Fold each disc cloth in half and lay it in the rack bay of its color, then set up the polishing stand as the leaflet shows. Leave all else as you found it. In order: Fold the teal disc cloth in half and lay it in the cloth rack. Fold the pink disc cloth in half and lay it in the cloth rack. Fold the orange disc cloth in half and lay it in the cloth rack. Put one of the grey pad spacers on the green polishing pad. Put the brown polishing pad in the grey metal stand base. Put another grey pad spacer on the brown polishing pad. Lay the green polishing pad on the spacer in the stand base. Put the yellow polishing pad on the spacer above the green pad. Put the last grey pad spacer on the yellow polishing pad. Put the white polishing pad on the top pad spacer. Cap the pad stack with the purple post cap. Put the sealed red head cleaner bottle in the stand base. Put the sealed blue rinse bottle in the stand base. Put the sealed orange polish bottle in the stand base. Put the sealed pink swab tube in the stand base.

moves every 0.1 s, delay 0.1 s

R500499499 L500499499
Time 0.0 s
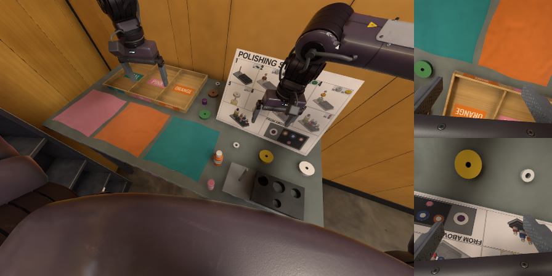C558 R559603329500600500401500517110e608524274 L449580357500600500401500517110e410506294 E510558

E492498
E470493
E440485
E407477
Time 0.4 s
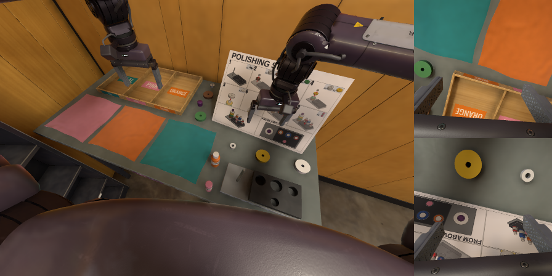C557 R552603332500600500400500510110e604525281 L441580353500600500400500510110e406507287 E506557

E380471
E361466
E352464
R501500499 E354465
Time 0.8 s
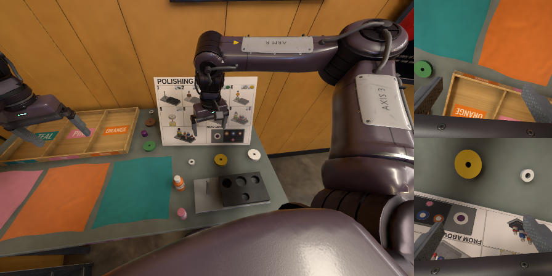C550 R494606343500600500409500459110e565527325 L387583305500600500409500459110e390509230 E475549

E367468
E390474
E422481
hold
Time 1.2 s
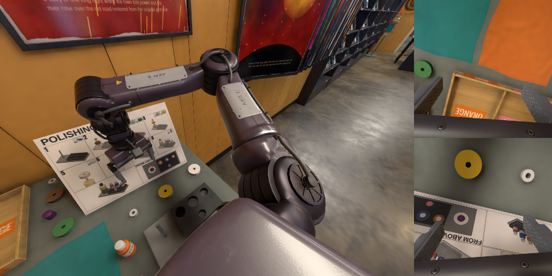C542 R434609320500600500445500416110e503530343 L365586231500600500445500416110e407512169 E443542

hold
hold
hold
hold
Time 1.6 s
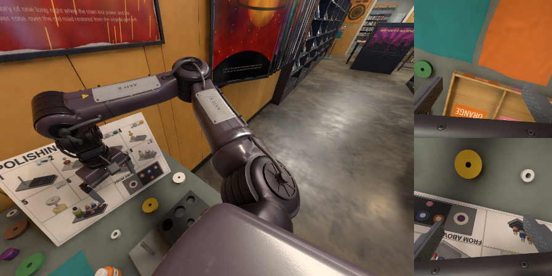C541 R425610313500600500454500411110e491531342 L365587216500600500454500411110e414513160 E437540

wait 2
E502500
E514501
E535502
E562503
E589504
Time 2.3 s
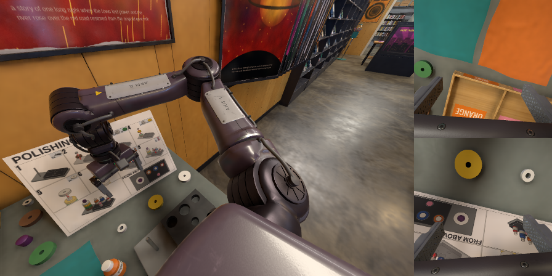C541 R433610319500600500447500415110e501531343 L365586228500600500447500415110e408513167 E442540

E614505
E635506
E652507
E663508
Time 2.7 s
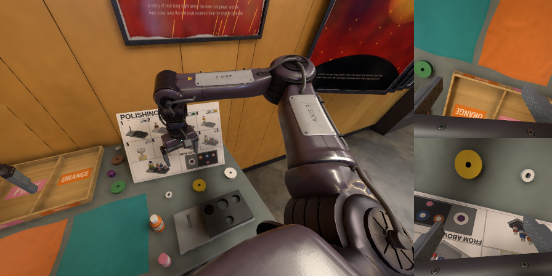C542 R486609341500600500412500452110e557530328 L382586294500600500412500452110e391512220 E471542

E670508
E671508
E666507
E656507
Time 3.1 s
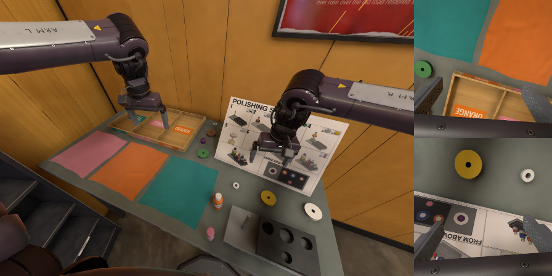C544 R566608321500600500403500524110e610529263 L459585357500600500403500524110e415511297 E514544

E641506
E621506
E597505
E570503
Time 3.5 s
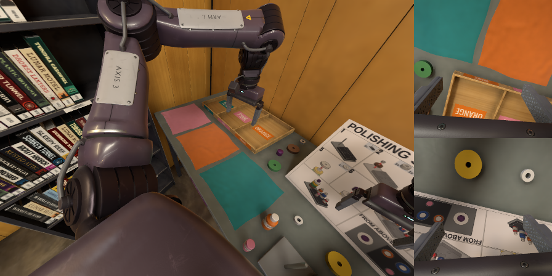C546 R608608266500600500435500576110e611529194 L541585358500600500435500576110e470511334 E549545

E541502
hold
hold
hold
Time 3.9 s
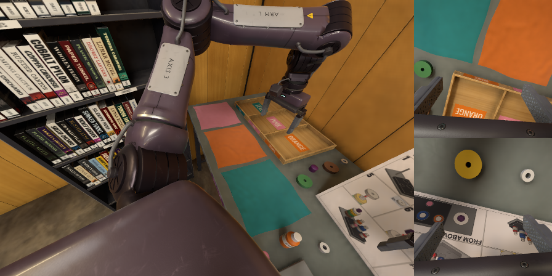C546 R613607246500600500450500587110e602529174 L565584348500600500450500587110e491510338 E560546

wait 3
R499499499
R499497499 L499497499
R499493499e500494502 L499493499e503494500
R499489499e501489502 L499489498e503489500
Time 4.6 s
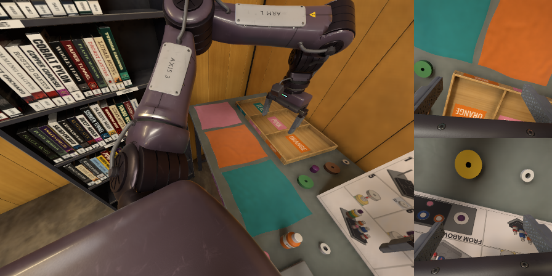C546 R613607245500600500450500587110e602529173 L565584348500600500450500587110e491511338 E560546

R499485499e501485502 L499485498e504485500
R499481499e500482502 L499481499e504482499
R499476499e500479502 L499476500e504479498
R499473499e500478502 L499473499e504478498
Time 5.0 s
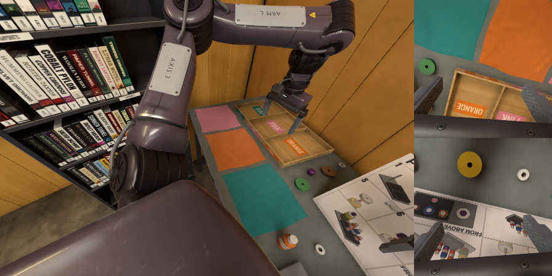C546 R613607245500600500450500587110e602529173 L565584348500600500450500587110e491512338 E560546

R499474499e500478503 L499474499e504478498
R499478500e500480503 L499478499e504480499
R499482500e501482503 L499481499e504482500
R500481499e501481502 L499481499e504481500
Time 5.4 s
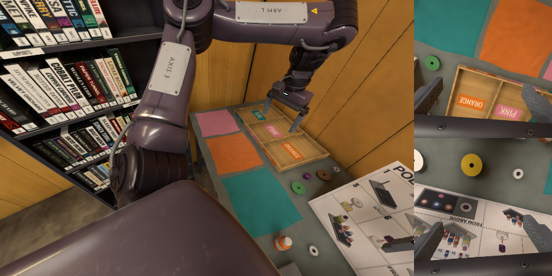C546 R613606245500600500450500587110e602529173 L565582348500600500450500587110e491511338 E560546

R500479499e500480502 L499480499e504480499
R499479499e500481502 L499480499e504481499
R498481499e501482503 L499480499e504481499
R499480499e501481502 L499479499e504480499
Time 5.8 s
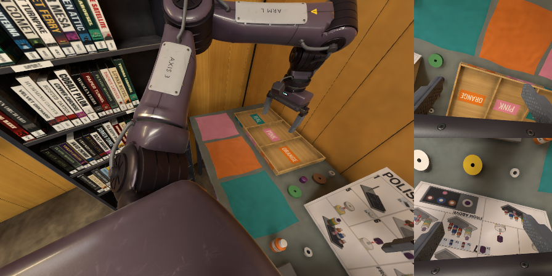C546 R613606245500600500450500587110e602529173 L565583348500600500450500587110e491511338 E560546

R499480499e501480502 L499480499e504480500
R499477499e500479502 L499478499e504479499
R499478499e500480503 L499478499e504480499
R499480499e500481503 L499480498e504481500
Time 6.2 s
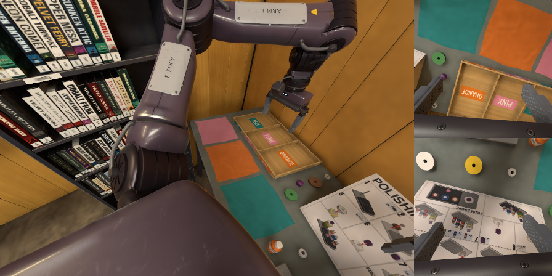C546 R613605245500600500450500587110e601529173 L565583348500600500450500587110e491511338 E560546

R499481499e501481503 L499480498e504481500
R499480499e501480503 L499479499e504480499
R499479499e500480503 L499479499e504480499
R499478499e500480503 L499479499e504480499
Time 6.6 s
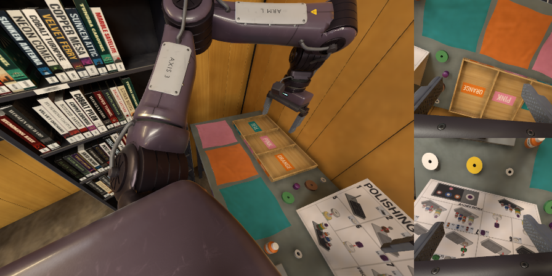C546 R613606245500600500450500587110e602529173 L565583348500600500450500587110e491511338 E560546

R499480499e501480503 L499480499e504480499
R499479499e501480503 L499479499e504480499
R499479499e500480503 L499479499e504481499
R499480499e500481503 L499480499e504482499
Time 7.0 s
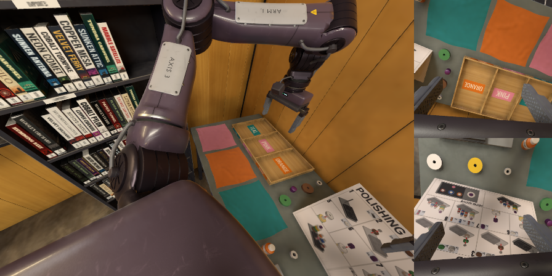C546 R613606245500600500450500587110e601529173 L565583348500600500450500587110e491511338 E560546

R499481499e501482503 L499481498e504482499
R499483499e501483503 L499483498e504482500
R499487499e502485503 L499487499e504484501
R499492499e501490503 L498492499e504490501
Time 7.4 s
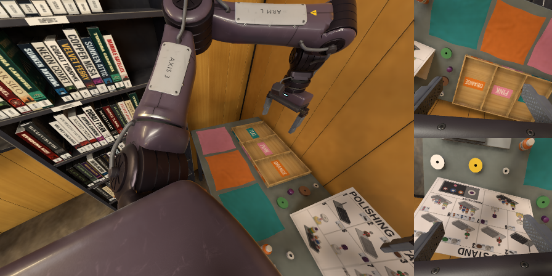C546 R613606245500600500450500587110e601529173 L565584348500600500450500587110e491511338 E560546

hold
L499498499
hold
hold
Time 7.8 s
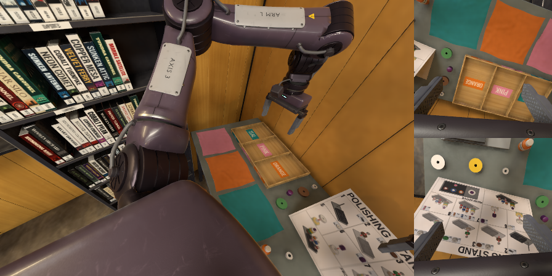C546 R613608245500600500450500587110e602529173 L565585348500600500450500587110e491511338 E560546

hold
E493502
E471510
E438521
E404532
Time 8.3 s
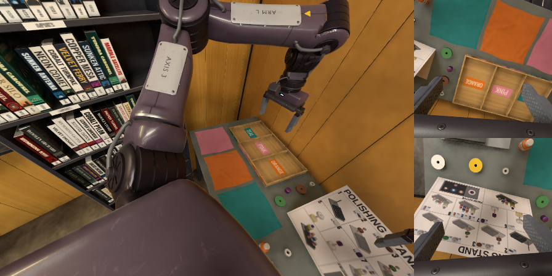C547 R612607250500600500447500585110e604528177 L560584350500600500447500585110e487510338 E558547

E379541
E367545
E370544
E387538
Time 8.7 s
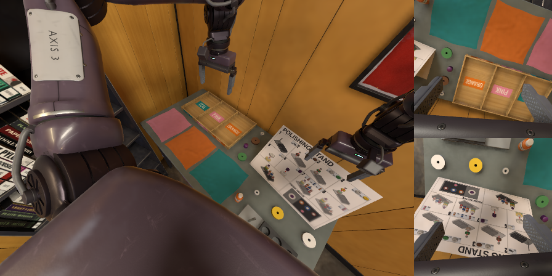C556 R590604300500600500414500552110e616525231 L499581366500600500414500552110e438507321 E531556

E417528
E452516
hold
hold
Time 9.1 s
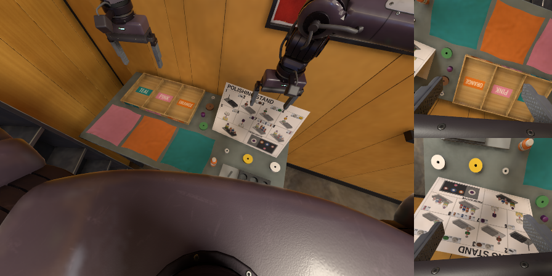C564 R555601333500600500401500513110e606522280 L444578356500600500401500513110e407504291 E507564

hold
hold
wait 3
R499501499
R495504501501498501500
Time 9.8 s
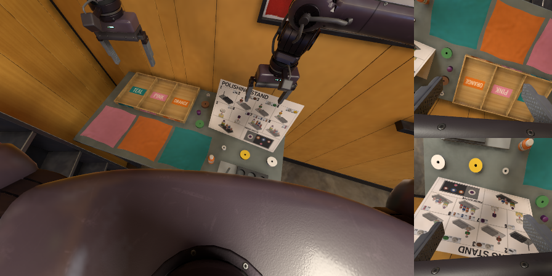C565 R552601334500600500401500510110e604522283 L441578355500600500401500510110e406504289 E506564

R490507504503496502500
R484510506504495503500
R479513508504495504500e494514511
R473517510505494505500e494518512
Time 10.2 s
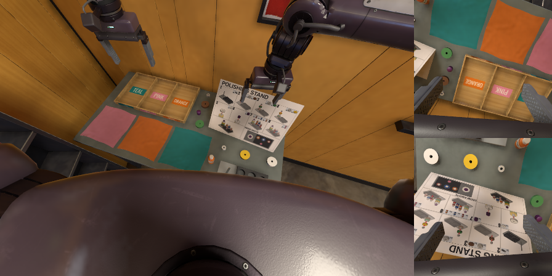C565 R548604336497600503400497505110e603524284 L441578355500600500401500510110e405504289 E506564

R467519510507492506500e493519512
R461520510508492508500e493523512
R455521510508493510500e491527513
R450521510509493511500e489529513
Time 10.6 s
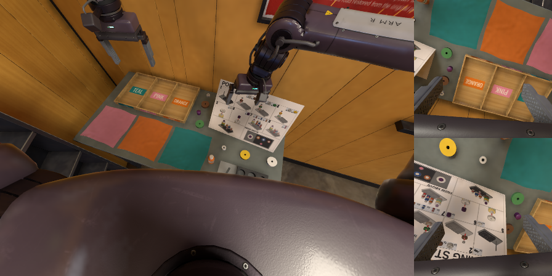C565 R533613341487599511401488494110e601533289 L441578355500600500401500510110e406504289 E506564

R446519508510494513500e489533511
R442517506510496515500e489537510
R440514505510498516500e486542508
R439510504510501517500e486543505
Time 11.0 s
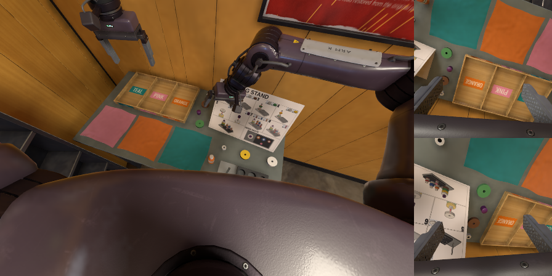C565 R510622346468592522406471482110e596546294 L441578355500600500401500510110e406504289 E506564

R440507503510504518500e485543502
R444503503509507518500e485546498
R451500503507511518500e484548494
R458498504505515518500e484549489
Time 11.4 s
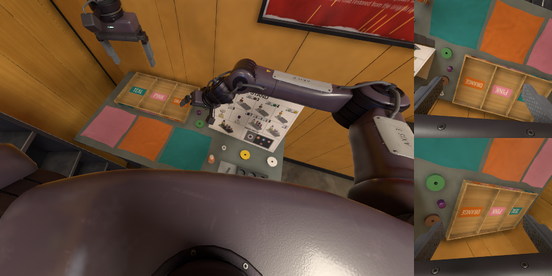C565 R483626348448577537415451482110e590566295 L441578355500600500401500510110e406504289 E506564

R467497505503517517500e483548485
R477499505501520516500e483547481
R488503505498523514500e482545478
R497508505495525512500e481542475
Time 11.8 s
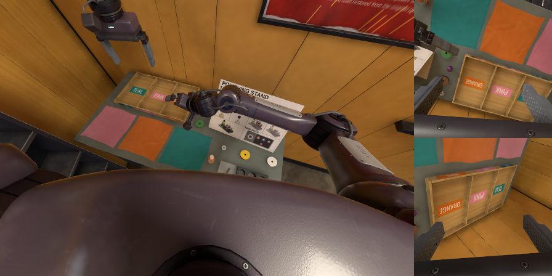C565 R468625351442561554427431500110e582587289 L441578355500600500401500510110e406504289 E506564

R505513503492525510500e481538472
R513520499489526508500e481535470
R520525496487528506500e479532469
R525530493483530505500e477528469
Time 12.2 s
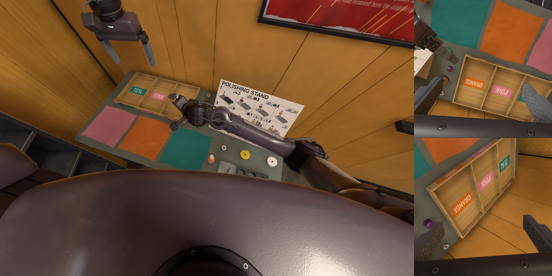C565 R469632352457561566445424535110e574604277 L441578355500600500401500510110e406504289 E506564

R529534488479533504500e474523470
R531538481476534503500e472519471
R529539472475532502500e472516473
R525536465474528501500e474512475
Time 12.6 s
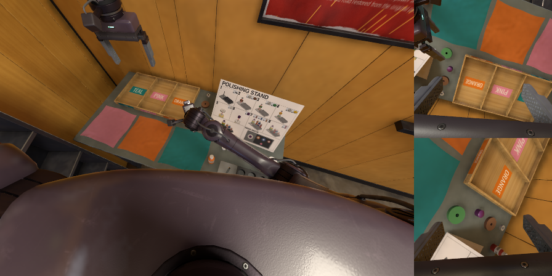C565 R481647347483580558477440576110e564615263 L441578355500600500401500510110e406504289 E506564

R520532460475525501500e476508478
R515528459477522501500
R510523459478518500500
R506517463481515500500
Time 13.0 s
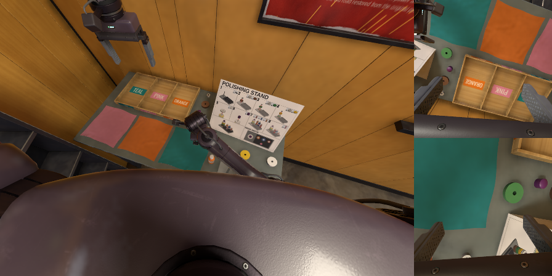C565 R490662331498596527513473596110e554620252 L441578355500600500401500510110e406504289 E506564

R503512469485512501500
R503508477489508501500
R502505485493505500500
R501502492496502500500
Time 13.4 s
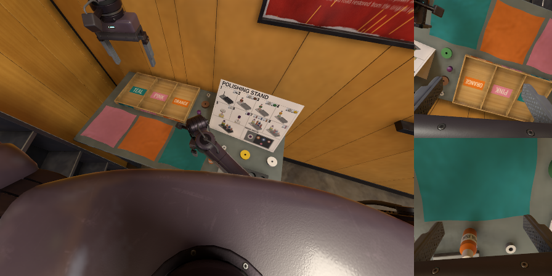C565 R491668318500600503530497595110e549621246 L441578355500600500401500510110e406504289 E506564

hold
hold
R501499499
hold
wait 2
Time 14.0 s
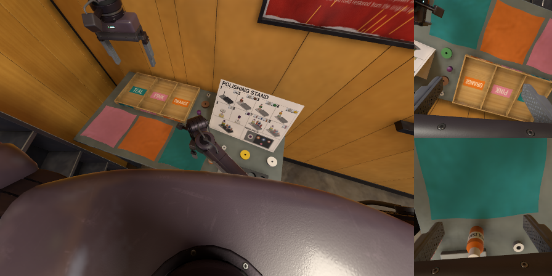C565 R491669316500600500532500595110e548621246 L441578355500600500401500510110e406504289 E506564

R502499498
hold
hold
hold
L501504497500502500500
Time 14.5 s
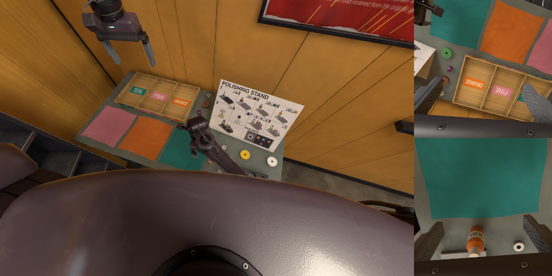C565 R492669315500600500532500595110e548621246 L441578355500600500401500510110e406504289 E506564

R501499499500500500496 L502509496500505500496e500501500
L502514494500509500500e499502500
R501499499500500500492 L503518493500512500492e496505501
L503524492500514500500
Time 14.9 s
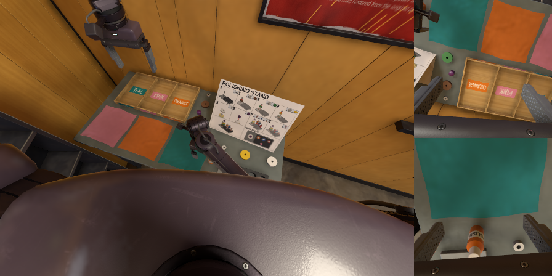C565 R492668315500600500532500595110e548621246 L442583354500600500402500520110e406504289 E506564

R500499499501500500488 L502527491501515500488
L502527491501516500500
R501499499500500500496 L503527491500516500496
L504527491500516500500
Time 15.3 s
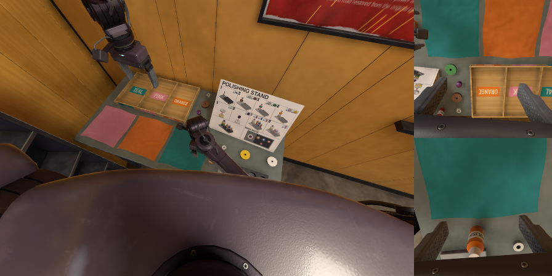C565 R491668316500600500532500595094e548621246 L443595350500600500410500543094e402509289 E506564

R501499499500500500496 L503528491500516500496
L503528491500516500500
R501500498500500500496 L503527490500516500496e494518507
L503527490501516500500e492523507
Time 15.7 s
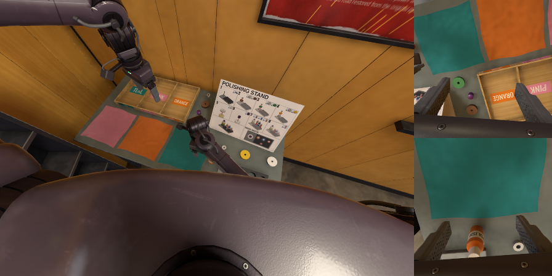C565 R491668316500600500532500595086e548621246 L443608347500600500423500564086e400513291 E506564

R501500499500500500496 L502528491501516500496e493522506
R501499499 L503527491500517500500e496520507
R501499499500500500496 L503527491500517500496e497521507
L503527491500516500500e498519506
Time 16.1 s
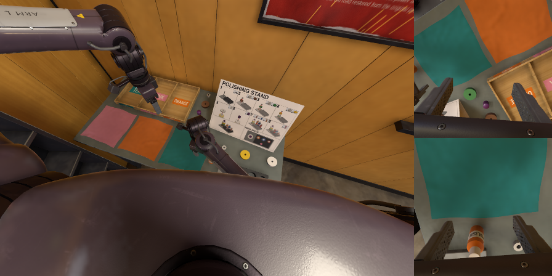C565 R492669315500600500532500595078e548621246 L444621344500600500442500582078e397523294 E506564

R501499499500500500496 L503527491500516500496e497520505
L503527491501516500500e499518505
R500499499500500500496 L502528491501516500496e499516504
L502528491500516500500e500518505
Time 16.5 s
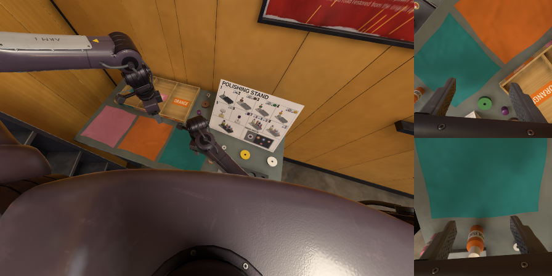C565 R492668315500600500532500595070e548621246 L445634340500600500464500593070e395531296 E506564

R501499499500500501496 L503527491500516500496e499520504
L503527491500516500500e502518505
R501500499501500500496 L503527491501516500496e503518505
L503527491501516500500e501522503
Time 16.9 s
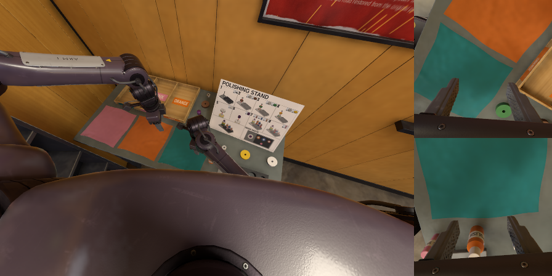C565 R491668315500600500532500595062e548621246 L446646337500600500489500599062e395539297 E506564

R501499499500500500496 L503527491500516500496e501520503
R501499498 L502528491500516500500
R501499499500500500496 L503527492501516500496
L503524492500514500500e505514504
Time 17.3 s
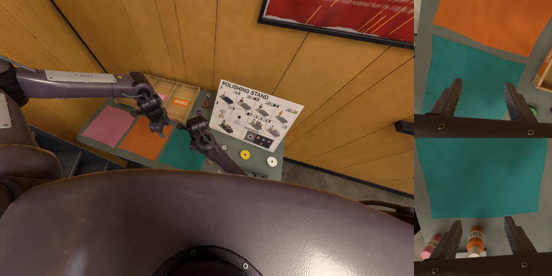C565 R492669315500600500532500595054e548621246 L447660333500600500514500599054e396547299 E506564

R501499499500500500496 L502520493500512500496
L501515495501509500500
L501510495501507500500e501509500
L502505497
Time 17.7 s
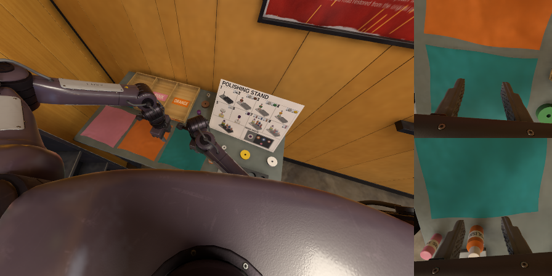C565 R492668315500600500532500595050e548621246 L447668331500600500530500595050e398552300 E506564

L501501498
L501499499500500500500
hold
hold
Le498509497
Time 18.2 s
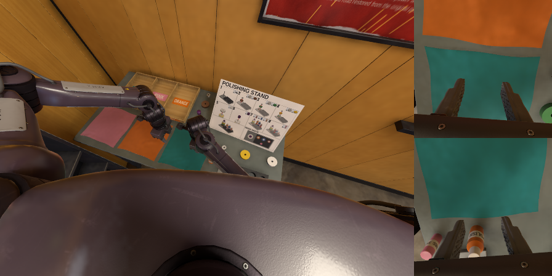C565 R492668316500600500532500595050e548621246 L447669331500600500532500595050e397553300 E506564

Le494518492
Le493521490
Le494521490
L501499499e496522490
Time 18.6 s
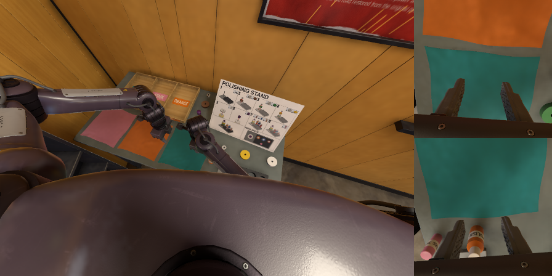C565 R491668315500600500532500595050e548621246 L447669331500600500532500595050e395559297 E506564

Le497521490
Le498519491
Le499519491
Le500519491
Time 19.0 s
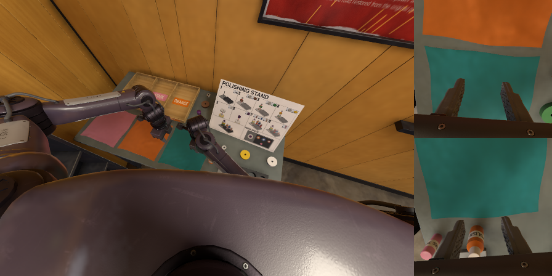C565 R492668316500600500532500595050e548621246 L447669331500600500532500595050e393568292 E506564

Le501519491
Le502519491
Le503520490
Le504520490
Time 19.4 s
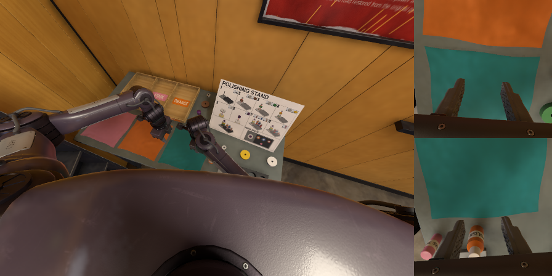C565 R492668316500600500532500595050e548621246 L447669331500600500532500595050e393576287 E506564

Le505520490
Le506521490
Le507520491
L501499499
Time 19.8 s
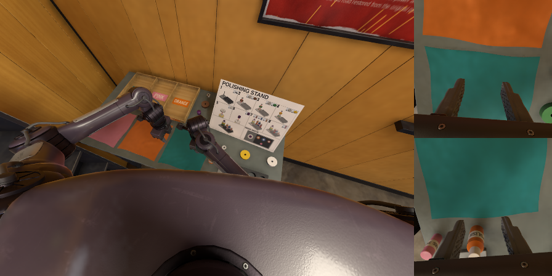C565 R492668316500600500532500595050e548621246 L447669331500600500532500595050e394585282 E506564

hold
hold
hold
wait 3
Re497500496
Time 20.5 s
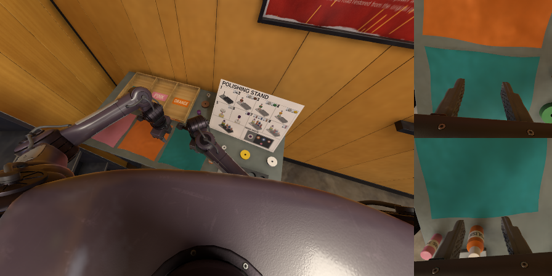C565 R492668316500600500532500595050e548621246 L447669331500600500532500595050e395588281 E506564

R501500499 L501500499
R501505498 L501505499
R501511498 L501510498
R501517499 L501516498e502501502
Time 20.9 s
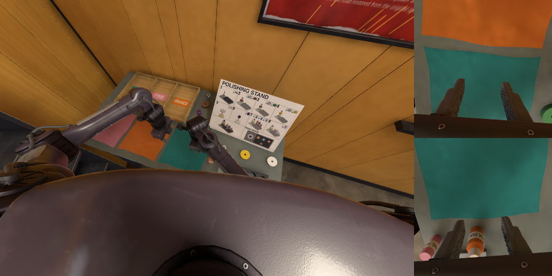C565 R491670315500600500532500595050e548621245 L447671331500600500532500595050e395588281 E506564

R501522499 L501521499
R501524499 L500523500
R501524499 L501524498
R501523498 L501524498
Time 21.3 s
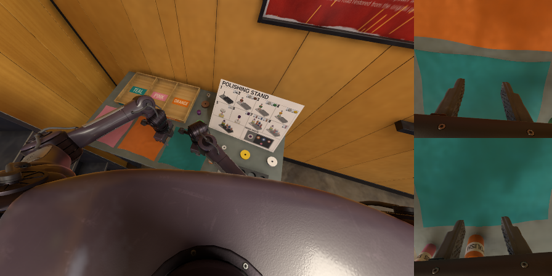C565 R492680315500600500532500595050e547621244 L447680331500600500532500595050e397590281 E506564

R501522498 L501523499
R501518499 L501518499
R501513499 L501512499
R501506499 L501506499
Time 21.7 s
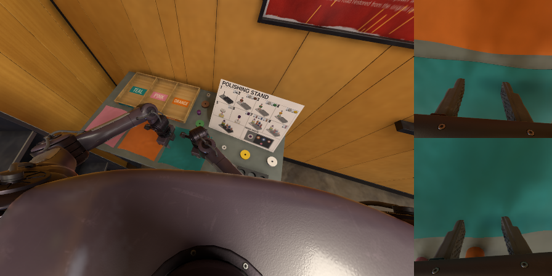C565 R492689315500600500532500595050e546621244 L447690331500600500532500595050e399593280 E506564

hold
hold
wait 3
L502498498
hold
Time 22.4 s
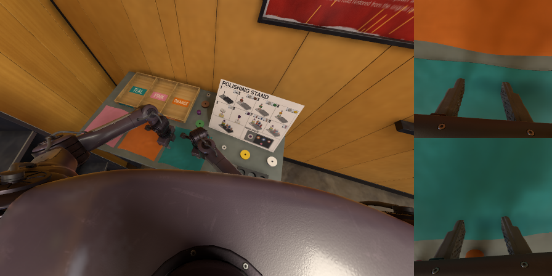C565 R492690315500600500532500595050e546621244 L447691331500600500532500595050e399593280 E506564

hold
hold
Le503504498
Le506513490
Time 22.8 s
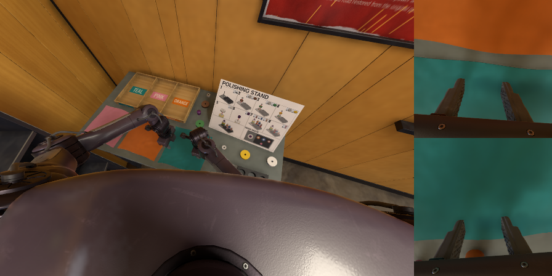C565 R492690315500600500532500595050e546621244 L448690330500600501532500595050e399593280 E506564

L501499499e510520484
Le512522483
Le514522483
Le517521482
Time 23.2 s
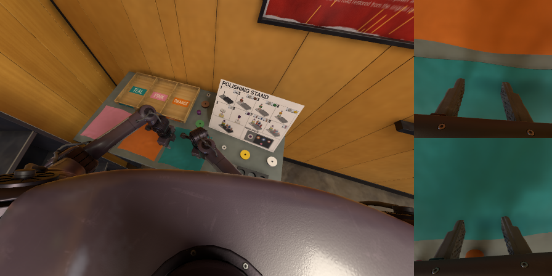C565 R492690315500600500532500595050e546621244 L448690330500600500532500595050e403601274 E506564

Le519520483
Le521520483
Le523519484
Le525518484
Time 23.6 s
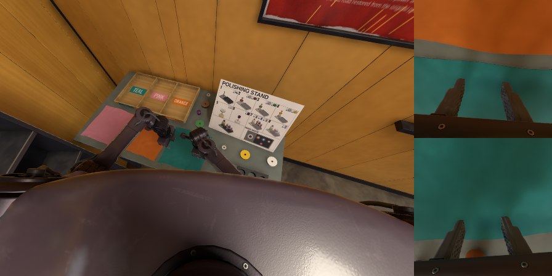C565 R492690315500600500532500595050e546621244 L448691330500600500532500595050e410610265 E506564

Le527516485
Le527514485
Le527512486
Le526510486
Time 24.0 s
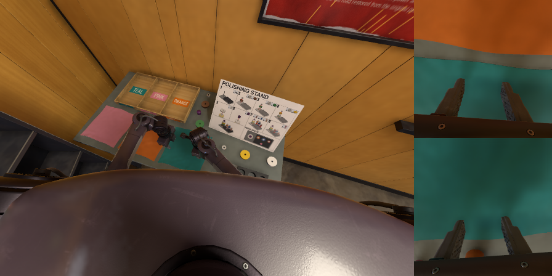C565 R492690315500600500532500595050e545621244 L448691330500600500532500595050e422617258 E506564

Le524508486
Le521506487
Le518505488
Le514503489
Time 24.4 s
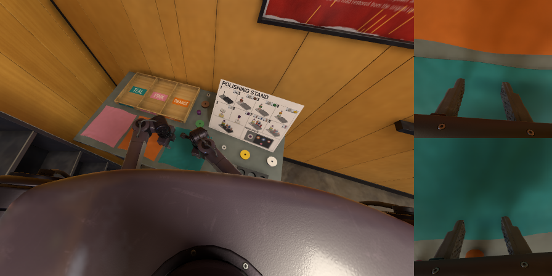C565 R492690315500600500532500595050e545621244 L448691330500600500532500595050e433621251 E506564

Le510502492
hold
hold
hold
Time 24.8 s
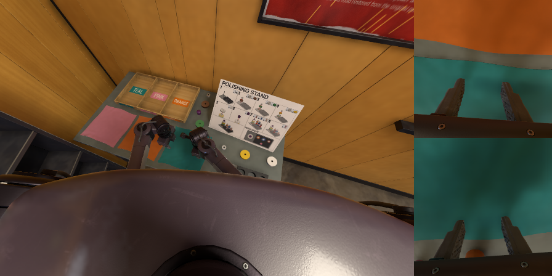C565 R491690315500600500532500595050e545621244 L448690331500600500532500595050e437622247 E506564

R501503499 L500503499
R501507499 L500506499
R501507499 L500507499
R500506499e502499504 L501506499
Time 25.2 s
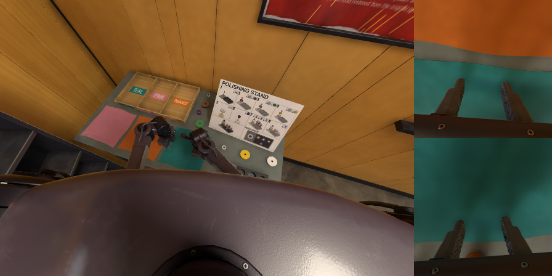C565 R492692315500600500532500595050e545621244 L447692331500600500532500595050e436622247 E506564

R501505499 L501504499
R502504499 L501503499
R501503499 L501502499
R500502499 L501502499
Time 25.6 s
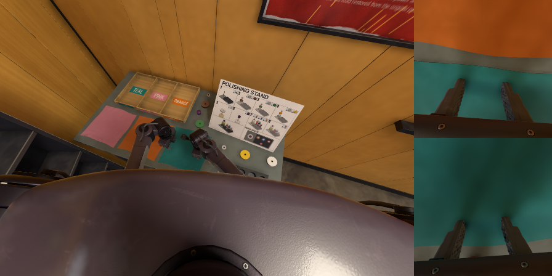C565 R492695315500600500532500595050e546621245 L447695330500600500532500595050e434622248 E506564

L501501499
L501501499500500500497
L501501499500500500490
L501501499500500500497
L501501499500500500490
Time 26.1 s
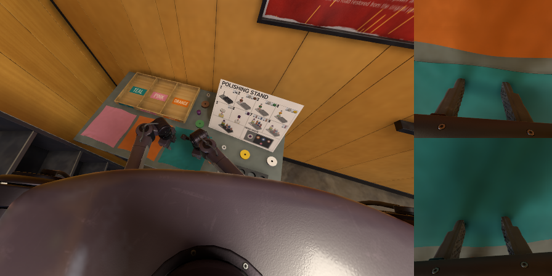C565 R492695316500600500532500595050e545621246 L447695331500600500532500595050e433622249 E506564

L501501499500500500497
L501501499500500499509
hold
L501501498500500500500
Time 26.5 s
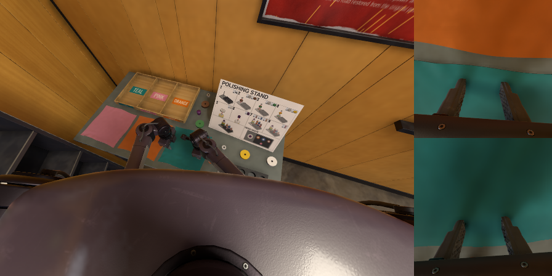C565 R492695316500600500532500595050e545621246 L447695331500600500532500595048e434622249 E506564

hold
hold
R500501499500500500494 L501501498500500500494
hold
R500501499500500501494
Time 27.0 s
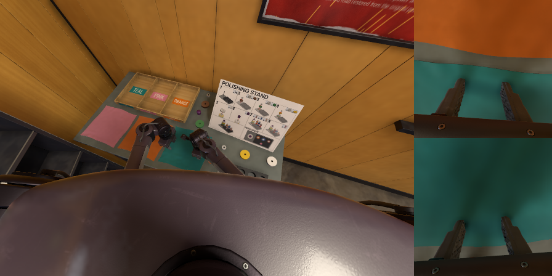C565 R491695316501600500532500595050e545621246 L447695331500600500532500595049e433622249 E506564

hold
hold
R501501499500500500500
R500501499500500500494 L501501499500500500495
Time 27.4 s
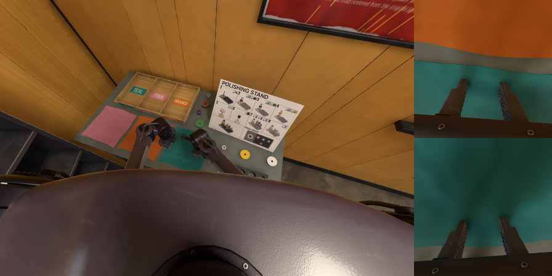C565 R491695316500600500532500595044e545621246 L447695331500600500532500595043e434622249 E506564

hold
hold
hold
R501501498
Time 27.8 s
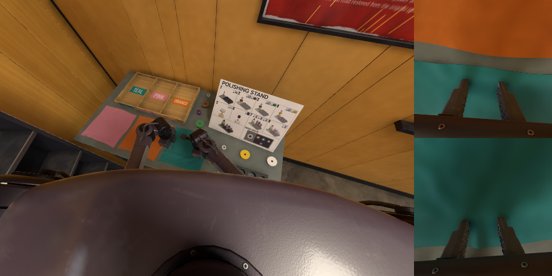C565 R491695316500600500532500595038e545621246 L447695331500600500532500595039e433622249 E506564

hold
R501501498500500500494 L501501499500500500494
hold
hold
hold
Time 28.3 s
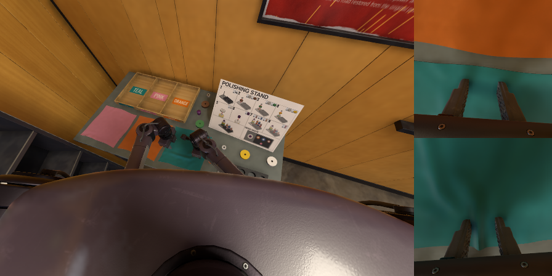C565 R491695316500600500532500595033e545621246 L447695331500600500532500595039e434622249 E506564

hold
hold
R501501499500500500494 L501501499500500500494
hold
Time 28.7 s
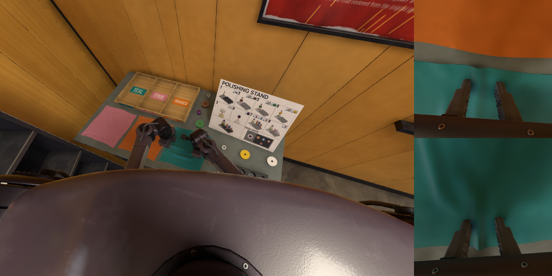C565 R491695316500600500532500595033e545621246 L447695331500600500532500595028e434622249 E506564

hold
hold
hold
hold
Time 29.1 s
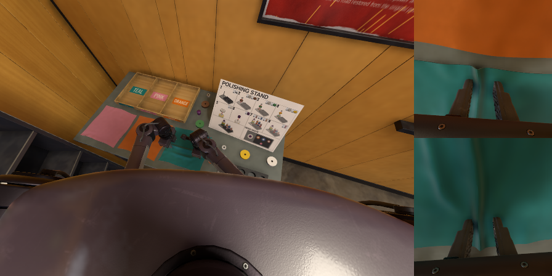C565 R491695316500600500532500595027e545621246 L447695331500600500532500595028e434622249 E506564

R501501498500500500495 L501501498500500500494
hold
hold
hold
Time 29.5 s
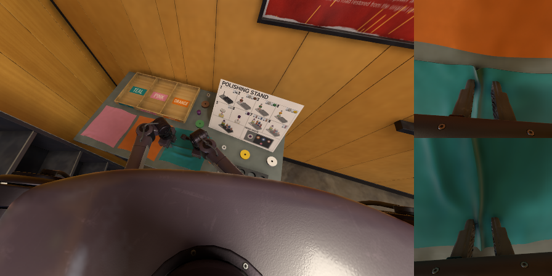C565 R491695316500600500533500595022e545621245 L447695331500600500532500595022e434622248 E506564

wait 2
R501501499500500500494 L501501499500500499494
hold
L501501499500500500500
hold
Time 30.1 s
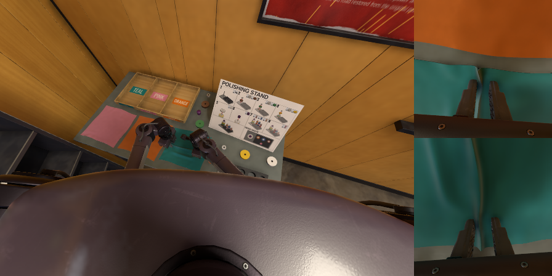C565 R491695316500600500533500595017e545621246 L447695331500600500532500595016e434622249 E506564

hold
hold
R501501499500500500494 L501501499500500500494
hold
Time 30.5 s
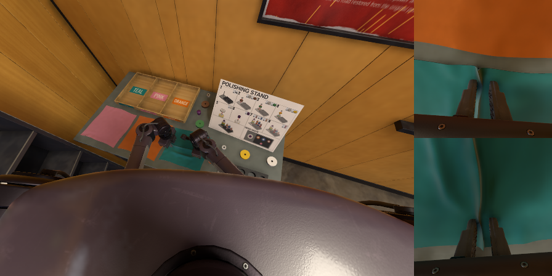C565 R491695316500600500533500595011e545621246 L447695331500600500532500595017e434622249 E506564

hold
hold
hold
hold
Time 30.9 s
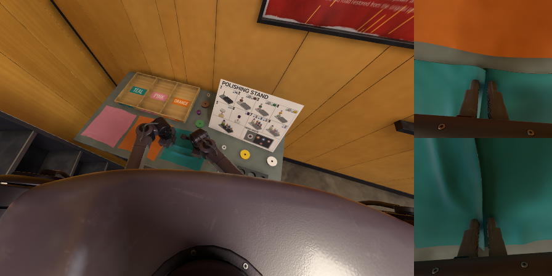C565 R491695316500600500533500595011e545621246 L447695331500600500532500595011e434622249 E506564

R501501499500500500497 L501501498500500500497
R501501499500500500497 L501501498500500500497
R501501499500500500504 L501501499500500500497
hold
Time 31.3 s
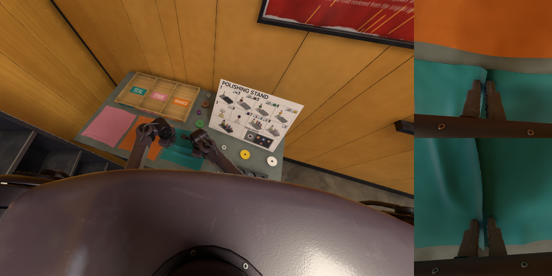C565 R491695316500600500533500595011e545621246 L447695331500600500532500595007e434622249 E506564

hold
R502501499500500500490 L501501499500500500509
hold
R502501499500500500506
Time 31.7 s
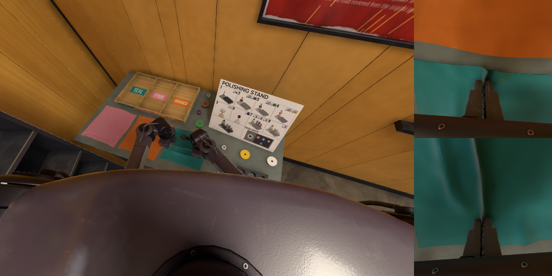C565 R491695316500600500533500595002e545621246 L447695331500600500532500595002e434622249 E506564

L501501500500500500495
hold
hold
R501501499500500500495
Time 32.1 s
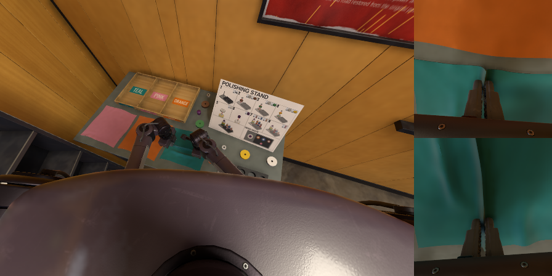C565 R491695316500600500533500595006e545621246 L447695331500600500532500595002e434622249 E506564

hold
hold
hold
hold
hold
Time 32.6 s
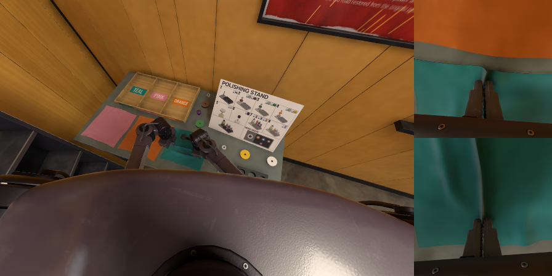C565 R491695316500600500533500595002e545621246 L447695331500600500532500595002e434622249 E506564

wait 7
Le503501497
Le509502493
Le510502492
Le509501492
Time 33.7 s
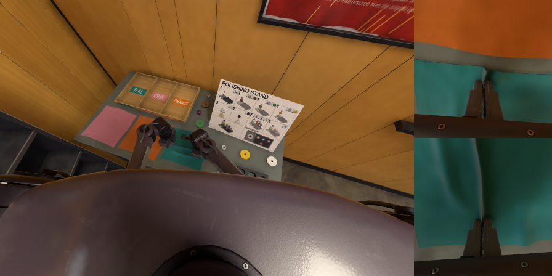C565 R491695316500600500533500595002e545621246 L447695331500600500532500595002e436622247 E506564

Le509501493
Le509501494
hold
Le507500496
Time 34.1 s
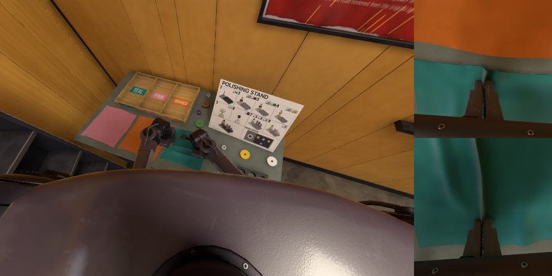C565 R491695316500600500533500595002e545621246 L447695331500600500532500595002e441623244 E506564

R501498499 L501498499
R502494499 L501495499
R501489499 L500489499
R500484499 L501483499
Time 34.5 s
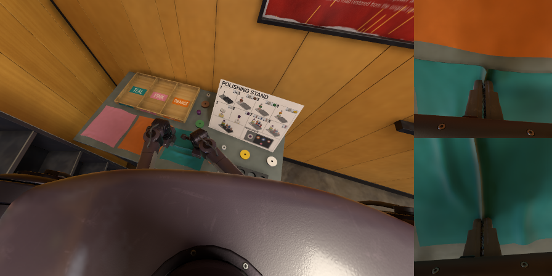C565 R491694316500600500533500595002e545621245 L447694331500600500532500595002e442623242 E506564

R501479498 L501479498
R501477498 L501477498
R501476499 L501476499
R501476500 L501476499
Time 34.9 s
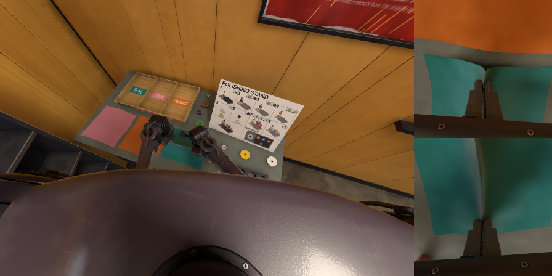C565 R491686315500600500533500595002e547621244 L447686331500600500532500595002e444623240 E506564

R501476500 L501475499
R501476499 L500475499
R501475499 L501476499
R501475499 L501476499
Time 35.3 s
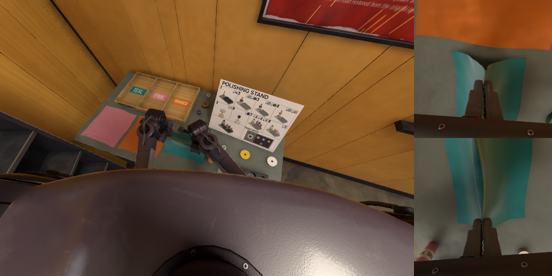C565 R491675315500600500533500595002e547621244 L447675331500600500532500595002e447623240 E506564

R501475499 L501475499
R501476499 L501475499
R500478499 L500478499500500500500
R500480499e495499502 L500480499e501500504
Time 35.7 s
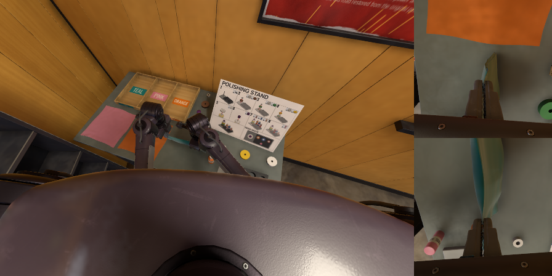C565 R492664316500600500533500595002e547621245 L448664331500600500532500595002e450623241 E506564

R501484499 L501484499
R501489499 L501488499
R501494499 L501493499
hold
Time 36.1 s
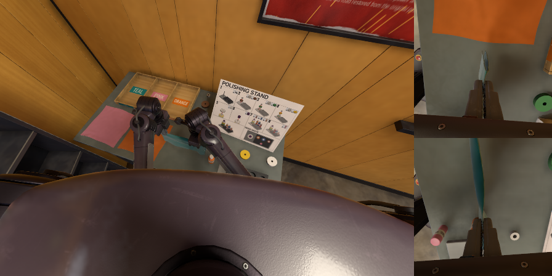C565 R491657316500600500533500595002e546621246 L447657331500600500532500595002e451623243 E506564

hold
hold
hold
hold
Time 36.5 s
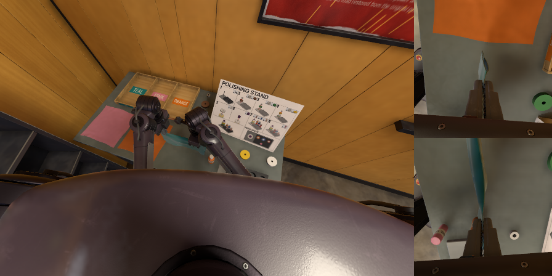C565 R491657316500600500533500595002e546621246 L447657331500600500532500595002e451623243 E506564

hold
hold
hold
hold
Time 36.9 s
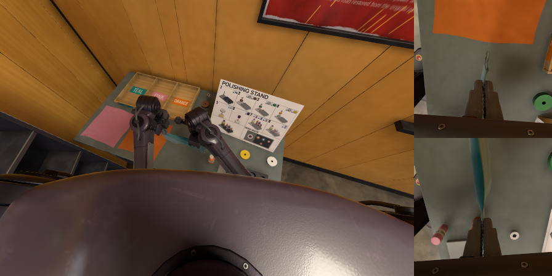C565 R491657316500600500533500595002e546621246 L447657331500600500532500595002e451623243 E506564

hold
hold
hold
hold
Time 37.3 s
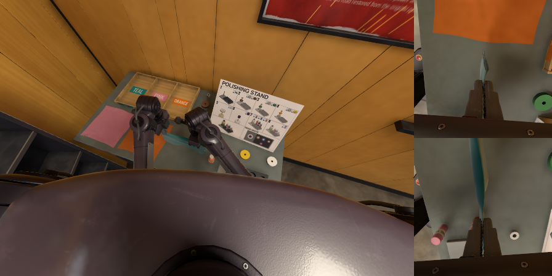C565 R492657316500600500533500595002e546621246 L447657331500600500532500595002e451623243 E506564

hold
hold
hold
hold
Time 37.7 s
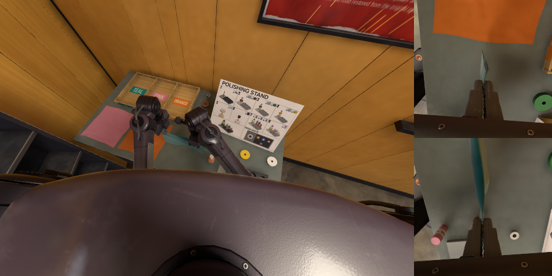C565 R492657316500600500533500595002e546621246 L447657331500600500532500595002e451623243 E506564

hold
Re504500506
R500499499e507499510
R501499499e507498511
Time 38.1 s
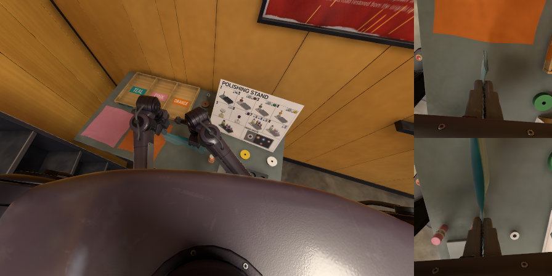C565 R491657316500600500533501595002e547621246 L447657331500600500532500595002e451623243 E506564

Re506498511
Re505497512
Re504497513
Re503496514
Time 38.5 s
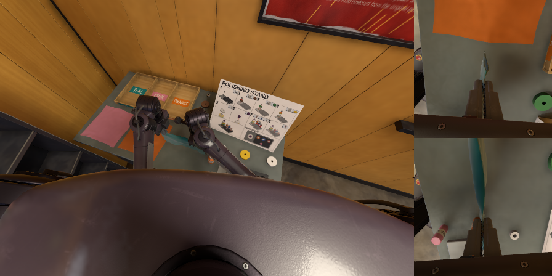C565 R491657315500600500533500595002e550620251 L447657331500600500532500595002e451623243 E506564

Re503495515
Re502494516
Re502494516
Re501493517
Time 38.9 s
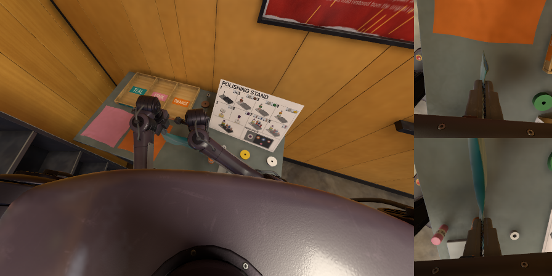C565 R491657315500600500532500595002e552618257 L447657331500600500532500595002e451623243 E506564

Re501492518
Re501491519
R503499503500498500500 L502499499500498500500
R506499508500496500500 L503499501500496500500
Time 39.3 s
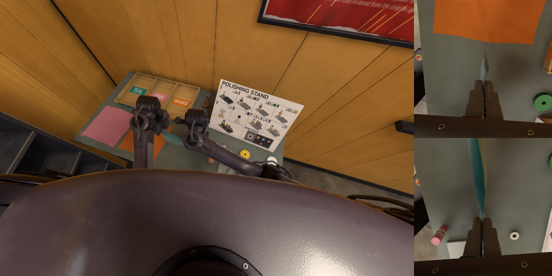C565 R491657315500600500532500595002e553614265 L447657331500600500532500595002e451623243 E506564

R508499512500493500500 L505499503500494500500
R510499517500491500500 L507499504500491500500
R511500520500490500500 L508499505500490500500
R511500521501490500500 L507499505501490500500
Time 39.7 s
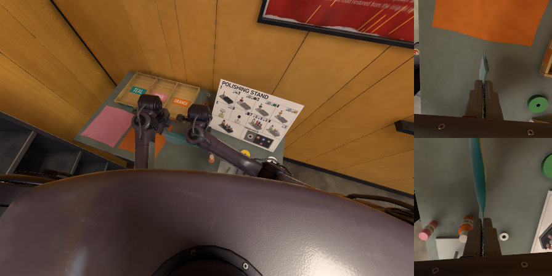C565 R494656321500600499523501597002e552614266 L449657332500600500523500597002e450623244 E506564

R510499521501490500500 L508499504501490500500
R510499520500490500500 L508499504500490500500
R508499516500492500500 L507499503500491500500
R506499512501494500500 L506499502500494500500
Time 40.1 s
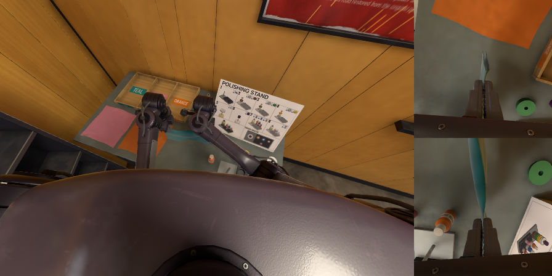C565 R499657331500600499507501600002e548613266 L452657334500600500508500600002e449623246 E506564

R504498506501496500500 L504499501500496500500
R502499501
hold
hold
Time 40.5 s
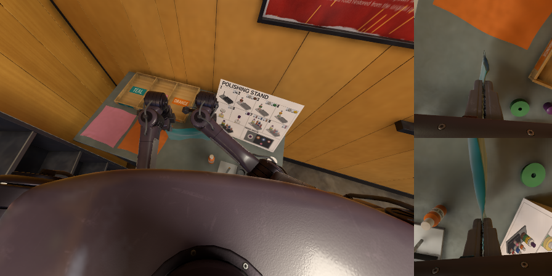C565 R500657335500600500501500600002e547613267 L454657335500600500501500600002e448623247 E506564

hold
hold
hold
hold
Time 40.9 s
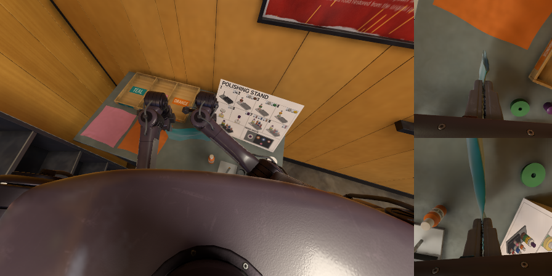C565 R500657335500600500501500600002e547613267 L454657335500600500501500600002e449623247 E506564

hold
hold
hold
hold
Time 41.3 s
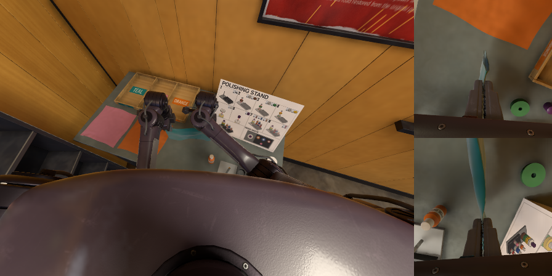C565 R500657335500600500502500600002e547613267 L454657335500600500501500600002e449623247 E506564

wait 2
B503503502
B509508507
L499500500 B516515513
B522521519
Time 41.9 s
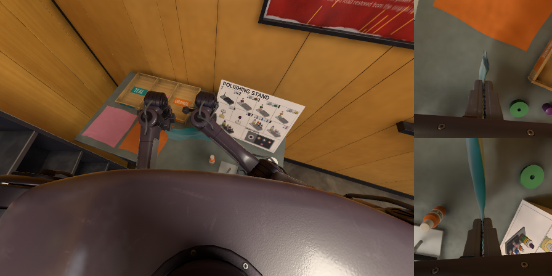C565 R500656335500600500502500600002e546613268 L453656336500600500501500600002e447623248 E506564

B528527523
B533532528
B538536532
B541540535
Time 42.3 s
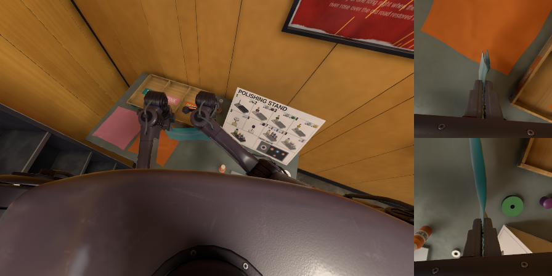C565 R500657335500600500501500600002e546613267 L453657336500600500501500600002e448623248 E506564

B544544537
B546546539
B548547541
B548547541
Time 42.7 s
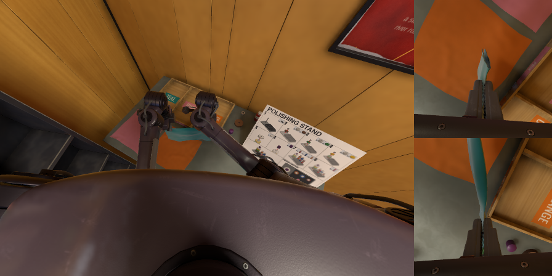C565 R500657335500600500501500600002e546613267 L453656335500600500501500600002e448623247 E506564

B548547541
B547546540
B544544538
B541540535
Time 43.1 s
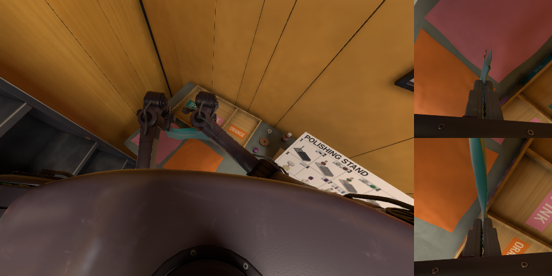C565 R500657334500600500501500600002e547613266 L454657335500600500501500600002e448623246 E506564

B538536531
B533532527
B527527523
B522521519
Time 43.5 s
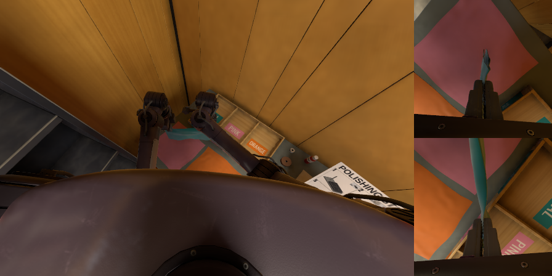C565 R501657334500600500502500600002e548613266 L454657335500600500501500600002e449623246 E506564

B516514514
B509508508
hold
hold
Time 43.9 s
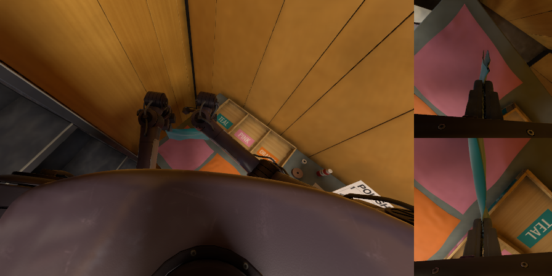C565 R501657334500600500502500600002e549613265 L455657334500600500501500600002e450623245 E506564

hold
hold
hold
hold
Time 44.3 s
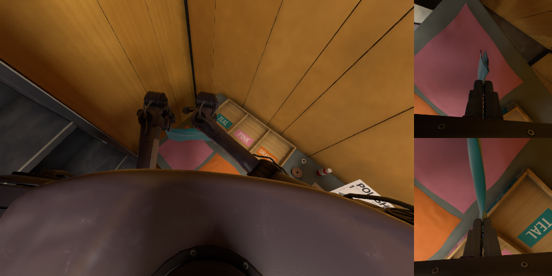C565 R500657335500600500502500600002e546613267 L454656335500600500501500600002e448623248 E506564

hold
hold
hold
hold
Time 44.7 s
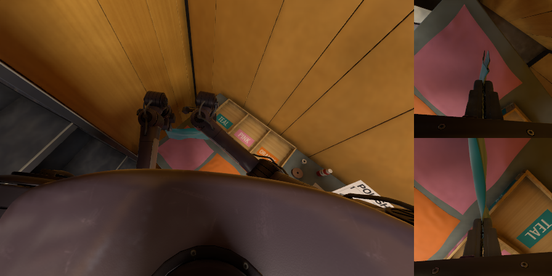C565 R500657335500600500502500600002e547613267 L454657335500600500501500600002e449623247 E506564

hold
hold
hold
hold
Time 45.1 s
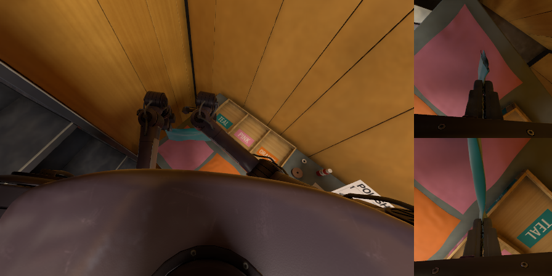C565 R500657335500600500502500600002e547613267 L454657335500600500501500600002e449623247 E506564

hold
hold
hold
hold
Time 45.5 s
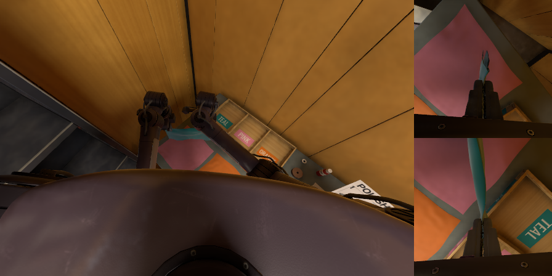C565 R500657335500600500502500600002e547613267 L454657335500600500501500600002e448623247 E506564

hold
hold
hold
hold
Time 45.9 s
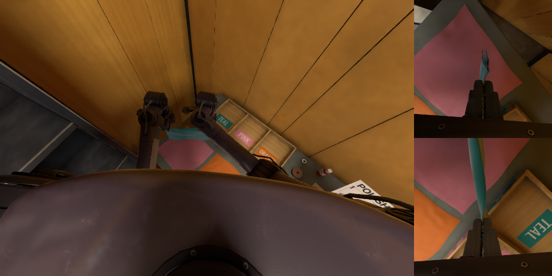C565 R500657335500600500502500600002e547613267 L454657335500600500501500600002e449623247 E506564

hold
hold
hold
hold
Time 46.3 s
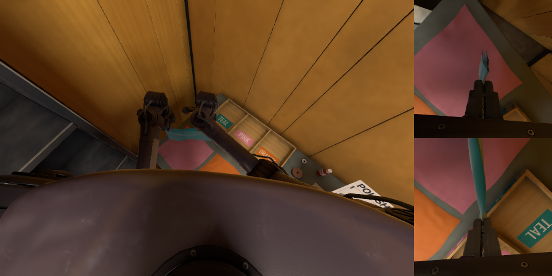C565 R500657335500600500502500600002e547613267 L454657335500600500501500600002e449623247 E506564

hold
hold
hold
R503497503501498500500 L503497501501499500500
R506495508502496499500 L506495504502497499500
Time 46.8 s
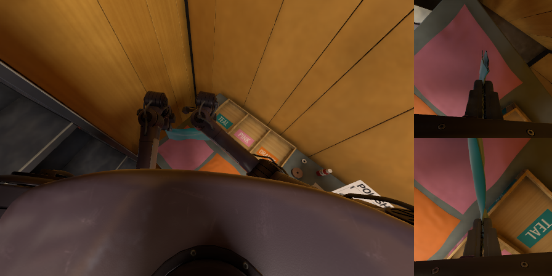C565 R500657335500600500502500600002e547613267 L454657335500600500501500600002e449623247 E506564

R510494514503495498500 L510495506503495499500
R513494520504494498500 L514495508503493499500
R516495524505492498500 L516495510504491498500
R517495527505490497500 L518495512505490498500
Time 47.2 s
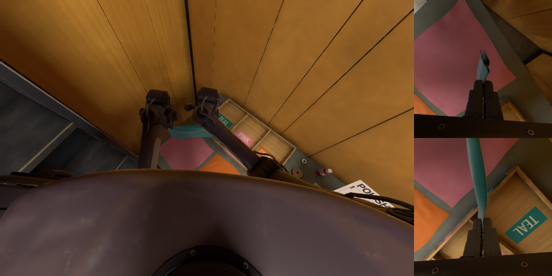C565 R504655341502600504494496600002e547612269 L458655338501600504494496600002e449622249 E506564

R517496528505490497500 L520496512506490498500
R516497528506490497500 L520497512506491498500
R516498527507490498500 L520498512506491498500
R516498527507491498500 L520499512506490498500
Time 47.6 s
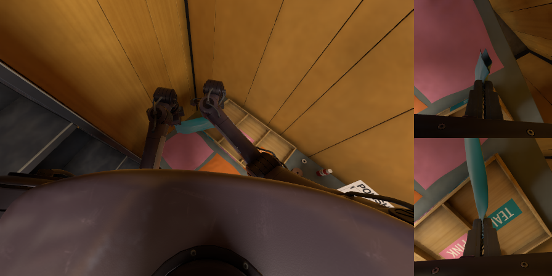C565 R511654354506599512479490597002e546610271 L466653344503599512479489597002e448622251 E506564

R516499527506491498500e498498503 L520499512505490499500
R515500525506491498500e500498503 L519500511505491499500
R509500515504494499500e500499502 L512500506
R503499504
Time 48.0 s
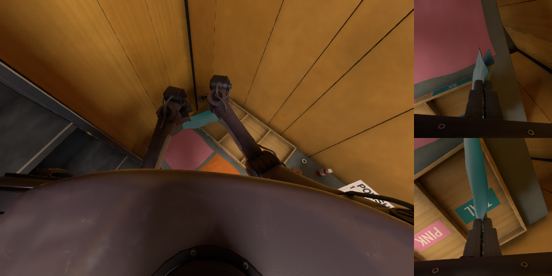C565 R518654366506597521465482592002e545609273 L474653350503598520465482592002e446622254 E506564

hold
L500499498
hold
hold
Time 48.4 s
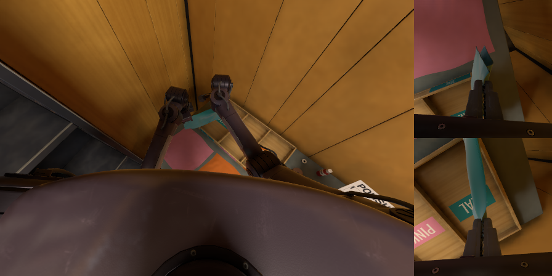C565 R518653367506597523463481591002e546609273 L475653350503598521464481591002e446622255 E506564

hold
R507500511503496500500 L510500505503495500500
R513501523505492499500 L519501511505491500500
R515502527506491499500 L522501514506490500500
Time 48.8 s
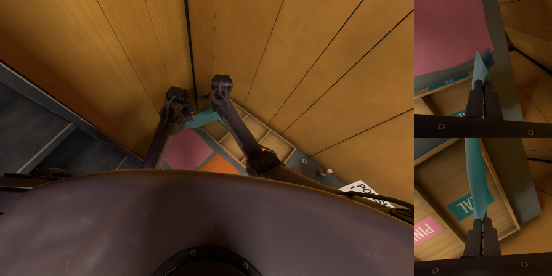C565 R519654370506597524461480590002e545609273 L477654351503597523461480590002e445622256 E506564

R514502528507491500500 L522502514506491500500
R514501527507491500500 L522502513506491500500
R513501526506491500500 L522501512506491500500
R513502526506491500500 L522502512506491500500
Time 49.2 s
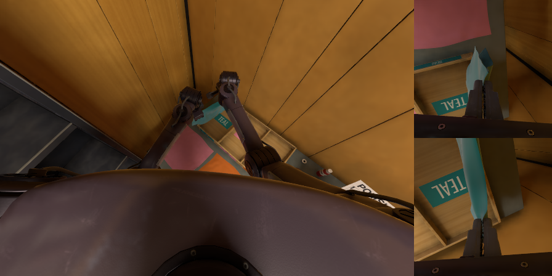C565 R526655382503594533449473581002e544606276 L486655357498595531449472581002e442620263 E506564

R513502525507491500500 L522502513506491501500
R512502523506492500500 L520502512505492501500
R510501519505493501500 L517502510504493501500
R507500514504495501500 L513501507503495500500
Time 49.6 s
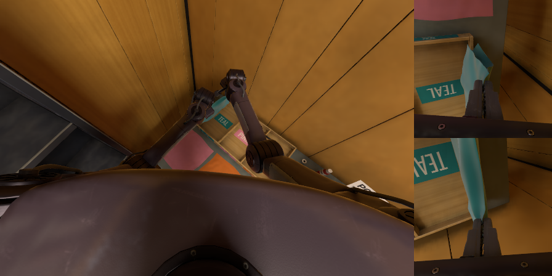C565 R531657394498591541439466571002e545602281 L496656364492592538439465571002e443616273 E506564

R505500509503497500500 L509499505503497500500
R502499503502498500500 L505499501
L501499499500499500500
hold
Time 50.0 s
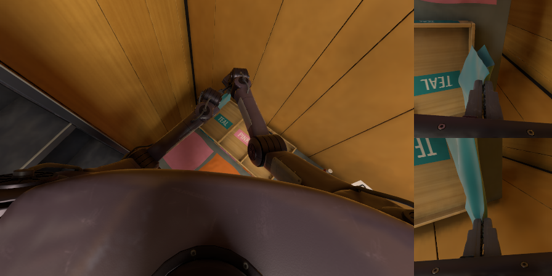C565 R533657399494589545435463566002e545599284 L500657366490590541436462567002e445614277 E506564

R501499498
hold
hold
hold
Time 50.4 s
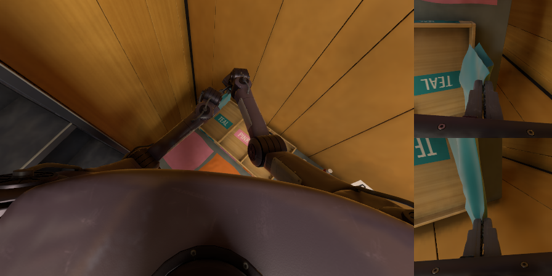C565 R533657399494589545435462566002e546599284 L500657366489591541435463566002e446614277 E506564

L499500498
hold
hold
hold
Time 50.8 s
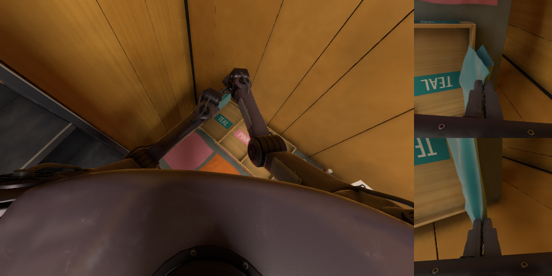C565 R533657399494589545435462566002e546599284 L500657366490591541435463566002e446614277 E506564

hold
hold
hold
hold
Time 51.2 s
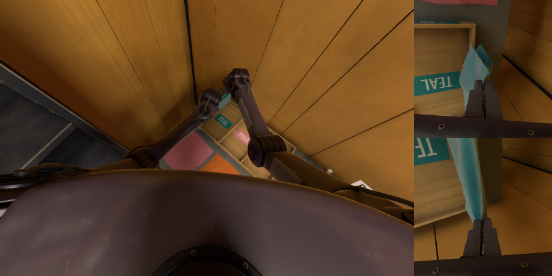C565 R533657399494589545435462566002e546599284 L500657366489591541435463566002e446614277 E506564

hold
hold
hold
hold
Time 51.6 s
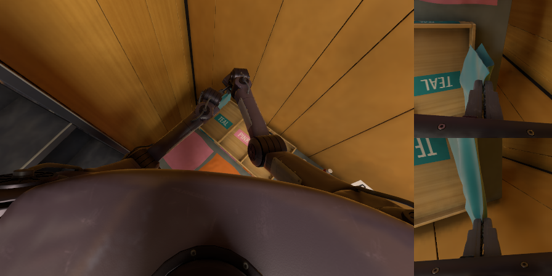C565 R533657399494589545435462566002e546599284 L500657366489591541435463566002e446614277 E506564

hold
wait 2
R502501497 L501501497
R503504496 L503504496
R504508495 L504508495
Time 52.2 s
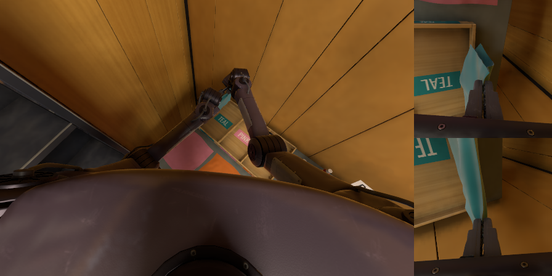C565 R533657399494589545435463566002e546600283 L500657366490591541435463566002e446614276 E506564

R504511494 L504512495
R505514493 L504514494
R506515493 L505514493
R507515492 L506515492
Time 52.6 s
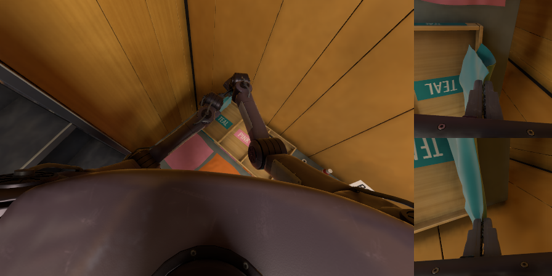C565 R535662397494589545435462566002e546601282 L502663364489591541435463566002e446615276 E506564

R508514491 L508515491
R509515490 L509516490
R509515489 L509516489
R510516488 L509516488
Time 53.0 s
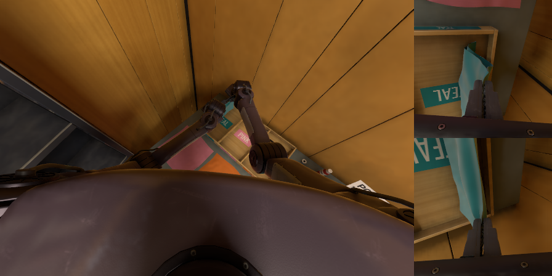C565 R538670394494589545435462566002e547604279 L505670361489591541435463566002e448615274 E506564

R511516488 L510515488
R511516488 L511516488
R511515488 L511516488
R511515487 L510515487
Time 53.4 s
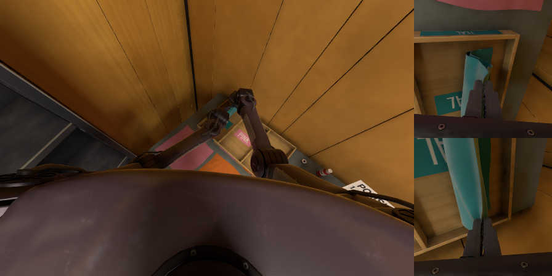C565 R543677389494589545435462566002e549608275 L510677356489591541435463566002e451616273 E506564

R511514488 L510514487
R510514488 L510514488
R510512488 L509513489
R509511489 L509511489
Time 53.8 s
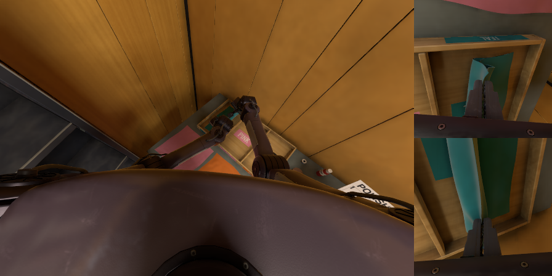C565 R548684384494589545435462566002e551610271 L514684351489591541435463566002e454616271 E506564

R508510491 L508510490
R507509491 L507509491
R506507492 L506507492
R505504494 L503504494
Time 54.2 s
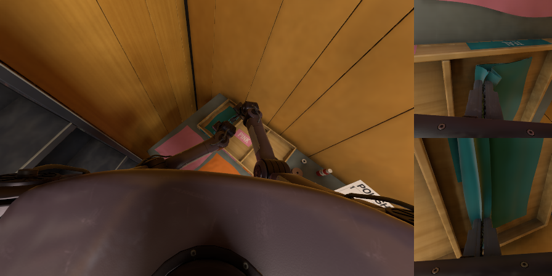C565 R551689380494589545435462566002e552613268 L518690347489591541435463566002e457616270 E506564

R503503496 L501502496
hold
hold
hold
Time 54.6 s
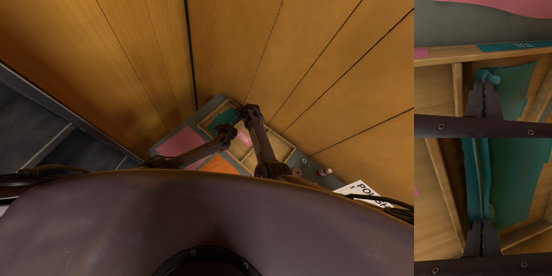C565 R553691379494589545435462566002e552613267 L520691346489591541435463566002e458616270 E506564

R497493502e503497505 L496493502
R493486505 L493487506
R489480510 L488481511
R484476514 L484476514
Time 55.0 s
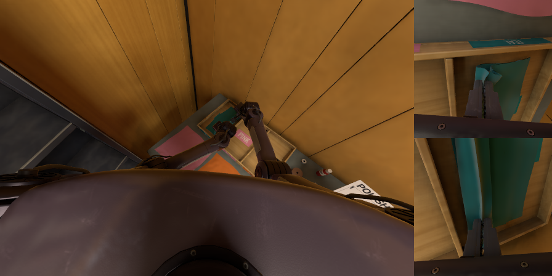C565 R551688380494589545435462566002e552613268 L518688348489591541435463566002e456616270 E506564

R481472517 L481472517
R480470518 L480471518
R479469519 L480470518
R480470518 L480470518
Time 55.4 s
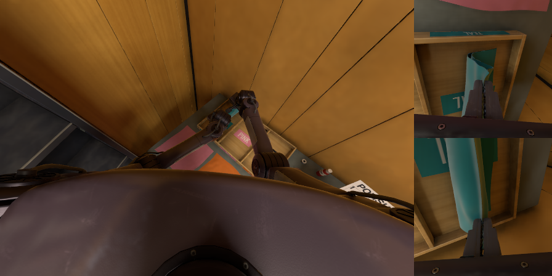C565 R543675389494589545435462566002e550609273 L510675356490591541435463567002e451616272 E506564

R481472517 L481473518
R483474516 L482476517
R486481513 L485481514
R488486510 L488486511
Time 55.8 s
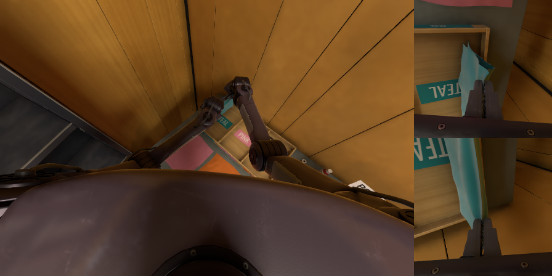C565 R535664396494589545435463566002e547602281 L502664364490591541435463566002e447615275 E506564

R492491507 L492491507
R495495504 L495495504
L497498501
hold
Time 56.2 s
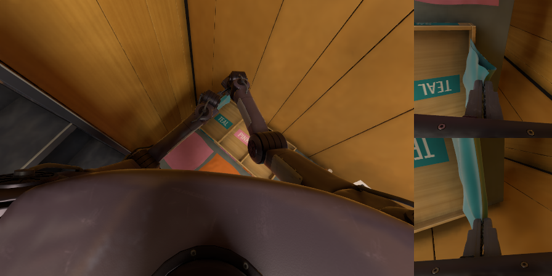C565 R532661400495589545435463566002e546597285 L499661367490591541435463566002e446615276 E506564

R500501498 L500502498
R501504498 L500504498
R502506497 L501507498
R503508496 L502509497
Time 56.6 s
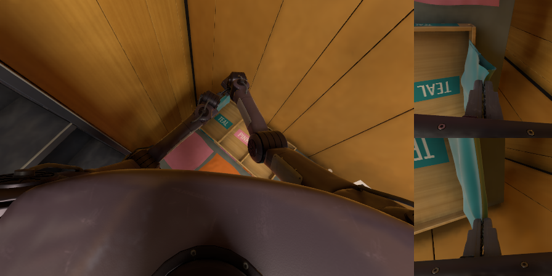C565 R532663400494589545435463566002e545597286 L499663367489591541435463566002e446615276 E506564

R504510494 L504510494
R506511492 L506511492
R509512490 L508512491
R510512489 L509513490
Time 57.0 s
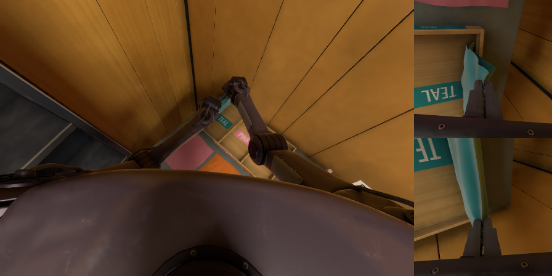C565 R534668398494589545435462566002e546598285 L501668365489591541435463566002e447615275 E506564

R511513488 L510514488
R511514488 L510514488
R511515487 L511515488
R512515486 L512515487
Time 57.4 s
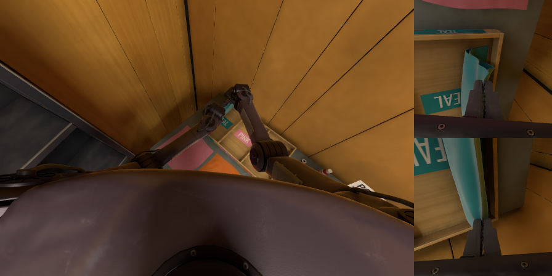C565 R539675393494589545435462566002e548603281 L505675361489591541435463566002e449616274 E506564

R512514487 L512514486
R512513487 L511513487
R511513486 L511513487
R512512487 L511513487
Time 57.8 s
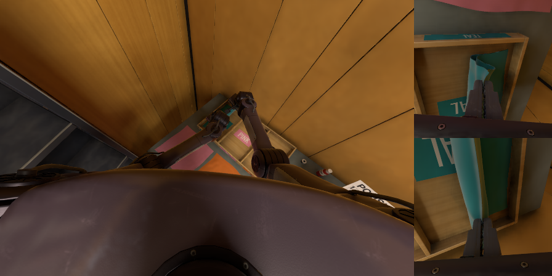C565 R544681388494589545435462566002e550607276 L511681355489591541435463566002e451616272 E506564

R512511488 L511511487
R511511487 L510510487
R510509488 L510509488
R509508489 L509508489
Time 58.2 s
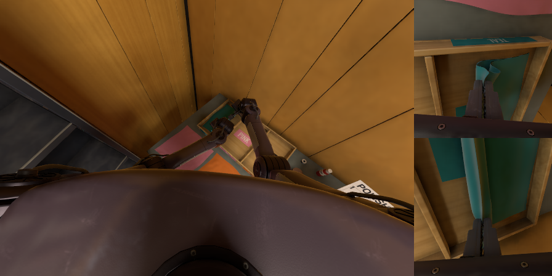C565 R549687383494589545435462566002e551611271 L516687350489591541435463566002e455616271 E506564

R508506491 L508506491
R507505491 L507505491
R506503493 L505504492
R505503493 L503503494
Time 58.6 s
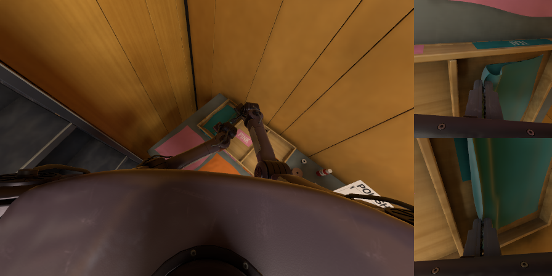C565 R552690379494589545435462566002e552613268 L519690346489591541435463566002e457616270 E506564

R503501495 L503501496
R502500497 L502500497
L500500498
hold
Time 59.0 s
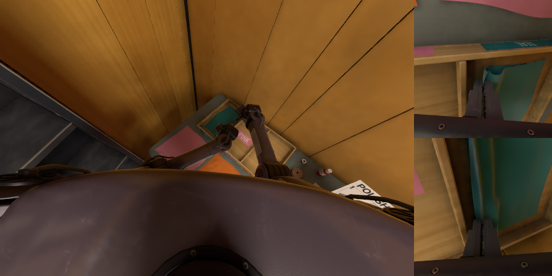C565 R554691378494589545435462566002e553614266 L521691345489591541435463566002e459616270 E506564

hold
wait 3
R497499500 L498499499
hold
hold
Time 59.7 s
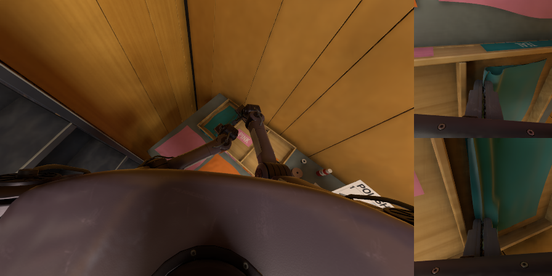C565 R553691378494589545435462566002e553614266 L520691345489591541435463566002e458616270 E506564

hold
hold
R502495497 L501495497
R503491495 L502492495
R504490494 L503490495
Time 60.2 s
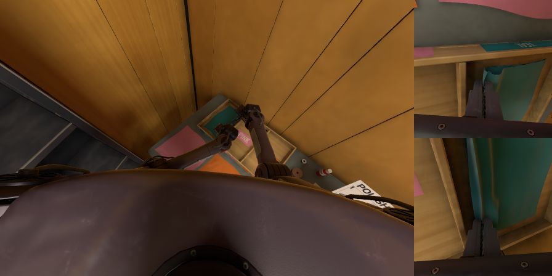C565 R554690377494589545435462566002e553614266 L521690345489591541435463566002e458616269 E506564

R503490495500500500514 L502490495500500500515
R502493497 L501493497500500500513
hold
hold
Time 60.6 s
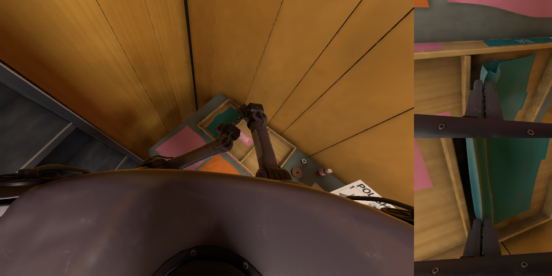C565 R555687376494589545435462566002e553615263 L522687343490591541435463567002e457616270 E506564

hold
hold
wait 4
R500500498500500500505 L500498498500500500503
R501496497e504500501 L501495498
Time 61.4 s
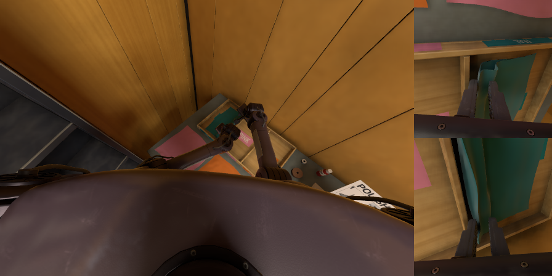C565 R555686376494589545435462566015e553615263 L522687343489591541435463566015e458616270 E506564

R502491496500500500509 L502490497500500500509
R504485494 L503484496
R507478491499501499512 L507478492500501500512
R506475491 L506475491
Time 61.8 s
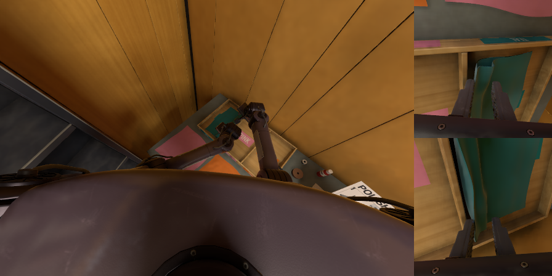C565 R556683375494589545435462566025e554616259 L523683342489591540435463566024e457616269 E506564

R506475493500500500514 L505476493500500500514
R504478495 L504478496
R502481497 L503481497
R501489498 L501488497
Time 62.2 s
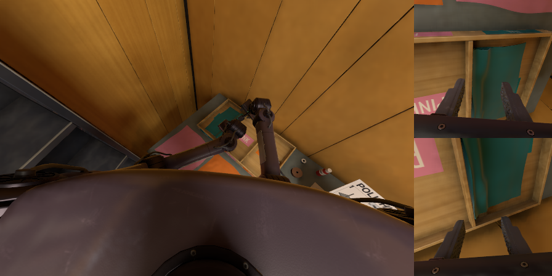C565 R558673373494589545435462566050e553618258 L525673340489591541436462567049e455615274 E506564

R500495498
L499499499
hold
hold
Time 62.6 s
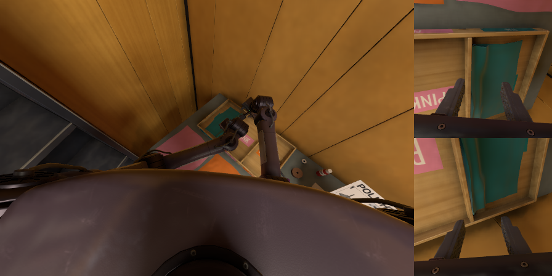C565 R559670372494589545435462566050e553618257 L526670339489591541436462567049e454615274 E506564

hold
B497497503
B487490512
B475480524
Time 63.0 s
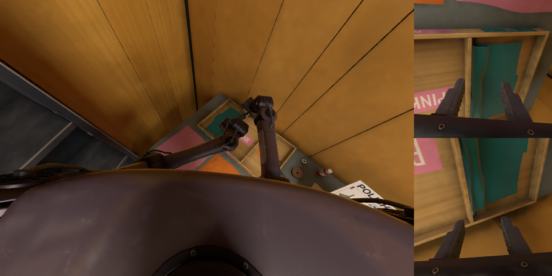C565 R559670372494589545435463566050e553618256 L526670339489591540436463567049e455615274 E506564

B466472532
B462469535
B465471532
B474478524
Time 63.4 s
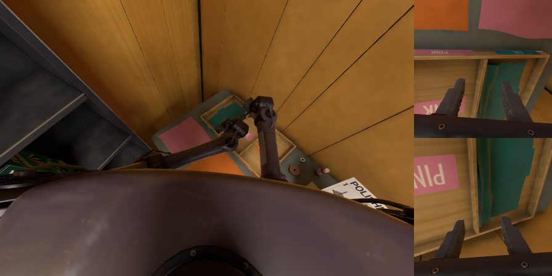C565 R559669372494589545435462566050e552618258 L526670339489591541436462567049e453615278 E506564

B486488513
hold
hold
hold
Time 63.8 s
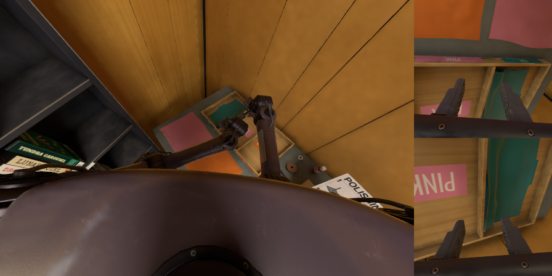C565 R558670373494589545435462566050e552618258 L525670341489591541436462567049e454615275 E506564

hold
hold
hold
hold
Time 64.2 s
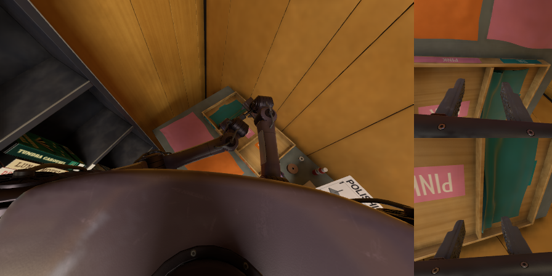C565 R559670372494589545435462566050e553618257 L526670339489591541436462567049e454615274 E506564

hold
hold
hold
B502503506
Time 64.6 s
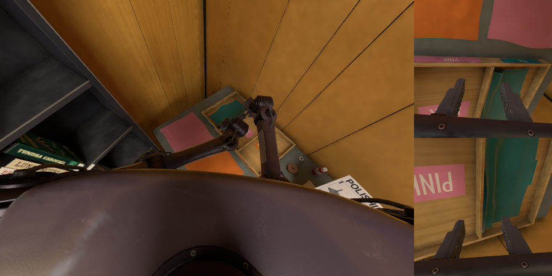C565 R559670372494589545435462566050e553618257 L526670339489591541436463567049e455615274 E506564

B507509521
B512516537
B515520545
B514518540
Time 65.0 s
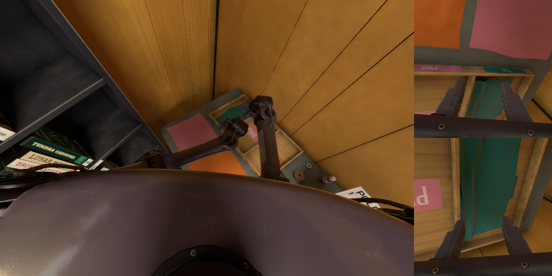C565 R558670373494589545435462566050e553618256 L524670340489591541436462567049e454615275 E506564

B509511524
hold
hold
hold
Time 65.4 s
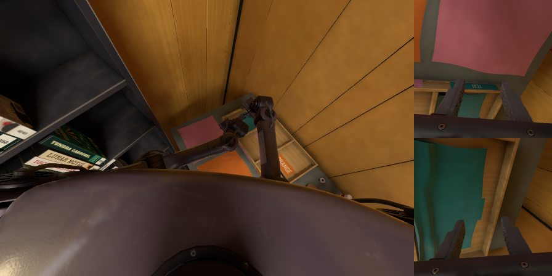C565 R560670371495589545435463566050e555618255 L527670338490591540435463567049e456615272 E506564

hold
hold
hold
hold
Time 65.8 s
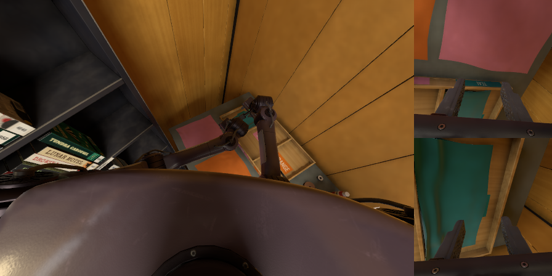C565 R559670373494589545435462566050e553618257 L525670340489591541436462567049e454615274 E506564

hold
hold
hold
R498500497500502500500 L496499500500502500500
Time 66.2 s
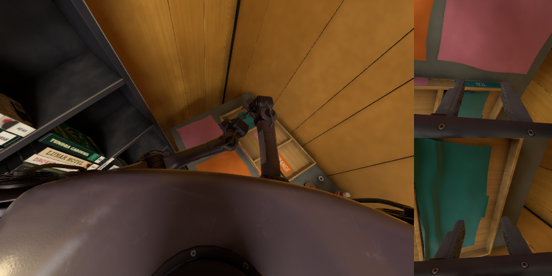C565 R559670372494589545435462566050e553618257 L526670339489591541436462567049e454615274 E506564

R496500496499505499500 L491499502499504499500
R495500492498507499500 L486500502498507499500
R495500489497510500500 L483501502498510499500
R493501486496513500500 L481500504497513499500
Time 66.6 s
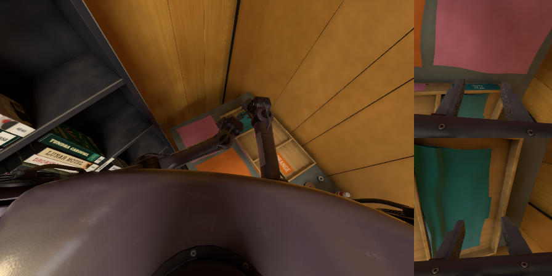C565 R558670370498590543441464572050e553619255 L522670340493592539441464573049e451616272 E506564

R492500485496514500500 L479500506496515500500
R491501484496515500500 L478501507497515500500
R491501485496515500500 L479502506497515500500
R491501484496515500500 L480501507497515500500
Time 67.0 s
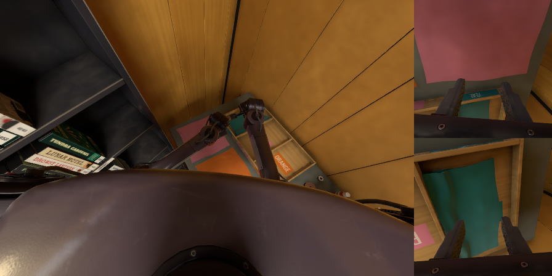C565 R554671364507593537459469586050e555619253 L513671343502594535459469586049e445620264 E506564

R490501483496515501500 L481501507496515500500
R489502483496515501500 L482502507496515501500
R488502483497515501500 L482502507497515501500
R487502483497515502500 L483502508497515501500
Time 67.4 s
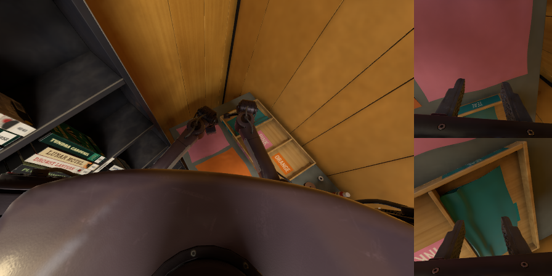C565 R550672357514595529480474594050e557620253 L504672347509596528481474595049e446621258 E506564

R487502483496515502500 L484502508497515501500
R486502483496515502500 L485502508497515502500
R485502483497515502500 L485502508497515502500
R485503483497515503500 L486502507497515502500
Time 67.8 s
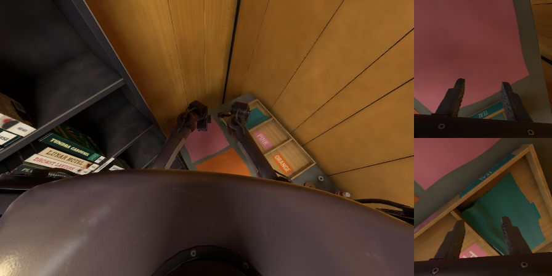C565 R544673349516596521504478598050e558619254 L498673351512597521504479598049e450621258 E506564

R484503482497515503500 L487503507497515502500
R483503482497515503500 L488502508497515502500
R482503483497515503500 L489502507497515503500
R481503484497515503500 L489503507498515503500
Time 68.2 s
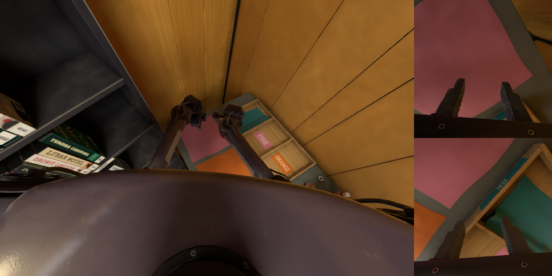C565 R537675342516598513528483595050e557619255 L492675355513598513527484595049e453619263 E506564

R482503485498514503500 L490504507498514503500
R489502490499508502500 L494502503499508502500
hold
hold
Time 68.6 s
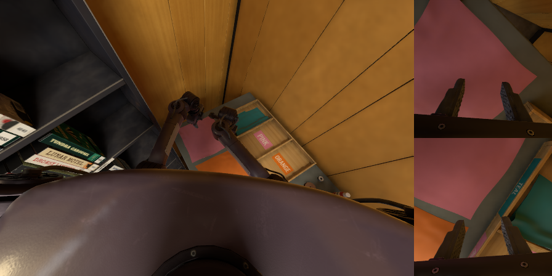C565 R531676337514599508543487589050e554618255 L489676357512599508543487589049e454618268 E506564

R501499498500500500500 L501499499500500500500
hold
hold
hold
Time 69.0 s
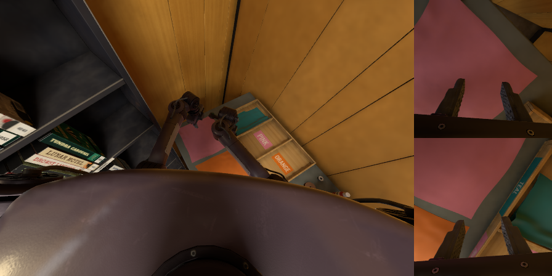C565 R531676337514599508543487589050e554618256 L489676357512599508543487589049e454618268 E506564

hold
hold
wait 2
L499500500500502500500
L499501502500505501500e502498504
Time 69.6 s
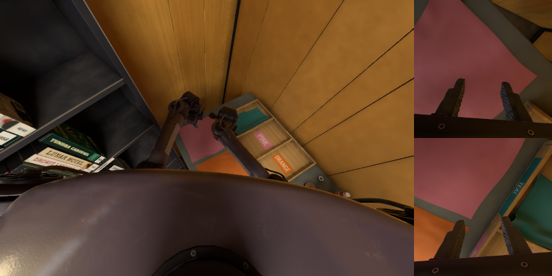C565 R531676337514599508543487589050e554618256 L489676357512599508543487589049e454618268 E506564

L498503503500509502500
L498504504500512503500e502497508
L496505505500514504500e503496509
L495505505499516504500e503495510
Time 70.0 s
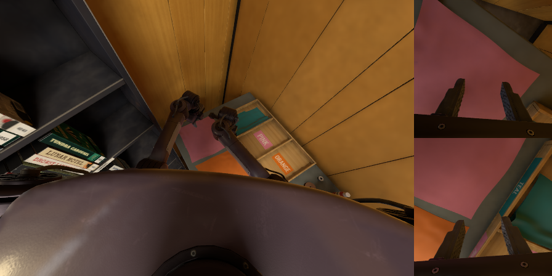C565 R531676337514599508543487589050e554618256 L488678359510599506557489582049e454617270 E506564

L494505505499517504500e503494512
L494506504499517504500e503494511
L493505504499517504500e503494511
L493504503499515504500e503495510
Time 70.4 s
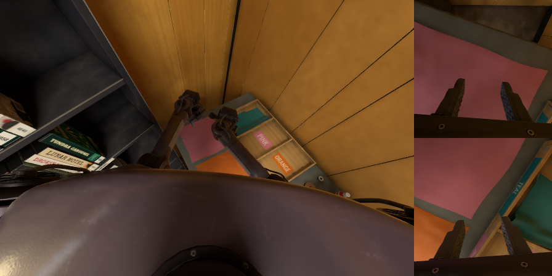C565 R531676337514599508543487589050e554618256 L485681362505600502576495564049e456615274 E506564

L494503502499513504500e502495509
L495502500499510503500e502496508
L496501499499507502500e501496506
hold
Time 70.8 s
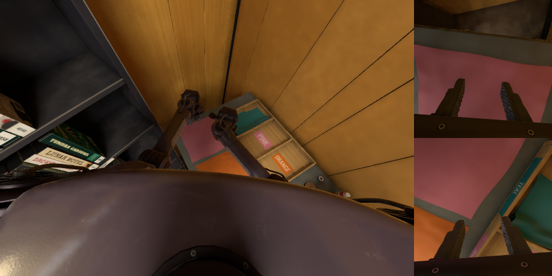C565 R531676337514599508543487589050e554618256 L482683363500600500587500550049e456613277 E506564

L499499499500501500500
L500499499
hold
hold
L500499499
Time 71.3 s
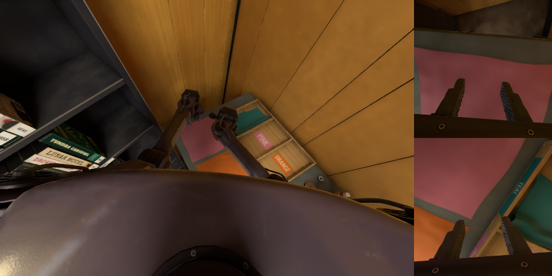C565 R531676337514599508543487589050e554618256 L482683363500600500588500548049e456613277 E506564

hold
Re503501498
Re507502496
Re507502495
Re505501495
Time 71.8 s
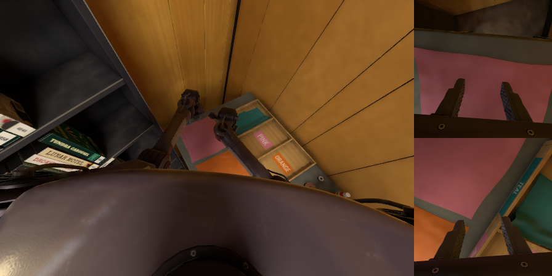C565 R531676337514599508543487589050e556619254 L482683363500600500588500548049e456613277 E506564

Re504501495
Re504501495
hold
Re502501498
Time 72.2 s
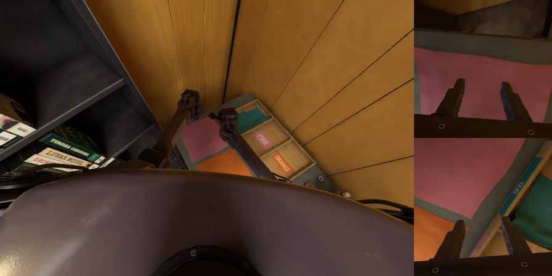C565 R531676337514599508543487589050e559620252 L482683363500600500588500548049e456613277 E506564

hold
hold
Re501500499
hold
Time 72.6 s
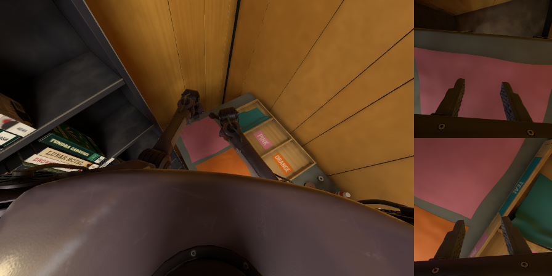C565 R530676337514599508543487589050e560620251 L482683363500600500588500548049e456613277 E506564

R496501496500503501500
R490502494499507502500
R485503490499510503500
R481503488500513504500
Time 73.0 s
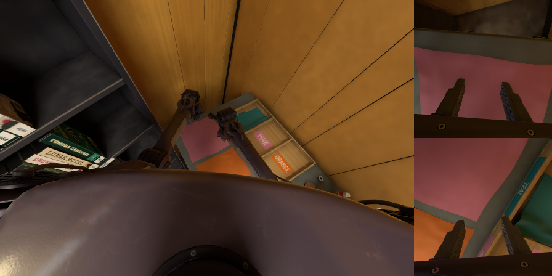C565 R528677335513599506550488586050e559620250 L482683363500600500588500548049e456613277 E506564

R479504487500514504500
R479505487499514503500
R479505487499515503500
R479504487500515504500
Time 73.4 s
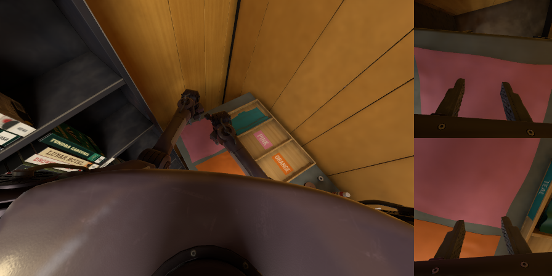C565 R519679330508600503567492573050e555621248 L482683363500600500588500548049e456613277 E506564

R480505487500514504500
R479505486499514504500
R479504487499514504500e490500494
R480505488500513503500 L500500499
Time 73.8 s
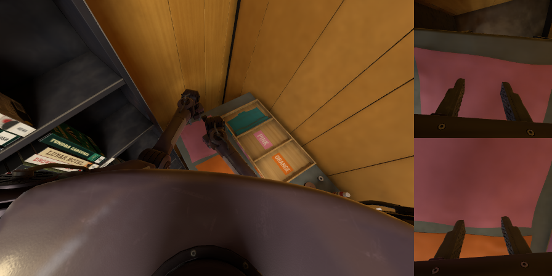C565 R509682325503600500583498556050e550621245 L482683363500600500588500548049e456613277 E506564

R488511492500508502500 L500508499
R497516497 L501515499
R501517500 L501517499
R500516499 L500516499
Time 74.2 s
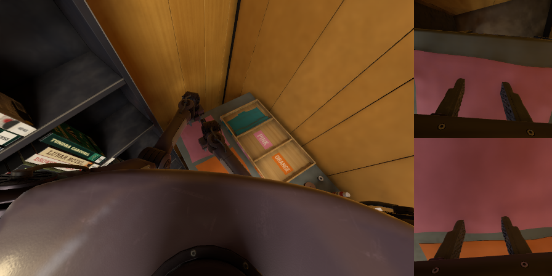C565 R505687322500600500588500548050e548621244 L482688363500600499588500548049e457613278 E506564

R500514499 L500513498
R501511499 L500510498
R501507499 L500508498
R500505499 L500505499
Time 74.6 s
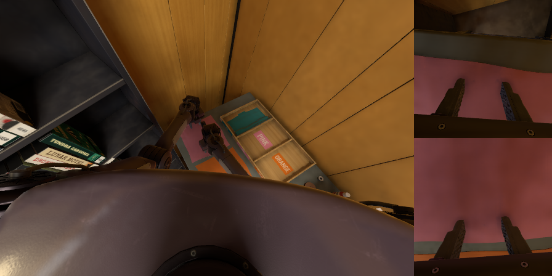C565 R505693322500600500588500548050e546621244 L482693363500600500588500548049e457611280 E506564

R500504499 L500503499
R500502499 L500502499
R501501499
hold
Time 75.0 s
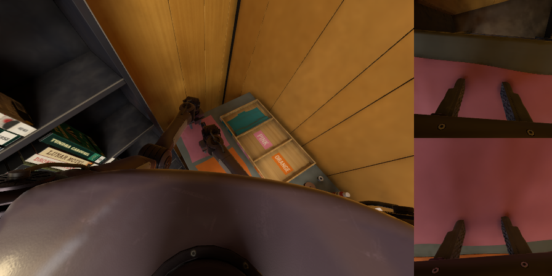C565 R505695323500600500588500548050e545621244 L482695364500600500588500548049e457611281 E506564

hold
R501501499500500500494 L500501499500500500494
hold
hold
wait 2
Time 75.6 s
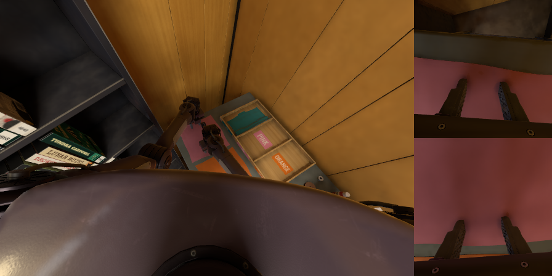C565 R505695323500600500588500548044e545621244 L482695364500600500588500548044e458611281 E506564

hold
R501501499500501500494 L500501498500500500494
hold
hold
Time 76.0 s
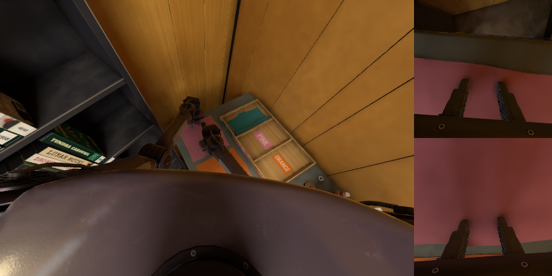C565 R505695323500600500588500548038e545621244 L482695364500600500588500548038e458611281 E506564

hold
R501501499500500500494 L500501498500500500494
hold
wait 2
R501501499500500500494 L499501498500500500495
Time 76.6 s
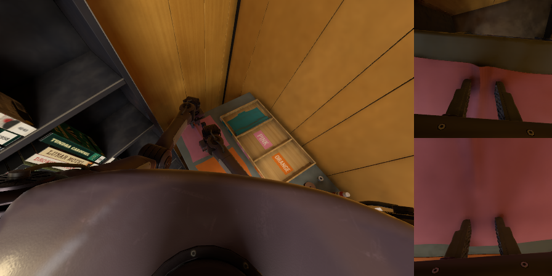C565 R505695323500600500588500548033e545621244 L482695364500600500588500548033e458611281 E506564

hold
hold
hold
R501501499500500499495 L500501498500500500494
hold
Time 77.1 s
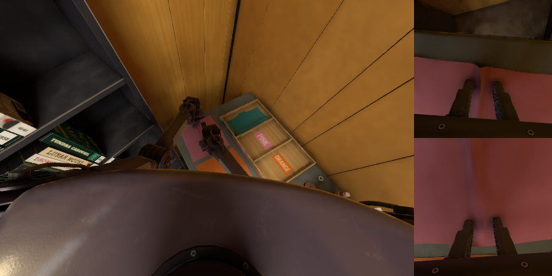C565 R505695323500600500588500548027e545621244 L482695364500600500588500548028e457611281 E506564

R501501499500500500500
hold
R501501499500500500494 L500501499499500500494
hold
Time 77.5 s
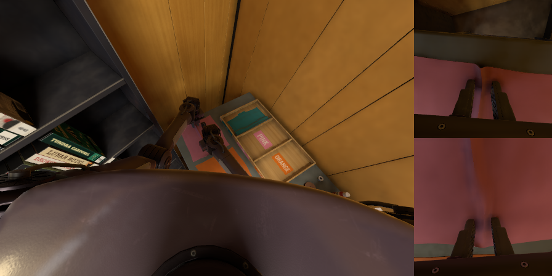C565 R505695323500600500588500548017e545621244 L482695364500600500588500548017e457611281 E506564

L500501498500500500500
hold
R501501499500500500494 L500501498500500500494
hold
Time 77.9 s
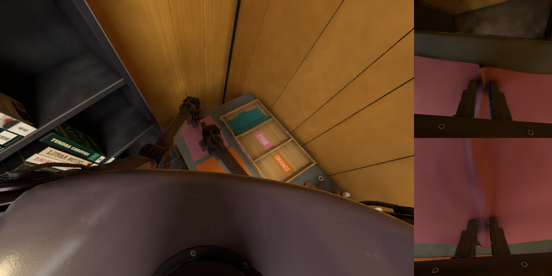C565 R505695323500600500588500548011e545621244 L482695364500600500588500548011e458611281 E506564

hold
hold
R501501499500500500497 L500501498500500500497
R501501499500500500497
hold
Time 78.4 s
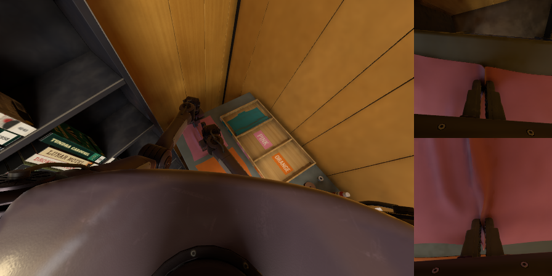C565 R505695323500600500588500548006e545621244 L482695364500600500588500548006e458611281 E506564

hold
R501501498500500500495 L499501498500500500495
hold
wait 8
R502497498 L500497498
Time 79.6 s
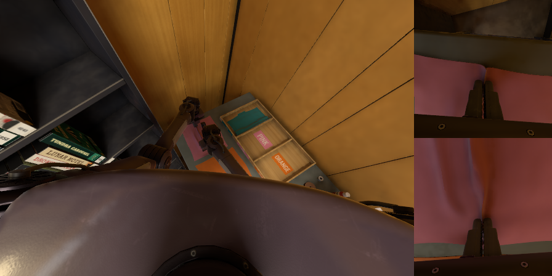C565 R504695323499600500588500548002e545621244 L482695364501600500588499548002e457611281 E506564

R502493498 L499493498
R501487499 L499486499
R500482498e499500502 L500481499
R500478498e499500503 L501478499
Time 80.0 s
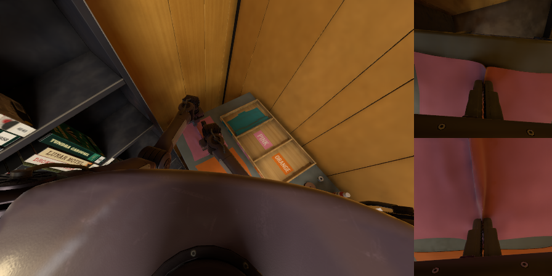C565 R505691322500600500588500548002e546621243 L482691363500600500588500548002e457612279 E506564

R500476498e502499505 L500476498
R501475499500500499500e504499508 L500474499
R501475499e505499509 L500474499
R501475499e506499510 L500475499
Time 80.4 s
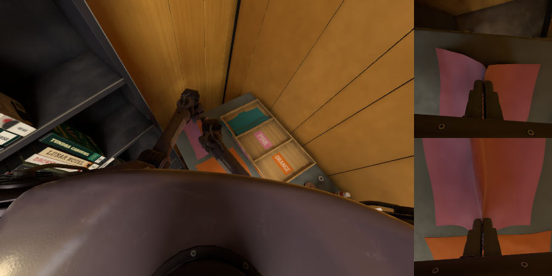C565 R505680322500600501588500548002e547621244 L482680363501600500588499548002e456614277 E506564

R500475499 L500475499
R500475499 L500475499
R501474499 L500475499
R501474499 L500475499
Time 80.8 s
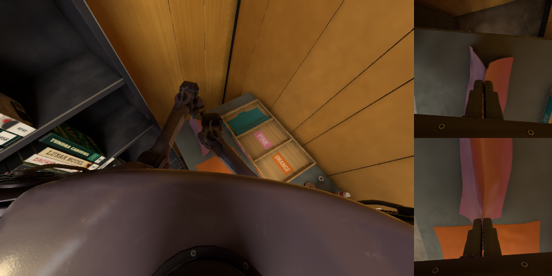C565 R505669322500600501588500548002e551621248 L482669363500600500588499548002e456614276 E506564

R500475499 L500475499
R500478499 L500477499
R501481499 L500480499
R500485499 L501485499
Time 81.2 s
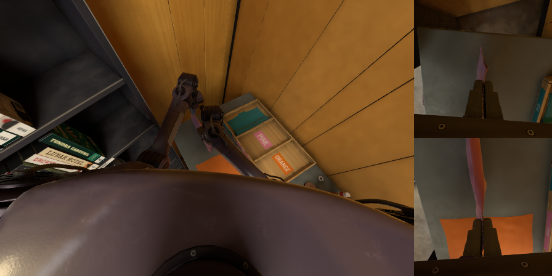C565 R505659322500600500588500548002e555620252 L482659363500600500588500548002e455614276 E506564

R500489499 L501489499
hold
L500498499
hold
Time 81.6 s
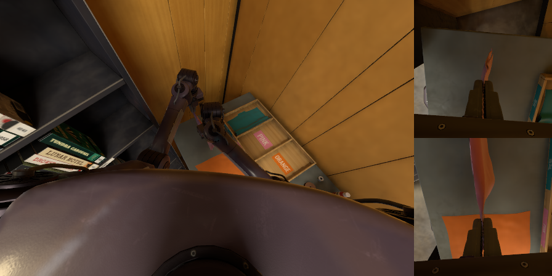C565 R505655322500600500588500548002e556619254 L482655363500600500588500548002e456613277 E506564

hold
hold
hold
R501499499 L501499499
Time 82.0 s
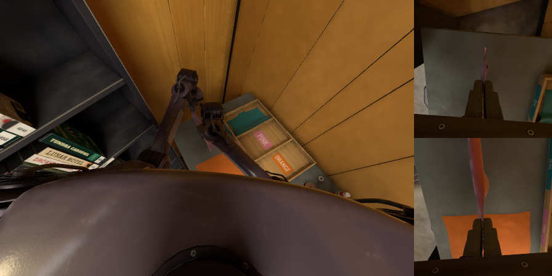C565 R505655322500600500588500548002e556619254 L482655363500600500588500548002e456613277 E506564

hold
hold
R501500499
hold
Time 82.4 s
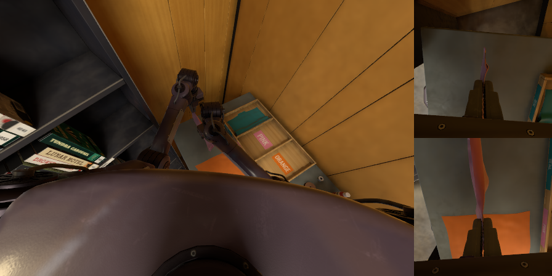C565 R505655322500600500588500548002e556619254 L482655363500600500588500548002e456613277 E506564

hold
hold
hold
hold
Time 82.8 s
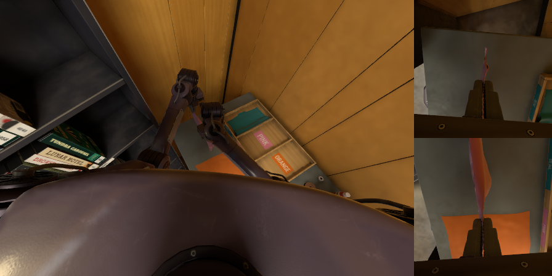C565 R505655322500600500588500548002e556619254 L482655363500600500588500548002e456613277 E506564

hold
hold
B498497495
B493490481
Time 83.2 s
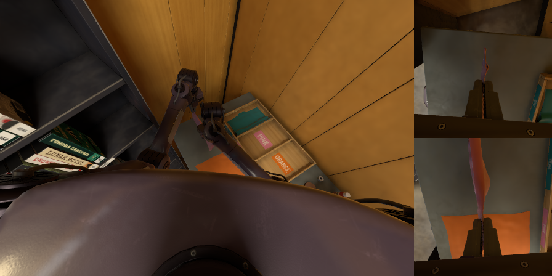C565 R505655322500600500588500548002e556619254 L482655363500600500588500548002e456613277 E506564

L502499498500500501500 B487482463
R505498496 B481475449
B477470441
B476469439
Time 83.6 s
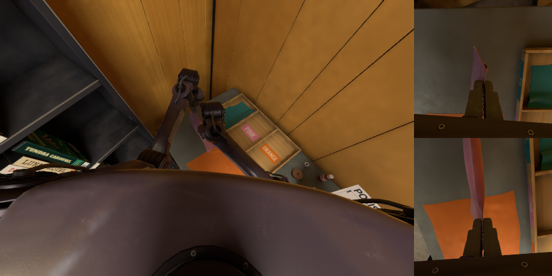C565 R506655321500600500588500548002e556619255 L484655362500600500588500548002e454613276 E506564

B478472443
B482478454
B489486470
B496494488
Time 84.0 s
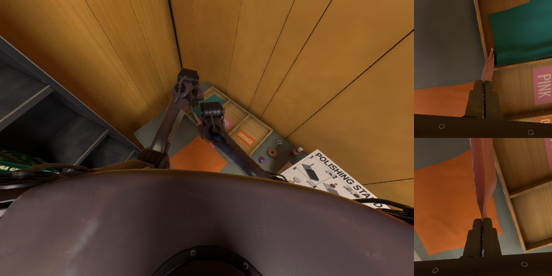C565 R504655323499600500588500548002e553619256 L481655364499600500588501548002e452613278 E506564

hold
hold
hold
hold
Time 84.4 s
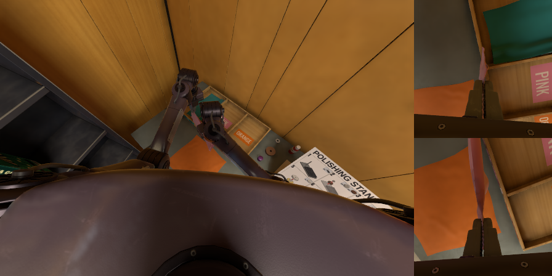C565 R505655322500600500588500548002e557619253 L483656363500600500588500548002e457613277 E506564

hold
hold
hold
hold
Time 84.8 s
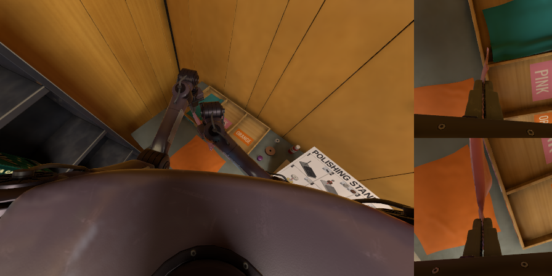C565 R505655322500600500588500548002e556619254 L482655363500600500588500548002e455613277 E506564

hold
hold
hold
hold
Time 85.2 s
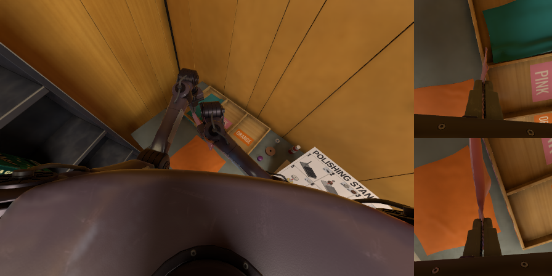C565 R505655322500600500588500548002e556619254 L482655363500600500588500548002e456613277 E506564

hold
hold
hold
hold
R503498502500497499500 L500498499500497499500
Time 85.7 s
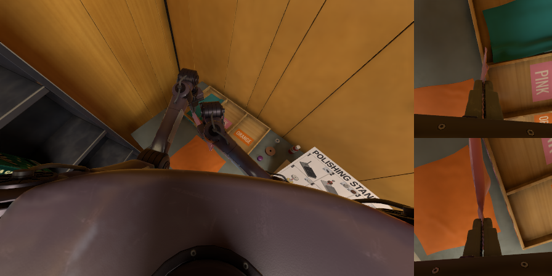C565 R505655322500600500588500548002e556619254 L482655363500600500588500548002e456613277 E506564

R506496505500494499500 L499496500500494499500
R510495510500491498500 L498495501501492498500
R513496513500489497500 L497495503501489497500
R515496517500486496500 L496496503500486497500
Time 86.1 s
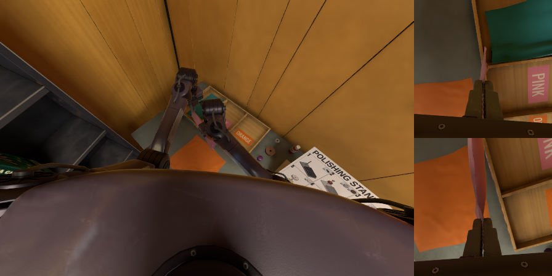C565 R507654325502600500583498556002e556619256 L482654364502600500584498555002e456613277 E506564

R516496520500484496500 L497496503501484497500
R516497521501484496500 L497497502501483496500
R516497522502483496500 L497498501502483496500
R515497522502483496500 L498498501502483496500
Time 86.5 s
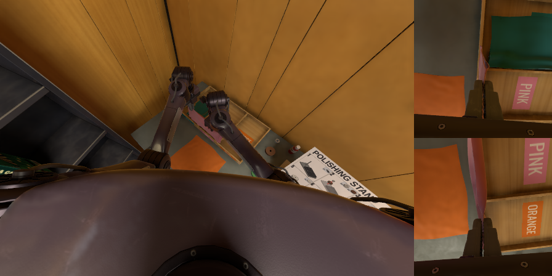C565 R514653334508600501568494573002e556617260 L480653365507600502568494573002e457613277 E506564

R514498523502484496500 L499498500502483497500
R514499524502484496500 L500498500502483497500
R513499524502483496500 L500499500502484497500
R512499524502483496500 L501500500503484497500
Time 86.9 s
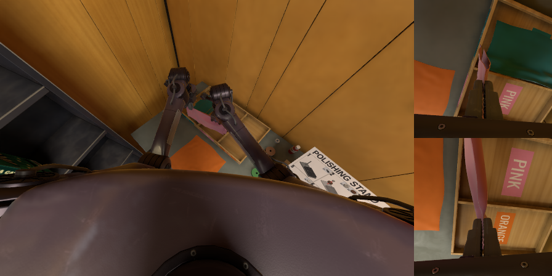C565 R521652345513599506547488588002e557615264 L480652366511599508546488588002e457614274 E506564

R512500524503484496500 L502500499503483497500
R511500524504484497500 L503500498503483497500
R510500525504483497500 L504500498503484498500
R509500525503483497500 L505501498503484498500
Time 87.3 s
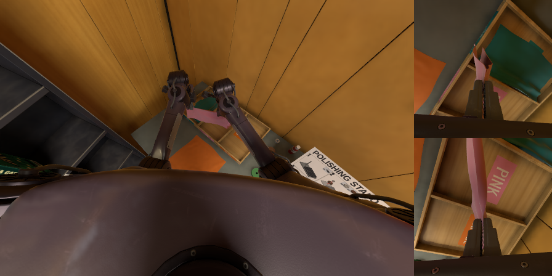C565 R526653356516598514522483596002e556613268 L480652366513598515522482596002e457616271 E506564

R508501525503484498500 L505501499504483498500
R506501526504484498500 L507502498504484498500
R506501525505484498500 L507502498503484498500
R505501525505484498500 L508501498504484499500
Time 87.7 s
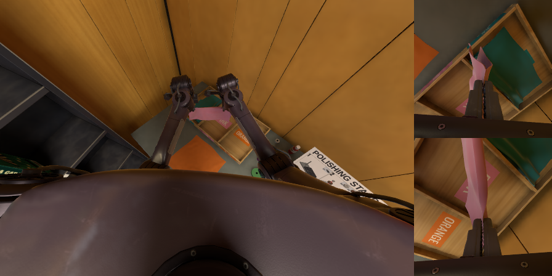C565 R529654368516596522496478597002e556610272 L483654366511597523496477597002e456617267 E506564

R504502525504484498500 L509501498504484499500
R504501525504484498500 L510502498504483499500
R503502524505484499500 L510502499504483499500e503498505
R502502524505484499500 L511502500504484500500
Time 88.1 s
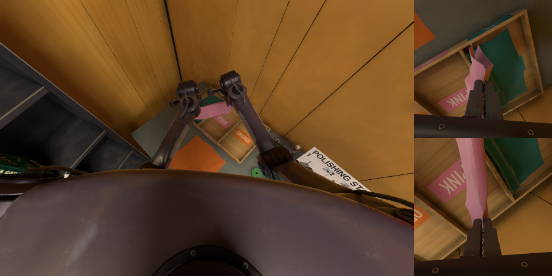C565 R531655380512594531472473592002e555607277 L487655366506595531471472592002e455618267 E506564

R501501524505484499500 L513502500504484500500
R500501524505484500500 L513502500504484500500
R499502523504484500500 L514502500503484500500
R499501520504485500500 L513501500503486501500
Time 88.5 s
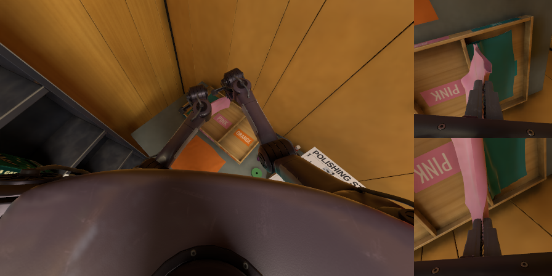C565 R531656391504592540450467580002e555603282 L492656366498593538450467580002e456617269 E506564

R499500516504488501500 L511501500503488501500
R499500511503491501500 L508501500503490501500
R499499507502494500500 L506500499502493501500
R500499502501497500500
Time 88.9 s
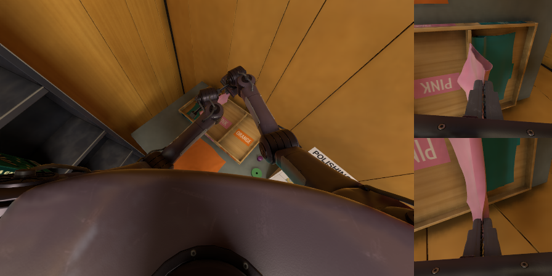C565 R531657399495590544436463568002e554597287 L497657367490591541436463567002e459614274 E506564

R500499499
hold
hold
hold
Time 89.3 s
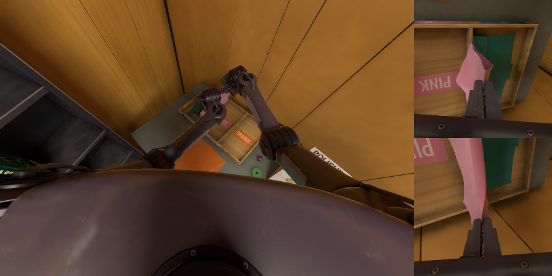C565 R531657400494589545434463565002e554596288 L498657367488591541435462565002e459613275 E506564

hold
hold
hold
hold
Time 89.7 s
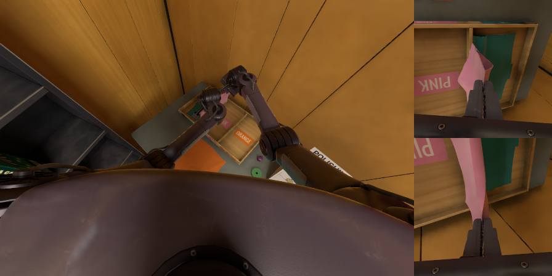C565 R531657400494589545434463566002e554596288 L498657367488591541435462565002e459614275 E506564

hold
hold
hold
hold
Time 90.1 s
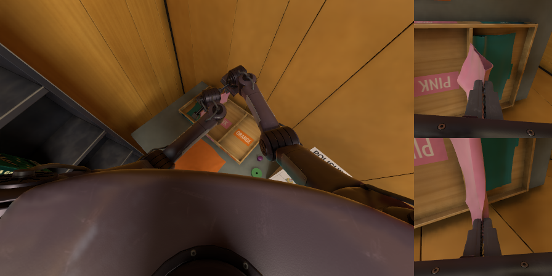C565 R531657400494589545434463566002e554596288 L498657367488591541435462565002e459614275 E506564

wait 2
L500498499
Le499499502
Le494500502
R499501499 L498501499
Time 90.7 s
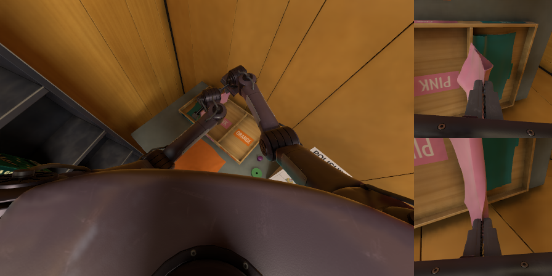C565 R531657400494589545434463566002e554596288 L498657367488591541435462565002e459613275 E506564

R498506501 L497506500
R496508502 L496509502
R496508502 L496508503
R496506502 L496507502
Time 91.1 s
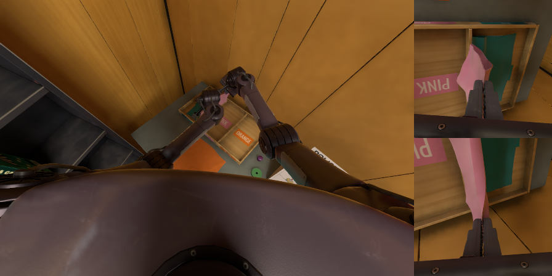C565 R530660401494589544435463566002e553594289 L497660368488591541435462565002e458614274 E506564

R497504501 L496505501
R498503499 L497504500
R500502498 L498503499
R501503497 L500503498
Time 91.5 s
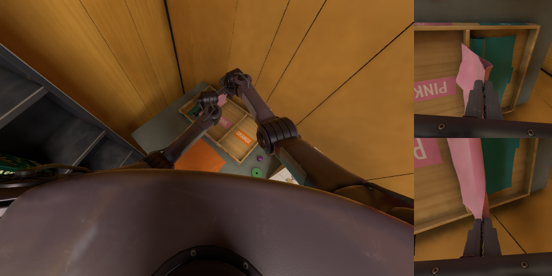C565 R528663402494589545434463566002e551590292 L496663369488591541435462566002e459614273 E506564

R502505496 L501505497
R504508494 L503508495
R506509492 L505510494e502501497
R508510490 L507512491e499501497
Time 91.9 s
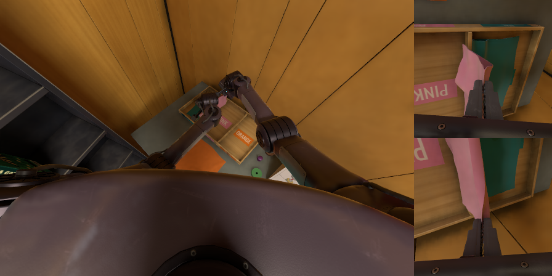C565 R529666402494589544434463566002e551590292 L497665369488591541435462565002e460615272 E506564

R509512489 L508513490e501501496
R510513488 L509513489e503501496
R511514487 L511514488e502501497
R512514487 L511515487e500501497
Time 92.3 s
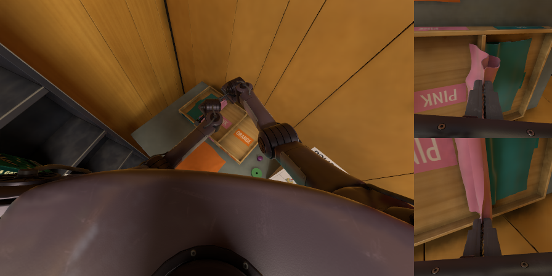C565 R533672398494589545434463566002e553595289 L500671365488591541435462565002e460616270 E506564

R512514487 L511515486e500501498
R512514486e510506494 L511515487e502500498
R512513486 L511514487e504500498
R512513487 L512513487e503500498
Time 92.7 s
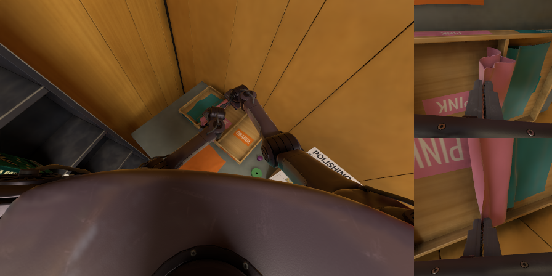C565 R538678393494589545434463566002e557600284 L505678360488590541435462565002e459616269 E506564

R512513487 L512513486e502499500
R512511487 L511512487e501499501
R511510487 L510511488e501499501
R511510488 L510510488e501499502
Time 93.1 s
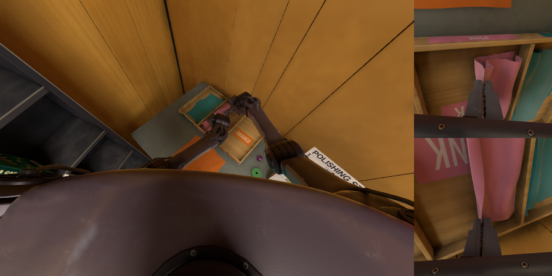C565 R543684388494589545434463566002e561605279 L511685355488590541435462565002e459616268 E506564

R510508489 L510508489e501498502
R510507489 L509507489e502498502
R509506489 L508506490e503499501
R508504490 L507504490e503499501
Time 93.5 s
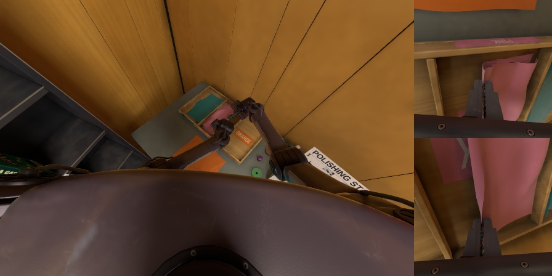C565 R548689383494589545435463566002e564608275 L515689350488590541435462565002e460616269 E506564

R507502492 L506502491e502499501
R505500494 L505501493e501499502
R503500495 L503500495e501499502
R502500496 L501499497e500498502
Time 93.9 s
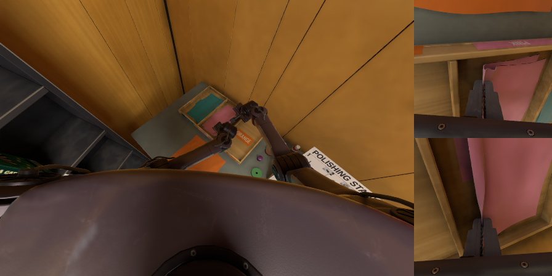C565 R551690380493589545434462565002e566610272 L519690347488590541435462565002e460616269 E506564

L500499498
hold
hold
hold
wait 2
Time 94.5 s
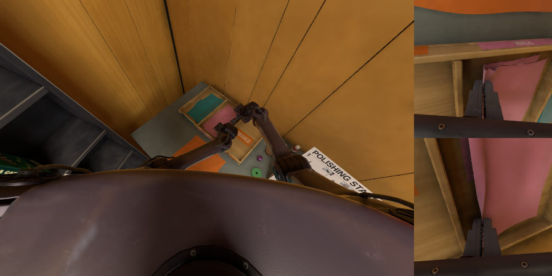C565 R552691379494589545434463566002e567610271 L519691346488591541435462565002e459616270 E506564

R499498499 L498499499
hold
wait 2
R501498498 L500498497
R501497497501499499514 L500498496500500499515
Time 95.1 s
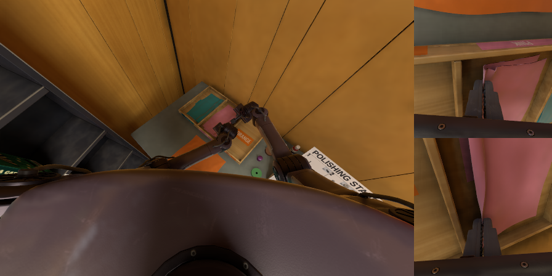C565 R552690379494589545434463566002e567610271 L519691346488591541435462565002e459616270 E506564

R501498497501499499511 L500498497500499499511
R500499498500500500500 L499499498500499500500
hold
hold
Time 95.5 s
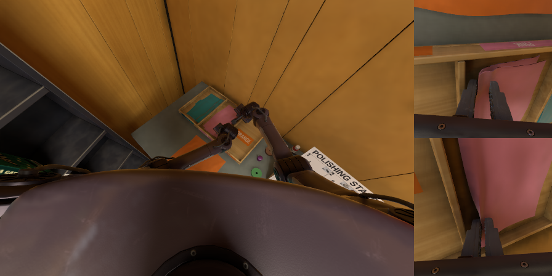C565 R552690379494589545434462565012e568611270 L519690346488591541434462565017e459616269 E506564

hold
hold
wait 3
R500498499500500500504 L499498499500500500504
R500494498 L500495499
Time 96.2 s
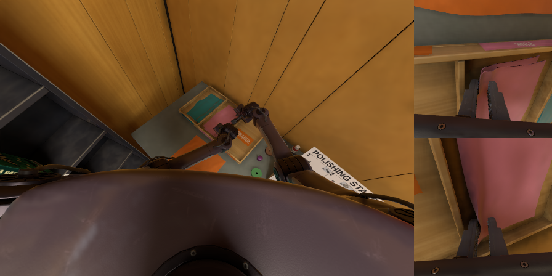C565 R552690379494589545434462565013e568611270 L519690346488591541434462565013e459616269 E506564

R501490497 L501490498
R502485496 L502485496
R504481495500500500512 L503481495500500500513
R505477493 L505477494
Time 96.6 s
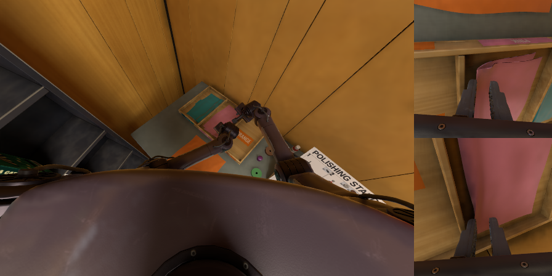C565 R553686378494589545434462565017e569612268 L520687345488591540434462565017e458616269 E506564

R505475493500500500513 L506474493500500500513
R505474493 L505474493
R505475493500500500507 L505476493500500500508
R504481494 L504481495
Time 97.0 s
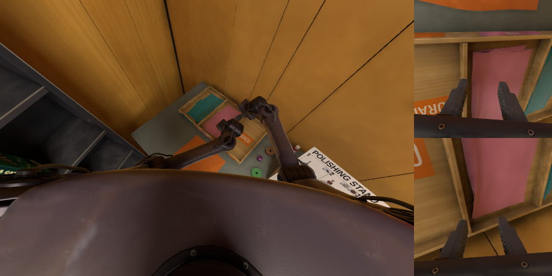C565 R555676376493589545434462565042e571614263 L523676342488591540434462565042e456616272 E506564

R503487497 L502487496
R501493498 L500493498
hold
L499499499
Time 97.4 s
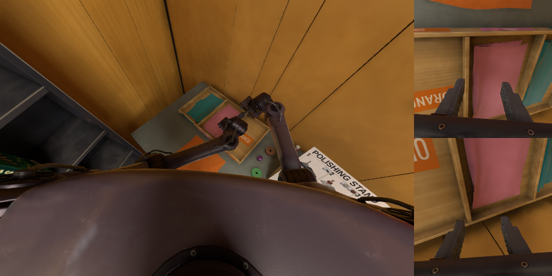C565 R557670374493589545434462565049e571615261 L524670341488591540434462565050e455615274 E506564

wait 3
R498499499
hold
R498499499
hold
hold
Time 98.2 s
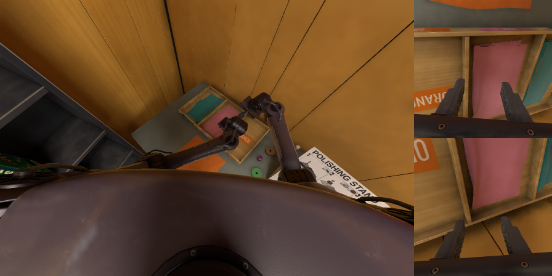C565 R557670374493589545434462565049e571615261 L524670341488591540434462565050e455615274 E506564

R495499495499500499500 L495499495
R490499490498500499500 L490499490498500499500
R484500485497499499500 L483500485497500499500
R479499481496499499500 L478500481496499499500
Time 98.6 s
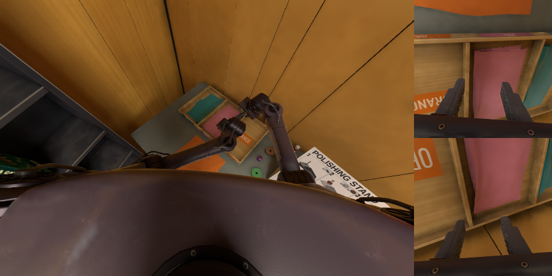C565 R554670371494590543434464566049e570615260 L521670338489592539434464566050e452616273 E506564

R474500476495499499500 L475501477495499498500
R472501473494499499500 L473501474495499498500
R472502472493499499500 L471501472494499498500
R471502473493498499500 L471502473494499498500
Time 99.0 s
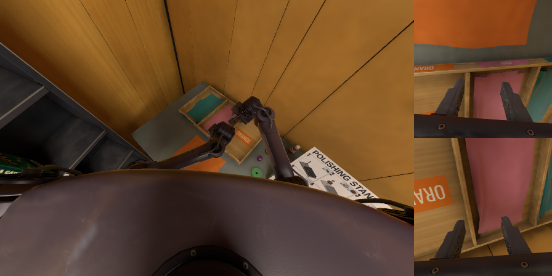C565 R543671361495593535432471567049e567618256 L511671328491594532432471567050e442619267 E506564

R472502473493499498500 L472503473494499499500
R472503473493499498500 L472503473494499499500
R472504473494499499500 L472504473494499498500
R472504472494499499500 L472505472494499498500
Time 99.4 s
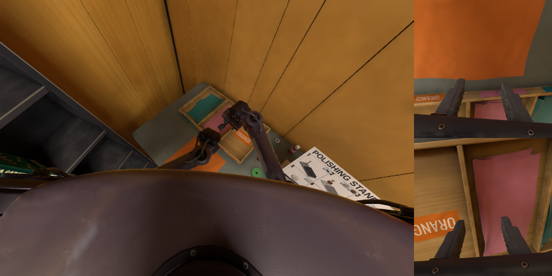C565 R531672350496597525430479568049e562620252 L498672316493597522430479569050e431620256 E506564

R472505472493499499500 L472505472495500499500
R472505473493500499500 L472506473495500499500
R472506473493500499500 L472507473494499499500
R473507473494499499500 L472507473494499499500
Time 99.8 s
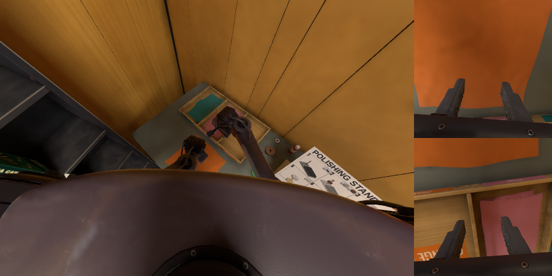C565 R518675338498599515430488570049e557621249 L486675305496599514430487570050e423620241 E506564

R473508472494499499500 L473507473494500498500
R473507473493500499500 L474507473494500498500
R475506476494500499500 L476507475495500499500
R479506479495500499500 L479506479496500500500
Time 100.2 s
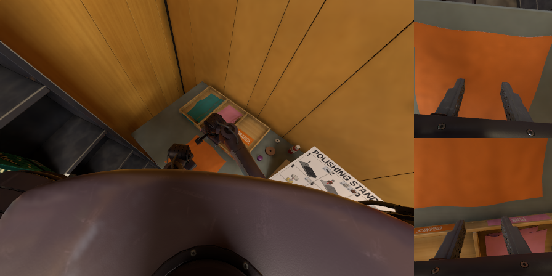C565 R506678327499600505429496570049e552621247 L474678293499600505429496570050e423616222 E506564

R485505484496500500500 L484505485497500500500
R490503489497500500500 L490503489498500500500
R496501493 L496501494
R499500497 L499500498500500500500
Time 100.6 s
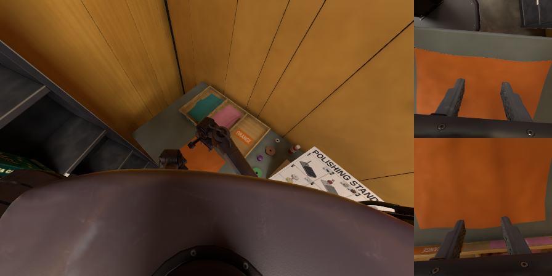C565 R500680321500600500429500570049e549621246 L467680287500600500429500571050e426613211 E506564

hold
hold
hold
hold
R501499499 L501500499
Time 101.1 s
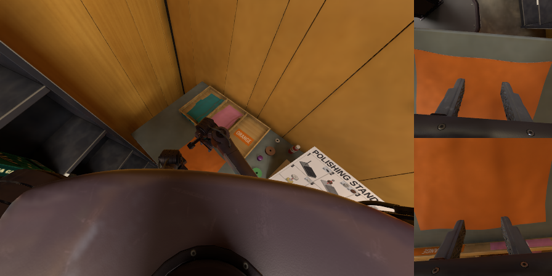C565 R500680320500600500429500570049e549621246 L467680287500600500429500571050e427613210 E506564

R502499499 L502500499
hold
R502500499
hold
hold
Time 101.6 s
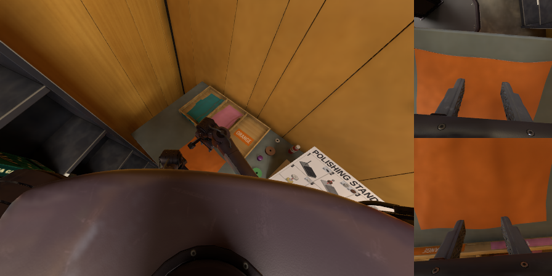C565 R500680320500600500429500570049e549621246 L467680287500600500429500570050e426613210 E506564

R501505499 L501505499
R501511499 L501512499
R501516499500501500500 L501516499
R501518498 L500518499500501500500
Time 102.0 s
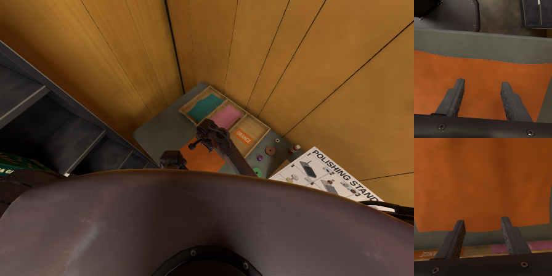C565 R500684321500600500429500570049e550621246 L468684288500600500429500570050e429613210 E506564

R502518498 L500518499
R502516498501501501500e505499506 L500516498500501500500e517502498
R501513498e504499506 L500513499
R501510499500501500500 L501510499
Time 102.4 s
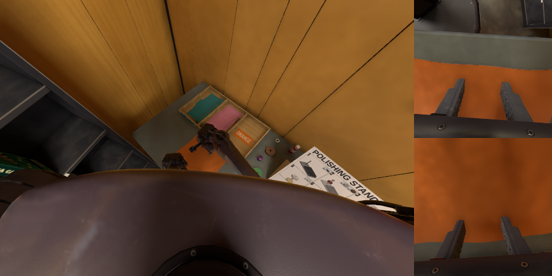C565 R501691320500600500430500571049e551621248 L467691287500600500430500572050e436614208 E506564

R500507499 L500507499
R500504499 L500505499
R500502499 L500503499
R501502499 L500502499
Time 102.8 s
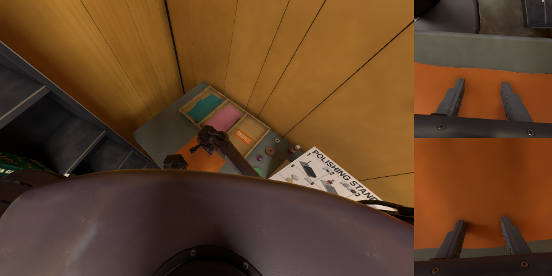C565 R501695320500600500431500572049e552621249 L467695287500600500430500572050e439614207 E506564

hold
hold
R501501499500500500494 L500501499500501500494
hold
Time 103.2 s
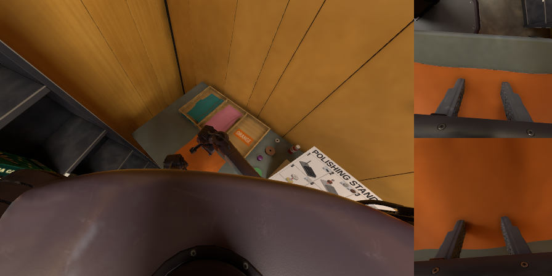C565 R501695320500600500430500572049e552621249 L467695288500600500430500572050e439614208 E506564

hold
hold
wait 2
R500501499500500500495 L500502499500500500494
hold
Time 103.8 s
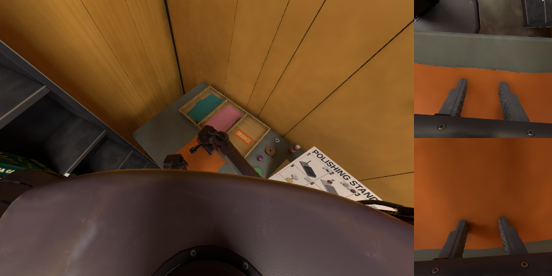C565 R501695320500600500430500572044e552621249 L467695288500600500431500572044e439614208 E506564

hold
hold
R501501499500500500494 L500501499500500500494
hold
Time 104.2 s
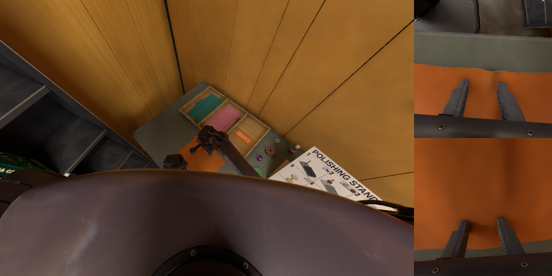C565 R501695320500600500430500572033e552621250 L467695288500600500431500572033e439614208 E506564

hold
hold
R500501499500500500494 L500502499500500500494
hold
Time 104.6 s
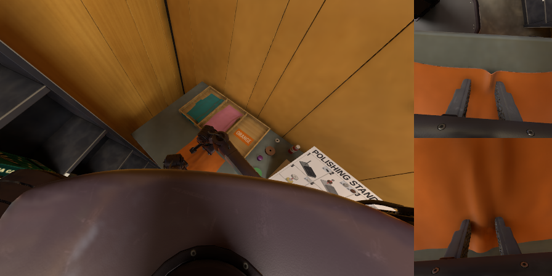C565 R501695320500600500430500572028e552621249 L467695288500600500431500572028e439614208 E506564

hold
hold
R501501499500500500494 L500501499500500500494
hold
hold
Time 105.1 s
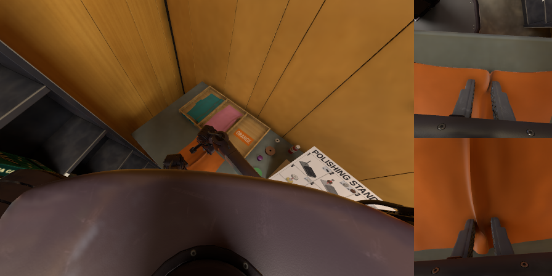C565 R501695320500600500430500572022e552621249 L467695288500600500431500572022e439614208 E506564

hold
R501501499500500500494 L500502499500500500494
hold
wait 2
R500501499500500500494 L500501498500500501494
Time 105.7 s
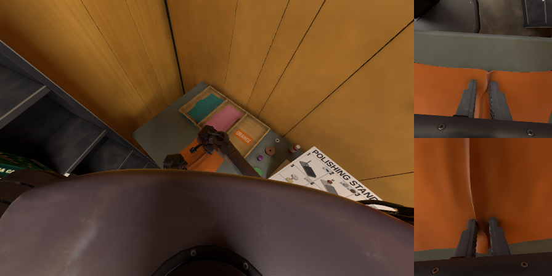C565 R501695320500600500430500572016e552621250 L467695288500600500430500572017e439614208 E506564

hold
L500502499500500500500
hold
R501501499500500500497 L500501498500500500497
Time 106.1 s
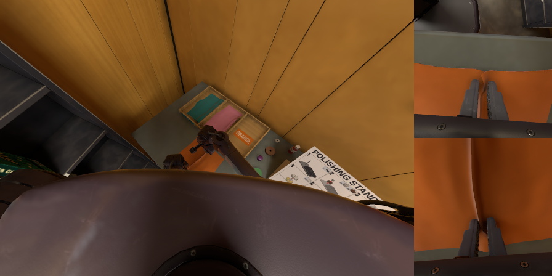C565 R501695320500600500430500572011e551621249 L467695288500600500430500572011e439614208 E506564

L500501499500500500497
hold
L500502498500500500497
R500501499500500500495
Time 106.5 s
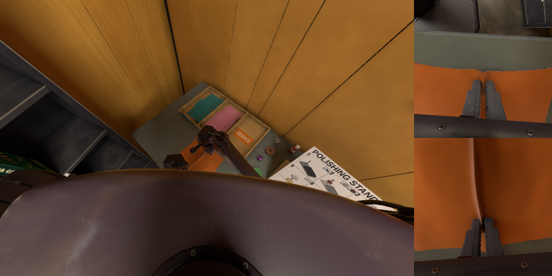C565 R501695320500600500430500572006e552621249 L467695288500600500431500572007e439614208 E506564

hold
hold
hold
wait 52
Le497500501
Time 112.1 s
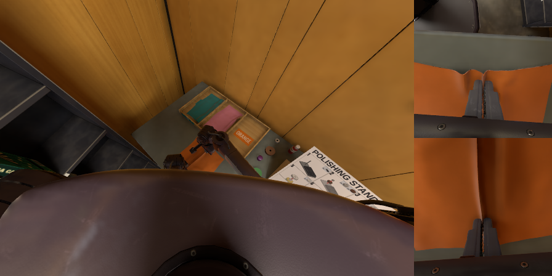C565 R501695320500600500430500572002e551621249 L467695288500600501431499572002e439614208 E506564

Le489500501
Le485499502
Le485499503
Le486499504
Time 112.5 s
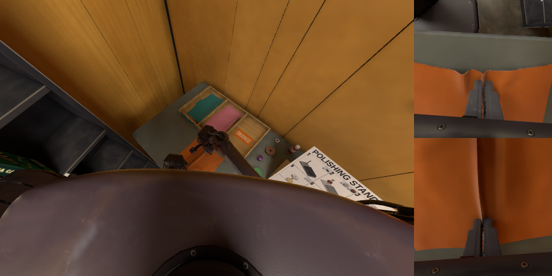C565 R501695320500600500430500572002e551621249 L467695288500600501431499572002e434614209 E506564

Le487500505
Le488500506
Le489500508
Le489501509
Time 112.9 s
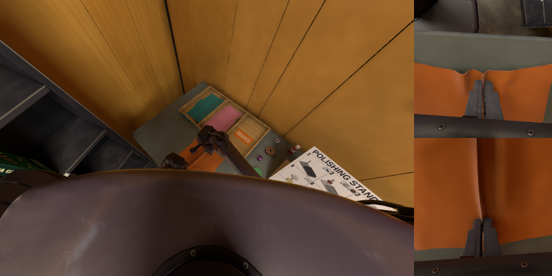C565 R501695320500600500430500572002e552621249 L467695288499600501431499572002e427613211 E506564

Le489502511
Le489502512
Le489501514
Le488501517
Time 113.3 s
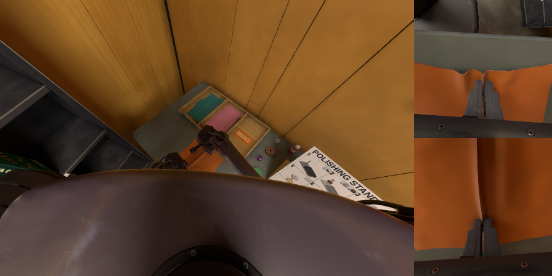C565 R501695320500600500430500572002e552621249 L467695288500600501431499572002e421614216 E506564

Le487501519
Le487501521
L501502498e485500524
Le484499527
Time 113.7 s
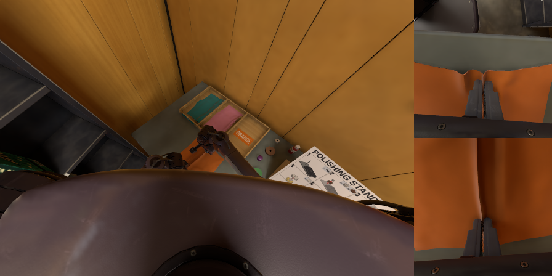C565 R501695320500600500430500572002e552621249 L467695288500600501431499572002e415614224 E506564

Le483497530
Le482495533
Le482492535
Le483490535
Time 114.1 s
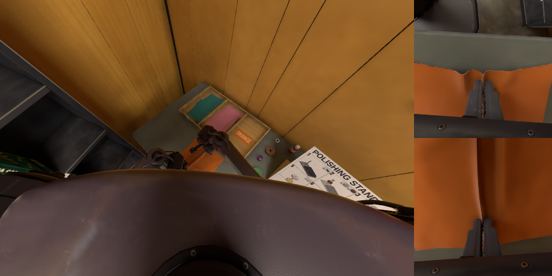C565 R501695320500600500430501572002e552621249 L468695288499600501431499572002e407612236 E506564

Le488492527
Re498501497 L500502498
hold
R500499499 L500499498
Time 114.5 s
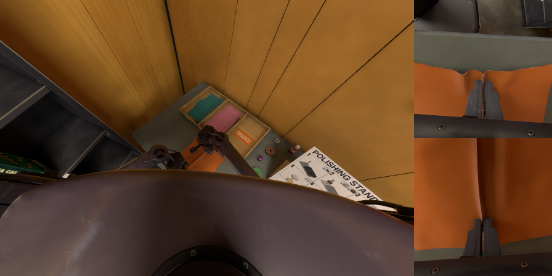C565 R501695320500600499430501572002e551621248 L467695288500600501431499572002e402609247 E506564

R500495499 L500496498
R501489499 L501490499
R501484499 L501484499e502501502
R501480499 L501480498e503501505
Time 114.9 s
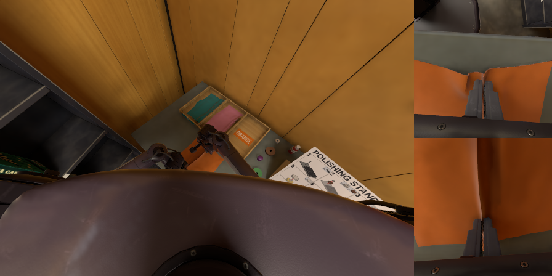C565 R501692319500600500430500572002e551621247 L468692287500600500431500572002e403609246 E506564

R501477499 L500477499e504502507
R501475499 L502475500e499497521
R501475499 L503475500500500500500e488484545
R500475499 L501476500e482471559
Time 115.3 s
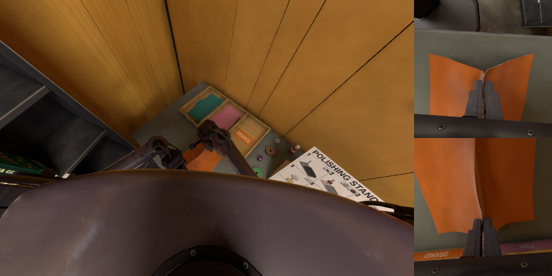C565 R501681320500600500430500572002e550621245 L468681288501600501431500572002e402609251 E506564

R501475500 L498476499e485466557
R501475499 L499475498e491466549
R501475498 L500475498e496467542
R501475498 L500475498e499467537
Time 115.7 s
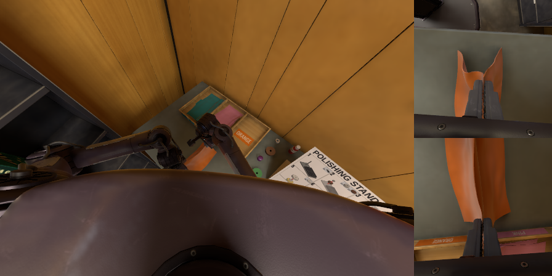C565 R501670319500600500430500572002e547621243 L468670287500600501431499572002e396595273 E506564

R501475499e498499501 L500475498e500468532
R501476499 L501476499e502472527
R501479499 L501478499e503475521
R500483499e500499505 L501483499e502480516
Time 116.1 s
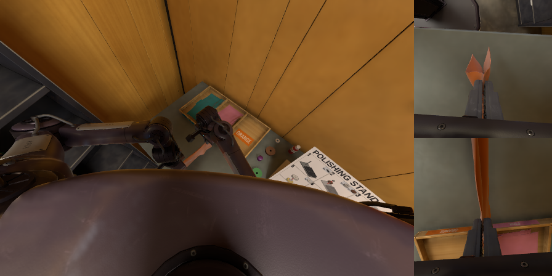C565 R501659319500600500430500572002e546621243 L468660287500600501430500572002e396581288 E506564

R501487499e503499505 L501488499e502486511
R501493499 L501492498e501492506
R500497499 L501496498
hold
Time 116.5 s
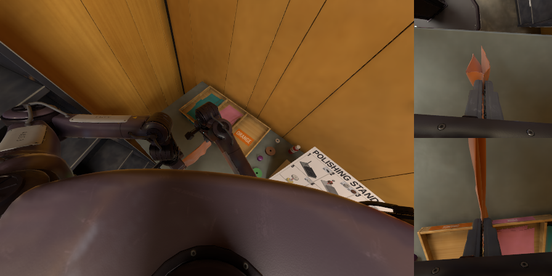C565 R501655319500600500430500572002e546621244 L468655287500600501431500572002e396575292 E506564

hold
hold
R507499501501500500500 L506500501
R513499503501500499500 L512499503e511499511
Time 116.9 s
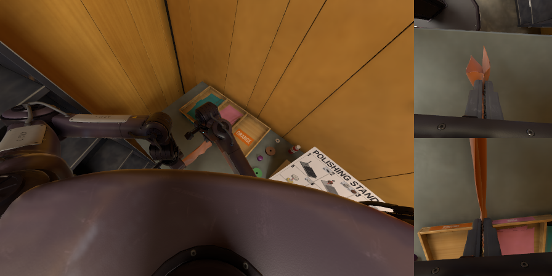C565 R501655320500600500430500572002e546621244 L468655287500600501431500572002e396575293 E506564

R519499505501500499500 L520499505e518495519
R525499507502500499500 L525499506501500499500e523492522
R530499508502500498500 L530499508502500498500e527489524
R533499509502500498500 L534498509502499498500e532488525
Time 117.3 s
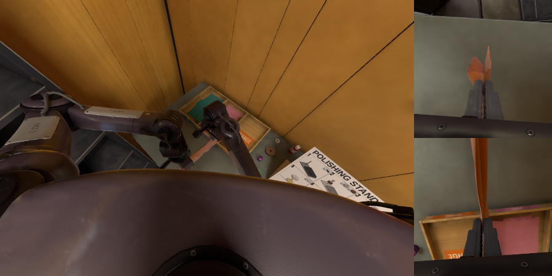C565 R510655322502600502430500572002e549621243 L477655290502600502431500572002e404573300 E506564

R534499511502500498500 L535498510502499498500e535485524
R534499511502499498500 L534499510e536482522
R534499510502499497500 L534499510502500498500e535480519
R534499510502500497500 L534499509502500498500e536482515
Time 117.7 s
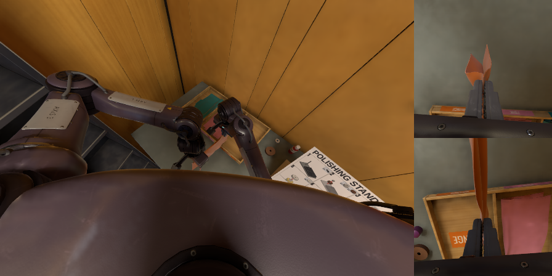C565 R525655327505600505430500571002e553622243 L491655295504600504430500571002e419567310 E506564

R534499510503500498500 L534499509502500498500e533490510
R534500510503500498500 L534499510e529499506
R533500510502500498500 L534500510502500498500e527502504
R533500511502500498500 L533500510502500498500
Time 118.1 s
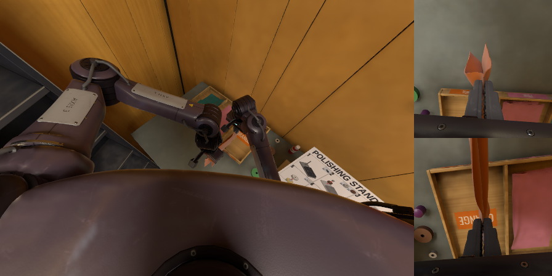C565 R539655332508599508430500571002e557622243 L507655300506600507430500571002e434562315 E506564

R533500511502500497500 L533500510502499498500
R533500510502500497500 L533501510502499498500
R533501510503499498500 L533501510502500498500
R534501510503499498500 L533500510502500498500
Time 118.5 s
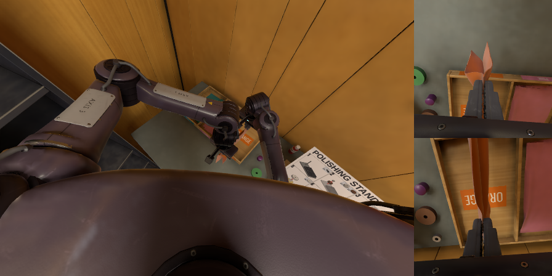C565 R554655337511599511429500571002e560621244 L522655304509599509429500571002e446563316 E506564

R533500511502500498500 L533500510502500498500
R532501511502500498500 L533501510502500498500e527499496
R533501511503500497500 L533502510502500498500e527499495
R533501510 L532501509502500498500
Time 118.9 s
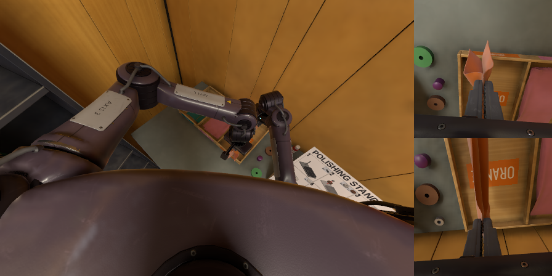C565 R569656343514598514429500570002e564621246 L537656309512599512429500571002e458564314 E506564

R529501509502500498500 L529501508502500498500
R524500508502500498500 L525501507502499498500e519506492
R518499506502499498500 L518500505
R511500503 L511499503501500499500
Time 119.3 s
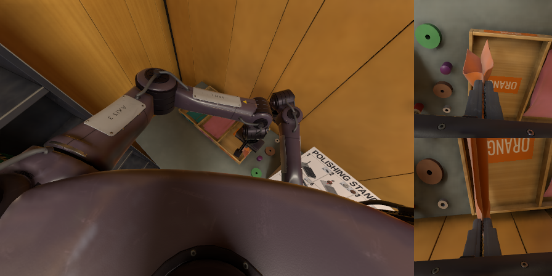C565 R582657347516597517429500570002e567620249 L549657313514598514429500570002e469566311 E506564

R505500501 L504499501
hold
hold
hold
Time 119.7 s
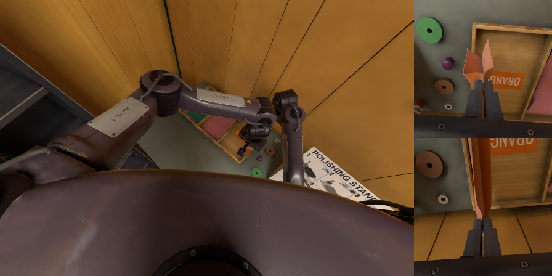C565 R584657348517597517428500570002e568619249 L552657314514598515429500570002e471566310 E506564

hold
hold
hold
R498499499 L497500498
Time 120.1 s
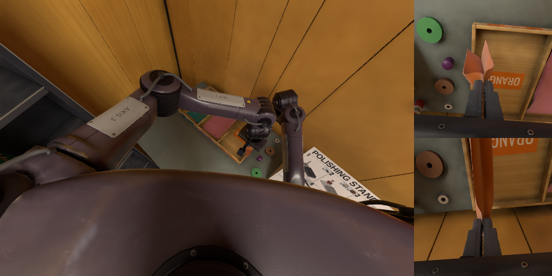C565 R584657348517597517429500570002e568619249 L552657314514598515429500570002e471566310 E506564

hold
hold
hold
hold
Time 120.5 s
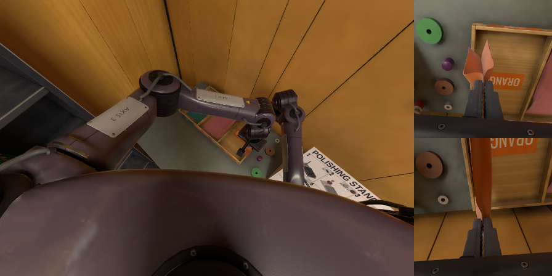C565 R584657348517597517429500570002e569619249 L551657314514598515429500570002e471566310 E506564

L499499499
hold
hold
hold
hold
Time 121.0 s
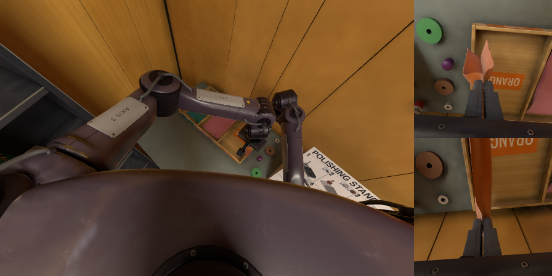C565 R584657348517597517429500570002e568619249 L551657314514598515429500570002e471566310 E506564

R496499502 L495499502
R493500505 L492500505
R491501507 L491502507
R492503507 L491504506
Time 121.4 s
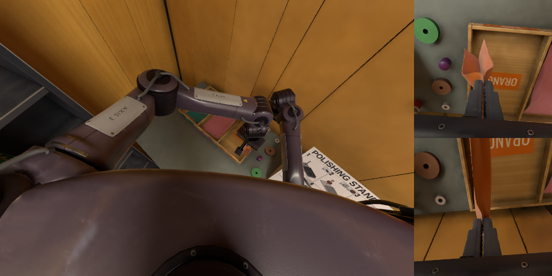C565 R582658349517597517429500570002e568619250 L549658316514598515429500570002e470566310 E506564

R495506503 L494506503
R498507499 L498507500
R503506495 L503506495
R506504492 L506504491
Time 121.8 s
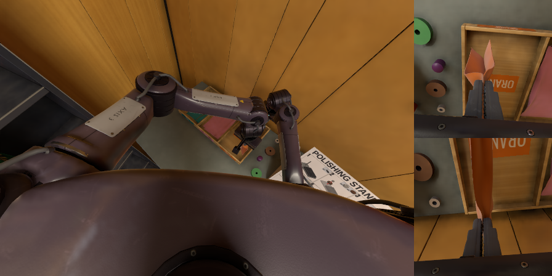C565 R581661350517597517429500570002e569619251 L548661317514598515429500570002e468568310 E506564

R508503490 L508503490
R509502490 L509502489
R508501490 L508501489
R507501491500500499500 L507501491
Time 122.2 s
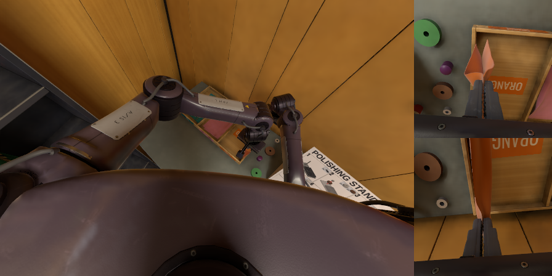C565 R585662347517597517429500570002e569620248 L552662313514598515429500570002e472569309 E506564

R504501494499500498500 L503501495499500499500
R501502498498500498500 L500502498498500498500
R498505501498500498500 L497505500498500497500
R496507502498500498500 L496507501498500497500
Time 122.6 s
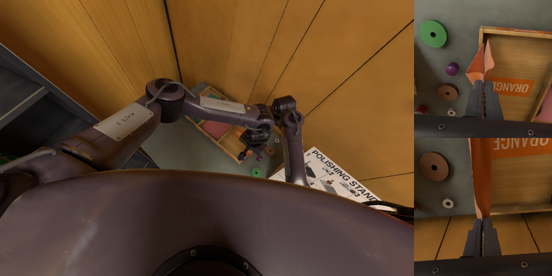C565 R586664345519597516429503570002e570620247 L554664312516598513429502570002e473571308 E506564

R495509503498500498500 L494509503498500498500
R494510504498500498500 L493511505498500498500
R492512506499500498500 L491513506498500498500
R490513509499500498500 L489513507498500498500
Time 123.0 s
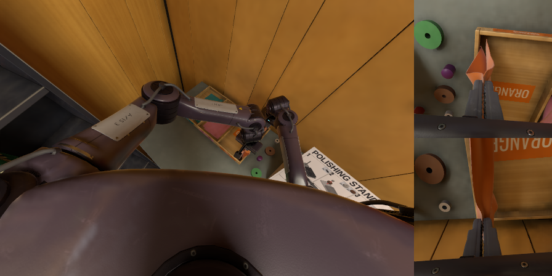C565 R584668347522597512429507570002e573619249 L552669314519598510429507570002e469573308 E506564

R488514510498500498500 L488514509498500498500e490504502
R487514510498500497500 L488515510498500498500e491503502
R487514510 L487515511498500498500
R488514510499500498500 L487514511498500498500
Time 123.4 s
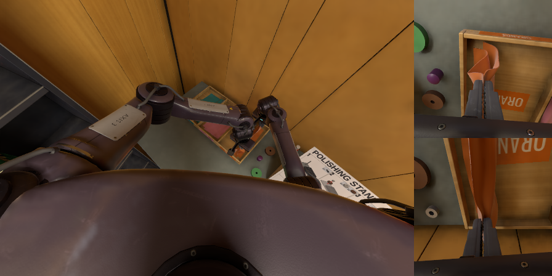C565 R580675352525596509429512570002e574616255 L547675318522597507429511570002e465575309 E506564

R487514510498500498500 L487514510498500498500
R487513511498500498500 L487514510498500497500
R487512511498500498500 L486513511498500497500
R487512511499500498500 L486512511498500498500
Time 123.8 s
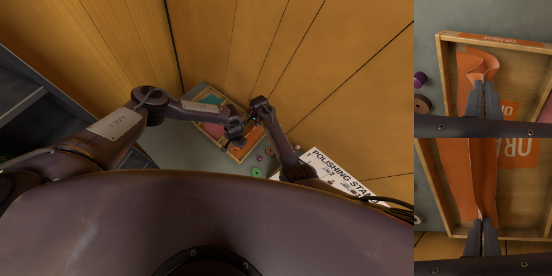C565 R574681357528596506430516570002e572613263 L542682323525597504430516570002e460578309 E506564

R487511510499500498500 L487511510498500498500
R488510510498500498500 L488510510498500498500
R488508509498499498500 L488509509498500498500
R489507509498499498500 L489508509498500498500
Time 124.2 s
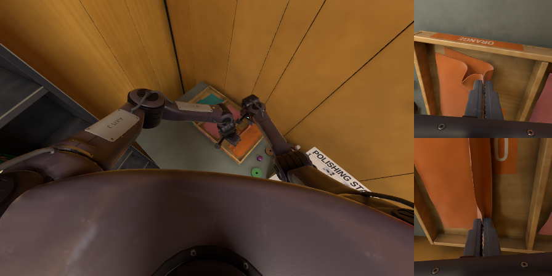C565 R569687362531595503430520569002e567609273 L537687329528596501430520569002e456580309 E506564

R490506508499500498500 L490506508498500498500
R490504507499500498500 L490505507499500498500
R491503506498500498500 L491503507499500498500
R493500505499500498500e478469529 L492502505498500498500
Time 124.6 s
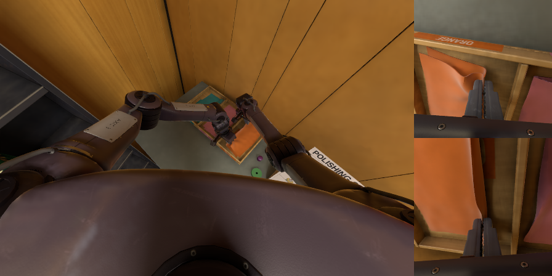C565 R565690366533594501431524568002e561602282 L533690332531595498431524569002e454582308 E506564

R494498503e479471525 L494500504
R496497500e482476519 L495499502
R498496497500500500500e489485512
Re497494506 L499499499
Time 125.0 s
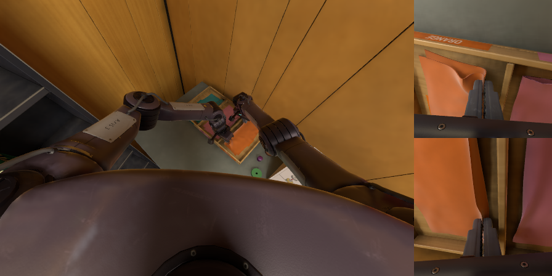C565 R563691368535594500431526568002e553592291 L531691334532595497432526568002e453582308 E506564

R501497495
hold
hold
hold
R500497496500500500514 L499499499500500500511
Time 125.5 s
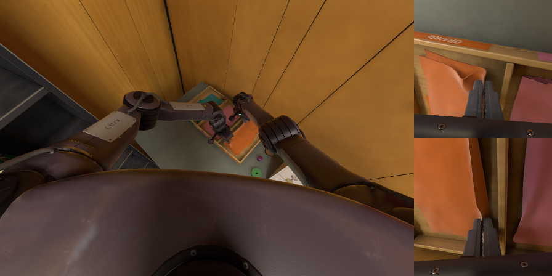C565 R563691368535594500431526568002e552590292 L531691334532595497432526568002e453582308 E506564

R500497496500500500511
Re499501500
hold
hold
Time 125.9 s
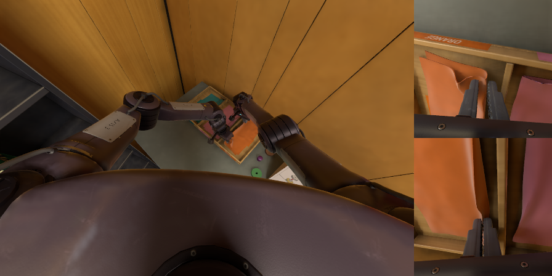C565 R563691369534594500431525568002e552590292 L531691334532595497432526568013e453582308 E506564

hold
hold
R500496495
hold
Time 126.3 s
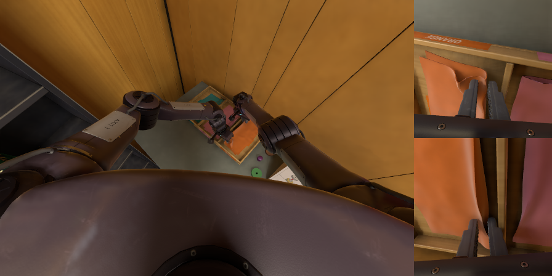C565 R563691369535594500431526568013e552590292 L531690335532595497432526568013e453582308 E506564

hold
hold
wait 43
R499495496501500500504e501506497 L499497499501500500504
R499492497e506518486 L499493499501500501500
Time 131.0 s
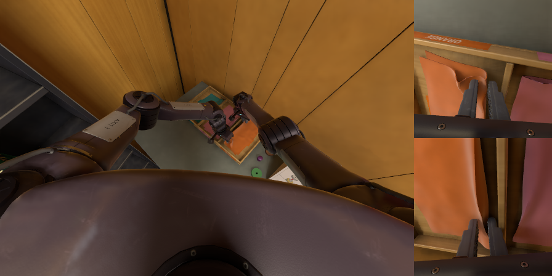C565 R563691369535594499431526568013e552590292 L531690335532595497432526568013e453582308 E506564

R499487495502500502500e512528478 L498489499502499502500
R498483495504500504500 L497485499504499504500
R498479496505500505514 L497480498505500505515e499485506
R497476496505500505500 L496476497505501505500e498484507
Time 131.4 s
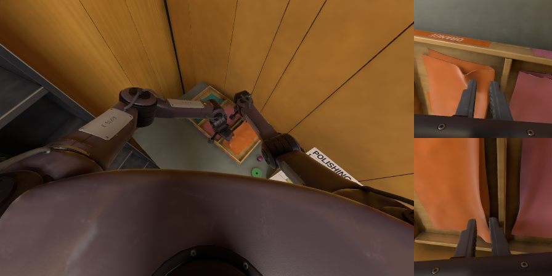C565 R562686368531595503431521569017e558602282 L530686335529596501430521568017e451579309 E506564

R496474495505500505519 L495475496505500505519e498484507
R495473494505500505500 L495474495505500506500e500483506
R495475494506500505521 L495475494505500506521e502485505
R495478494505500505500 L495478493505500505500
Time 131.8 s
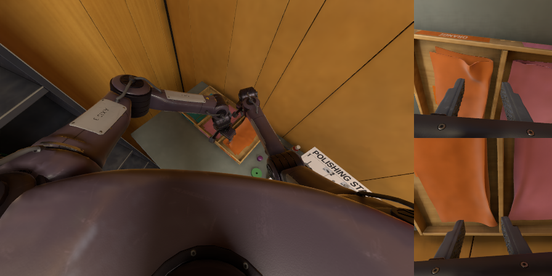C565 R561675367524597511429510570050e563610272 L528675333521597508429510570050e449571313 E506564

R496483494504500504513 L496484494504500504513
R497488495503500503500 L498489496503500503500
R499494497 L499494497
hold
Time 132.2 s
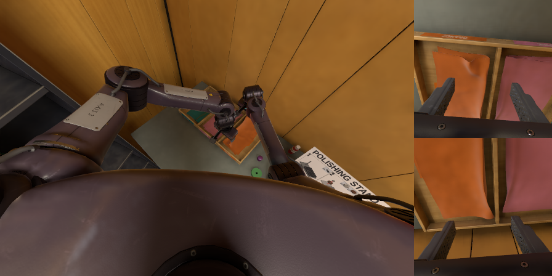C565 R559668365518597517429500570077e563614265 L527668332515598515429501570077e450567314 E506564

hold
hold
L499499499
R500498497500501500500 L498498498500502501500
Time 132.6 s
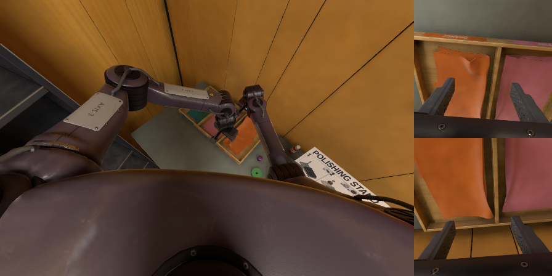C565 R559667365517597517429500570077e563614265 L527668331515598515429500570077e450567314 E506564

R503498496501503500500 L496497497500504501500
R506498494501505499503 L494496496500507500500
R508498491501507498500 L492494496499511501500
R511497488502509498505 L490493495499514502500
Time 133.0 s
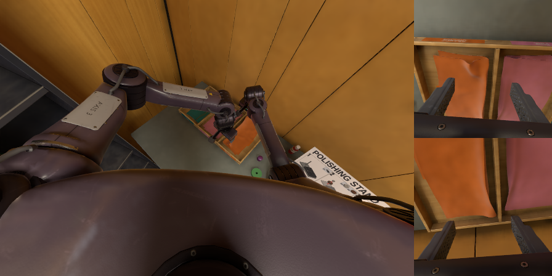C565 R561667364518597517432500573077e564614264 L525667331515598514433500575077e448566315 E506564

R513497486502511498500 L488492495499516502500
R514496486502513498508 L487491494499517501500e492485503
R514497486501513498500 L486491493499517502500e491487502
R514497487501512497500 L486491494499517502500e494488502
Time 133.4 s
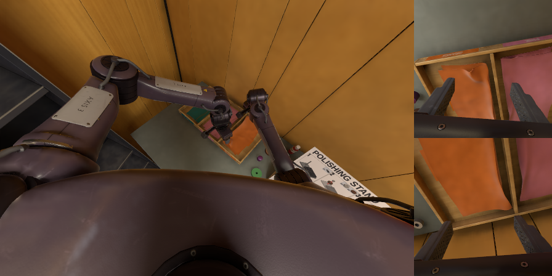C565 R566666358524596516445499584085e569616260 L521663329515598508453500588077e444560316 E506564

R514497486501512497500 L487491494499517502500e495487502
R514496486501512497505 L487491494499517502500e494489501
R515496486501512497500 L487491494499518502500
R514496486501512497500 L486491494500518502500
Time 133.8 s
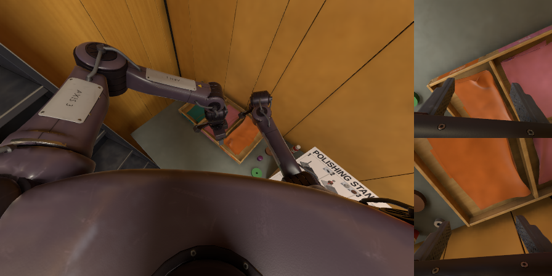C565 R573665353531594513462500592090e575615257 L515659326513599503478500598077e441555317 E506564

R514497486501513497500 L487491493500517503500
R514496486501513497505 L487491494500517503500
R514496487500512497500 L487491493500517502500
R514496487500512497500 L487491494500517502500
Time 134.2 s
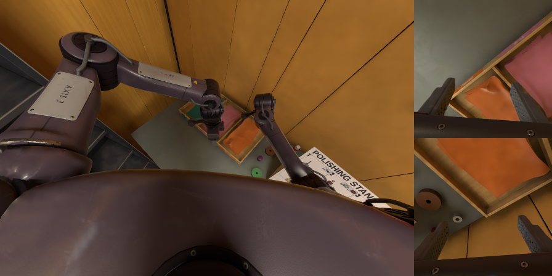C565 R580664347537593508480500598095e580614256 L509656324510599500505500600077e438550317 E506564

R514496486500512497500 L486492494500517502500
R514496486500512497505 L486491494500517502500
R514496486500513497500 L487491493501518502500e500486499
R514496486500513497500 L487491493501518503500
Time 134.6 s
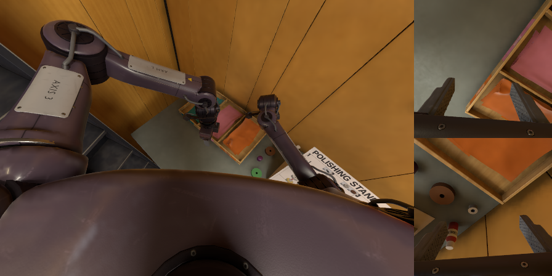C565 R586662341542591500499500600100e585613255 L504652322507600498531500595077e435545316 E506564

R514496486500512497500 L487491494501517502500
R515497486500512497505 L487491494501517502500
R514497486499512497500 L486492493501517502500
R513496487499512497500 L487492494501516502500
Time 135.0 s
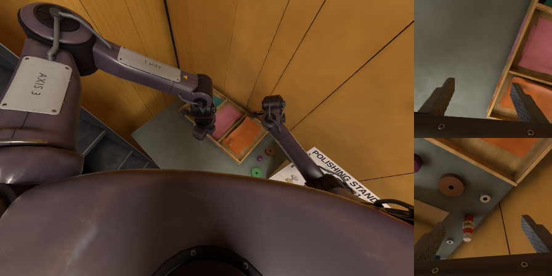C565 R593661335545589492518499598105e590611254 L498648320503600498556500583077e434539316 E506564

R511496489499511497500 L489492495501515501500
R509497490499508498505 L491494496501512501500
R506498492500506499500 L493496496501508501500
R504498495500504499500 L495497497501505501500
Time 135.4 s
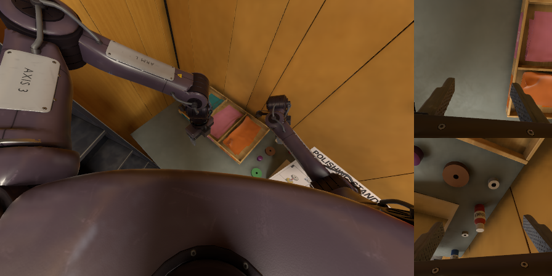C565 R598660331546587483534500594110e593609254 L494646318500600499573500568077e431535315 E506564

hold
hold
hold
hold
R497499494500498501500 L498499499500502499500
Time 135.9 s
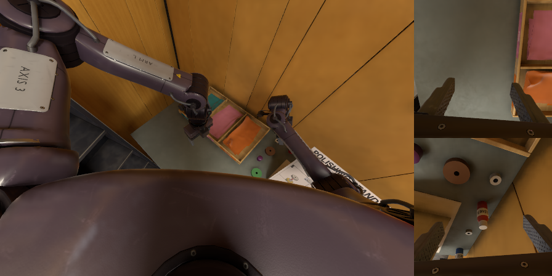C565 R599660330546587482537500593110e594608254 L492645317499600500576500565077e431534315 E506564

R495498489500496501494 L497499499500505499500
R492497482501495502500 L496499499500508500500e502494499
R490497477501493503488 L495499498500511500500e502494499
R489498473501492503500 L494499499500513500500
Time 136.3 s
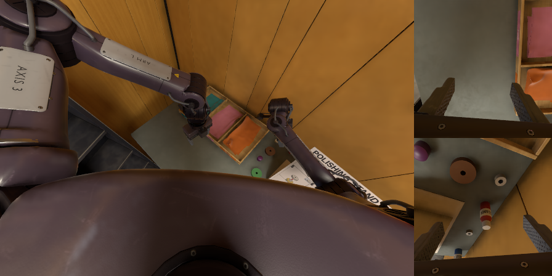C565 R597659325546588485532500595110e596609249 L492645317500600500581500559077e431533314 E506564

R488497470501491503487 L493500499500514500500
R487497469501490504500 L493500500500515500500
R486497469501490504494 L493499500500515500500
R486497468500490504500 L493499500500515500500
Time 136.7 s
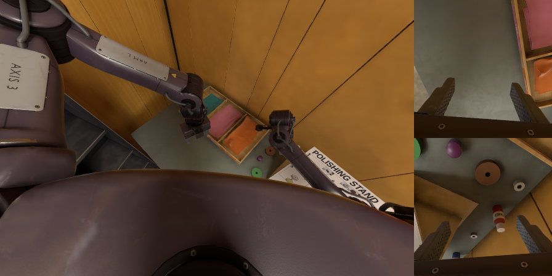C565 R592658313542590493518500598091e600609236 L489645318500600500592500540077e429531314 E506564

R487496468500490504494 L492500499500515500500
R487496469500490504500 L492500499500515500500
R487497469500490504494 L493499500501515500500
R487498469499490504500 L493499500501515500500
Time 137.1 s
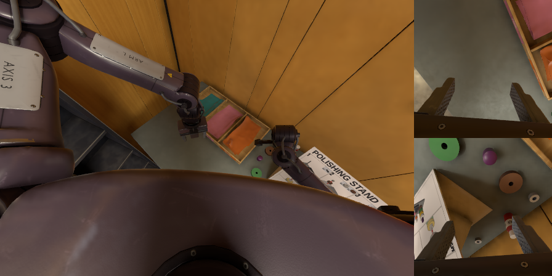C565 R587657300537593500503500600079e604606222 L486645318500600500598500518077e428529313 E506564

R487497469499490503494 L493500499500515500500e492504499
R486497468499490503500 L493500499500515500500e491505499
R486497469499490504494 L493500500500514500500e494501499
R488497472500491504500 L493499500500513500500e493503499
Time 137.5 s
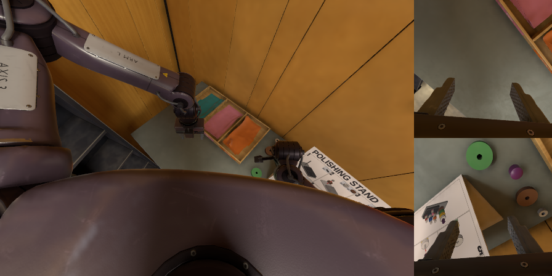C565 R581656286531595504487500599067e606600210 L483645318500600500600500494077e425529313 E506564

R490497476500493503494 L494499499500511500500e491507499
R492498481499495502500 L496500499500509500500e493504499
R494499487499496501500 L497500500500506500500e499503500
L498500500500503500500
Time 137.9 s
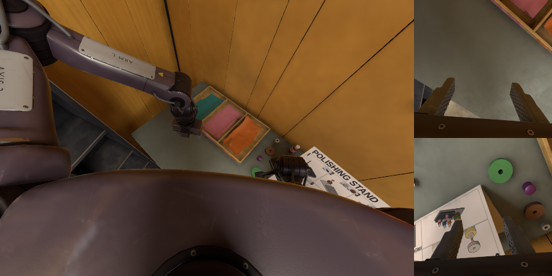C565 R577655276526596507475499597055e607595201 L481645319500600500597500477077e422531313 E506564

R499499498
hold
hold
hold
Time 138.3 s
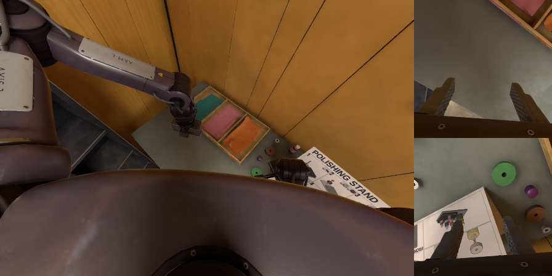C565 R576655274525597507474500596055e607594200 L481645319500600500597500474077e422532312 E506564

R499500500500499500500
R498499504501498500500
R496498509503497499500
R494498514504495499500
R493497520506493498500
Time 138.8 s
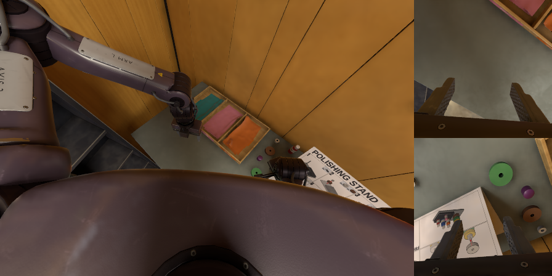C565 R575655277525596510471498596055e607594201 L481645319500600500597500474077e422532312 E506564

R490496524507492498500
R488495528508491498500
R484494532510489498500
R481492535511487498500
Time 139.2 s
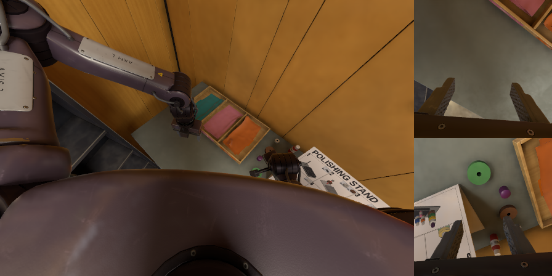C565 R571654288526594522460490591055e609596208 L481645319500600500597500474077e422532312 E506564

R478491536511485498500e501506517
R474490536512484498500
R471489535512482499500
R468488534512481499500e501503522
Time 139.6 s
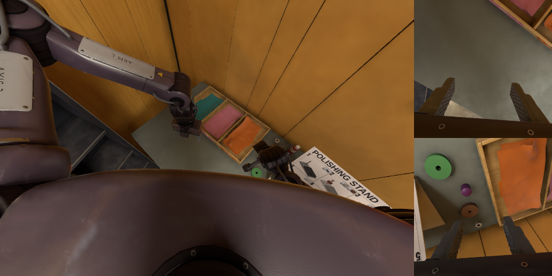C565 R562650304523587543440478577055e613596219 L481645319500600500597500474077e422531312 E506564

R465490531511480499500e504498525
R465491527510480499500e505496526
R465493521509479500500e505494525
R467496516507478500500e506491524
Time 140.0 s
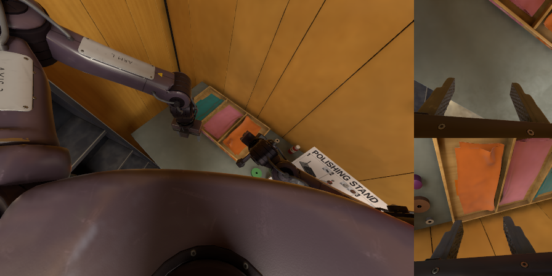C565 R549646318509578561420469552055e615595231 L481645318500600500597500474077e422531312 E506564

R471500511504479499500e506489524
R477504506502480498500e506486524
R483507501500480497500e507483523
R490510497497482497500e507481521
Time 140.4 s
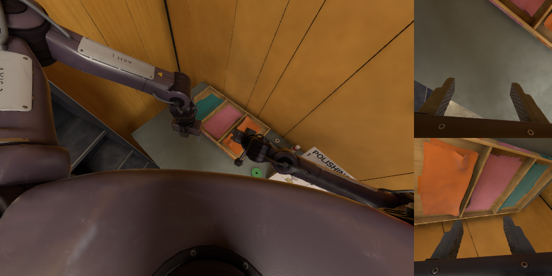C565 R537645325491574567408468522055e618589242 L481645318500600500597500474077e422531312 E506564

R498512495495484496500e507480520
R506514492493486495500e506479518
R513514490491488494500e506479516
R520513490490491494500e505479514
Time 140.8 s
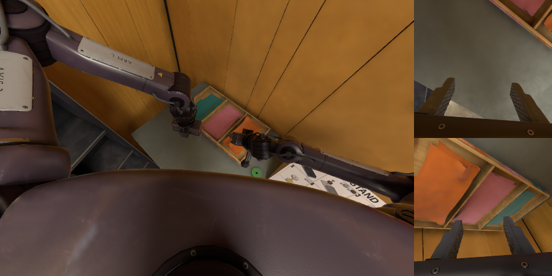C565 R536651323480579558403475501055e622580250 L481645318500600500597500474077e422531312 E506564

R525512489490493494500e504479511
R528510488489495493500e504480510
R531508488489497493500e503482508
R532505488489499493500e503483507
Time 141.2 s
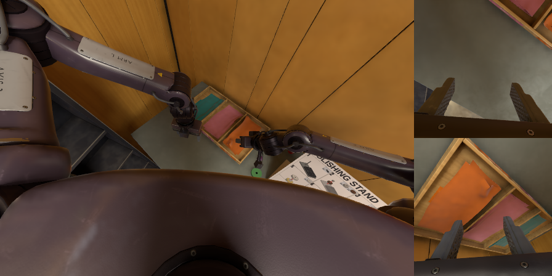C565 R547656318482589543402484493055e624571254 L481645318500600500597500474077e422531312 E506564

R531503488490501493500e502485506
R529501489491501493500e501487506
R527500489491502494500e501489505
R524499490492503495500e502491503
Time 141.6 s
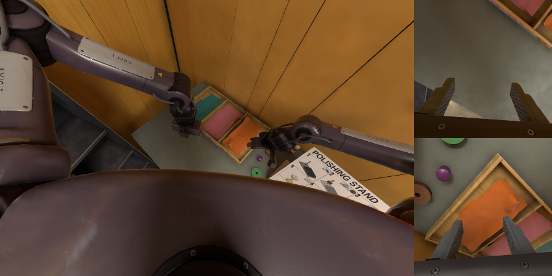C565 R561658314491595529400493494055e626563255 L481645318500600500597500474077e421531312 E506564

R520498491494502496500e501492502
R516497493496502496500e500493503
R511498495497502497500
R506499496498501499500 L499499499
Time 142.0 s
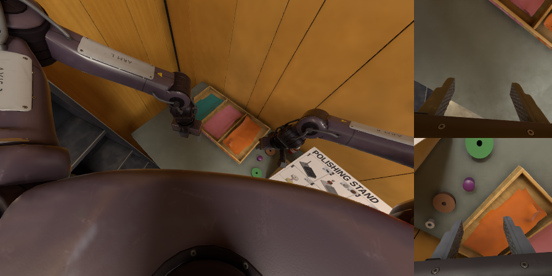C565 R570658310498598520400499498055e626559255 L481645318500600500597500474077e421531312 E506564

R502499498499500499500
hold
R499499499
hold
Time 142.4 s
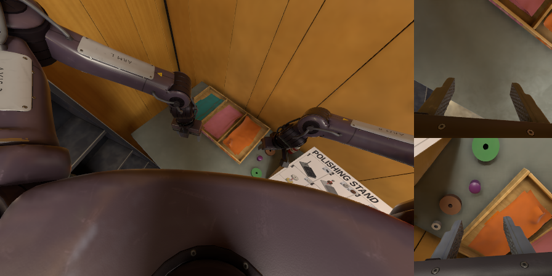C565 R572657309500598518400500499055e626559255 L481645318500600500597500474077e421531312 E506564

hold
R501499500499499500500
R503499502498496500500
R506499505497493500500
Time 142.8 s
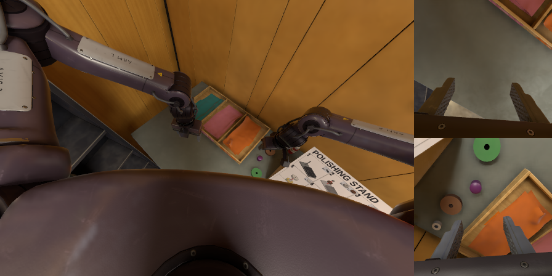C565 R573657310500599517400500498055e627559255 L481645318500600500597500474077e421531312 E506564

R510499507496491500500
R513498509496489500500
R515498510495486499500
R515498511494485498500
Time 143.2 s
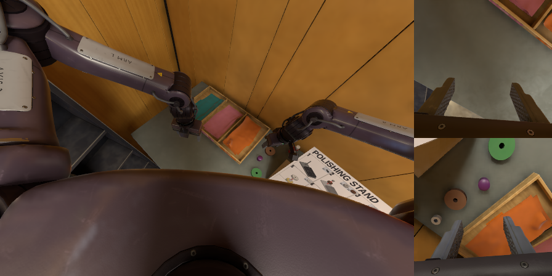C565 R578657313498599510402500482055e626558256 L481645318500600500597500474077e421531312 E506564

R515498511495486498500
R516497511495486498500
R516498511494486497500
R516498511495486497500
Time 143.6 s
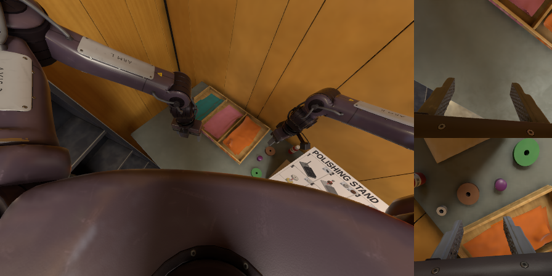C565 R586657318499600501408500461055e624557261 L481645318500600500597500474077e421531312 E506564

R516498511495486497500e491496518
R515498510495486497500
R515498511495486496500
R521499505495488495500
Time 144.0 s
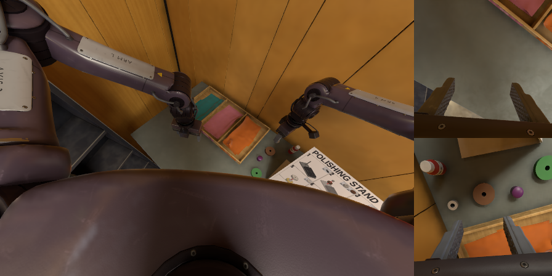C565 R593656324504600493419499442055e621556268 L481645318500600500597500474077e421531312 E506564

R529499499496491495500
R534499494496493495500
R534499493495494495500
R523498495497496497500
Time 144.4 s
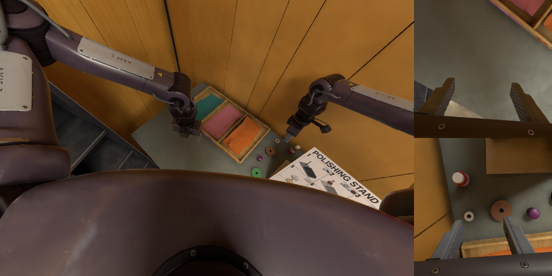C565 R606656323512598487428500431055e620555270 L481645318500600500597500474077e421531311 E506564

R508498498499498499500
hold
hold
R498499499
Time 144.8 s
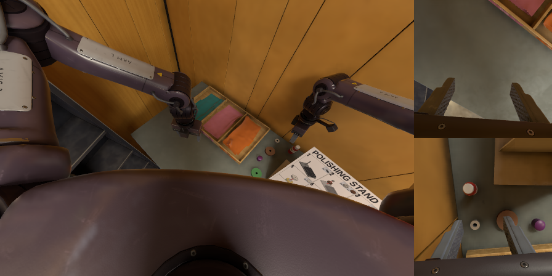C565 R610656323514598485430500429055e620555270 L481645318500600500597500474077e421531312 E506564

hold
R502500496500500499500
R510500488499500499500
R518500480499500499500
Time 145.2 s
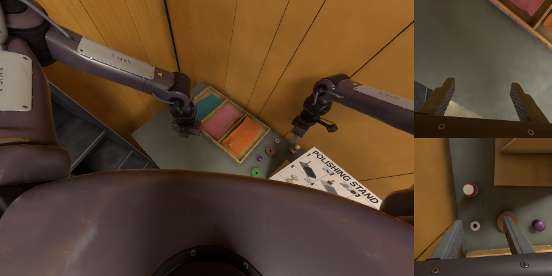C565 R611656322515598485430500429055e620555270 L481645318500600500597500474077e421531311 E506564

R522500477499500498500
R522500477498500498500
R521500478498500498500e506497488
R521501478499500498500e506496488
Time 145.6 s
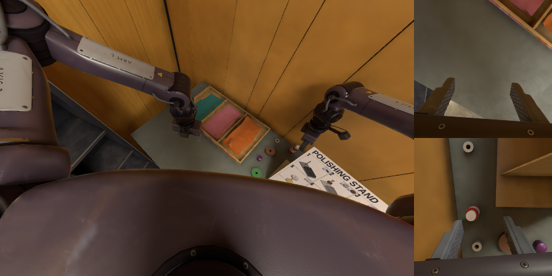C565 R621657312517597482430500429055e624555263 L481645318500600500597500474077e421531312 E506564

R520500478499500498500
R521501477
R521505478499500499500
R521509477
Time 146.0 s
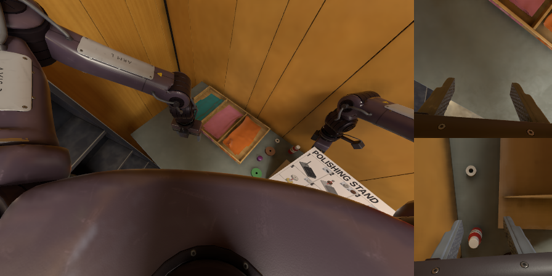C565 R631658303519596481430500429055e627553254 L481645318500600500597500474077e421531312 E506564

R522511477
R522510478
R521510478
R521510477
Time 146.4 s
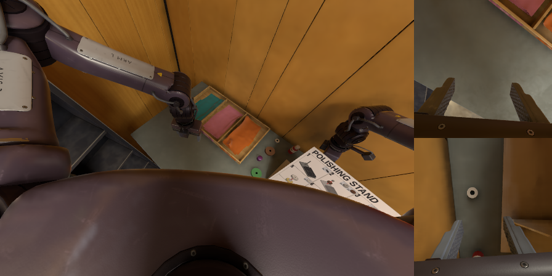C565 R641663293520596480430500429055e629554247 L481645318500600500597500474077e421531312 E506564

R521510477
R518508480
R510504489
hold
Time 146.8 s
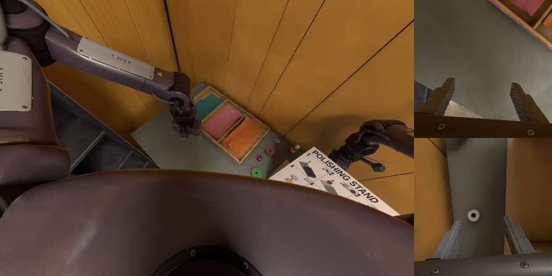C565 R650668285520596480430500429055e630554241 L481645318500600500597500474077e421531312 E506564

hold
hold
hold
hold
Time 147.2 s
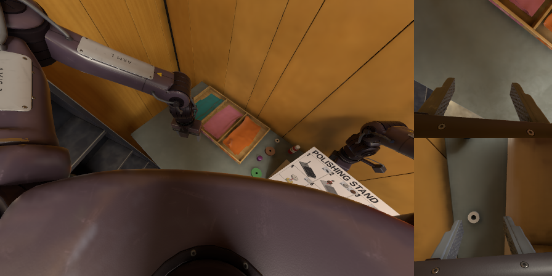C565 R650668285520596481430500429055e630554241 L481645318500600500597500474077e421531312 E506564

R498498499
hold
hold
R499503500500500500505
R499507500500500500516
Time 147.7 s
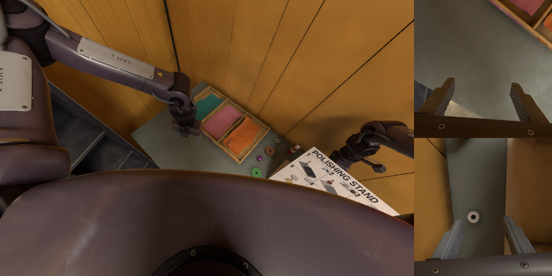C565 R650667285520596481430500429055e630554241 L481645318500600500597500474077e421531312 E506564

R499511499
R500514499500500500523
R499518499
R499520500
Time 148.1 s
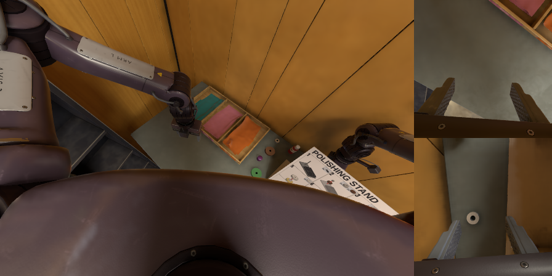C565 R650673285520596480430500429068e630556244 L481645318500600500597500474077e421531312 E506564

R499521500
R499522500e494511517
R499522500e493511518
R499520501
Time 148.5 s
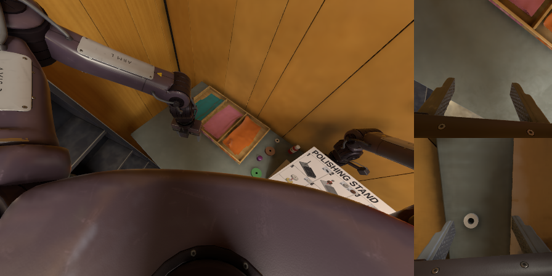C565 R650683285519596480430499429078e628560250 L481645318500600500597500474077e421531312 E506564

R499518500
R499516499
R499512499
R500507499
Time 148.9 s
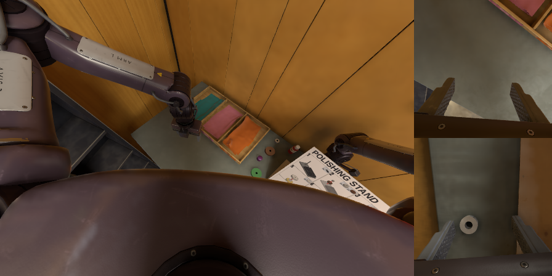C565 R650692286519596480430500429078e625565255 L481645318500600500597500474077e421531312 E506564

R499503500
hold
hold
hold
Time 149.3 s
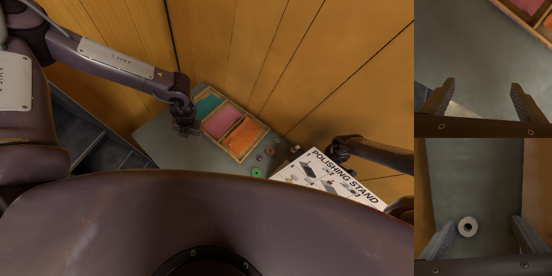C565 R650694286520596480430500429078e624567256 L481645318500600500597500474077e421531312 E506564

R499498499500500500492
hold
R499499499
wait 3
R499499499500500500492
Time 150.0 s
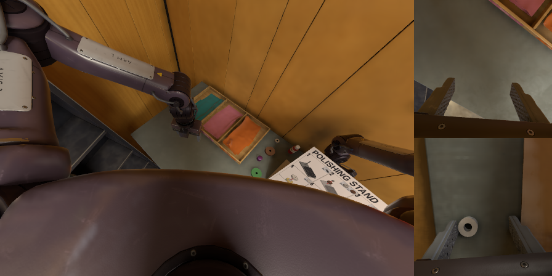C565 R650694286519596480430500429070e624567256 L481645318500600500597500474077e421531312 E506564

hold
hold
hold
R499498499501500500492
hold
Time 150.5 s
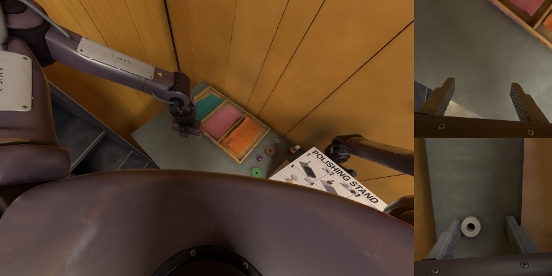C565 R650694286519596480430499429062e624567256 L481645318500600500597500474077e421531312 E506564

hold
hold
R499499499500500499492
hold
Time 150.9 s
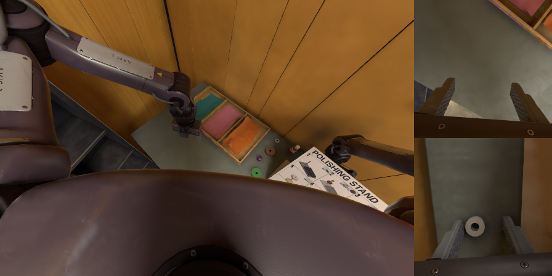C565 R650694286519596481430500429054e624567256 L481645318500600500597500474077e421531312 E506564

hold
hold
R499499499500500500492
hold
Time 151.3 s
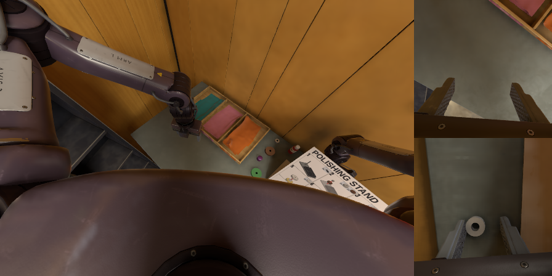C565 R650694286520596481430500429040e624567256 L481645318500600500597500474077e421531312 E506564

hold
hold
R499498499500500500492
hold
hold
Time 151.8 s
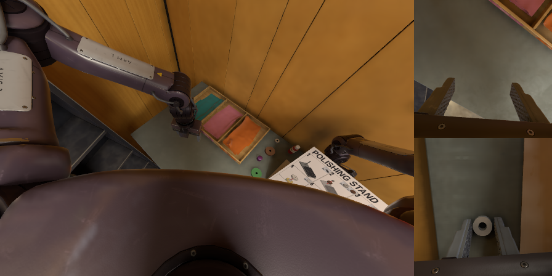C565 R650694286520596481430500429030e624567256 L481645318500600500597500474077e421531312 E506564

hold
R499499499500500500492
hold
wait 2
R499499499500500500490
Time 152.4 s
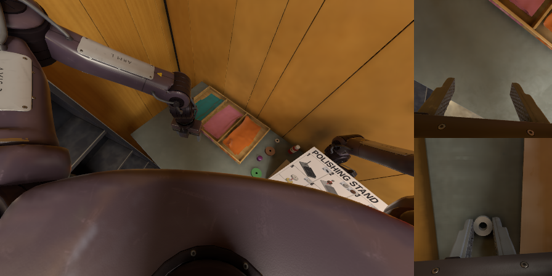C565 R650694286520596481430500429025e624567256 L481645318500600500597500474077e421531312 E506564

R499499499500500500490
R499499499500500500490
hold
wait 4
R499493499
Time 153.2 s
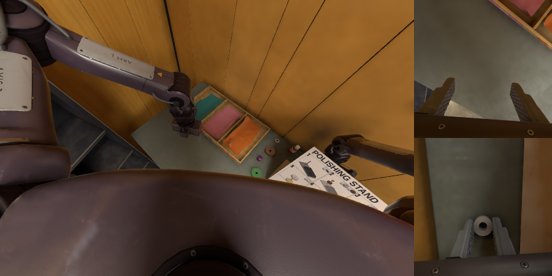C565 R650694286519596481430500429024e624567256 L481645318500600500597500474077e421531312 E506564

R499486499
R498480499
R498475498
R499472498
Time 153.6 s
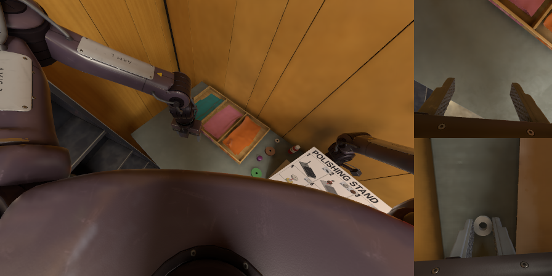C565 R650688286519596481430500429024e626563253 L481645318500600500597500474077e421531312 E506564

R499472498
R498473498
R499473498
R499473498
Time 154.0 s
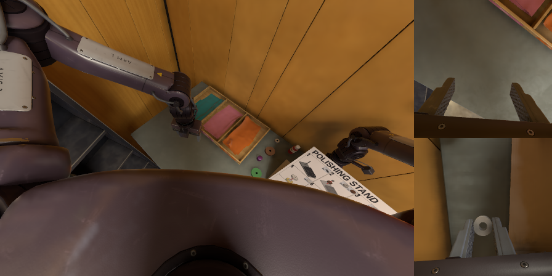C565 R650676285520596481430500429024e629557246 L481645318500600500597500474077e421531312 E506564

R497474500
R489479508
R481485516
R476488521e497497519
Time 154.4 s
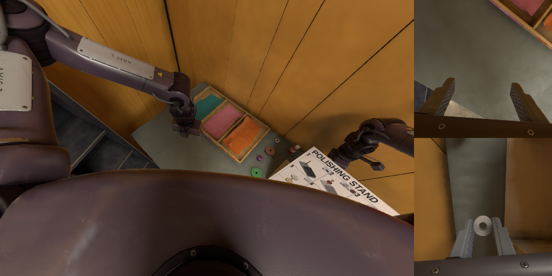C565 R647666288519596481430500429024e630554242 L481645318500600500597500474077e421531312 E506564

R476488521
R476487522
R477488520
R477488519
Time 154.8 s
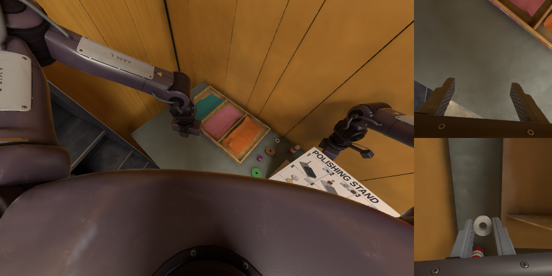C565 R637661297520596481430500429024e629553248 L481645318500600500597500474077e421531311 E506564

R476489519
R476492521501500501500
R476496521
R477498520501500501500
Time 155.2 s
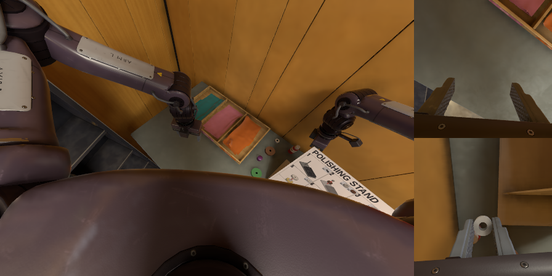C565 R627657307519596481430500429024e627553256 L481645318500600500597500474077e421531312 E506564

R477498520502500502500
R477497520502500502500
R477497520502500502500
R477498520502500502500
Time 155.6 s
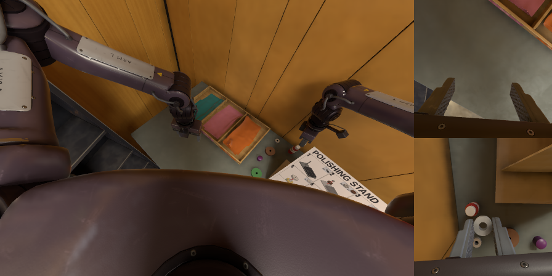C565 R617656316516597483430500429024e623554264 L481645318500600500597500474077e421531312 E506564

R476498519502500501500
R471497514503500502500e491499514
R466496508504500504500
R464496504504500504500
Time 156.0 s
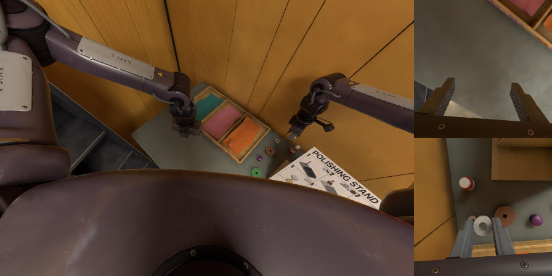C565 R606656324513598487430500429024e619555271 L481645318500600500597500474077e421531311 E506564

R466496501504499504500
R476496495502494503500
R487496488501489501500
R493496485500486500500
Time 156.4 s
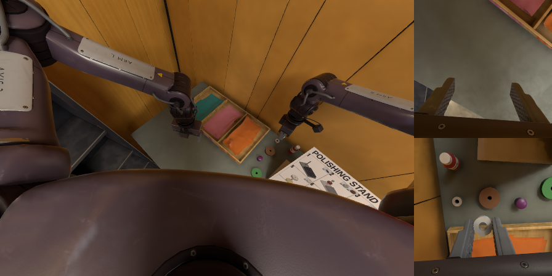C565 R594655324509599492434500424024e619555271 L481645318500600500597500474077e422531312 E506564

R493495484500485500500
R493495484500486499500
R493496484499486499500
R493496484499486500500
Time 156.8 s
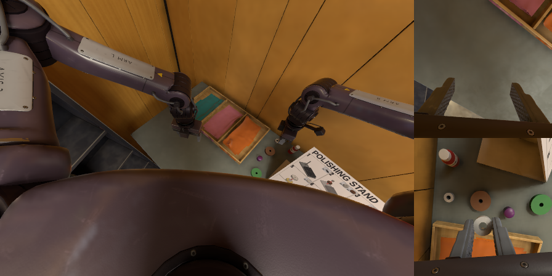C565 R591653317511599494453500412024e622554267 L481645318500600500597500474077e421531312 E506564

R492495484500486500500
R492495484500486500500
R493496484500486500500e503495495
R493496484500486500500
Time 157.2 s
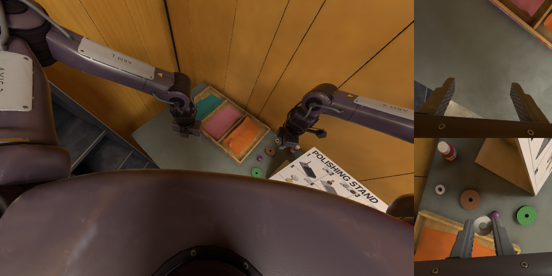C565 R588651310512599496473500404024e624553263 L481645318500600500597500474077e421531312 E506564

R493495485500486500500
R492495484500486499500
R492496484500486499500
R492496484500486500500
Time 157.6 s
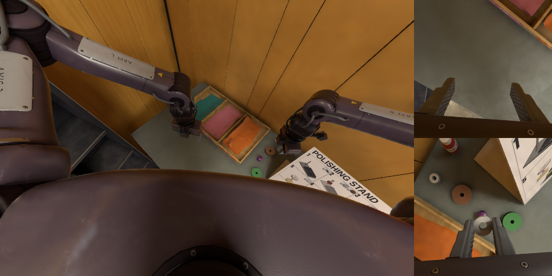C565 R585650304513599499495500400024e625552260 L481645318500600500597500474077e421531312 E506564

R493496484500486500500
R493496484500486500500
R493496484500486500500
R493496484500486500500
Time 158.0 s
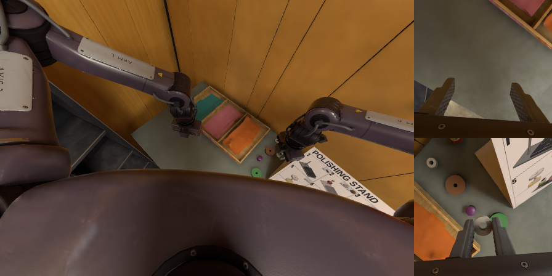C565 R582648297513599502517500401024e627552256 L481645318500600500597500474077e421531312 E506564

R492496485500486499500
R493496486500488499500
R494496488500489500500
R495497490500492500500
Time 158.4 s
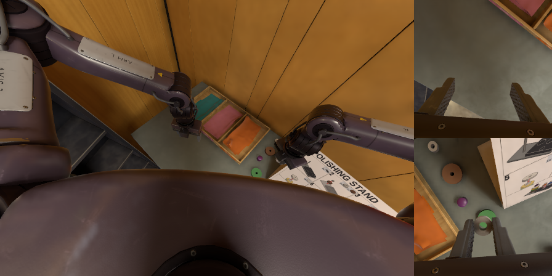C565 R579647291513599505536500407024e628551253 L481645318500600500597500474077e421531312 E506564

R497498493500495500500
R498499496500497500500
hold
hold
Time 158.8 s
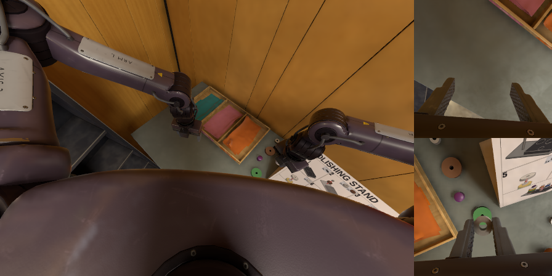C565 R578646289512599506543500410024e629551251 L481645318500600500597500474077e421531312 E506564

hold
B500500498
B499499491
B497498482
B495497473
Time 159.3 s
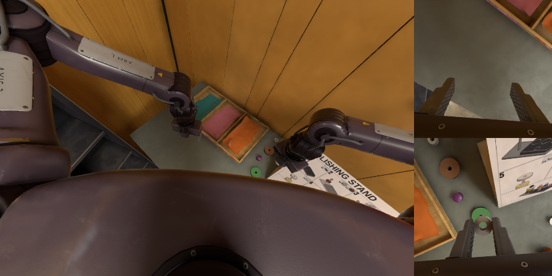C565 R579646289513599506543500410024e629551251 L481645318500600500597500474077e421531311 E506564

B494496464
B493496456
B491495449
B490495442
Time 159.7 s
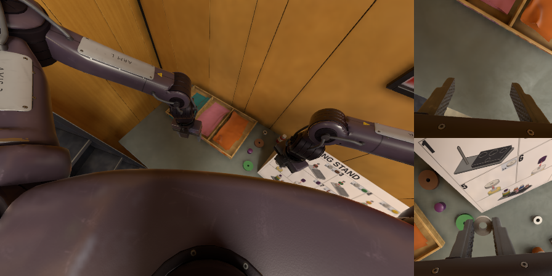C565 R578646289512599506543500410024e628551253 L481645318500600500597500474077e419531311 E506564

B490494435
B489494430
B488493427
B487493424
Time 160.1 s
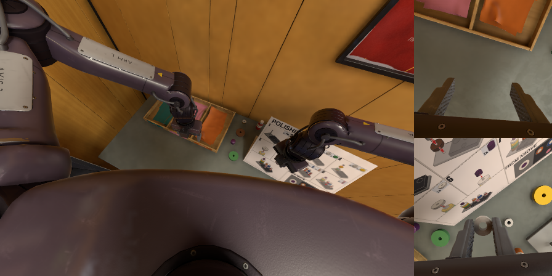C565 R578646289512599506543500410024e628551254 L481645318500600500597500474077e419531310 E506564

B487493421
B487493420
B487493421
B487493423
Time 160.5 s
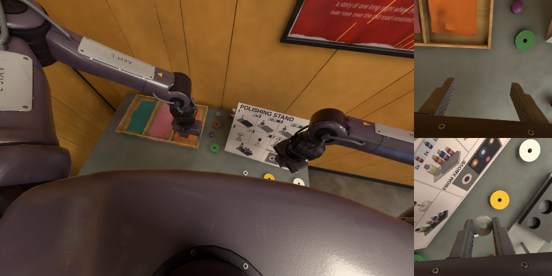C565 R578646289512599506543500410024e627551255 L481645318500600500597500474077e418531310 E506564

B487493425
B488493429
B489494433
B490494439
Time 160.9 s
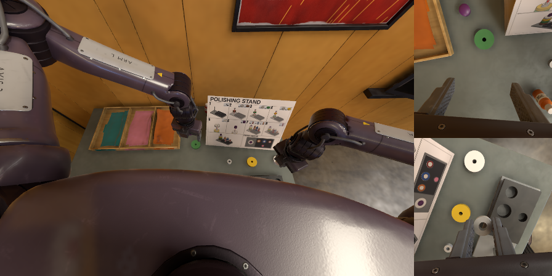C565 R578646289512599506543500410024e627551255 L481645318500600500597500474077e418531311 E506564

B491495445
B492496453
B494496460
B495497469
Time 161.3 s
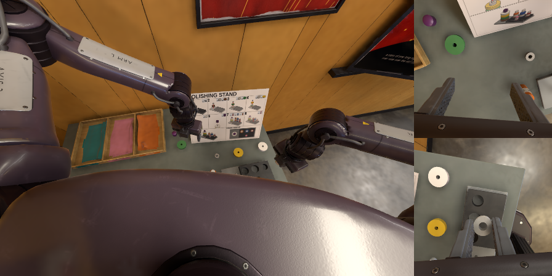C565 R578646289512599506543500410024e628552253 L481645318500600500597500474077e419531311 E506564

B496498478
B498499487
hold
hold
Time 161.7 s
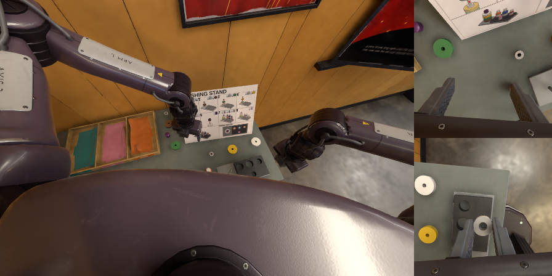C565 R578646289512599506543500410024e628552251 L481645319500600500597500474077e421531312 E506564

L493502503501500499500e493508499 B500500500
L487505507503500499500e481514496
L479508512504500499500e474520493
L474511515505500498500e472519490
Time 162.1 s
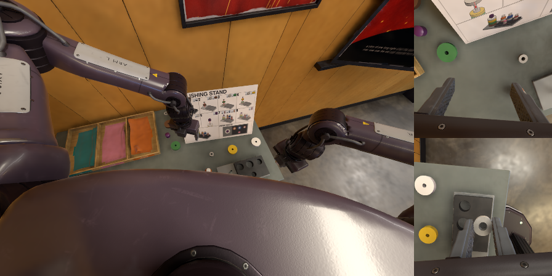C565 R578646289512599506543500410024e629551250 L477647321501600503597500474077e417534311 E506564

L471512517506500498500e471517487
L471512518506500499500e473516486
L472512519506500499500
L473512518506500498500e477513485
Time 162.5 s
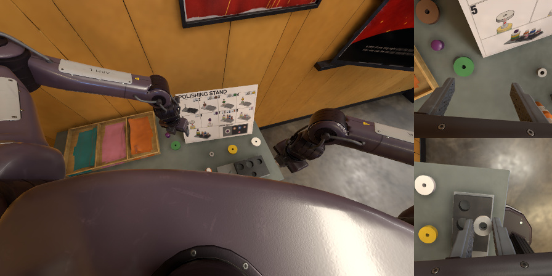C565 R578646289512599506543500410024e629552251 L465652329503599511597500474077e405542305 E506564

L472512517506500498500e476514483
L472511517506500499500e479513484
L472511518506500499500e481514483
L474512518505500498500e484513484
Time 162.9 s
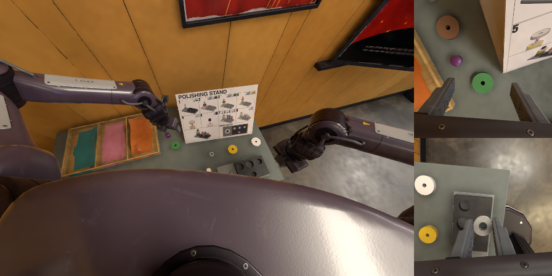C565 R578646289512599506543500410024e629551251 L453658338505598520597500474077e394547298 E506564

L480515518505500498500e494510492
L488517518505500499500
L492519518505500499500
L493518519504500499500
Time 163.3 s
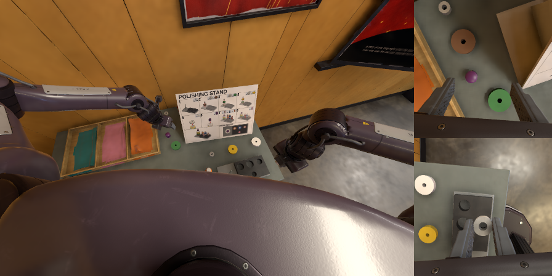C565 R579646289512599506543500410024e629551251 L446665346507596526597500474077e391552294 E506564

L492518518504500499500
L492518518505500499500
L491518517504500499500
L491518517504500499500
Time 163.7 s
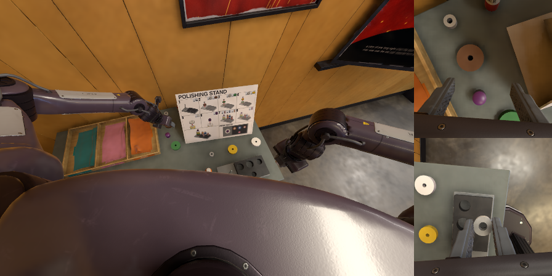C565 R578646289512599506543500410024e629551251 L442674355508594532597500474077e393557296 E506564

L492518518505500499500
L492518518505500499500e507518502
L494514514503500499500e506516501
L495509509502500499500
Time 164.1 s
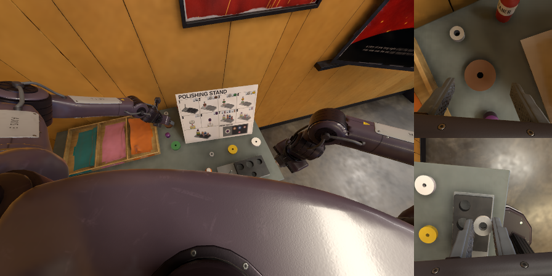C565 R578646289512599506543500410024e629551250 L439682363510592538597500474077e396563297 E506564

L497504505
hold
hold
hold
hold
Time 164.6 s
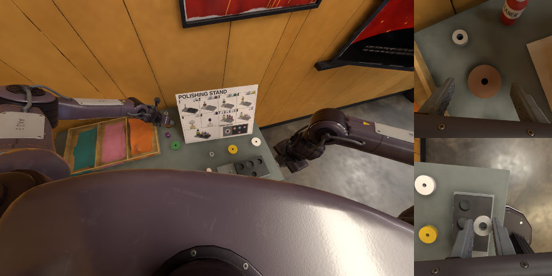C565 R578646289512599506543500410024e629551250 L438684365511592539597500474077e397565297 E506564

hold
L501499499
hold
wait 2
L501504500501500500503
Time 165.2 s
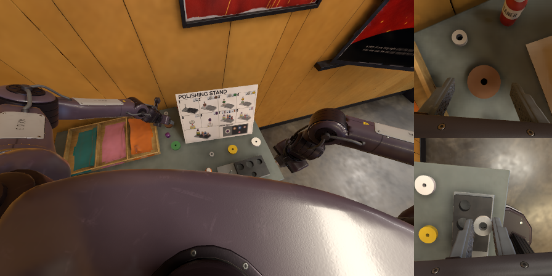C565 R578646289512599506543500410024e629551250 L438684365510592539597500474077e397565297 E506564

L501509501501500500496
L500515501
L501519502500500500491
L501517502
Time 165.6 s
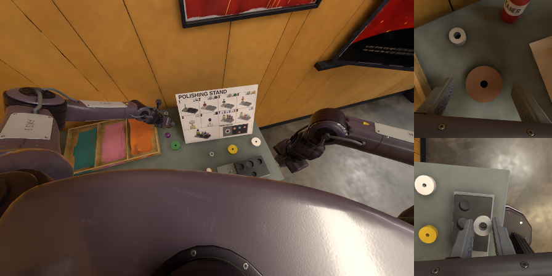C565 R578646289512599506543500410024e629551251 L438689366511591539597500474078e399568298 E506564

L501511501
L500505499
L500501499
hold
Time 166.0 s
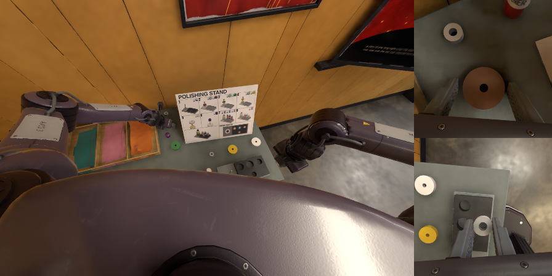C565 R578646289512599506543500410024e629551250 L439694367510591539597500474068e402572299 E506564

L500499499500500500460
L500499499500500500460
L500499499500500500460
hold
L499499499
L499499499500500500460
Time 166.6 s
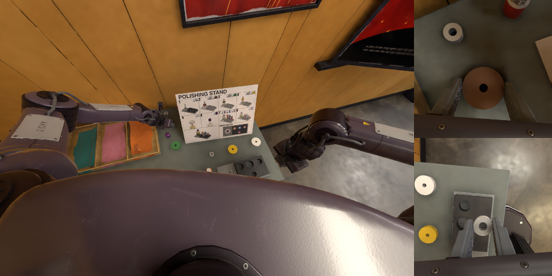C565 R578646289512599506543500410024e629551250 L439694367510591539597500474055e403572299 E506564

L499499499500500500490
L500499499500500500490
L500499499500500500490
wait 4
L499493499
L499485498
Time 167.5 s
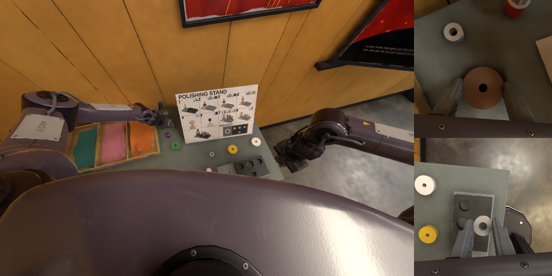C565 R578646289512599506543500410024e629551250 L439694367510591539597500474055e403572299 E506564

L500476495500501500500
L500471492500502500500
L502469489500504500500
L505470485500505500500
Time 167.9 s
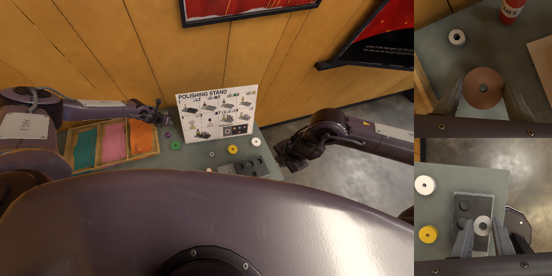C565 R578646289512599506543500410024e629551250 L438685365511591539596500473055e397566297 E506564

L509471481500507500500
L513473477499509500500
L517474473499512500500e489484491
L521475470500513500500e489486490
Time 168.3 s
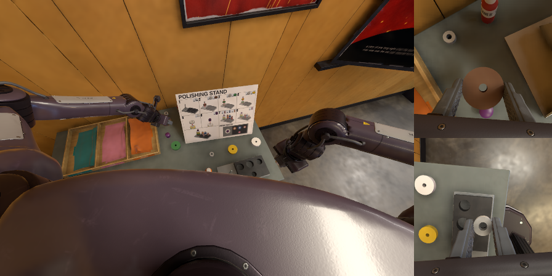C565 R578646289512599506543500410024e629551251 L442672357515592537593500462055e389558292 E506564

L523477467500514500500e491488491
L525479465500515500500
L527481465500515500500
L528485465500515500500
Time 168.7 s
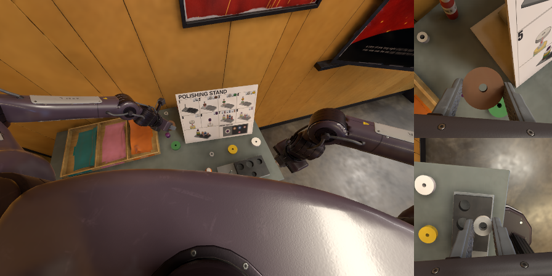C565 R578646289512599506543500410024e629551251 L452661343522591534582501443055e385553287 E506564

L528488467500515499500
L527491468499514499500
L527494470499513500500
L527497473500512500500
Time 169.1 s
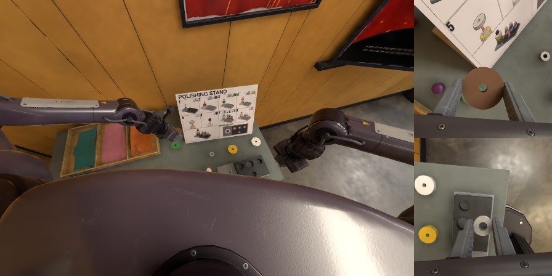C565 R578646289512599506543500410024e629551251 L464656329530591527568500426055e384552286 E506564

L528498474500511500500
L529498474500511500500e515501518
L530499475500511500500e518501521
L532499476500510499500
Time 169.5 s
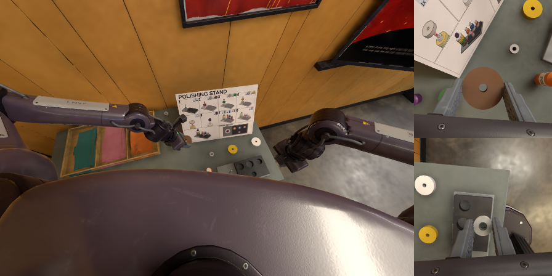C565 R578646289512599506543500410024e629552251 L477655317534592522553500415055e389553292 E506564

L533498476500510500500
L534498477500511500500
L535499478500510500500
L536499478500510500500
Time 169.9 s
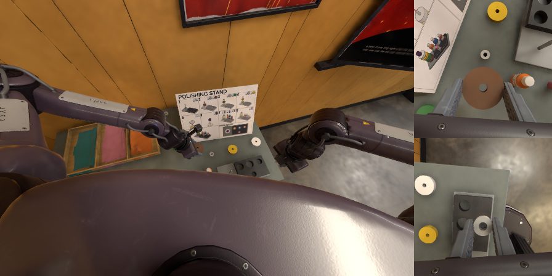C565 R578646289512599506543500410024e629551251 L492655307537592516539500408055e399555302 E506564

L538499479500510500500
L538498481500509499500e539505519
L534499482500508499500
L530499484500507500500
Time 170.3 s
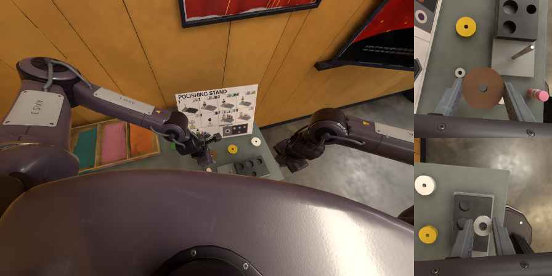C565 R578646289512599506543500410024e629551251 L508655298539591510525500403055e415558311 E506564

L522499488500505500500
L515499492500504500500
L507499496
hold
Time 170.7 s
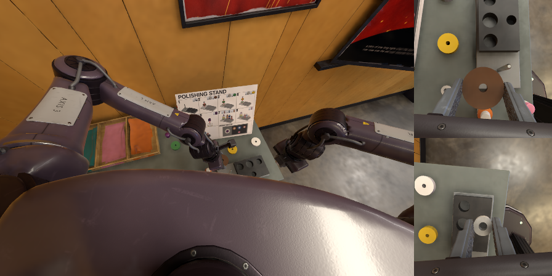C565 R578646289512599506543500410024e628551251 L519654293540592507516500401055e427560314 E506564

hold
hold
hold
L498500499
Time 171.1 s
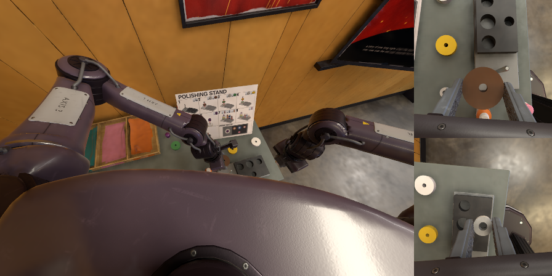C565 R578646289512599506543500410024e629551251 L520654293540592506516500401055e428561314 E506564

hold
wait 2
L502500496
L507500492500501500500
L511501489500503500500
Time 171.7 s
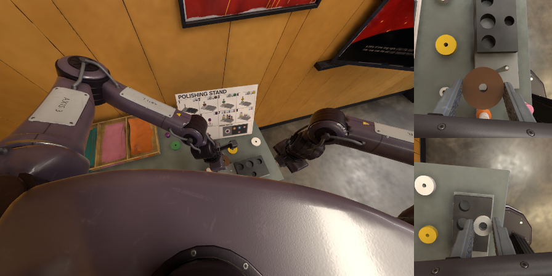C565 R578646289512599506543500410024e629551251 L520655292540592506516500401055e428561314 E506564

L512503488500503500500
L512505488500503500500
L511506489
L508508490500502499500
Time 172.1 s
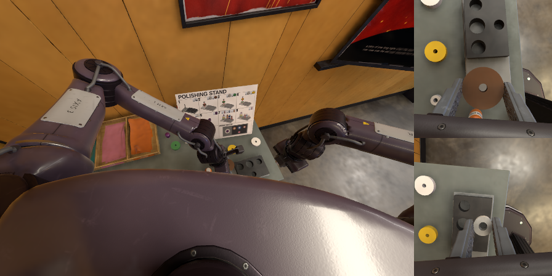C565 R578646289512599506543500410024e628551251 L525656287540592504511500401055e435563315 E506564

L506510492
L504510494
L502508496500501500500
L501504498
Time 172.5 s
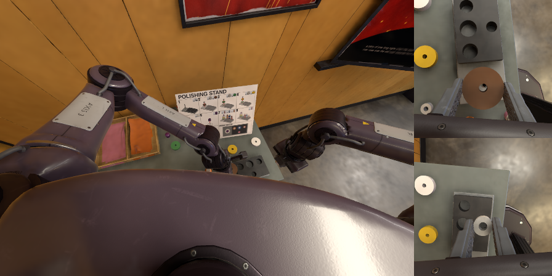C565 R578646289512599506543500410024e629551251 L529661284540591504510500400055e439567315 E506564

hold
hold
hold
L498501499
L499503499
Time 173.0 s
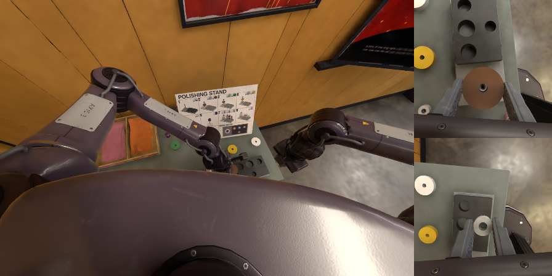C565 R578646289512599506543500410024e628551251 L529662284540592503509500400055e439568315 E506564

L499504499
L499506499
L499512499
L499517499
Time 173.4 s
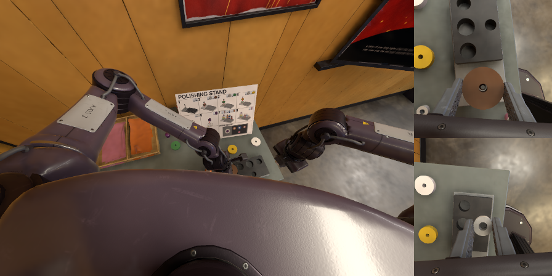C565 R578646289512599506543500410024e628551251 L529664284540592503509500400055e440569314 E506564

L499519499
L498519500
L498519500
L499518499
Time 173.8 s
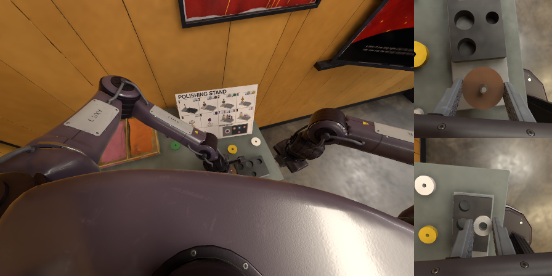C565 R578646289512599506543500410024e628551251 L529672284540592503509500400055e441574313 E506564

L499519499
L499519499
L499519499
L499518499
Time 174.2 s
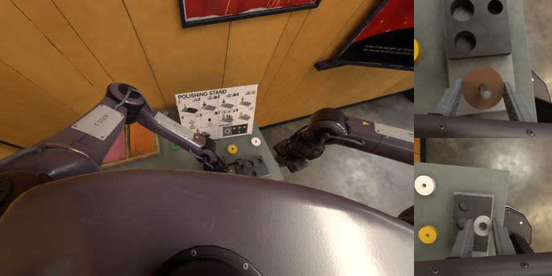C565 R578646289512599506543500410024e628551251 L529681284540592503509500400055e442578311 E506564

L499516499
L499514499
L499511500
L499507499
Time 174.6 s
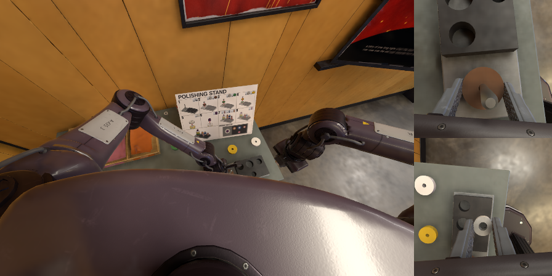C565 R578646289512599506543500410024e628551251 L529689284540592503509500400055e444582309 E506564

L499503499
hold
L499501499500500500500
hold
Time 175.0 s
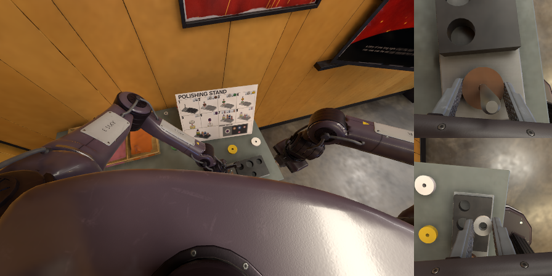C565 R578646289512599506543500410024e629552251 L529691284540591504509500400055e444583309 E506564

L499501499500500500514
hold
hold
hold
hold
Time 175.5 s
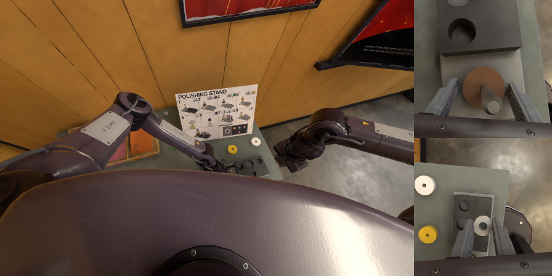C565 R578646289512599506543500410024e629552251 L529691284540591504509500400068e444583309 E506564

hold
L499499498
L499493498
L499483499e499488506
L498472500
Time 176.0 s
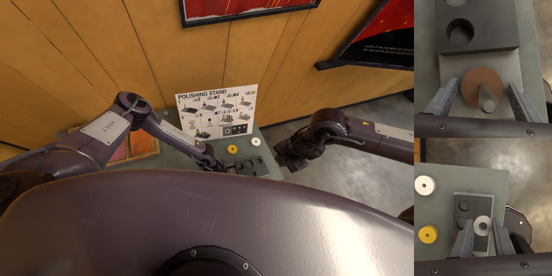C565 R578646289512599506543500410024e629551251 L529690284540591504509500400069e444583309 E506564

L498465500
L499462500
L499462499
L500463499
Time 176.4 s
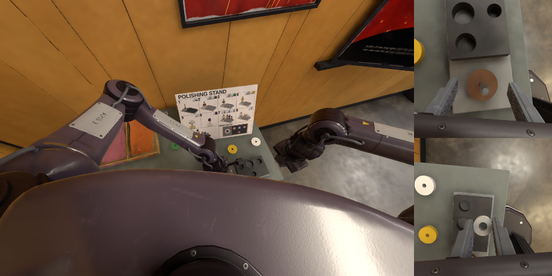C565 R578646289512599506543500410024e629551251 L529675284541591504509500400069e441574312 E506564

L500465499
L499479499
L499493499
hold
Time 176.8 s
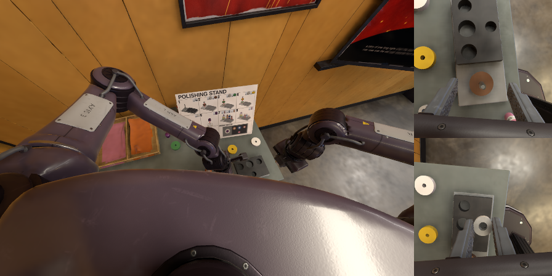C565 R578646289512599506543500410024e628552251 L529662284540591504509500400069e439568315 E506564

hold
L496494502500498500500
L491487506500496500500
L485483511500493500500
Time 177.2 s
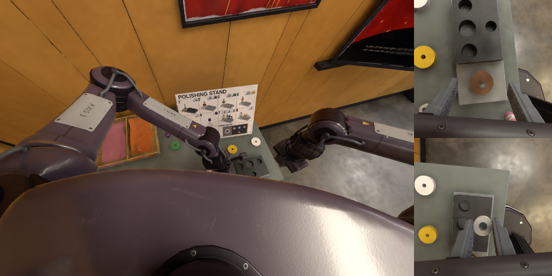C565 R578646289512599506543500410024e628551251 L529661284540591504510500401069e439567315 E506564

L480483514500491500500
L473489517500489499500
L468496520500488499500
L464500521500488500500
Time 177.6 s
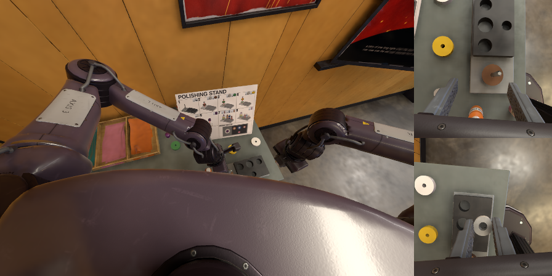C565 R578646289512599506543500410024e628552251 L520654291540591510523500403069e428563314 E506564

L461501522500488500500
L459501522501488499500
L458500522501488499495e457489480
L456501523500488500500
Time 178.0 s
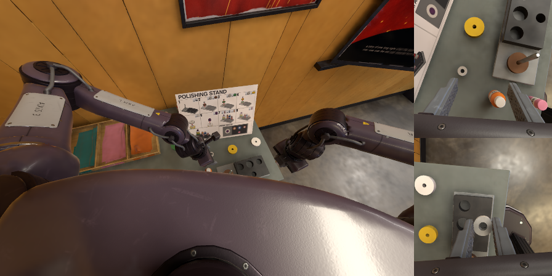C565 R578646289512599506543500410024e629551251 L504654301538591517541500409069e410560308 E506564

L456501523500489500491
L456502524500489499500
L457502525501488499486
L459501526501488500500
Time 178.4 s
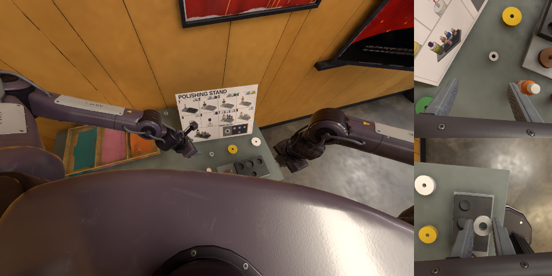C565 R578646289512599506543500410024e629551251 L485655312535591523557499418060e393555296 E506564

L460502526501489500496
L463502527501489500500
L466502528500489500495
L469503530500489500500
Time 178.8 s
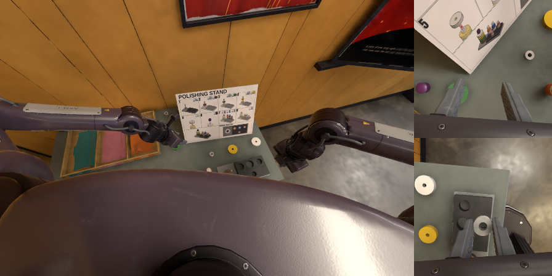C565 R578646289512599506543500410024e629551251 L467656324531590531570500429051e383554285 E506564

L471504531501489499500
L472507532501489499500
L473510533501489500500
L474513534502488500500
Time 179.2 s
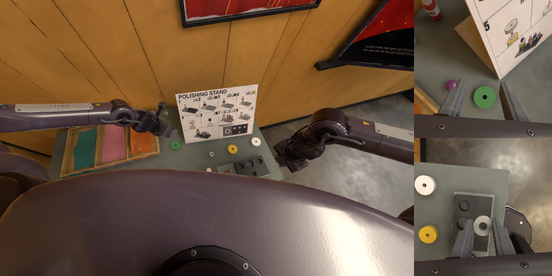C565 R578646289512599506543500410024e629551251 L454658338526590536581499442046e381553282 E506564

L475516535502488499500
L476519535501489500500e512507516
L478520536501490500500e516508520
L481520536501491500500
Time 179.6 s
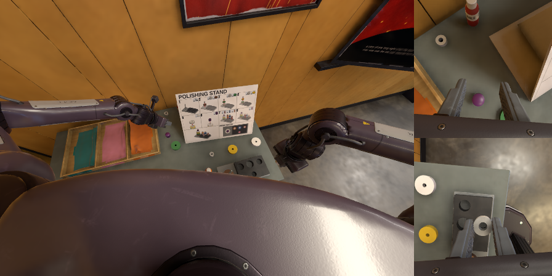C565 R578646289512599506543500410024e629552251 L443666354520589541590500457046e384556286 E506564

L483520536501492500500
L485520536501493500500
L487521535501494500500
L490519532501496500500
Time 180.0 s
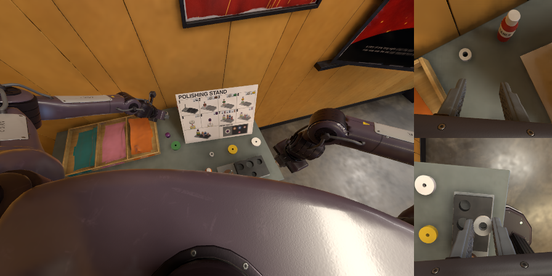C565 R578646289512599506543500410024e629551251 L435676371515589544595500469046e393562294 E506564

L491518526500497500500
L493514519500497500500
L496509513
L498503506
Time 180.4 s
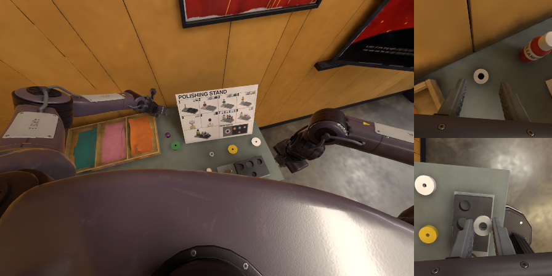C565 R578646289512599506543500410024e629551250 L431684383513589545597499474046e403570300 E506564

hold
hold
hold
hold
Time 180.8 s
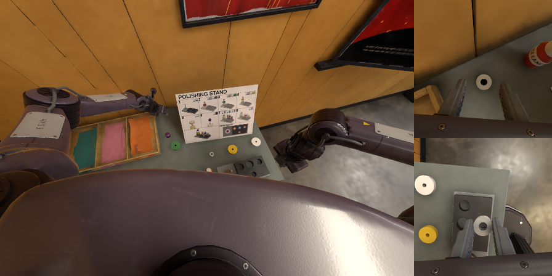C565 R578646289512599506543500410024e629551250 L431685385512588545597500474046e405571301 E506564

hold
L501499499
hold
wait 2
L500504500
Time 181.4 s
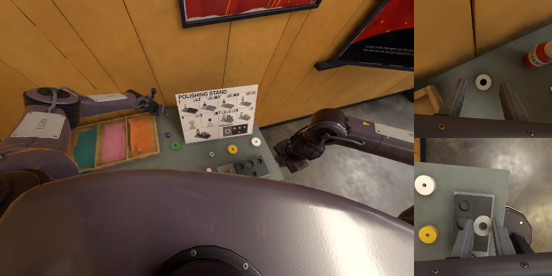C565 R578646289512599506543500410024e629551250 L431685385512588545597500474046e405571301 E506564

L501509501500500500496
L502514501
L502516502501500500492
L502515501
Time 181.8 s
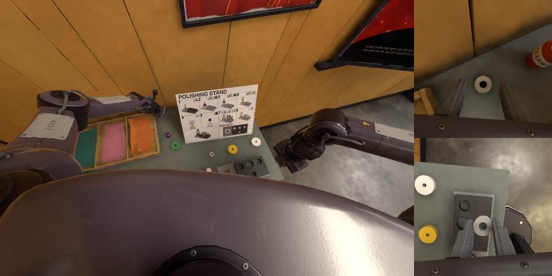C565 R578646289512599506543500410024e629551250 L432690386512588545597500474045e408574302 E506564

L501510501
L501504500
hold
L500499499
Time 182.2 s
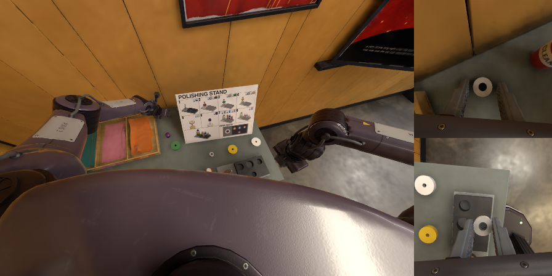C565 R578646289512599506543500410024e629551250 L432694387512588546597500474038e412579302 E506564

L499499499500500500462
L500499499
hold
hold
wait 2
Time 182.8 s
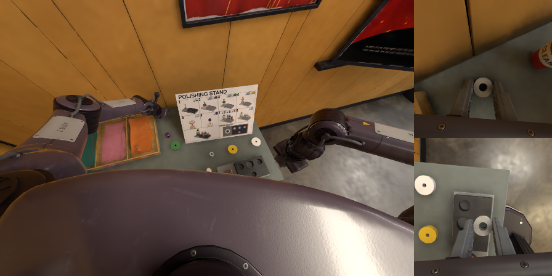C565 R578646289512599506543500410024e629551250 L432694387512588546597500474025e412579302 E506564

hold
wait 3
L499494498
L499488496
L500482493500501500500
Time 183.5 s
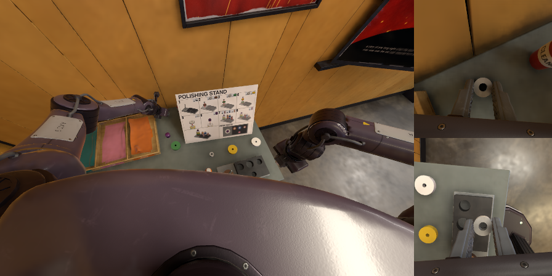C565 R578646289512599506543500410024e629551250 L432693387512588546597500474025e411578302 E506564

L501478490
L504476483500502500500
L506475476500503500500e478477493
L509476468500503500500
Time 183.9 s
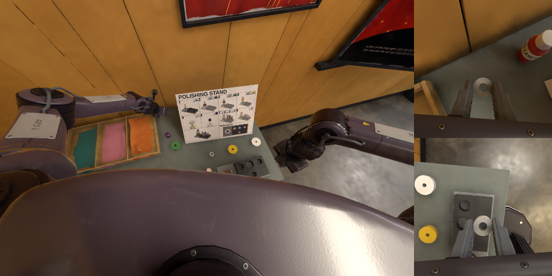C565 R578646289512599506543500410024e629551250 L433683381513588546596500472025e403570300 E506564

L511478463499504499500
L512480461499505499500
L513480461500505500500
L515481462500507500500
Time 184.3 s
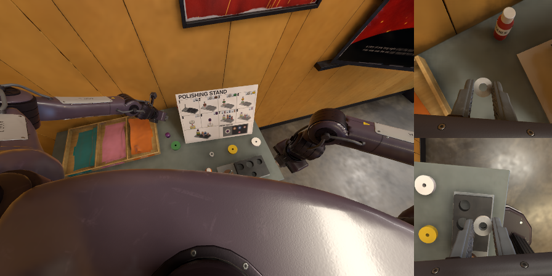C565 R578646289512599506543500410024e629551250 L438673365516588544594500466025e391561293 E506564

L518481464500509500500
L520481465500511500500
L522481466500513500500
L525482466500514500500
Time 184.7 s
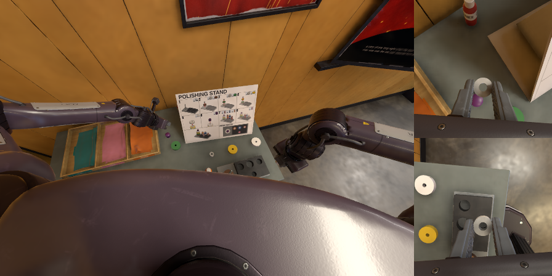C565 R578646289512599506543500410024e629551251 L446665350522588542588500452025e384556285 E506564

L526482467500515500500
L527485468499515500500
L528488468499514500500e499495501
L528491469500514500500e503495506
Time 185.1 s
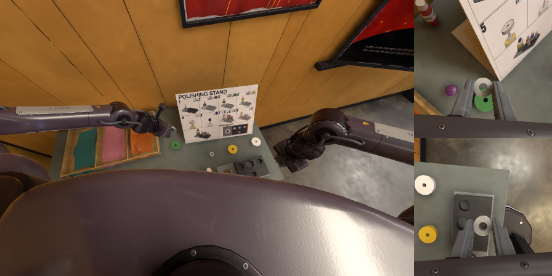C565 R578646289512599506543500410024e629552251 L458658336531588535575500434025e381554281 E506564

L529494470500513499500e504499507
L530497470500512499500
L532499470500512500500
L534500471500512500500
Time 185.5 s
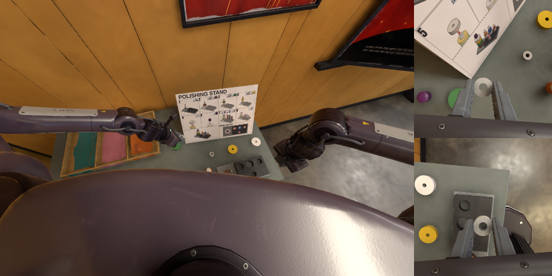C565 R578646289512599506543500410024e629552251 L471656322538588529561500421025e382554283 E506564

L537499472500513500500
L540499471500513500500
L542499472500512500500e530508530
L543499473500512500500e535508531
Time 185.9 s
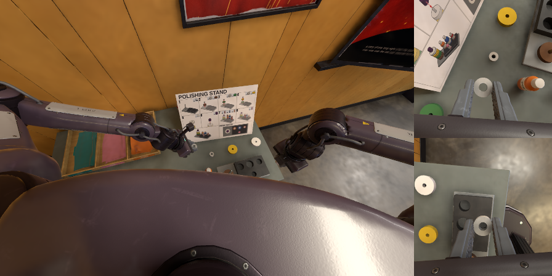C565 R578646289512599506543500410024e629551251 L488656310542588521544500410025e390557293 E506564

L542499474500512500500e537508529
L541500475500511499500e538509525
L540499477500510499500
L537499478500510500500
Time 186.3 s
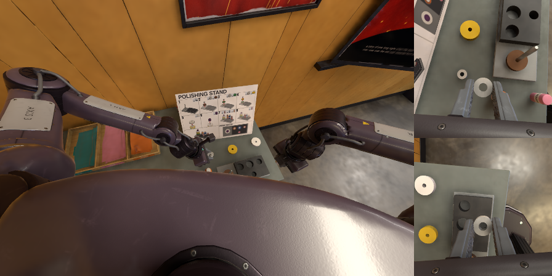C565 R578646289512599506543500410024e629552251 L507656299546588513528500404025e405561305 E506564

L533499479500509500500
L529499481500507500500
L525500482500506500500
L520502485500505499500
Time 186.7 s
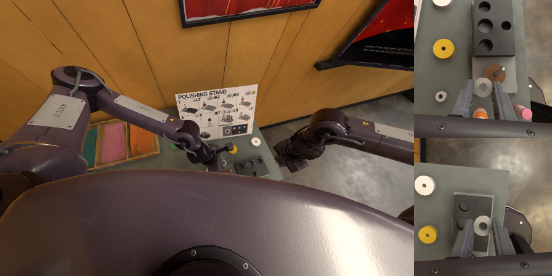C565 R578646289512599506543500410024e629551251 L521656290546588507515500401025e421565312 E506564

L515505486500504500500
L511509489500503500500
L508511491
L505510494
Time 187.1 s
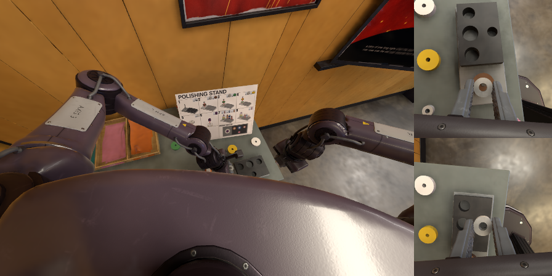C565 R578646289512599506543500410024e628552251 L528659285547588505510500400025e431569313 E506564

L502507496500501500500
hold
hold
hold
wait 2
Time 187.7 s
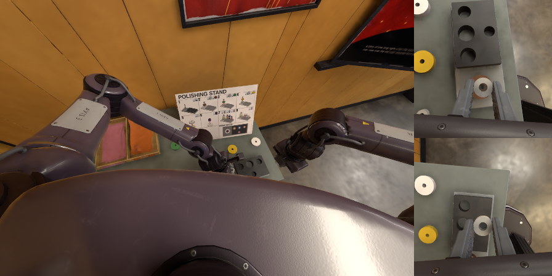C565 R578646289512599506543500410024e629552251 L529662284547588504509500400025e433571313 E506564

L498500499
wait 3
L499500499
L499502500
L499505500
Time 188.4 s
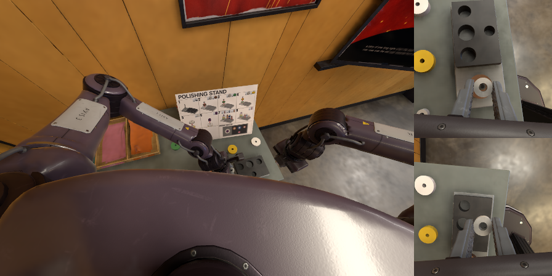C565 R578646289512599506543500410024e629552251 L529662284547588504509500400025e433571313 E506564

L499507499
L499511499
L499516499
L499519499
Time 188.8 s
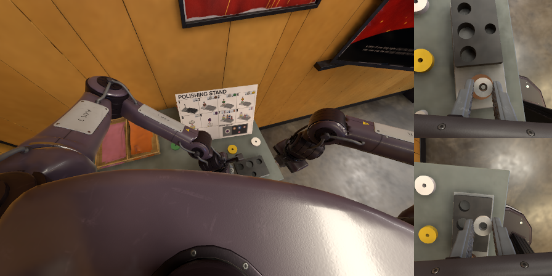C565 R578646289512599506543500410024e629551251 L529665284547588504509500400025e433573312 E506564

L499519499
L499518499
L499518499
L499519499
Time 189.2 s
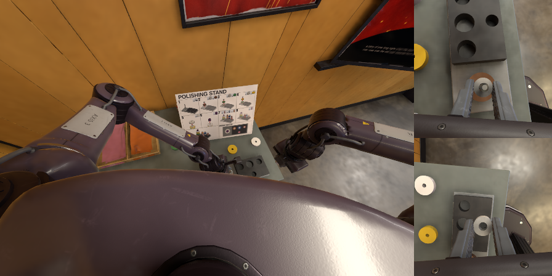C565 R578646289512599506543500410024e629551251 L529674284547588504509500400025e434577311 E506564

L499518499
L498518499
L498518499
L499514499
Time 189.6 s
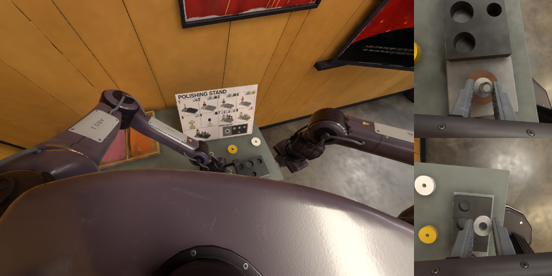C565 R578646289512599506543500410024e629551251 L529683284547588504509500400025e436582309 E506564

L499510499
L499505499
hold
hold
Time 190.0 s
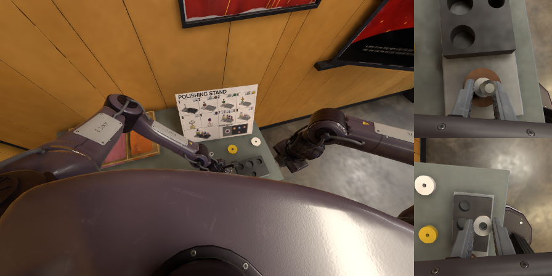C565 R578646289512599506543500410024e629552251 L529687284547588504509500400025e437584308 E506564

L499501499500500500515
L499500499500500500514
hold
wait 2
L499499500
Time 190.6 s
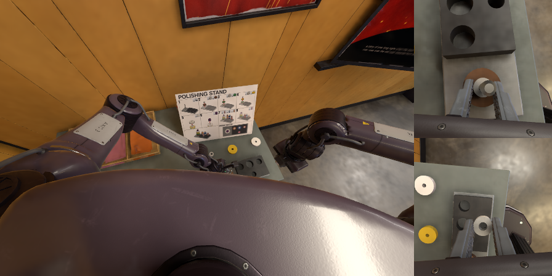C565 R578646289512599506543500410024e629552251 L529687284547588504509500400034e437584308 E506564

L499493500
L499486500
L499476500
L499469499e495482508
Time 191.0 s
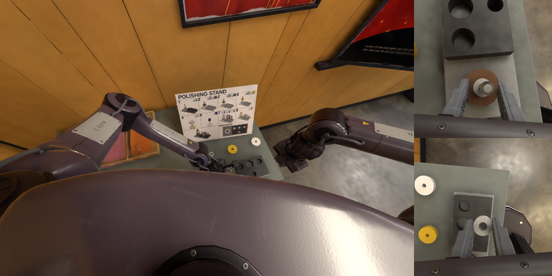C565 R578646289512599506543500410024e628551251 L529684284547588504509500400039e436583308 E506564

L499466499
L499466499
L499465499
L499468499
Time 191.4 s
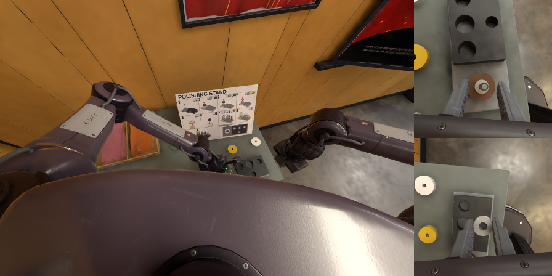C565 R578646289512599506543500410024e629552251 L529670284547588504509500400039e434575312 E506564

L499481499
L499494499
hold
hold
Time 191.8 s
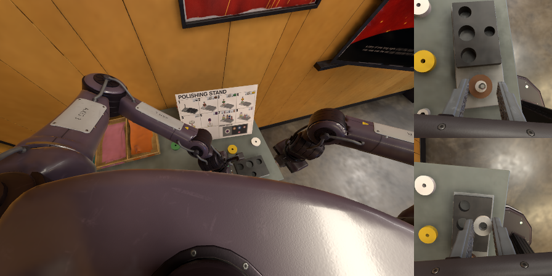C565 R578646289512599506543500410024e629552251 L529661284547588504509500400039e432571313 E506564

L495495502
L490489506500499501500
L483486510
L477487512500499502500
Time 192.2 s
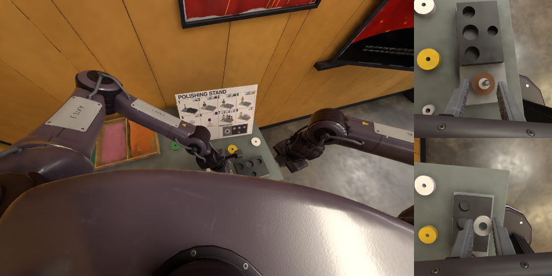C565 R578646289512599506543500410024e628552251 L526658286546589504510500400039e430569313 E506564

L470492516500498502500
L465499518500497502507
L461502519500497502500
L459503519500498501514
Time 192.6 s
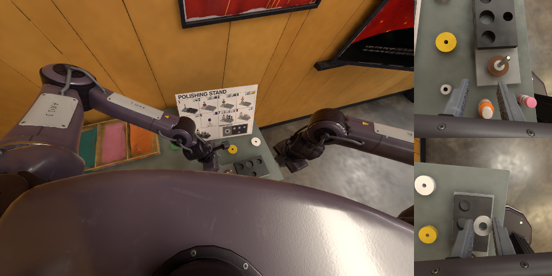C565 R578646289512599506543500410024e629552251 L513656294543590506513500401039e418563311 E506564

L458504519500498501500e463486483
L458505519500497502508
L458506519499497502500
L458507519499497501507
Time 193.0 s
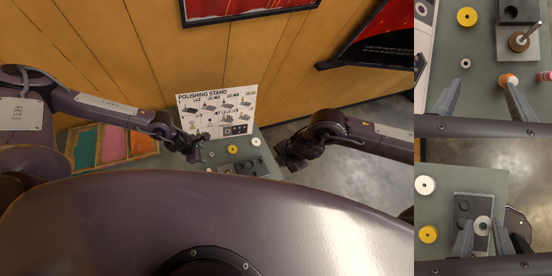C565 R578646289512599506543500410024e629552251 L495658302541591507517500401061e402558304 E506564

L459508519500497501500e471502473
L460509518500498501507
L462510517500498501500
L465510519500498502500
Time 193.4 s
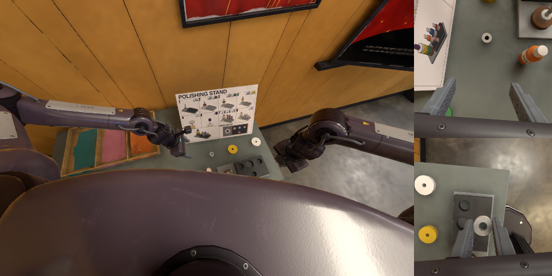C565 R578646289512599506543500410024e629551251 L477661311540591508521499402075e389556292 E506564

L469513519500498502500
L471517518500498501500
L473523517500498501500e498511495
L474529516500498501500
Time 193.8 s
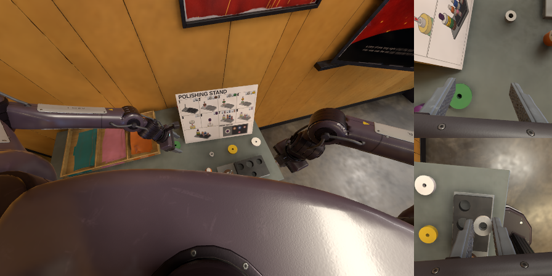C565 R578646289512599506543500410024e629551251 L463668320537592509524500403075e385556287 E506564

L478530515
L482527513500499500500
L487521509
L492515506501499501500
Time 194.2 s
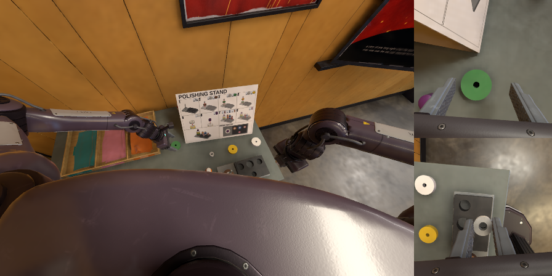C565 R578646289512599506543500410024e629551251 L454681327537593509525499403075e387562288 E506564

L496507502
hold
hold
hold
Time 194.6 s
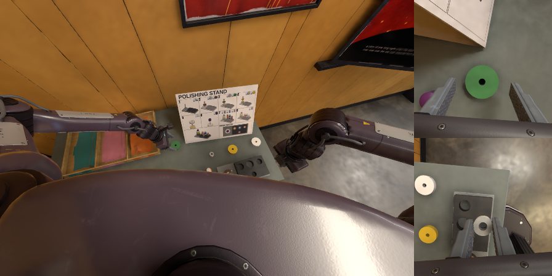C565 R578646289512599506543500410024e629551251 L453684328536593510526500403075e388564288 E506564

hold
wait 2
L501500500
hold
hold
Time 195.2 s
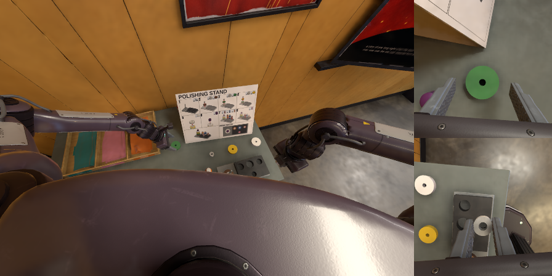C565 R578646289512599506543500410024e629551251 L453684328536593510526500403075e388564289 E506564

hold
L500504499500500500503
L501509499500500500497
L502515499
L501519500500500500494
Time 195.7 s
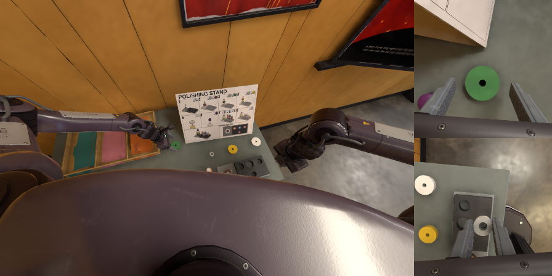C565 R578646289512599506543500410024e629551251 L453686328536593510526500403075e389565290 E506564

L501517500
L501512499
L501505499
hold
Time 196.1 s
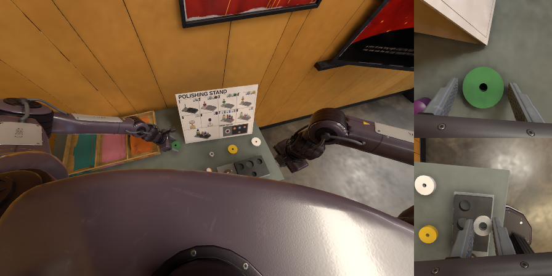C565 R578646289512599506543500410024e629551251 L454694328536593510526500403069e392569291 E506564

hold
L500499499500500500460
L500499499500500500460
L500499499500500500460
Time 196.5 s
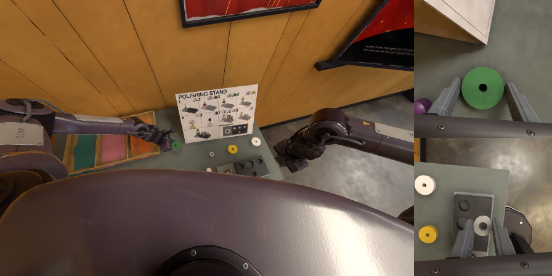C565 R578646289512599506543500410024e629551251 L454694328536593510526500403055e393570292 E506564

L499500499500500500490
L499500499500500500490
L499500499500500500490
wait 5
L500495498
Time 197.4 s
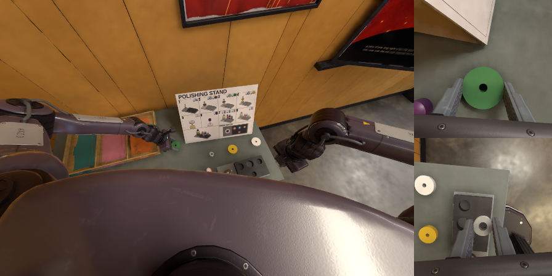C565 R578646289512599506543500410024e629551251 L454694328536593510526500403054e392570292 E506564

L500489497
L502483496
L503478494
L505473492
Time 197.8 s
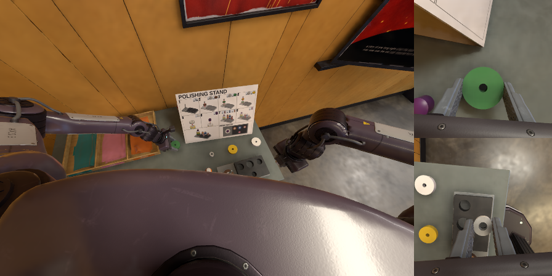C565 R578646289512599506543500410024e629551251 L454688327536593510526500403054e390567290 E506564

L508471489
L513469487500501500500e493485496
L519468485
L525468484500502500500
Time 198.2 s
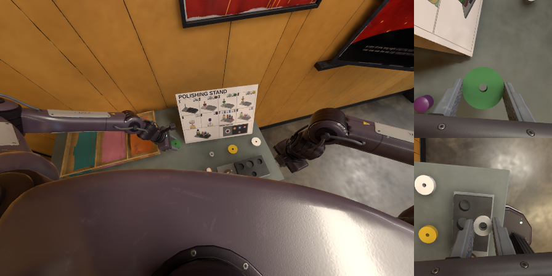C565 R578646289512599506543500410024e629551251 L459675322536593510525500403054e386561287 E506564

L529470482500503500500
L532472481500503500500
L534476481
L534481481500502500500
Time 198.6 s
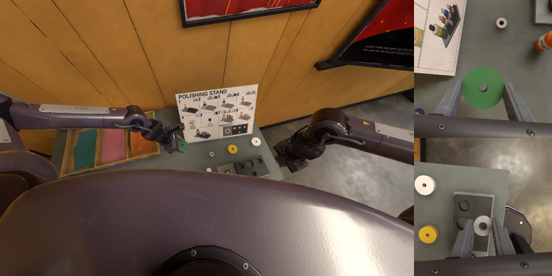C565 R578646289512599506543500410024e629551251 L472662315536593509522500402054e386558288 E506564

L533487480500503500500
L535492481500503499500e523502523
L536495480499503499500e527505524
L538496479500502500500e531508525
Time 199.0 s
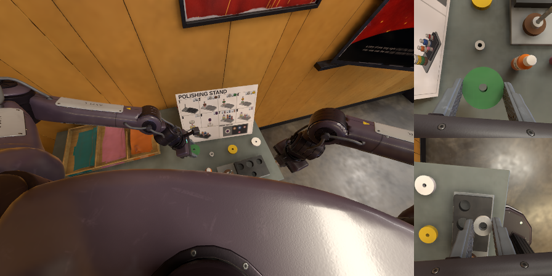C565 R578646289512599506543500410024e629552251 L487658306537593507518500402054e393559296 E506564

L541497479500502500500e537511525
L542497479500503500500
L541497479
L539497479500502500500
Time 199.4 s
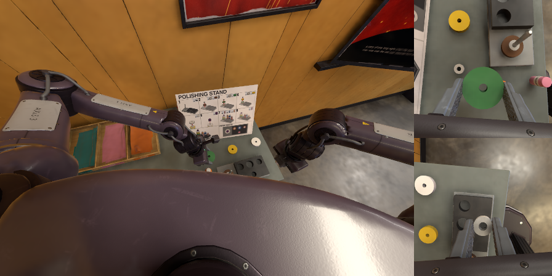C565 R578647289512599506543500410024e629552251 L506657297537593505514500401054e409563306 E506564

L536497481500502500500
L531498483500502500500
L526499484500502500500
L521502487501502499500
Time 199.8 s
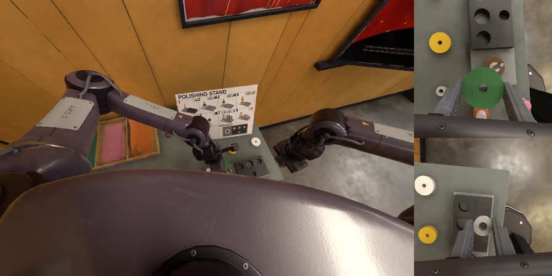C565 R578647289512599506543500410024e628552251 L521656289537593504511500401054e426568312 E506564

L516506489
L511509490500501500500
L508510493500501500500
L505509495
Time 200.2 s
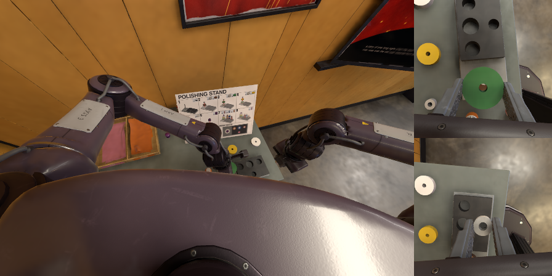C565 R578646289512599506543500410024e628552251 L528659285537593504509500400054e436572313 E506564

L502506496
L500503498
hold
hold
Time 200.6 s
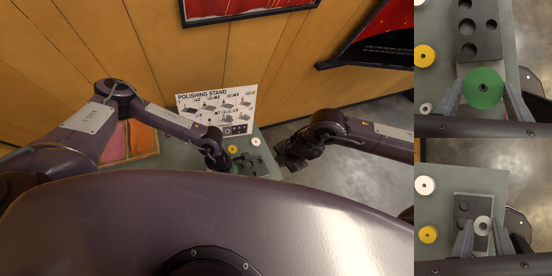C565 R578647289512599506543500410024e628552251 L529662284537593504509500400054e438574312 E506564

hold
hold
hold
L498499498
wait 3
L499501500
L499503500
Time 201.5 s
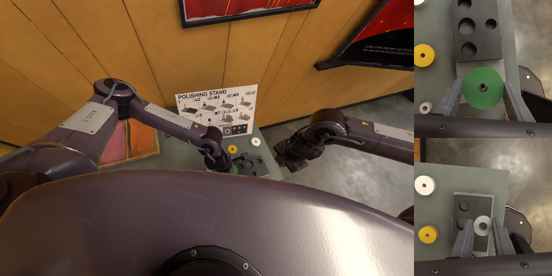C565 R578647289512599506543500410024e629552251 L529662284537593504509500400054e438574312 E506564

L499504499
L499506499
L499510499
L499514499
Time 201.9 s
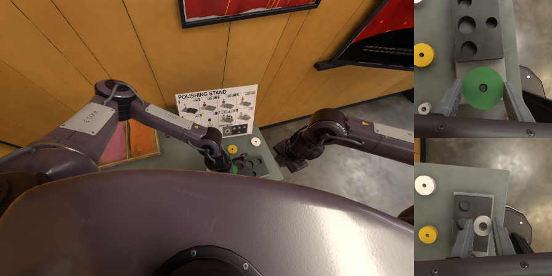C565 R578647289512599506543500410024e628552251 L529664284537593504509500400054e438575312 E506564

L499516499
L498516499
L499515499
L499515499
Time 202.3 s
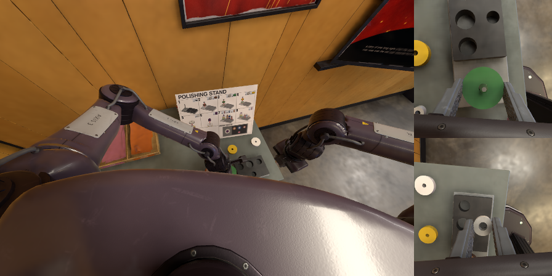C565 R578647289512599506543500410024e628552251 L529671284537593504509500400054e438578311 E506564

L499515499
L499516499
L499516499
L499515499
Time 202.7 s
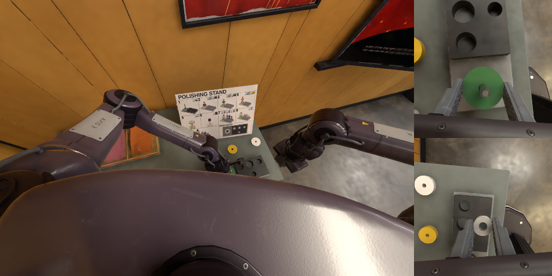C565 R578647289512599506543500410024e628552251 L529678284537593504509500400054e439582309 E506564

L498512499
L499508499
L499504500
hold
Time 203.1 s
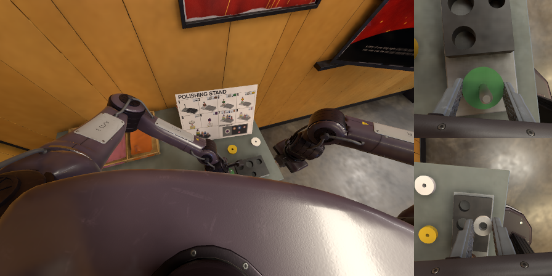C565 R578647289512599506543500410024e628552251 L529684284537593504509500400054e440584308 E506564

hold
L499499499500500500514
hold
hold
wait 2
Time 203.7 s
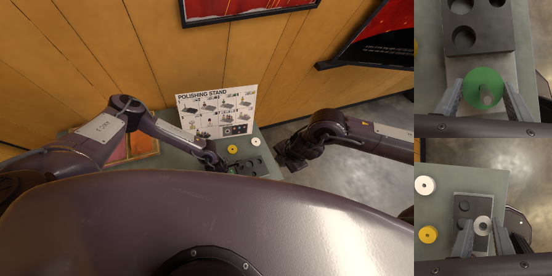C565 R578647289512599506543500410024e628552251 L529684284537593504509500400054e440584308 E506564

hold
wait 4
L499498499
L499491499
L499481499
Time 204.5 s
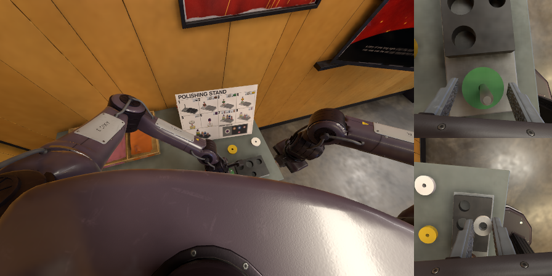C565 R578647289512599506543500410024e628552251 L529684284537593504509500400068e440584308 E506564

L499471500
L499463499
L499459499e498480509
L499461499e500480509
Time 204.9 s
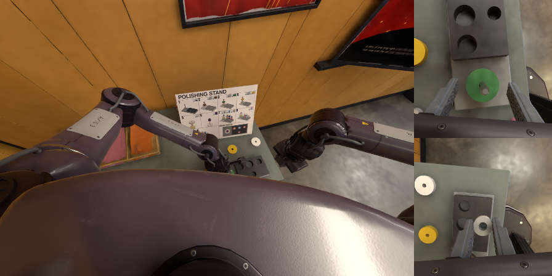C565 R578647289512599506543500410024e628552251 L529672284537593504509500400068e438579310 E506564

L499477500
L499493499
L499499499
hold
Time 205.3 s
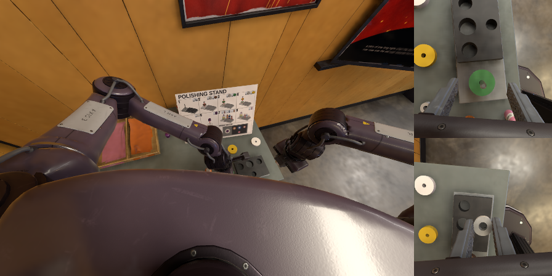C565 R578646289512599506543500410024e628551251 L529661284537593504509500400068e438573313 E506564

L498499500
R496499499500498500500 L494496501500499500500
R494499499500495499500 L489491503500498500500
R490499498501492498500 L481487507500496501500
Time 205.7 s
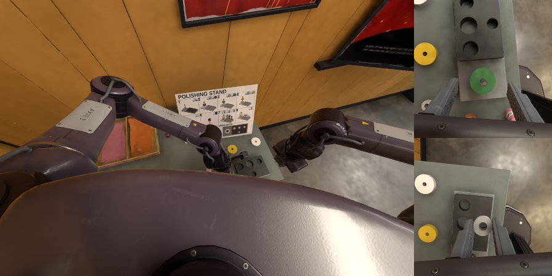C565 R577646289512599506545500411024e628551251 L527660285537593504510500401068e437573313 E506564

R487500498501490498500 L474486511500494502500
R484500498501488498500 L468491513499493502500
R483501498501486499500 L463497514499492502500
R482501498501485499500 L460500515500491502500
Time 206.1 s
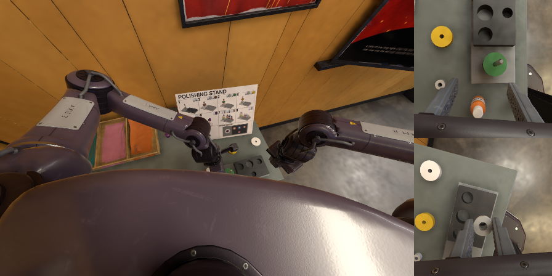C565 R572646289514599510559500419024e626552257 L516655290534594506520500402068e427568313 E506564

R482501498501486499500 L458501516500490503500
R482501498502486498500 L456502516499490503500
R482502497502486499500e489498520 L455503516499490503496
R482503497501485499500 L455503516499489503500
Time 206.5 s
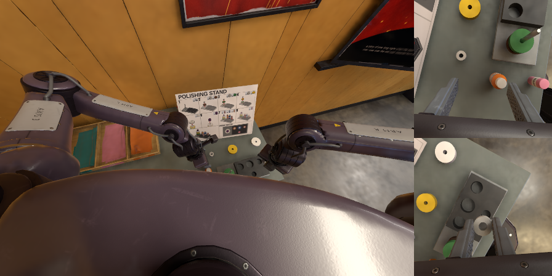C565 R564647288513598515576500435024e623554264 L497656297529595510534500406068e410564307 E506564

R482502498501485499500 L456502517499488503492
R482503497502486499500 L457503517498488504500e475489481
R482503497502486499500 L458504518498489504489e478488482
R482503497501485500500 L461504519498488503500
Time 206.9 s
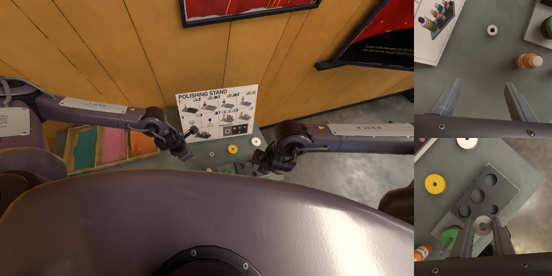C565 R557649288511597520588500453024e619555272 L478658306522597513550500414057e395560298 E506564

R482504497501485500500 L463504519498488503496
R482504497502486500500 L466504519498488504500
R482504497502486500500 L469504520498488504497
R482504497501485500500 L473505522497487503500
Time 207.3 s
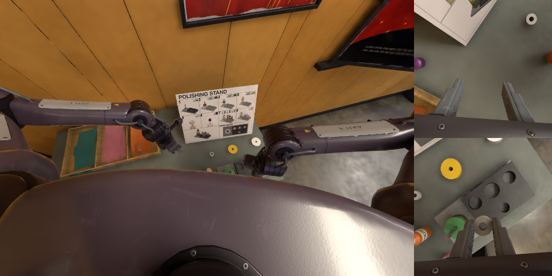C565 R549651287506597524597500474024e614558278 L462660315515598513566500424050e388557290 E506564

R482504497501485500500 L477507523497487503496
R482504497501485500500 L479509523497487503500
R481505496502485500500 L479512522497487503500
R480506495502484500500 L480515522497486503500
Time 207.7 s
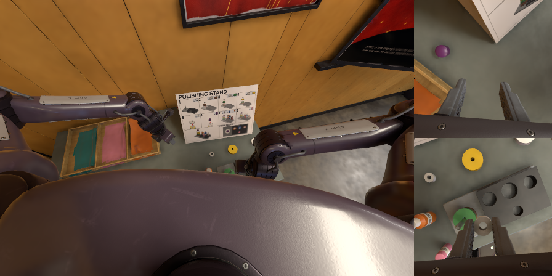C565 R541653286501597526600500497024e609561283 L452664325508599510579499439046e387557290 E506564

R479507496501484500500 L481517523496486503500
R482508496500486500500 L482518524496486502500
R485509496500489501500e492504505 L484519523496486502500e518507515
R489510497501493501500 L487519521496487502500
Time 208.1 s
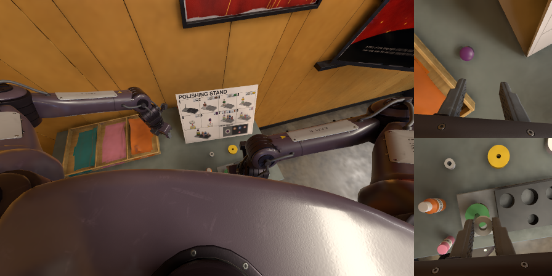C565 R532657285495596526598499520024e604564287 L443672336503600505591499458046e392560294 E506564

R494510497501496501500 L491515520497489502500
R497508497500498500500 L494512513498491502500
R499506497500499500500 L496508508499494501500
R499503498 L498503504
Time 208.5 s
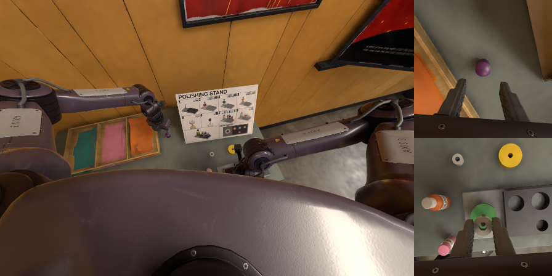C565 R529661284493596527597500526024e602566288 L439679343500600500596500473046e399563299 E506564

L500500501500499500500
hold
hold
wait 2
R502500498 L501499499
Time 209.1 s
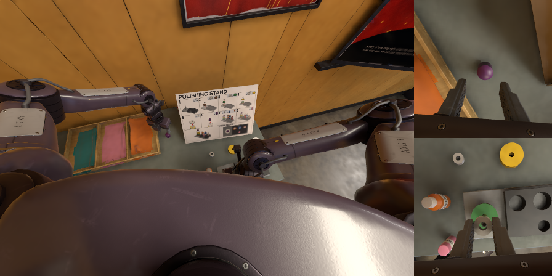C565 R529661284493596527597500526024e602567288 L439679345500600500597500475046e400564300 E506564

hold
hold
L501499499
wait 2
R501501499
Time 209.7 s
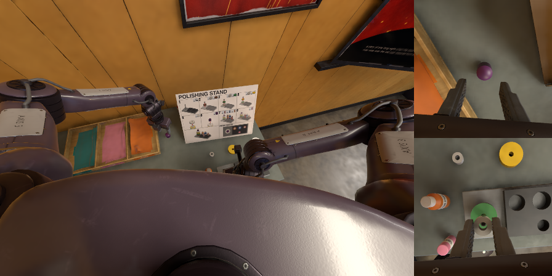C565 R530662284493596527597500526024e602567287 L439679345500600500597500474046e400564300 E506564

R501503499
R501504499
R500506499
R500511499
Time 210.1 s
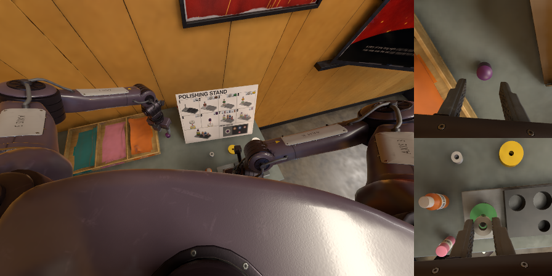C565 R530663284493596527597500526024e603567287 L439679345500600500597500474046e400564300 E506564

R500515499
R501516498
R501516499
R501516499
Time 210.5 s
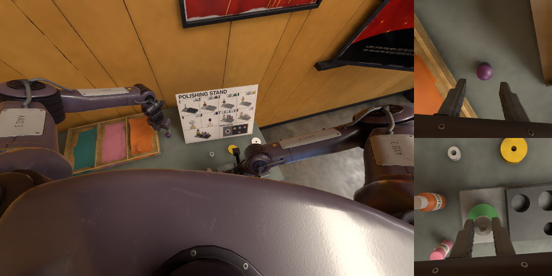C565 R530670284493596527597499526024e602570286 L439679345500600500597500474046e400564300 E506564

R500516499
R500516499e499508497
R500516498e502511493
R501513498e502509493
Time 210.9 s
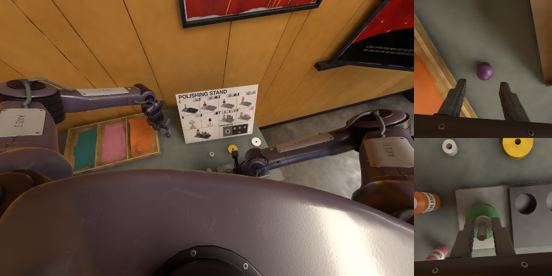C565 R530677284493596527597500526024e602573285 L439679345500600500597500474046e400564300 E506564

R501508499e499504498
R501504499
hold
hold
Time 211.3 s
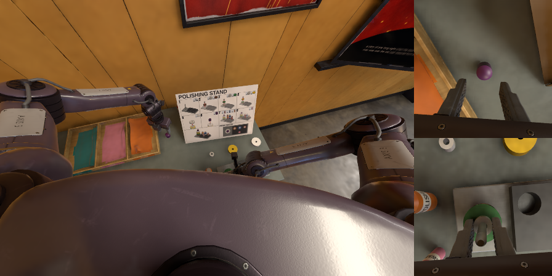C565 R530681284493596527597500526024e602575284 L439679345500600500597500474046e400564300 E506564

R500500499500500500514
hold
hold
hold
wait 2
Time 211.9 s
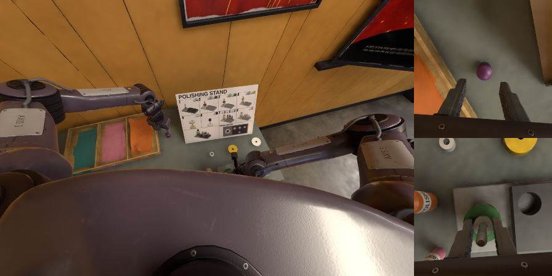C565 R530681284493596527597500526034e602576284 L439679345500600500597500474046e400564300 E506564

hold
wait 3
R501498499
R501492499
R501484499
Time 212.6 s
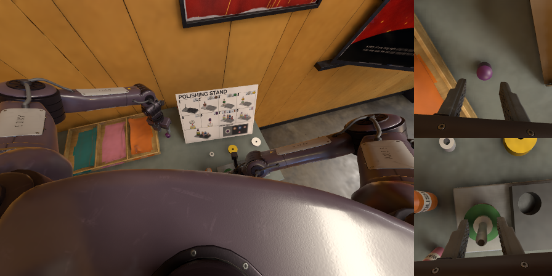C565 R530680283493596527597500526038e602575284 L439679345500600500597500474046e400564300 E506564

R501475499
R500468500
R500465500
R501467499
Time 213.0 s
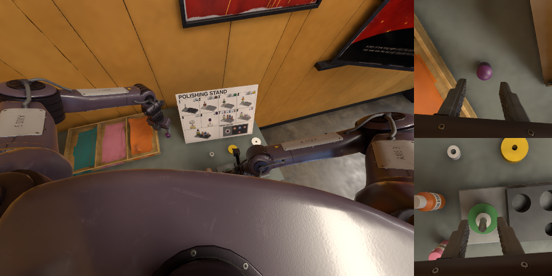C565 R530668284493596527597500526038e605572283 L439679345500600500597500474046e400564300 E506564

R501480499500500499500
hold
hold
R500500499
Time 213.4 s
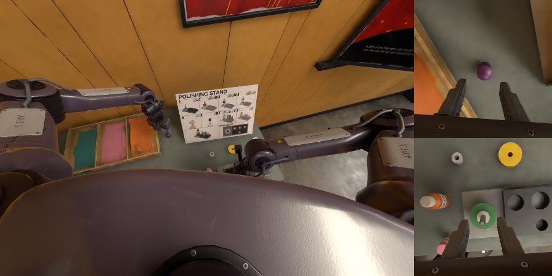C565 R530661284493596527597499526038e605570284 L439679345500600500597500474046e400564300 E506564

R500499499
R501496503
R503494509501500501506
R505493516
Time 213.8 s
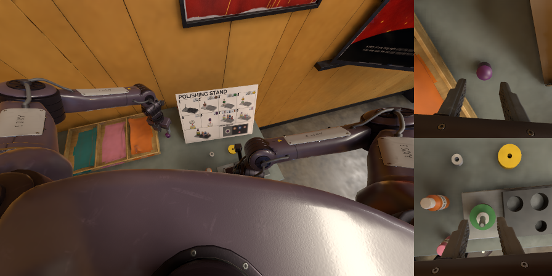C565 R530660285493596527597499526038e605570284 L439679345500600500597500474046e400564300 E506564

R506493521501500501516
R507499525502500500500
R508507528503500500511e508492496
R508514529503500501500
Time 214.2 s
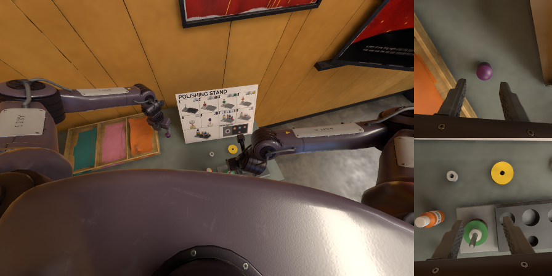C565 R533659295493595529597499526061e609566282 L439679345500600500597500474046e400564300 E506564

R509520528503500501510
R508524526503500501500
R508526525503500501500
R507526524502500501500
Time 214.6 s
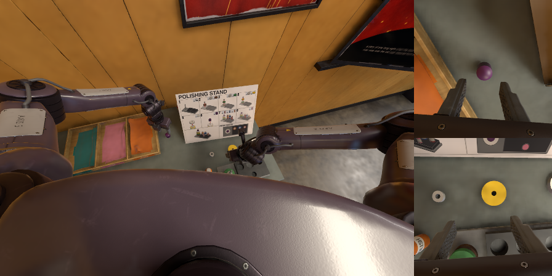C565 R536669308492594533597499526075e610566280 L439679345500600500597500474046e400564300 E506564

R506525522502500501500
R505523518
R504520515502500501500
R503516511
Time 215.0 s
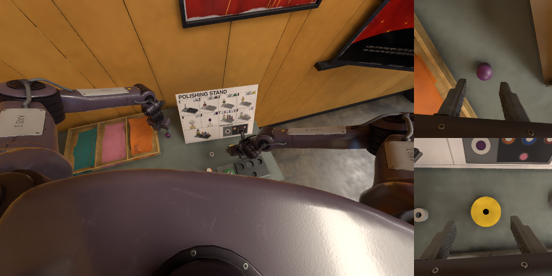C565 R539680318491593535597500526075e608570281 L439679345500600500597500474046e400564300 E506564

R503511506
R501505502
R500501500
hold
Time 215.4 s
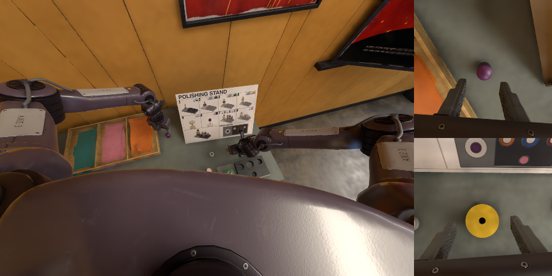C565 R540684321490593536597500526075e607572281 L439679344500600500597500474046e400564300 E506564

hold
R500504499500500500503
R500510500500500500497
R500516500
R499518501500500500493e489508506
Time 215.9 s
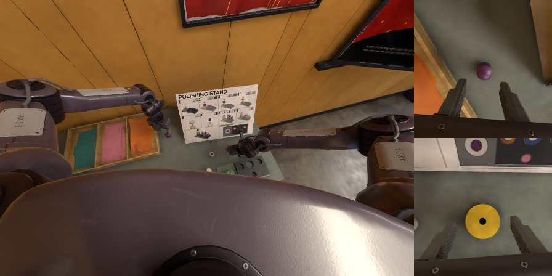C565 R539686321490593536597500526075e606573282 L439679345500600500597500474046e400564300 E506564

R499516501
R500511501
R500506499
hold
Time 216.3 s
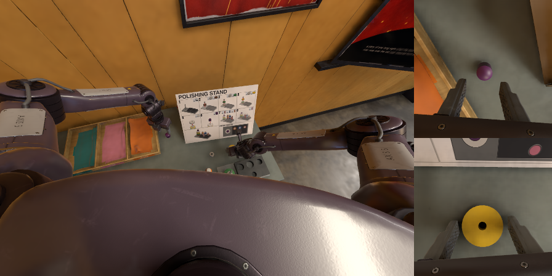C565 R539694322491593536597500526068e602576283 L439679344500600500597500474046e400564300 E506564

hold
R501499499500500500460
R501499500500500500460
R500499500501500500460
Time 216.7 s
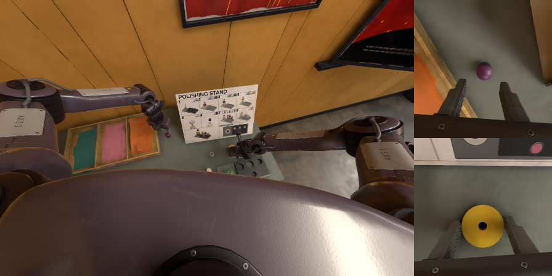C565 R539694322491593536597500526055e602577283 L439679345500600500597500474046e400564300 E506564

R500499499501500500490
R500500498500500500490
R501500499500500500490
hold
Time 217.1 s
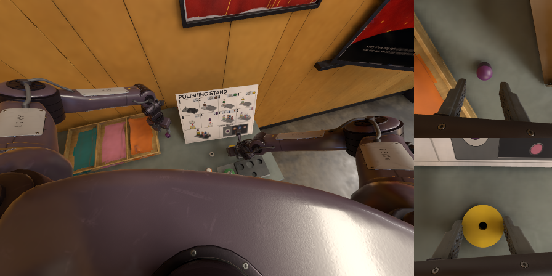C565 R539694322491593536597500526054e602577283 L439679345500600500597500474046e400564300 E506564

hold
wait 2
R501495499
R500490498
R500484497
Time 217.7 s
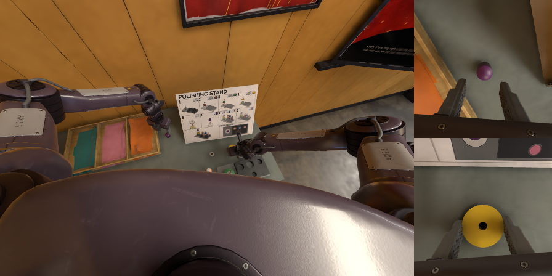C565 R539693322491593536597500526054e602576283 L439679345500600500597500474046e400564300 E506564

R500479496
R499476493
R498473491
R497472489
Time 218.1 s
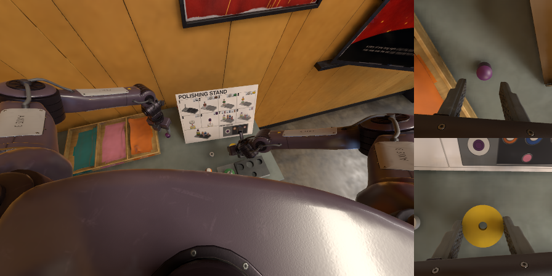C565 R539683320490593537597500526054e606572282 L439679344500600500597500474046e400564300 E506564

R497471486
R497471481
R495470478
R494472475e502491499
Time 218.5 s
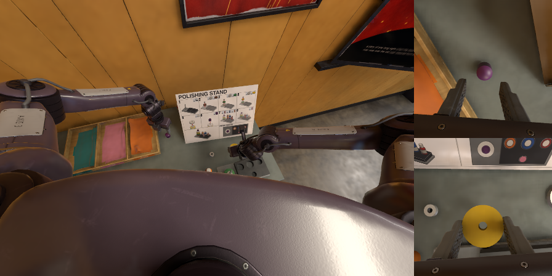C565 R537670313490593537597500526054e611567279 L439679345500600500597500474046e400564300 E506564

R494475473
R493481472
R493485471
R492489467
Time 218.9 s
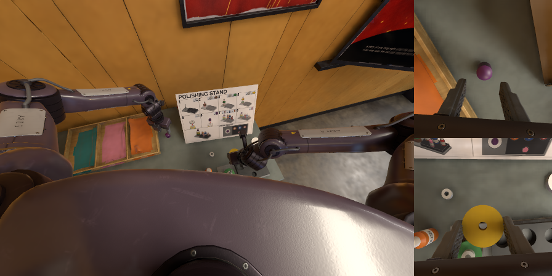C565 R534660301490593537597500526054e612565278 L439679345500600500597500474046e400564300 E506564

R492492465
R493497470
R495501477e492508505
R497505484e494505504
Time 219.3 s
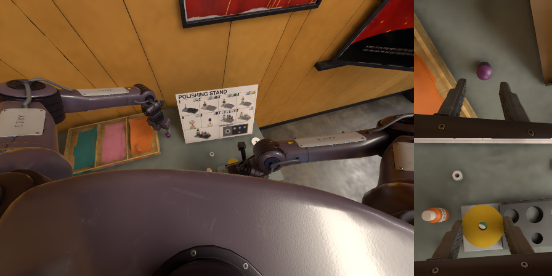C565 R531658288490593537597500526054e611568279 L439679345500600500597500474046e400564300 E506564

R498508489
R499508493
R500506495
R501503497
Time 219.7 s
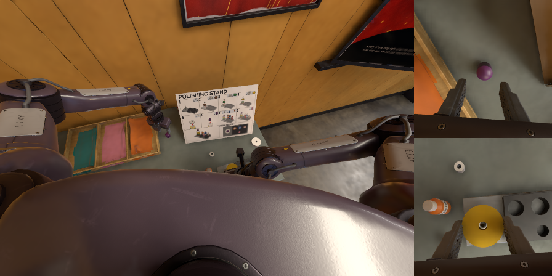C565 R530661284491593536597499526054e609571280 L439679345500600500597500474046e400564300 E506564

hold
hold
hold
R500501500
R499503500
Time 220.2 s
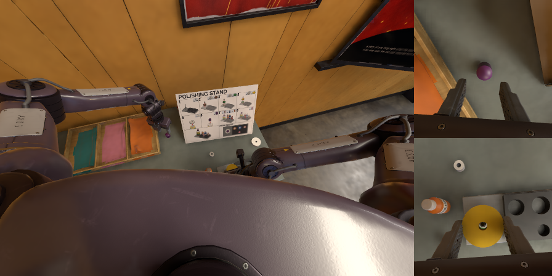C565 R530661284491593536597500526054e609570280 L439679345500600500597500474046e400564300 E506564

R499505499
R500507499
R501511499
R501515499
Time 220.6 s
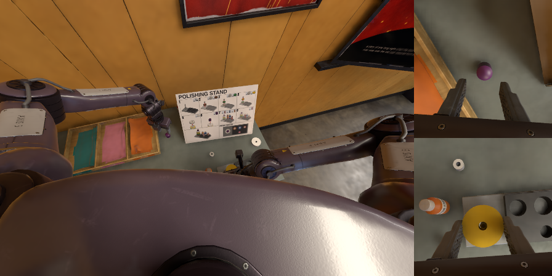C565 R530664284491593536597499526054e608571281 L439679345500600500597500474046e400564300 E506564

R500517499
R500517499
R501517499e496504501
R501516499e500508495
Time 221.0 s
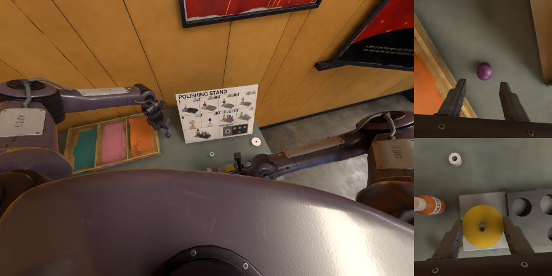C565 R530672284491593536597499526054e606571283 L439679345500600500597500474046e400564300 E506564

R501513499e501508495
R501510499e500506497
R500505499
hold
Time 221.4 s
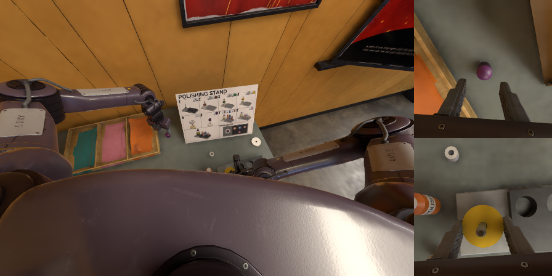C565 R530677284491593536597500526054e605574282 L439679345500600500597500474046e400564300 E506564

hold
R500500499500500500515
R500500499500500500513e503503495
Re504504493
hold
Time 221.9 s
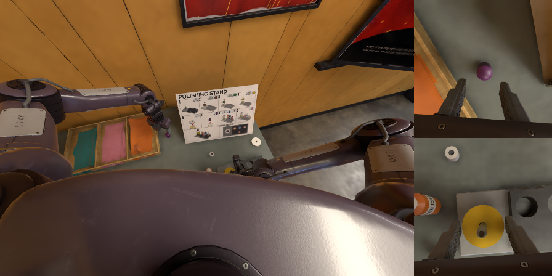C565 R530678284491593536597499526068e606575280 L439679345500600500597500475046e400564300 E506564

hold
hold
hold
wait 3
R501496499
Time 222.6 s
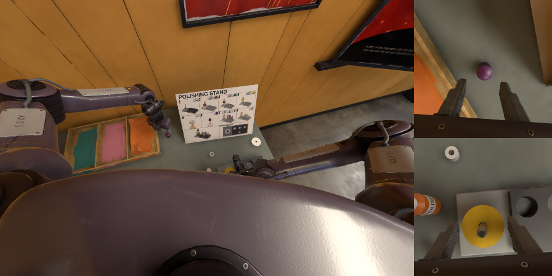C565 R530678284491593536597499526067e606576280 L439679345500600500597500474046e400564300 E506564

R501490499e508500491
R501483499
R501476498
R500471499
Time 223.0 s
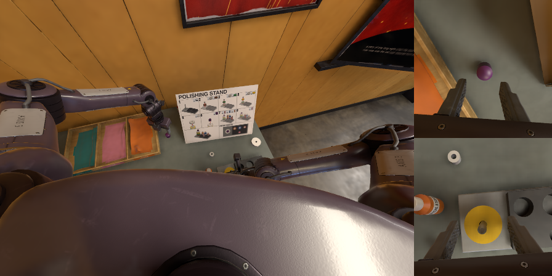C565 R530672284491593536597500526067e609576277 L439679345500600500597500474046e400564300 E506564

R500470499
R501477499
R501490500
hold
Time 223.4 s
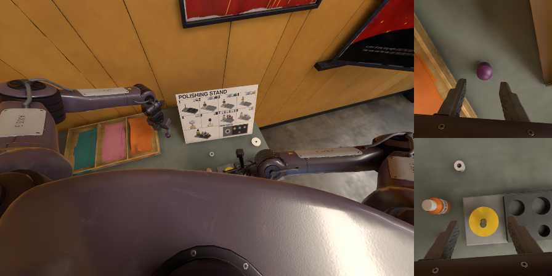C565 R530661284490593536597500526067e613576272 L439679345500600500597500474046e400564300 E506564

R500500499
hold
R498499501
R496496505
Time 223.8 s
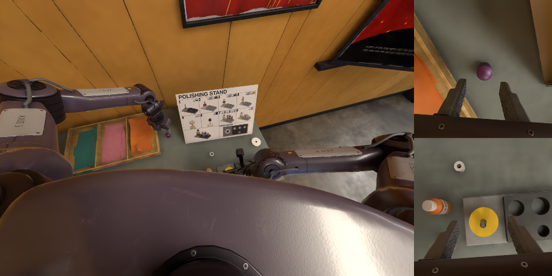C565 R530661284491593536597500526067e613577272 L439679345500600500597500474046e400564300 E506564

R493494511499500500500
R490494517 L500499499
R486497522498500499495
R482501525497500499500
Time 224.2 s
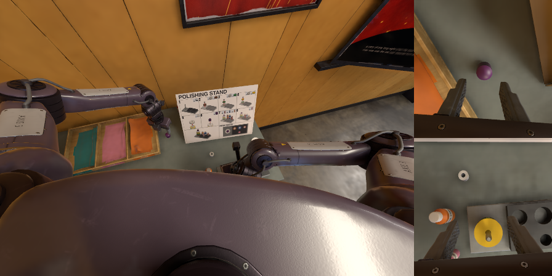C565 R526659291491593535597500526067e609580275 L439679345500600500597500474046e400564300 E506564

R480507527497500499487
R480514527497500499500
R481518525497500499479
R482521522498500500500
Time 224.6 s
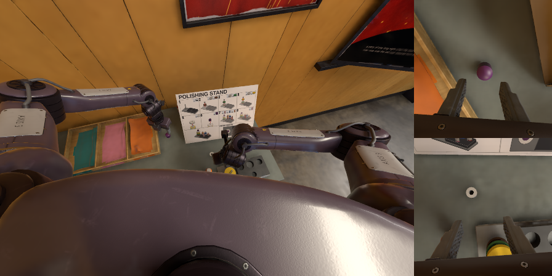C565 R517664303492595530597500526048e598583283 L439679345500600500597500474046e400564300 E506564

R484523519499500500500
R487525515
R490525511
R494525509
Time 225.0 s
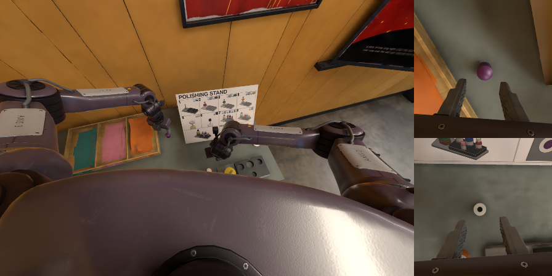C565 R510675311493596528597499526046e589587286 L439679344500600500597500474046e400564300 E506564

R496522506
R498517503
R499510500
R500504499
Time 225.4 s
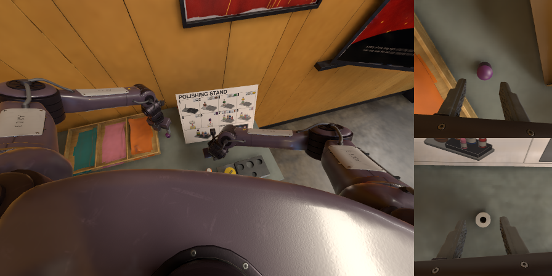C565 R508684314493596528597499526046e585589286 L439679344500600500597500474046e400564300 E506564

R501500499
hold
hold
hold
R501504499
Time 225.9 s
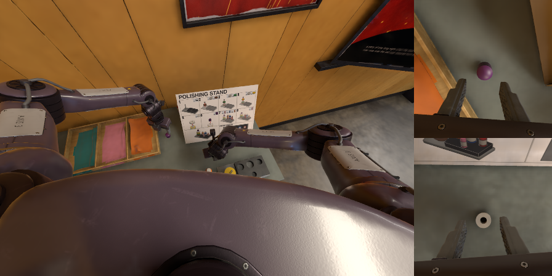C565 R508684314493596529597500526046e585590286 L439679344500600500597500474046e400564300 E506564

R501510500500500500496
R501516500
R501519500500500500492
R500516500
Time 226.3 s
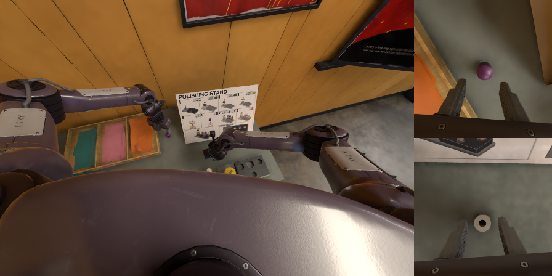C565 R508690314493596528597499526038e584591286 L439679344500600500597500474046e400564300 E506564

R500511499
R501505499
hold
hold
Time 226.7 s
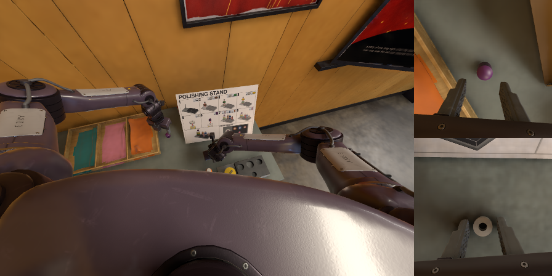C565 R508694315493596528597499526038e582592285 L439679344500600500597500474046e400564300 E506564

R501500499500500500462
hold
hold
hold
hold
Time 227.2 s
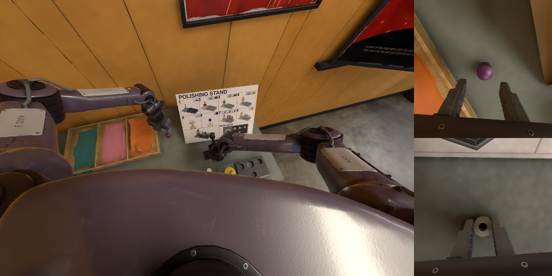C565 R508694315493596528597499526023e582592285 L439679344500600500597500474046e400564300 E506564

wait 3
R501495499
R501490499
R502484499
R502479499
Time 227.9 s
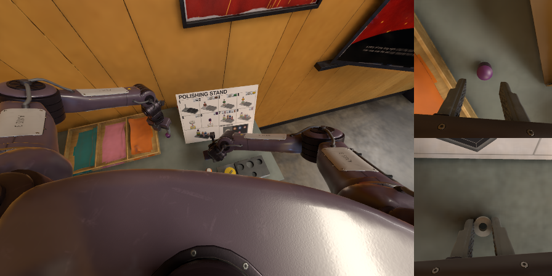C565 R508692314493596528597499526023e583592285 L439679344500600500597500474046e400564300 E506564

R502476498
R504474496
R506473494
R507473491e508490503
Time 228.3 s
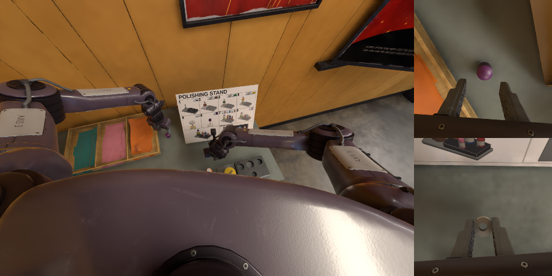C565 R509682314493596528597500526023e587589286 L439679344500600500597500474046e400564300 E506564

R511473486
R514472481
R516474478
R517477476500500499500
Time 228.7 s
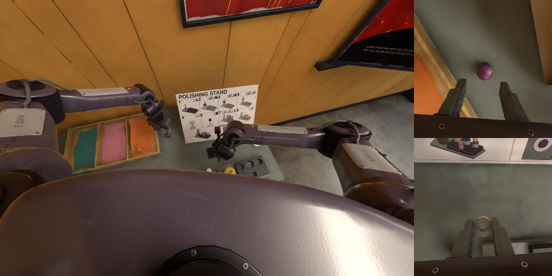C565 R513670308493596528597500526023e593585285 L439679344500600500597500474046e400564300 E506564

R517480475
R518484475
R519488473
R519492471
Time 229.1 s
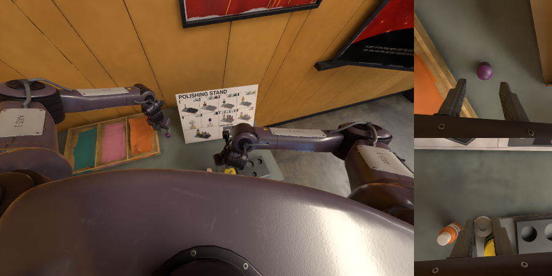C565 R521661298493596529597499526023e599582282 L439679345500600500597500475046e400564300 E506564

R517496474
R514499478
R510503484
R506507489
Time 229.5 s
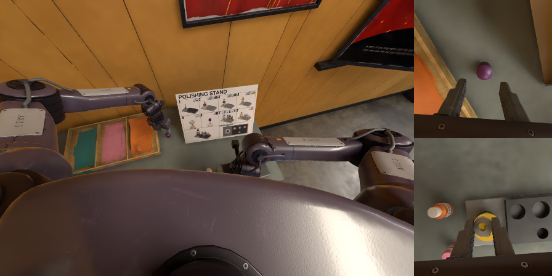C565 R528659287493596529597499526023e606581277 L439679345500600500597500474046e400564300 E506564

R503508494
R502506497
R501503498
hold
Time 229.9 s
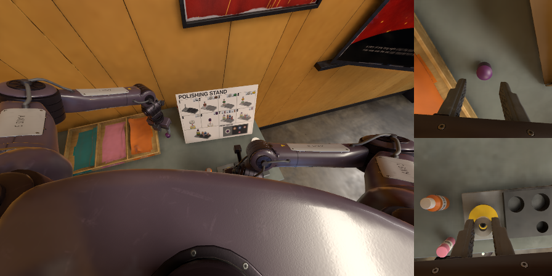C565 R530662284494596528597499526023e609581273 L439679345500600500597500474046e400564300 E506564

hold
hold
R500501499
R500502499
R500504498
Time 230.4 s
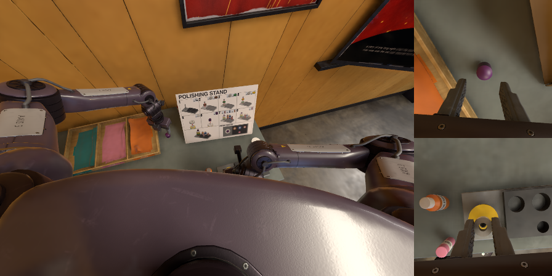C565 R530662284493596528597499526023e609581273 L439679345500600500597500474046e400564300 E506564

R500506498
R501511499
R501516500
R501518499
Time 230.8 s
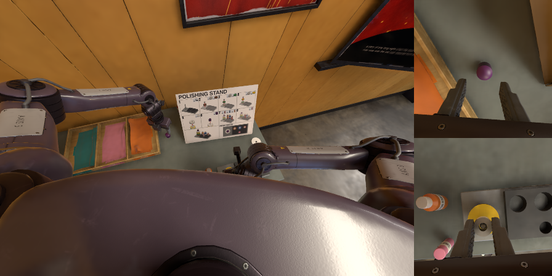C565 R530666284494596528597499526023e610582272 L439679345500600500597500474046e400564300 E506564

R500517499
R500514499
R500510499
R500505499
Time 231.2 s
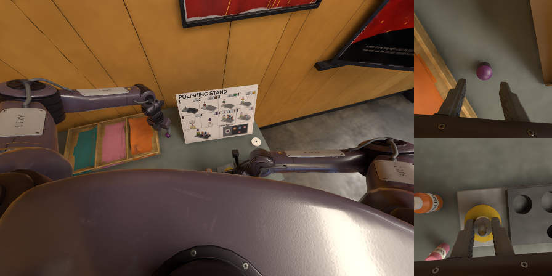C565 R530673284494596528597499526023e610582271 L439679345500600500597500474046e400564300 E506564

hold
hold
R501500499500500500515
hold
hold
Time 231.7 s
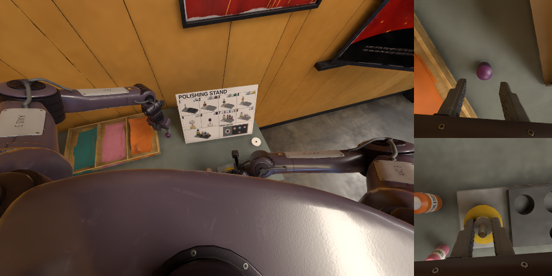C565 R530674284493596528597499526023e610582271 L439679345500600500597500474046e400564300 E506564

hold
hold
R500497499
R500487499
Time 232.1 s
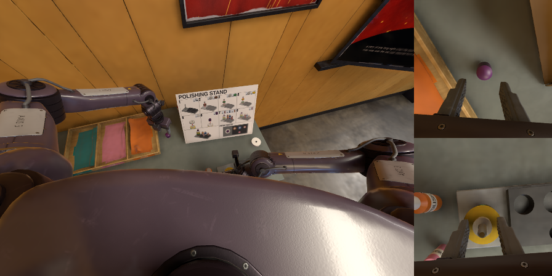C565 R530674284493596528597499526038e610582271 L439679345500600500597500474046e400564300 E506564

R500475499
R500470498
R500471498
R501482499
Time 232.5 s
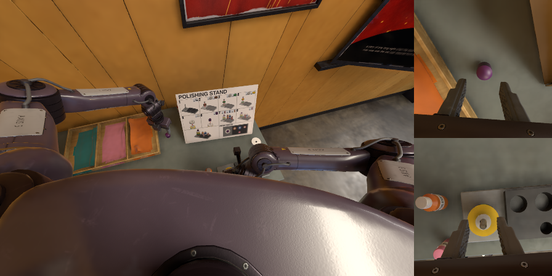C565 R529664284493596528597499526038e610582271 L439679345500600500597500474046e400564300 E506564

hold
hold
R500500499
R501499499
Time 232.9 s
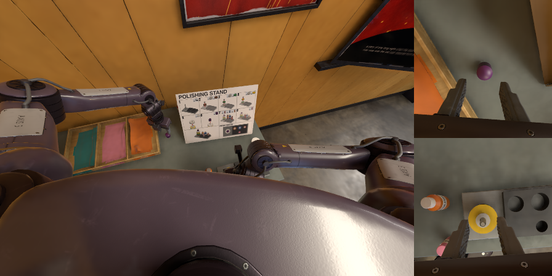C565 R530661284493596528597499526038e610582272 L439679345500600500597500474046e400564300 E506564

R504497503
R508496508501500501500
R514495514
R520494519501500501506
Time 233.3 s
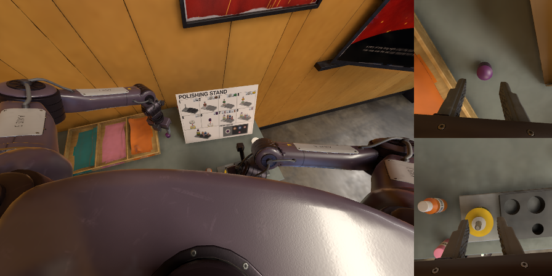C565 R532660287493595529597499526038e612580270 L439679345500600500597500474046e400564300 E506564

R524497524502500501500e521477484
R527502527502500501514
R528505529
R528507529501500500520
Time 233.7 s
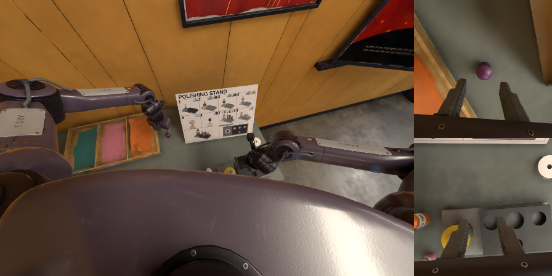C565 R543660298492595531597500526046e620571263 L439679345500600500597500474046e400564300 E506564

R528509529502500500500
R527512529502500501508
R527514529
R527515527501500500508
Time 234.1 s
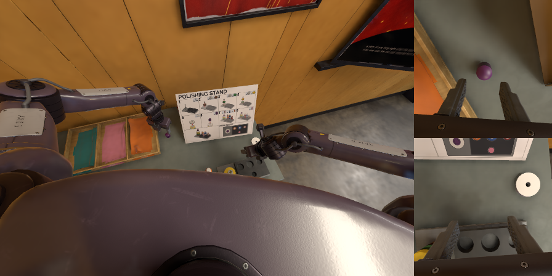C565 R555665312491594532597500526067e624567258 L439679345500600500597500474046e400564300 E506564

R525516526
R524517525502500500500
R523518524
R523519522
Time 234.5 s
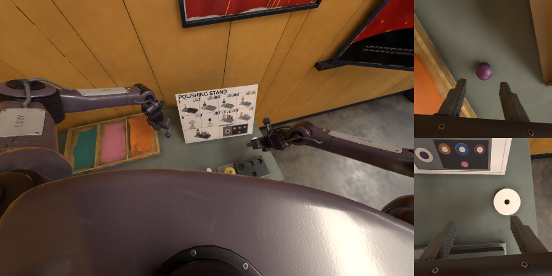C565 R567672324491594534597500526075e624568257 L439679345500600500597500474046e400564300 E506564

R520520518502500501500
R515521514
R512517510
R507511507
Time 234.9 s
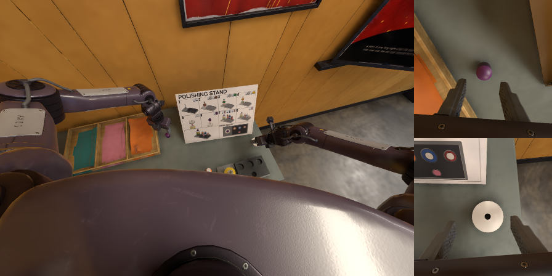C565 R575682332490593536596500526075e622571260 L439679345500600500597500474046e400564300 E506564

R503506502
R501501500
hold
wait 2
R499499499
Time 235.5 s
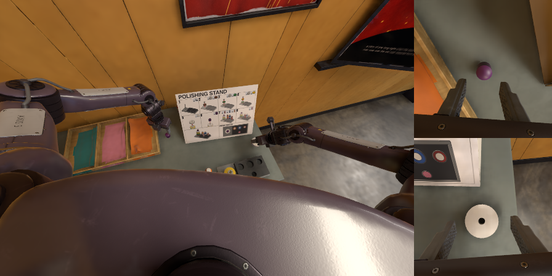C565 R576684333490593536596500526075e621572261 L439679345500600500597500474046e400564300 E506564

Re498498505
hold
hold
hold
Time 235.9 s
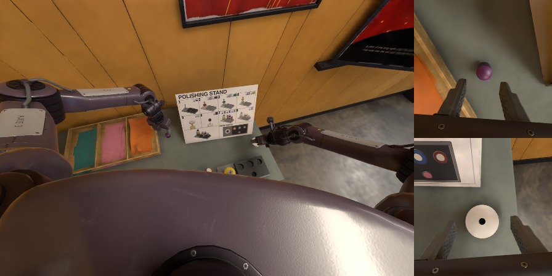C565 R576684333490593536597500526075e621572262 L439679345500600500597500474046e400564300 E506564

hold
R499504499501500500503
R499509500501500500497
R499515500500500500500
R499519500500500500493
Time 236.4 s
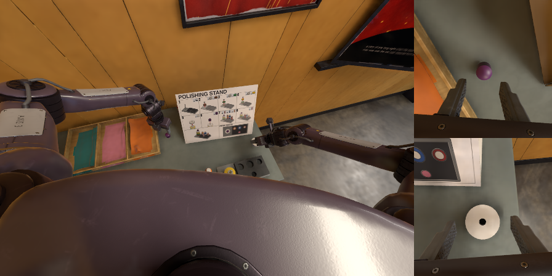C565 R576686333490593536596500526075e620573262 L439679345500600500597500474046e400564300 E506564

R498517500500500500500
R499511500
R499505500
R500501499
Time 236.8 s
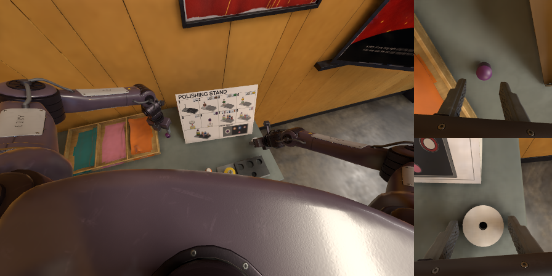C565 R575694334490593536596500526068e617577264 L439679344500600500597500474046e400564300 E506564

hold
R500499499500500500460
R500499499500500500460
R500499499500500500460
hold
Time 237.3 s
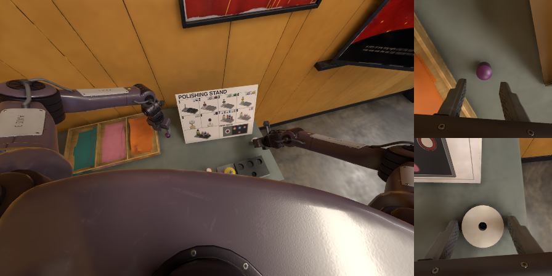C565 R575694334490593536597500526068e617577264 L439679345500600500597500474046e400564300 E506564

hold
R500499499500500500460
R500499499500500500490
R499499499501500500490
R499499499501500500490
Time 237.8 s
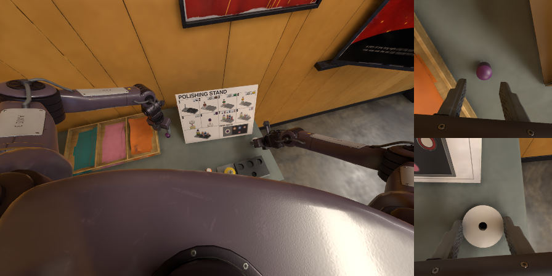C565 R575694334490593536597500526054e617577264 L439679345500600500597500474046e400564300 E506564

hold
hold
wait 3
R500494499
R499488498
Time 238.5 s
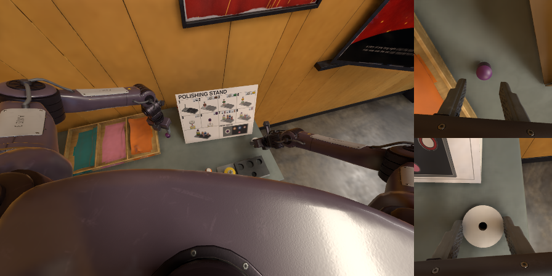C565 R575694334490593536597500526054e617577264 L439679345500600500597500474046e400564300 E506564

R498482497
R497477496
R495474493
R493474491
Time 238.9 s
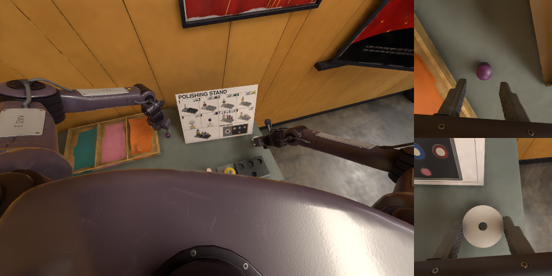C565 R574687333490593537597500526054e620574262 L439679344500600500597500474046e400564300 E506564

R490475489
R487477485
R483477481
R480478478
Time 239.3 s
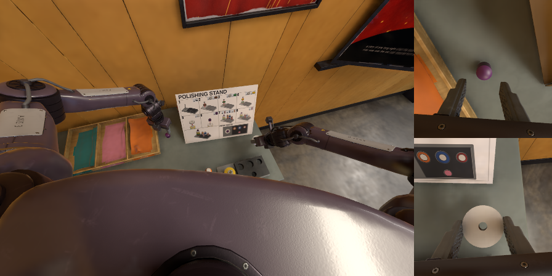C565 R570676328490593537597500526054e623569258 L439679345500600500597500474046e400564300 E506564

R478479474
R476480472
R475482471
R473485469
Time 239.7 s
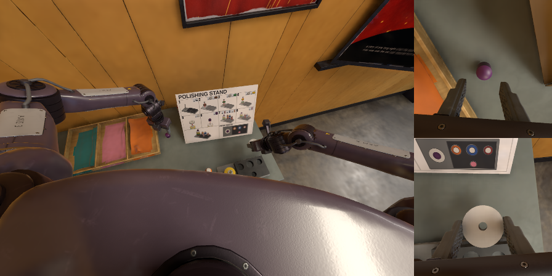C565 R561666317490593537597500526054e625567255 L439679345500600500597500474046e400564300 E506564

R473487469e497502506
R473488470e496503510
R473490471
R474493471
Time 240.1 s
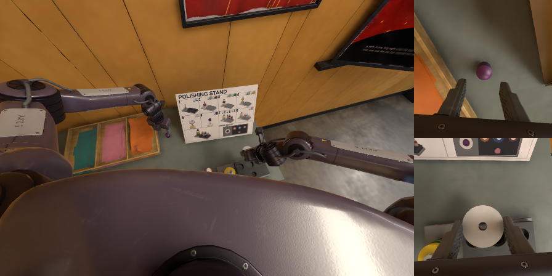C565 R549660304490593537597500526054e625567256 L439679345500600500597500474046e400564300 E506564

R473495470
R473496471
R476498474
R480501479
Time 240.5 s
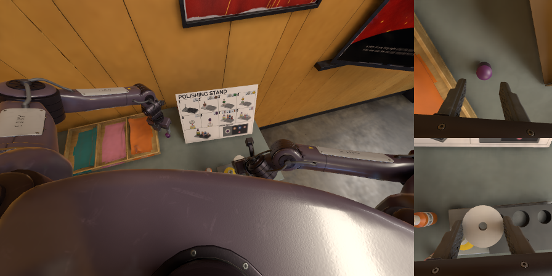C565 R537657292490593537597500526054e620574262 L439679345500600500597500474046e400564300 E506564

R486505485
R492508489
R496508493
R498506495
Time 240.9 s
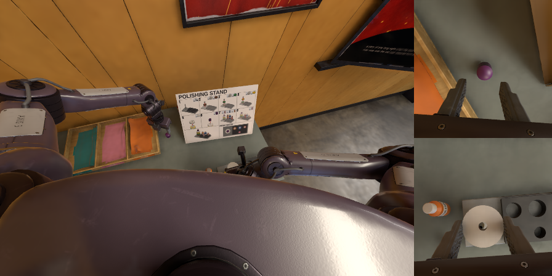C565 R530659285491593537597499526054e615580265 L439679345500600500597500474046e400564300 E506564

hold
hold
hold
R501502499
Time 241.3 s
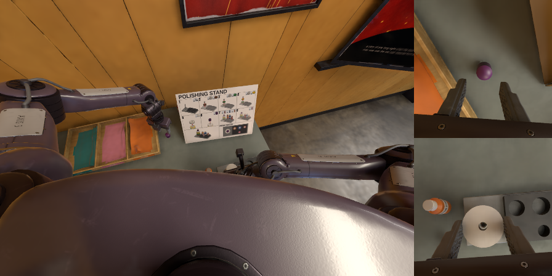C565 R529661284490593536597500526054e615580266 L439679345500600500597500474046e400564300 E506564

R501503499
R501504500
R500506499
R500510499
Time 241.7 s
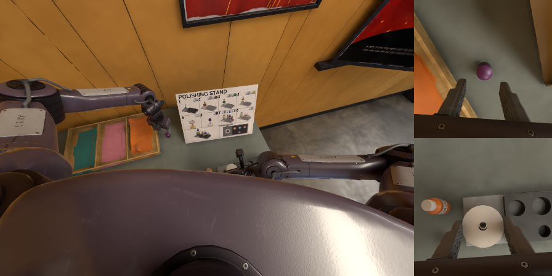C565 R530662284490593536597500526054e615580266 L439679345500600500597500474046e400564300 E506564

R501513499
R501514499
R500513499
R500510499
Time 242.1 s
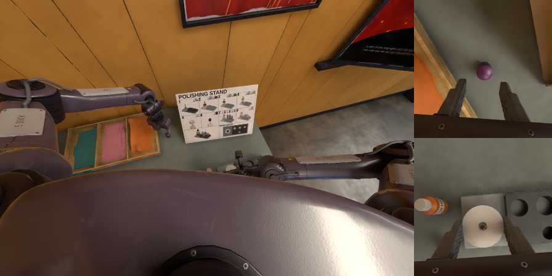C565 R530668284491593536597500526054e615579268 L439679345500600500597500474046e400564300 E506564

R500507499
R501504499
hold
hold
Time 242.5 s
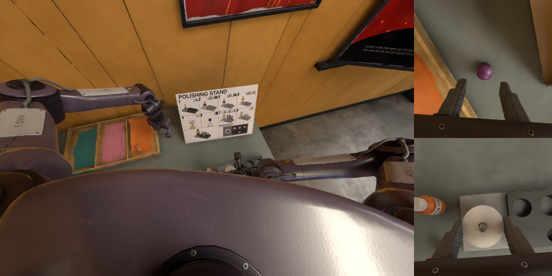C565 R530671284490593536596500526054e614579269 L439679345500600500597500474046e400564300 E506564

R501501499500500500515
R501501499500500500513
hold
hold
hold
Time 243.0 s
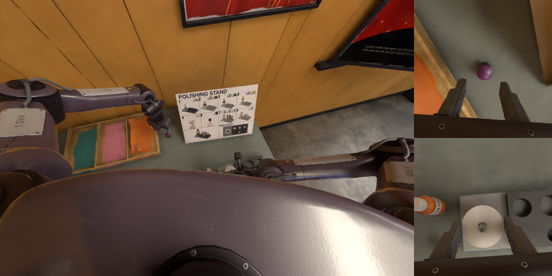C565 R530671284490593536597500526065e614578269 L439679345500600500597500474046e400564300 E506564

R500499498
hold
hold
hold
hold
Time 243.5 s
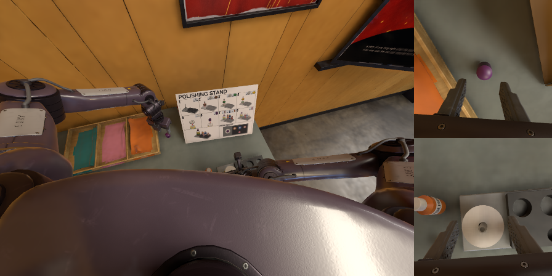C565 R530671284490593536597500526067e614579269 L439679345500600500597500474046e400564300 E506564

R501498499
R501490499
R500480498
R500476498
R501477499
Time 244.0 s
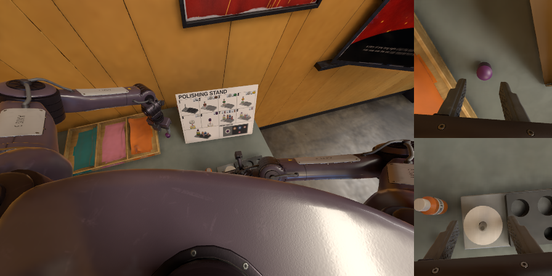C565 R529666284490593536596500526067e615579267 L439679345500600500597500474046e400564300 E506564

R501486500
hold
hold
hold
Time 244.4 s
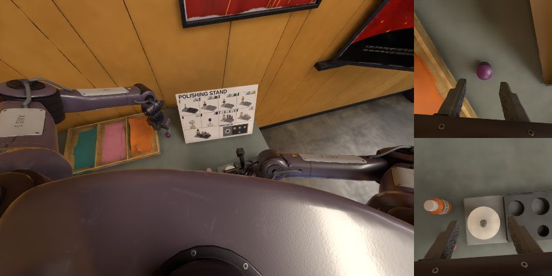C565 R530660284490593536596500526067e615580265 L439679345500600500597500474046e400564300 E506564

hold
hold
R501500498
hold
R501500499
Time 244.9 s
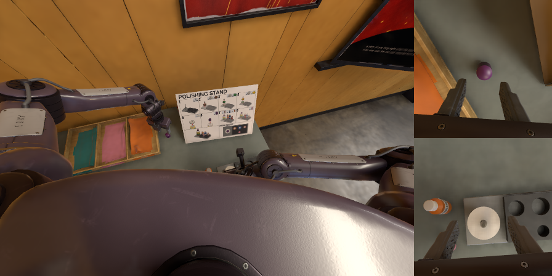C565 R530660284490593536597500526067e615580265 L439679345500600500597500474046e400564300 E506564

hold
hold
L501504499
L501509499
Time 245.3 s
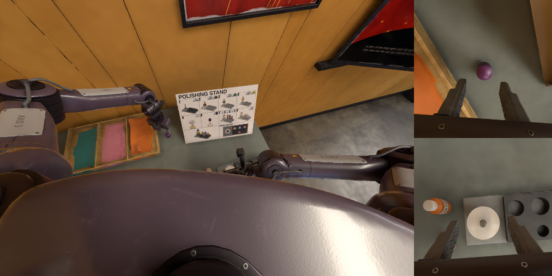C565 R530660284490593536597500526067e615580265 L439679345500600500597500474046e400564300 E506564

L501515499
L502519500500500500497
L501521500500500500507
L501520500501500500490
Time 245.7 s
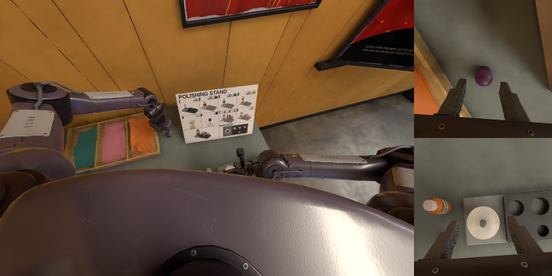C565 R530660284490593536597500526067e616580265 L440686345500600500597500475046e403568301 E506564

L501516500501500500500
L501511499500500500504
L500506499
hold
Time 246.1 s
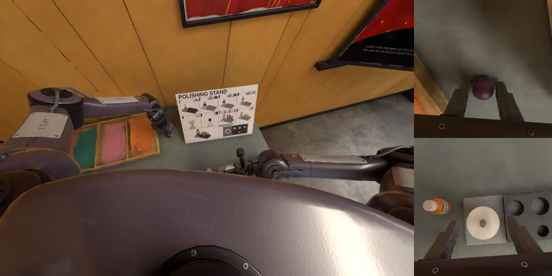C565 R530660284490593536597500526067e615580265 L440693345500600500597500475036e407572302 E506564

hold
L500499498500500500464
hold
hold
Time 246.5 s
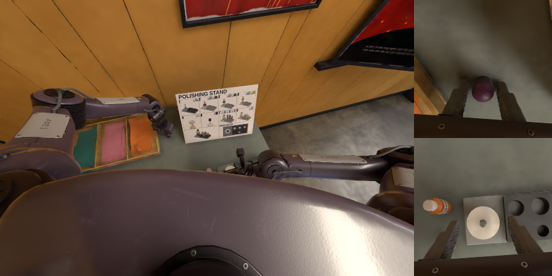C565 R530660284490593536597500526067e615580265 L440694345500600500597500475039e407573302 E506564

hold
hold
hold
hold
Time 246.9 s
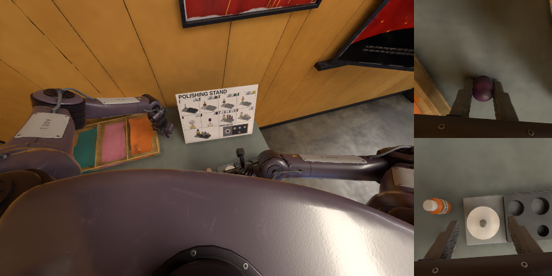C565 R530660284490593536597500526067e615580265 L440694345500600499597500475027e407573302 E506564

hold
R505498501498501499500 L500495498
R511495503495503499500 L500490496
R519492506492505498500 L499485494500501500500
R525491508489506497500 L499482491500502500500
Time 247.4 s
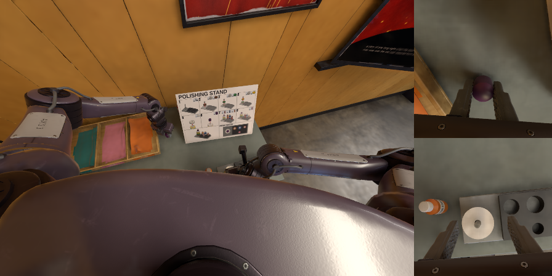C565 R533659285492595532597500523067e615581264 L440691344500600499597500474027e406572301 E506564

R529491509488509497500e505482509 L501479489500502500500
R531492509488511498500e508473508 L503477487500503500500
R530493509490512498500e509472506 L506476484500505500500
R528495507491513499500e508473503 L509476481499507500500
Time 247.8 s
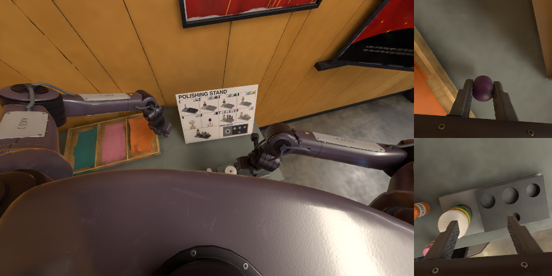C565 R546655290498599515600500509067e618574266 L440682339500600500595500470027e400566299 E506564

R526497506491514500500e508476500 L513475479500509500500
R526497506492515500500 L516475477500511500500
R525497506492516501500 L518475476500513500500
R523498505493516501503e506485495 L520476475499514500500
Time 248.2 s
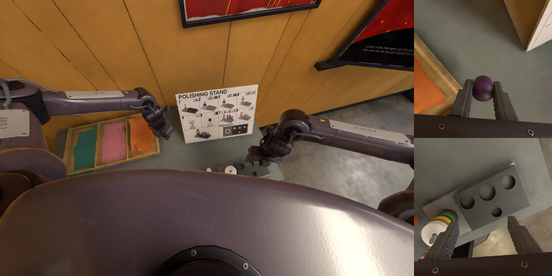C565 R557654293501600502599500487067e622564265 L446671330500600500590500456027e395561296 E506564

R523499506494516501500 L522479475499514500500
R522498506494517502496 L523481476500514500500
R521498505495518502500 L523484475500513500500e509493509
R522498505496518502490 L524487476500512500500e512495511
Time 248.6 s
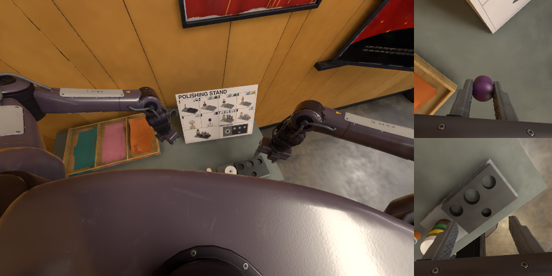C565 R567654296497600493592500462070e625560261 L456662320500600500578500438027e394558297 E506564

R522498505497517502500 L524491478500512500500
R521499504497517501500 L524494479500511500500
R520499504498517501500 L526495481499509500500
R520498505499517501495 L529495482499509500500
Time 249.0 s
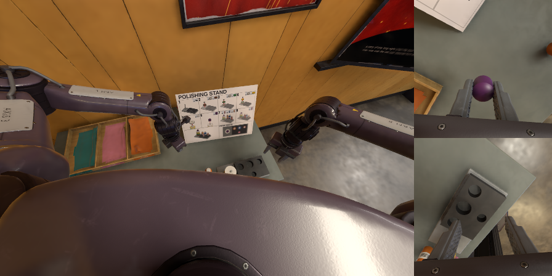C565 R577653298492599489579500438060e627558255 L467659310500600500566500425027e400557302 E506564

R520498505499517501500 L532495481500510500500
R520498504499516501497 L534496482500509500500
R520498504499516501500 L535497482500509500500
R519498504499517501497 L536497483500509500500
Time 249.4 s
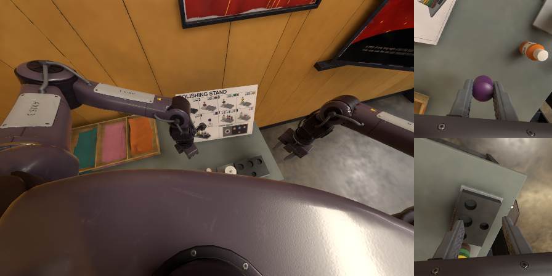C565 R586653301487599490560500420052e629556249 L481657303499600499555499416027e412559309 E506564

R519498504500517501500 L535496484500509500500e540500514
R519498503500517501497 L535496485500508499500e544490513
R518497503500517501500 L534497486500508499500e544492509
R518497503500517501500 L533498486500507500500e541499505
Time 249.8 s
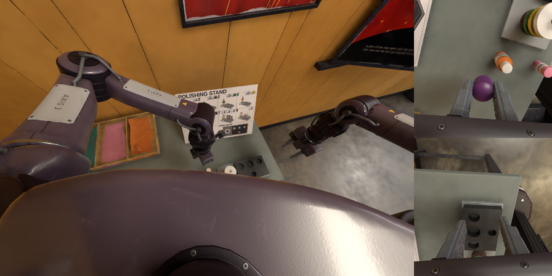C565 R595652303483598493537500407046e630555244 L497655296500600499543500410027e430559315 E506564

R518498503500517501500 L531498486500506500500e541494503
R518498503500517500500 L528498486500506499500e538490501
R517498503500517500500 L525498488500505499500
R517497503500517501500 L523499489500504499500
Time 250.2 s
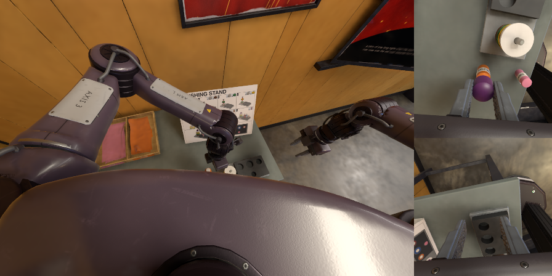C565 R603652305481598498511500401046e630554240 L511655290500600499534499406027e448556317 E506564

R517497503500517501500 L520500489500504500500
R517498502500517500500 L517502490500504500500
R517499502500518500500 L515503491
R515498502500518500500 L514504491501502499500
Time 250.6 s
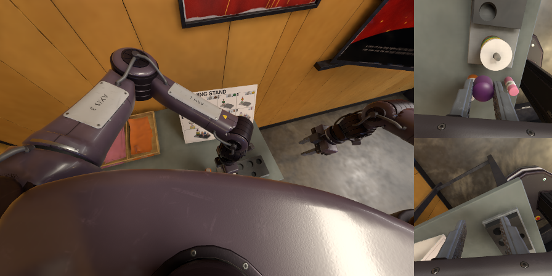C565 R611651306480598503484500401046e631553237 L520656286499600499529499404027e458557315 E506564

R514498502500516500500 L511505492501502499500
R512498501501513500500 L508506494500502500500
R508498500501510500500 L506504496
R505499500500507500500 L503502497
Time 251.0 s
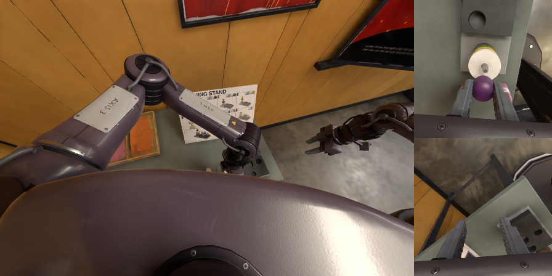C565 R617651307481598508462500407046e631552234 L525658283499600499526500403027e464559314 E506564

R502499500
L499500499
R499499499500500499500
hold
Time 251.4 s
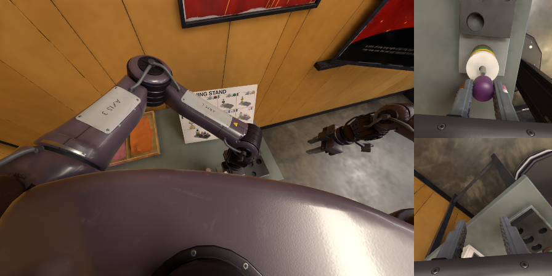C565 R619651308481598509458500409046e631552233 L526659283500600499526500403027e466560313 E506564

R499499499500500500500
hold
hold
hold
R497498499
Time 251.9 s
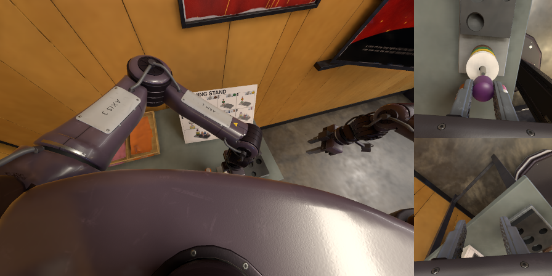C565 R619651308481598509458500409046e631552234 L526659283500600499526500403027e466560313 E506564

L497500499
R498498499
hold
L499499499
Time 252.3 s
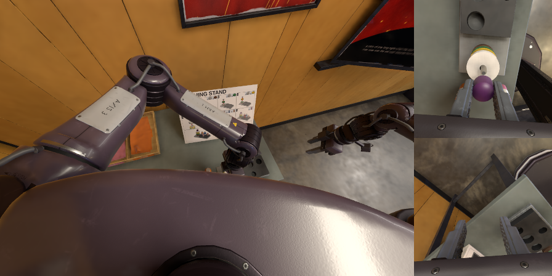C565 R618650308481598509458500409046e631552233 L525659283500600499526500403027e465560313 E506564

hold
L501500500
L503501500
L504502500
L504503501
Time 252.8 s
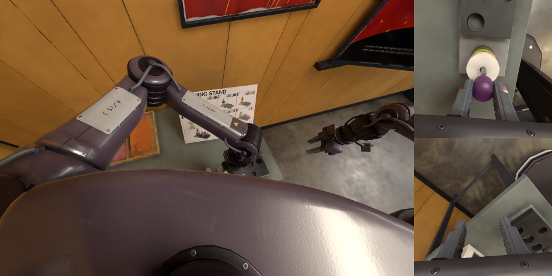C565 R618650308481598509458500409046e631552233 L526659283500600499526499403027e466560313 E506564

L503503501
L502504500
L500504499
L499504499
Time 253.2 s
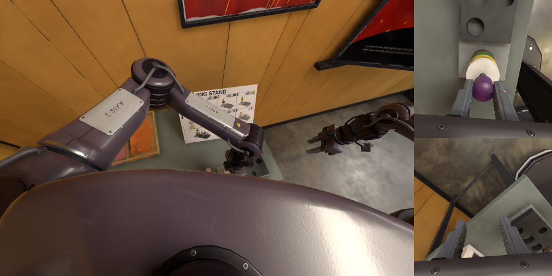C565 R618650308481598509458500409046e631552233 L528661284500600499526499403027e467561312 E506564

L499504499
L499503499
L499503500
L499504499
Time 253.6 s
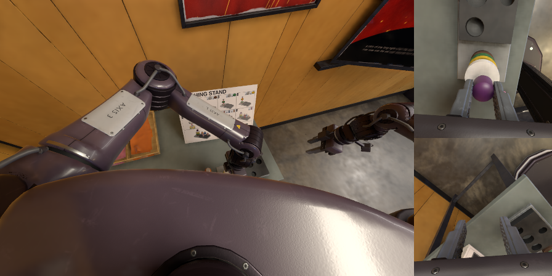C565 R618650308481598509458500409046e631552233 L528663284499600499526500403027e468562312 E506564

L499503499
hold
hold
L499502499
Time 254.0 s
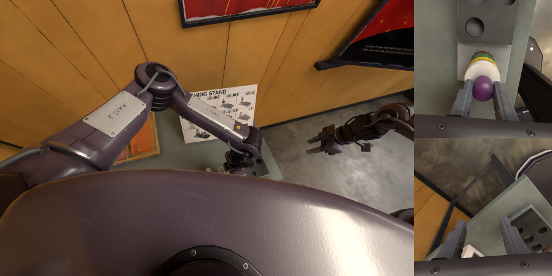C565 R618650308481598509458500409046e631552234 L528664284500600499526499403027e468563312 E506564

L499504499
L499505499
L499507499
L499508499
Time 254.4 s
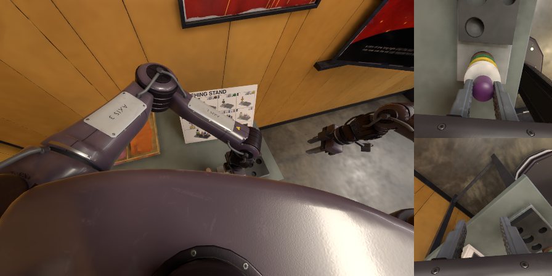C565 R618650308481598509458500409046e631552234 L529665284500600500526500403027e469564312 E506564

L499510499
L499511499
L499513499
L499514499
L499515499
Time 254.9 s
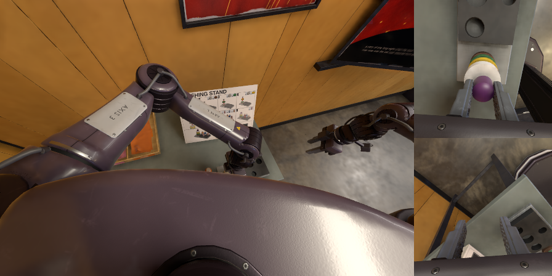C565 R619650308481598509458500409046e631552235 L529666285500600500526500403027e469564312 E506564

hold
hold
hold
L499510499
L499506499
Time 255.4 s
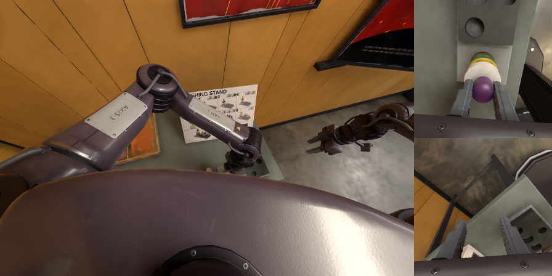C565 R619650308481598509458500409046e632552235 L529666285500600500526500403027e469564312 E506564

L499503499
L499500499
L499499499
hold
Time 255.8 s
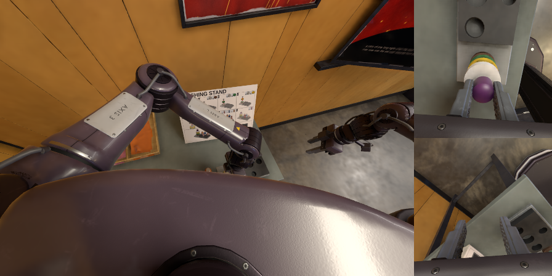C565 R618650308481598509458500409046e631552234 L528666284500600500526500403027e468564312 E506564

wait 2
L499499499500500500509
hold
L499498499
L499497499
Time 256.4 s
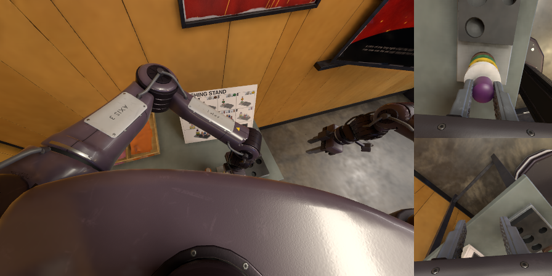C565 R618650308481598509458500409046e631552233 L528666284500600500526500403027e468564311 E506564

L499496499
L499495499
L498496499
L498497499
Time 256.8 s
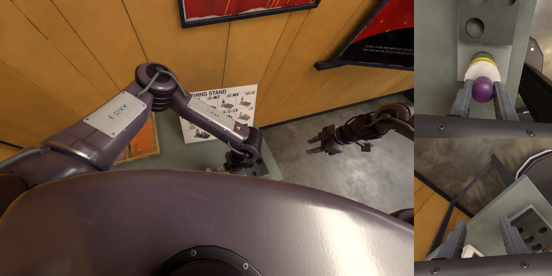C565 R618650308481598509458500409046e631552233 L528664284500600500526500403027e468563312 E506564

L499497499
L499497499
hold
hold
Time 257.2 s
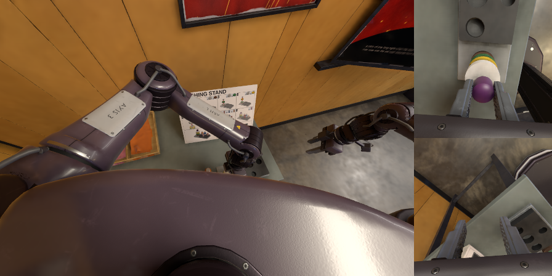C565 R618650308481598509458500409046e631552233 L528663284500600500526500403027e468563312 E506564

hold
L499497499500500500490
L499495499
L499494500
L499494500
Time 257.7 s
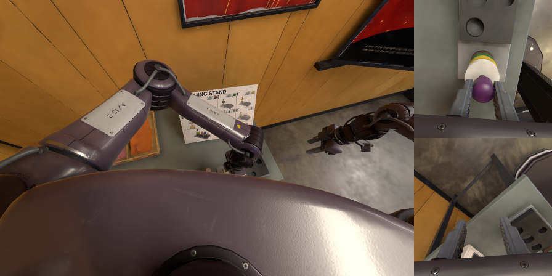C565 R618650308481598509458500409046e631552233 L528662284499600500526500403027e468562312 E506564

hold
hold
L499502499
L499504499
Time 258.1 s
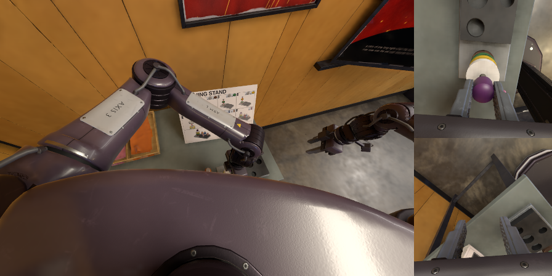C565 R618650308481598509458500409046e631552233 L528661284499600500526500403027e468561312 E506564

L498506499
L498506499
L499505499
L499505499
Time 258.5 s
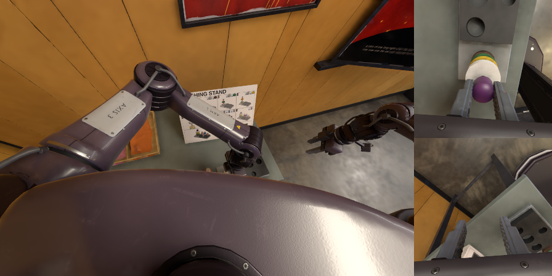C565 R618650308481598509458500409046e631552233 L528664284499600500526500403027e468563312 E506564

L499504499
L499503499
hold
hold
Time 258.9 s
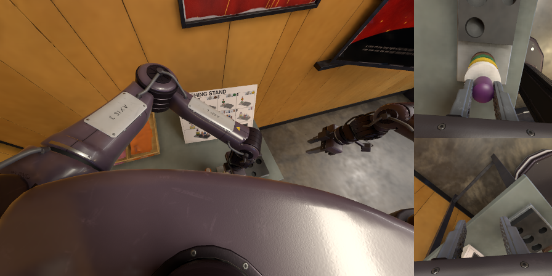C565 R618650308481598509458500409046e631552234 L528665284499600500526500403027e468564312 E506564

L499501499
L499502499
hold
hold
L499504499
L498506499
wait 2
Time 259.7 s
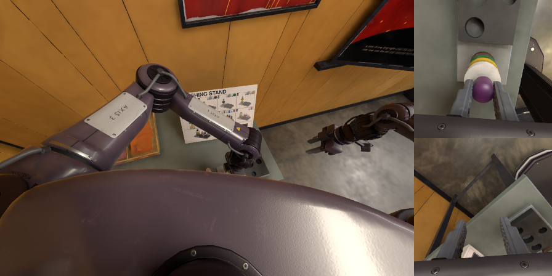C565 R618650308481598509458500409046e631552234 L529666284500600500526500403027e469564312 E506564

L499507499
L499509499
hold
hold
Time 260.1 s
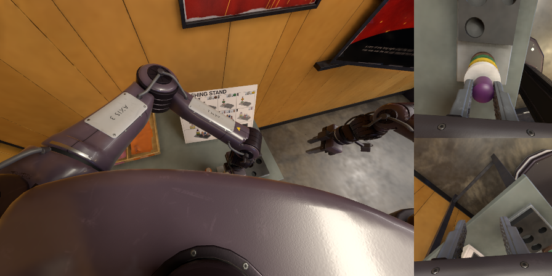C565 R619650308481598509458500409046e631552234 L529666284500600500526500403027e469564312 E506564

hold
L499507499
L499504499
L499502499
L499500499
L499499499
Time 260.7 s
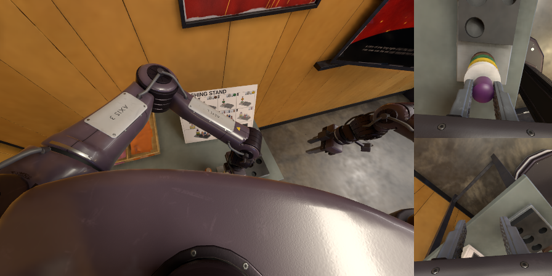C565 R618650308481598509458500409046e631552234 L529666284500600500526500403027e469564312 E506564

hold
hold
L499499499499500500515
L499500499
hold
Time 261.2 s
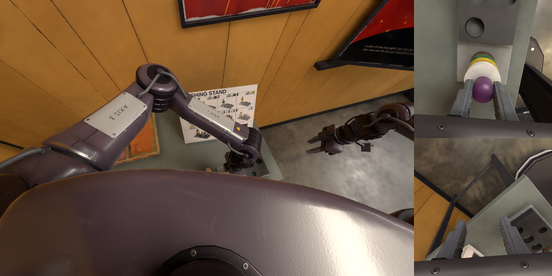C565 R618650308481598509458500409046e631552234 L528666284499600500526500403027e468564312 E506564

hold
hold
L499498499
L498490499
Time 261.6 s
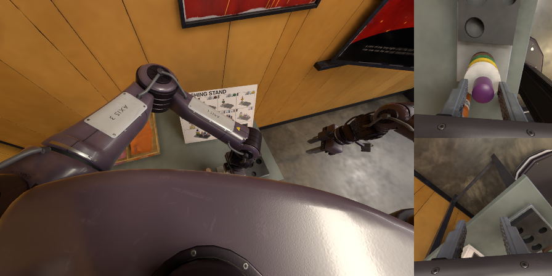C565 R618650308481598509458500409046e631552234 L528666284499600499526500403042e468564312 E506564

L498483499
L499480499
L499481499
L499489499
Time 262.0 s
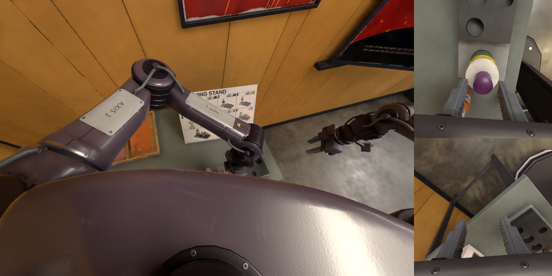C565 R618650308481598509458500409046e631552233 L528660284500600499526499403042e467561313 E506564

hold
L499499499
hold
L497499499
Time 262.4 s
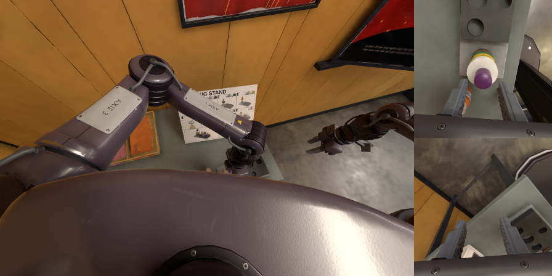C565 R618650308481598509458500409046e631552233 L528657284499600499526499403042e467559313 E506564

L493498502501499499500
L487497505502498498500
L478495509502498496500
L471494512501497495500
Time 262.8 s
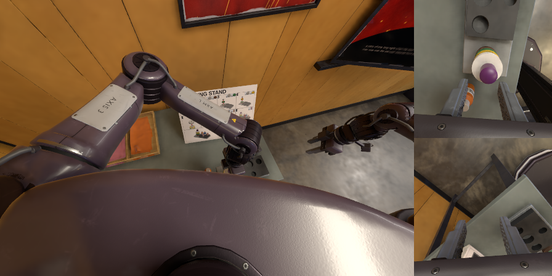C565 R618650308481598509458500409046e630552234 L524656286502600501528500404042e463559314 E506564

L465496515501495494500
L461498518502495494500
L459499518502495495500
L458500518502495495500
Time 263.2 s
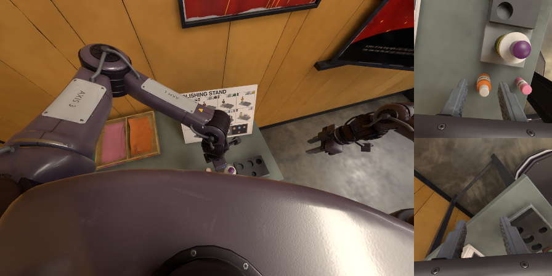C565 R618650308481598509458500409046e631552233 L509654293510599504534500406042e443556317 E506564

L457501518502495495500e442491489
L457501518502494495500
L457501518502494496500
L457501519502494496500
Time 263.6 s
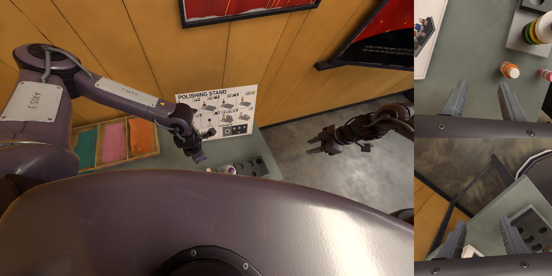C565 R619651307481598509458500409046e631552233 L491655302517598508542500409042e417553312 E506564

L458501520503494495500
L459502520503494496500
L462502522502494496500
L464502524502494496500e467504465
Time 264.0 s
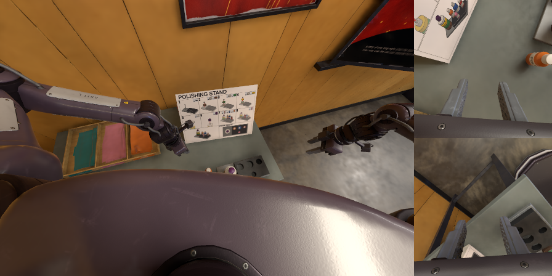C565 R619650308481598509458500409046e632552234 L473656311522597513550500414042e394551298 E506564

L466502525503494496500
L470502526503493496500
L473502529503493496500
L476503532503493496500
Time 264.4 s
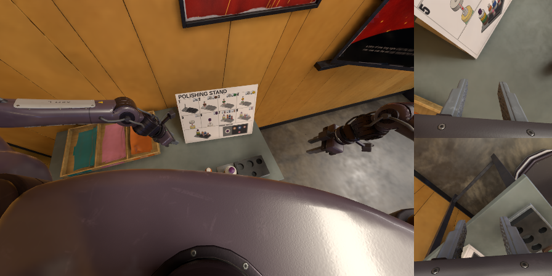C565 R619650308481598509458500409046e632552234 L459656323527594519559500419042e382551284 E506564

L478504535503492496500
L478505537504491496500
L478506538505490496500
L479507539505490496500
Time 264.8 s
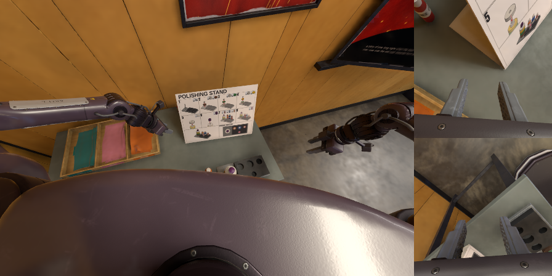C565 R619650308481598509458500409046e631552233 L449658340529591528569500427042e380552281 E506564

L481507540504491496500e508504512
L482508540503492497500e510503515
L484508538503493498500e512504517
L487509536502494499500e514507518
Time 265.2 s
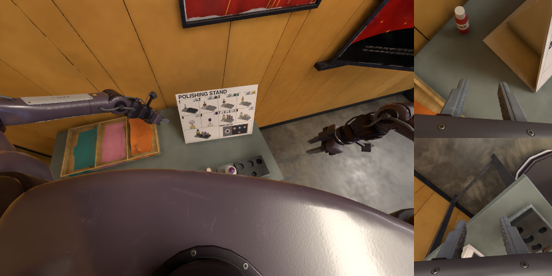C565 R619650308481598509458500409046e632552233 L441662358530588536578500437042e383554284 E506564

L494508535501496500500e518509521
L501508535501498500500e523510525
L511509536501498500500
L519510536
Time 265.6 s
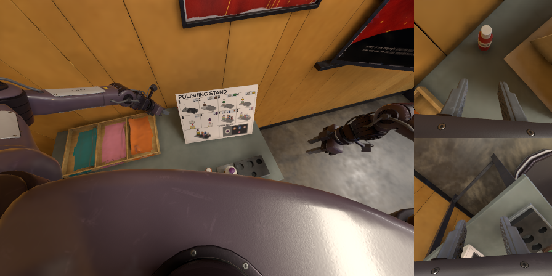C565 R619650307481598509458500409046e632552233 L440667374529588539581500441042e390558293 E506564

L523509532500499500500
L523507528
L518505520
L512503513501499500500
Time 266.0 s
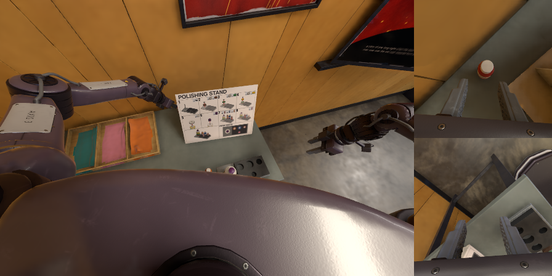C565 R619650307481598508458500409046e631552233 L450671388528588539582499442042e404564303 E506564

L505501505
L501500501
hold
hold
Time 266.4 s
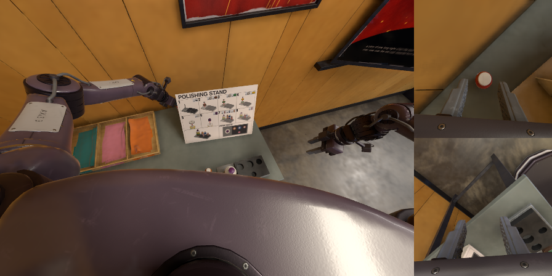C565 R619650307481598509458500409046e631552233 L453672391528587540582500443042e409566306 E506564

L500502500
L501506501500500500496
L503511502
L504513503500500500491
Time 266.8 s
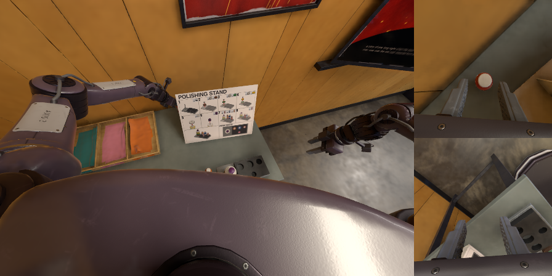C565 R619650307481598509458500409046e631552233 L453674392528587540582500443042e411567306 E506564

L503512503
L502508502
L501503500
hold
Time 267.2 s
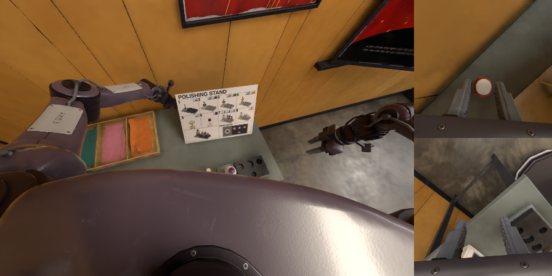C565 R619650307481598509458500409046e631552233 L455679393528588540582500443033e416571307 E506564

hold
L499499498500500500467
L499500499
hold
hold
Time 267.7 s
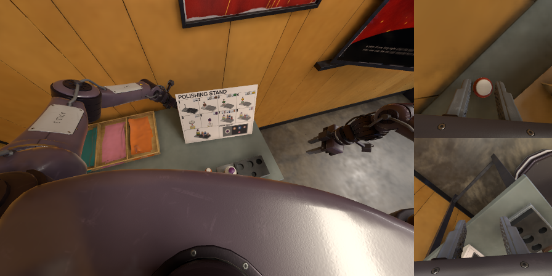C565 R619650307481598509458500409046e631552233 L455679393528588540582500443029e416571308 E506564

hold
hold
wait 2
L497493496
L495486494
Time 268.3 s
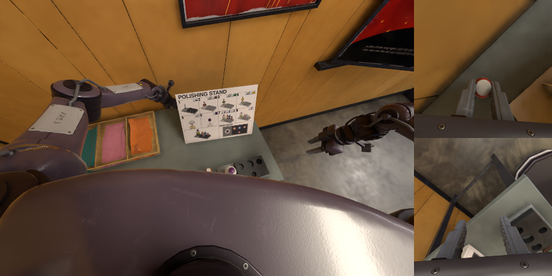C565 R619650307481598509458500409046e631552233 L455679393528588540582500443019e416571308 E506564

L492481491
L489479486
L482479479
L475481472500501500500
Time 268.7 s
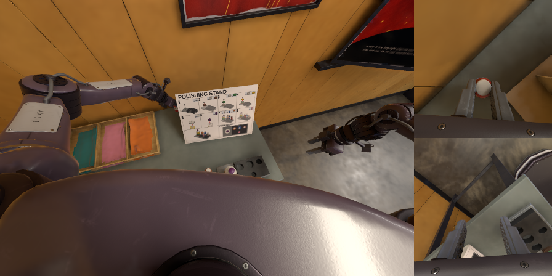C565 R619650307481598509458500409046e631552233 L451670388528587540582500443019e408565305 E506564

L472483467500502500500
L475485466500502499500
L485488467499502499500
L495491468499503500500e483490483
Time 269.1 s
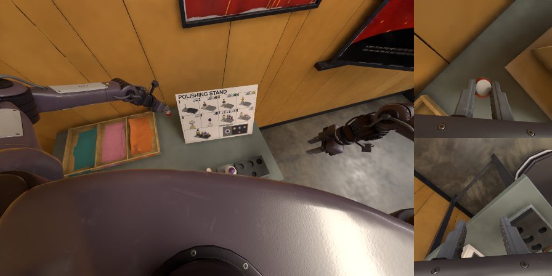C565 R619650307481598509458500409046e632552233 L440664374529587539581500441019e392558295 E506564

L504493467500504500500e487492486
L509494464500504500500e488494486
L511494461500504500500
L512494459500505500500
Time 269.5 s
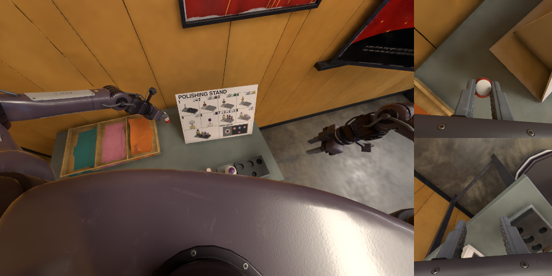C565 R619650307481598508458500409046e631551233 L442660359530588537578500437019e384554286 E506564

L512495457500506500500
L513496457500507500500
L514496458500507499500
L514496460499506499500
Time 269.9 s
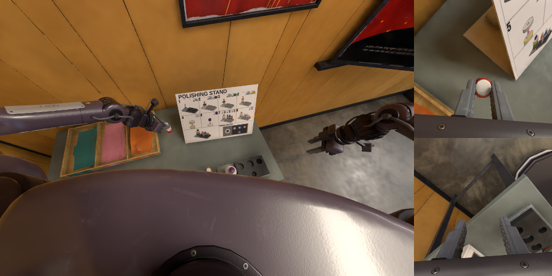C565 R619650308481598509458500409046e632552233 L448658341534588535571501430019e379553278 E506564

L513497463499506500500
L512498466500506500500
L513498471500505500500
L516498476500505500500
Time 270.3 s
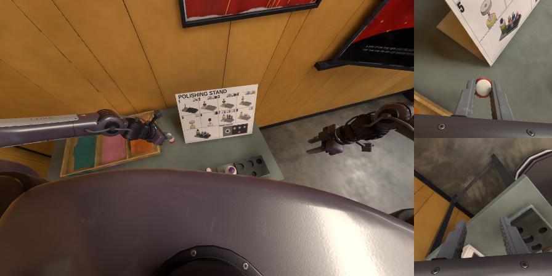C565 R619650308481598509458500409046e632552234 L454657325537588531565500424019e375553271 E506564

L522498480500505500500
L528498483500504500500
L533499485500504500500
L537499487500504499500
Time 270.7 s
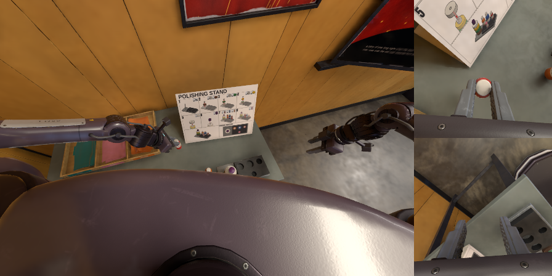C565 R619650308481598509458500409046e632552234 L465657317538588528559500420019e377554274 E506564

L541498490500503499500
L544498491500503500500
L545498492500504500500
L545499493500504500500
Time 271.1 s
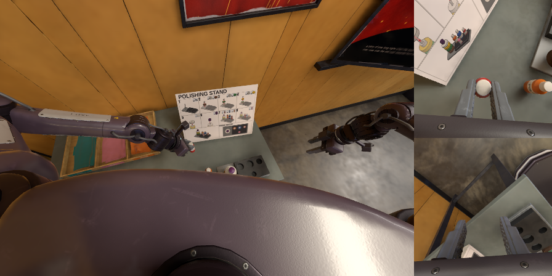C565 R619650308481598509458500409046e632552234 L484656313540588526555500416019e386559288 E506564

L545498493500504500500
L544498493500504500500
L542499492500505499500
L540499491501505499500
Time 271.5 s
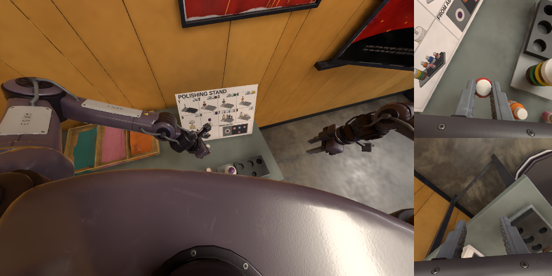C565 R619650308481598509458500409046e631552233 L504656310542588523549500413019e402564302 E506564

L538500491501505500500e540506519
L537501492500506500500
L538502493500507500500
L538503492500507500500
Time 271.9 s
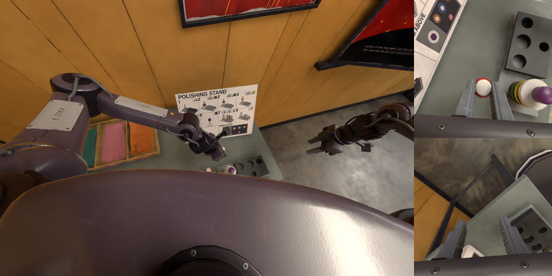C565 R619650308481598509458500409046e631552233 L522657307544588520541500409019e419568310 E506564

L537504492500507500500
L537504493500507499500
L537505493500507499500
L536505493500507500500
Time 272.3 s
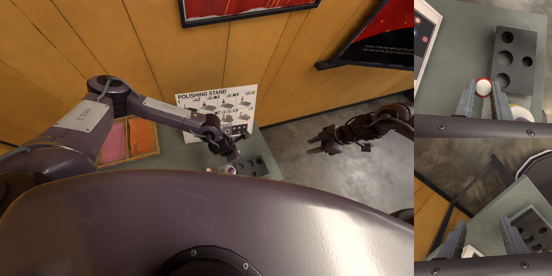C565 R618650307481598509458500409046e631552233 L539659304546588515531500405019e435572313 E506564

L536506493500506500500
L536508493500506499500
L532509493500505499500
L526509494501504500500
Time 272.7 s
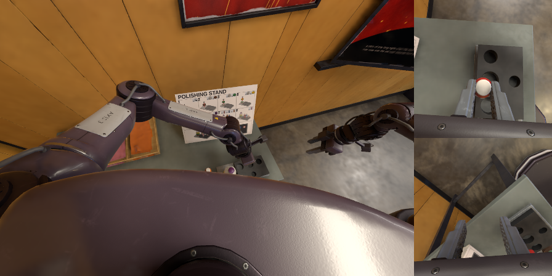C565 R618650307481598509458500409046e631552233 L555663301547588510522499402019e451575312 E506564

L519507495501503500500
L512505497500502499500
L505502498
L500500498500501500500
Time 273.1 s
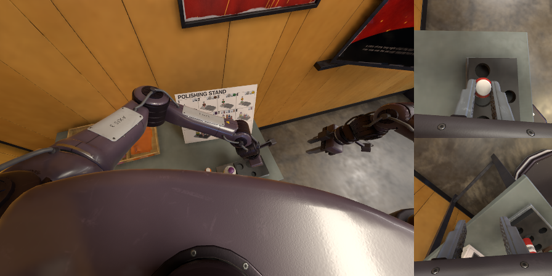C565 R618650308481598509458500409046e630552233 L563666300548587508518499402019e460578309 E506564

hold
L499499500
hold
L503499500
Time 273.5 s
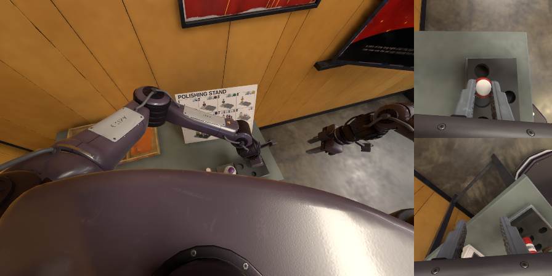C565 R618650308481598509458500409046e631552233 L564666300548588508517500402019e461578309 E506564

L507500501
L512502502
L516504502
L514504502
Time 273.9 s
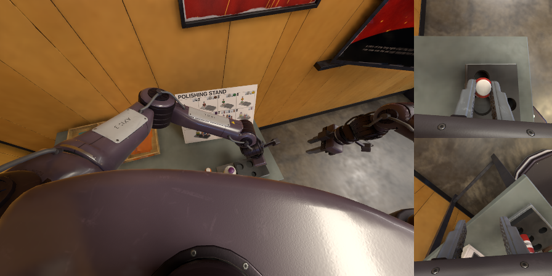C565 R618650308481598509458500409046e631552233 L568667301547588508517500402019e464578308 E506564

L509504502
L504504501
L500504499
L499503499
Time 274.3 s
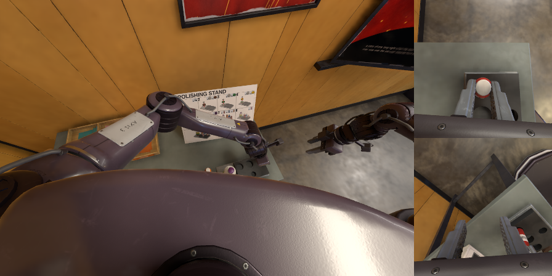C565 R618650308481598509458500409046e630552233 L572670302547588508517500402019e469579306 E506564

L499503499
L499503499
L499503499
hold
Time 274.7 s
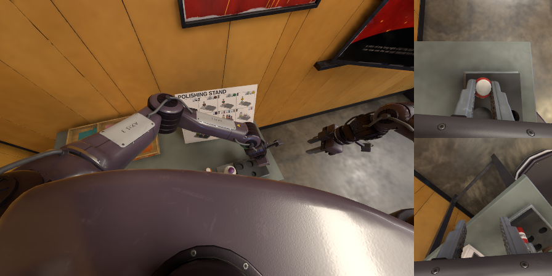C565 R618650308481598509458500409046e631552233 L572672302548588508517500402019e470580305 E506564

L498500499
hold
hold
L499502500
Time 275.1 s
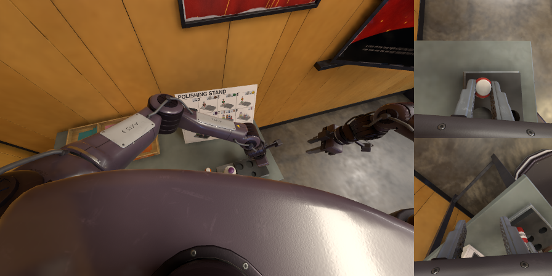C565 R618650308481598509458500409046e631552233 L572672301548588508517500402019e469581305 E506564

L499505500
L499506499
L499505498
L499503498
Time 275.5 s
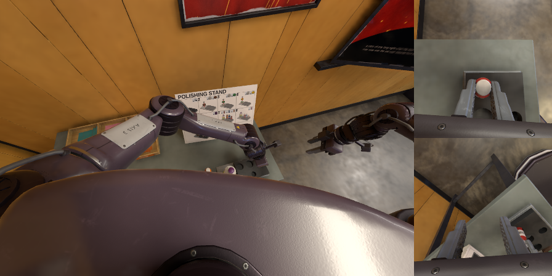C565 R618650308481598509458500409046e631552233 L572675302548588508517500402019e470582304 E506564

L498502499
hold
hold
L499501499
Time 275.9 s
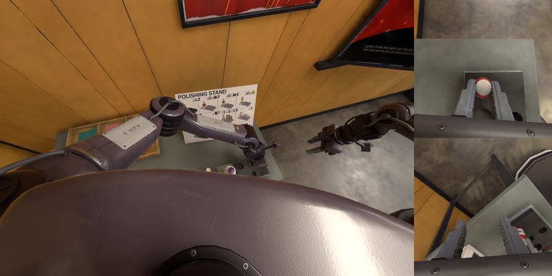C565 R618650308481598509458500409046e631552234 L572675302548587508517500402019e470582304 E506564

L499502499
L498503499
L498504499
hold
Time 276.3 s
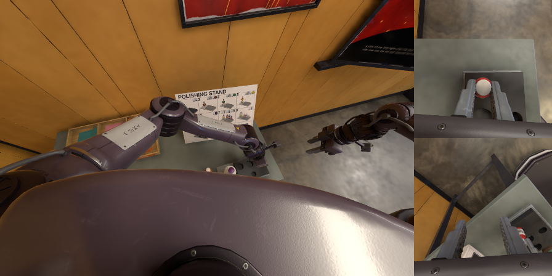C565 R618650308481598509458500409046e631552234 L572675302548587508517500402019e471582304 E506564

hold
L499502499500500501518
L499500499
hold
hold
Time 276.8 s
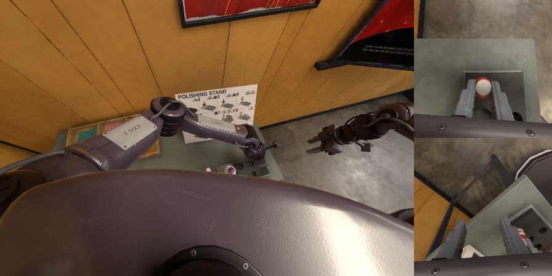C565 R618650308481598509458500409046e631552234 L572675302547588509517500402019e471582304 E506564

hold
L498497499
L498492499
L499487499
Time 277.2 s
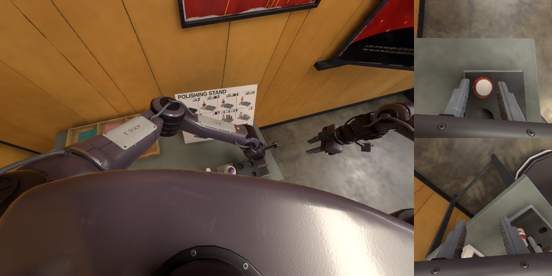C565 R618650308481598509458500409046e631552233 L572675302547588508517500402037e470582304 E506564

L499483499
L499482500
L499488500
hold
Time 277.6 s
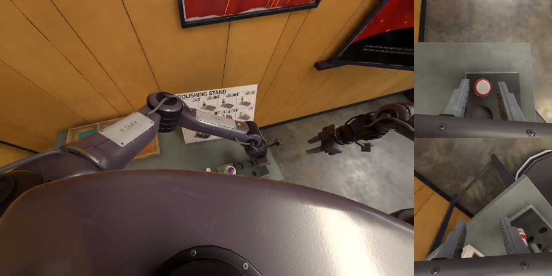C565 R618650308481598509458500409046e631552233 L572669302547588508517500402037e469579306 E506564

hold
hold
L494495501
L488489503
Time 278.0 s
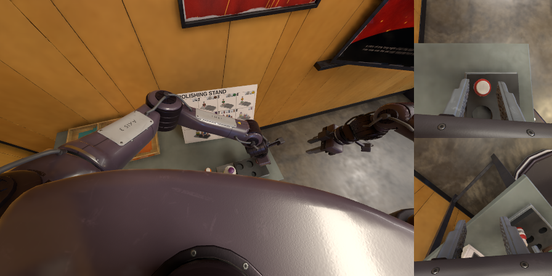C565 R618650308481598509458500409046e631552233 L572668302547588508517500402037e469579306 E506564

L480483505
L474480506500500501500
L467481507
L462483506499499502500
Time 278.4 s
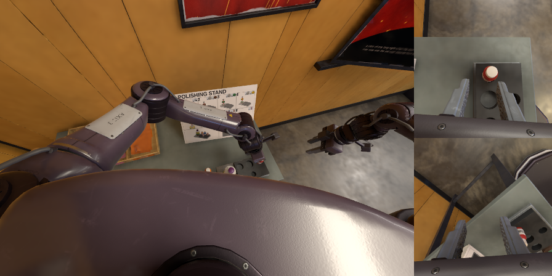C565 R618650308481598509458500409046e631552233 L563660304547588508517500402037e461575310 E506564

L458485506499499503500
L457487505500499503500
L455489503499499503500
L454490502499498503500
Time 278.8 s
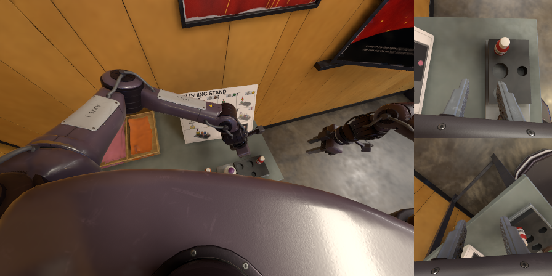C565 R618650307481598509458500409046e631552233 L544654307543590509519500402037e446569314 E506564

L453491502499498503500
L453493501499498504500
L453496500499498504500
L454498500499499503500
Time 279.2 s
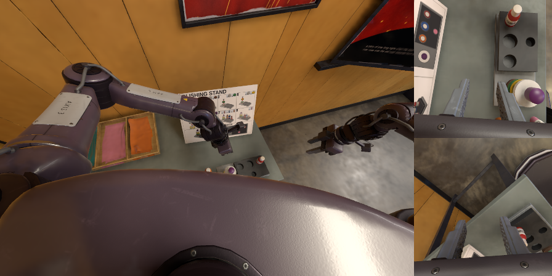C565 R619650307481598509458500409046e631552233 L524651308538592509522500403037e429564314 E506564

L454499499499499503500
L454500499500499504500e467488489
L454500499500499504500
L454500498499499503500
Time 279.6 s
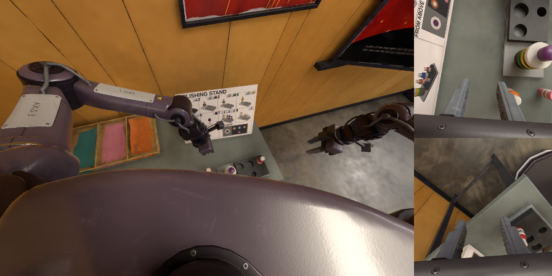C565 R619650307481598509458500409046e631552233 L504651309533594509524501403037e412560309 E506564

L454500498499499503500
L454500498499499503500
L454500498499498503500
L454500497499498503500
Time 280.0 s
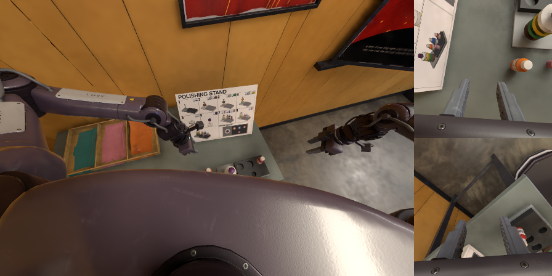C565 R619650308481598509458500409046e631552233 L484651308529595508526500403037e396556299 E506564

L454500496499499504500
L453500496499499504500
L454500496499499503500
L454500496499499503500
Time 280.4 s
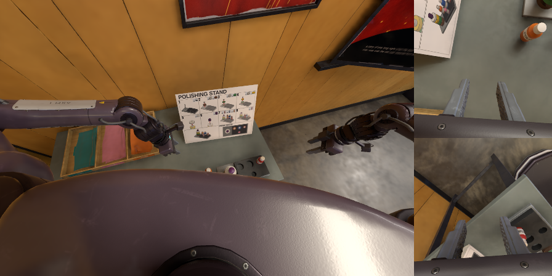C565 R619650308481598509458500409046e631552234 L464651307524597507528500404037e383554285 E506564

L453500495499499503500
L454500494499499503500
L459500495499499503500
L465499495499500503500
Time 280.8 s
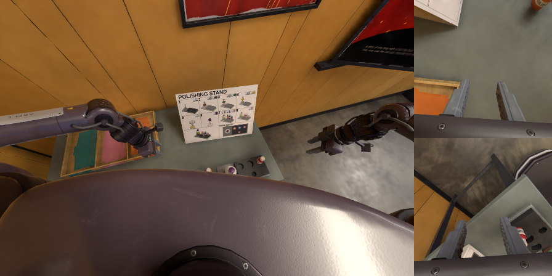C565 R619650308481598509458500409046e632552234 L444651305520598506529500404037e374551267 E506564

L473499496500500503500
L481500497
L490500498
hold
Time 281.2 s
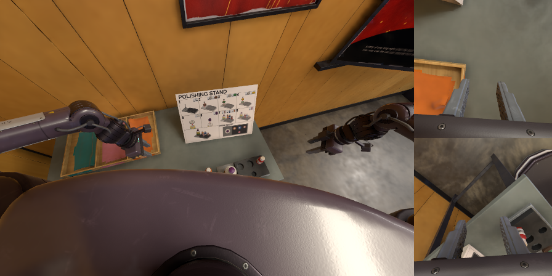C565 R619650308481598509458500409046e632552234 L433650304517598506529500404037e371550257 E506564

hold
L500500499
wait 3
L500500499
hold
hold
B500500501
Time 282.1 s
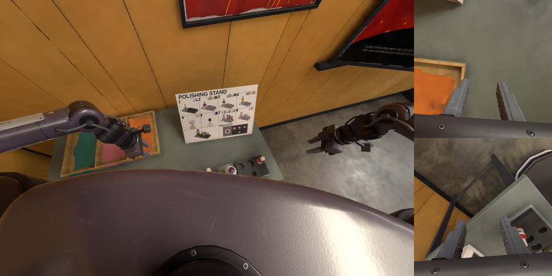C565 R619650308481598509458500409046e632552234 L433651304517598506529500404037e371550256 E506564

B504496509
B512490524
B520485540
B527480552
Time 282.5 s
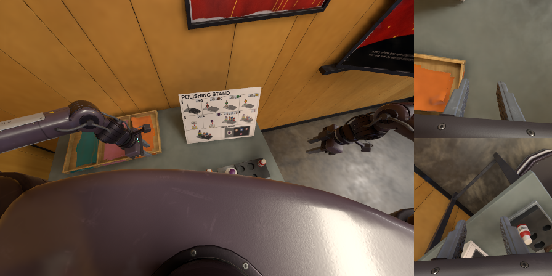C564 R620650309482598509458500409046e632552233 L434651305517598506529501404037e372550259 E506564

B531476561
B533475566
B533476565
L498499497500500500500 B530478559
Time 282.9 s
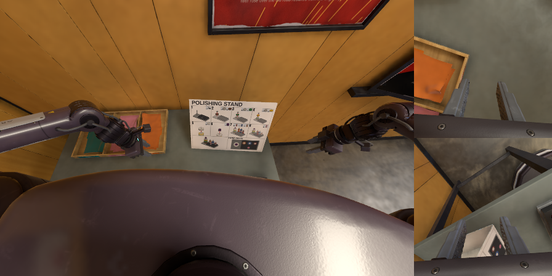C565 R619651308481598508458500409046e629552229 L433651304517598505529500404037e369550258 E506564

L497500497 B525481550
B518486537
B510492521
hold
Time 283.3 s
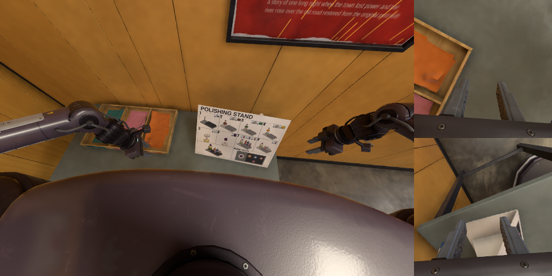C565 R618650307481598508458500409046e630552231 L433651303516598505529500404037e370550255 E506564

hold
hold
hold
hold
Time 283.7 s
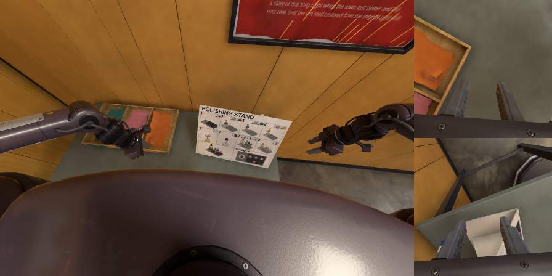C565 R619650308481598509458500409046e632552234 L434651304517598506529500404037e371550257 E506564

hold
hold
hold
hold
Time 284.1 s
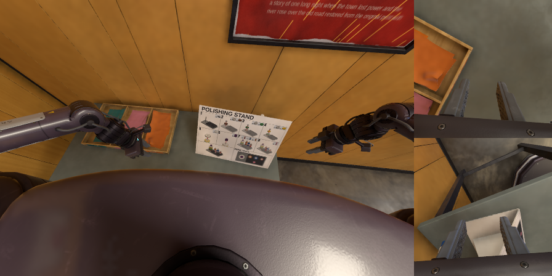C565 R619650308481598508458500409046e631552234 L433651304517598505529500404037e371550256 E506564

hold
R503500504501502501500
R508501510501504501500
R512501516501505502500
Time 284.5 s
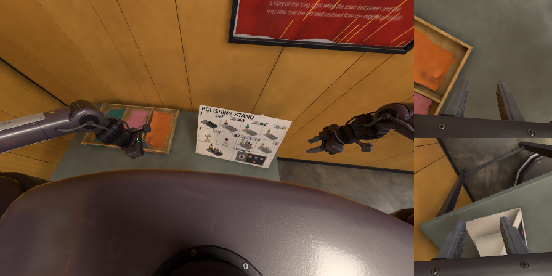C565 R620650309481598510456500410046e632552234 L433651304517598505529500404037e371550257 E506564

R515502521502507503500
R515503524502509503500
R514503526502511503500
R512503528503511503500
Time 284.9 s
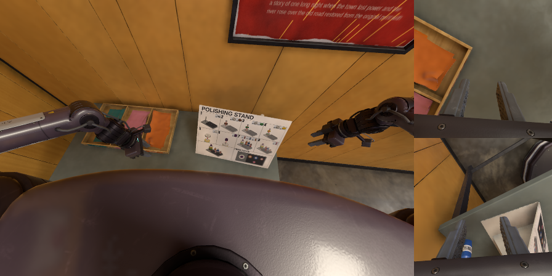C565 R627652319478596514446500416046e631554240 L433651304517598505529500404037e371550256 E506564

R509503528503511503500
R506503527502511503500
R504504525502511502500
R503505524502511501500
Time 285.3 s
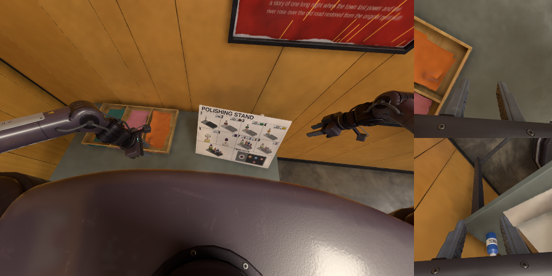C565 R631654332476595521432499426046e629558249 L433651304517598505529500404037e371550256 E506564

R501504523502512501500
R497504524502513501500
R492505525502513500500
R485506525502513500500
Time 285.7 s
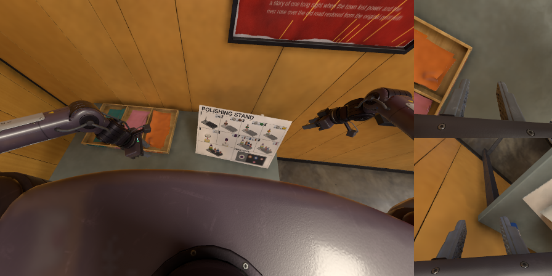C565 R631656343479594528419500441046e626562256 L433651304517598505529500404037e371550256 E506564

R480506526502514501500
R476506524501513501500
R473506521501511500500e491506516
R472506517501509500500
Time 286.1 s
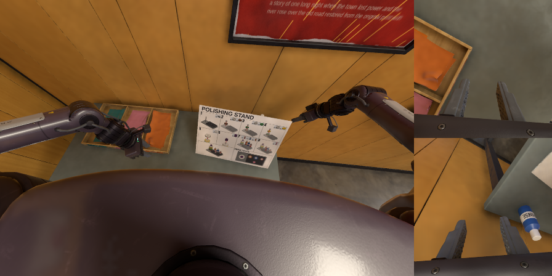C565 R622660354484593533409500458046e623566261 L433651304517598505529500404037e371550256 E506564

R472505514501507500500
R472506511500506500500
R471505510500505500500
R469504509500503499500
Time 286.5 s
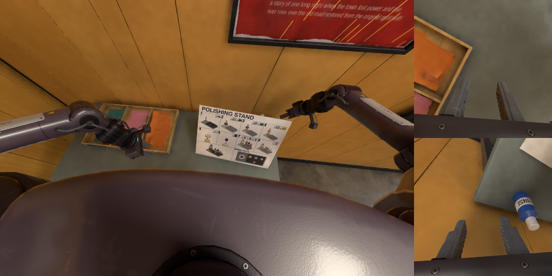C565 R609663361488593535405500468046e620569266 L433651304517598505529500404037e371550256 E506564

R469505507500502499500
R470505506501502500500
R473503504
R479502502500501500500
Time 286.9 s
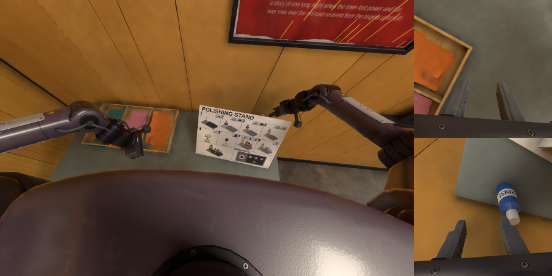C565 R596665364490593536404500471046e616572270 L434651304517598505529500404037e371550256 E506564

R486501501
R493500500
hold
hold
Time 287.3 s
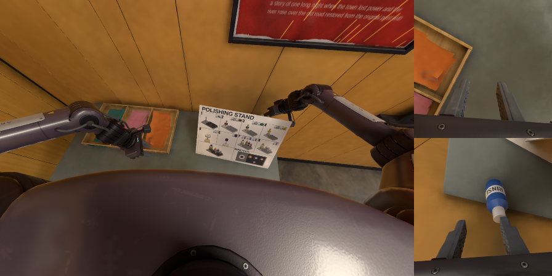C565 R591666365490593536404500472046e614573272 L434651304517598505529500404037e371550256 E506564

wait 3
R501500499
hold
R501499498
hold
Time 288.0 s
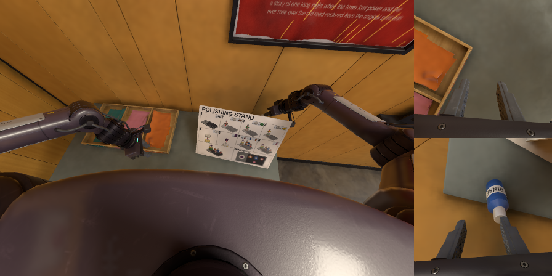C565 R591666365490593536404500472046e614574272 L434651304517598505529500404037e371550256 E506564

hold
R496500500
R491500501500499500500
R488501502
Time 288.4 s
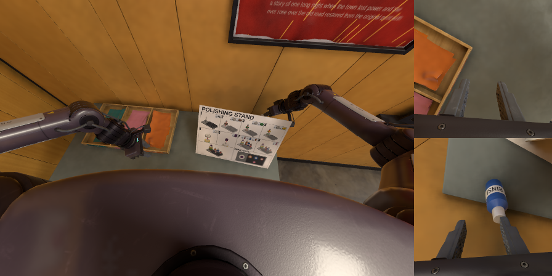C565 R590666366490593536404500472046e614574272 L433651304517598505529500404037e371550256 E506564

R487502502500499500500
R488503501e493500510
R491505501499500500503e492501509
R495506501500500500500e493503506
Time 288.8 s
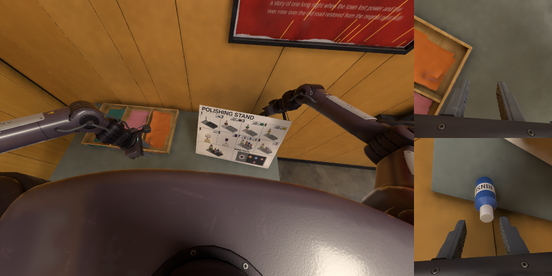C565 R585667367490593535404500471046e612574275 L434651304517598505529500404037e371550256 E506564

R498508499500499500493
R500510498
R500512499500500500488
R500511499
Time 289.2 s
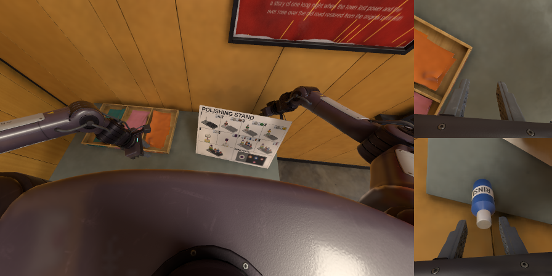C565 R584672367489593535405500470036e610576276 L434651304517598505529500404037e371550256 E506564

R500508499
hold
hold
R501499498500500500466
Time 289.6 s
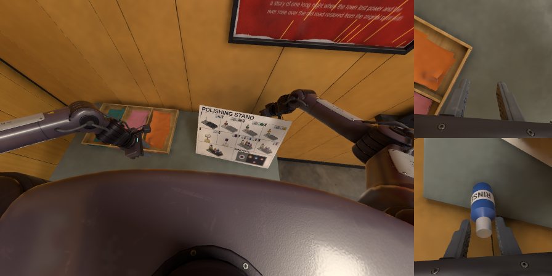C565 R584675367489593535405500470034e608577277 L434651304517598505529500404037e371550256 E506564

hold
hold
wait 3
R502496499
R504492498
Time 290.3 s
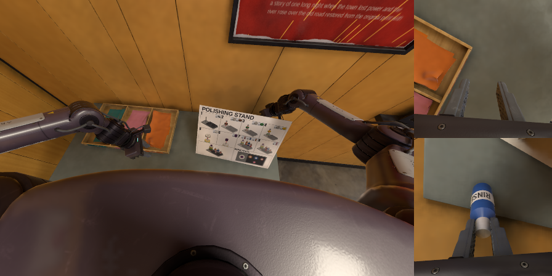C565 R584675367489593535405500470020e608577277 L434651304517598505529500404037e371550256 E506564

R507487498
R511486496
R520486495
R530488493500499500500
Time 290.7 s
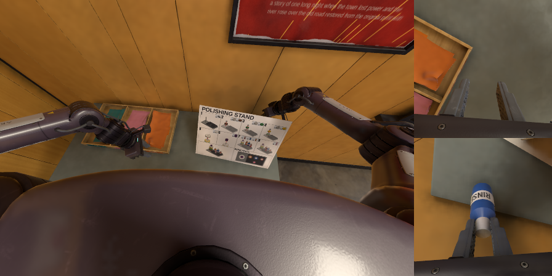C565 R587671366489593535405500470020e611575275 L434651304517598505529500404037e371550256 E506564

R537490491500497500500
R540492490500496500500
R538493490500496500500
R534494488500495500500
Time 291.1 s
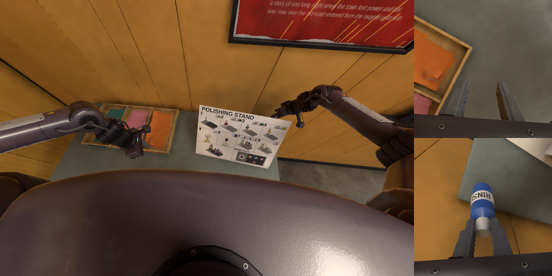C565 R602666363488593534406500466020e616572270 L433651304517598505529500404037e371550256 E506564

R528495484500493500500
R524495479500491500500
R522495475500489500500
R520496471500486500500
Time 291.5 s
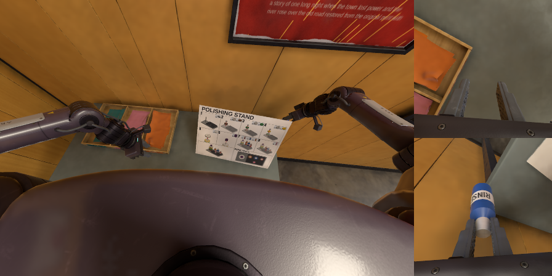C565 R615664357485593533410500457020e620569265 L433651304517598505529500404037e371550256 E506564

R516497469500485500500e510488487
R512497469500485500500e509489487
R505496472501486500500
R500496473500486500500
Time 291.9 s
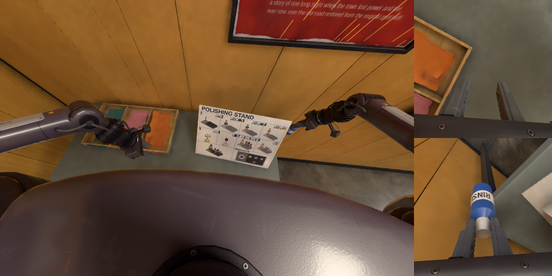C565 R623663344478593529422500438020e625564258 L433650304517598505529500404037e371550256 E506564

R497496474500486500500
R496496474500487500500
R495497473500487500500
R495496474500487500500
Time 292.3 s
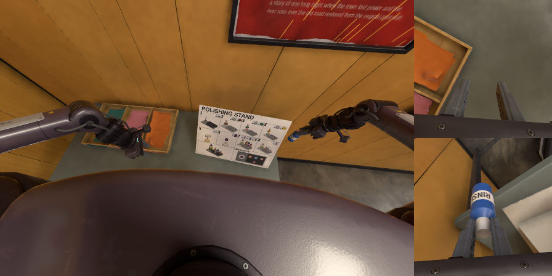C565 R622662333472593524436501423020e628561251 L433651304517598505529500404037e371550256 E506564

R494496474500487500500
R494497474500487500500
R493497474499487500500
R493496475499487500500
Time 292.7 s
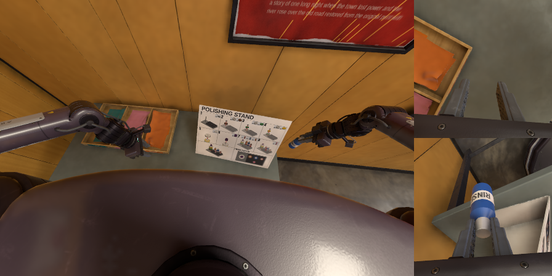C565 R620661321468593518453501412020e630558245 L433651304517598505529500404037e371550256 E506564

R493496477500487500500
R492496477500487500500
R492496478500487500500
R491495480500487500500
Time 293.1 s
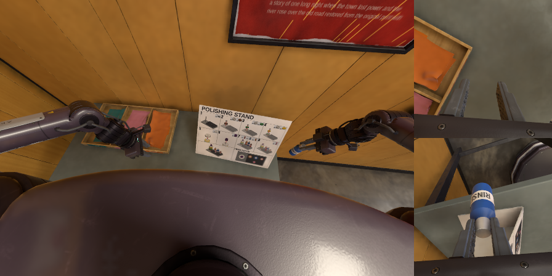C565 R617660311466593510472500404020e631556240 L433651304517598505529500404037e371550256 E506564

R489495481500488500500
R486495483500487501500
R483494484500487501500
R480494486500487500500
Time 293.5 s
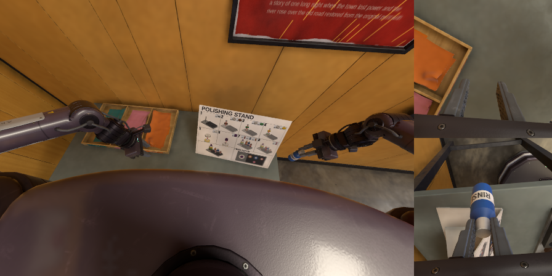C565 R612658303464593503492500400020e631554237 L433651304517598505529500404037e371550256 E506564

R481494487500489499500
R483495489500490500500
R486496492500492501500
R490497495500495500500
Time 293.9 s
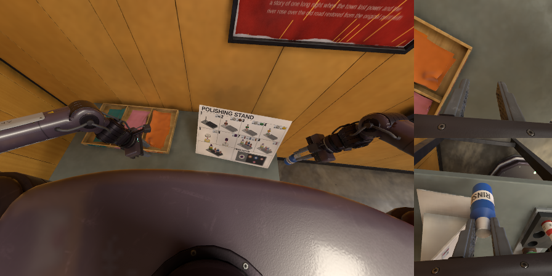C565 R604656298464593497510500400020e632553235 L433651304517598505529500404037e371550256 E506564

hold
hold
R499499499
hold
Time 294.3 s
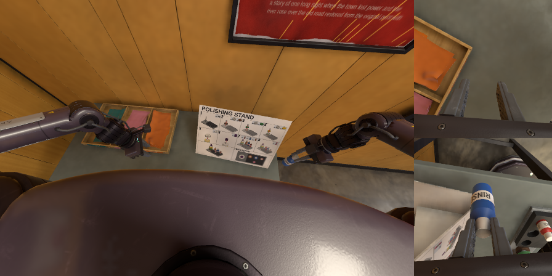C565 R602655297464593495514500401020e631553235 L433651304517598505529500404037e371550256 E506564

hold
hold
R499499499
hold
R499499499
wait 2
B499500500
B491500500
B477500500
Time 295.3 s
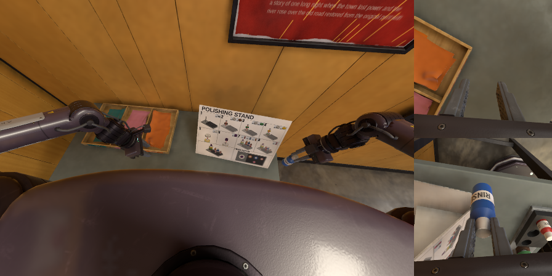C565 R602655297464593495514500401020e631553235 L433651304517598505529500404037e371550256 E506564

B463500500
B452500499
B446500499
B446500500
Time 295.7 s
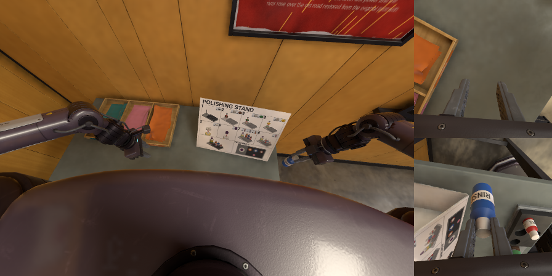C565 R601655295464593495514500401020e631553232 L433650302517598505529500404037e370550253 E506564

B453500500
B465500499
B480500499
hold
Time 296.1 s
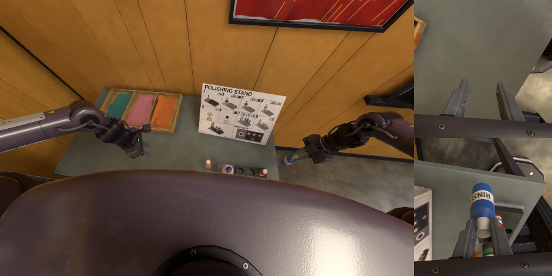C564 R602655298464593496514501401020e632554239 L434650306517598506529501404037e371551260 E506564

hold
hold
hold
hold
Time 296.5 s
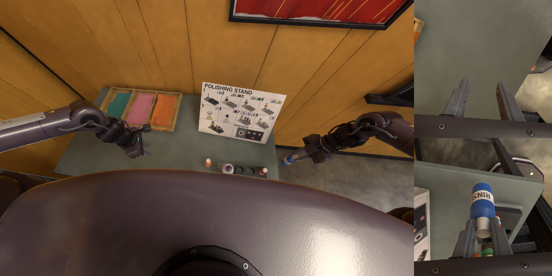C565 R602656297464593495514500401020e631554235 L433651304517598505529500404037e371550256 E506564

hold
hold
hold
hold
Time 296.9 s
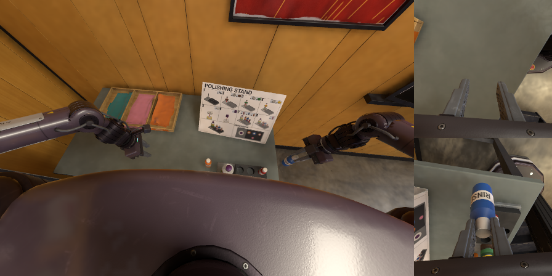C565 R602655297464593496514501401020e632553236 L433650304517598506529500404037e371550257 E506564

hold
R494499500
R488499501500499500500
R482499503500497500500
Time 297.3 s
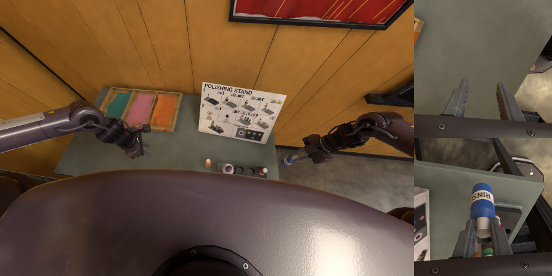C565 R601655297464593495514500401020e631554235 L433651304517598505529500404037e371550256 E506564

R476499506500494500500
R470500507500492500500
R467500506500492500500
R467500504500492500500
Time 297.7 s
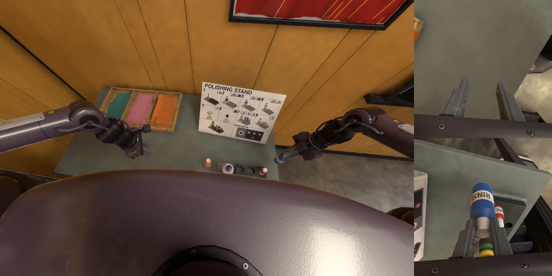C565 R591656300465593492522500402020e631556241 L433651304517598505529500404037e371550257 E506564

R467500503500491501500
R467500501500490501500
R466501499500489500500
R466502494500489500500
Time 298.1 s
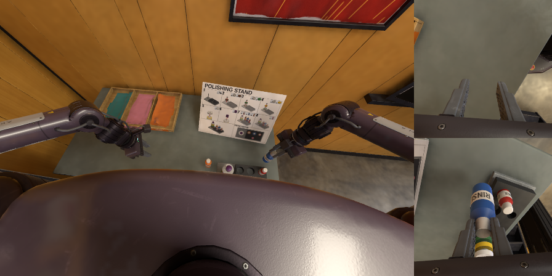C565 R576656301466593487535500406020e629560250 L433651304517598505529500404037e371550256 E506564

R467503489500489500500
R473504485500491500500e495504512
R482505483500494500500
R489505483500495500500
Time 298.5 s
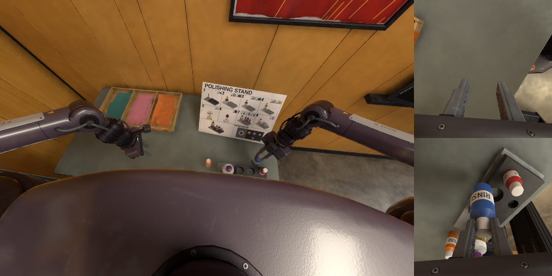C565 R562658297469593482550500413020e626564257 L434651304517598505529500404037e371550256 E506564

R492505484
R495504488500498501500
R498503491
R500501495
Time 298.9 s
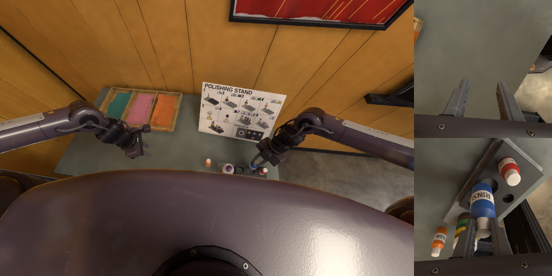C565 R558660292469593480555500416020e625565257 L434651304517598505529500404037e371550256 E506564

hold
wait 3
R501500498
hold
hold
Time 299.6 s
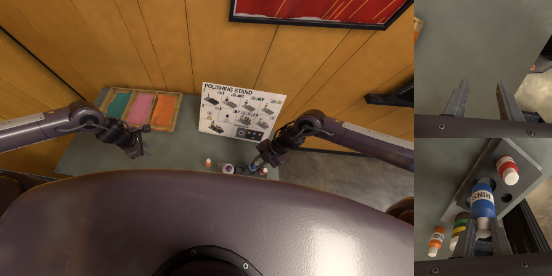C565 R558661290469593480555500416020e626565256 L434651304517598505529500404037e371550256 E506564

hold
R501501497
R501503495
R502507494
R502510494
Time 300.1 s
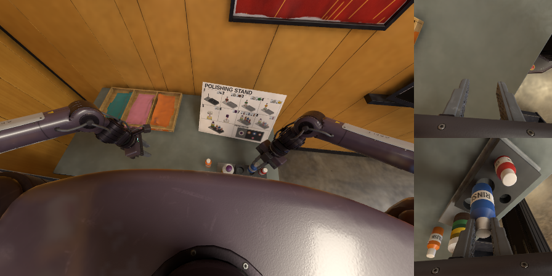C565 R558662289469593480555500416020e626565255 L434651304517598505529500404037e371550256 E506564

R501508496
R500505498
R500504499
R500504499
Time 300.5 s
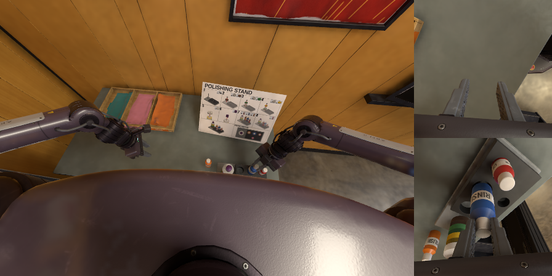C565 R559665288469593480555500416020e626566255 L434651304517598505529500404037e371550256 E506564

R500504499
R500503499
hold
hold
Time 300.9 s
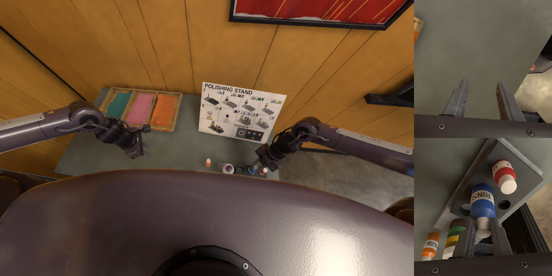C565 R559667288469593480555500416020e625567255 L434651304517598505529500404037e371550256 E506564

hold
R500503499
R500506499
R500506499
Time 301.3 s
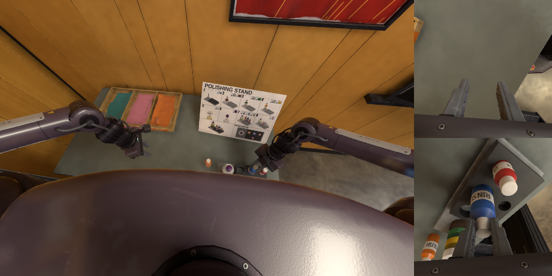C565 R559669288469593480555500416020e625567256 L434651304517598505529500404037e371550256 E506564

R501505500
R501504499
R500503499
hold
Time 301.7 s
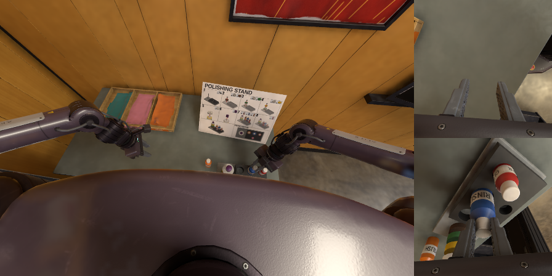C565 R559671288469593480555500416020e625568256 L434651304517598505529500404037e371550256 E506564

hold
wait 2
R500500499501500500517
hold
hold
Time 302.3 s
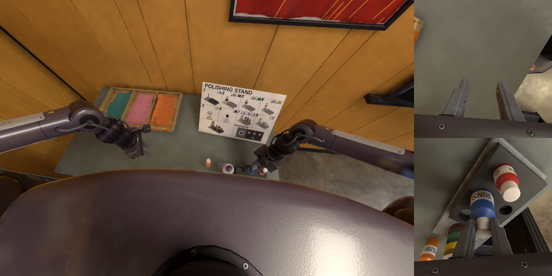C565 R559671288469593480555500416020e625569256 L434651304517598505529500404037e371550256 E506564

R500500499500500500500
hold
hold
hold
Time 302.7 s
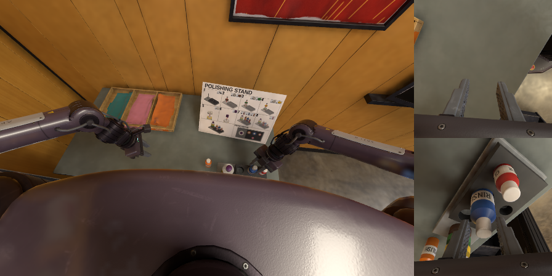C565 R559671288469593480555500416037e625569256 L434651304517598505529500404037e371550256 E506564

hold
hold
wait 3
R500495499
R500488499
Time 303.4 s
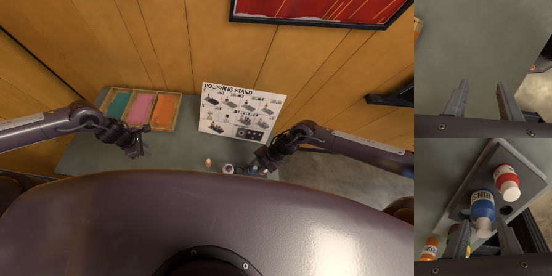C565 R559671288469593480555500416037e625569256 L434651304517598505529500404037e371550256 E506564

R501483499
R500482499
R500486499
R500493499
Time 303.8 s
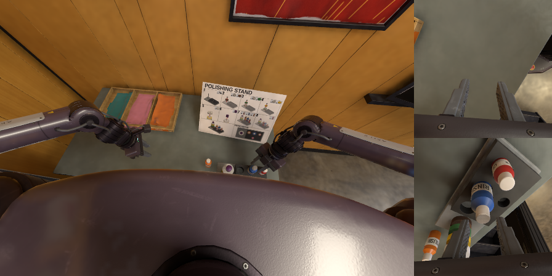C565 R559664288469593480555500416037e626566255 L434651304517598505529500404037e371550256 E506564

hold
hold
R497498504
R494497510500500500505
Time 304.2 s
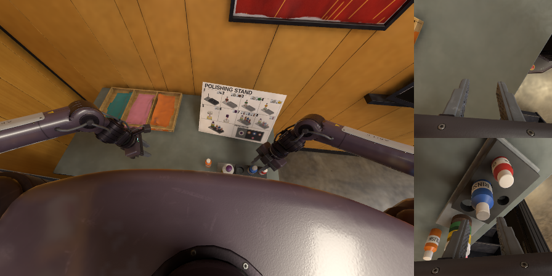C565 R559663288469593480555500416037e626565254 L434651304517598505529500404037e371550256 E506564

R489496516
R485495520
R480495521500500499500e486504527
R476496520
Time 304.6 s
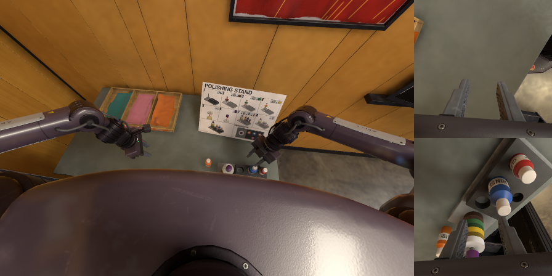C565 R553661296470593480555500416042e623567261 L434651304517598505529500404037e371550256 E506564

R472498517
R469500514
R468502512
R466503510
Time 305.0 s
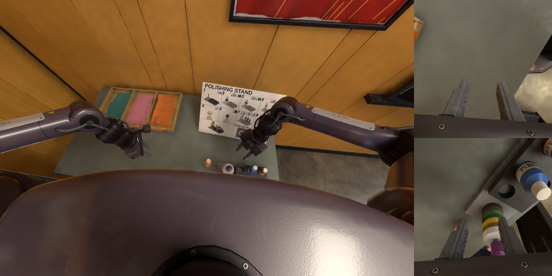C565 R540661304470593480555499416042e616571272 L434651304517598505529500404037e371550256 E506564

R466503508
R466504506
R467505502
R468506497
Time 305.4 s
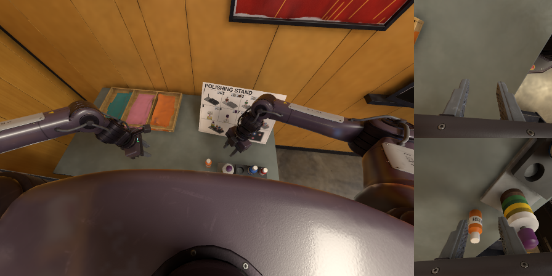C565 R525663308470593480555499416042e605575281 L434651304517598505529500404037e371550256 E506564

R469507492
R469507488e480508511
R472507487
R476507487
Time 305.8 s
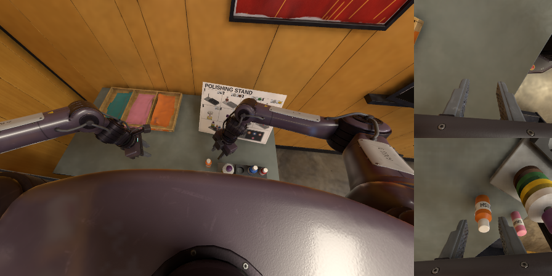C565 R511666304470593480555499416042e596579287 L434650304517598505529500404037e371550256 E506564

R482506488
R489505490
R495502494
hold
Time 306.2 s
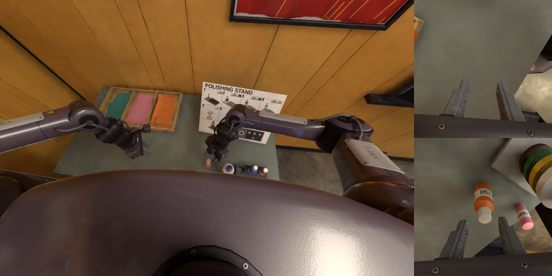C565 R504669300470593480555500416042e591583288 L434650304517598505529500404037e372550256 E506564

R501499499
hold
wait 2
R501503498500500500503
R500507498500500500496
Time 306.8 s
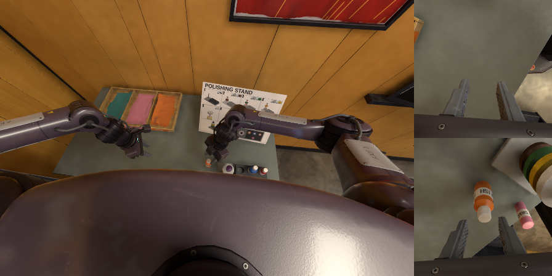C565 R503669300470593480555500416042e590583288 L434650304517598505529500404037e372550256 E506564

R499512497
R499514496501500500491
R500512497
R499508498
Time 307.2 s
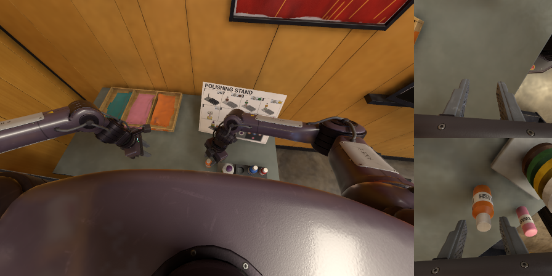C565 R503674299471594481555500416039e589585288 L434650304517598505529500404037e372550256 E506564

R500504498
R501501498
hold
R501500499500500500467
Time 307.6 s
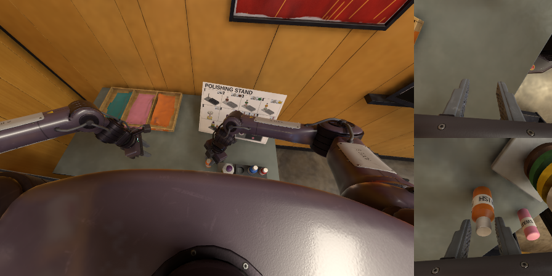C565 R503676299470594481555500416033e588586287 L434650304517598505529500404037e372550256 E506564

hold
hold
hold
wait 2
R501495499
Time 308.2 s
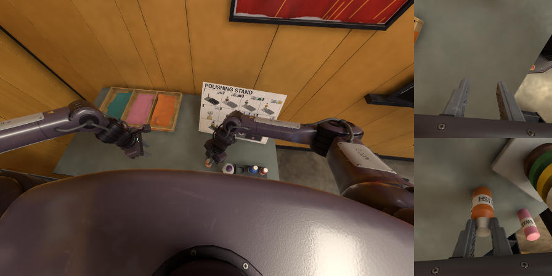C565 R503676299470594481555500416020e588586287 L434650304517598505529500404037e372550256 E506564

R502490500
R503485502
R504482503
R508481506
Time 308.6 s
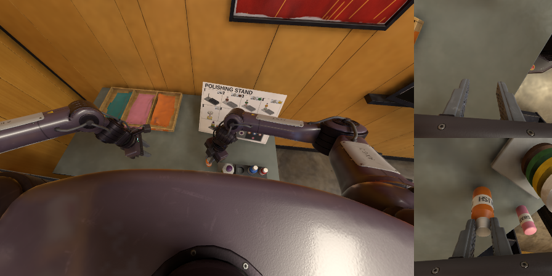C565 R503672300470594481555500416020e589585288 L434650304517598505529500404037e372550256 E506564

R513482509
R521484511
R528486514
R531490510
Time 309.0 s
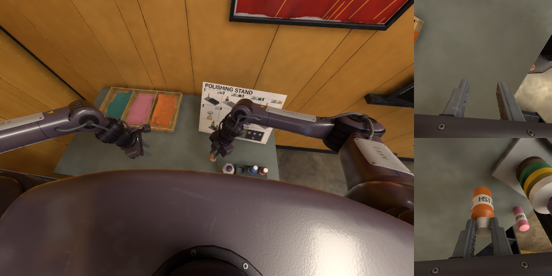C565 R510664304470594481555500416020e594580288 L434650304517598505529500404037e372550256 E506564

R532493505
R534495499
R535497495e522489486
R535498493
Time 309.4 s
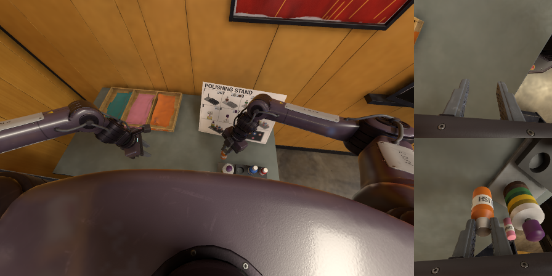C565 R525662306470594481555500416020e604576283 L434650304517598505529500404037e371550256 E506564

R533498493
R529499493
R524500491
R519501486
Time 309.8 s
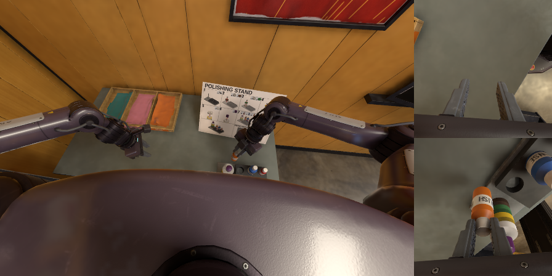C565 R538661304470594481555500416020e613572275 L434651304517598505529500404037e371550256 E506564

R516502482
R512502479
R508502479
R505502483
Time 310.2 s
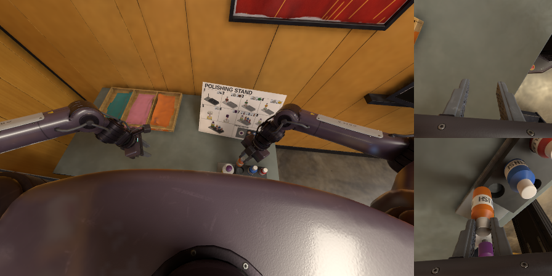C565 R544662296470594481555500416020e618570268 L434651304517598505529500404037e371550256 E506564

R503501488
R501501493
hold
hold
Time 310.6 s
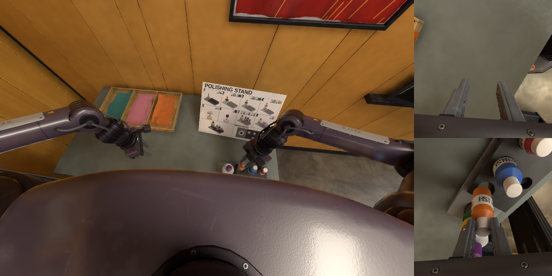C565 R545663292470594481555500416020e620570264 L434651304517598505529500404037e371550256 E506564

hold
R501500497
R501502495
R501506494
R501509494
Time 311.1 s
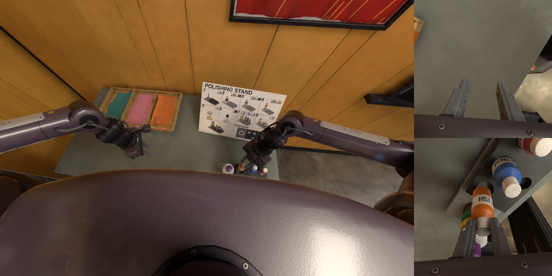C565 R545664291471594481555500416020e621570264 L434651304517598505529500404037e371550256 E506564

R501508496
R501505498
R500504499
R500504499
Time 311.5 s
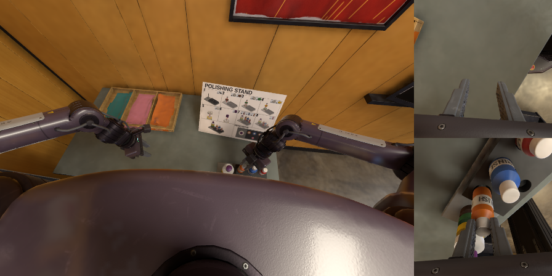C565 R545667290470594481555500416020e620572263 L434651304517598505529500404037e371550256 E506564

R500504499
R500503499
hold
R501500499
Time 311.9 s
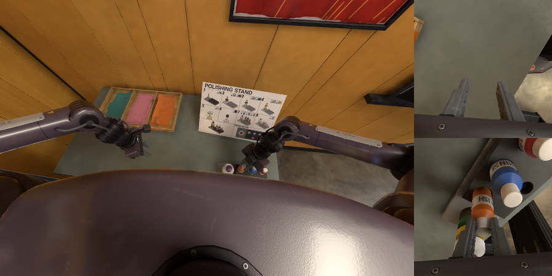C565 R545669290470594481555500416020e620573264 L434651304517598505529500404037e371550256 E506564

hold
hold
R500503499
R500506499
R500506499
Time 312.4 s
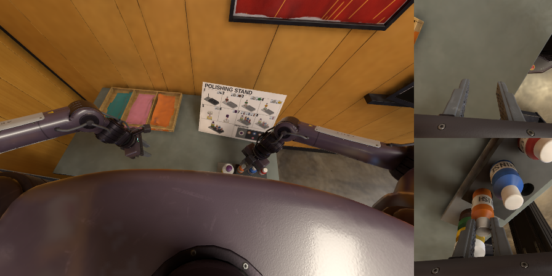C565 R545670290471594481555500416020e620573264 L434651304517598505529500404037e371550256 E506564

R500505499
R501504499
R501502499
R500501499
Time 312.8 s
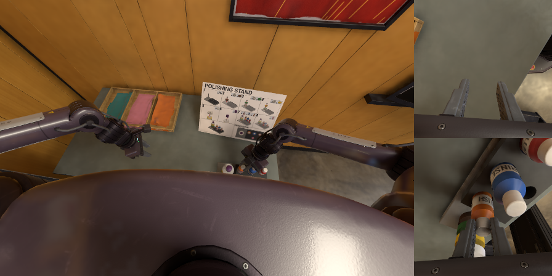C565 R545673290470594481555500416020e619574264 L434651304517598505529500404037e371550256 E506564

R500500499
hold
hold
R500500499500500500517
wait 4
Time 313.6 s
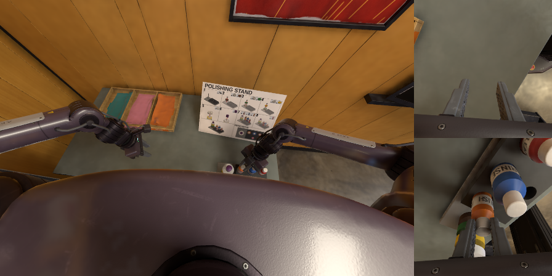C565 R545673290471594481555500416020e619574264 L434651304517598505529500404037e371550256 E506564

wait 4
R501499499
hold
hold
R500495499
R500488499
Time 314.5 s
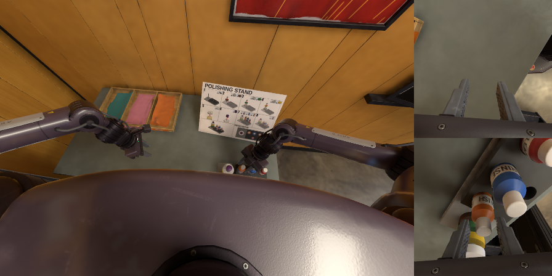C565 R545673290471594481555500416037e619574264 L434651304517598505529500404037e371550256 E506564

R500484499
R501483499
R501486499e502492502
R500493499
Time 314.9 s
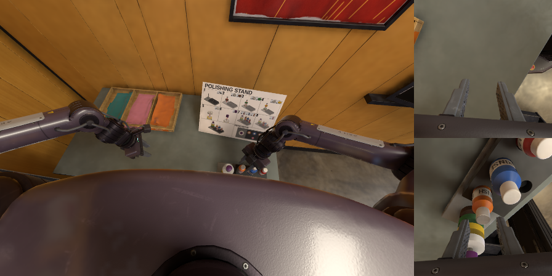C565 R545667290471594481555500416037e620572263 L434651304517598505529500404037e371550256 E506564

hold
hold
hold
R499496504500498500500
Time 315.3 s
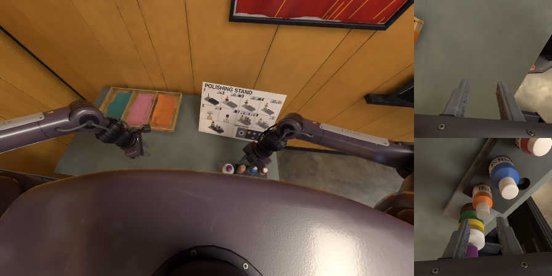C565 R545665290471594481555500416037e621570264 L434651304517598505529500404037e371550256 E506564

R496491510501497499500
R492486516502495498500
R489483518502493497500
R484485516503491497500
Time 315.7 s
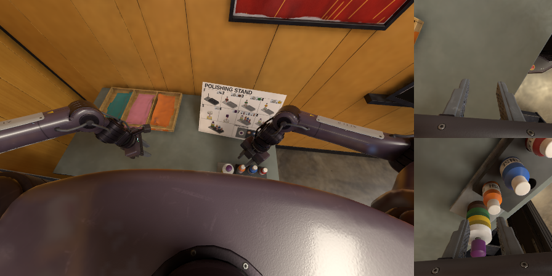C565 R543661295474594481560500420037e618570268 L434650304517598505529500404037e371550256 E506564

R478490511503490496500
R472494506503489496500e473500532
R468497503504489497500e469494534
R466498501504489497500e466492533
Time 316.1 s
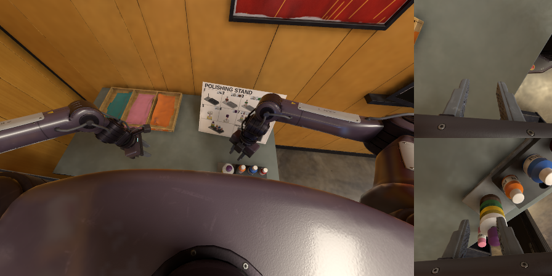C565 R532657300482597481572500430037e609570280 L434650304517598505529500404037e371550256 E506564

R465498500504489496505e462489533
R468499499505489496500e462493528
R472500497505489497500e467494521
R477501493505488497500e469494517
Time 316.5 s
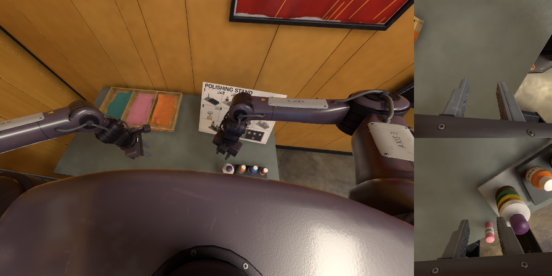C565 R517656300490598485583500444042e594566294 L434651304517598505529500404037e372550256 E506564

R481503488506488497500e470492515
R483506481507489497500
R483509476507489497500
R485512472507489497500
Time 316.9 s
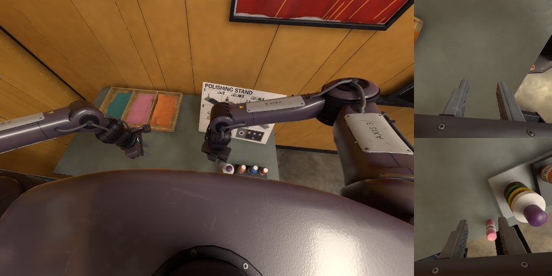C565 R508659294497600493591500459042e580564300 L434651304517598505529500404037e372550256 E506564

R487515469507490498505
R491517471506491499500
R494518473504492499500
R498519477503494500500
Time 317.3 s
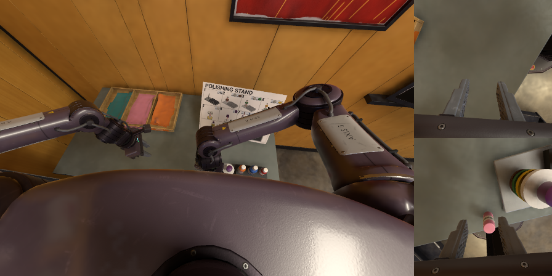C565 R503666282501600503596500473042e569570302 L434651304517598505529500404037e372550256 E506564

R500520482502496500500
R502517487501497500497
R502512491
R502506495
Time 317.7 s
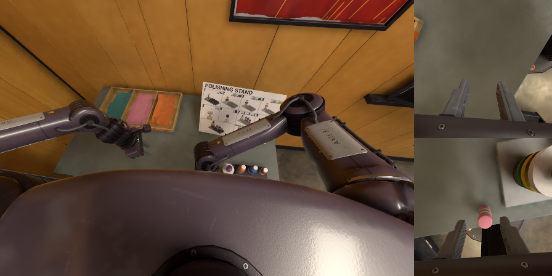C565 R503674275501600505598500479047e564576300 L434651304517598505529500404037e372550256 E506564

R501502498500500500500
hold
hold
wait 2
R501503499
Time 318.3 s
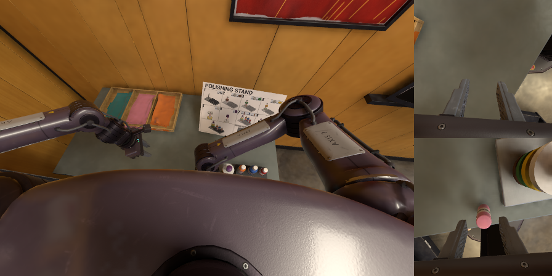C565 R503675274501600505598500479044e564577300 L434651304517598505529500404037e372550256 E506564

R501508498500500500496
R501514498
R501517498500500500492
R501514498
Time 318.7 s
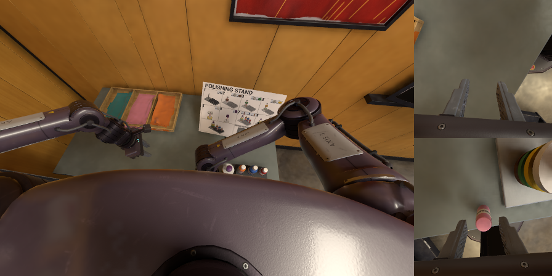C565 R503679274501600505598500479044e563579299 L434651304517598505529500404037e372550256 E506564

R501510498
R501505498
hold
hold
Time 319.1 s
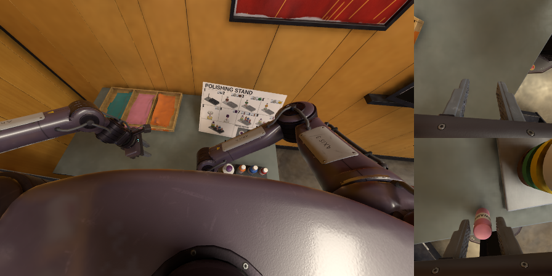C565 R503684274501600505598500479036e563581298 L434651304517598505529500404037e372550256 E506564

R501499499500500500464
hold
hold
hold
hold
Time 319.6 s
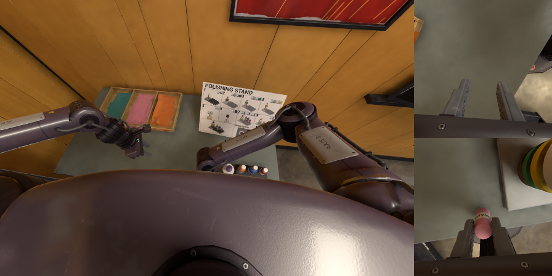C565 R503684274502600505598500479023e563581298 L434651304517598505529500404037e372550256 E506564

hold
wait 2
R501495499
R501490498
R503485498
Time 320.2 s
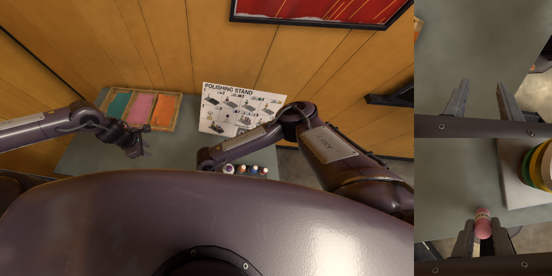C565 R503682274501600505598500479022e563581298 L434651304517598505529500404037e372550256 E506564

R505481497e502488505
R509482496
R513485495
R521488494
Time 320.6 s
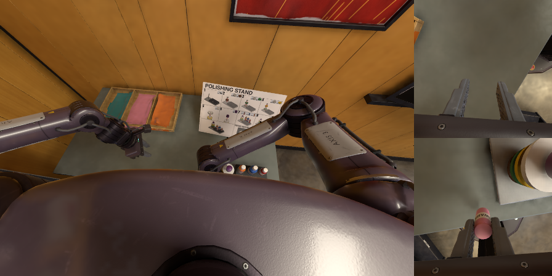C565 R506675273501600505598500479022e565577300 L434651304517598505529500404037e372550256 E506564

R530490493
R536492491
R539494491
R538496493
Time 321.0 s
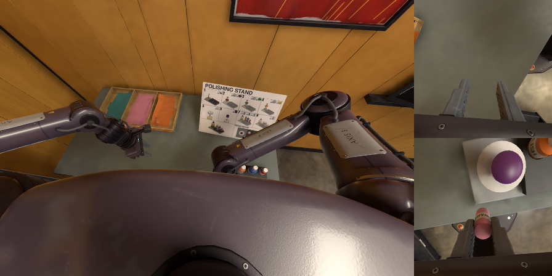C565 R519671270501600505598500479022e576573299 L434651304517598505529500404037e372550256 E506564

R537497495
R536498497
R535498499e546493475
R535499501e551498464
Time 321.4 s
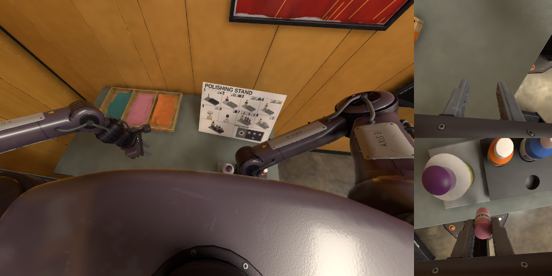C565 R535670268501600505598500479022e593568294 L434651304517598505529500404037e372550256 E506564

R534500502e549499458
R532500503e542497457
R528501504e533496461
R524502506e523495468
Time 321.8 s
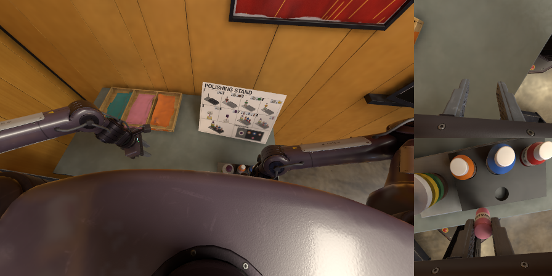C565 R549669270501600505598500479022e614567277 L434650304517598505529500404037e371550256 E506564

R519503506e516494477
R514503505e509495486
R509502504e504497492
hold
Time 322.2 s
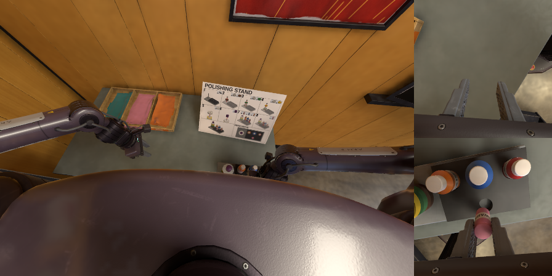C565 R556671272502600505598499479022e622564266 L434650304517598505529500404037e371550256 E506564

hold
hold
hold
R502501501
R503503502
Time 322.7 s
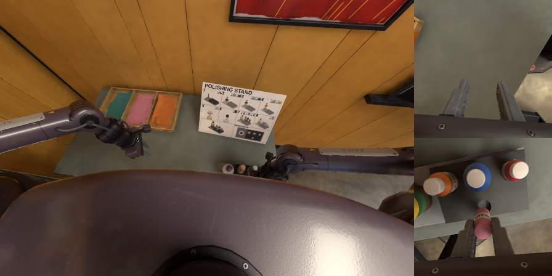C565 R557671273501600505598500479022e622564265 L434651304517598505529500404037e371550257 E506564

R503505502
R502507502
R501507501
R501505499
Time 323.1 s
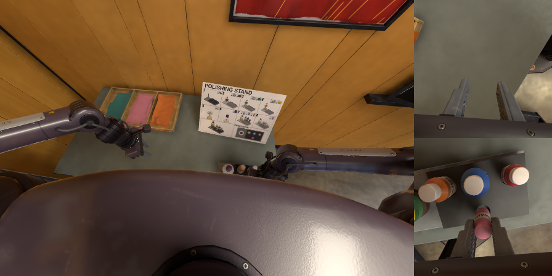C565 R558674274501600505598500479022e622565264 L434651304517598505529500404037e371550257 E506564

R500504498
R500504499
R500504499
R501504499
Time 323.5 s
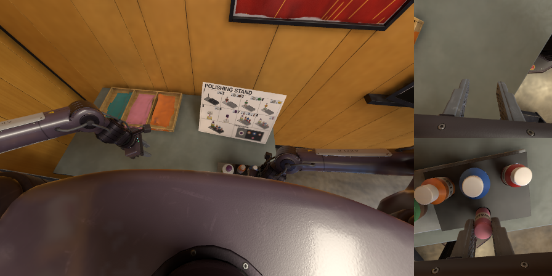C565 R558676274501600505598500479022e622566265 L434651304517598505529500404037e371550257 E506564

hold
hold
hold
R500503499
R500506499
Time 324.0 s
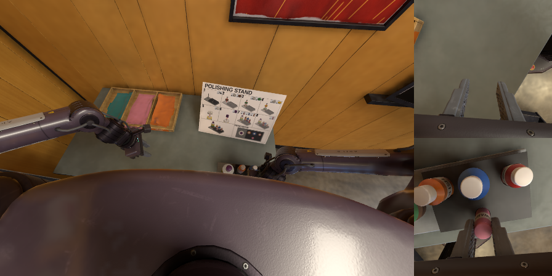C565 R558677274501600505598500479022e622566265 L434651304517598505529500404037e371550256 E506564

R500506499
R501505499
R501505499
R500503499
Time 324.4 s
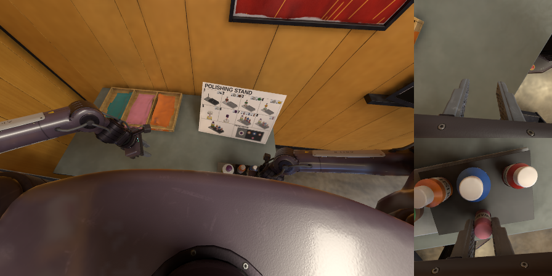C565 R558679274502600505598499479022e621567265 L434651304517598505529500404037e371550256 E506564

R500501499
hold
hold
R500500499500500500517 L500499499500500500507
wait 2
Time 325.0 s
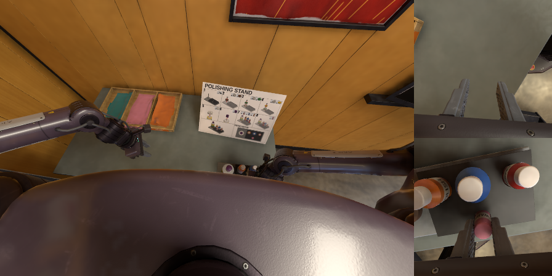C565 R558680274502600505598499479022e621568266 L434651304517598505529500404037e371550256 E506564

hold
hold
hold
L501500499500500500505
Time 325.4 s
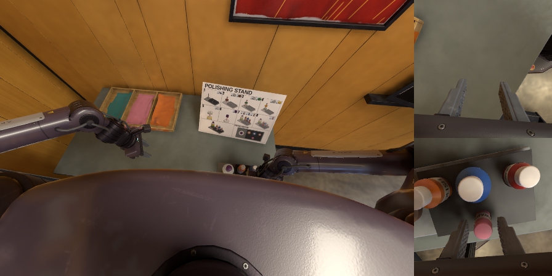C565 R558680274502600505598499479039e621568266 L433651304517598505529500404044e371550256 E506564

hold
L500500498500500500505
L500499498
R501494499 L500499499500500500505
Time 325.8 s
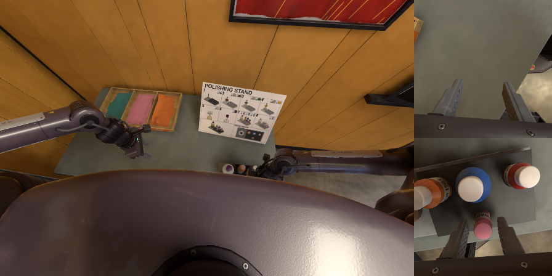C565 R558680274502600505598499479039e621568266 L433651304517598505529500404054e371550256 E506564

R501483499
R500476499 L501499499500500500505
R500475499
R505474497500501500500 L500499499501500500505
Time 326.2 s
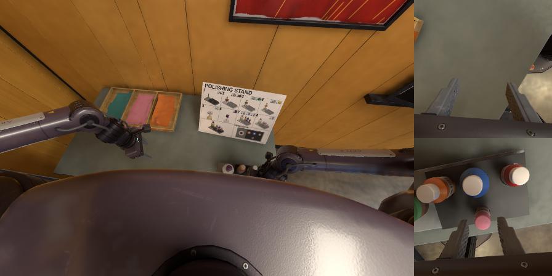C565 R558673274501600505598500479039e622565264 L434651304517598505529500404064e371550257 E506564

R514473493499502500500 L500500499
R522474492499503501500 L501500498500500500505
R525478493499504501500 L501499498
R527483493499504500510 L501498499500500500505
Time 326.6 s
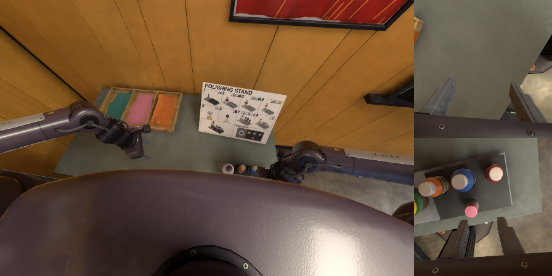C565 R565661272501600504597500476039e628558253 L434651304517598505529500404074e371550256 E506564

R528488495499504500500
R529490495498504500525 L500500500500500500505
R529491495498504500500
R530491495499504500540 L500500499500500500505
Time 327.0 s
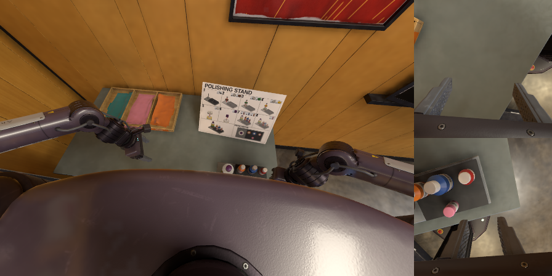C565 R577656270500600501595500470042e632552234 L434651304517598505529500404084e371550257 E506564

R532492495499504500500
R533493495498504501531e495497465 L500499498500500500505
R534494494498504501500e494499467
R535495495498504500518e494500473 L500499499500500500505
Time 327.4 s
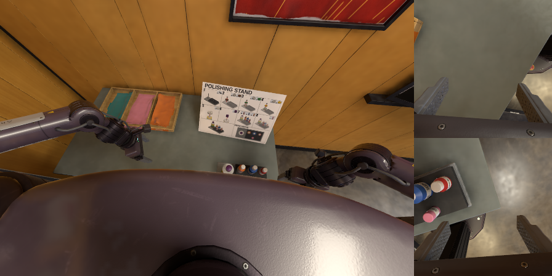C565 R591652268499600499593500464095e631549217 L434651304517598505529500404094e371550257 E506564

R536495495498505500500e494500479
R535497495498505501500 L499500500500500500505
R533498494498504501500
R527498497499503500500 L500499499501500500506
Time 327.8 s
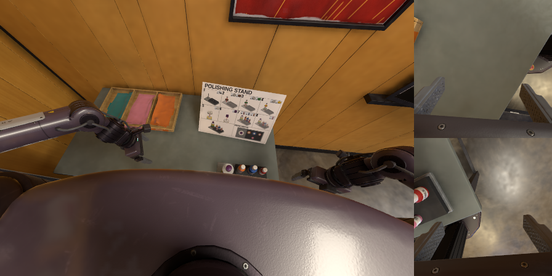C565 R607651266498600496590500457110e627549206 L433651305517598505529500404104e371550257 E506564

R519499497
R512499497500501500500
L499500499
hold
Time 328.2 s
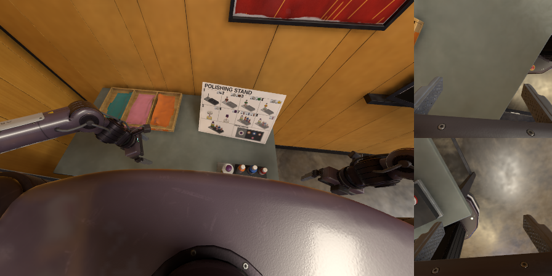C565 R615650265497600496589501455110e626549203 L433651304517598506529500404110e371550257 E506564

hold
hold
hold
hold
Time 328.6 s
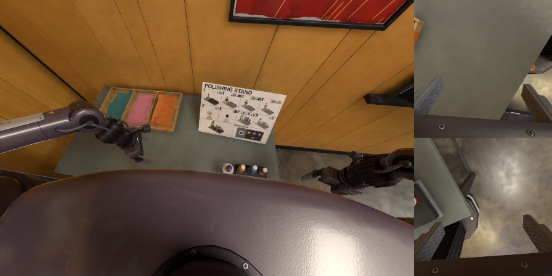C565 R614650265497600496589500455110e626549203 L433651304517598506529500404110e371550256 E506564

R499500499
hold
hold
hold
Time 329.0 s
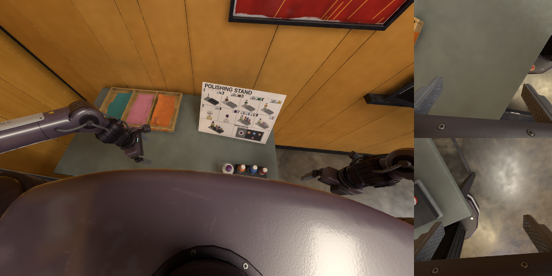C565 R614651265497600496589500455110e626548203 L433651304517598506529500404110e371550256 E506564

hold
hold
hold
hold
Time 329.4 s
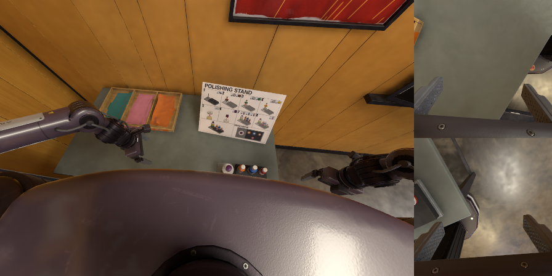C565 R614651265497600496589500455110e626548203 L433651304517598506529500404110e371550256 E506564

done
